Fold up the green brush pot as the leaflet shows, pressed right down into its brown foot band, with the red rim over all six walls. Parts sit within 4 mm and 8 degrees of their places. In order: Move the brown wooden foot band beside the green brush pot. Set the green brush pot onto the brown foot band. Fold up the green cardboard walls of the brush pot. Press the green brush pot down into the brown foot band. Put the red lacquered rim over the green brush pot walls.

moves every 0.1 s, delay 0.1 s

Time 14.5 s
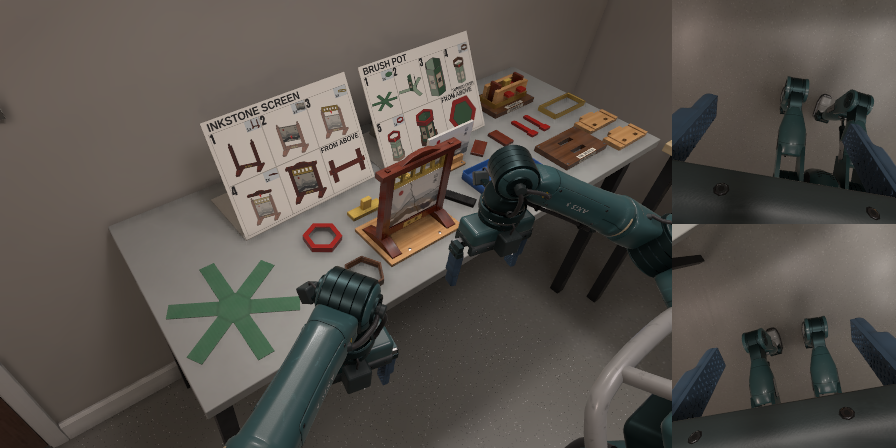C544 R565661390499600499593501537110e631639385 L504662335501600502593499537110e476608265

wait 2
L501500500501499499500
L502499501502496497500
L502499502504494494500e499502492
L503498503506492492500
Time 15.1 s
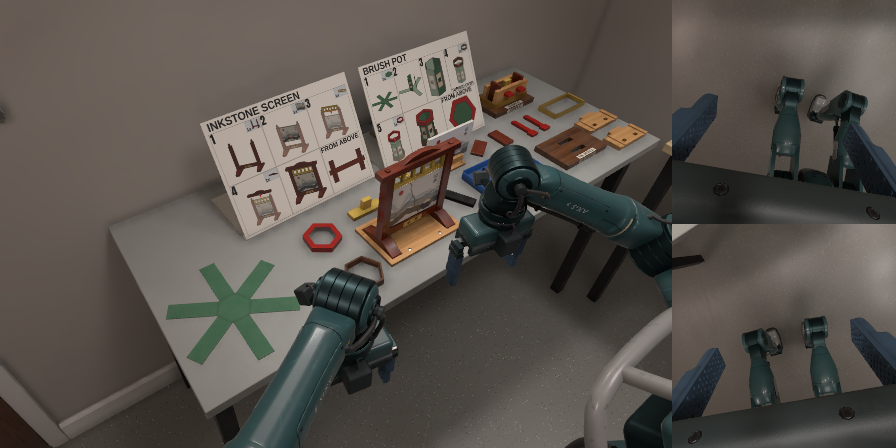C544 R565661390499600499593501537110e631639385 L505662335505600505591493541110e476609263

L505497504507490490500e498505486
L506495506508487488500e498505484
L506493508509485485500e497507481
L507490509511483482500e496511479
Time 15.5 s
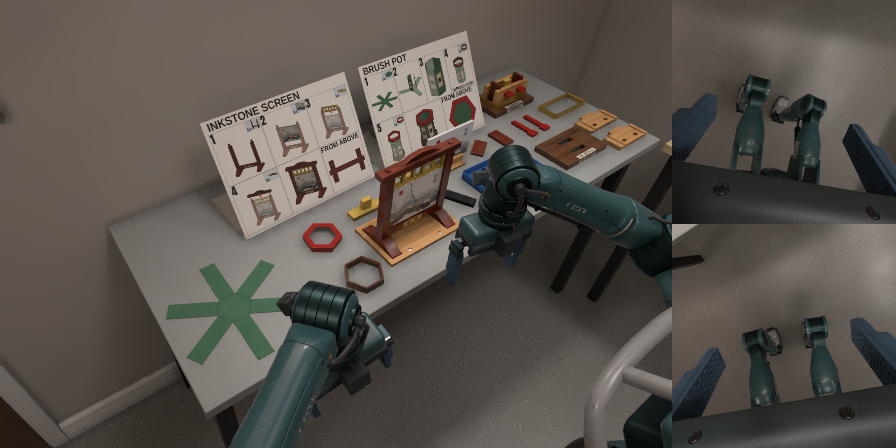C544 R565661390499600499593501537110e631639385 L507660338521596519579472555110e474611256

L507487511512481479500e495514477
L507483513512480476500e495516477
L505478515512478473500e494519477
L503473516512478470500e493522477
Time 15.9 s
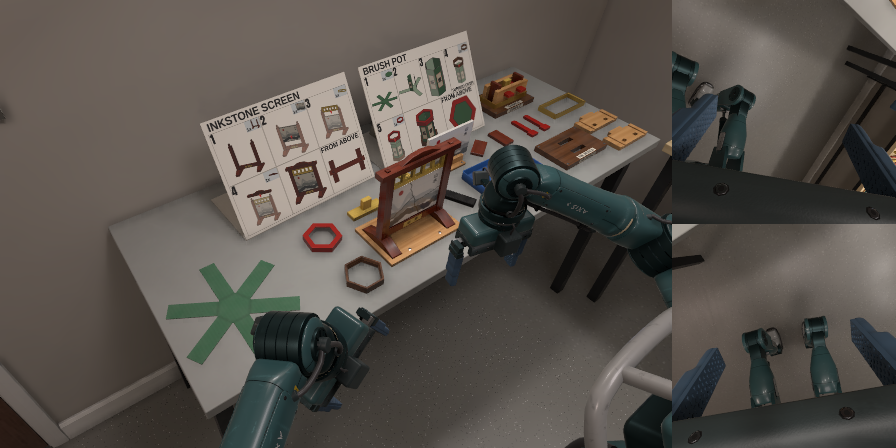C544 R565661390499600499593501537110e631639385 L510652344542579545544439566110e472618247

L501468516512478466500e493525478
L498464516512477463500e492528479
L493461516511478460500e491531482
L488459515509479457500e491532487
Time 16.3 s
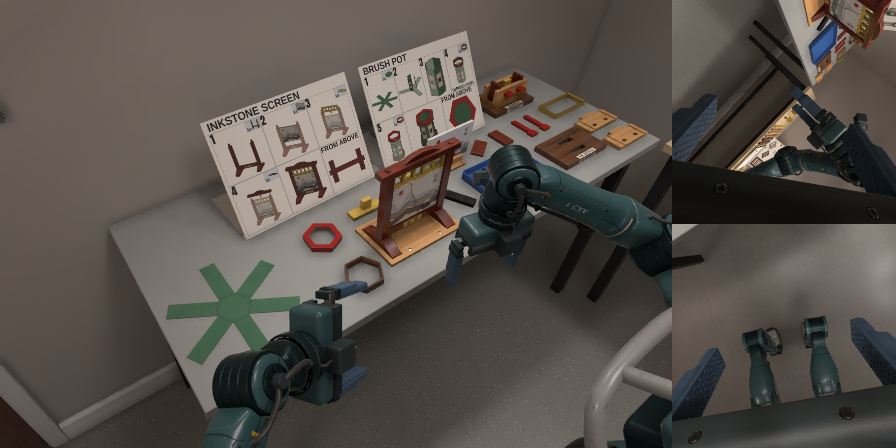C544 R565661390499600500593501537110e631639385 L509637350555541573482421558110e469629238

L482459514508481453500e490536491
L478462512507483451500
L474466512504486449500
L473472513502489448500
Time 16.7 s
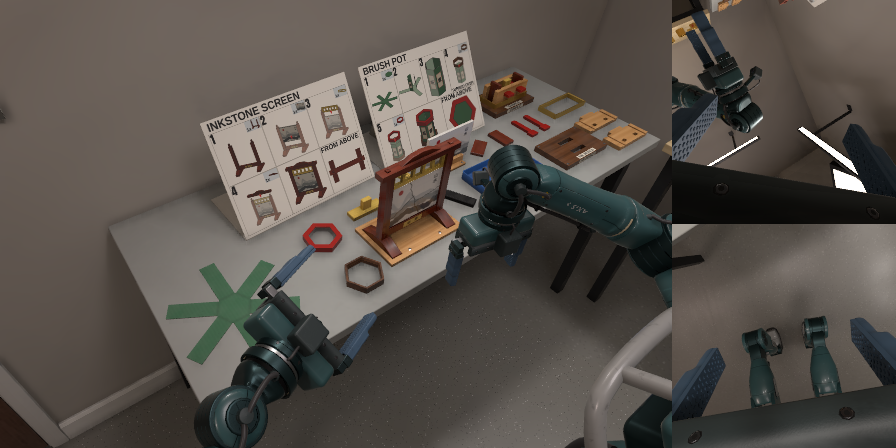C544 R565661390499600499593501537110e631639385 L499620356547494588420454539110e465645236

L472480515500491448500
L474489517497493448500
L478499520494495448500
L485509523492497450500e490524527
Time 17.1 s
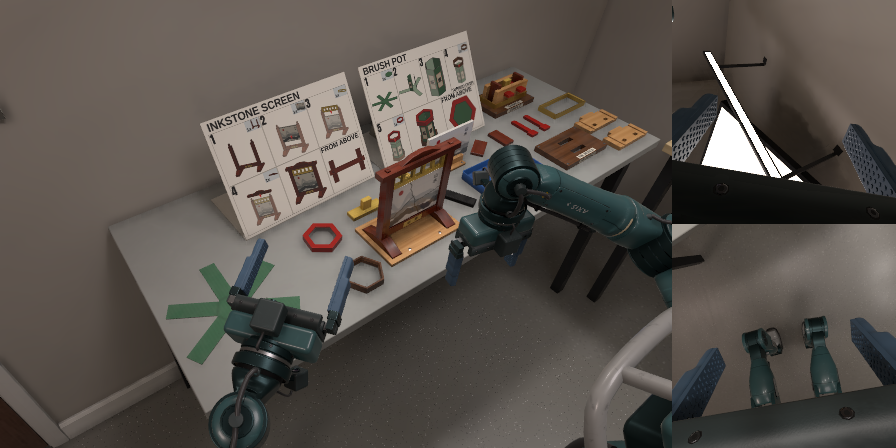C544 R565661390499600500593501537110e631639385 L488615363521471593408527530110e460657243

Re501499500 L492517525489498453500e491518530
Re500501500 L496525527486498455500e492511531
L499534528482497455500e493505533
Re500501500 L495545525478493457500e495499529
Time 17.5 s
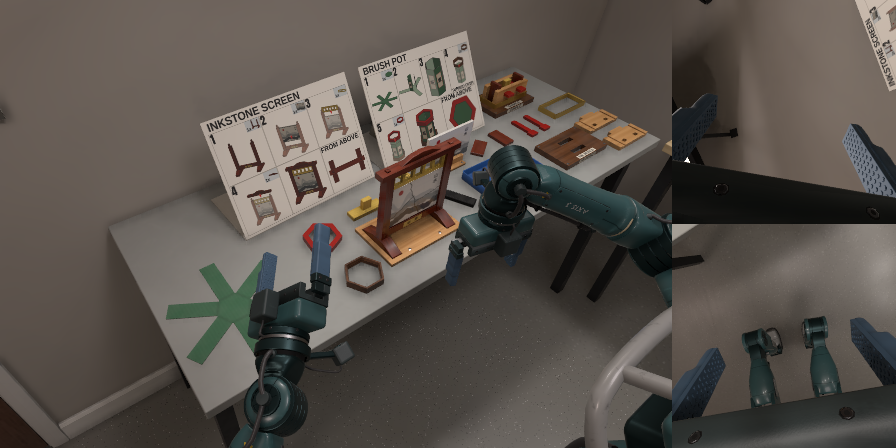C544 R565661390499600499593501537110e631639386 L485626374501483598447584515110e457662256

Re500502500 L487554519474488460500e497494523
Re499502500 L478559509472484463500e498492517
Re498500500 L471563499471480466500e499491510
L468563487470478469500e500492505
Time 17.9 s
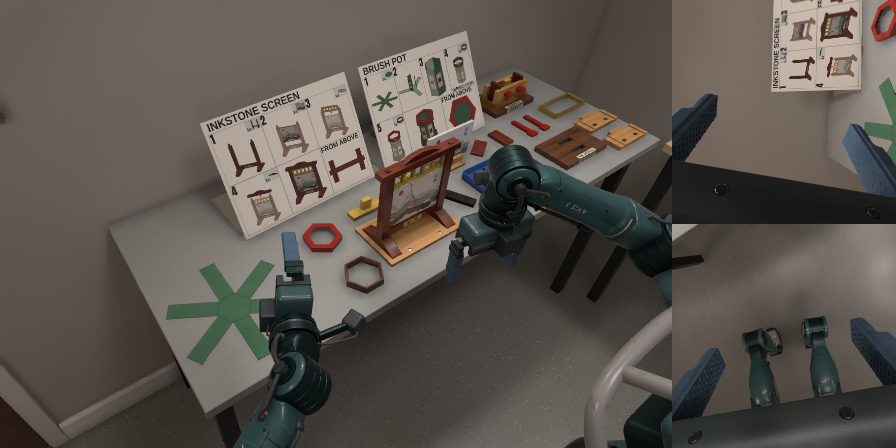C544 R565661390500600499593501537110e631640386 L477652379481528594503596472110e456659264

L470560476470477471500e501492502
L475555468471477473500e501491500
L480547462473478476500e501493498
L486540459474479479500e500496497
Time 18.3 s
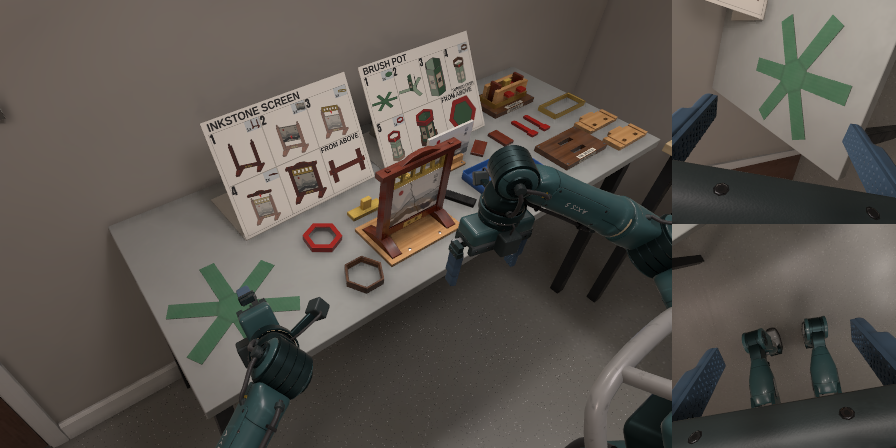C544 R565661390499600499593501537110e631640386 L466675366474572564552566446110e456656263

L492533458475481481500e500497498
L496526459477483482500e501495498
L499519461479485484500e501495499
L501513465481488487500e500498497
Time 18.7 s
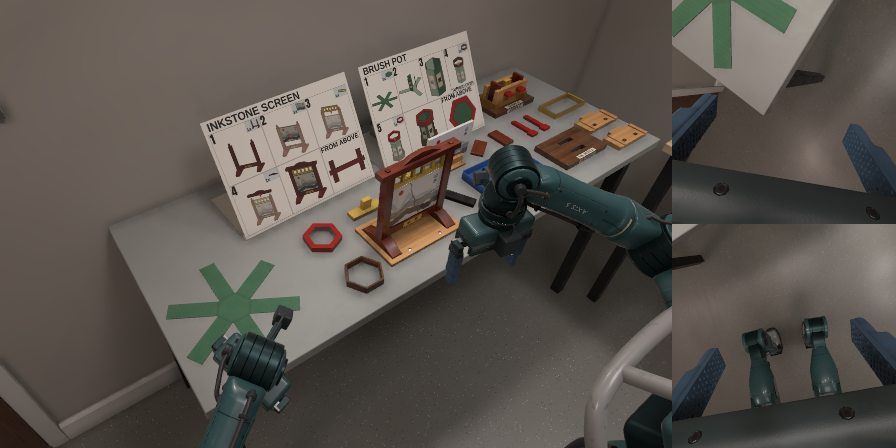C544 R565661390500600499593501537110e631640386 L464687348485594530579530447110e456655262

L503509469483490489500e500498498
L504506473486491490500e501496498
L503503478488493492500
L503502482490495493500
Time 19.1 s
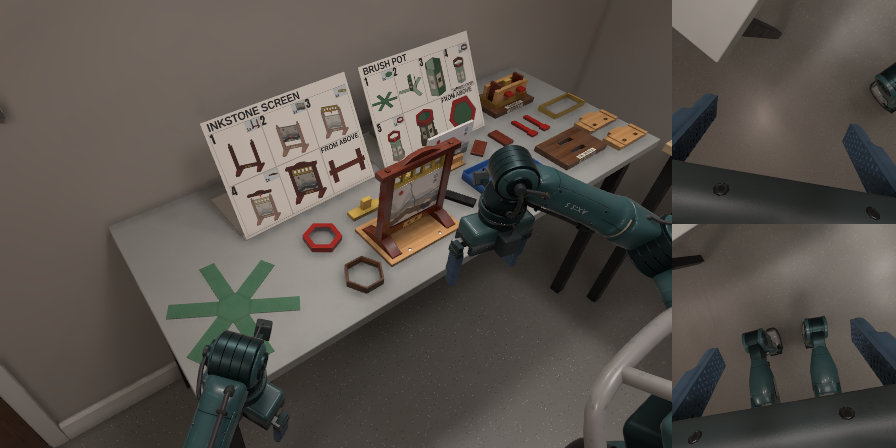C544 R565661390500600499593501537110e631640385 L466689336497600508589506454110e456653261

L503501487493497495500
L502500492496498497500
L501500496498499499500
hold
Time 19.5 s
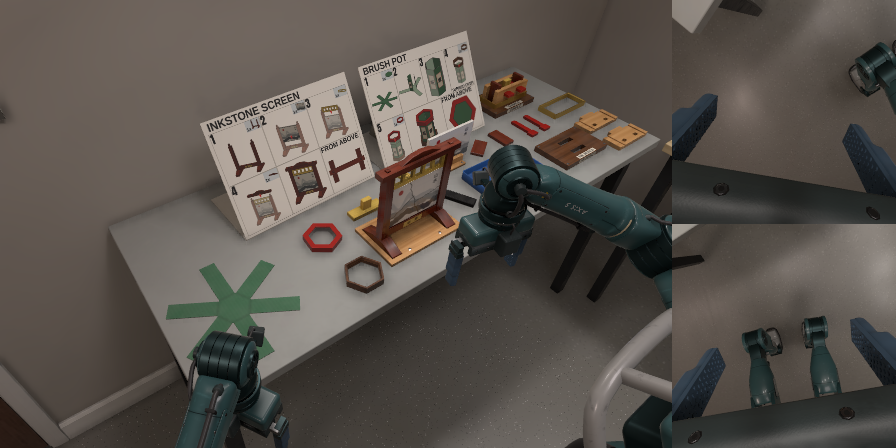C544 R565661390499600499593501537110e631640385 L467689332502600501590498457110e456654261

hold
hold
R498504496501501500500e502497500
R496508492503502501500e505496500
R495512488504503501500e506493499
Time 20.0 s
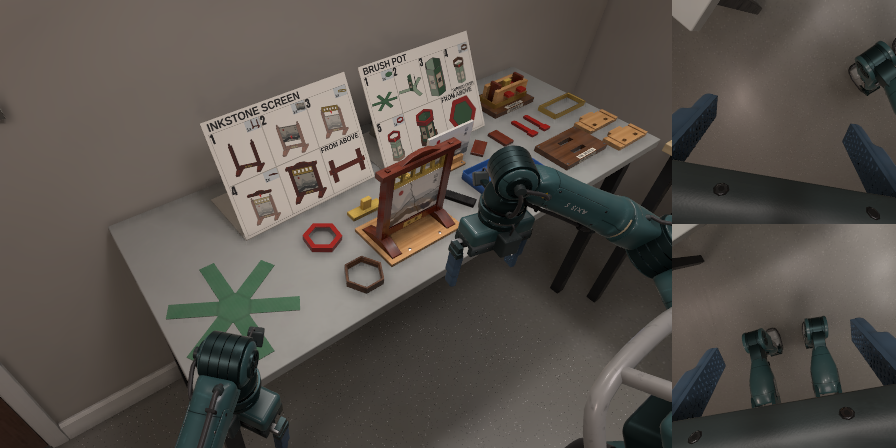C544 R564662389499600501593500536110e632639385 L467689332502600501590499457110e456653261

R494514486505504501500e505490497
R492516484506505501500e504485495
R491518483506506502500e502483494
R490520481507506502500
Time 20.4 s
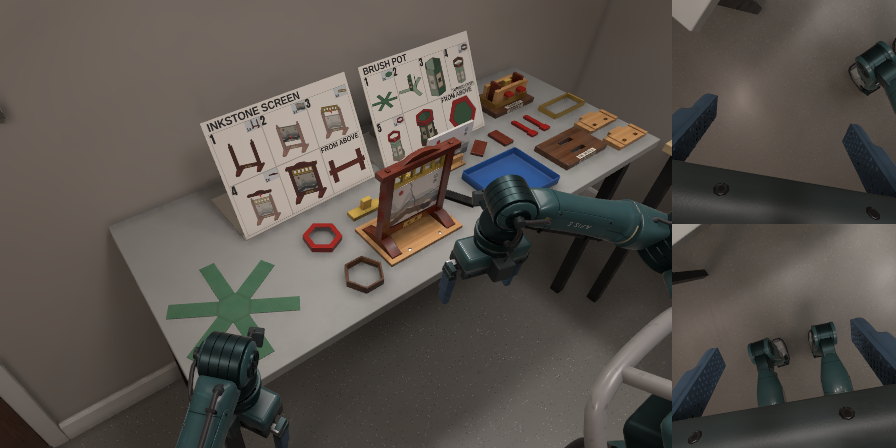C544 R561668383498600509595499530110e633633384 L467690332502600501590499457110e456653261

R490521480507506502500
R490522480507506502500
R490521480507506502500
R490520481507506502500
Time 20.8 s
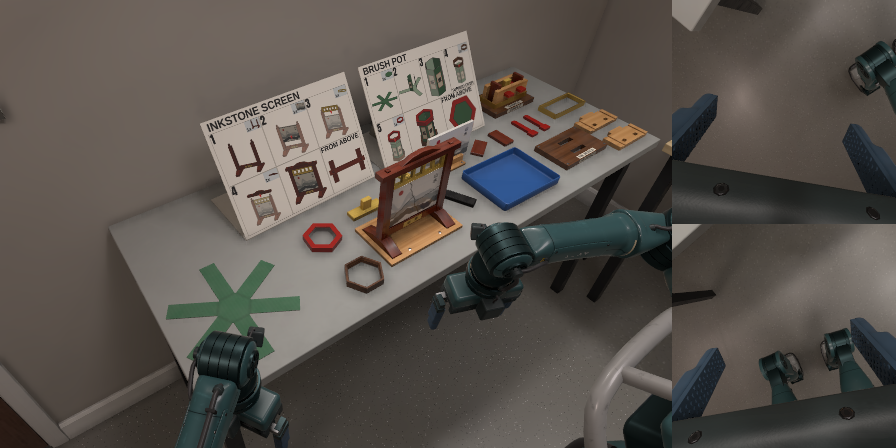C544 R557678374496598520598499521110e629633383 L467689332502600501590499457110e456653261

R491519482507506502500
R492518483506505502500
R493515485505504501500
R494513488504503501500
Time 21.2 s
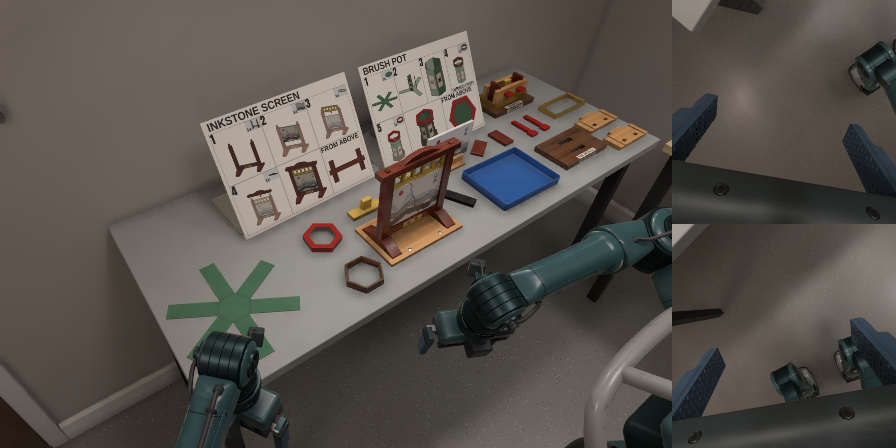C544 R553686366496595530599500512110e621633381 L467689332502600501590499457110e456653261

R495510491503503501500
R498505495
R499501498
hold
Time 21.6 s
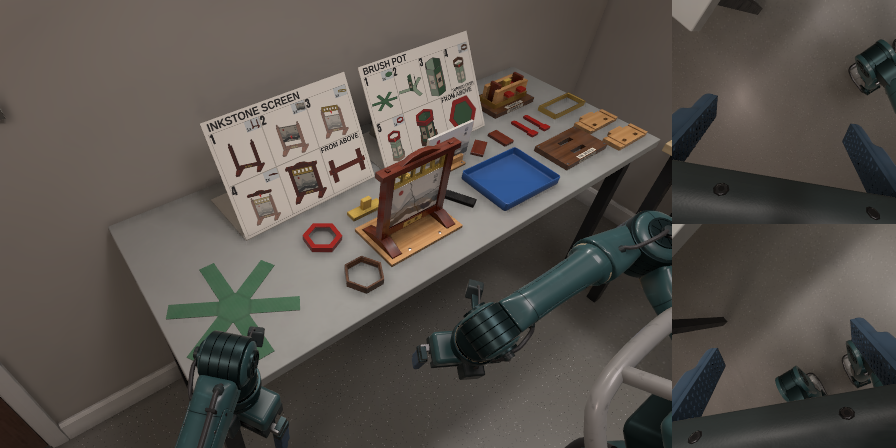C544 R551689363496594534600501509110e618633381 L467689332502600501590499457110e456653261

hold
B503500500
B511501500
B523503500
B536504500
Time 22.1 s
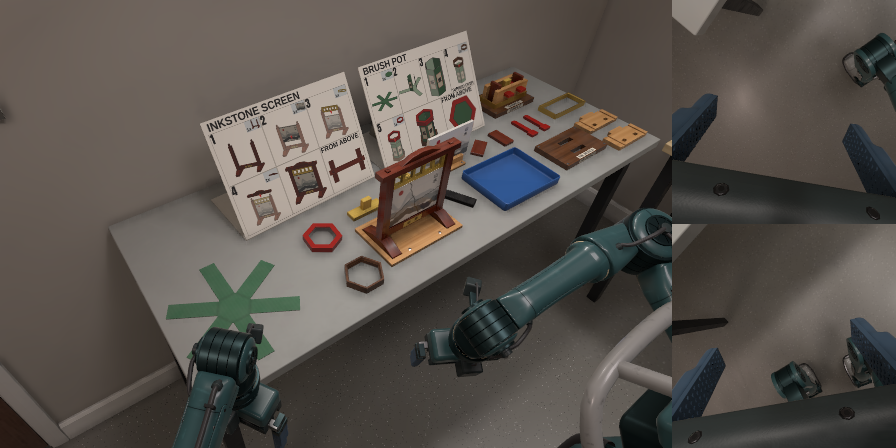C544 R549689367496594534600501509110e616633385 L465689336502600501590499457110e454653265

B547505500
B555506500
B561507499
B563507499
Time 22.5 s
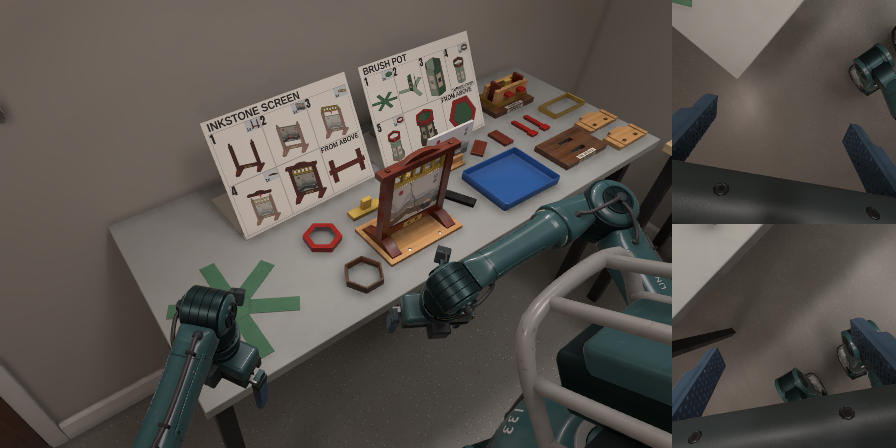C544 R538689387496594533600501509110e605633405 L454689356502600501590499457110e444653285

B564507500
B562506500
B558506500
B551505500
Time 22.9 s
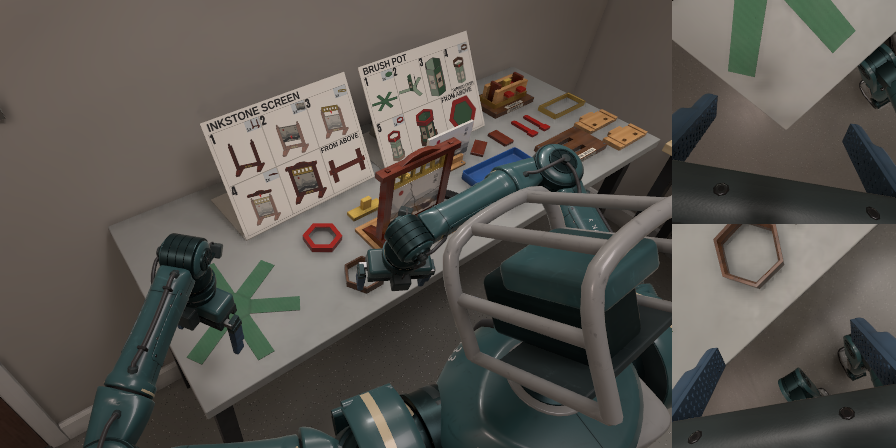C544 R526689412496594533600501509110e593633429 L442690380502600500590499457110e431653309

B543505500
B532504500
B520502500
B508501500
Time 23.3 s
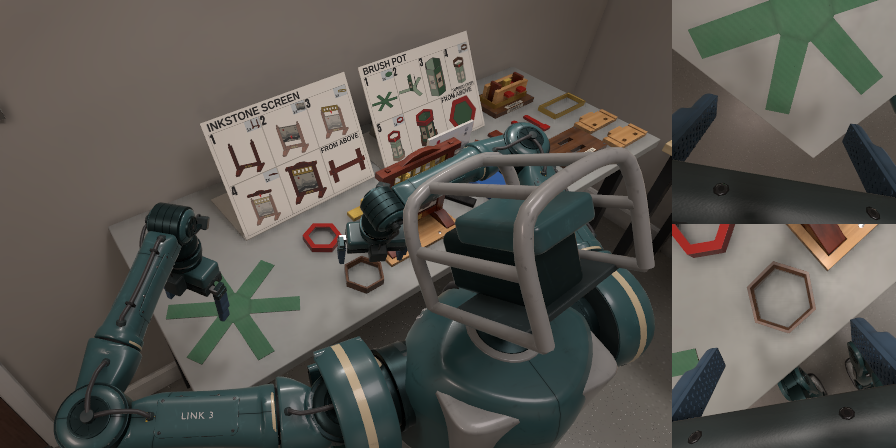C544 R519689425496594533600501509110e586633442 L434690394502600500590498457110e424653322

hold
hold
hold
R500500501
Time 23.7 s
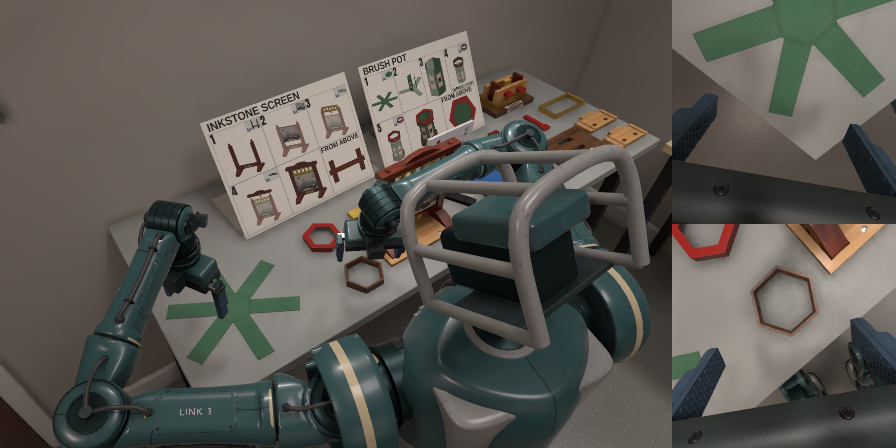C544 R519689425496594533600501509110e586633442 L435689393502600501590499457110e424653322

hold
hold
R500504501
R500509503
R500513505
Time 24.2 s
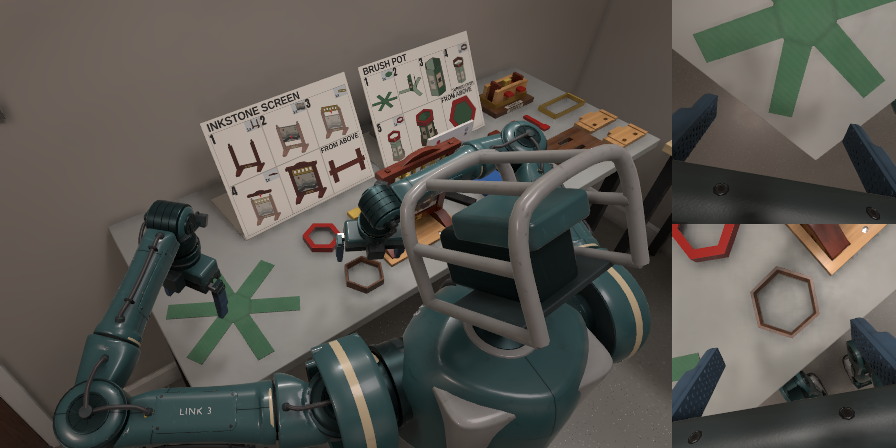C544 R519691425496594533600501509110e586634442 L435689394502600501590499457110e424653322

R500515506
R499517507
R499519507
R500521508
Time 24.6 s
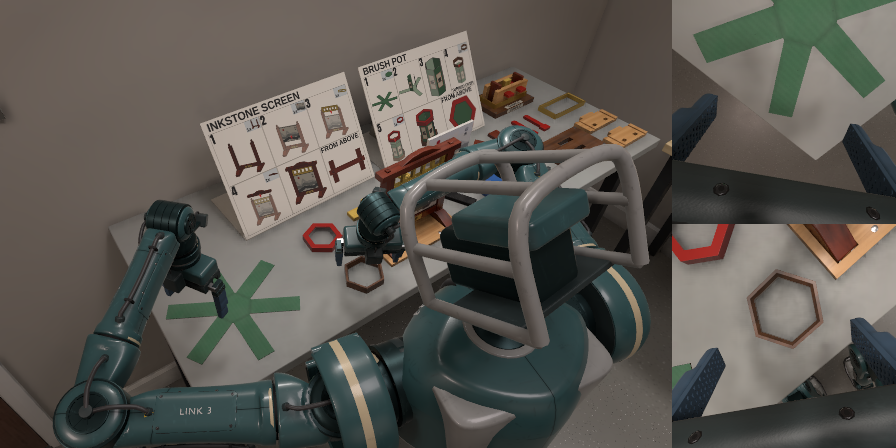C544 R518698428496594533600501509110e586638444 L434689394502600501590499457110e424653322

R500522508500500500497
R500523508
R499522508
R499521508
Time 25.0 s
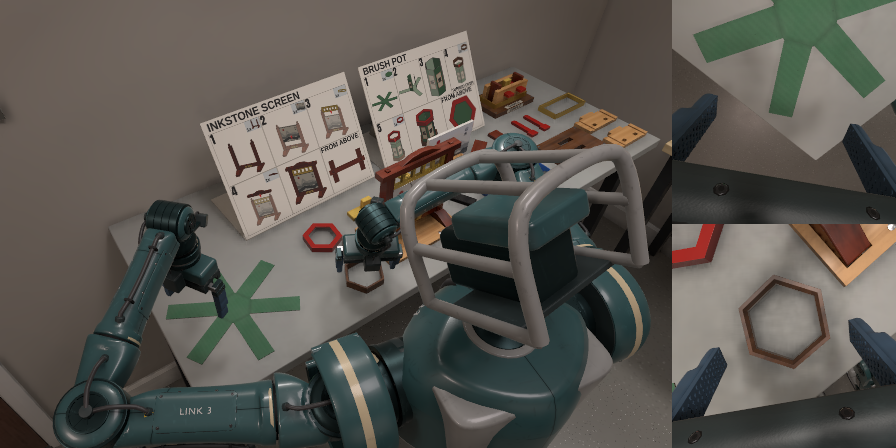C544 R518708432496594533600501509107e586643445 L434689394502600501590499457110e424653322

R500520508
R500518507
R500516506
R499513505
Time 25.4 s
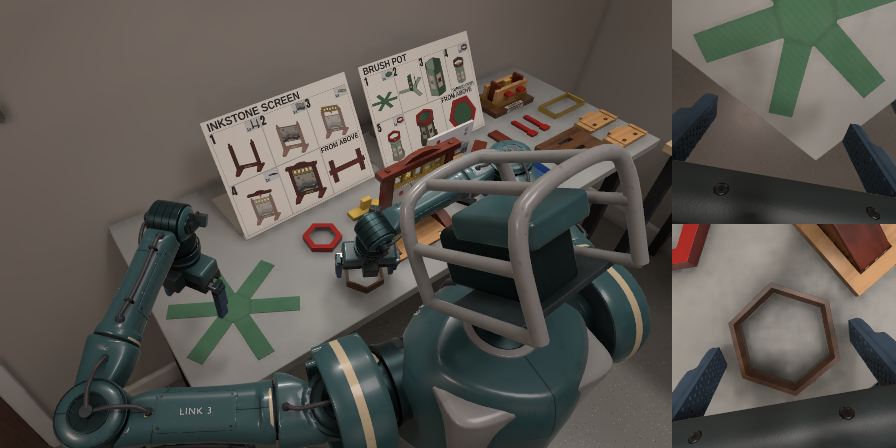C544 R518716435497594533600501509107e586648446 L434689394502600501590499457110e424653322

R500510504
R500505502
hold
R500501500
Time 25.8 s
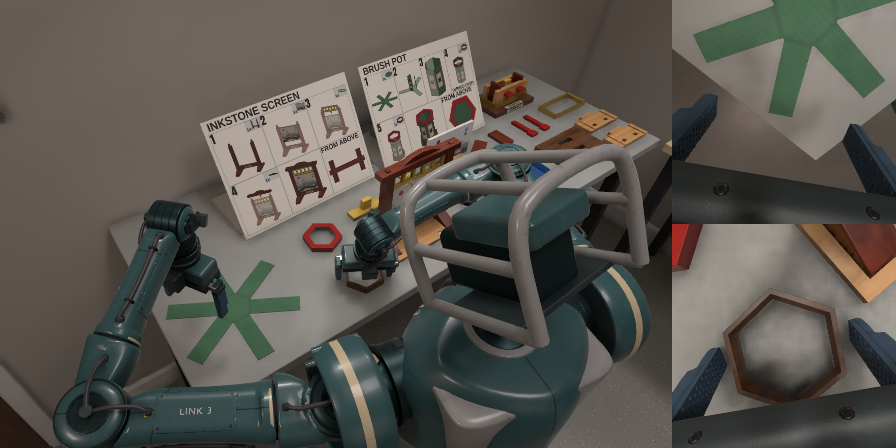C544 R518718436496594533600501509107e586649447 L435689394502600501590499457110e424653322

hold
R500501500500500500496
hold
hold
R500501500500500500496
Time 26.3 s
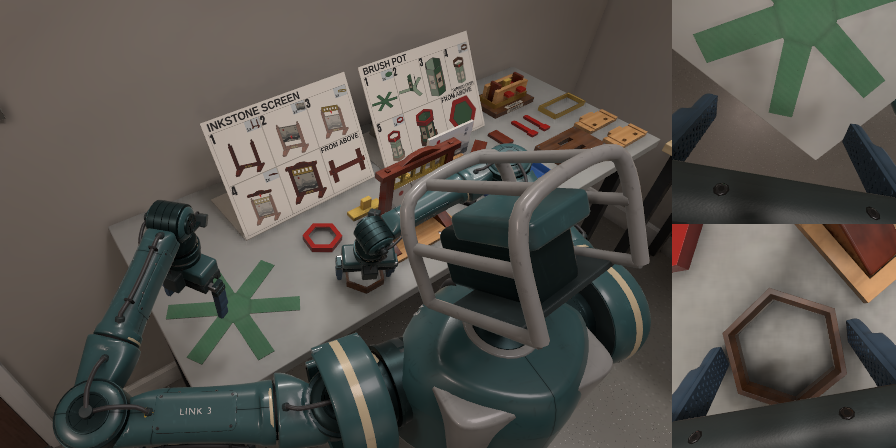C544 R518718436496594534600501509103e586649447 L435689394502600501590499457110e424653322

hold
R500501500500499500496
hold
R500501500500500500496
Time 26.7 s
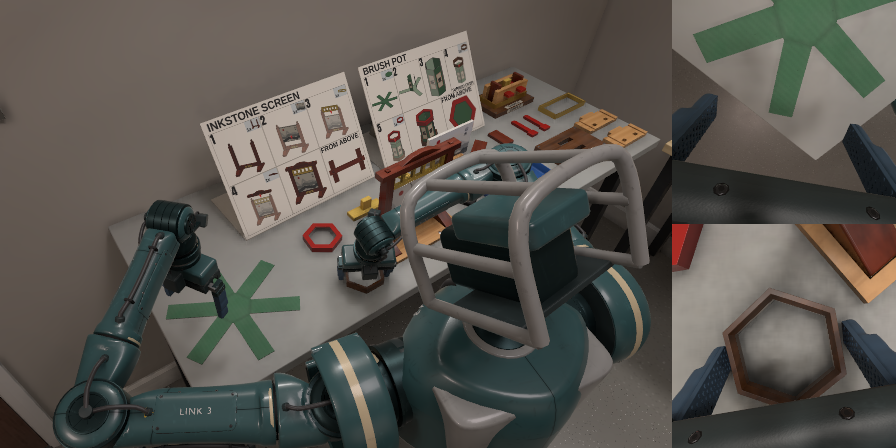C544 R518718436496594534600501510096e586649447 L435689393502600501590499457110e424653322

hold
R500501500500500500496
hold
R500501500500500500496
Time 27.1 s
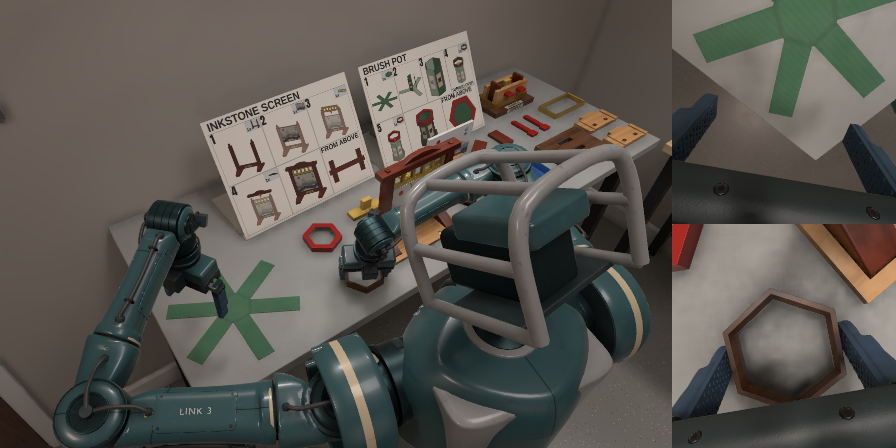C544 R518718436496594534600501509089e586649447 L435689393502600501590499457110e424653322

hold
R500501500500500500496
hold
R500501500500500500496
hold
R500501500500500500505
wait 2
R500499500
R499497499
R497495499
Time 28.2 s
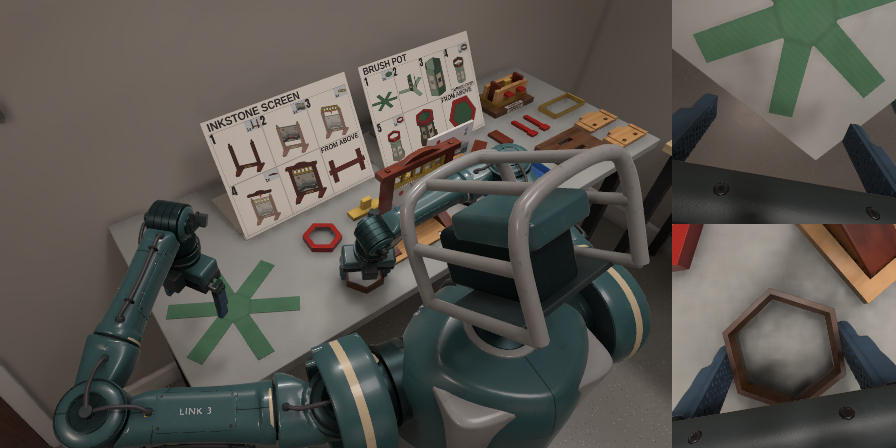C544 R518718436496594534600501509085e586649446 L434690394502600501590499457110e424653322

R496494498
R494494496
R491494494
R488494493
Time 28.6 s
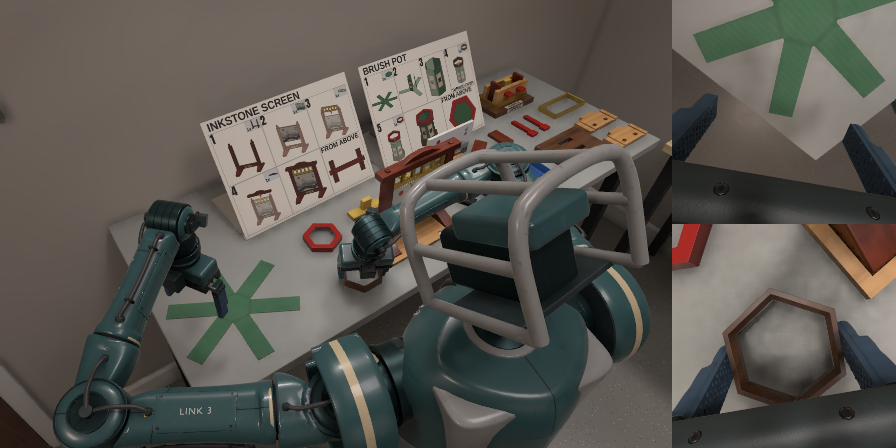C544 R516716434496594534600501509085e583648445 L435689394502600501590499457110e424653322

R486495491
R484497490
R482498489
R481500489
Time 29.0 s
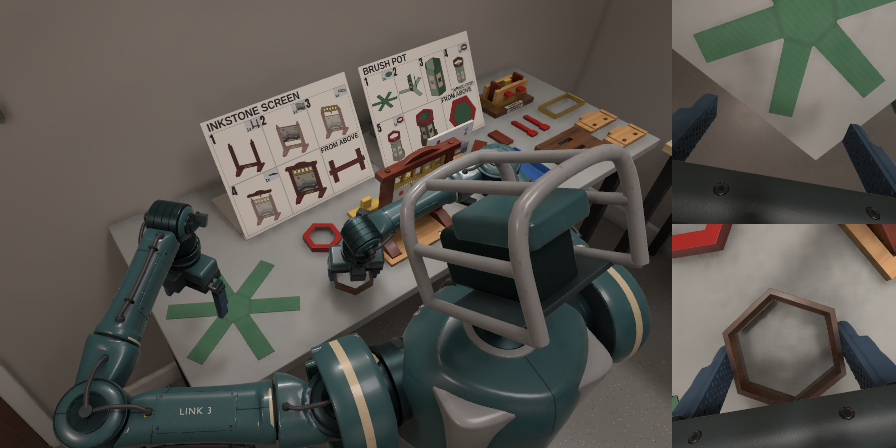C544 R510714431496594534600501509085e576647443 L435689394502600501590499457110e424653322

R482501489
R484503490
R485504491
R487505492
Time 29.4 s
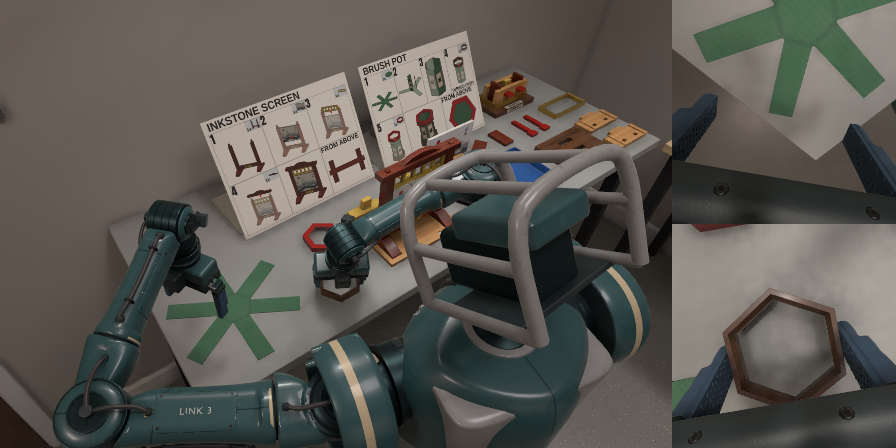C544 R502715426497594534600500509085e569649439 L434689394502600501590499457110e424653322

R490505493
R493506494
R495506497
R497505498
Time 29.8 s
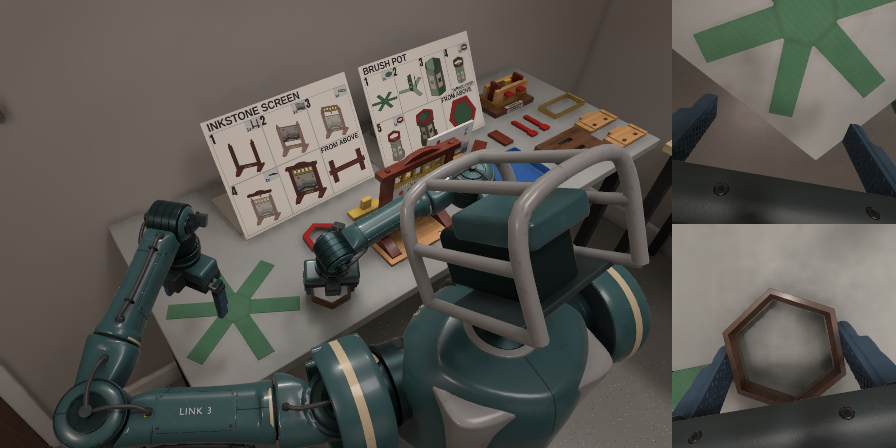C544 R498717423496594534600501509085e565650437 L435689394502600501590499457110e424653322

R499504499
hold
R500501500
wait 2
R500501500500500500514
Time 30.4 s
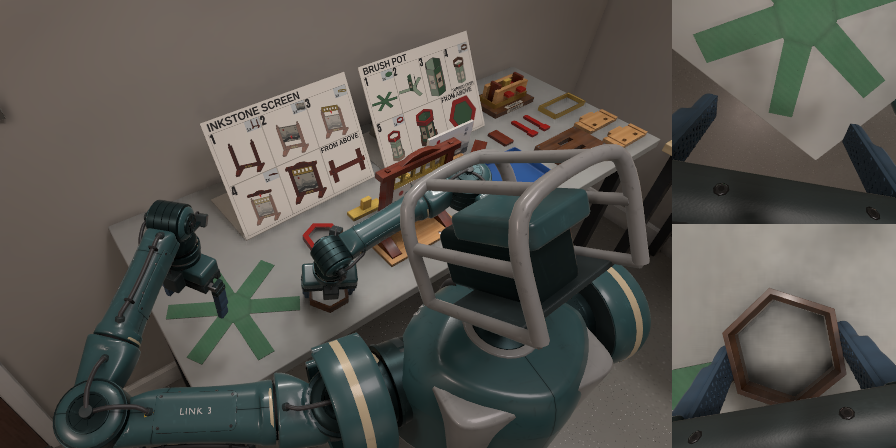C544 R498718423496594534600501509085e565651437 L435689394502600501590499457110e424653322

hold
hold
hold
R501501501
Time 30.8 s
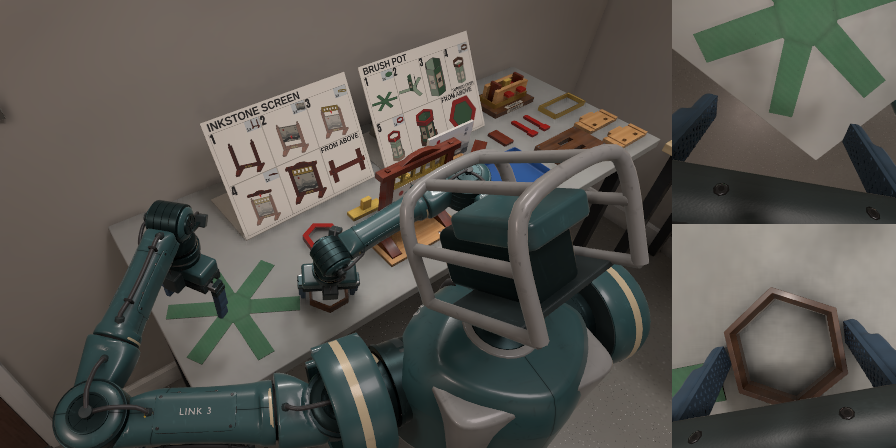C544 R498718423496594534600501509099e564651437 L434689393502600501590499457110e424653322

hold
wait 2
R500496501500498500500 L501502501500500500497
R500491500500496500500 L502505502500500500493
R500487500500495500500 L502507502
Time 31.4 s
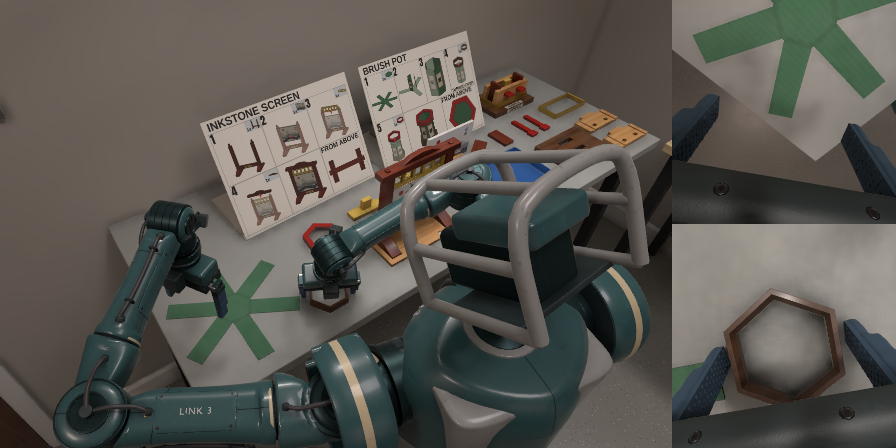C544 R498717423495594534599501512099e565650437 L435690394502600501590499457103e424653322

R500485499500493500500 L502508502500500500495
R500483499500492500500 L503510503
R501482498500491500500 L504511503500500500494
R503481497500491500500 L503512503
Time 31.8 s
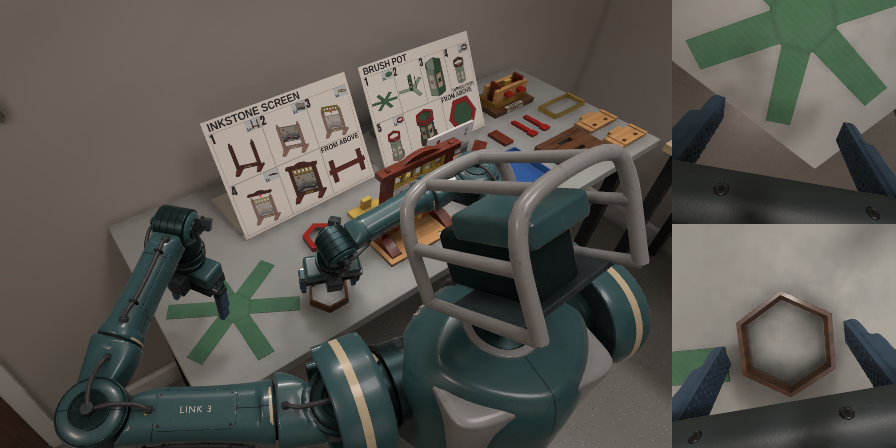C544 R498710422492594533597501523099e568646438 L436695395502600500590499457092e424654323

R504481497500490500500 L503513504500500500493
R506482496500489500500 L503514504
R509484496500489500500 L503515503500500500494
R513485495500489500500 L502516503
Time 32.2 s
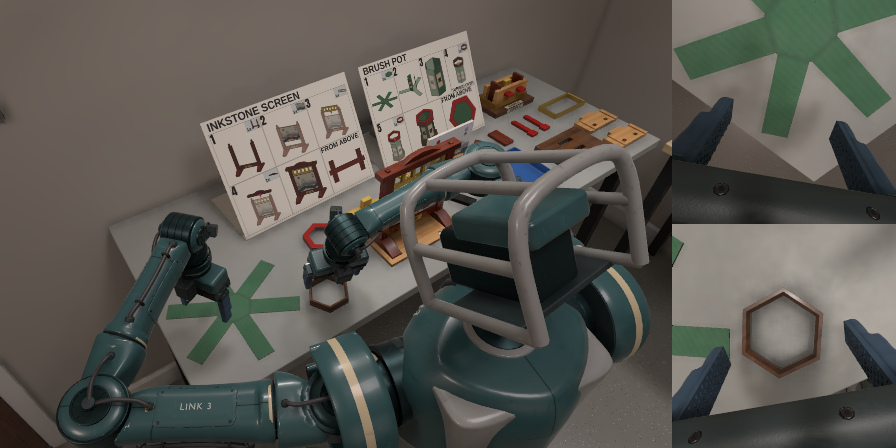C544 R501702421486594531592501539099e573642440 L437701397502600500590499457079e423655324

R516486495500489500500 L502517503500500500493
R519488494500489500500 L502517502
R522490494500489500500 L502517502500500500494
R527492494500489499500 L501516502
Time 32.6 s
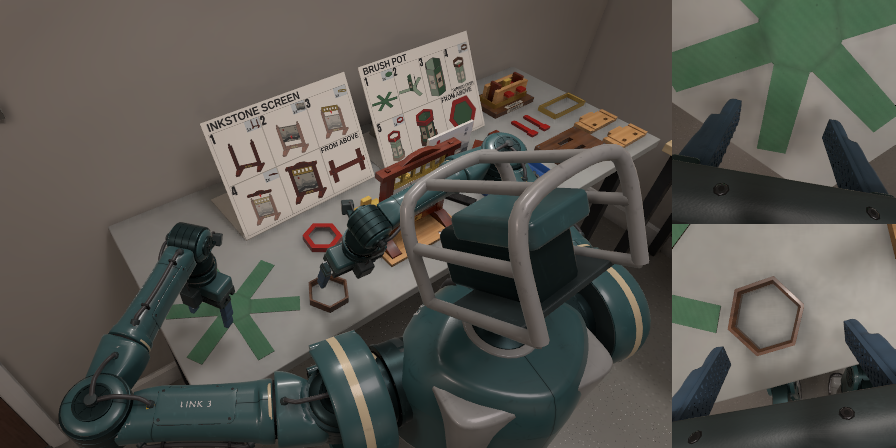C544 R509696419481594529584501554099e582639443 L438708398502600500590499457066e423657325

R531494494500490499500 L501515501500500500495
R533495494500490500500 L501514501
R534497495500491500500 L501514500500500500496
R534498496499492499500 L500513500
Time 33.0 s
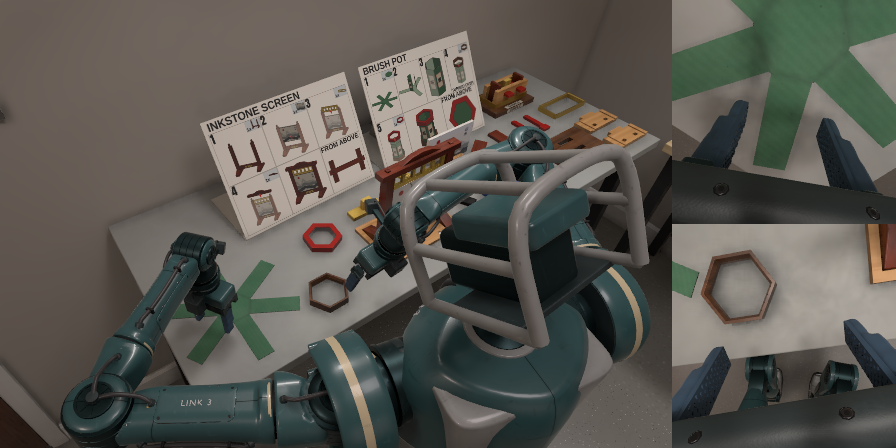C544 R523694416477594526575501566099e595638446 L439714398502600500590498457057e423658325

R532499496499493499500 L499511500500500500497
R528500496500494500500 L500509501
R524500497500496500500 L500508501
R514500499500498499500 L500505500
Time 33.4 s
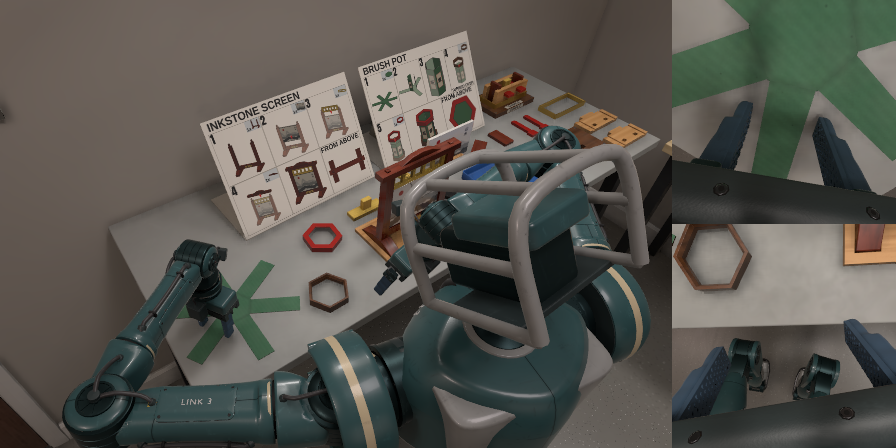C544 R535694415474594523569501572099e608639447 L438719398502600500590498457054e423659326

R504500500500499499500
hold
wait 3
L500501500
L500502500501500500496
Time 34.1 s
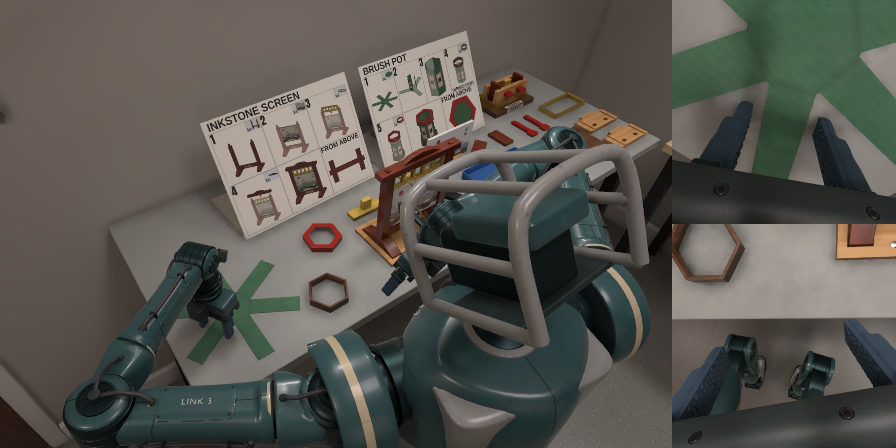C544 R536694415475594523568500573099e609639447 L438719398502600500590498457054e423659326

L500503500
L500503499500500500496
L500504499
L499505500
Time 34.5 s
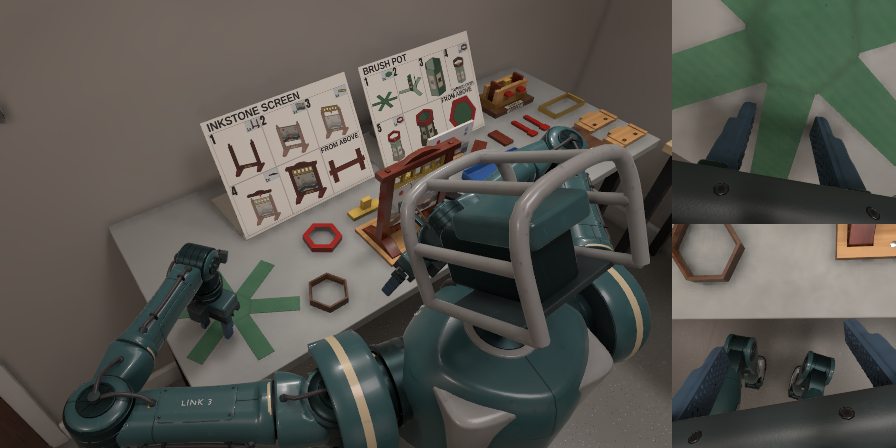C544 R537694415475594523568500573099e609639447 L439719398502600501590499457048e423659325

hold
hold
L499503500500500500497
L499502500
hold
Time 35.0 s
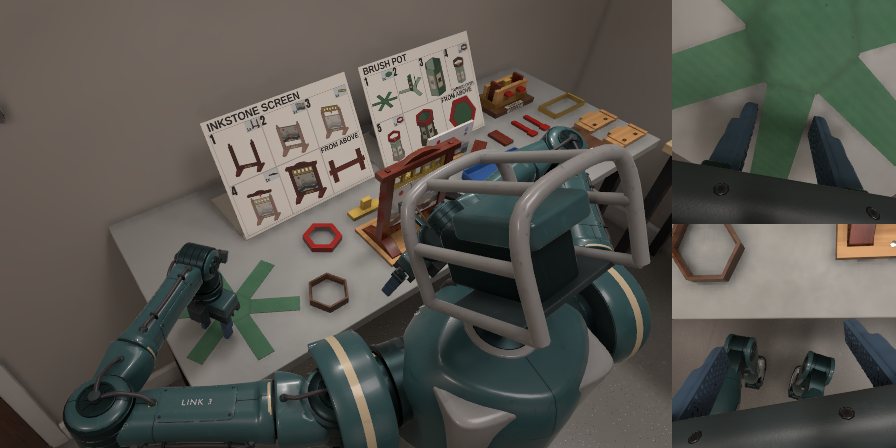C544 R537694415475594523568500573099e609639447 L439719398502600501590499457045e423659325

hold
L499502500500500500495
hold
L500502500500500500495
hold
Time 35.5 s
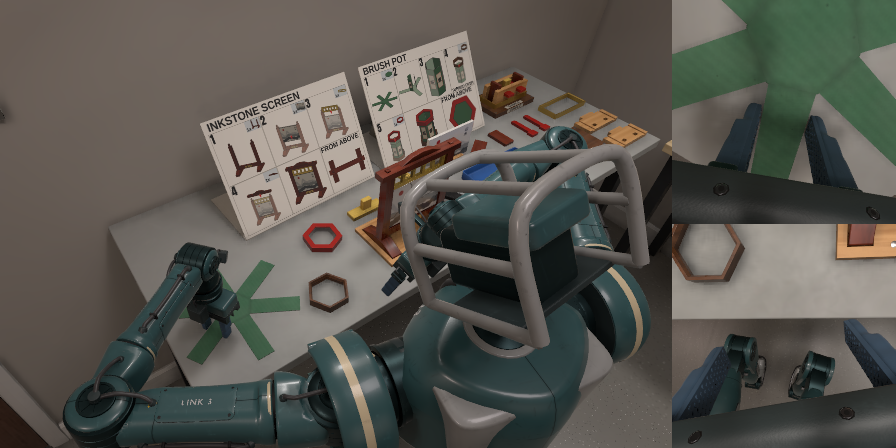C544 R537694415475594523568500573099e609639447 L439719398502600501590499457037e423659325

L499502500500500500495
hold
L499502500500500500495
L499502500500500500504
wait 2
L500500500
L500497500
L500493500
L500490500
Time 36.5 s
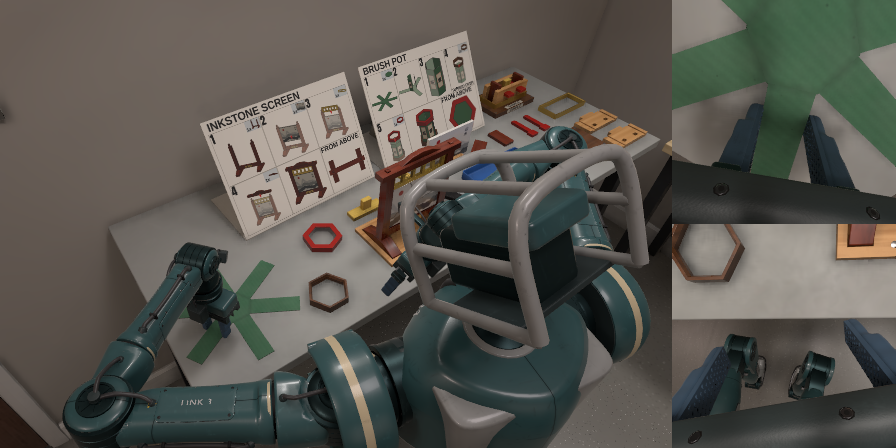C544 R536694415475594523568500573099e609639447 L439719398502600501590499457037e423659325

L500489500
L500489500
L500489500
L500489500
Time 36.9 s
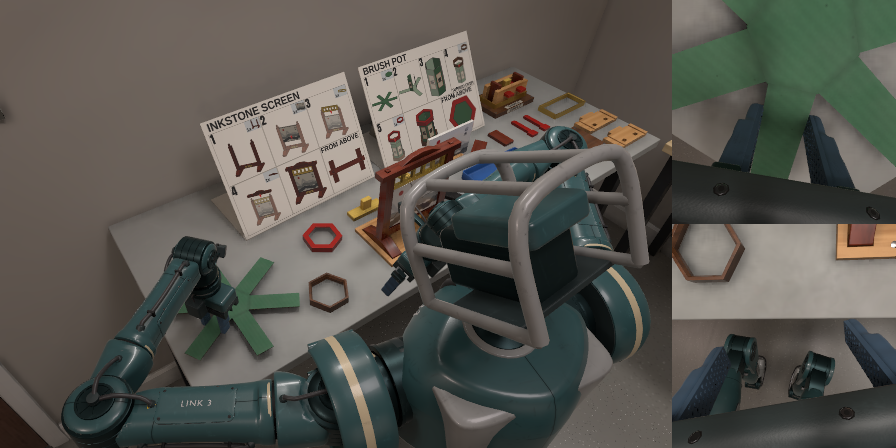C544 R536694415475594523568500573099e609639447 L439714398502600501590499457037e423658325

L500489500e501494502
L500490500
L500492500
L500494500
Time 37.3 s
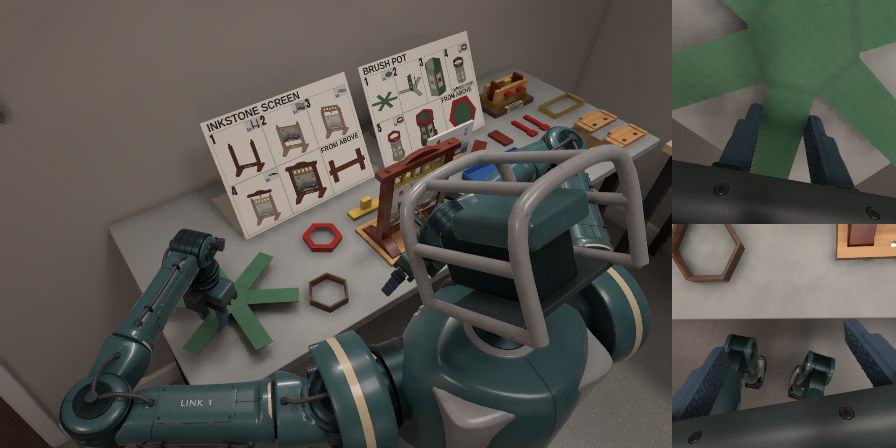C544 R537694415475594523568500573099e609639447 L439710398502600501590499457037e423657325

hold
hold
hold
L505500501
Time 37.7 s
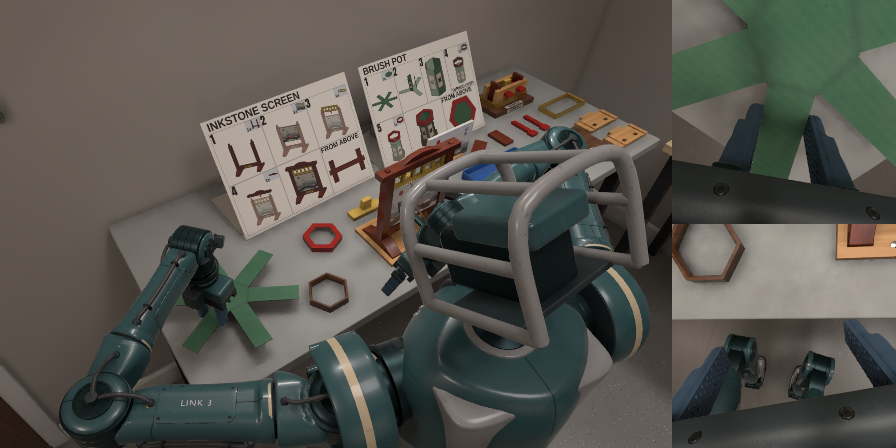C544 R536694415475594523568500573099e609639447 L439708398502600501590499457037e423656325

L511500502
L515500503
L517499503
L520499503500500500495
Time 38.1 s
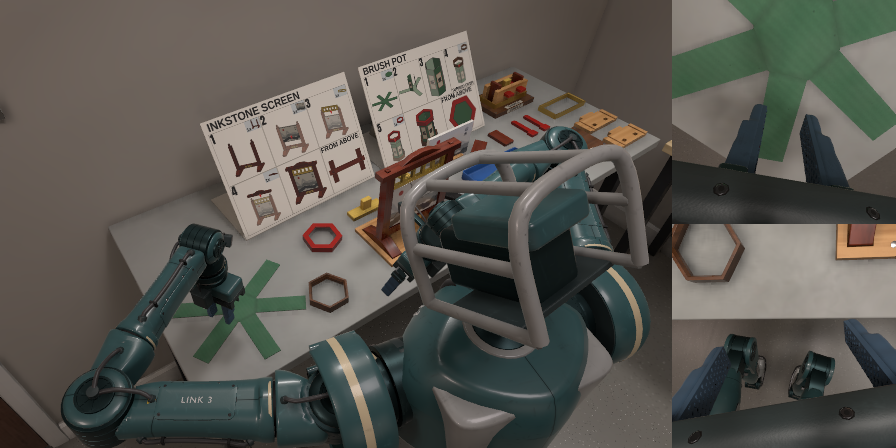C544 R536694415475594523568500573099e609639447 L444708399502600501590499457031e423656328

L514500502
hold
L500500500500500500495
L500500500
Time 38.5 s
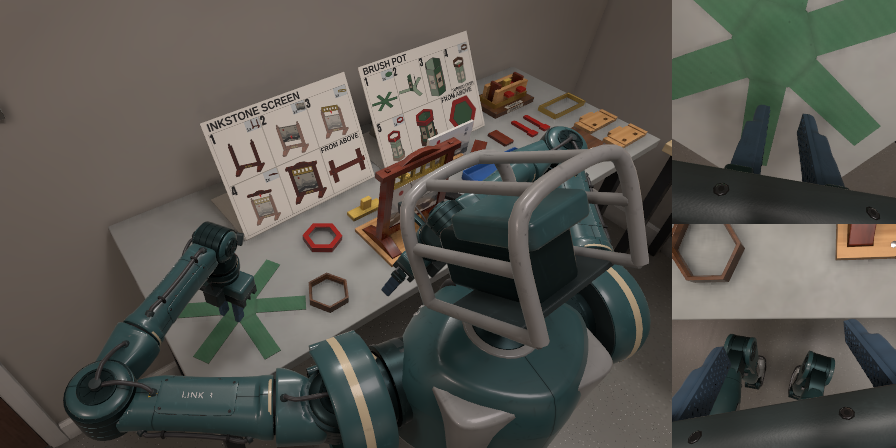C544 R536694415475594523568500573099e609639447 L448708400502600501590499457021e423656329

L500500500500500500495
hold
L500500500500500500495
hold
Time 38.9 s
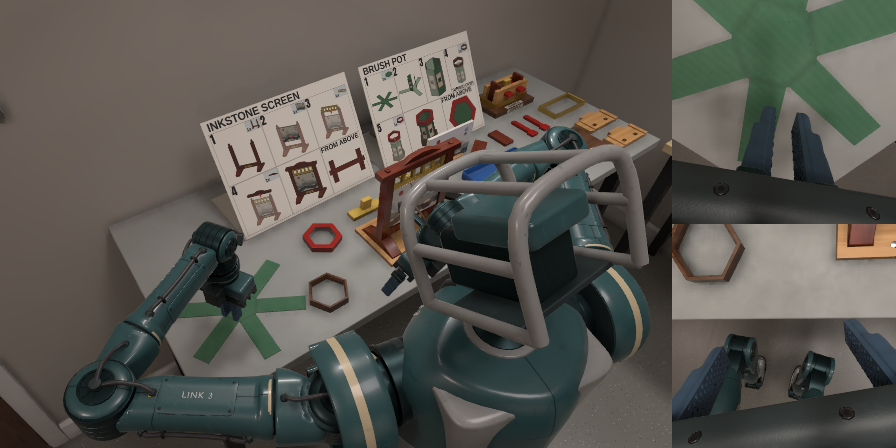C544 R536694415475594523568500573099e609639447 L448708400502600501590499457011e423656329

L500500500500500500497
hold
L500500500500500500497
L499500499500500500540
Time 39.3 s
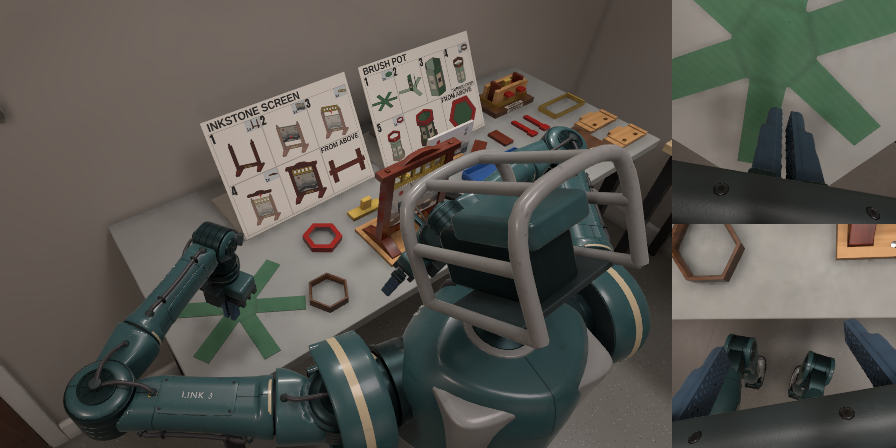C544 R536694415475594523568500573099e609639447 L448708400501600501590499457000e423656329

L497501497500500500540
L494502494500500500540
L492503492500500500540
L490503491500500500533
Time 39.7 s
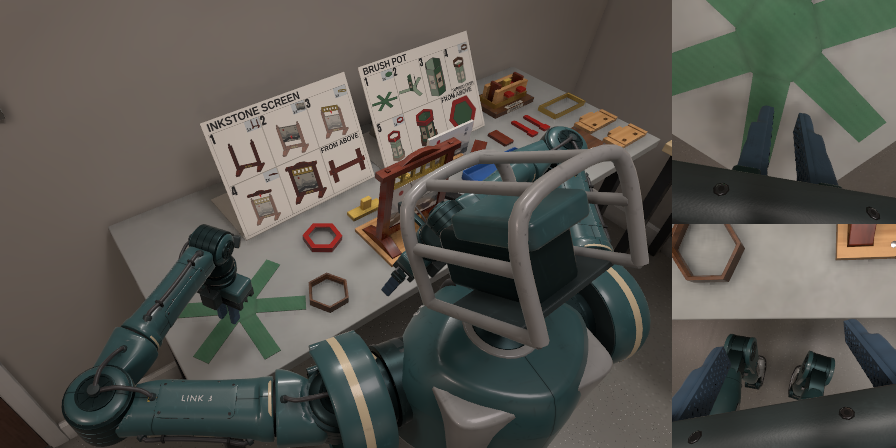C544 R536694415475594523568500573099e609639447 L446709398501600501590499457028e423656326

L490504491
L490506491
L491507492
L492507493
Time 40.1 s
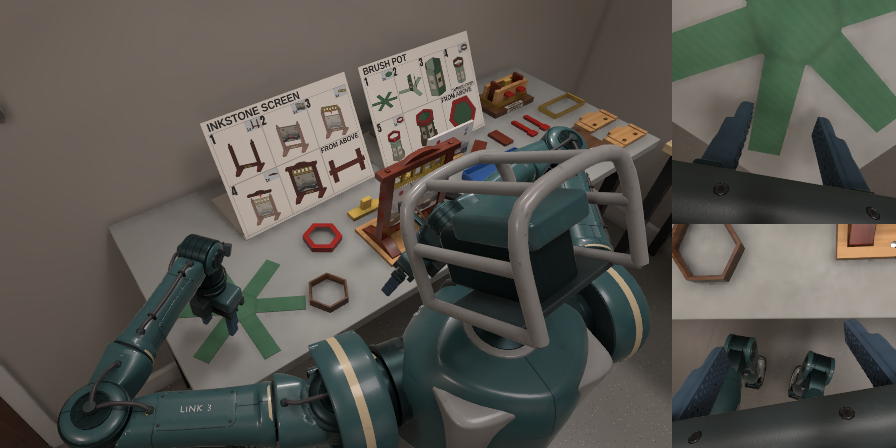C544 R536694415475594523568500573099e609639447 L441711394502600501590499457052e424658321

L493508494
L495509495
L496509497
L497509498
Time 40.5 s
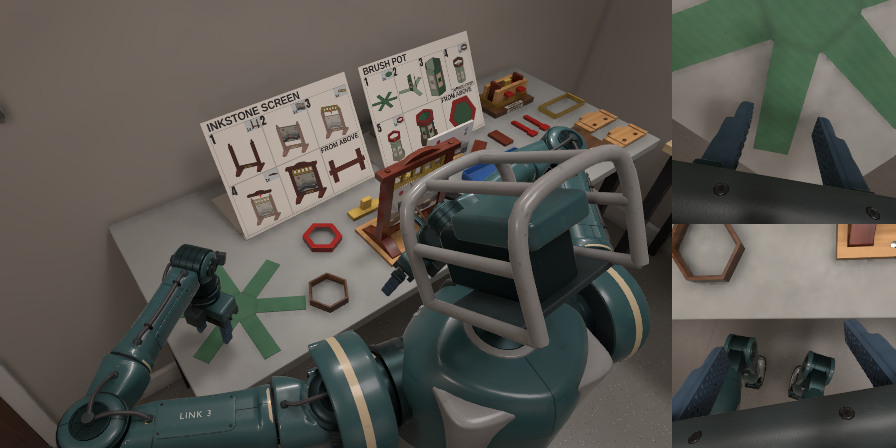C544 R536694415475594523568500573099e609639447 L439715392502600501590499457052e424659319

L498509498
L499508499
L499507499
L500506500
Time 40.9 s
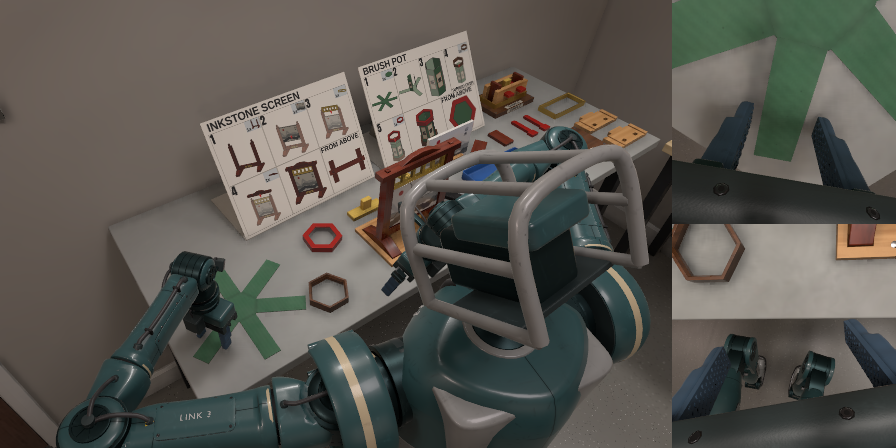C544 R536694415475594523568500573099e609639447 L438718391502600501590499457052e424660318

L500505500
L500503501
L500502500
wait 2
L500502500500500500496
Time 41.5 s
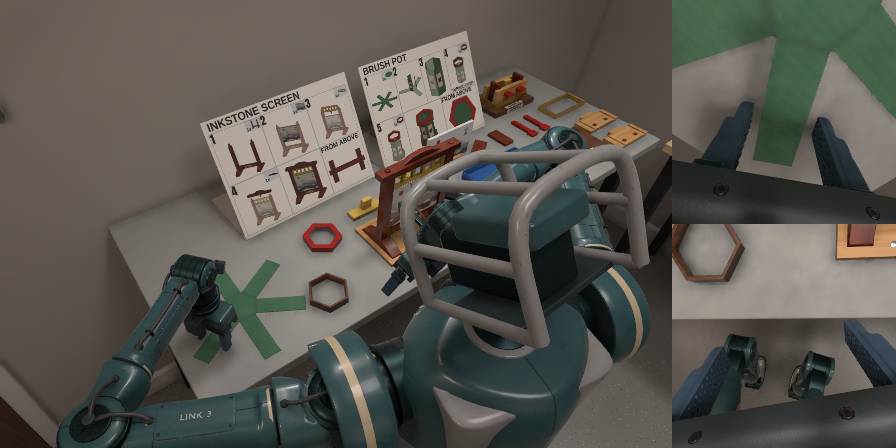C544 R537694415475594523568500573099e609639447 L438719391502600501590499457052e424660318

hold
L500502500500500500496
hold
L500502500500500500496
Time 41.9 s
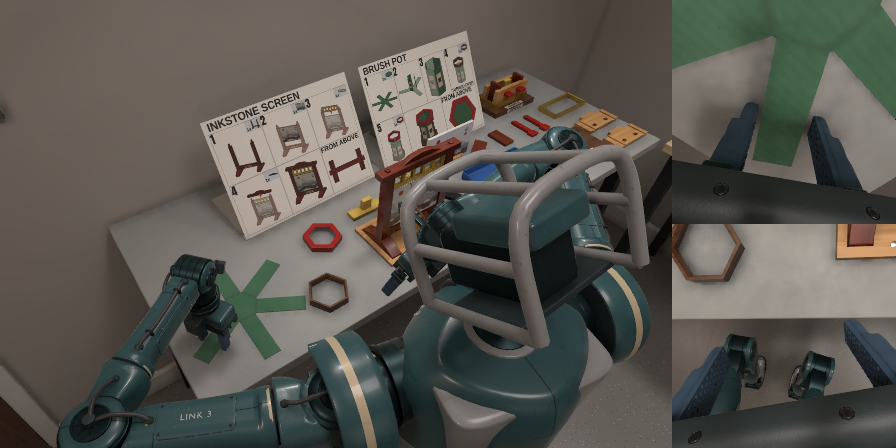C544 R537694415475594523568500573099e609639447 L438719391502600501590499457045e424660318

hold
L500502500500500500496
hold
L500502500500500500496
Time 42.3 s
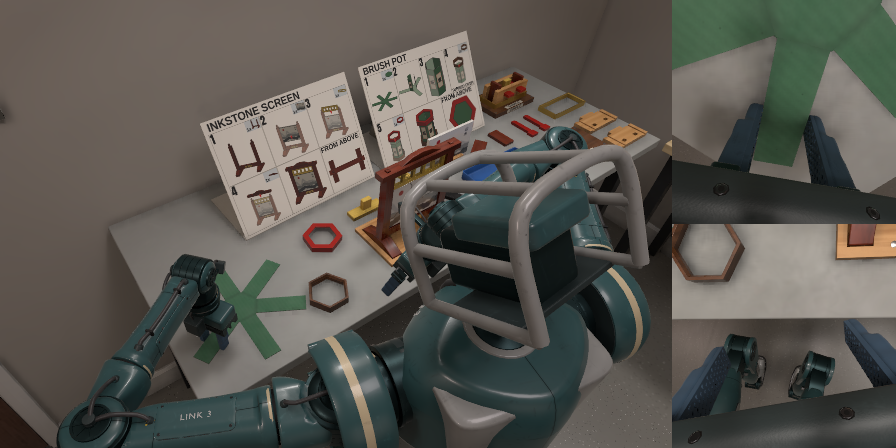C544 R537694415475594523568500573099e609639447 L438719391502600500590499457037e424660318

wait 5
L498501499
L496501497
L493501496
L492501495
L491501494
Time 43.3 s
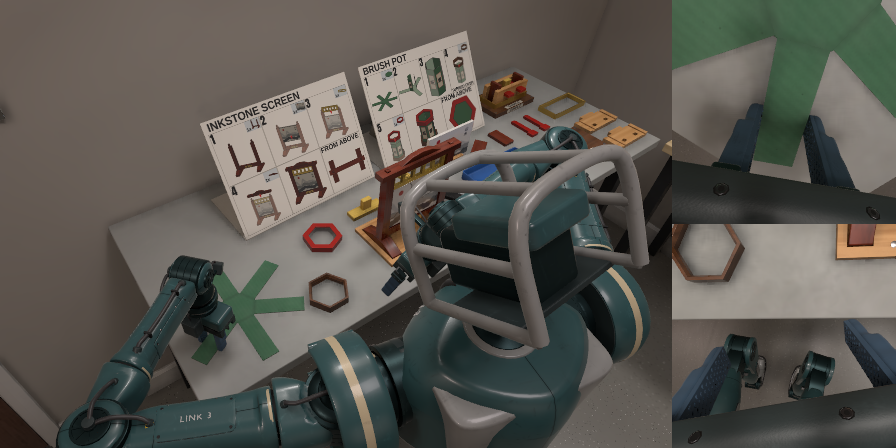C544 R537694415475594523568500573099e609639447 L437719390502600501590499457037e424660316

L491501493
L490501492
L489501492
L489501492
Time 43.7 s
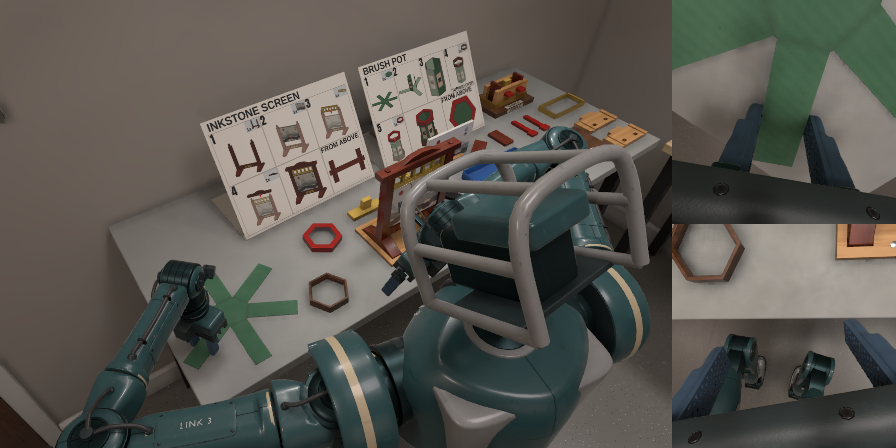C544 R537694415475594523568501573099e609639447 L433719387502600501590499457037e425660312

L489501492
L488501492
L487501492
L487501492
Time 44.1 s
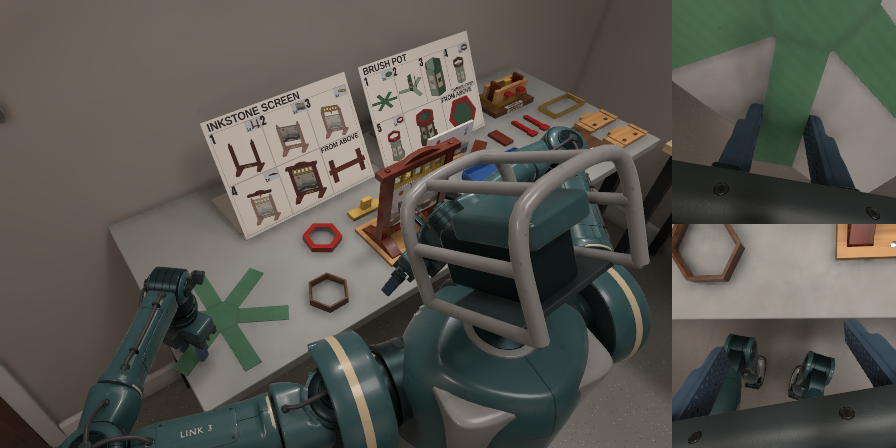C544 R537694415475594523568501573099e609639447 L428719384502600501590498457037e426661309

L487501491
L488501491
L488501492
L488501492
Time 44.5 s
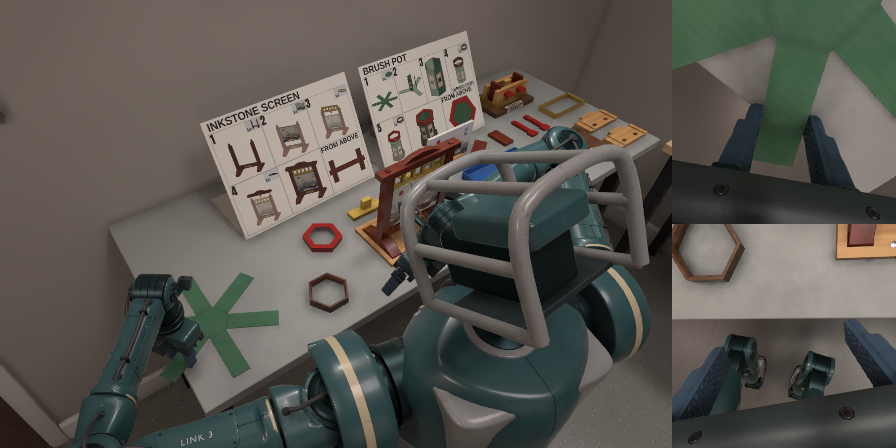C544 R537694415475594523568501573099e609639447 L423719380502600501590498457037e427661305

L489501493
L490501493
L491501494
L492501494
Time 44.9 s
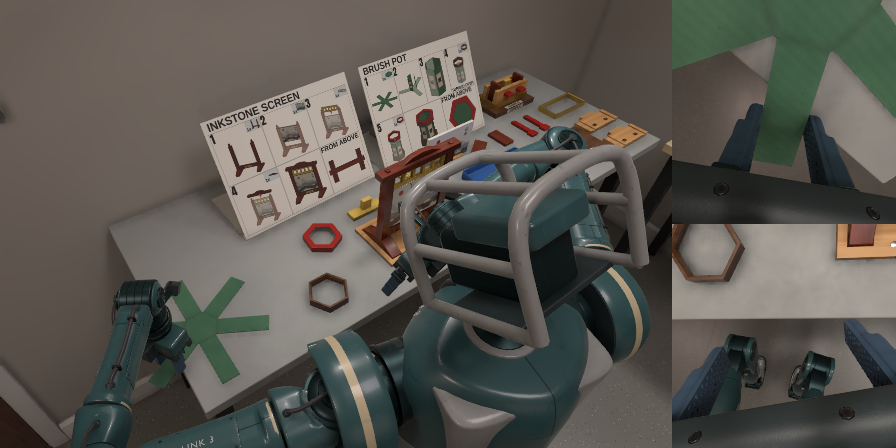C544 R537694415475594523568501573099e609639447 L418720377503600501590498457037e428661303

L492501495
L493501495
L495500496
hold
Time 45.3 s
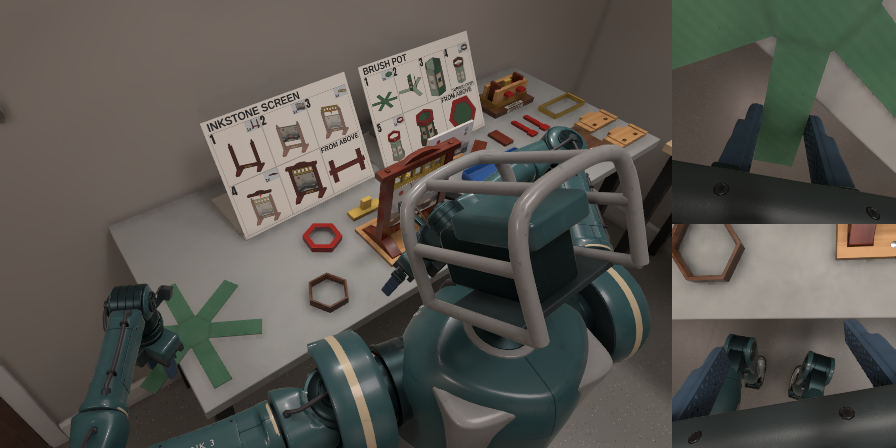C544 R536694415475594523568500573099e609639447 L415720375502600500590498457037e429661301

hold
hold
L500500501500500500514
L500500501500500500510
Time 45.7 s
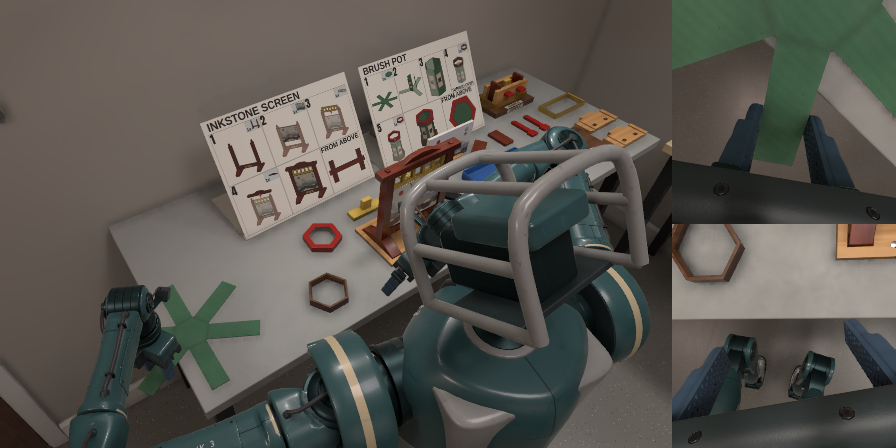C544 R536694415475594523568500573099e609639447 L415720374502600500590498457038e429661301

hold
hold
L500501500
L500504500
L500506499
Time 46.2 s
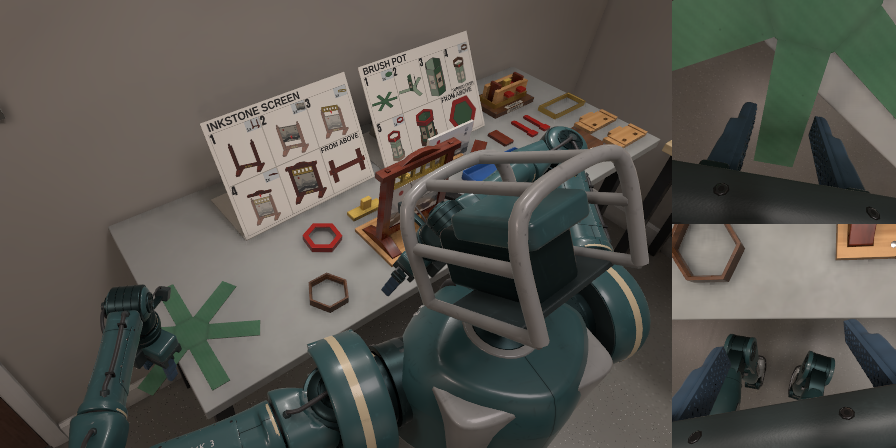C544 R536694415475594523568500573099e609639447 L415720375502600500590499457047e429661302

L500506500
L500504500
hold
hold
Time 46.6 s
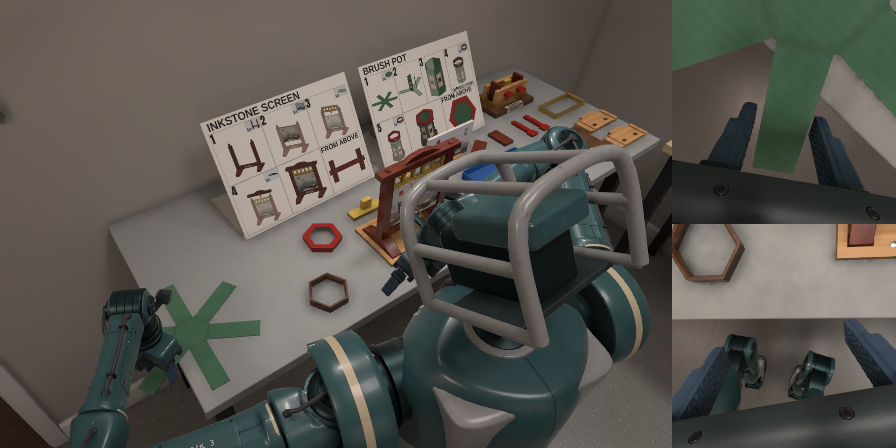C544 R536694415475594523568500573099e609639447 L415722374502600500590498457047e429661302

L500500500500500500495
hold
L500500500500500500495
L500500500500500500495
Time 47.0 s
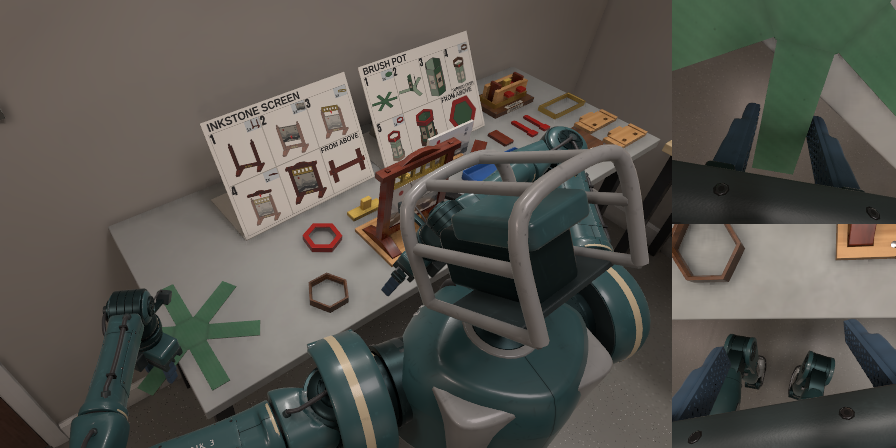C544 R536694415475594523568500573099e609639447 L415722374502600500590498457041e429661302

hold
L500500500500500500495
hold
L500500500500500500495
L500500500500500500504
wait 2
L500497500
L500494500
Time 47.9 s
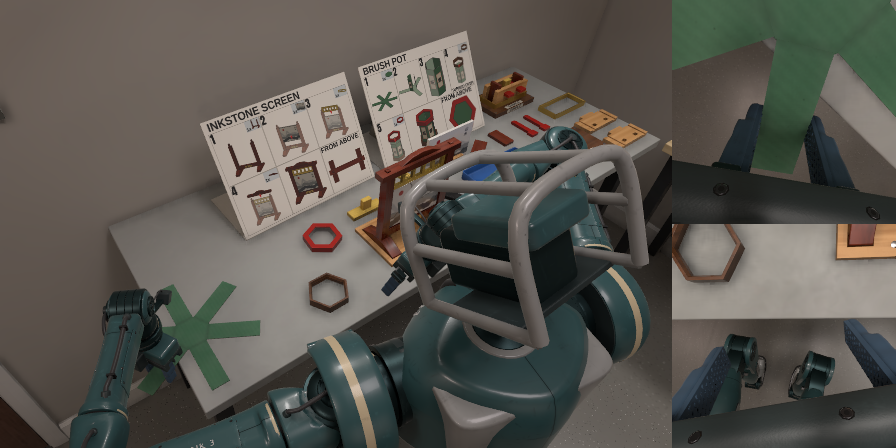C544 R536694415475594523568500573099e609639447 L415722374502600500590498457037e429661302

L500491500
L500490500
L501489501
L502489501
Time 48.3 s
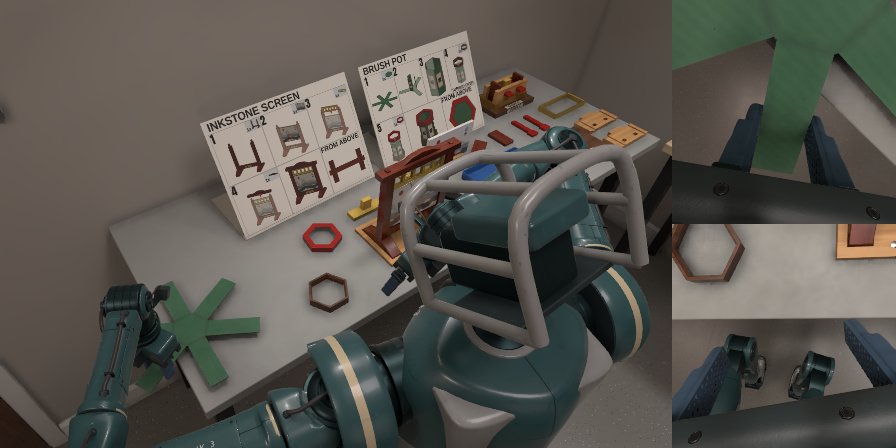C544 R536694415475594523568500573099e609639447 L415718375502600500590499457037e429661301

L504489501
L505489502
L507490503
L510492504
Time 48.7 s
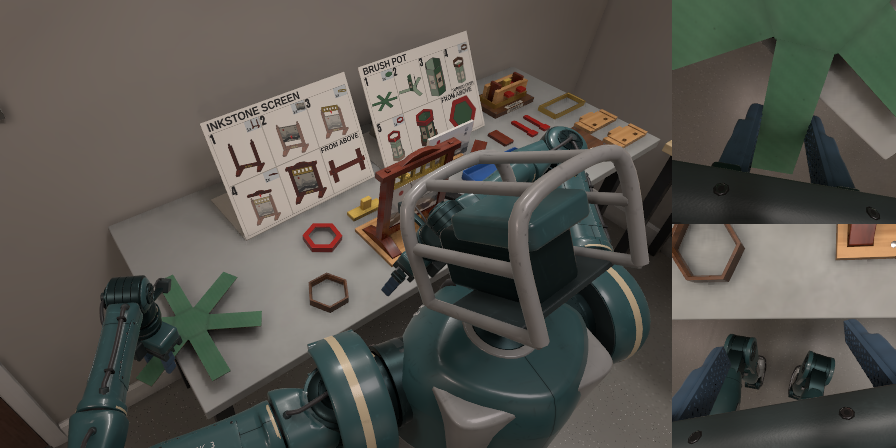C544 R536694415475594523568500573099e609639447 L417713375502600500591499458037e429661302

L513493505
L516494505
L518495506
L520497506
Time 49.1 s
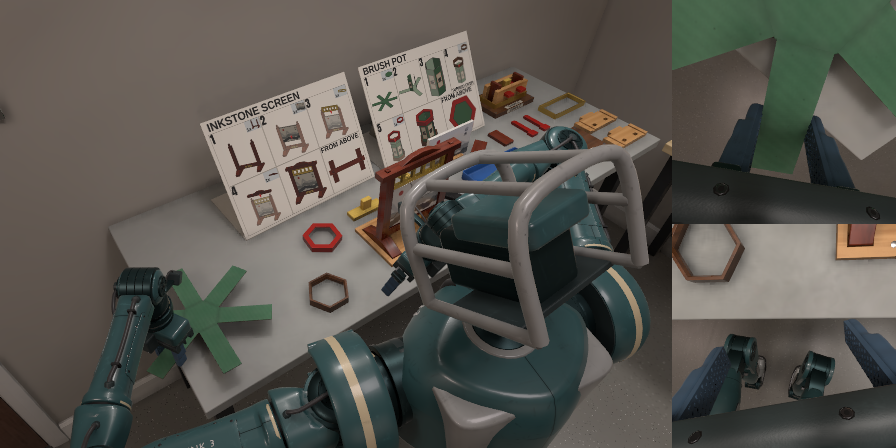C544 R536694415475594523568500573099e609639447 L424710378502600500590499457037e428661304

L522498507
L522499507
L520500507
L516500506
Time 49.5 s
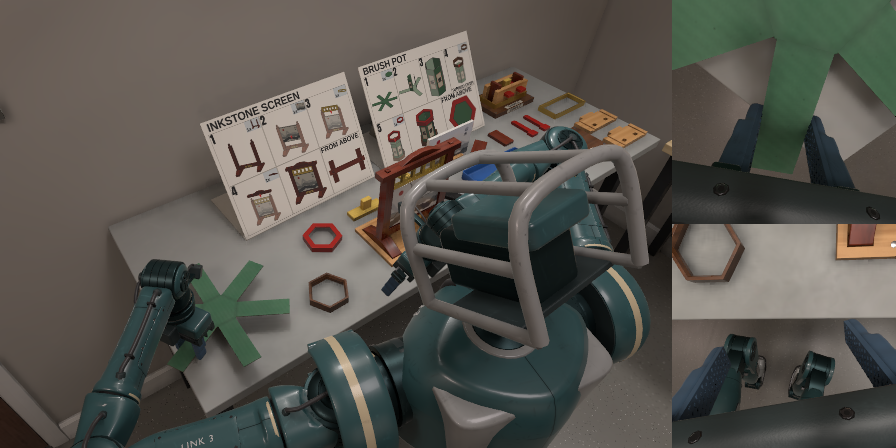C544 R536694415475594523568500573099e609639447 L433710381502600500590499457037e427660307

L510500504
hold
hold
hold
L505500502
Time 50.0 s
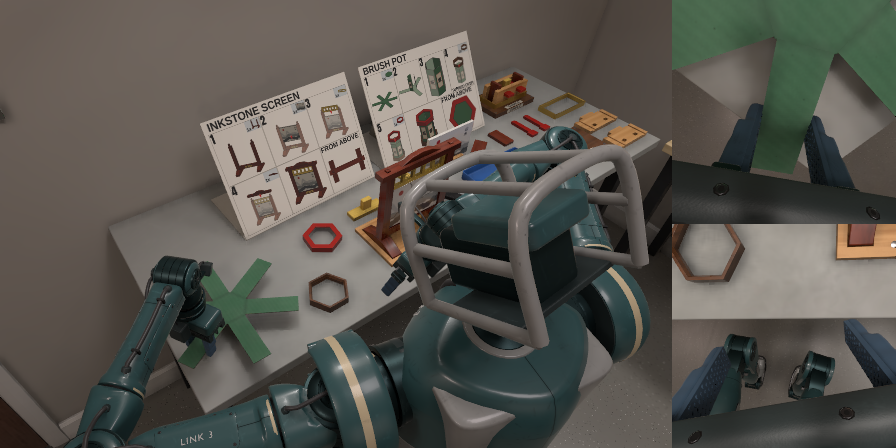C544 R536694415475594523568500573099e609639447 L435710382502600500590498457037e426660308

L510500504
L515500505
L518500506
L521500507
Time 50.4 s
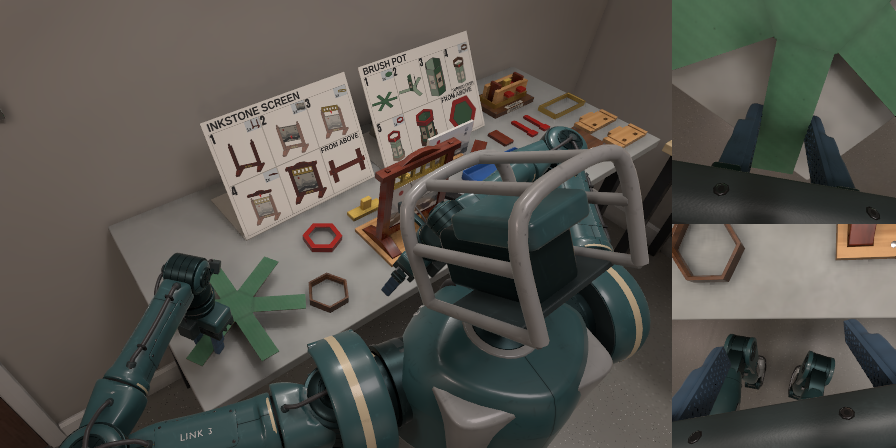C544 R536694415475594523568500573099e609639447 L441710384502600500590499457037e426660311

L523500508
L525500509
L526500510
L527500510
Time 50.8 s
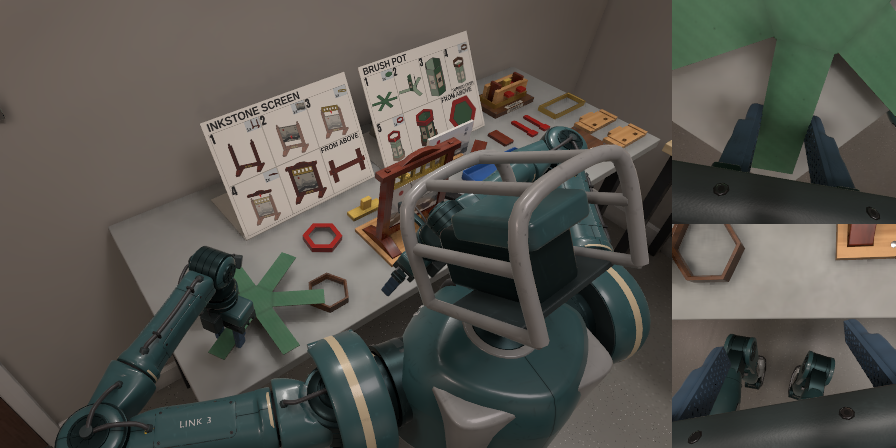C544 R536694415475594523568500573099e609639447 L452710387502600500590499457037e424660319

L528501509
L529501509
L528501510
L528501510e500496527
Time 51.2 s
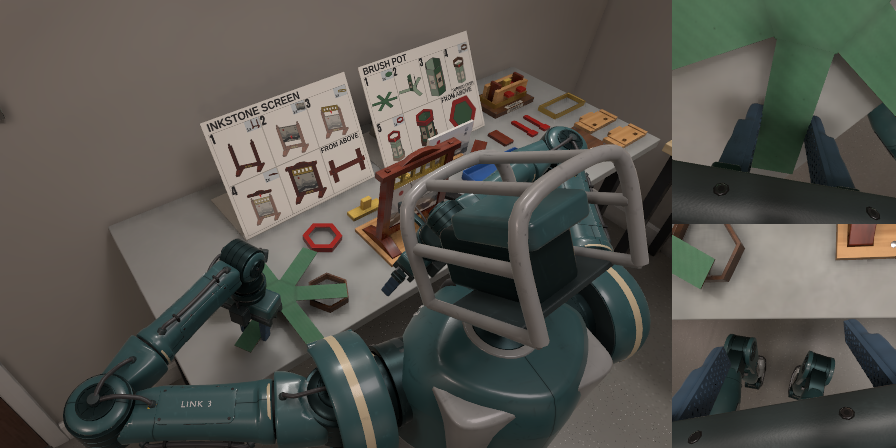C544 R536694415475594523568500573099e609639447 L464710392501600500590499457037e423659329

L527502509e501495527
L525502509
L524503508
L523503507
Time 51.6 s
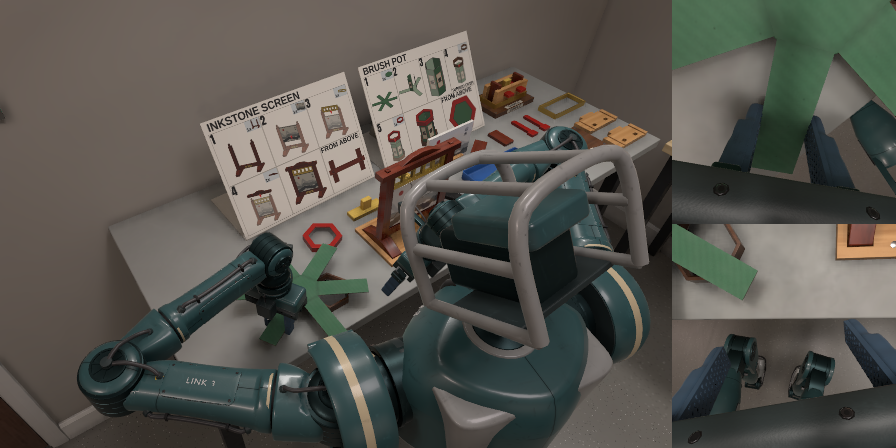C544 R536694415475594523568500573099e609639447 L475711395502600500590499457037e424658341

L520503507
L517503506
L515503505
L512504504
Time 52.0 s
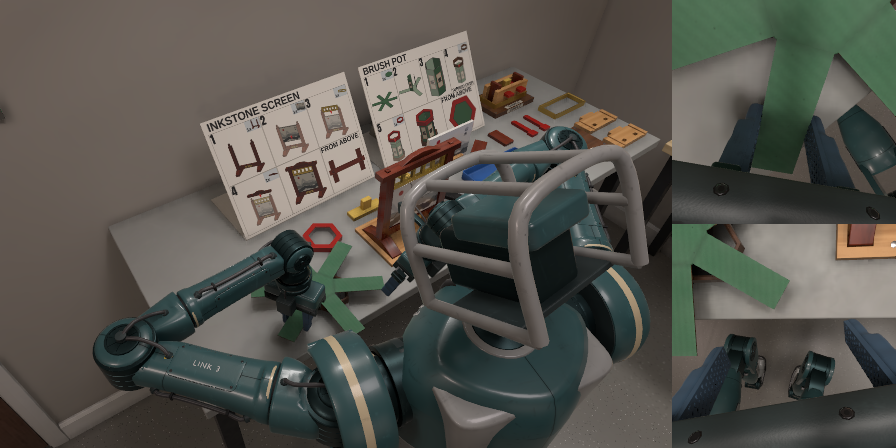C544 R536694415475594523568500573099e609639447 L483712398502600500590499457037e426658350

L510504503
L508504503
L507504502
L504504502
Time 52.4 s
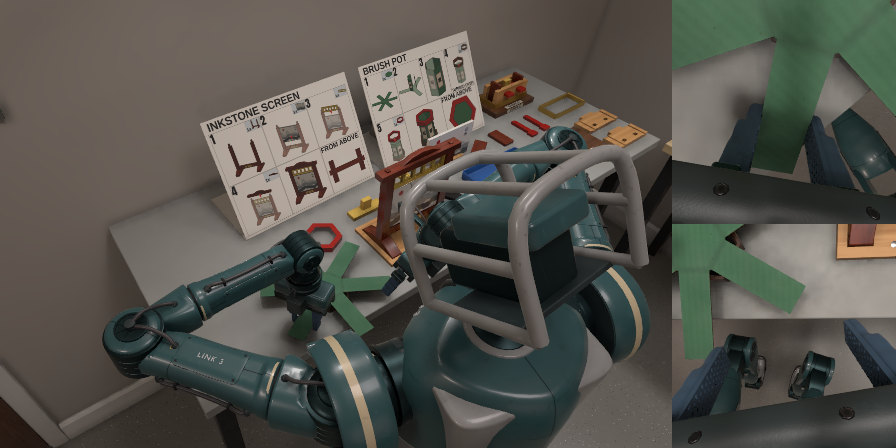C544 R536694415475594523568500573099e609639447 L487714399502600500591499458037e427659354

L502503501
L501503501
L501503500
hold
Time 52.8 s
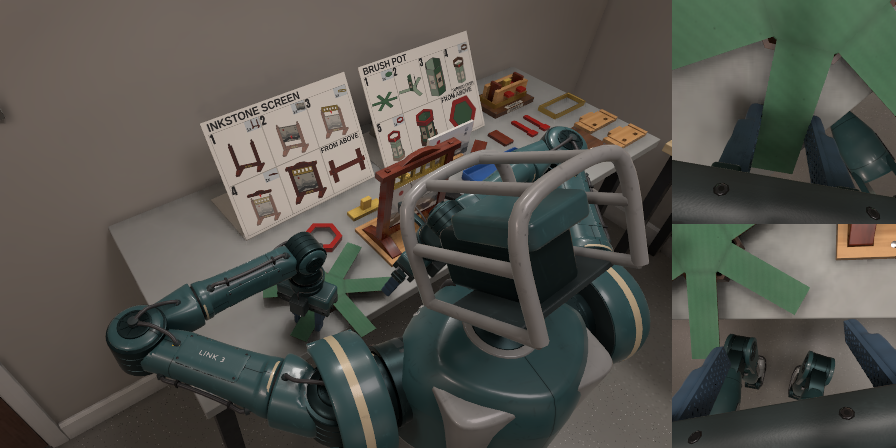C544 R536694415475594523568500573099e609639447 L487716400502600500590498457037e427660355

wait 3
L499500500
L499501500
L499502500
L500502500
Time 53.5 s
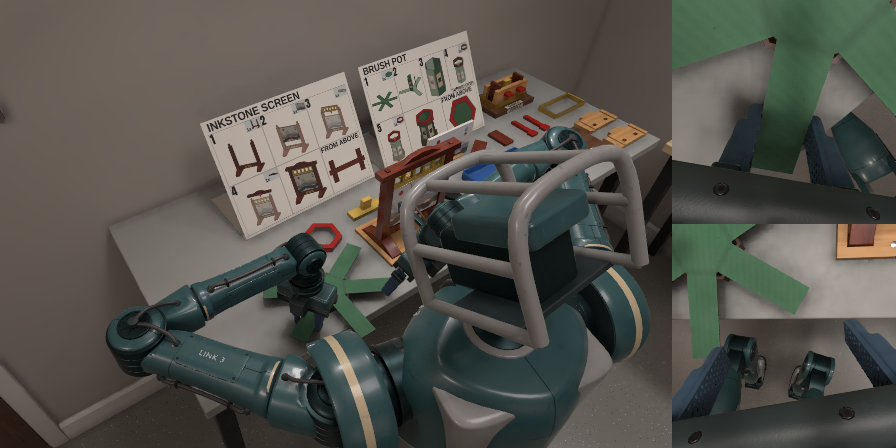C544 R536694415475594523568500573099e609639447 L487716399502600500590499457037e427660355

L500502500
L500503500
hold
hold
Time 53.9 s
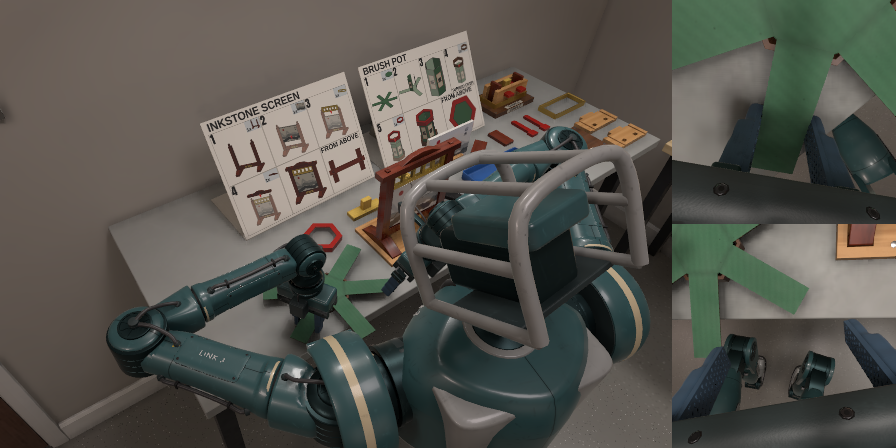C544 R536694415475594523568500573099e609639447 L487717399502600500590498457037e427661355

L500501500
hold
hold
L500500500500499500515
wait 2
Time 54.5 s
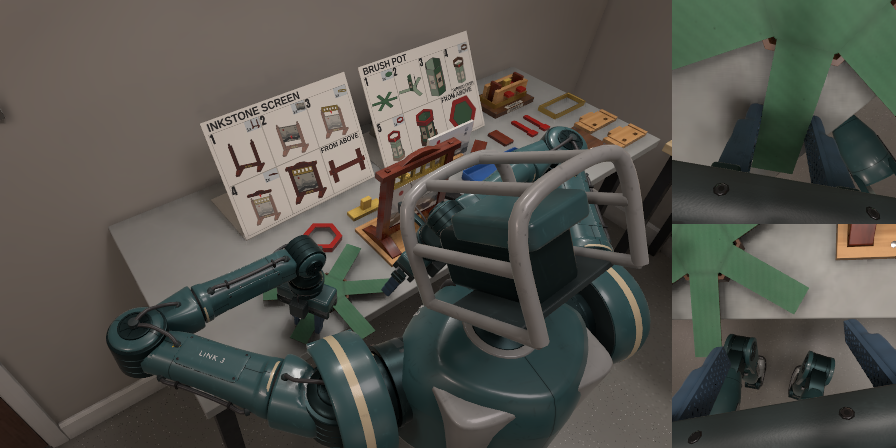C544 R536694415475594523568500573099e609639447 L487717400502600501591499458045e427661355

hold
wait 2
L500496500501502499500
L500492500502504499500
L500489500502505498500
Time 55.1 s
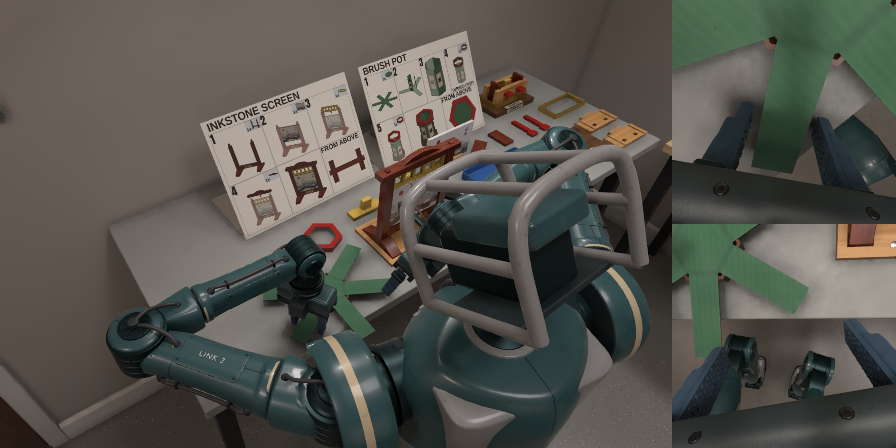C544 R536694415475594523568500573099e609639447 L487716399503600501590498456052e427660354

L499487500502505498500
L498485501502506497500
L497484501503507497508
L495482501503507497500
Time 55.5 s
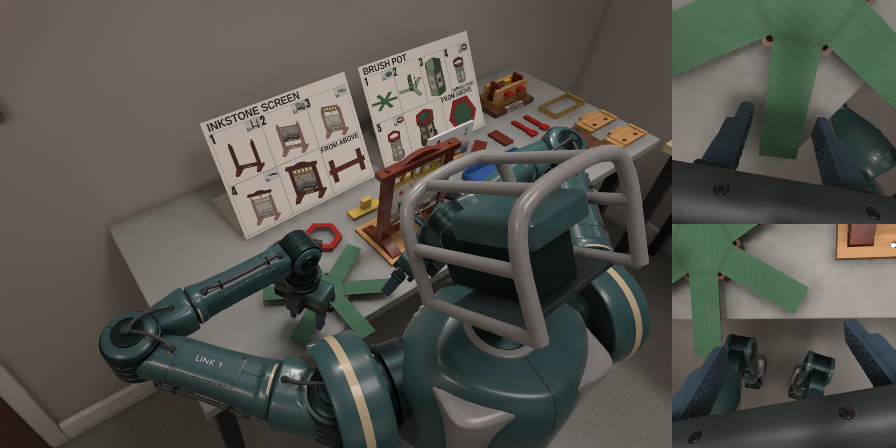C544 R536694415475594523568500573099e609639447 L486710400507600504586497449052e425658350

L494481500503507496514
L493480500504508496500e497492482
L491480500504509496508
L489480500504509496500
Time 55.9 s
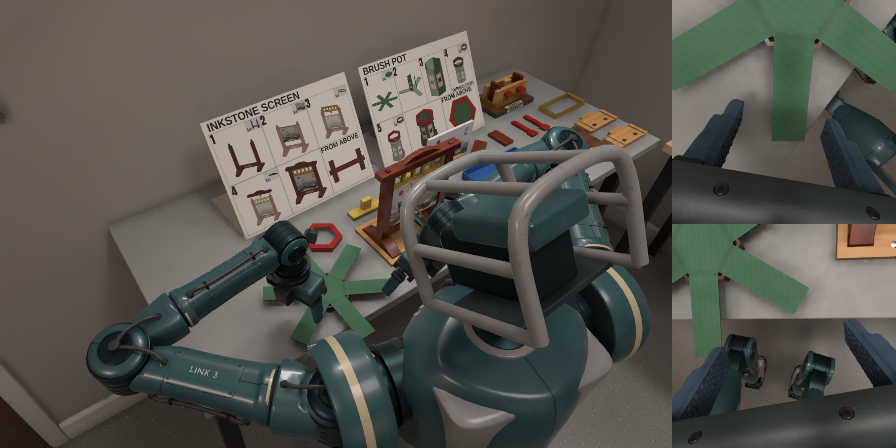C544 R536694415475594523568500573099e609640447 L483702400513599509579495439072e424656342

R499500500500500500497 L487480501504509496508
R496500501499502500500 L486481502504510496500
R491501502499503499496 L485482502504510496508
R487502503498504499500 L483483502504509496500
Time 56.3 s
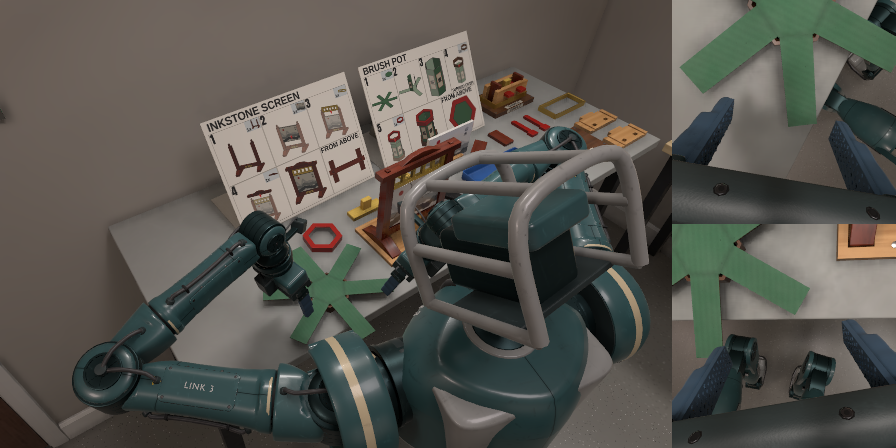C544 R535694415475594522570501572093e607640447 L478694400520597512569495428088e423655334

R485502503498505499496 L481483502504509496508
R484502504497506499500 L481484503504509496500
R482503504497507499496 L481486504504509496508
R480504504497508498500 L481488505504509496500
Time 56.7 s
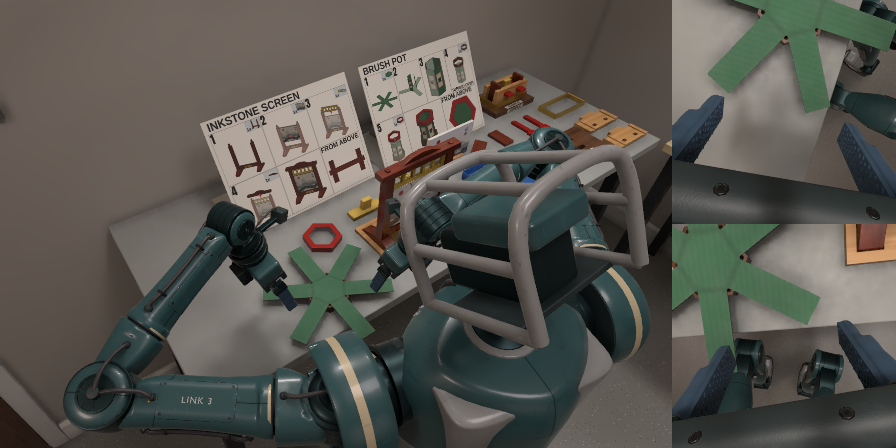C544 R529695417479596521575502566085e600640447 L470686401528595515558496419104e423656329

R480504504497508498496 L480488506504508496500
R480505505496508498500 L481490506503507497500
R480506505496508499496 L482492506503507497500
R479507505496509499500 L483493506503506497500
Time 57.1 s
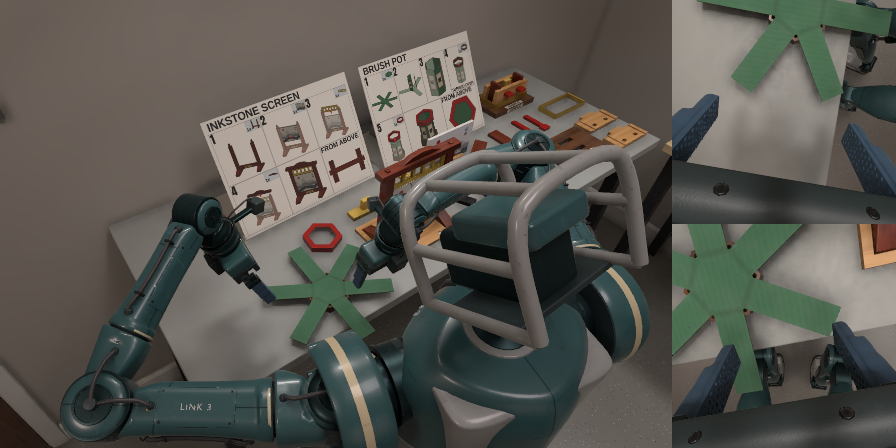C544 R520697418485597518583503556077e591642446 L461682404535592516548497412108e423656327

R480507504496510498496 L485494506502505498500
R481508504496510498500 L488495506502505498500
R481509503496510498496 L490497505502504499500
R482509503496509498500 L493499502
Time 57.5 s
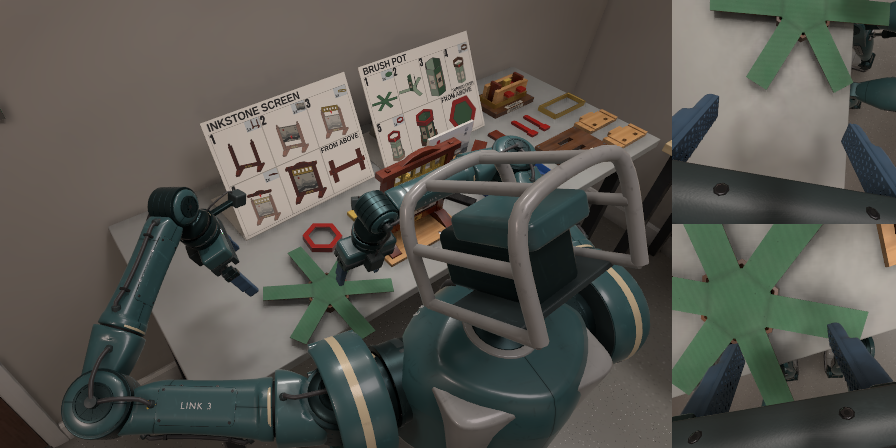C544 R511700420490599514590503543069e582645444 L455679406540590516540498408108e423656328

R484509503496509499496
R486509502496509499500 L500500500500500500500
R487510502496509498496
R488511502496509498500
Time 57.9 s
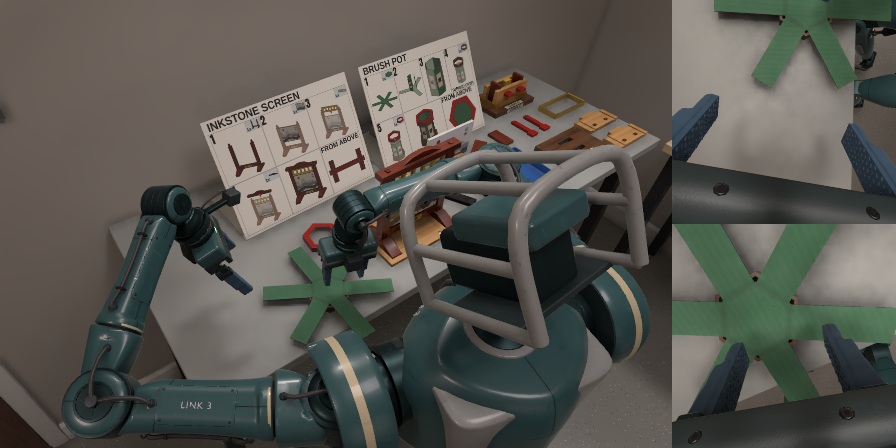C544 R504704421494599508595503530061e576648443 L454679406540590516539499408108e423656328

R490510501497508499496
R491510501497507499500
R492509501497507499496
R493509501497507499500
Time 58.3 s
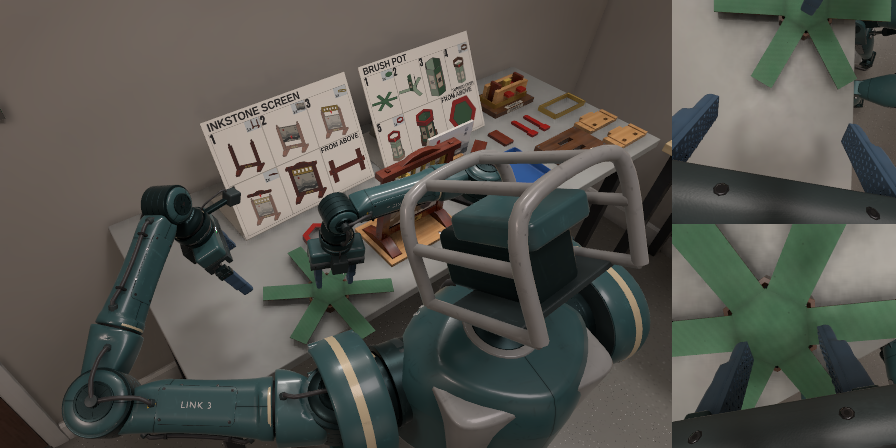C544 R500708422498600504598502518053e572651441 L454679406540590516539499408108e423656328

R495508501497506499496
R496506501498504499500
R497505500499503499496
R498503500499502500500
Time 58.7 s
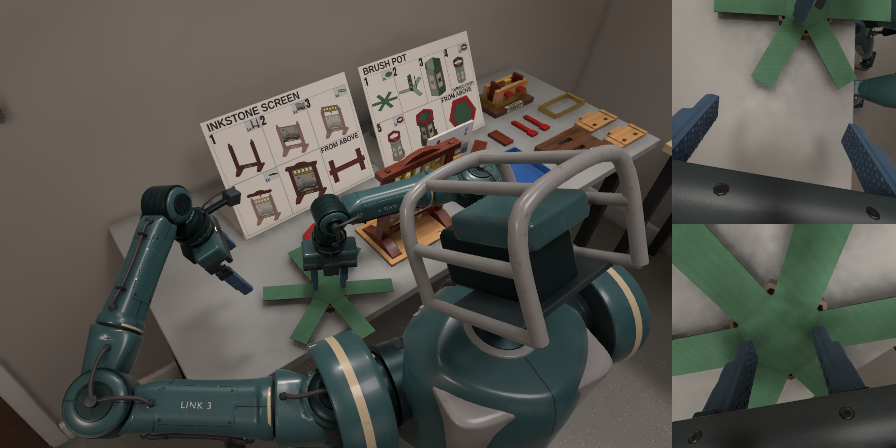C544 R498711422499600500599501510045e570653440 L454679407540590516539499408108e423656328

R499501500500501500496
hold
R500500500500500500496
hold
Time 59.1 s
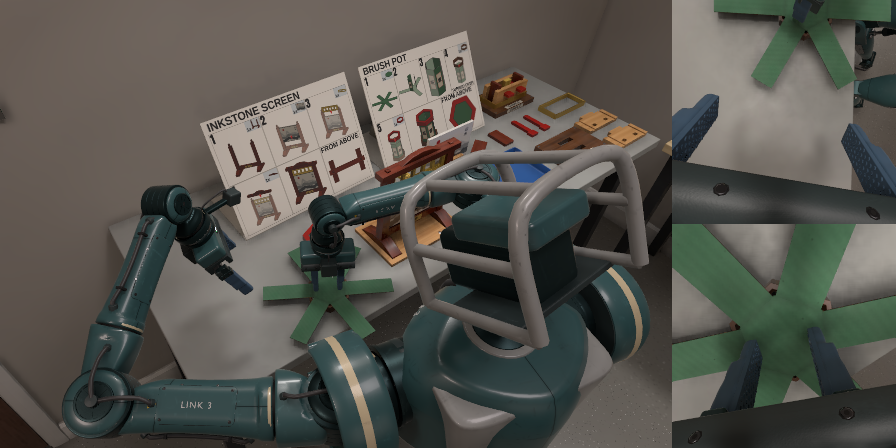C544 R497712422500600500600500509037e569654440 L454679406540590516539499408108e423656328

R500500500500500500496
hold
R500500500500500500496
hold
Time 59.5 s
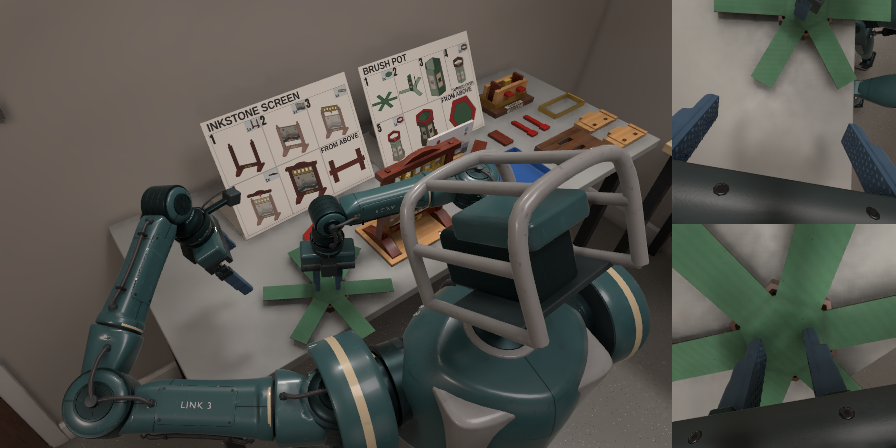C544 R497712422500600500600500509029e569654440 L454679406540590516539499408108e423656328

R500500500500500500497
R500501500
R500502500
R501503500
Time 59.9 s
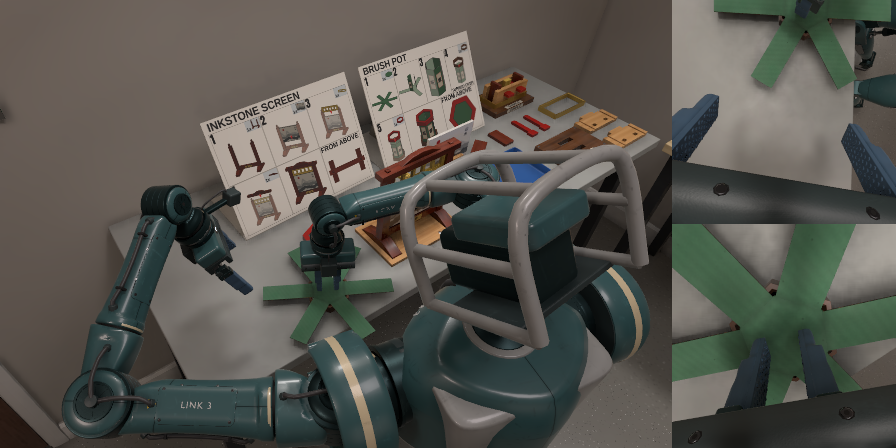C544 R497712422500600500600500509026e569654440 L454679406540590516539499408108e423656328

R501503500
hold
R500502500
R500502500
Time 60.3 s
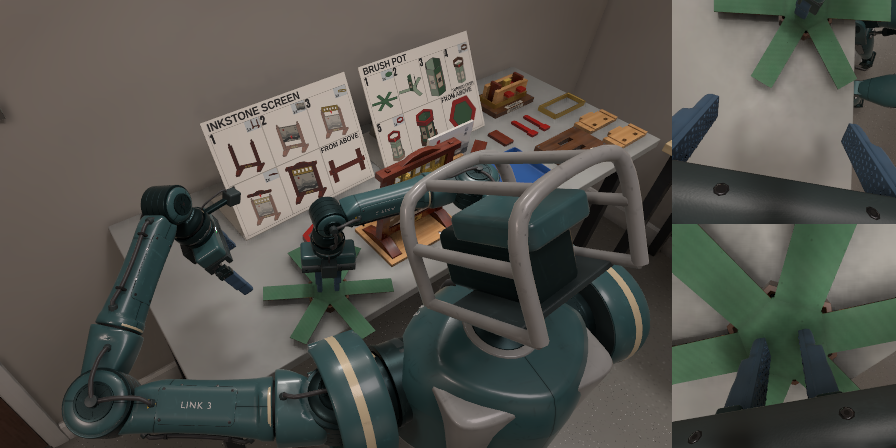C544 R498713422500600500600500509026e570654440 L454679406540590516539499408108e423656328

R500502500
R500502500
hold
R500503500
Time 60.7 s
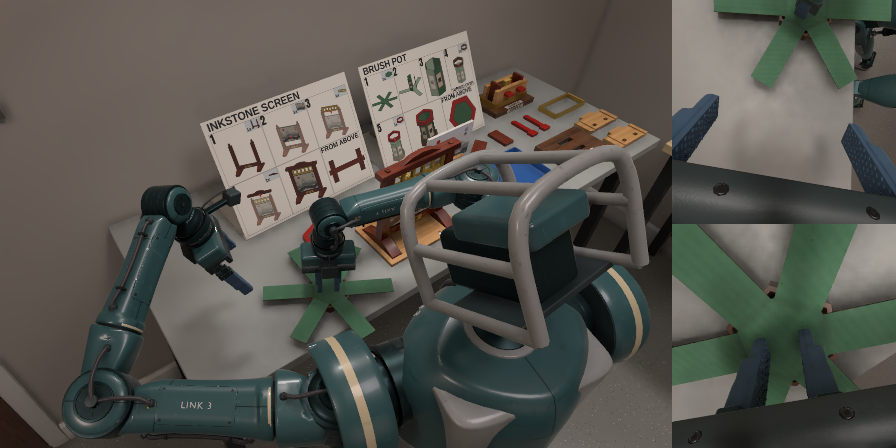C544 R498713422500600500600500509026e570654440 L454679406540590516539499408108e423656328

hold
R500504500
hold
R500505500
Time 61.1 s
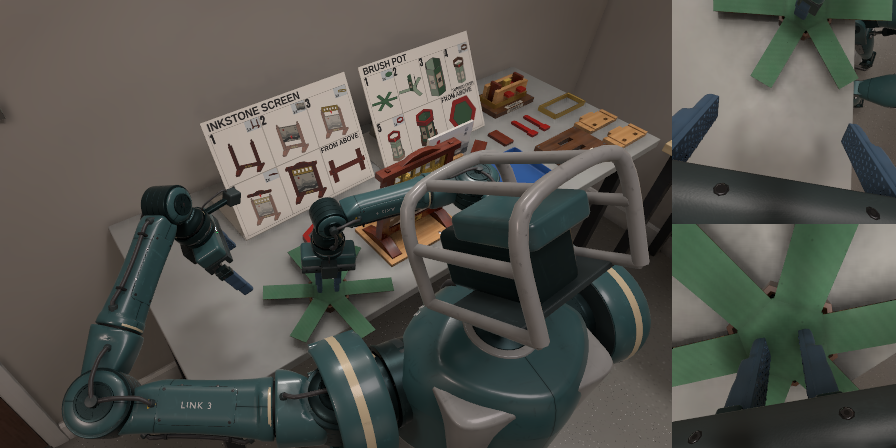C544 R498714422499600500600501509026e570654440 L454679406540590516539499408108e423656328

hold
hold
R500506500
hold
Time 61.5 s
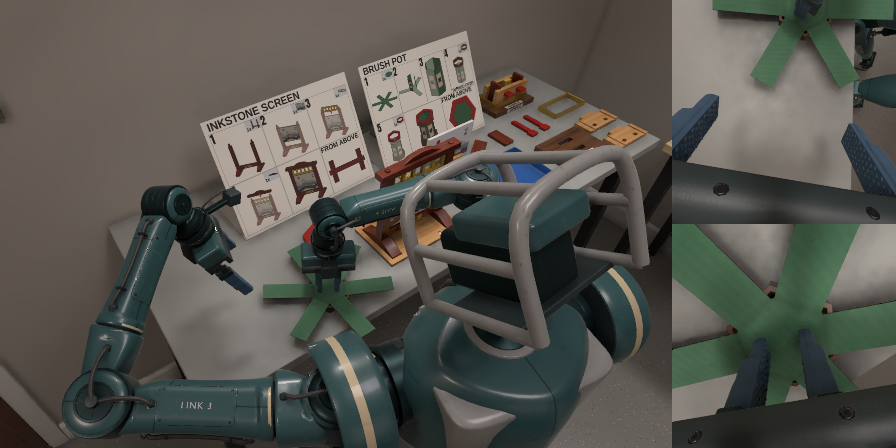C544 R498714422499600500600501509026e570655440 L454679406540590516539499408108e423656328

R501507499
hold
hold
hold
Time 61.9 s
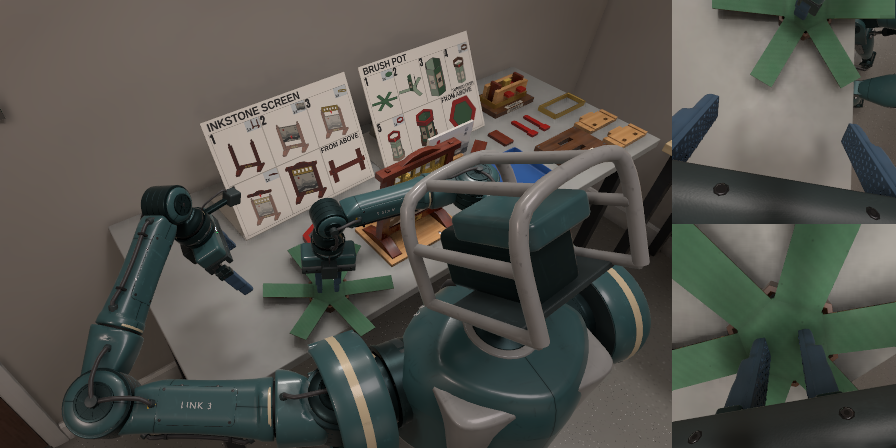C544 R498714422499600500600501509026e570655440 L454679406540590516539499408108e423656328

R501508500
hold
R501509500
hold
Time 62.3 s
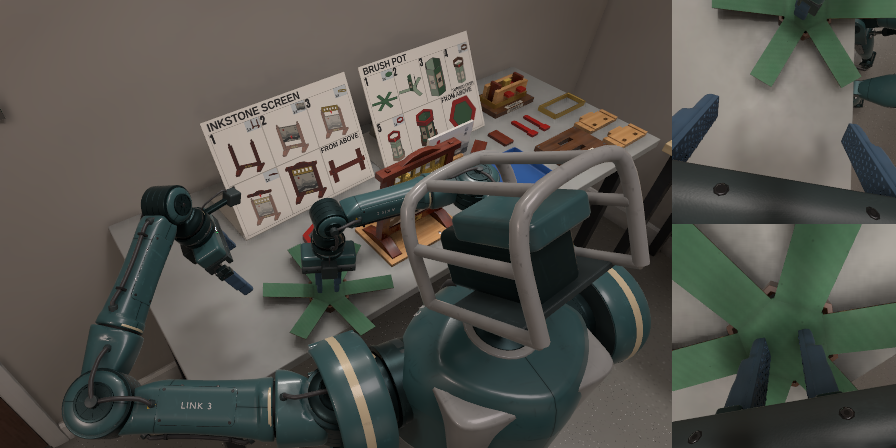C544 R498714422499600500600501509026e570655440 L454679406540590516539499408108e423656328

R501510500
hold
R501511500
hold
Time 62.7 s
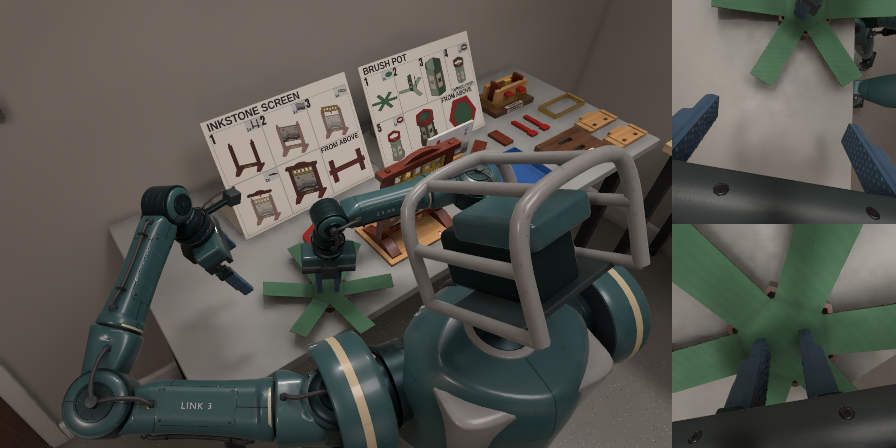C544 R498714422499600500600501509026e570655440 L454679406540590516539499408108e423656328

R501512500
hold
hold
R501513500
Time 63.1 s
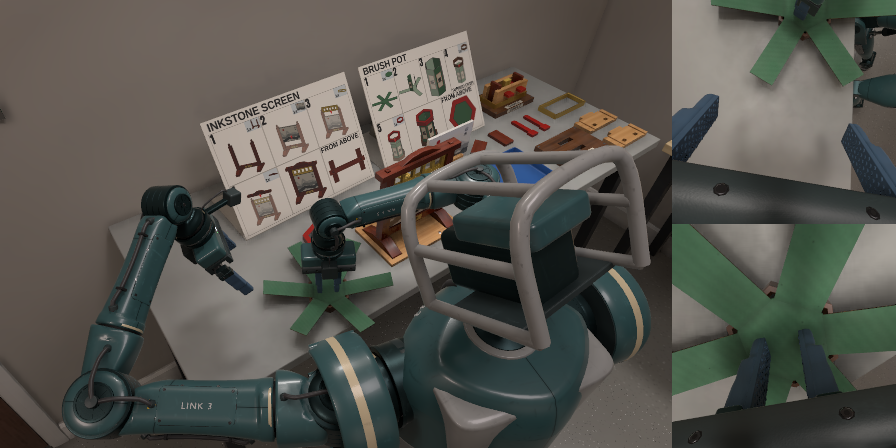C544 R498714422499600500600501509026e570655440 L454679406540590516539499408108e423656328

hold
hold
hold
hold
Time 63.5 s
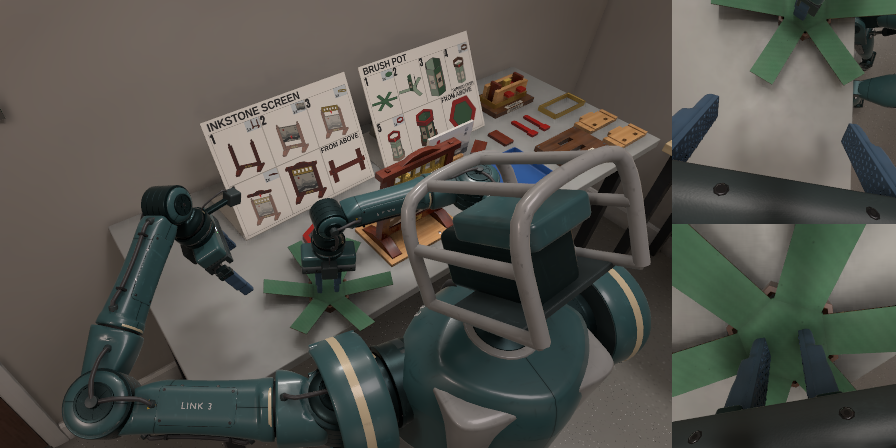C544 R498714422499600500600501509026e570655440 L454679406540590516539499408108e423656328

hold
hold
hold
hold
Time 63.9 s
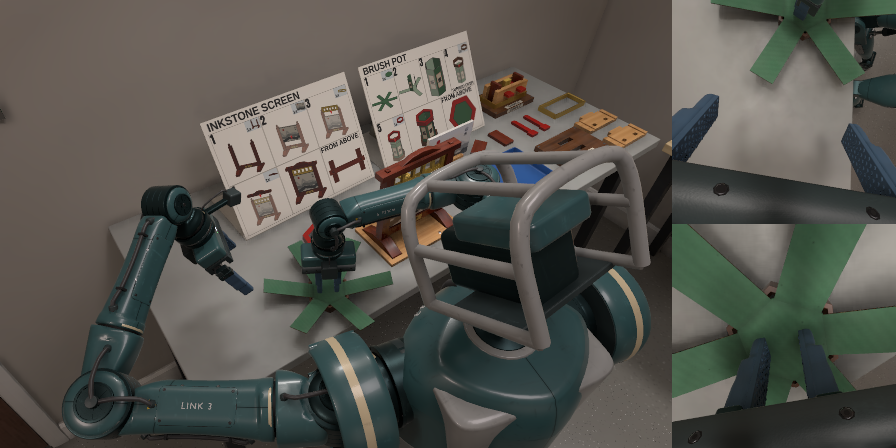C544 R498714422499600500600501509026e570655440 L454679406540590516539499408108e423656328

hold
hold
hold
hold
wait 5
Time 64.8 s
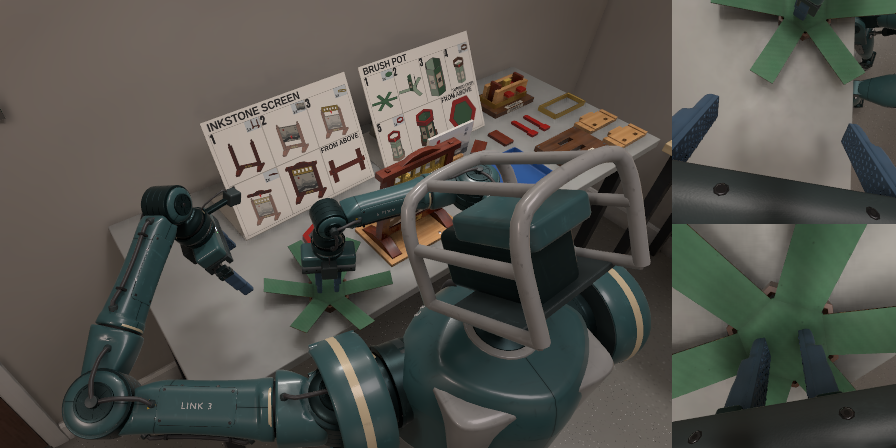C544 R498714422499600500600501509026e570655440 L454679406540590516539499408108e423656328

hold
R501513499
hold
R501514499
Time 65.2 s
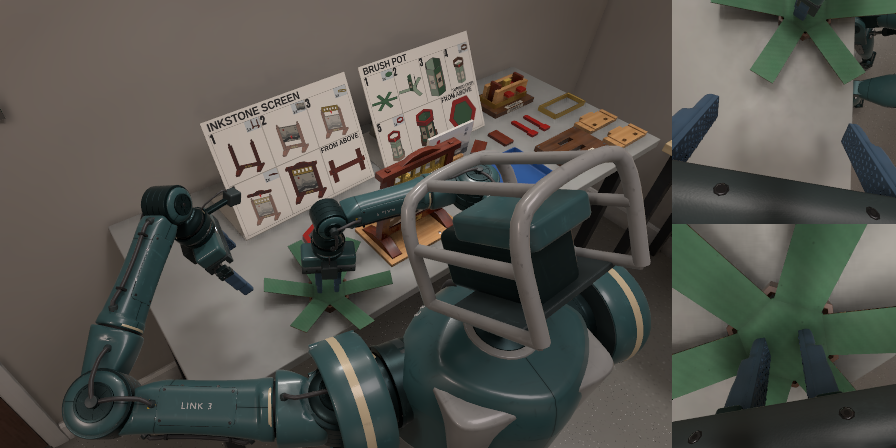C544 R498714422499600500600501509026e570655440 L454679406540590516539499408108e423656328

hold
R501515500
hold
hold
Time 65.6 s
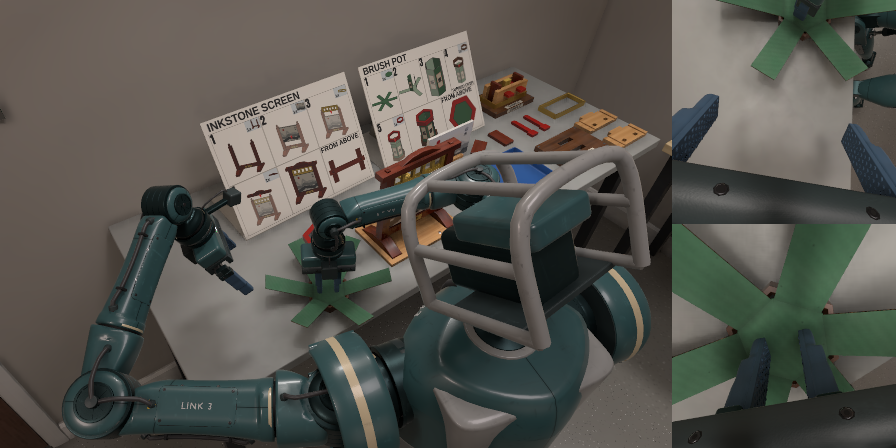C544 R498714422499600500600501509026e570655440 L454679406540590516539499408108e423656328

hold
R501514500
R501514500
hold
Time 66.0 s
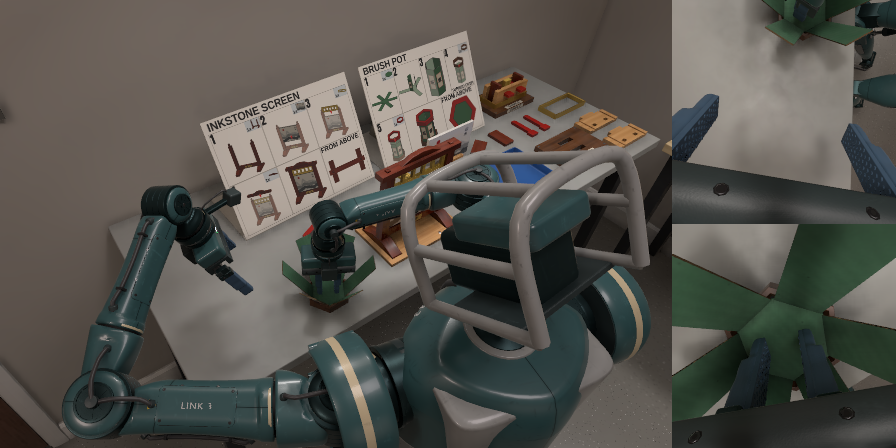C544 R498716422499600500600501509026e570656440 L454679406540590516539499408108e423657328

R500510499
hold
hold
hold
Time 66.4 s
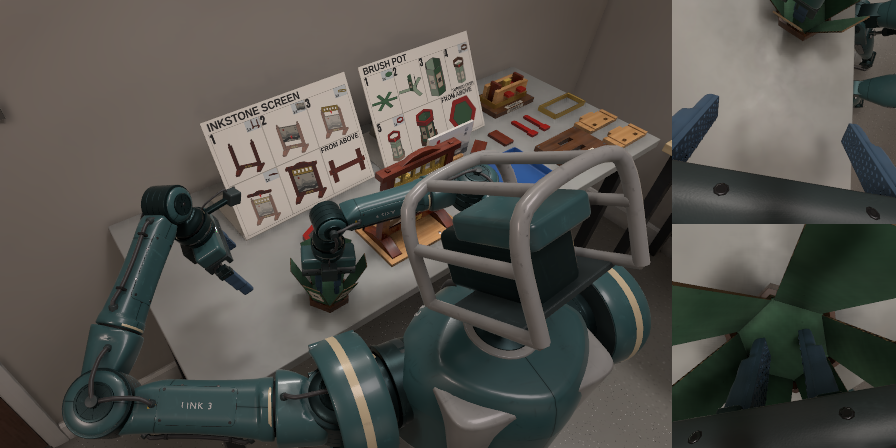C544 R498716422499600500600501509026e569656440 L454679406540590516539499408108e423656328

hold
R501511499
hold
R501512499
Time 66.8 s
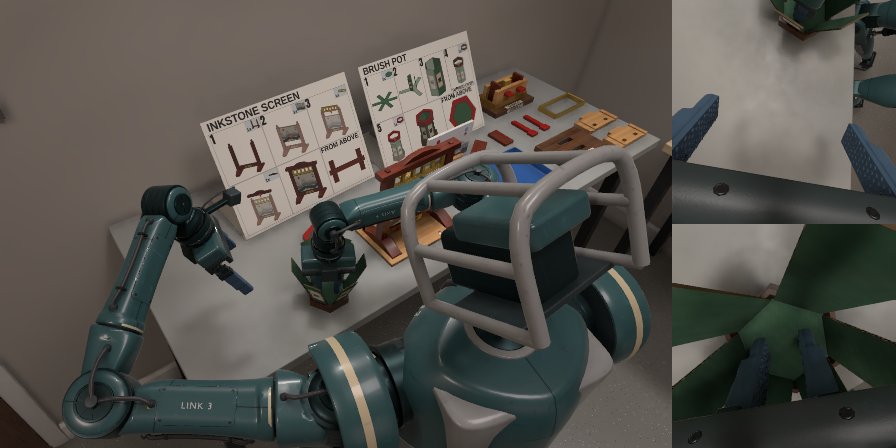C544 R498716422499600500600501509026e570656440 L454679406540590516539499408108e423656328

hold
R500513499
hold
R501513499
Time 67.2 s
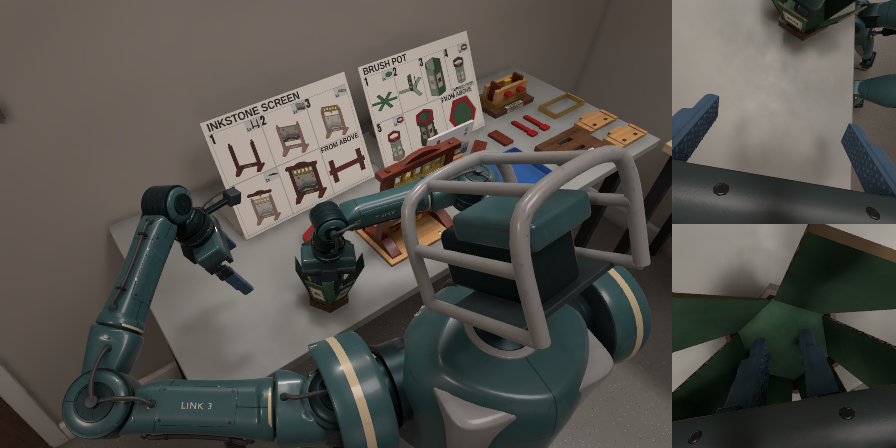C544 R498716422499600500600501509026e569656440 L454679406540590516539499408108e423656328

R501513500
hold
R501514500
hold
hold
R501515500
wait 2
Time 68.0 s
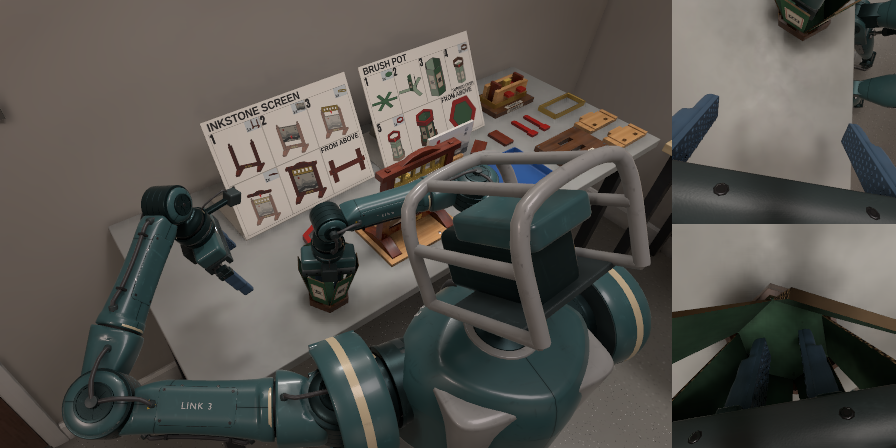C544 R498716422499600500600501509026e569656440 L454679406540590516539499408108e423656328

R501514500
R500513500
R500512500
R501510500
R501508500
R501507500
R501505500
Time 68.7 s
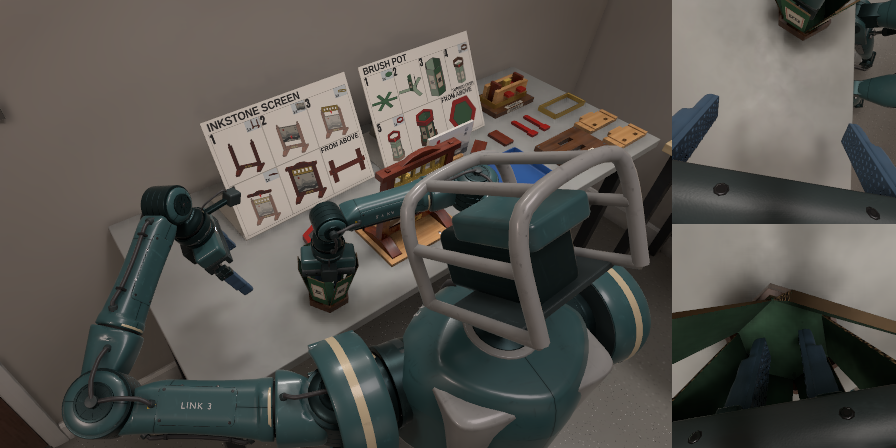C544 R498716422499600500600501509026e569656440 L454679406540590516539499408108e423657328

R501503500
R501501500
R500500500
R500498500
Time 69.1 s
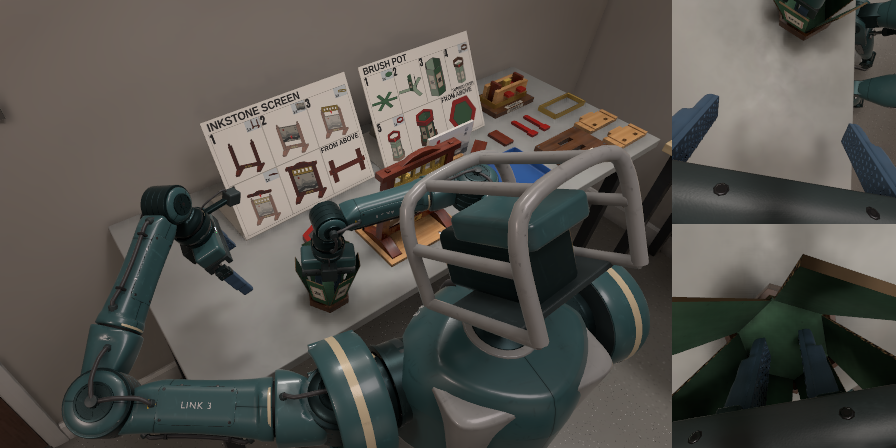C544 R498716422500600500600500509026e569656440 L454679406540590516539499408108e423656328

R500497500
hold
R500499500
R500499500
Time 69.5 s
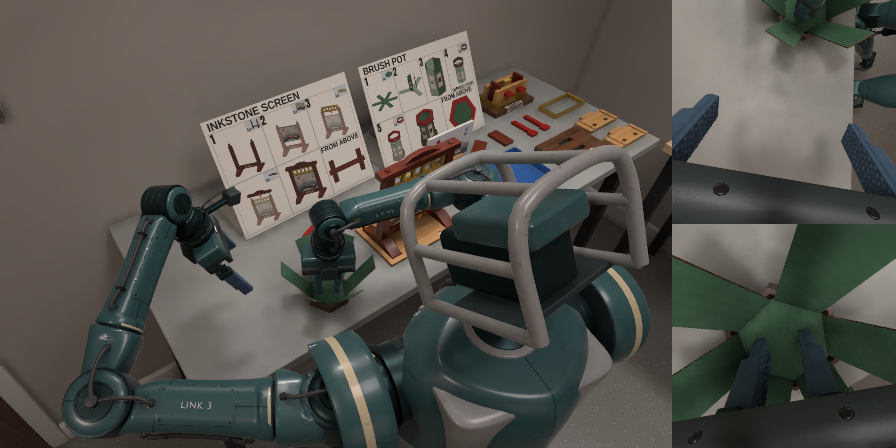C544 R498715422500600500600500509026e570655440 L454679407540590516539499408108e423656328

hold
hold
hold
hold
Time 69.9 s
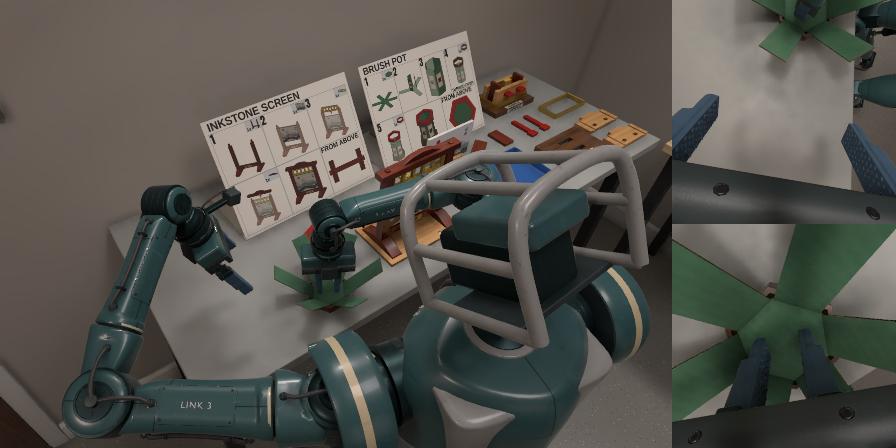C544 R498714422500600500600500509026e570655440 L454679406540590516539499408108e423656328

hold
L501503503500500498495
R500502500 L502506505501501497500
L503508506501502496495
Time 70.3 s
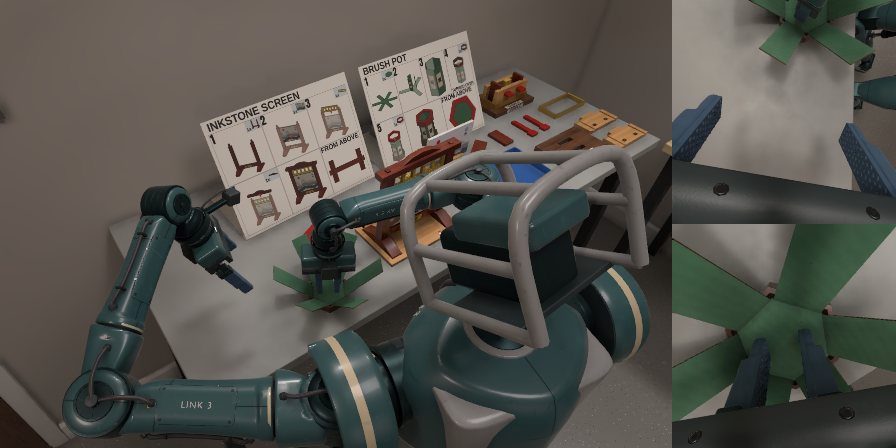C544 R498714422500600500600500509026e570655440 L455680408542589517539499408103e423657329

R500503500 L504509507501502495500
L505510508501502494495
R500504500 L505511509502502494500
R500505500 L506511509502503494495
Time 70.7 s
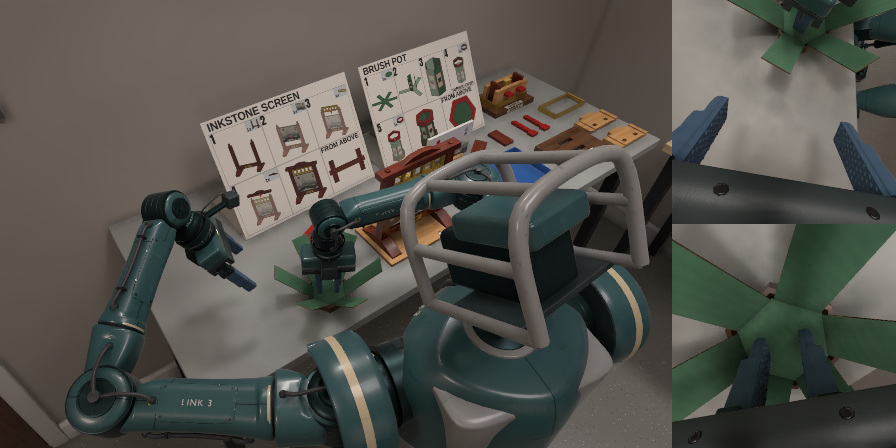C544 R498715422499600500600501509026e570655440 L456684411550585517536498407093e423659330

L507512509502503493500
R500505500 L508512508502503492495
R500506500 L509512508502503491500e499504502
R500506500 L509512508502503491495e500504503
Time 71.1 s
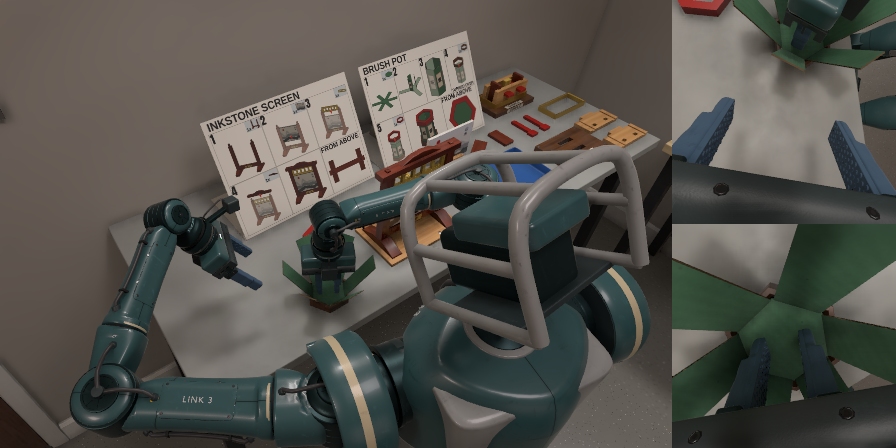C544 R498715422499600500600501509026e569655440 L460689414560578516531496405083e423661332

R500506500 L509512507502503492500e500504504
R500506500 L510512506502503491495
R500507500 L511511506503503491500
R500508499 L511510506503503491495
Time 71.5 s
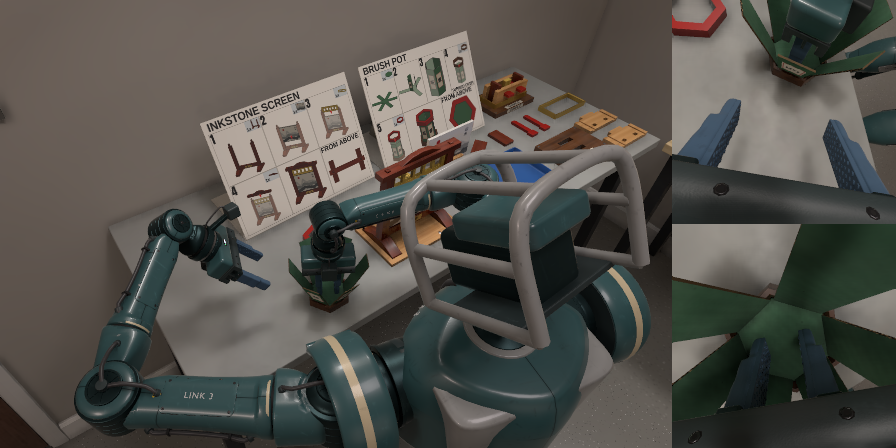C544 R498716422499600500600501509026e569655440 L465694417571569516526496403073e423663334

L511509505502504491500
R500509499 L511509505502504490495
R500510499 L511508504502503490500
L511507503503503491495
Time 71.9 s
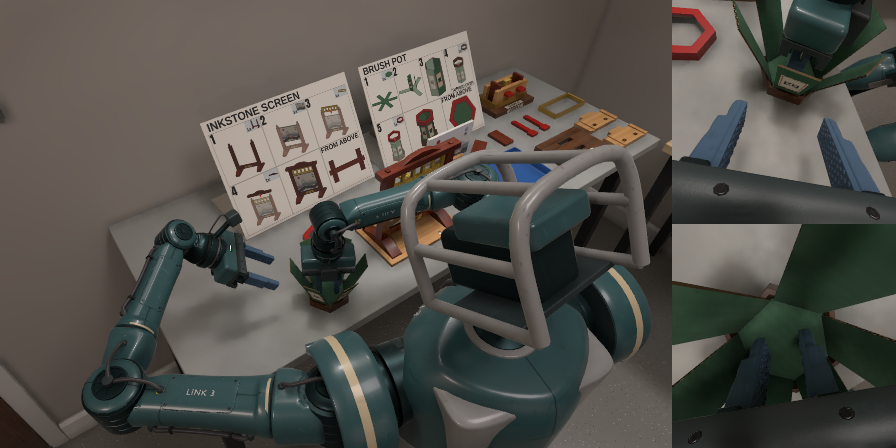C544 R498716422499600500600501509026e569656440 L470698419581558514520496402063e423667336

R500511500 L510506502503503491500
L510506502502503491494
L510505502502503492500
L509504502502503492500
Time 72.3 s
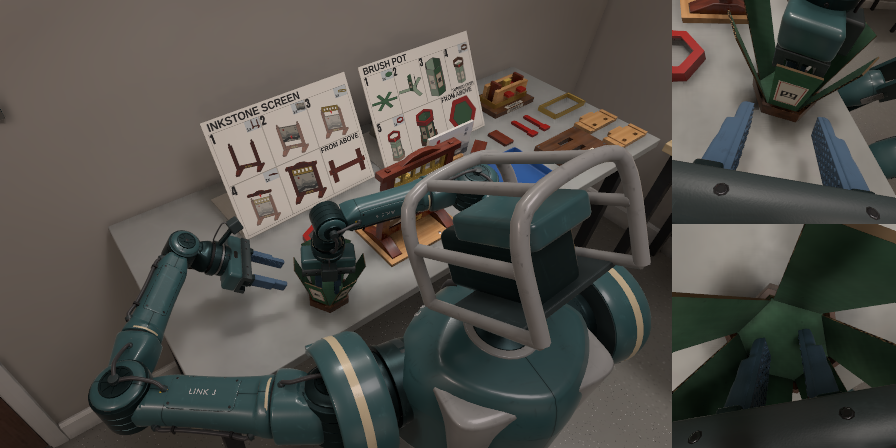C544 R498716422499600500600501509026e569656440 L474700420588546512515498401052e424670338

L508503501502503493500
R500510499 L508503501501503493500
L508503501501503493500
L507502501501502494500
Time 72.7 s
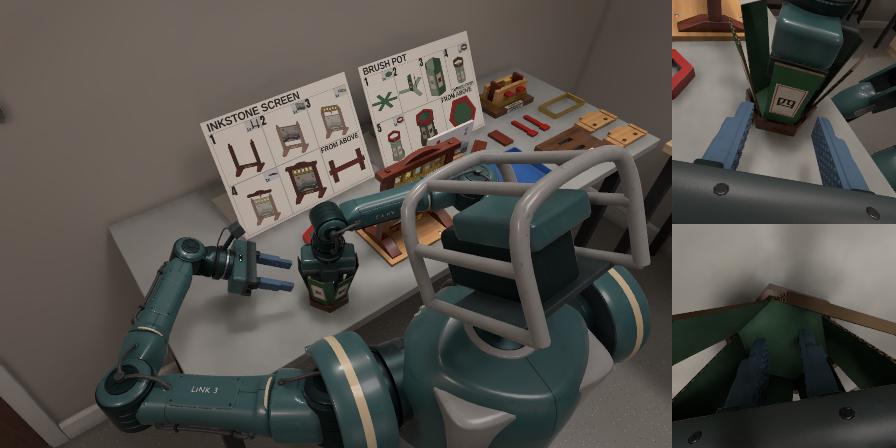C544 R498716422499600500600501509026e569656440 L478701420593536509510499401052e425674340

L506502500501502495500
L504501500501502496500
L503502501501501497500
L502501501
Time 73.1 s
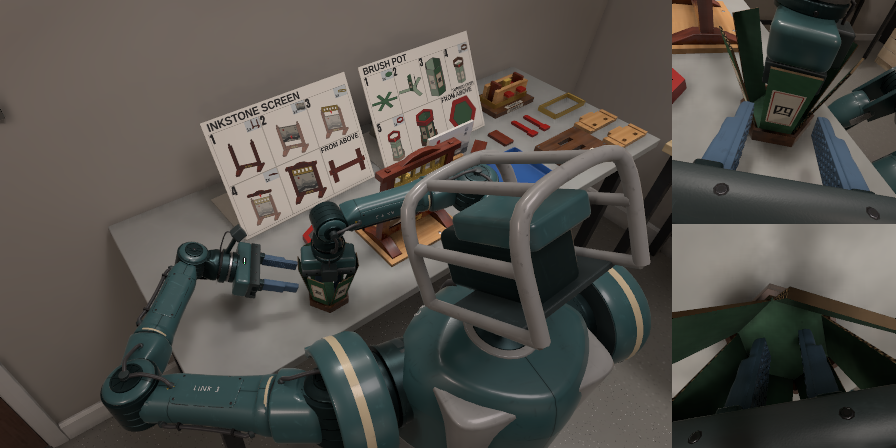C544 R498716422499600500600501509026e569656440 L480702420595531507508500400052e425676341

L500500500500500499500
L499500500
hold
hold
hold
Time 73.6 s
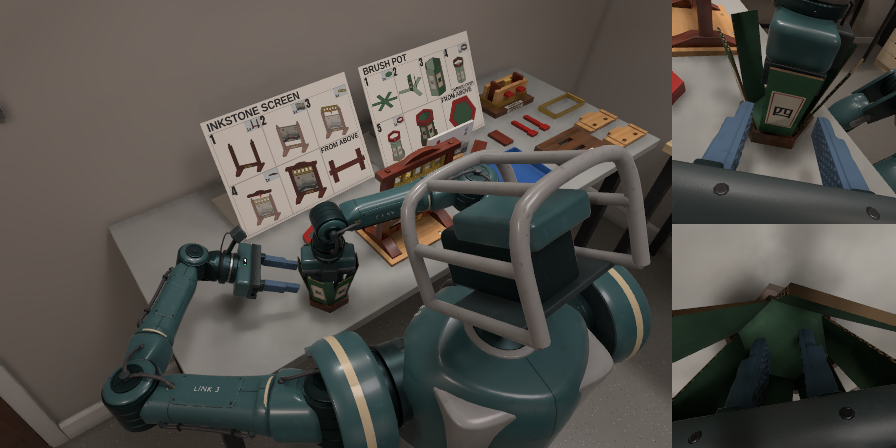C544 R498716422499600500600501509026e569656440 L481702420595530507508500400052e425676341

hold
L499501501
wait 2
L500501501
hold
L500501501500500500495
L501500501
L503500501
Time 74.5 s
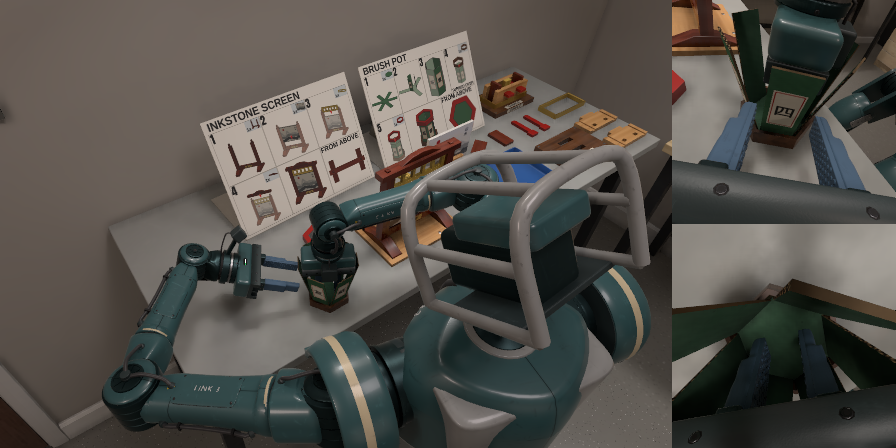C544 R498716422499600500600501509026e569656440 L481702420595530507508500400047e425676342

L504500501
L504500501e500498502
L504500501e500498501
L505500501e500499502
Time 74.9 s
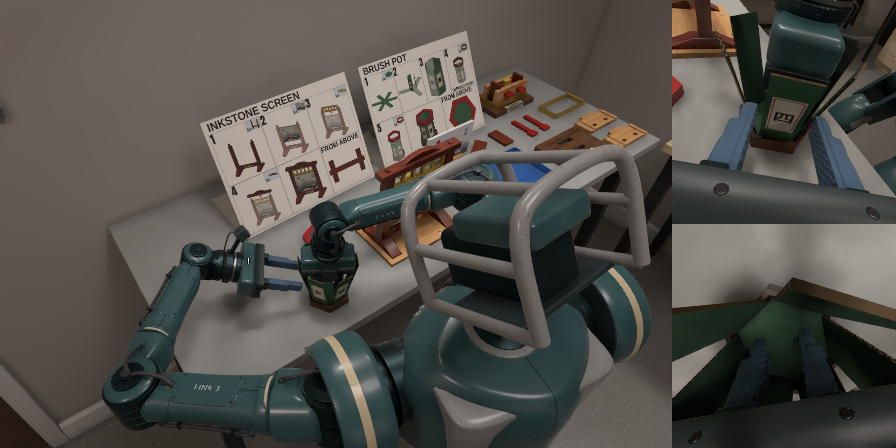C544 R498716422499600500600501509026e569656440 L483702421595530507508500400047e425675342

L505501501e500500502
L505500501e500500502
L505500501e500500501
L504500501
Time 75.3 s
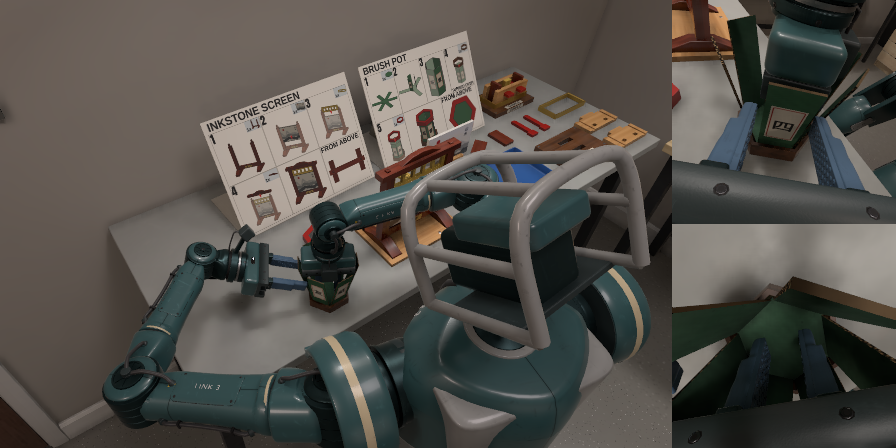C544 R498716422499600500600501509026e569656440 L485702421595530507508500400047e425675342

L502500501
L501500501
hold
hold
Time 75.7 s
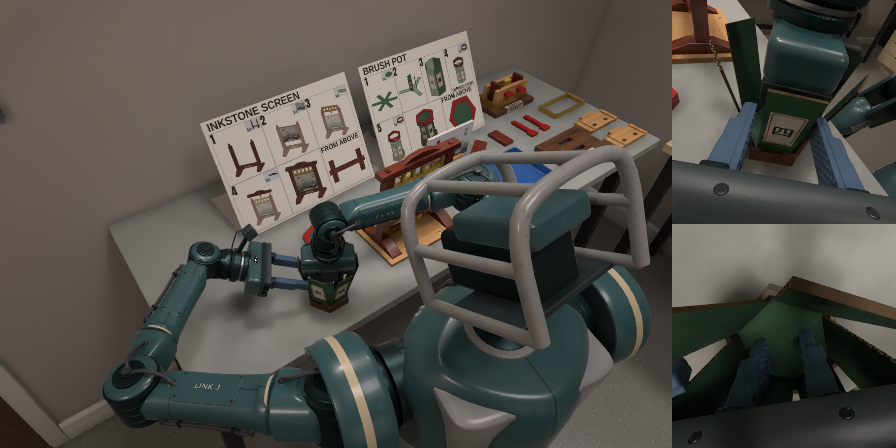C544 R498716422499600500600501509026e569656440 L486702421595530507508500400047e425675343

hold
L500501500500500500495
hold
L499501500500500500495
hold
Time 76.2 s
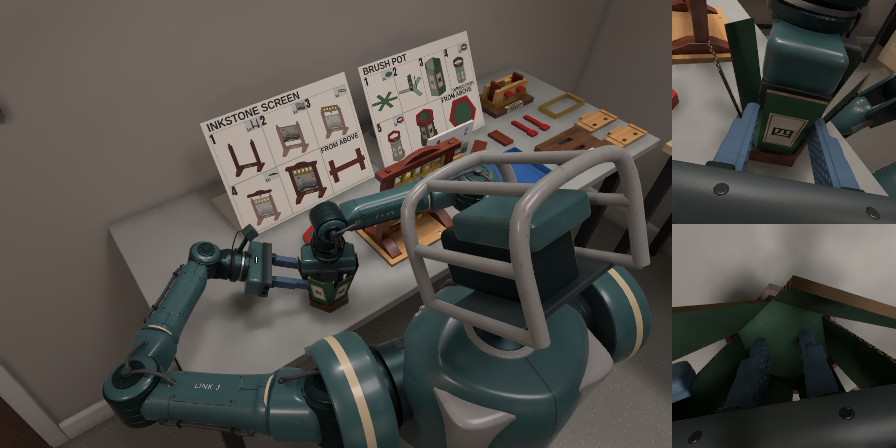C544 R498716422499600500600501509026e569656440 L486702421595530507508500400038e425675342

L499500501500500499495
hold
L500500501500500500495
L500500501500500500504
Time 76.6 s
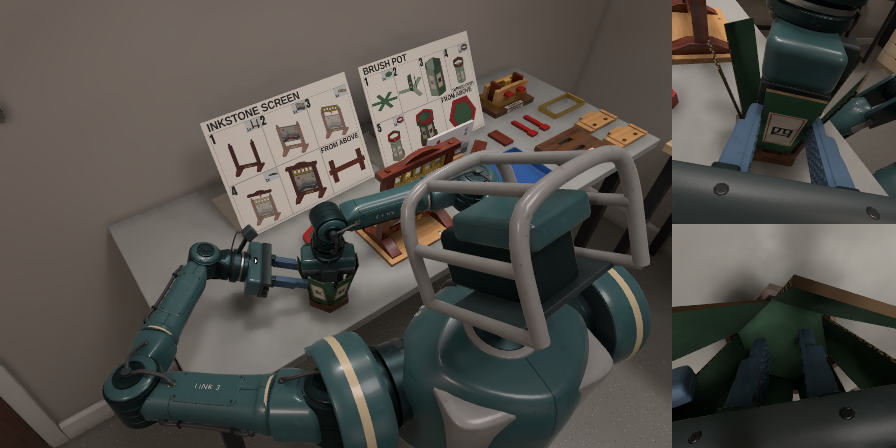C544 R498716422499600500600501509026e569656440 L486702421595530507508500400037e425676342

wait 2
R501508500
R501506500
R501504500
R501502500
R500501500
R500499500 L500499501
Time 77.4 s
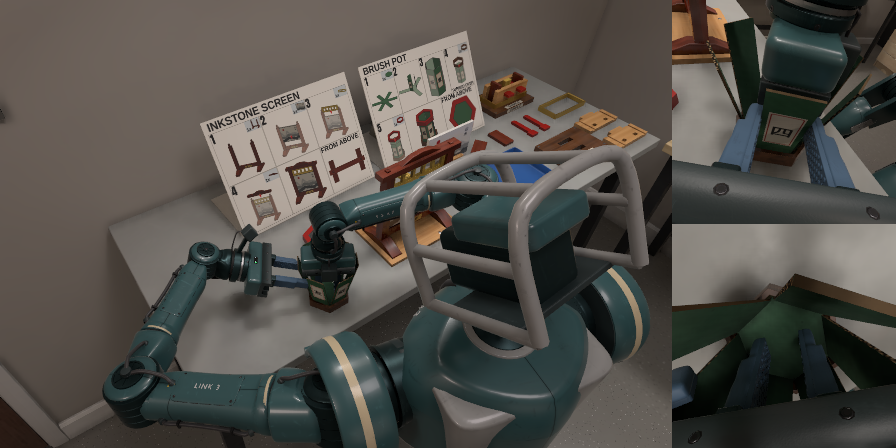C544 R498716422500600500600500509026e569656440 L486702421595530507507500400037e425676343

R500498499 L500498500
R500496499 L500497500
R500495500 L500498500
R500494500 L500499500
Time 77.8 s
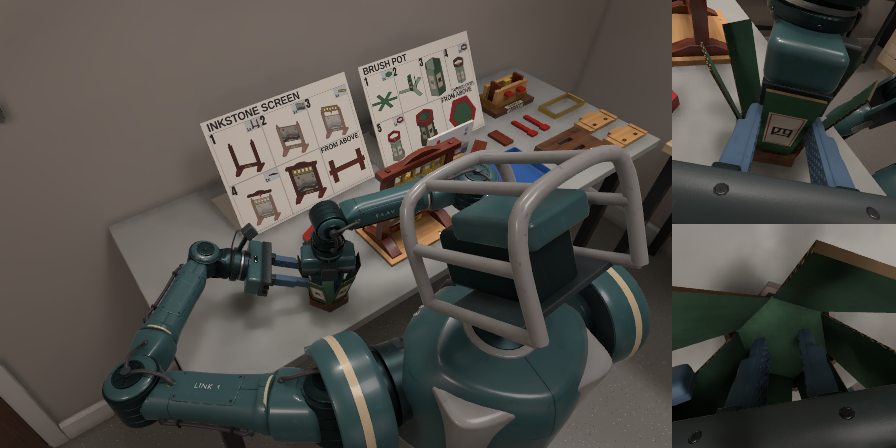C544 R498715422500600500600500509026e569655440 L486701421595530507508500400037e425675342

R500494500500500501500
R500493500500500502500
R501491500500500502500
R501489500500500502500
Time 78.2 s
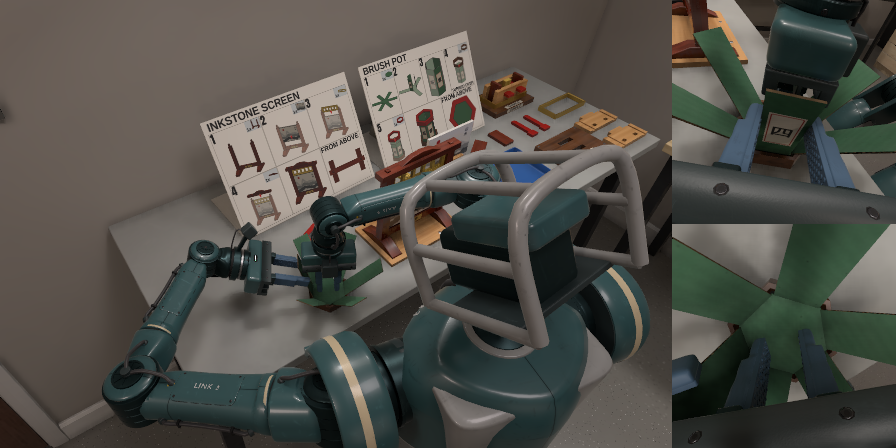C544 R498712422498600500600502509026e571653441 L486700421595529507508500400037e425675342

R501487501499500503500
R502486501499500503500
R502485500500500504500
R502484500500500504500
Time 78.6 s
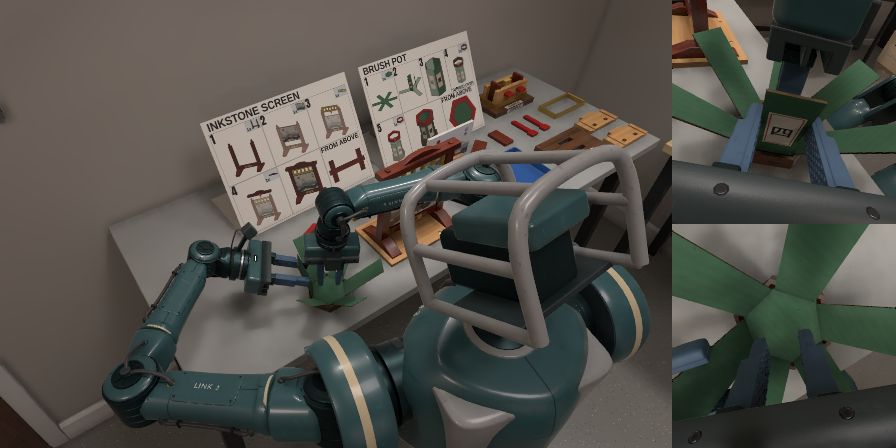C544 R499706422494600499599506509026e574651442 L486700421595529507508500400037e425675342

R503483500500500504500
R504482501499500504540
R505482500499500504540
R506483500499500504540
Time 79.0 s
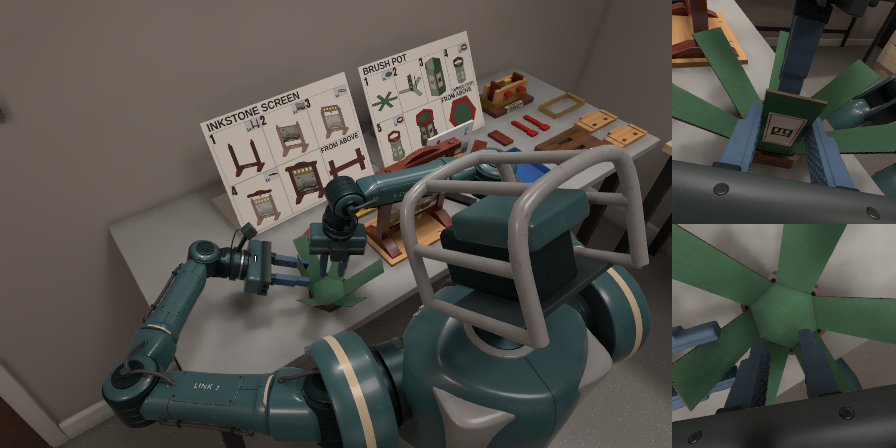C544 R500698422487599499599513509035e579648444 L486700421595529507508500400037e425675342

R506483500500500505540 L500500500500500501500
R507484501500500505540 L501500500499500502500
R509485501500500505540 L501500500499500503500
R510487501499500504540 L501501500500500503500
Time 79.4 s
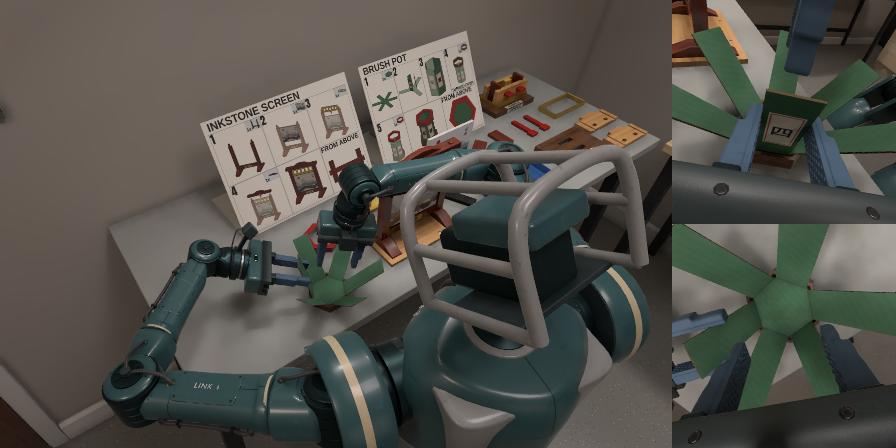C544 R503691422480598498598520509071e585646446 L486700421595531507508500400037e425675343

R510489501499500504535e516494503 L502501500500500503500
R510491501499500504500 L502501500500500504500
R511493501500500504500 L502500500500500504500
R512494501500500504500 L502500500499500504500
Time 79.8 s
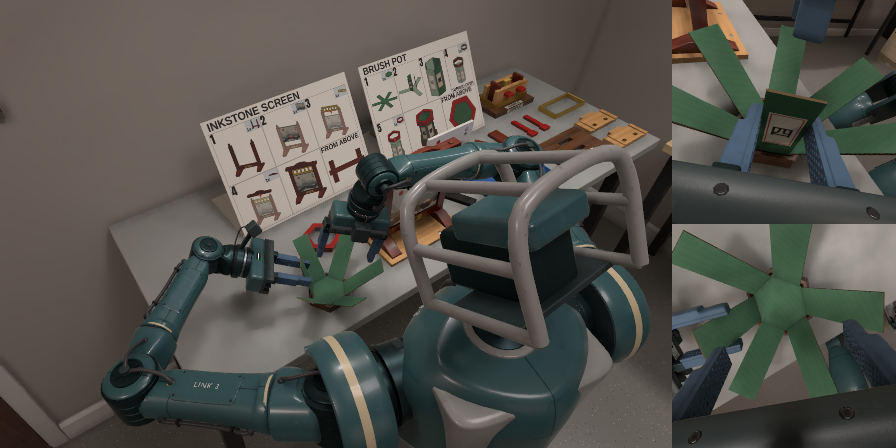C544 R507687423474596497596527509107e593644447 L487700421593536507508500400037e425674343

R512495501500500504500 L502500500499500504500
R512497501499500503500 L502500500500500503500
R511499501499500503500 L501500500500500503500
R510500501 L501500501
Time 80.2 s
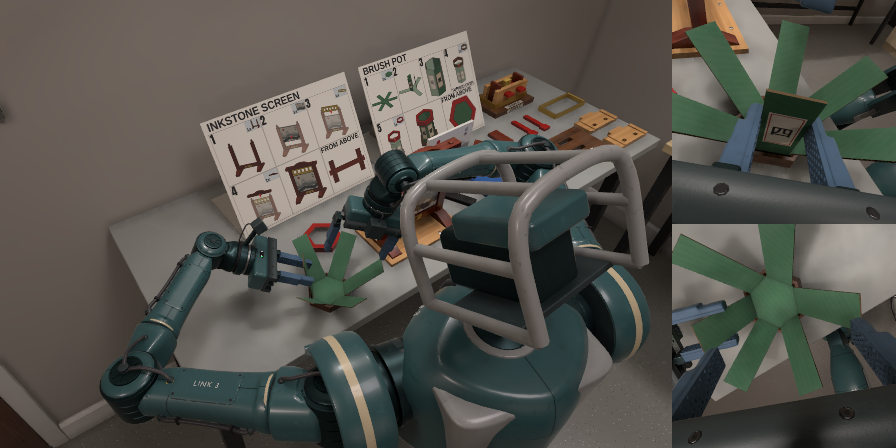C544 R513685423468595497594532508110e600645448 L488700421591541507508500400037e425673343

R509501501500500502500 L501501500500500502500
R507501501 L501501500
R504501501500500501500
hold
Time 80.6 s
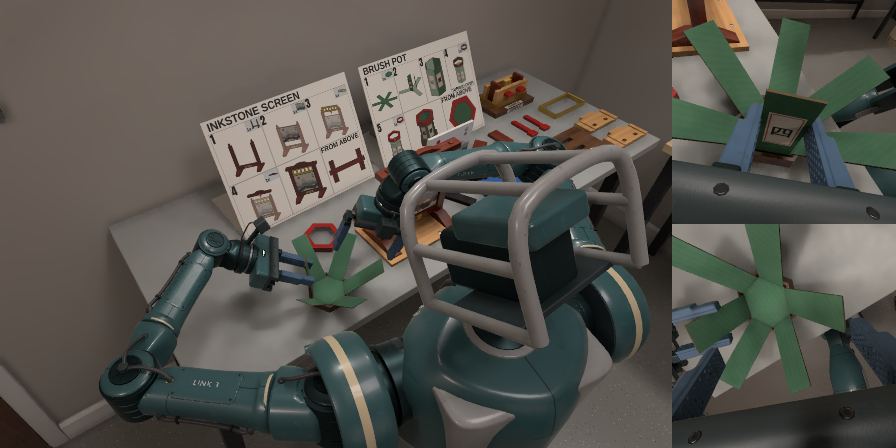C544 R516685423466594497594534509110e604646449 L488700421590543507508500400037e425672343

R500500500
hold
R500501500
R500505500
R500511500
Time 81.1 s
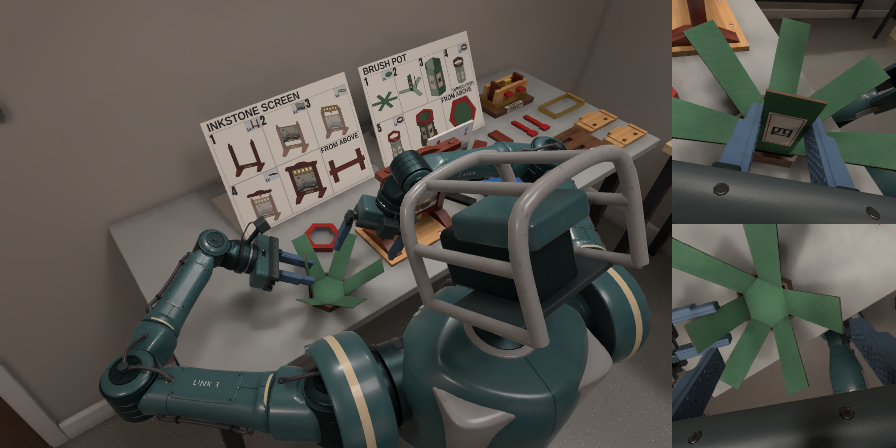C544 R516686423465594497593535509110e604647449 L488700421590542507508500400037e425672343

R500515500
R499517500
R497517500
R496515499
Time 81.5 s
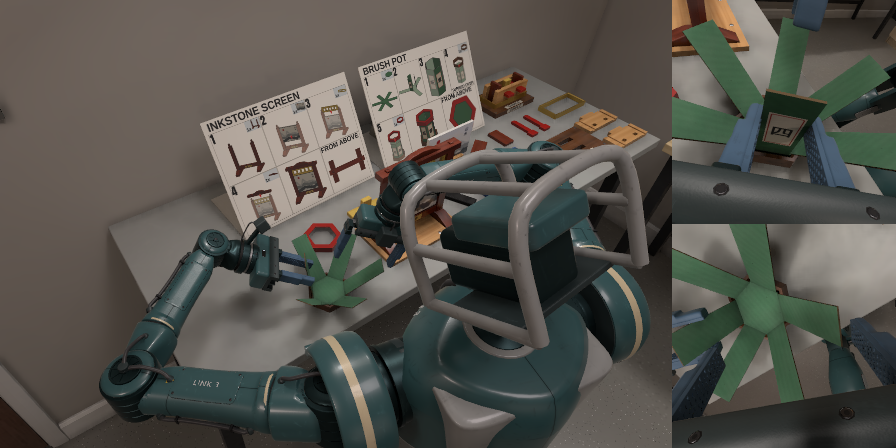C544 R516693423465594497593535508110e604650450 L488700421590542507508500400037e425672343

R495512500
R495508500
R494504500
R493501499
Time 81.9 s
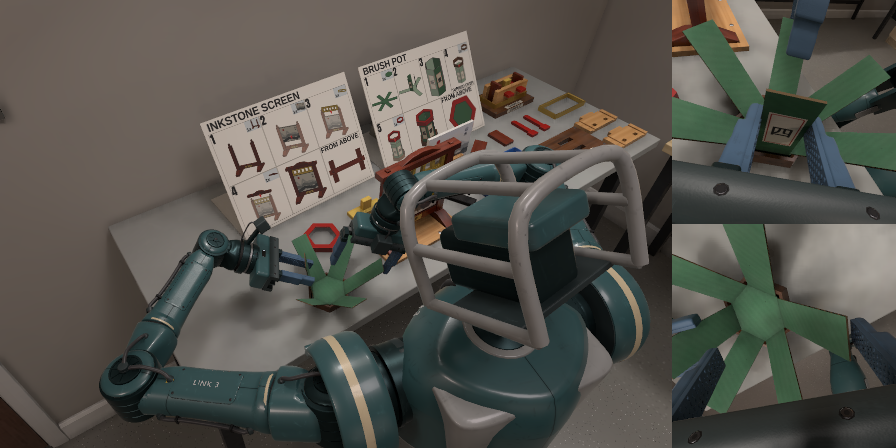C544 R514696423466594497593535508110e602652450 L488700421590542507508500400037e425672343

R492497499
R493494500
R493493500
R493494499
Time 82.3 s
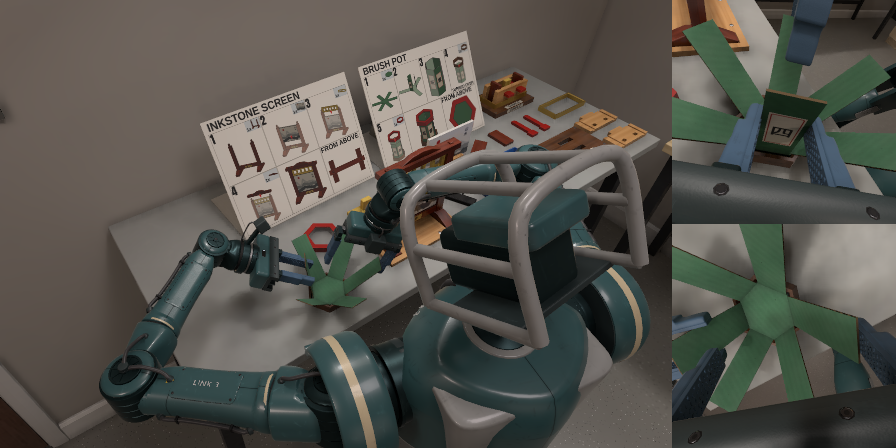C544 R510695423466594497593535508110e599651449 L488700421590542507508500400037e425672343

R493494499
R492494500
R492494499
R492495499
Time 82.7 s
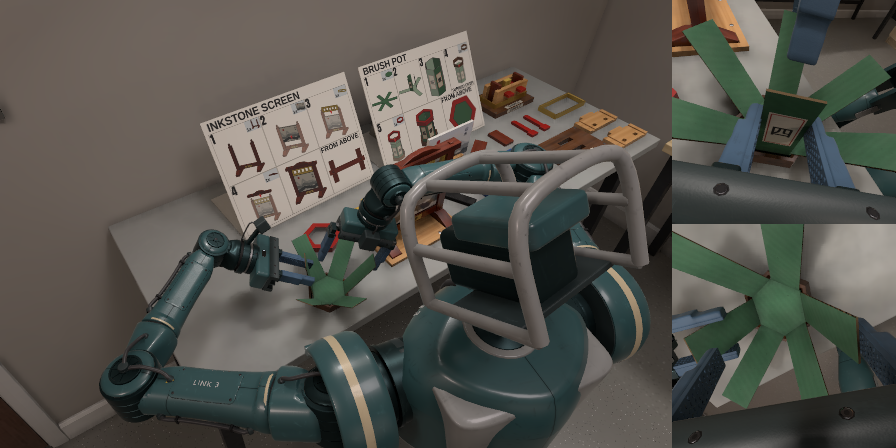C544 R507692423466594497593535508110e595650449 L488700421590542507508500400037e425672343

R492495499
R491495500
R491496500
R491496499
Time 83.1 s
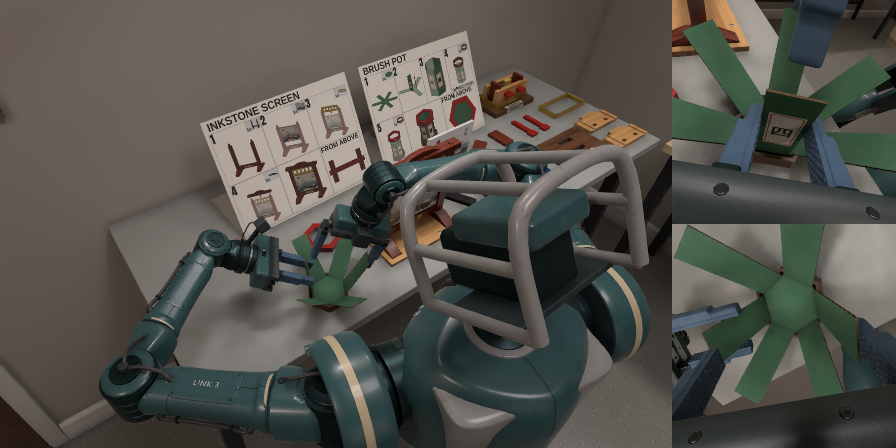C544 R503690422466594497593534508110e592648448 L488700421590542507508500400037e425672343

R491496499
R491497499
R491498499
R491498499
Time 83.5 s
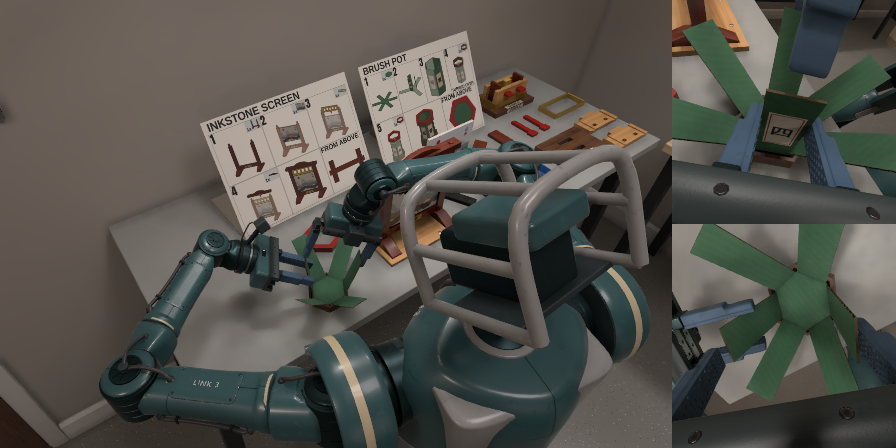C544 R500689422466594497593534508110e588648447 L488700421590542507508500400037e425672343

R492500500500500496500
R495503500500500492500
R498505499501500490500
R499506500501500489500
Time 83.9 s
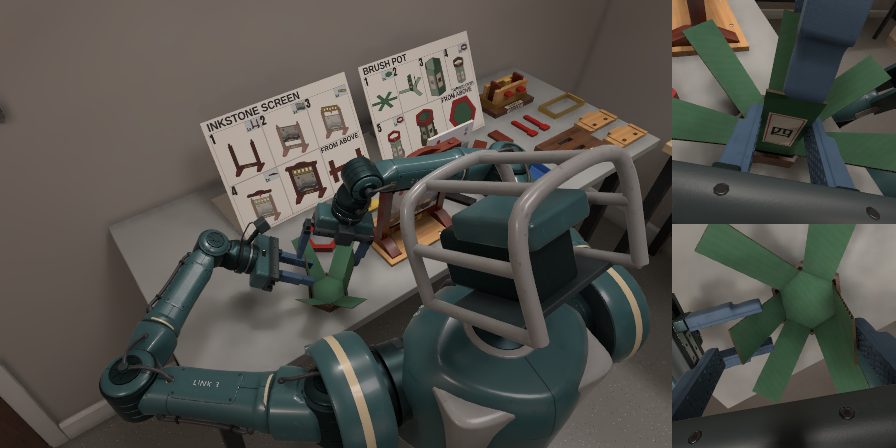C544 R497689422475597497596525509110e581646444 L488700421590542507508500400037e425672343

R499506500501500489500
R500506500501500489500
R501506500501500489500
R501505501501500490500
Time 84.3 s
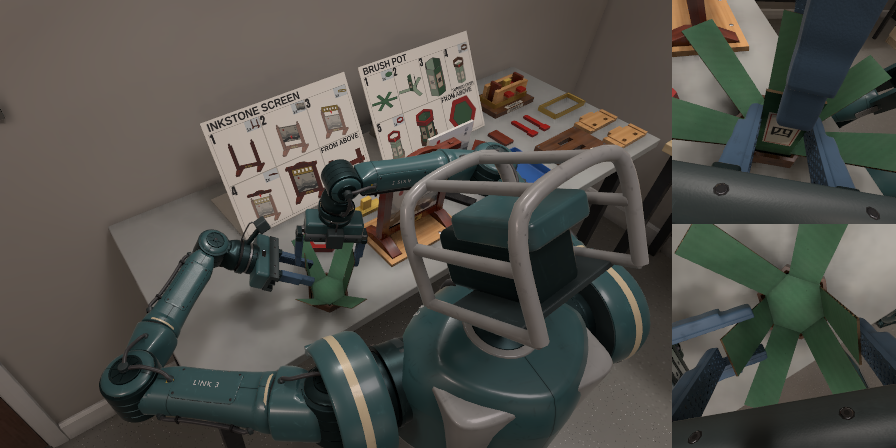C544 R497692422491600499599509509110e573645441 L488700421590542507508500400037e425672343

R501504500501500493500
R501503500501500495500
hold
hold
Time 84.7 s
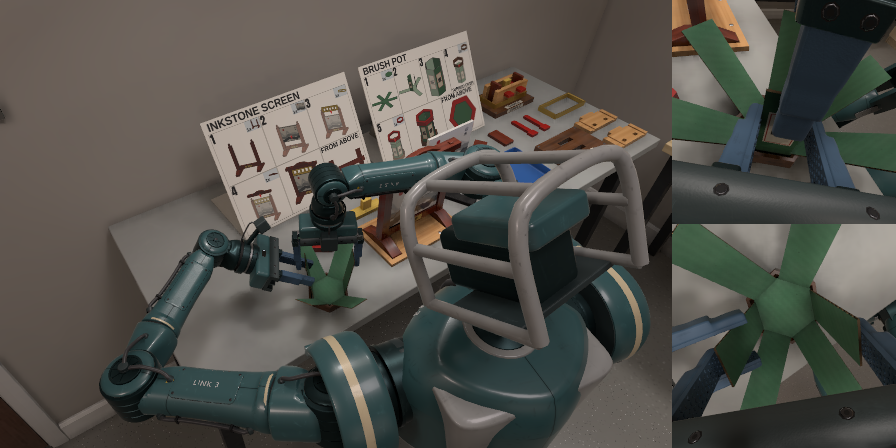C544 R497693422499600500600501509110e570644439 L488700421590542507508500400037e425672343

hold
R500500500500500500496
hold
R500500500500500500496
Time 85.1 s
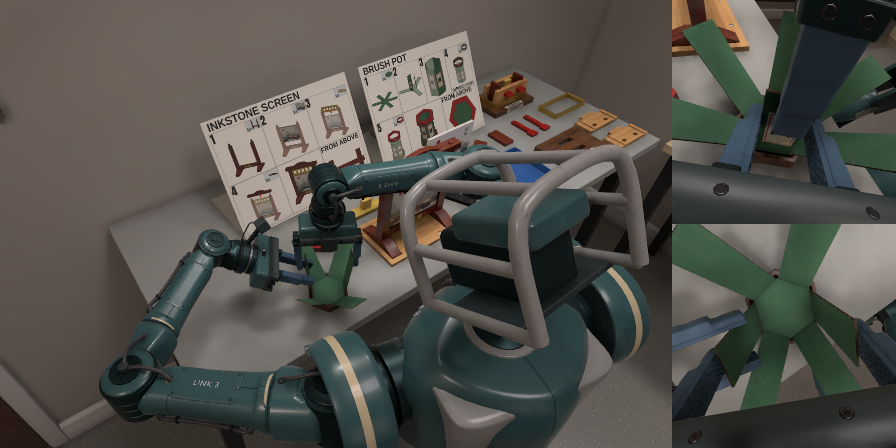C544 R498693422499600500600501509106e570644439 L488700421590542507508500400037e425672343

hold
R500500500500500500496
hold
hold
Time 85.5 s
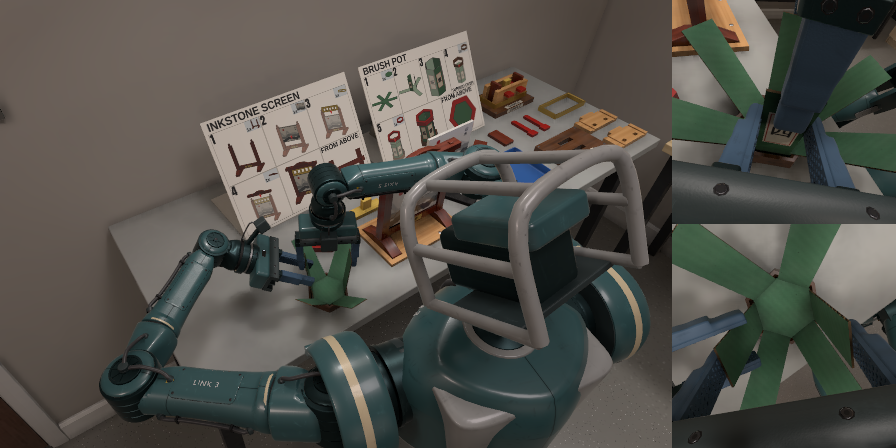C544 R498693422499600500600501509098e570644439 L488700421590542507508500400037e425672343

hold
hold
hold
R500500500500500500497 L500500500500500500514
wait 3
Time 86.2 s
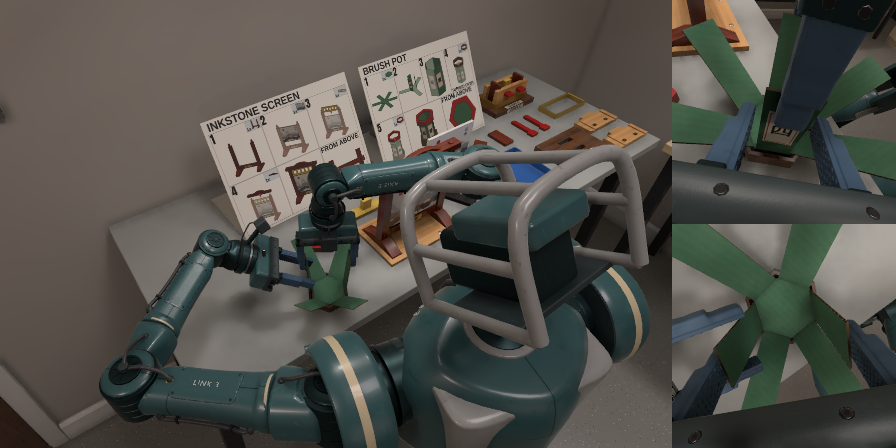C544 R498693422499600500600501509095e570644439 L488700421590542507508500400051e425672343

hold
hold
hold
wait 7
L498498499500501502500
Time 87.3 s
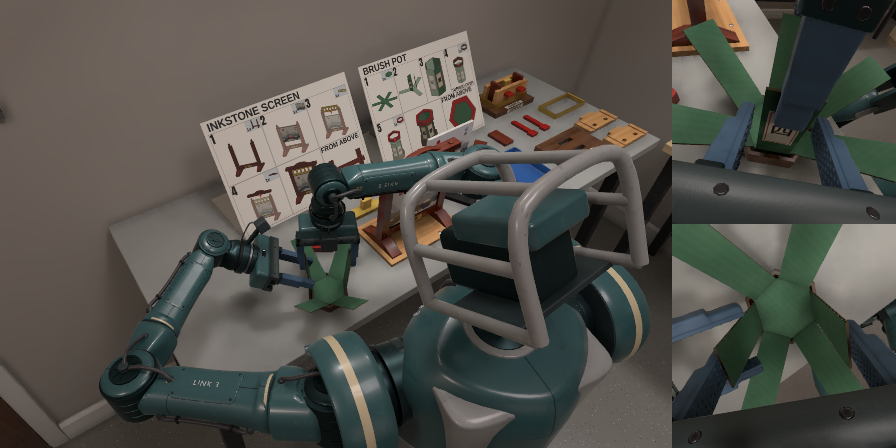C544 R498693422499600500600501509095e570644439 L488700421590542507508500400051e425672343

L495497499499501503500
L492496500499500505500
L490496500500500506500
L489494499500501506500
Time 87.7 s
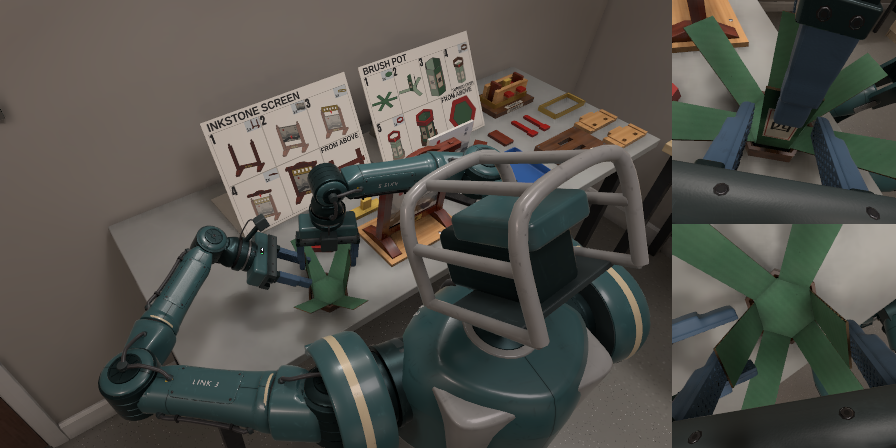C544 R498693422499600500600501509095e570644439 L486699421588548506507500400051e425670343

R500500500500500500496 L487494500500501507500
R500502500 L486493500500501508500
R500504500500500500496 L485492501500501509540
R500505500 L484492501499502509540e500489505
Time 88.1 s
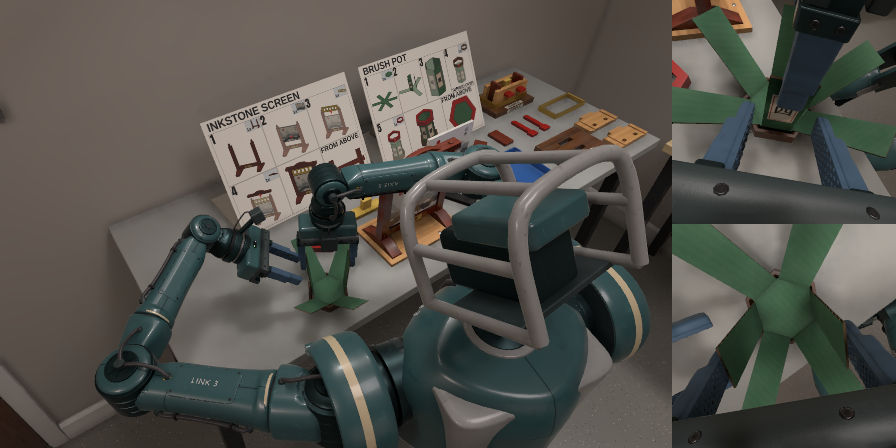C544 R498693422499600500600501509088e570644439 L480696421582557505506500400051e424667344

R500506501500500500496 L483492502499502509540e500488504
R500509501 L483493502500501509540
R500510500500500500496 L482492503500501510540
R500510500 L483492503499502510500
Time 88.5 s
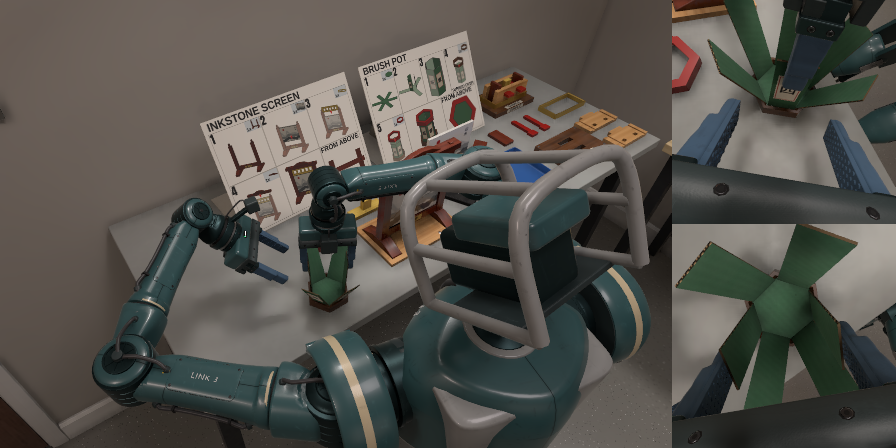C544 R497696422499600500600501509080e570646439 L473693421574567503504500400083e425663346

R500510500500500500496 L483492504499502509500
R501509500 L483492504499501509500
R500509499500500500496 L483492504500501509500
R500509500 L484493504500501508500
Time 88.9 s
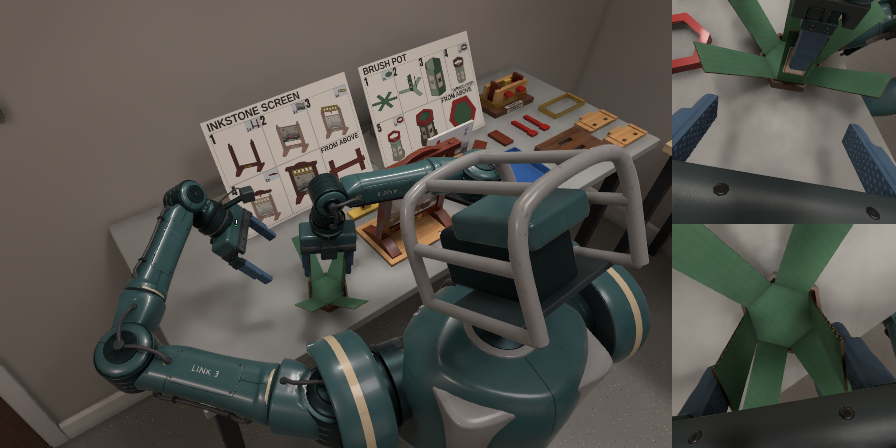C544 R498700422500600500600501509072e570648440 L465689423564577500502499400109e425659349

R500509500 L485493505500501507500
R500509500 L487494505500501507500
R500509500 L488495504500501506500
R500508500 L490496503499501505500
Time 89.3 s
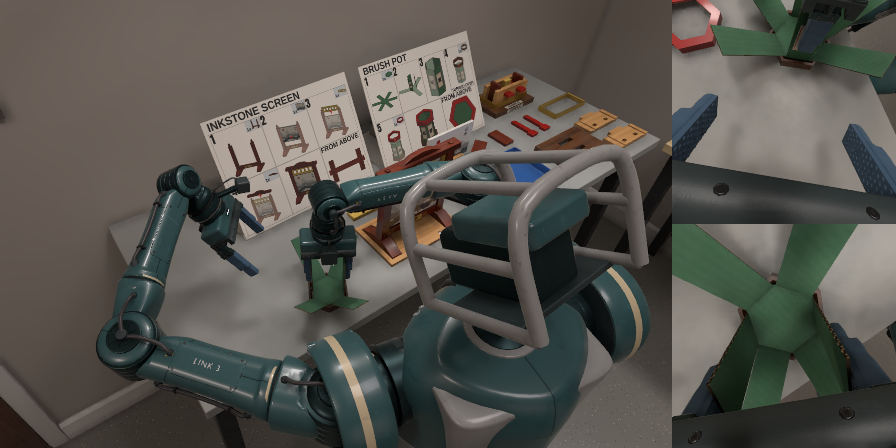C544 R498704422499600500600501509072e570650440 L459686425555583500500499400109e426657352

R500507500 L493496503499500504500
R500507500 L496498502500500503500
R500506500
R500505500
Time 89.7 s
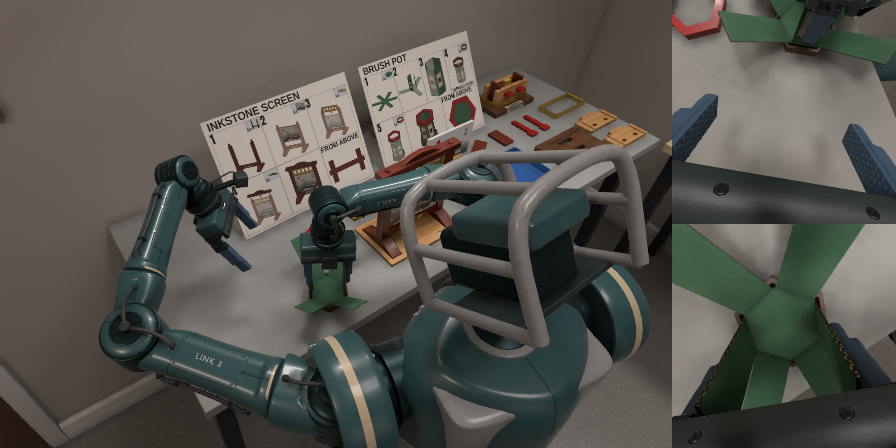C544 R498707422499600500600501509072e570651440 L456685426551586499500499400109e427656354

R500504500
hold
hold
hold
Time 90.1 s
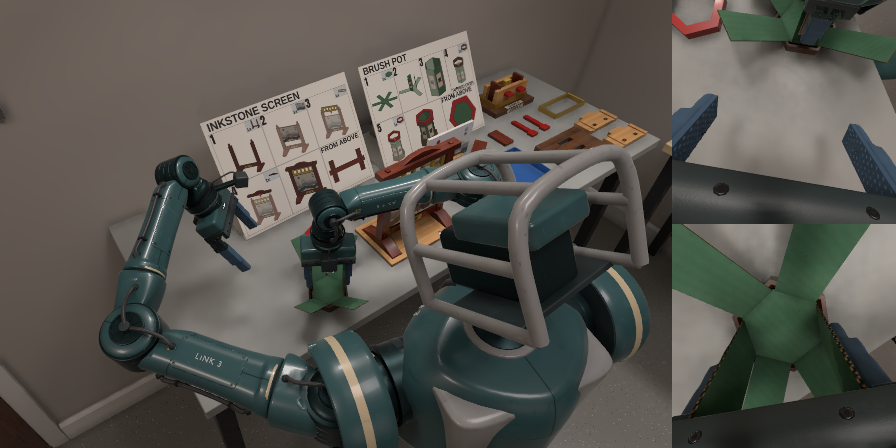C544 R498708422499600500600501509072e570652440 L456685426551586499500499400109e427656354

R500501500
R500502500
R500502500
R500503500
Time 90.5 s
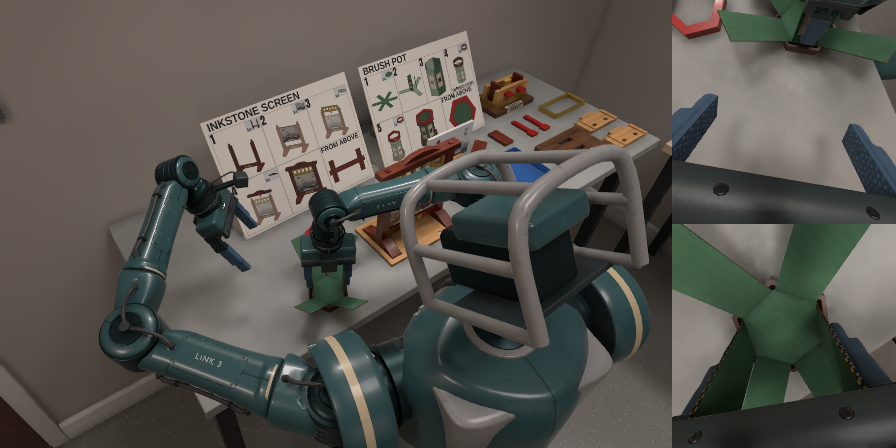C544 R498708422499600500600501509072e570652440 L456685426551586499500499400109e427656354

hold
R500504500
R500504500
R500504500
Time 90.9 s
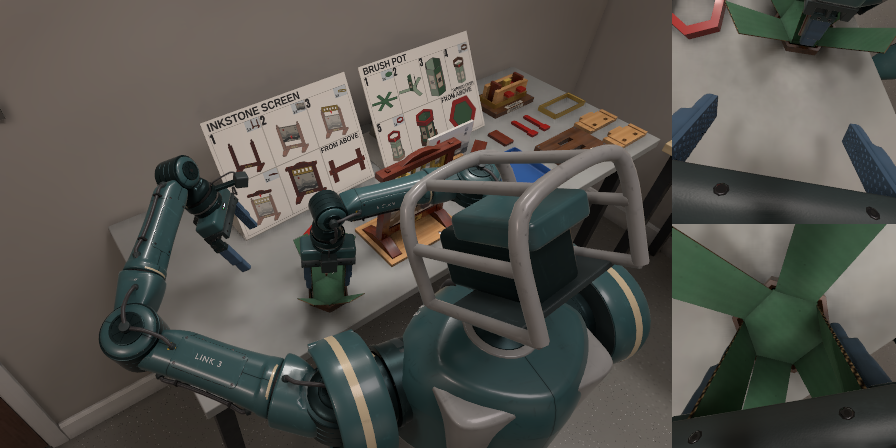C544 R497709422499600500600501509072e570652440 L456685426551586499500499400109e427656354

R500504500
R500504500
R501505500
hold
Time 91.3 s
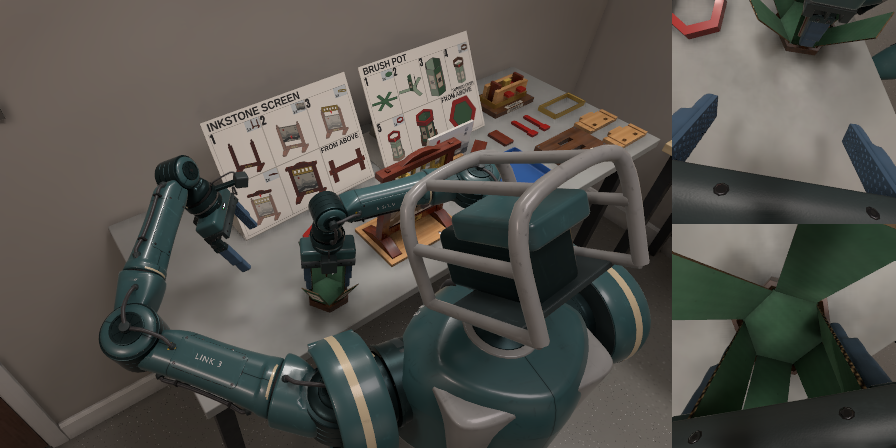C544 R497710422499600500600501509072e570653440 L456685426551586499500499400109e427656354

R500506500
R500507500
R500508500
hold
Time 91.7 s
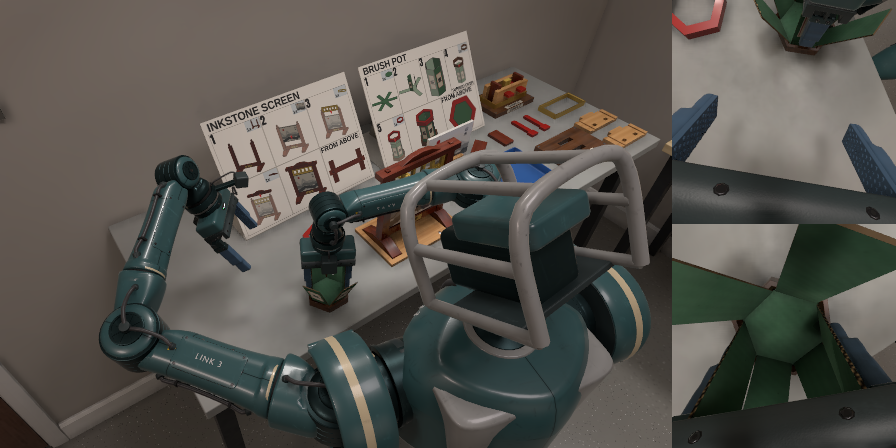C544 R497710422499600500600501509072e570653440 L456685426551586499500499400109e427656354

R501509500
R501509500
R500507500
R500504500
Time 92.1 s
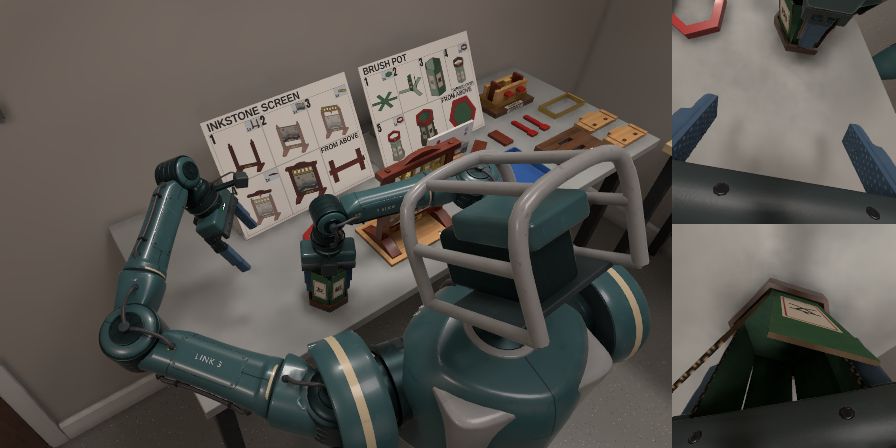C544 R498712422499600500600501509072e570654440 L456685426551586499500499400109e427656354

R500503500
R500503500
R500504500
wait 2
R500505500
R500506500
hold
R500507500
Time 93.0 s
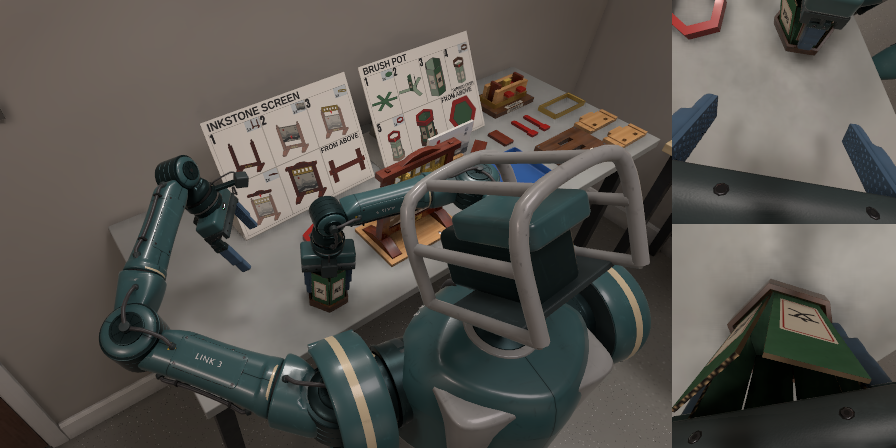C544 R497713422499600500600501509072e570654440 L456685426551586499500499400109e427656354

R500508500
R500509500
R500510500
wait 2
R500508500500500500524
R500505500
R500504500
R500503500
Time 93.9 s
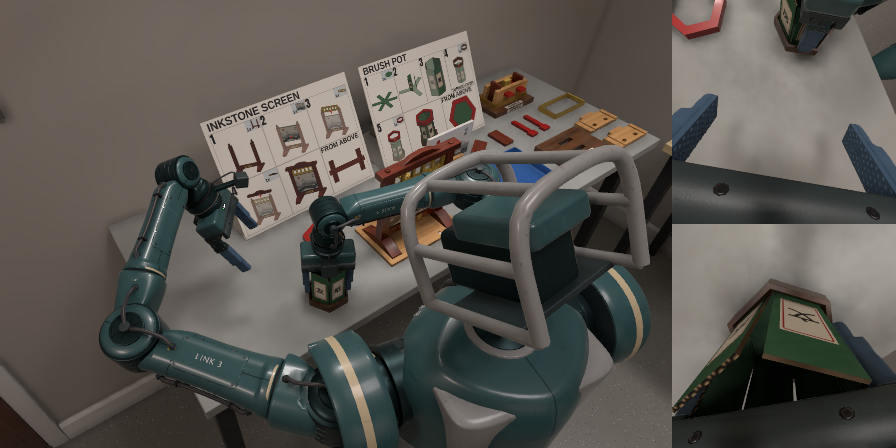C544 R497713422499600499600501509088e570654440 L456685426551586499500499400109e427656354

R500502500
R500500500
R500498500
R500494500
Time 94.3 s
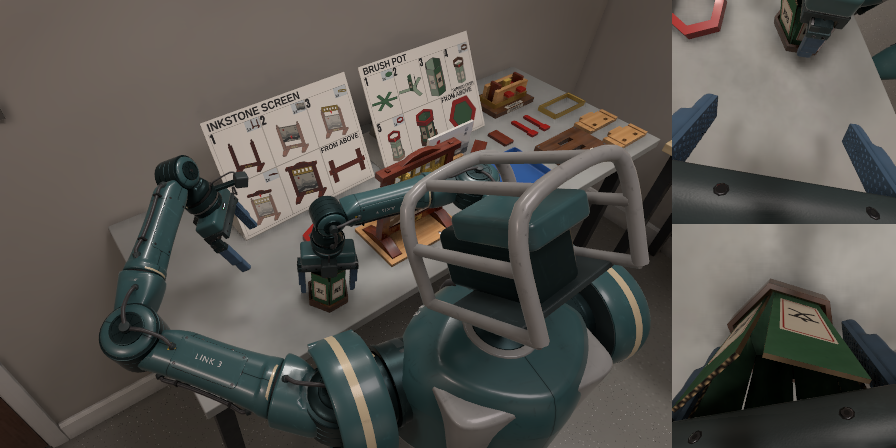C544 R498712422499600500600501509096e570654440 L456685426551586499500499400109e427656354

R500491500
R500489500
R500487500
R500485500
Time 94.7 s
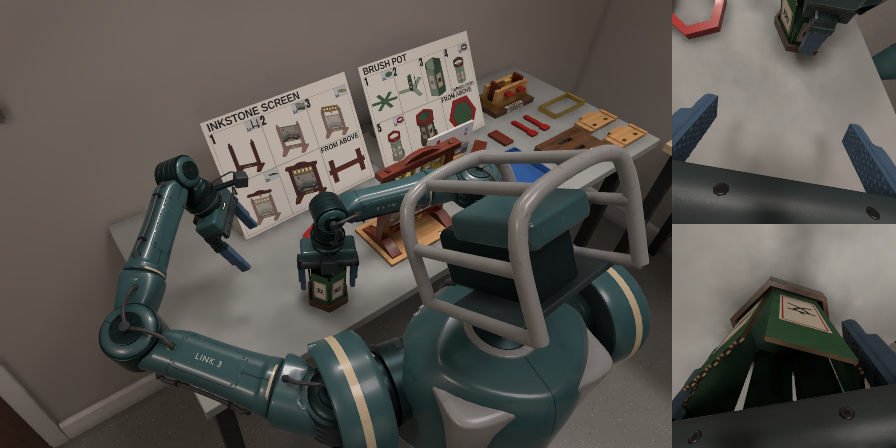C544 R498708422499600500600501509096e570652440 L456685426551586499500499400109e427656354

R500485500
R500486500
R500486500
R500486501
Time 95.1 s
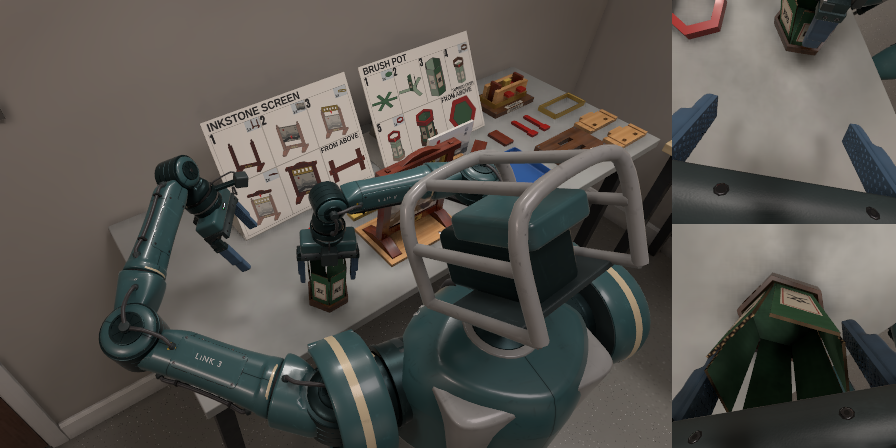C544 R498702422499600500600501509096e570649440 L456685426551586499500499400109e427656354

R500487500
R500488500
R500490500
R500492500
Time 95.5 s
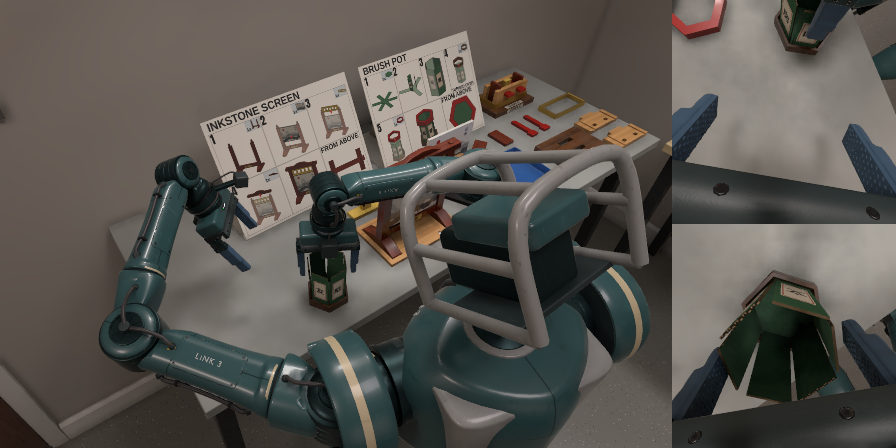C544 R498696422499600500600501509096e570646439 L456685426551586499500499400109e427656354

hold
hold
hold
R500498500500499500514
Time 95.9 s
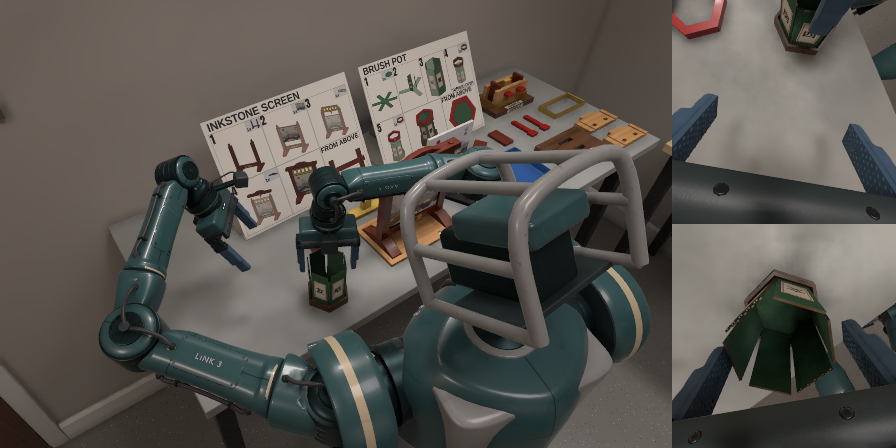C544 R498695422499600500600501509096e570645439 L456685426551586499500499400109e427656354

R500495500500498500500
R500493500500496500500
R500493500500495500500
R500493500500493500500
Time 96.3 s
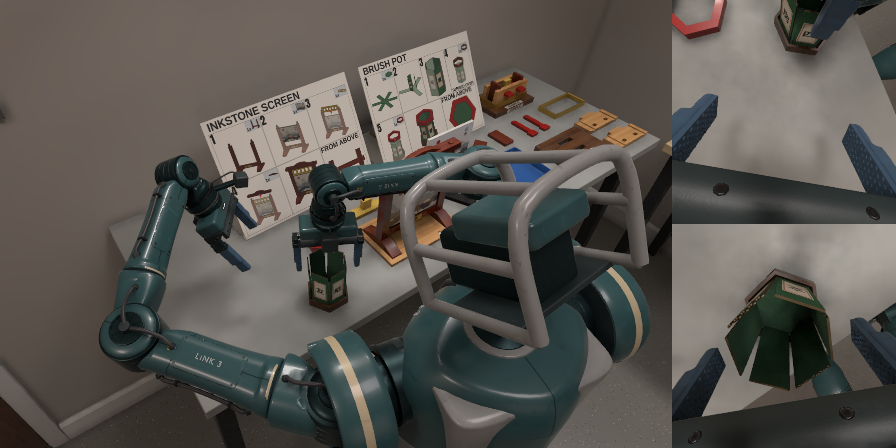C544 R498693422499600500599501513110e570644439 L456685426551586499500499400109e427656354

R501493500500491500500
R501493500501490500500
R501494500502489500500
R501494500503488501500
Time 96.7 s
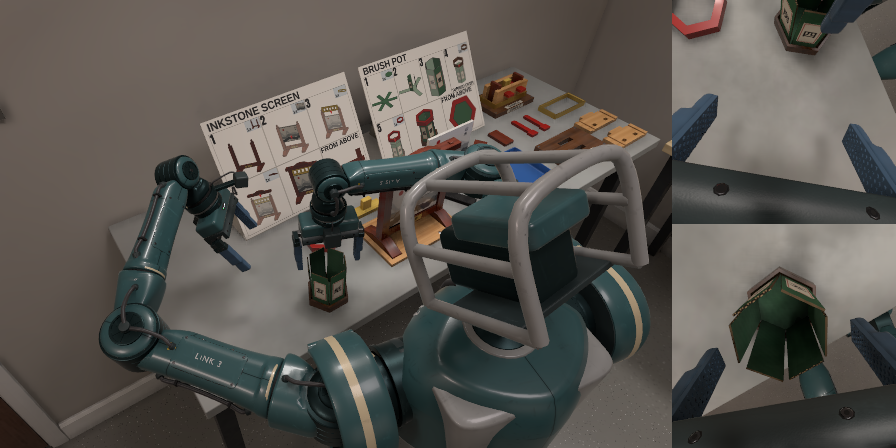C544 R498690422499600500596501527110e570643439 L456685426551586499500499400109e427656354

R501494501504487501500
R502495501505486502500
R502496500506486503500
R502497500507485504500
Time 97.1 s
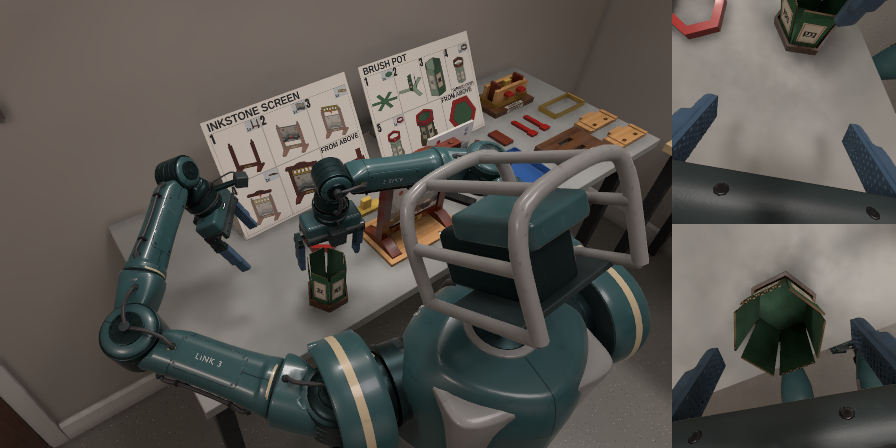C544 R499688422496600506589501545110e572641439 L456685426551586499500499400109e427656354

R502498500508485505500e510493503
R501500499508485506500
R501501500508485506500
R501502500508485507500
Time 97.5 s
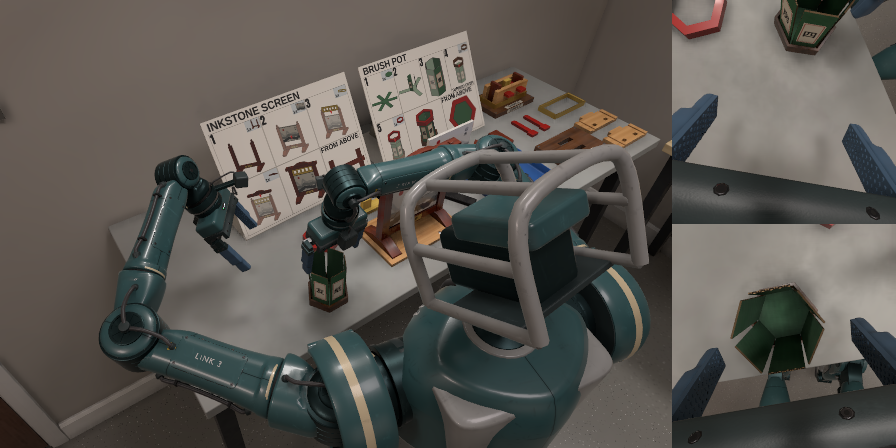C544 R499687422486598516576501564110e576640441 L456685426551586499500499400109e427656354

R502502499508486508500
R502504499508487509500
R501505499508487509500 L501500501
R501506499507488510500 L504501507500500501500
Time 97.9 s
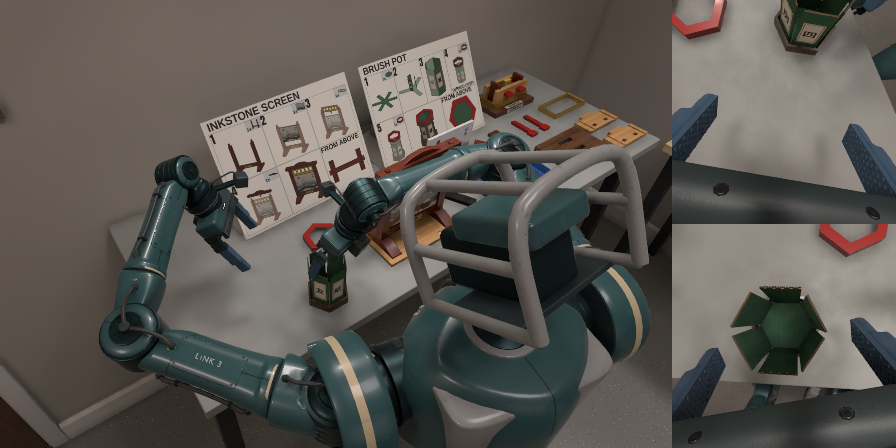C544 R500689422470592523561500579110e583641444 L456685426551586499500499400109e427656354

R501507499507489511500 L507502513500500502500
R501508499506490511500 L511502518500500504500
R501508499506492511500 L513503521500500505500e509493521
R501509499506494511500 L516504523500500505500e510494521
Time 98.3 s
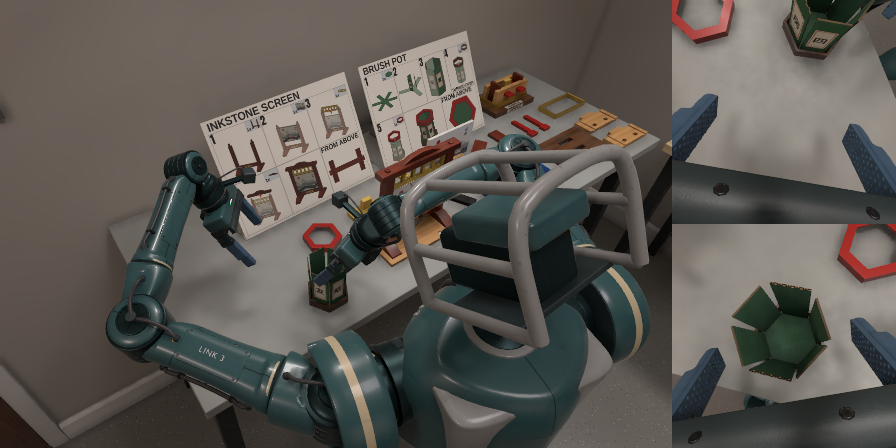C544 R500692422451584526548501588110e591645447 L460686432547588499499499400109e430654361

R501509499506495511500 L518505524500500505500e512495524
R500510498505496511500 L520506526500500506500
R500510498505498510500 L522507527500500507500
R500509500505500510500 L523508526501500507500
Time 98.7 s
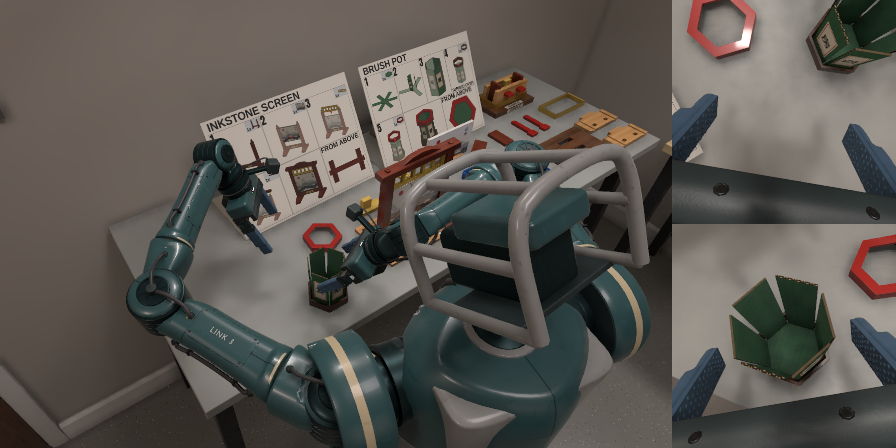C544 R501696421437572529542500591110e595651449 L468688443540592498499498400109e436652373

R500509500504500510500 L523511525501500507500
R500509500504500509500 L523513524500500507500
R500509500504500508500 L523513522500500508500
R499508500503500507500 L523514520501500508500e521495521
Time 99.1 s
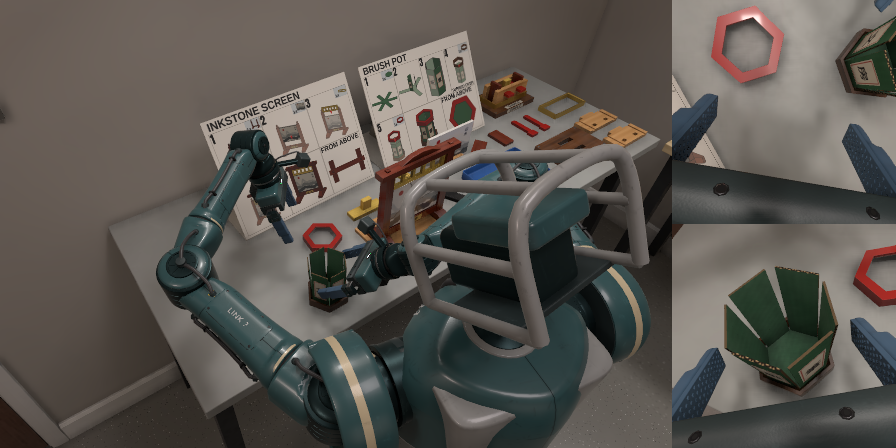C544 R501700421428560533542500591110e597658450 L478693453530595498499498400109e445652384

R500507500503500506500 L522514518501500508500
R500507500503500505500 L519515516500500508500
R500507500502500504500 L518516513500500507500
R500506500501500503500 L515517510500499507500
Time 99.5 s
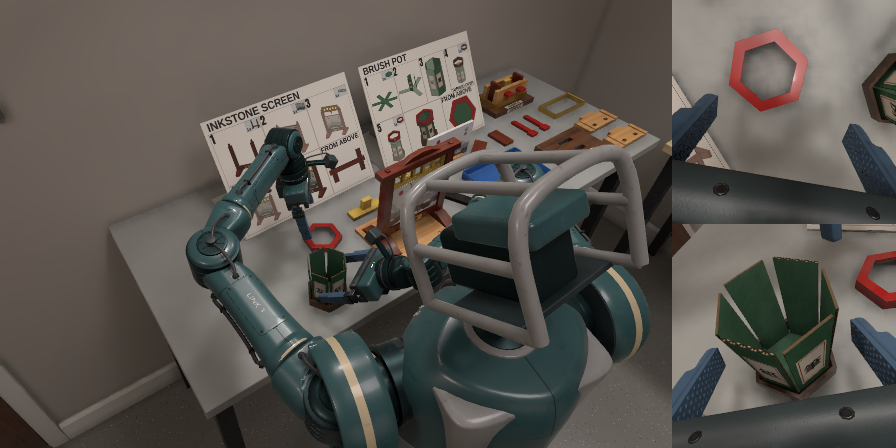C544 R500703421423553535542500591110e598664450 L486699461518598498499498400109e454652392

R500505500501500502500 L512517508500500507500
R500503500 L509516507501500506500
L506516505501500506497
L504514503500500505500
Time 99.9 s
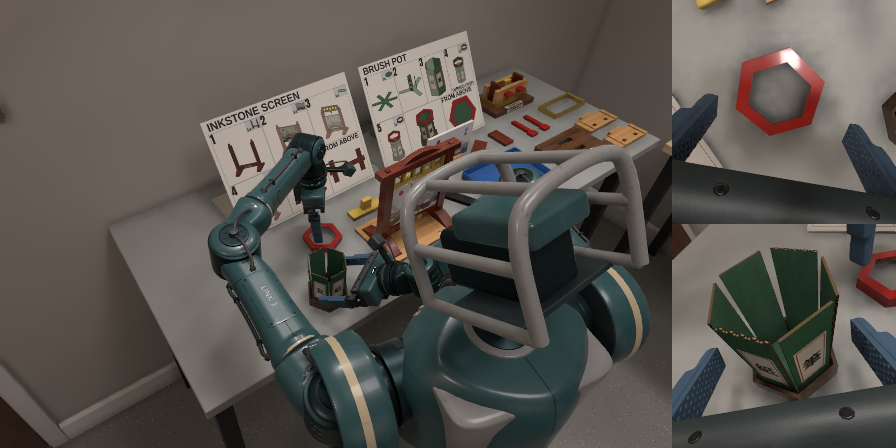C544 R500705421421550536542500591110e598666450 L491706464509600499500499400109e459653396

L503513502500500504500
L501511501500500504500
L501509501500500503500
L500505501500500502500
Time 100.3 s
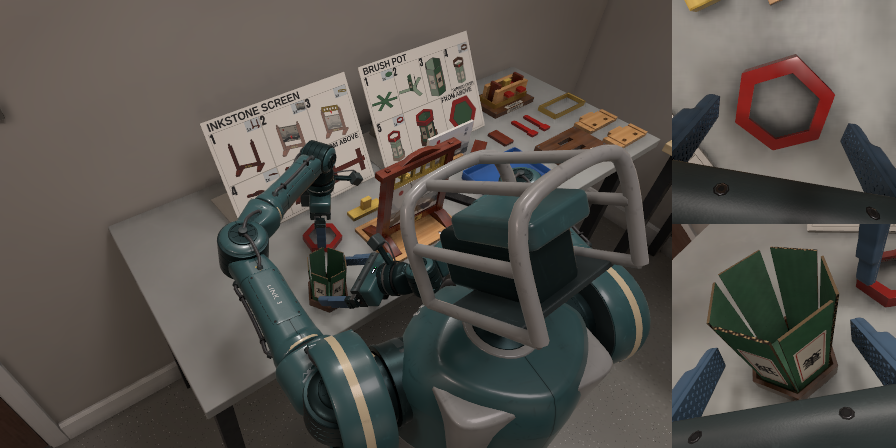C544 R500705421421550536542500591110e598666450 L492711465502600498500499400106e461655397

L500502500
hold
hold
L500502500
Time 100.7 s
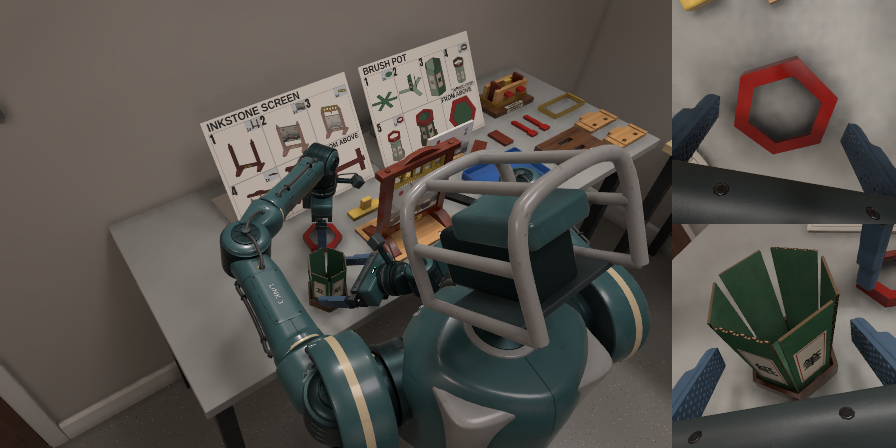C544 R500705421421550536542500591110e598666450 L492712465501600499500499400106e462655397

L500505500500500500497
L500508500
L500510500500500500497
L500511500
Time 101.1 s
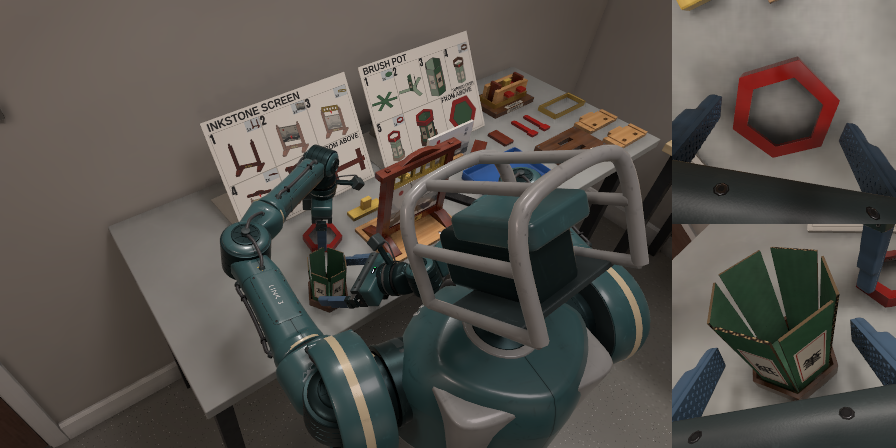C544 R500705421421550536542500591110e598666450 L492714465501600499500499400101e462657397

L500510500
L500508501
L500506500e501499501
L500503500
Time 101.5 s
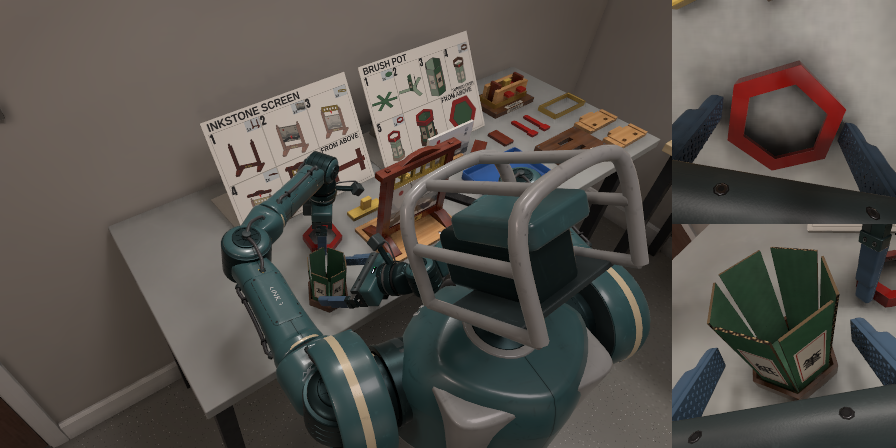C544 R500705421421550536542500591110e598666450 L492719465501600499500499400101e462658398

hold
hold
L500500500500500500460
L500500500500500500460
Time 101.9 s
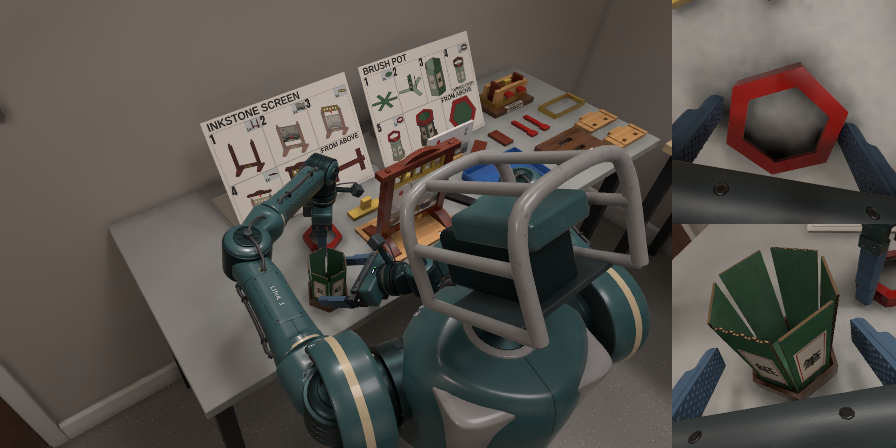C544 R500705421421550536542500591110e598666450 L492719465501600499500499400099e462658398

L500500500500500500460
L500500500500500500460
L500500500500500500490
L500500500500500500490
L500500500500500500490
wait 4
R500500501500500500496 L500493500500501499500
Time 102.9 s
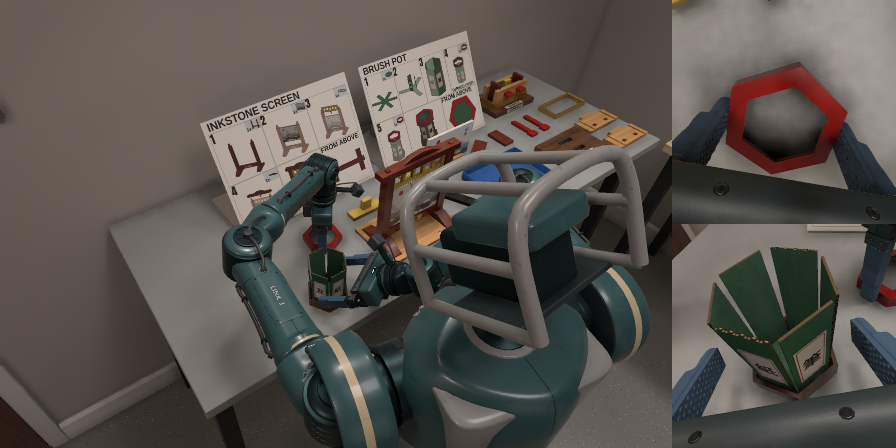C544 R500705421421550536542500591110e598666450 L492719465501600499500499400086e462658398

L500486499
R501500501500500500496 L500481499500502500500
R501500501500500500496 L501480499500503500500
L501477498500503499500
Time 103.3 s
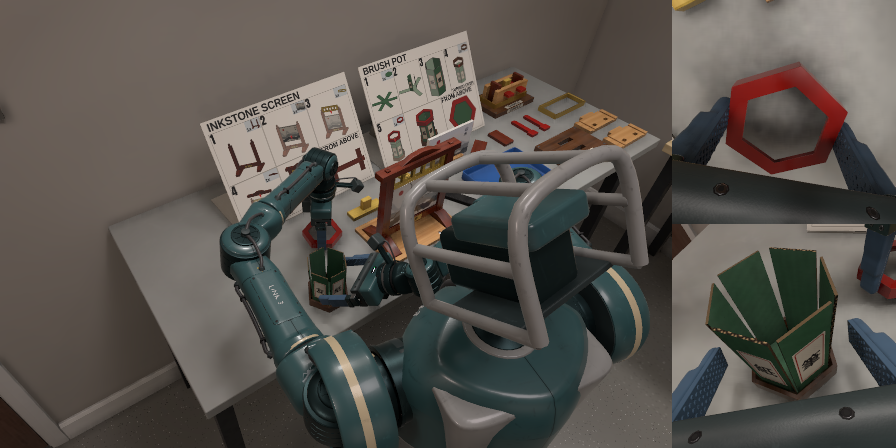C544 R501705421421550536542500591102e599666450 L492713465502600499498499400086e461655397

R500500500500500500496 L500476497499503499500
L500475495499503499500
R500500500500500500496 L500474494500503499500
L499475492500504499500
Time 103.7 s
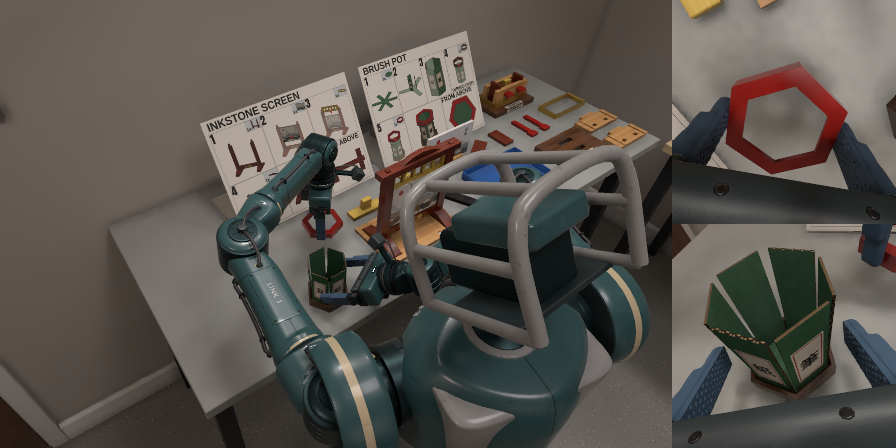C544 R501705422421550536542500591094e599666450 L493702463503600498493498400086e460650396

R499500500500500500496 L499476490499504499500e495485494
L500477488499504499500
R500500500500500500496 L500479486500504499500
L500482484500505498500
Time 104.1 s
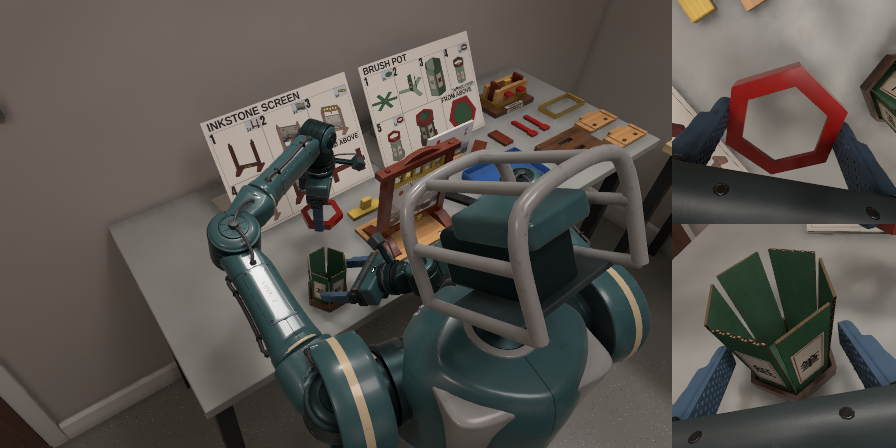C544 R500705422421550536541500591086e599666450 L492692459504600497487498401086e457645393

R500500500500500500496 L500483482499505498500
L501485480499505499500
R500500500500500500496 L500488479499505499500
L500490478500505498500
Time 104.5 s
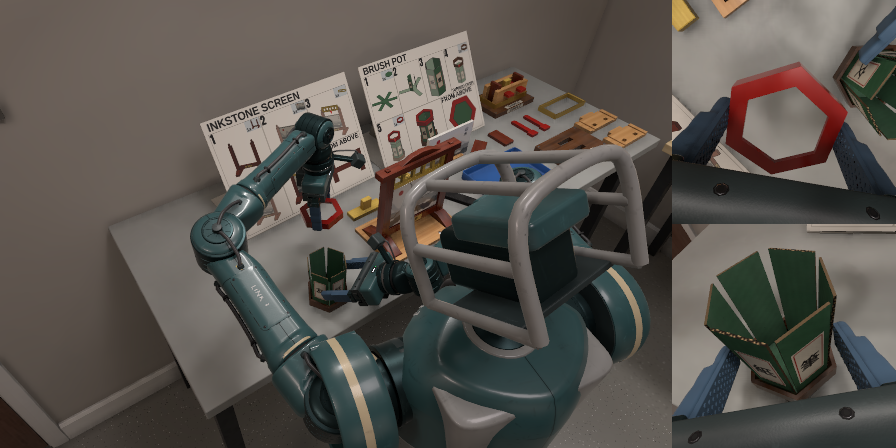C544 R500705422421550536541500591078e599666450 L493685451506600497480498402086e452643388

L500493477500505498500
L500496477499504499500
R500500500500500500496 L501498477499504499500e488497487
L501500478499505499500
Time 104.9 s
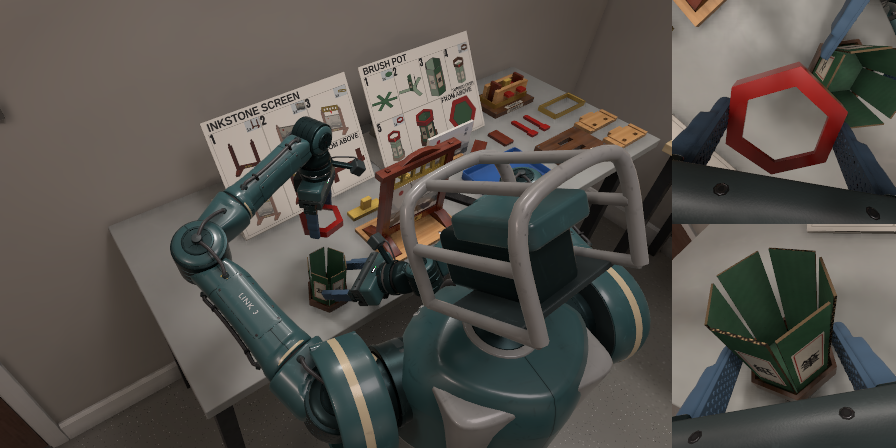C544 R500705422421550536541500591074e599666450 L493683441508600496473498404086e446642382

R500500500500500500497 L501502478499505499500
L501503479499504498500
R501500500500500500497 L501504481499504498500
L501505484499504499500
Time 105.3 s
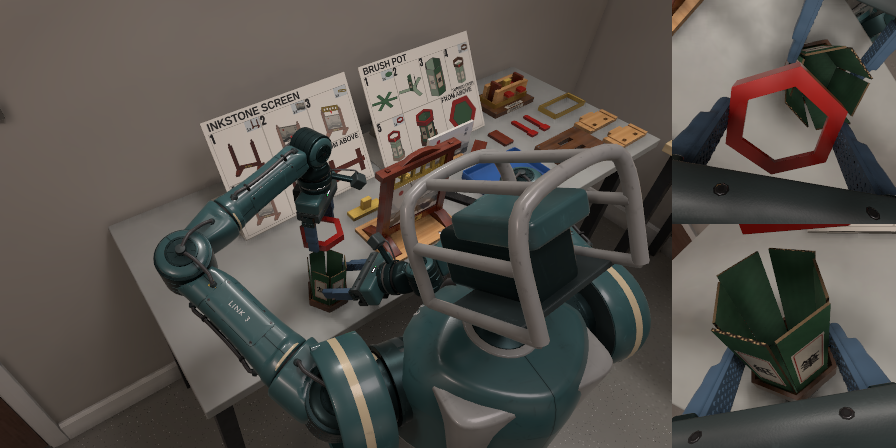C544 R500705422421550536541500591068e599666450 L493683432510599495467498406086e441643377

R500500500 L501506485500504499500
L501505487500503499500
L501505489500503499500
L502505492500503499500
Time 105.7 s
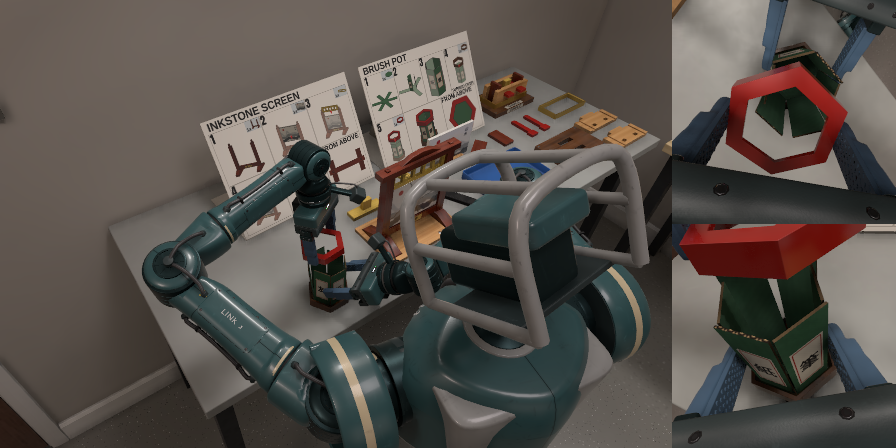C544 R501705421421550536541500591068e599666450 L493686426511599494462499408086e438645374

L502504494499503499500
L501504496
L501504497500502500500
hold
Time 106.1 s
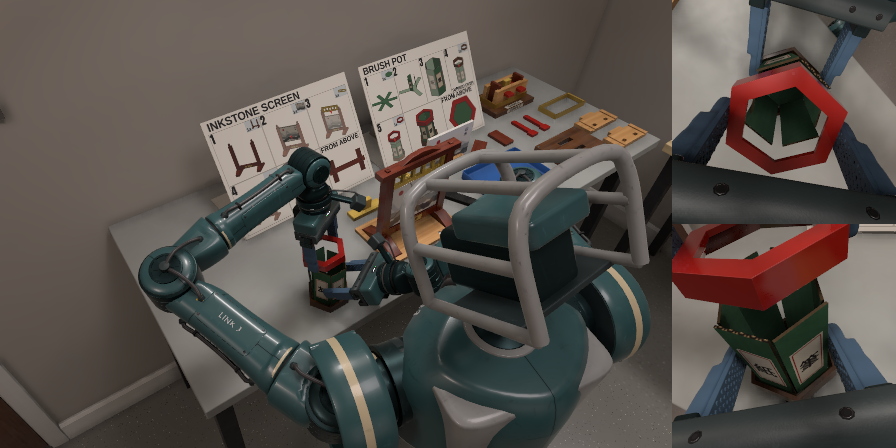C544 R501705421421550536541500591068e599666450 L494688423512599493458498409086e437646373

L500500499
hold
hold
L500501500
L500502500
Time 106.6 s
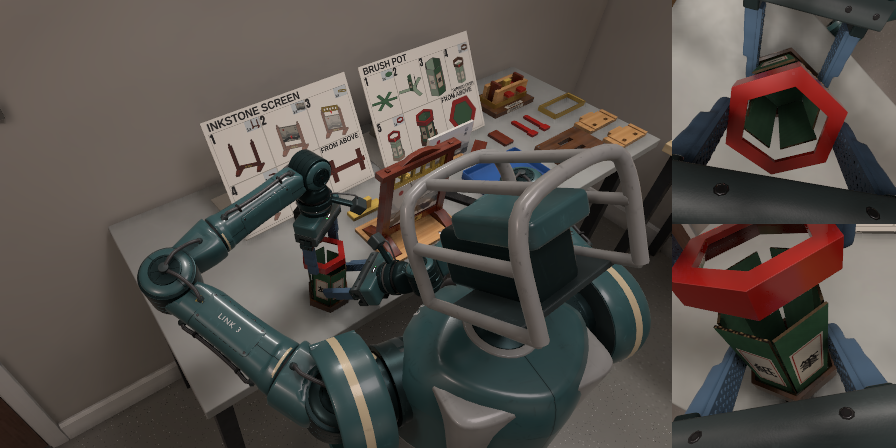C544 R501705421421550536541500591068e599666450 L494688423512599493457499410086e437647373

L500503500
L500503500
L500504500
L500504500
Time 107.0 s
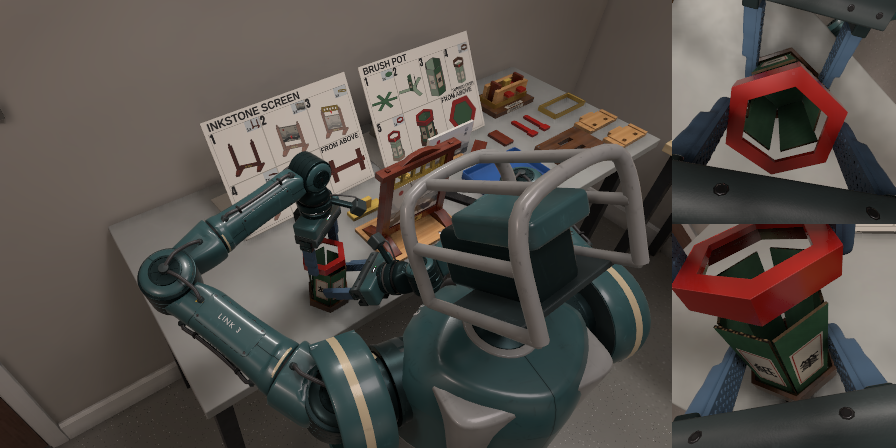C544 R501705421421550536541500591068e599666450 L494690423511599493457499410086e437647373

L500504500
L500503500
L500503500
L501502500
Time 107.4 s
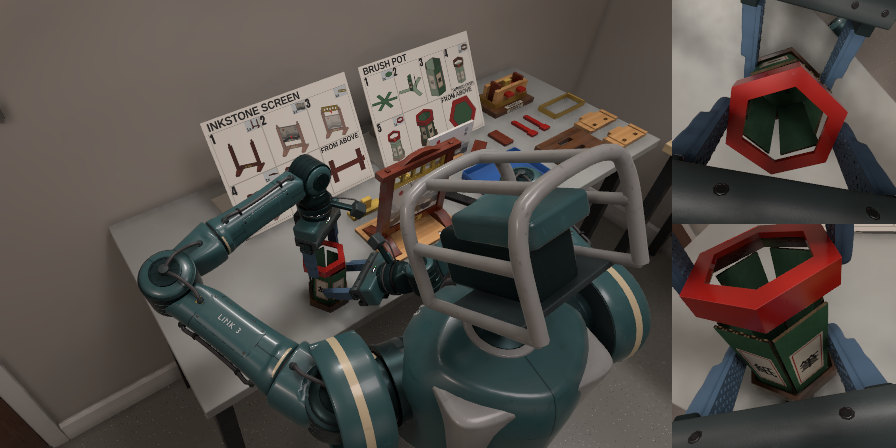C544 R501705421421550536541500591068e599666450 L494691423511599493457499410086e437648373

hold
L501501500
L501501499e500497499
L502500499
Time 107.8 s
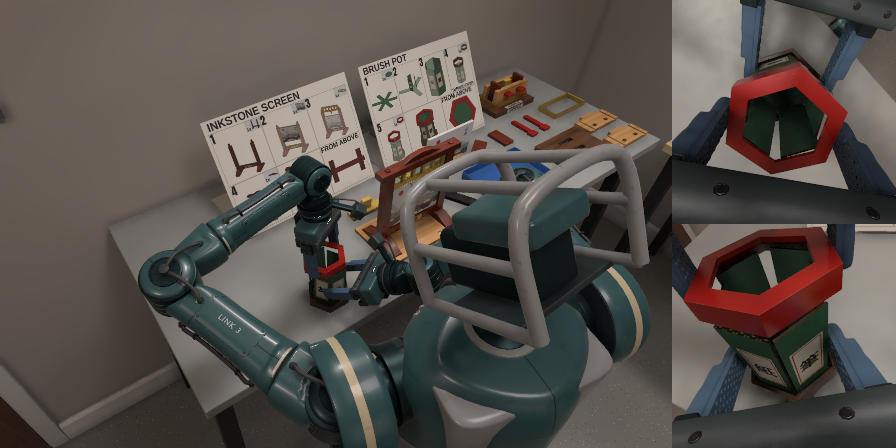C544 R501705421421550536541500591068e599666450 L495692423512599493457499410086e437648373

L502499499
L503500499
L503500498
hold
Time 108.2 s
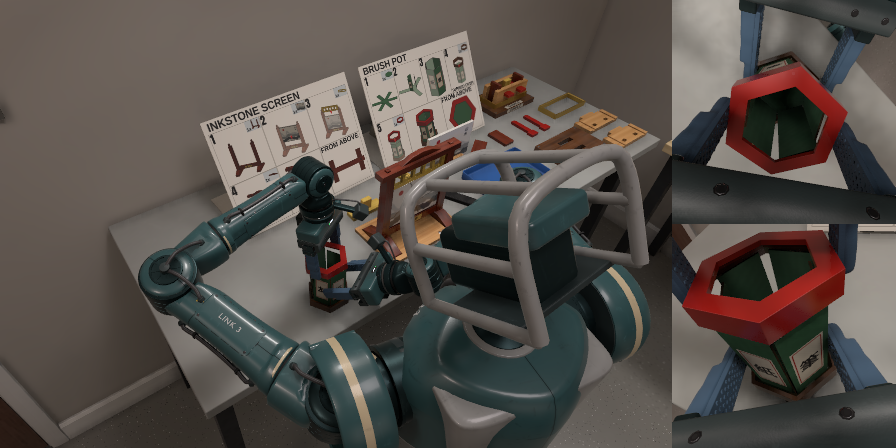C544 R501705421421550536541500591068e599666450 L496692422511599493457499410086e437647373

L502500499
hold
hold
L500501500500500501500
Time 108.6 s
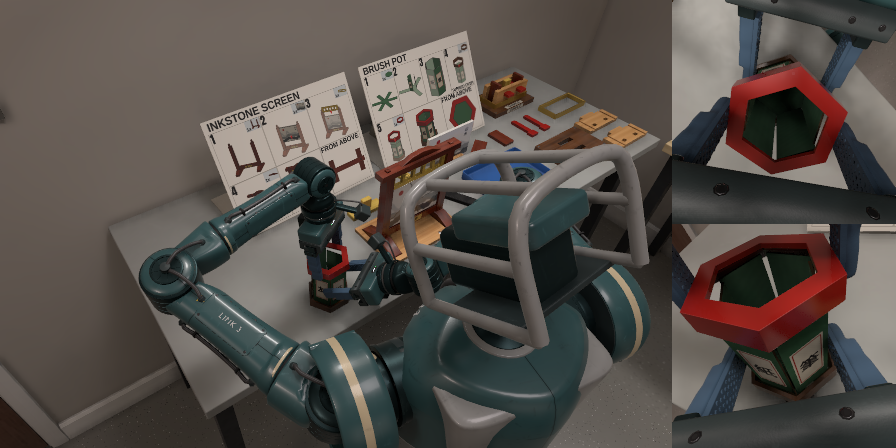C544 R501705421421550536541500591068e599666450 L496692422511599493457499410086e437647373

L500501500501500502500
L500501500501500503500
L500501500502500503500
L500501500502500503500
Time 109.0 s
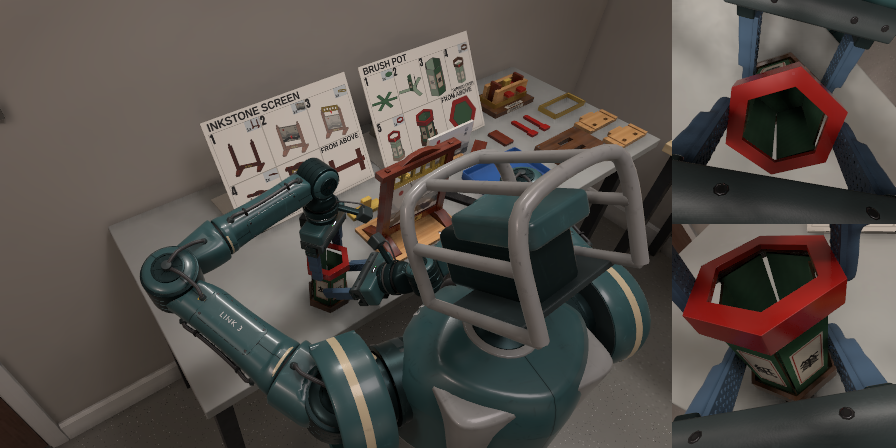C544 R501705421421550536541500591068e599666450 L496692422508600495457499410086e438647374

L500501500501500503500
L500501500501500503500
L500501500501500503500
L500501500501500503500
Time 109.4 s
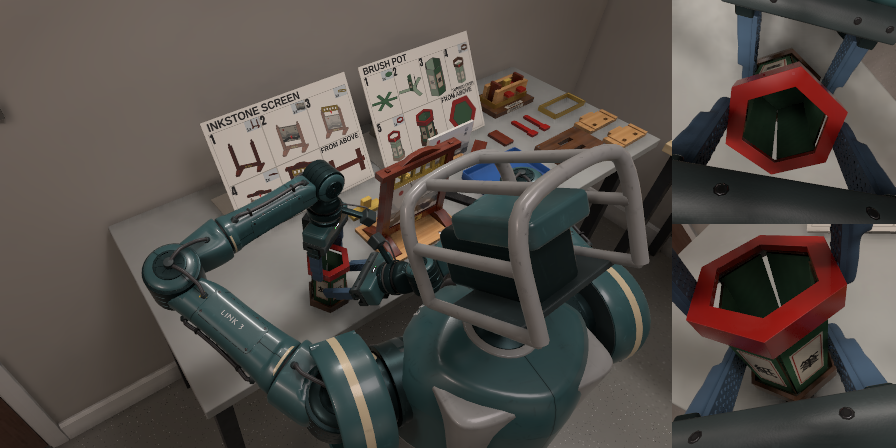C544 R501705421421550536541500591068e599666450 L496692422503600497458499409086e439646375

L500501500501500502500
L500501500501500501500
L500500500501500501500
hold
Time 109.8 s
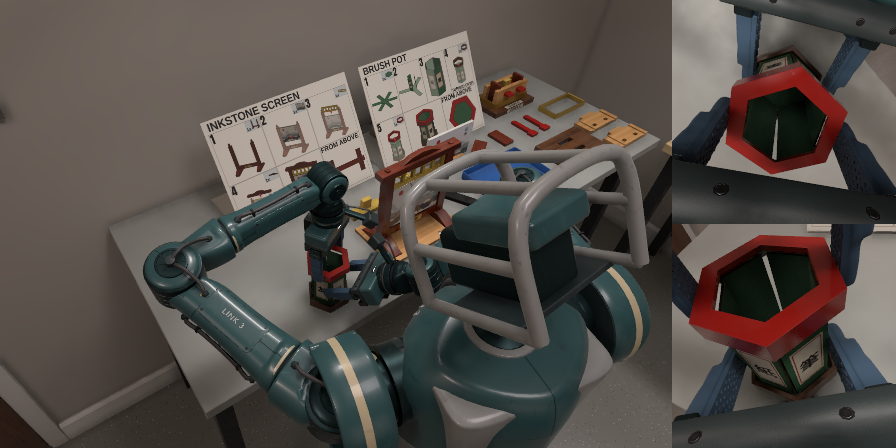C544 R501705421421550536541500591068e599666450 L496693422501600498458499409086e439645375

hold
hold
R500500500500500500528
hold
hold
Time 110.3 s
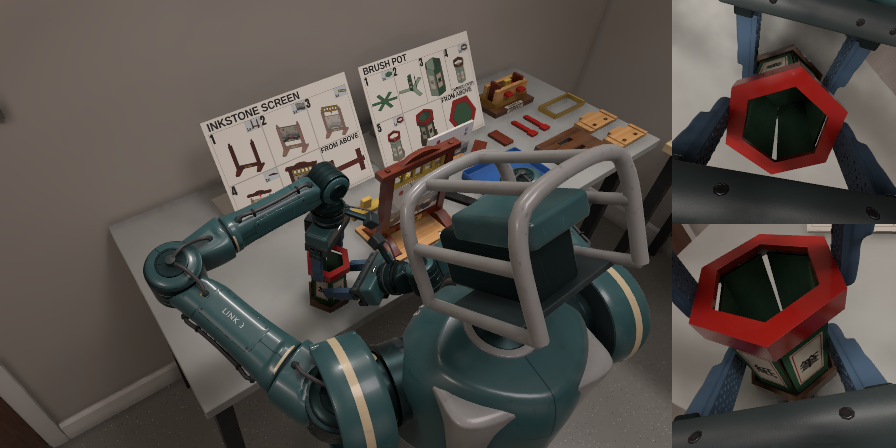C544 R501705421421550536541500591074e599666450 L496693422500600498458499409086e439645375

hold
hold
hold
hold
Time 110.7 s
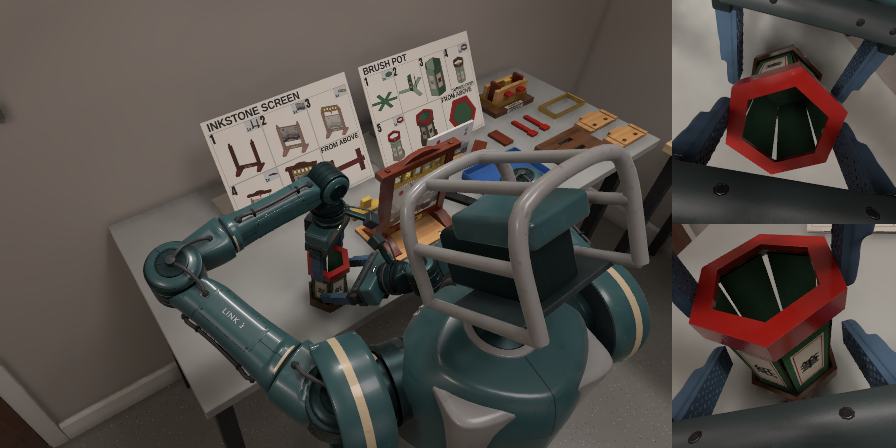C544 R501705421421550536541500591096e599666450 L496693422501600498458499409086e439645375

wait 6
L500501500
hold
L500502500
L500503500
hold
L500502500
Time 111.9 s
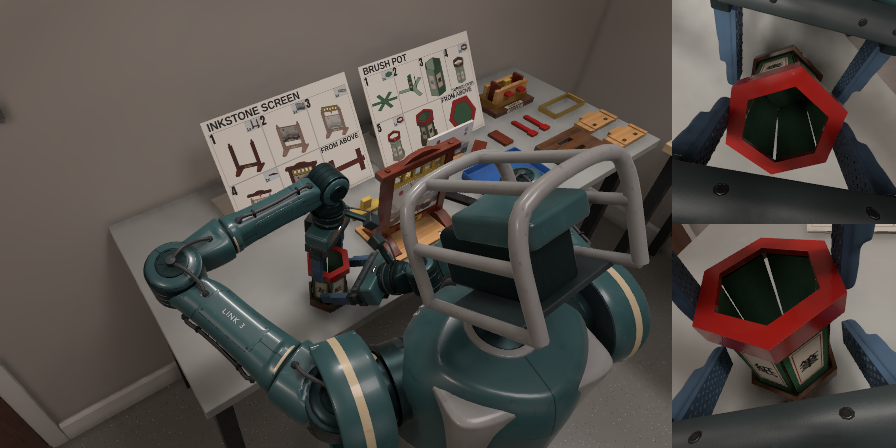C544 R501705421421550536541500591096e599666450 L496694422500600498458499409086e439646375

L500502500
L500502500
L500502500
L500503500
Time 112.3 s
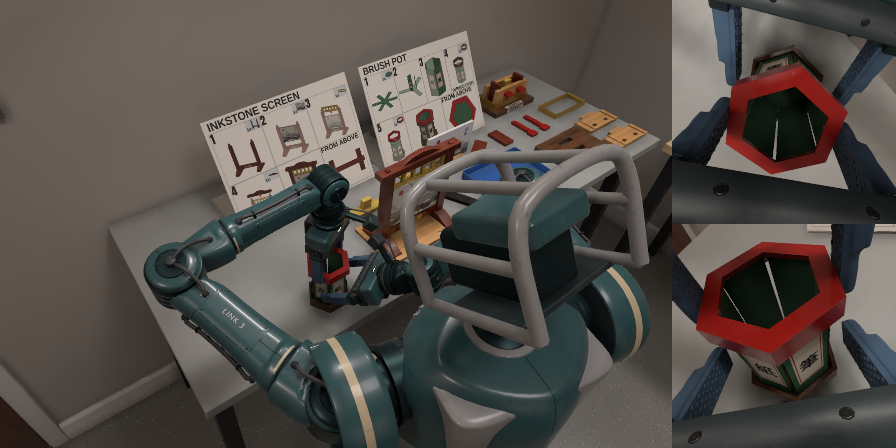C544 R501705421421550536541500591096e599666450 L496694422500600498458499409086e439646375

L500503500
L500504500
L500505500
L500506500
L500507500
hold
hold
L500508500
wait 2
L500507500
L499506500
L499505500
L500503500
L500502500
L500501500
L499499500
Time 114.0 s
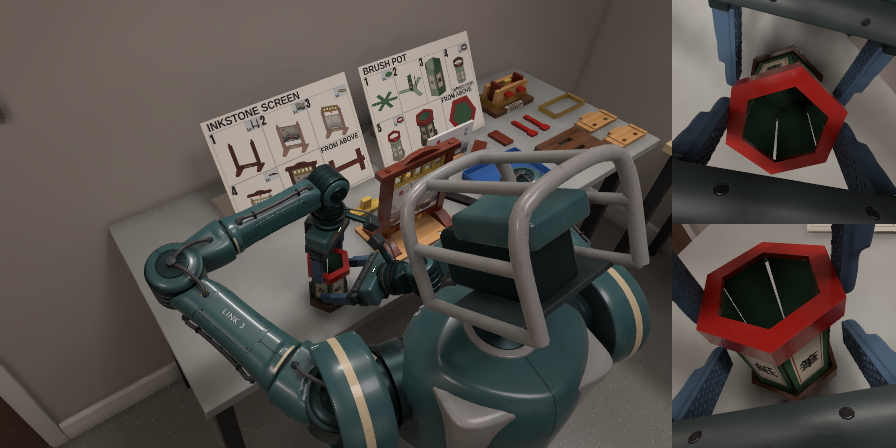C544 R501705421421550536541500591096e599666450 L496694422500600498458499409086e439646375

L499498500
L500498500
L500498500
hold
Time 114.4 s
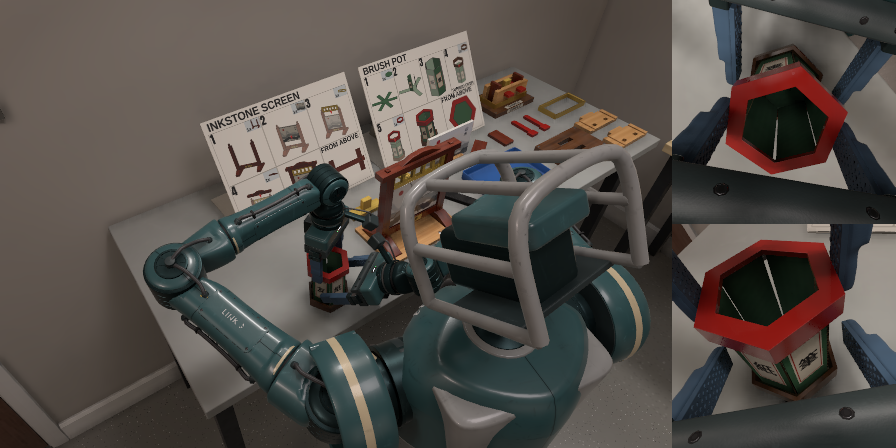C544 R501705421421550536541500591096e599666450 L496694422501600498458499409086e439646375

L500499500
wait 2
L500501500
hold
L500502500
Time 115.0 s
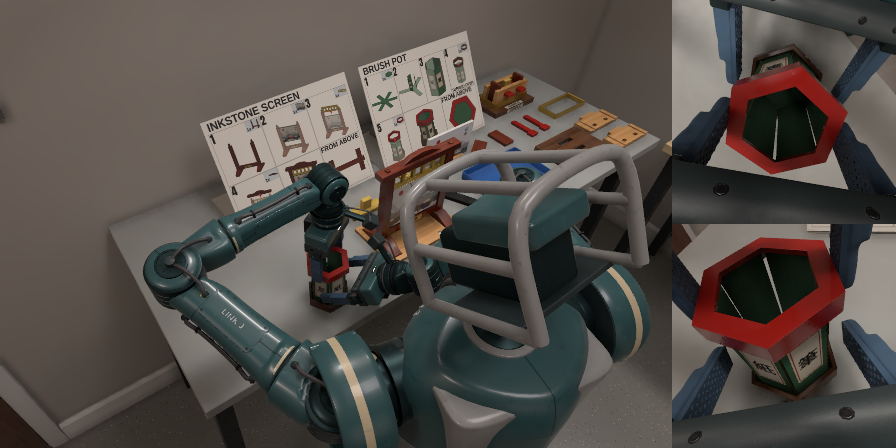C544 R501705421421550536541500591096e599666450 L496693422501600498458499409086e439646375

L500503500
L500503500
L500502500
L500503500
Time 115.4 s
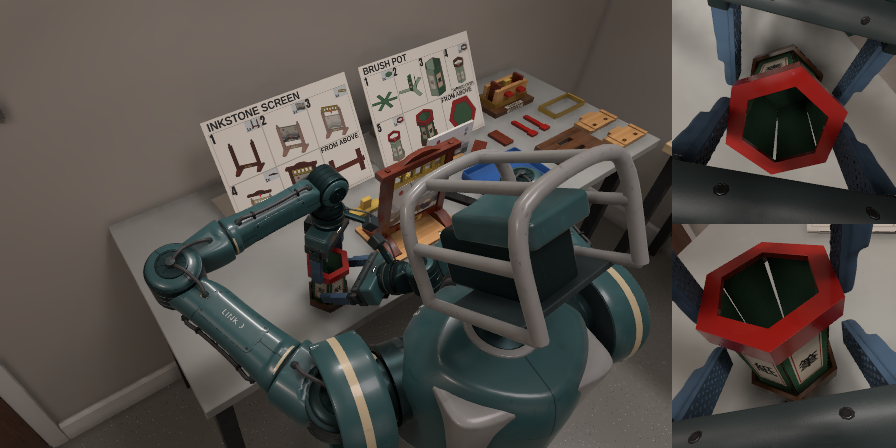C544 R501705421421550536541500591096e599666450 L496694422500600499458499409086e439646375

L500504500
L500506500
L500507500
L500508500
hold
L500509500
L500510500
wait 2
L500509500
L500507500
L500506500
L500504500
L500503500
L500502500499500500521e500496499
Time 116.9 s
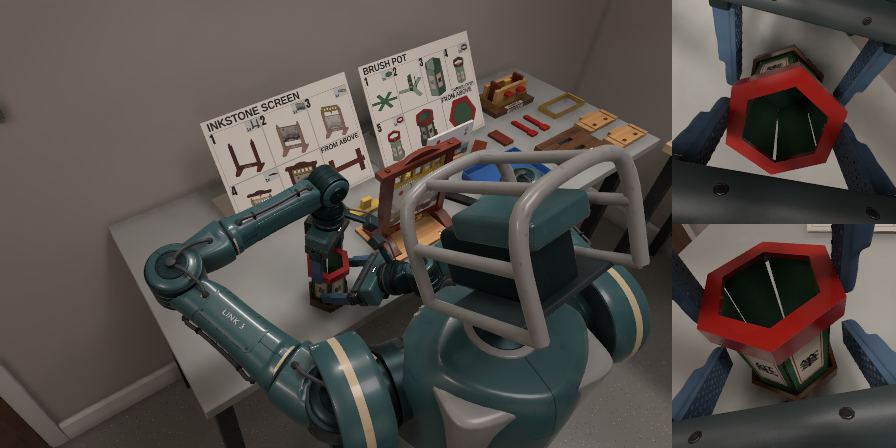C544 R501705421421550536541500591096e599666450 L496694422500600499458499409086e439647375

Le500496499
hold
hold
hold
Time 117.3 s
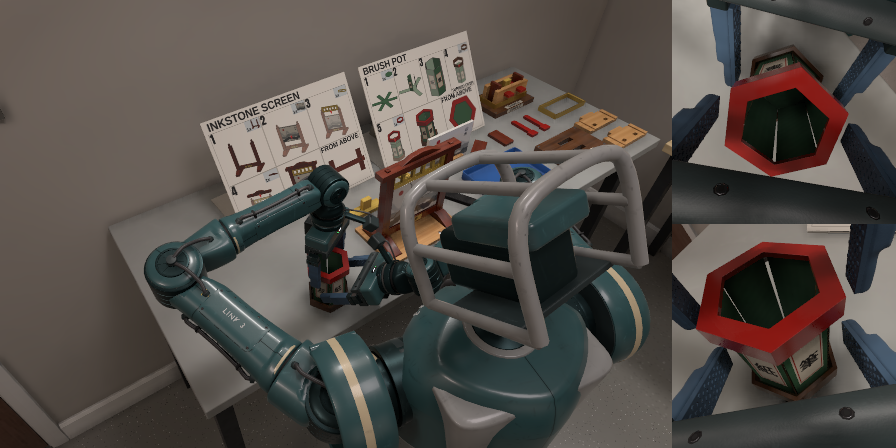C544 R501705421421550536541500591096e599666450 L496695422500600498458498409107e439646375

hold
R502500499499500499514 L500495500
R505500498499500498500 L500490499
R508499497499500497500 L500486500
R509498496498500496500 L498485500
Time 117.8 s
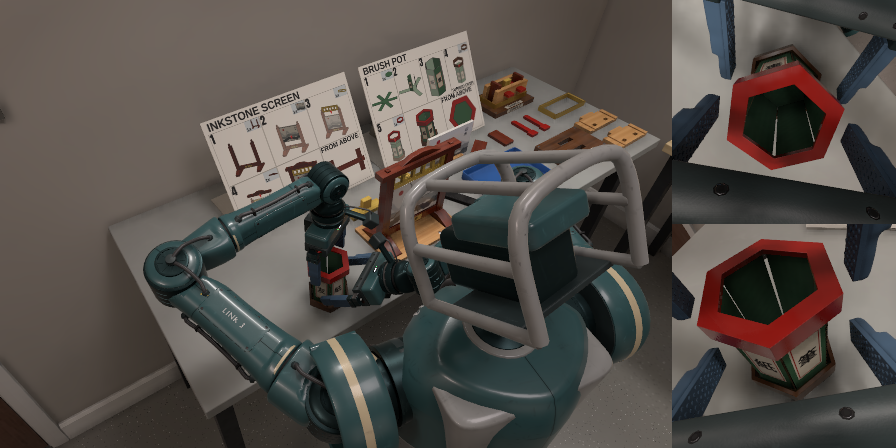C544 R503705421423553535541500591110e600664450 L496691422500600498458498409107e439644375

R510497496497500495500 L497483499
R511497496497500495500 L495482499
R511495497498500494500 L493480499
R511494498498500494500 L492480498
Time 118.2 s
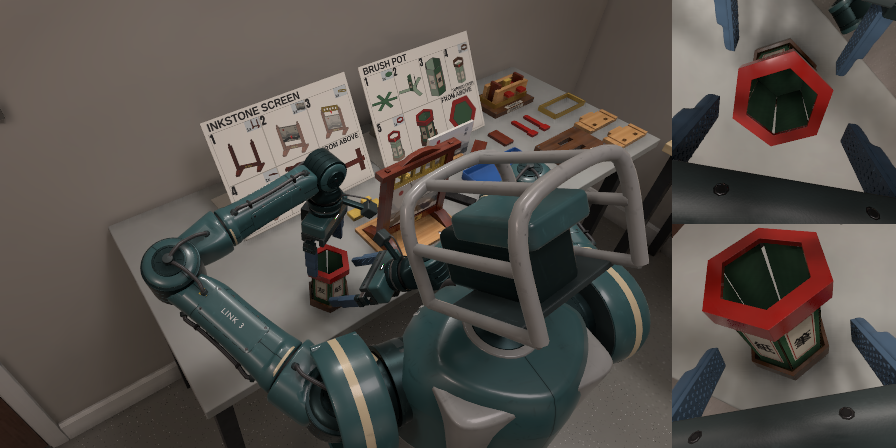C544 R507703419427560533541500591110e601660450 L494683422500600498458498409107e439641373

R511493498497500494500 L490480497
R511493498497500494500 L488480497
R510492500497500494500 L486481497
R509491501497500494500 L486481497e496491489
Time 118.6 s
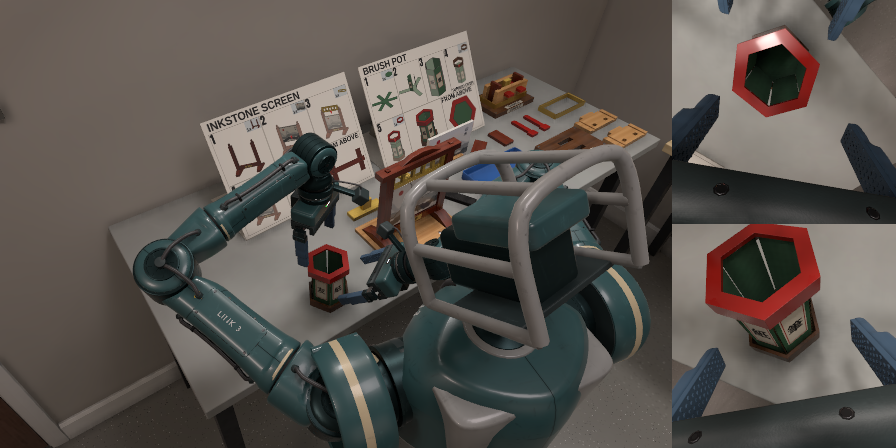C544 R512700419433567530541500591110e604654450 L489675420501600498458498409107e438639370

R508491501497500494500 L485483497e497487487
R507491502498500494500 L484485496e497486485
R506491502498500495500 L484486496
R506491502498500496500 L486487496
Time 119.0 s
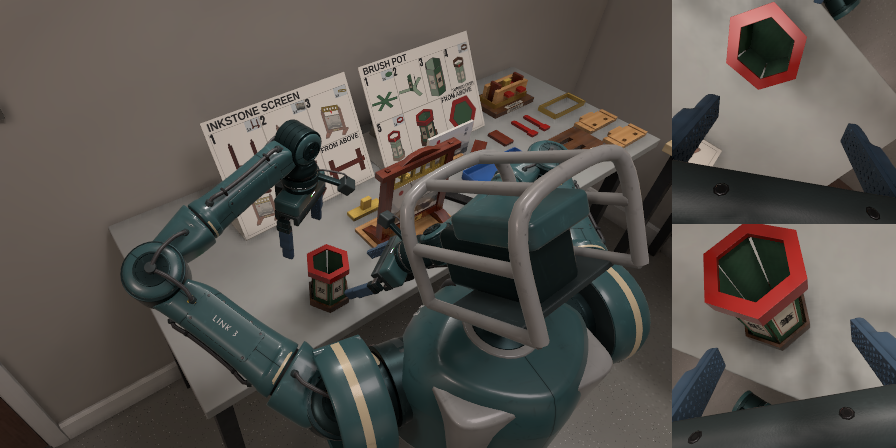C544 R515695419438574528541500591110e607648449 L482668419501600498458498409107e436634364

R505493502498500497500 L488491497e497496491
R504494502499500497500 L490493498e498494491
L494496499
hold
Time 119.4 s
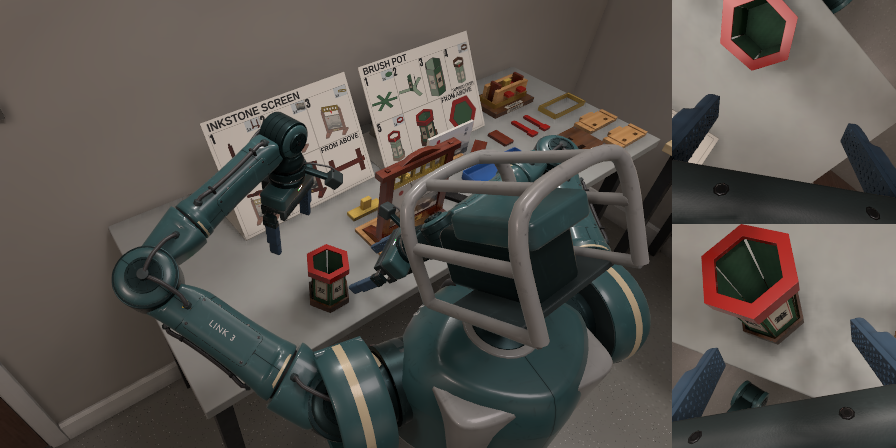C544 R517693420441577526541500591110e608645449 L478664418501600498458498409107e435632361

hold
R500500500
R500499500
R502496501499501499500
R505492502499502498500
R507488502498503497500
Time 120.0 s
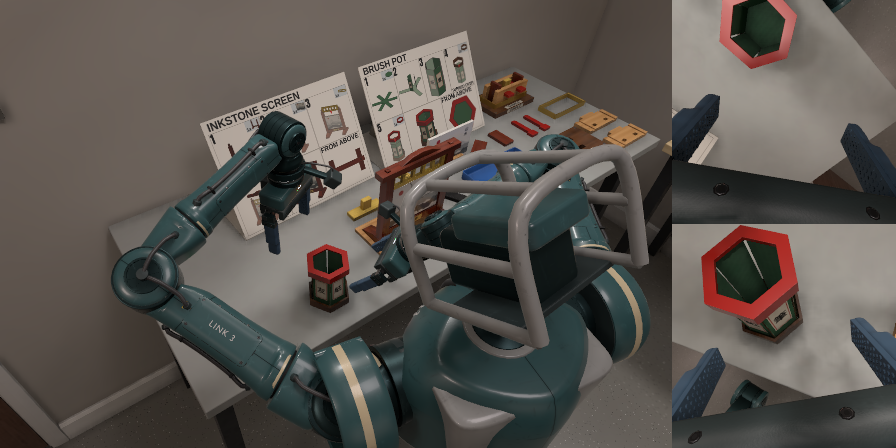C544 R517692420442577526542500591110e609644448 L478664418500600498458498409107e435632361

R509485502498504497500
R510483503498504496500
R511482503498504495500
R510481503498504496500
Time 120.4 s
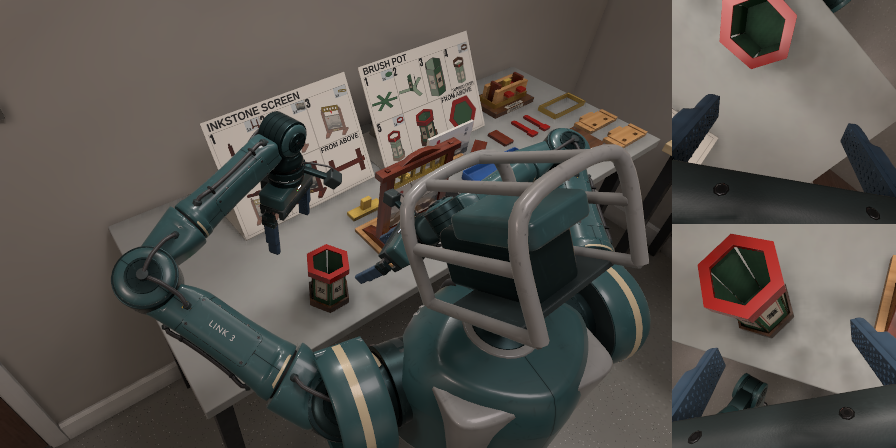C544 R521685421448581527547501588110e612638447 L478664418500600498458498409107e435632361

R510480504497504496500
R511482504497504496500
R510484503498503496500e505487494
R507487502499503497500
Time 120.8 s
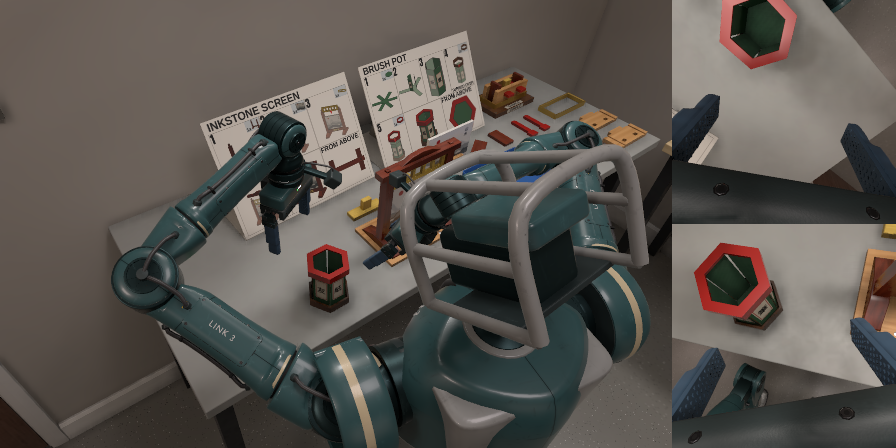C544 R526677423455585527552501585110e615633445 L478665418500600498458498409107e435632361

R505490501499502498500
R503495501499501498500
hold
R500500500500500500500
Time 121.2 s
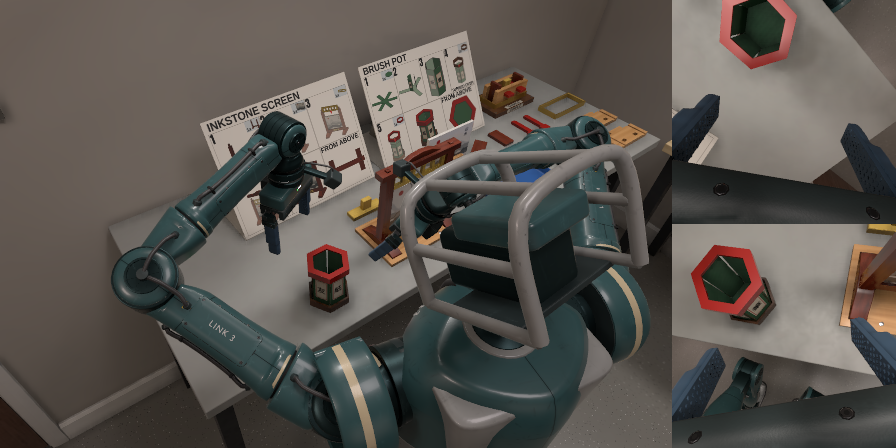C544 R528673423458587527554501584110e615631444 L478664418500600498458498409107e435632361

hold
hold
hold
hold
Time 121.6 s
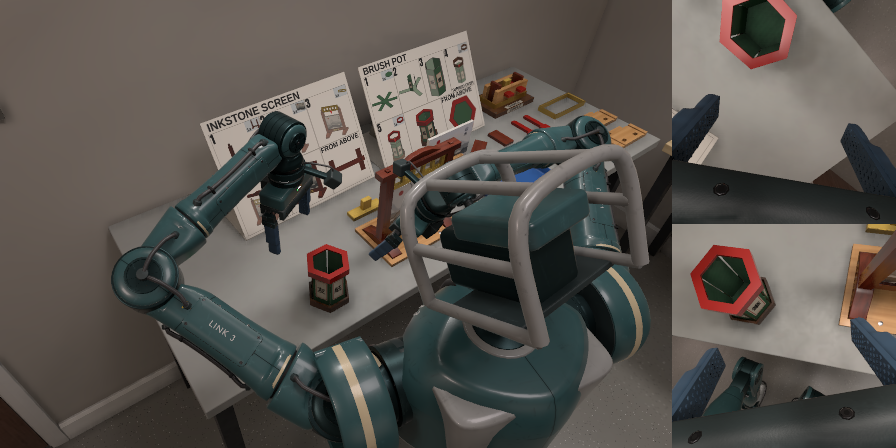C544 R528673423458587527554501584110e615632444 L478664418500600498458498409107e435632361

hold
hold
hold
hold
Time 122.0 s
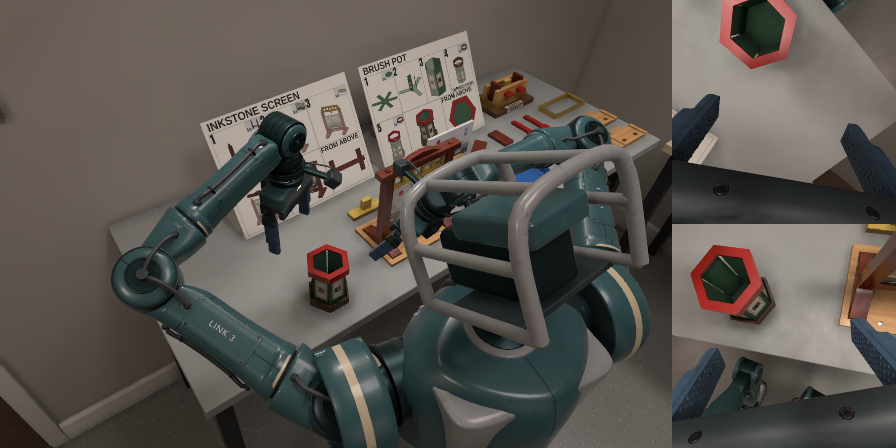C544 R528673423458587527554501584110e615632444 L478664418500600498458498409107e435632361

done
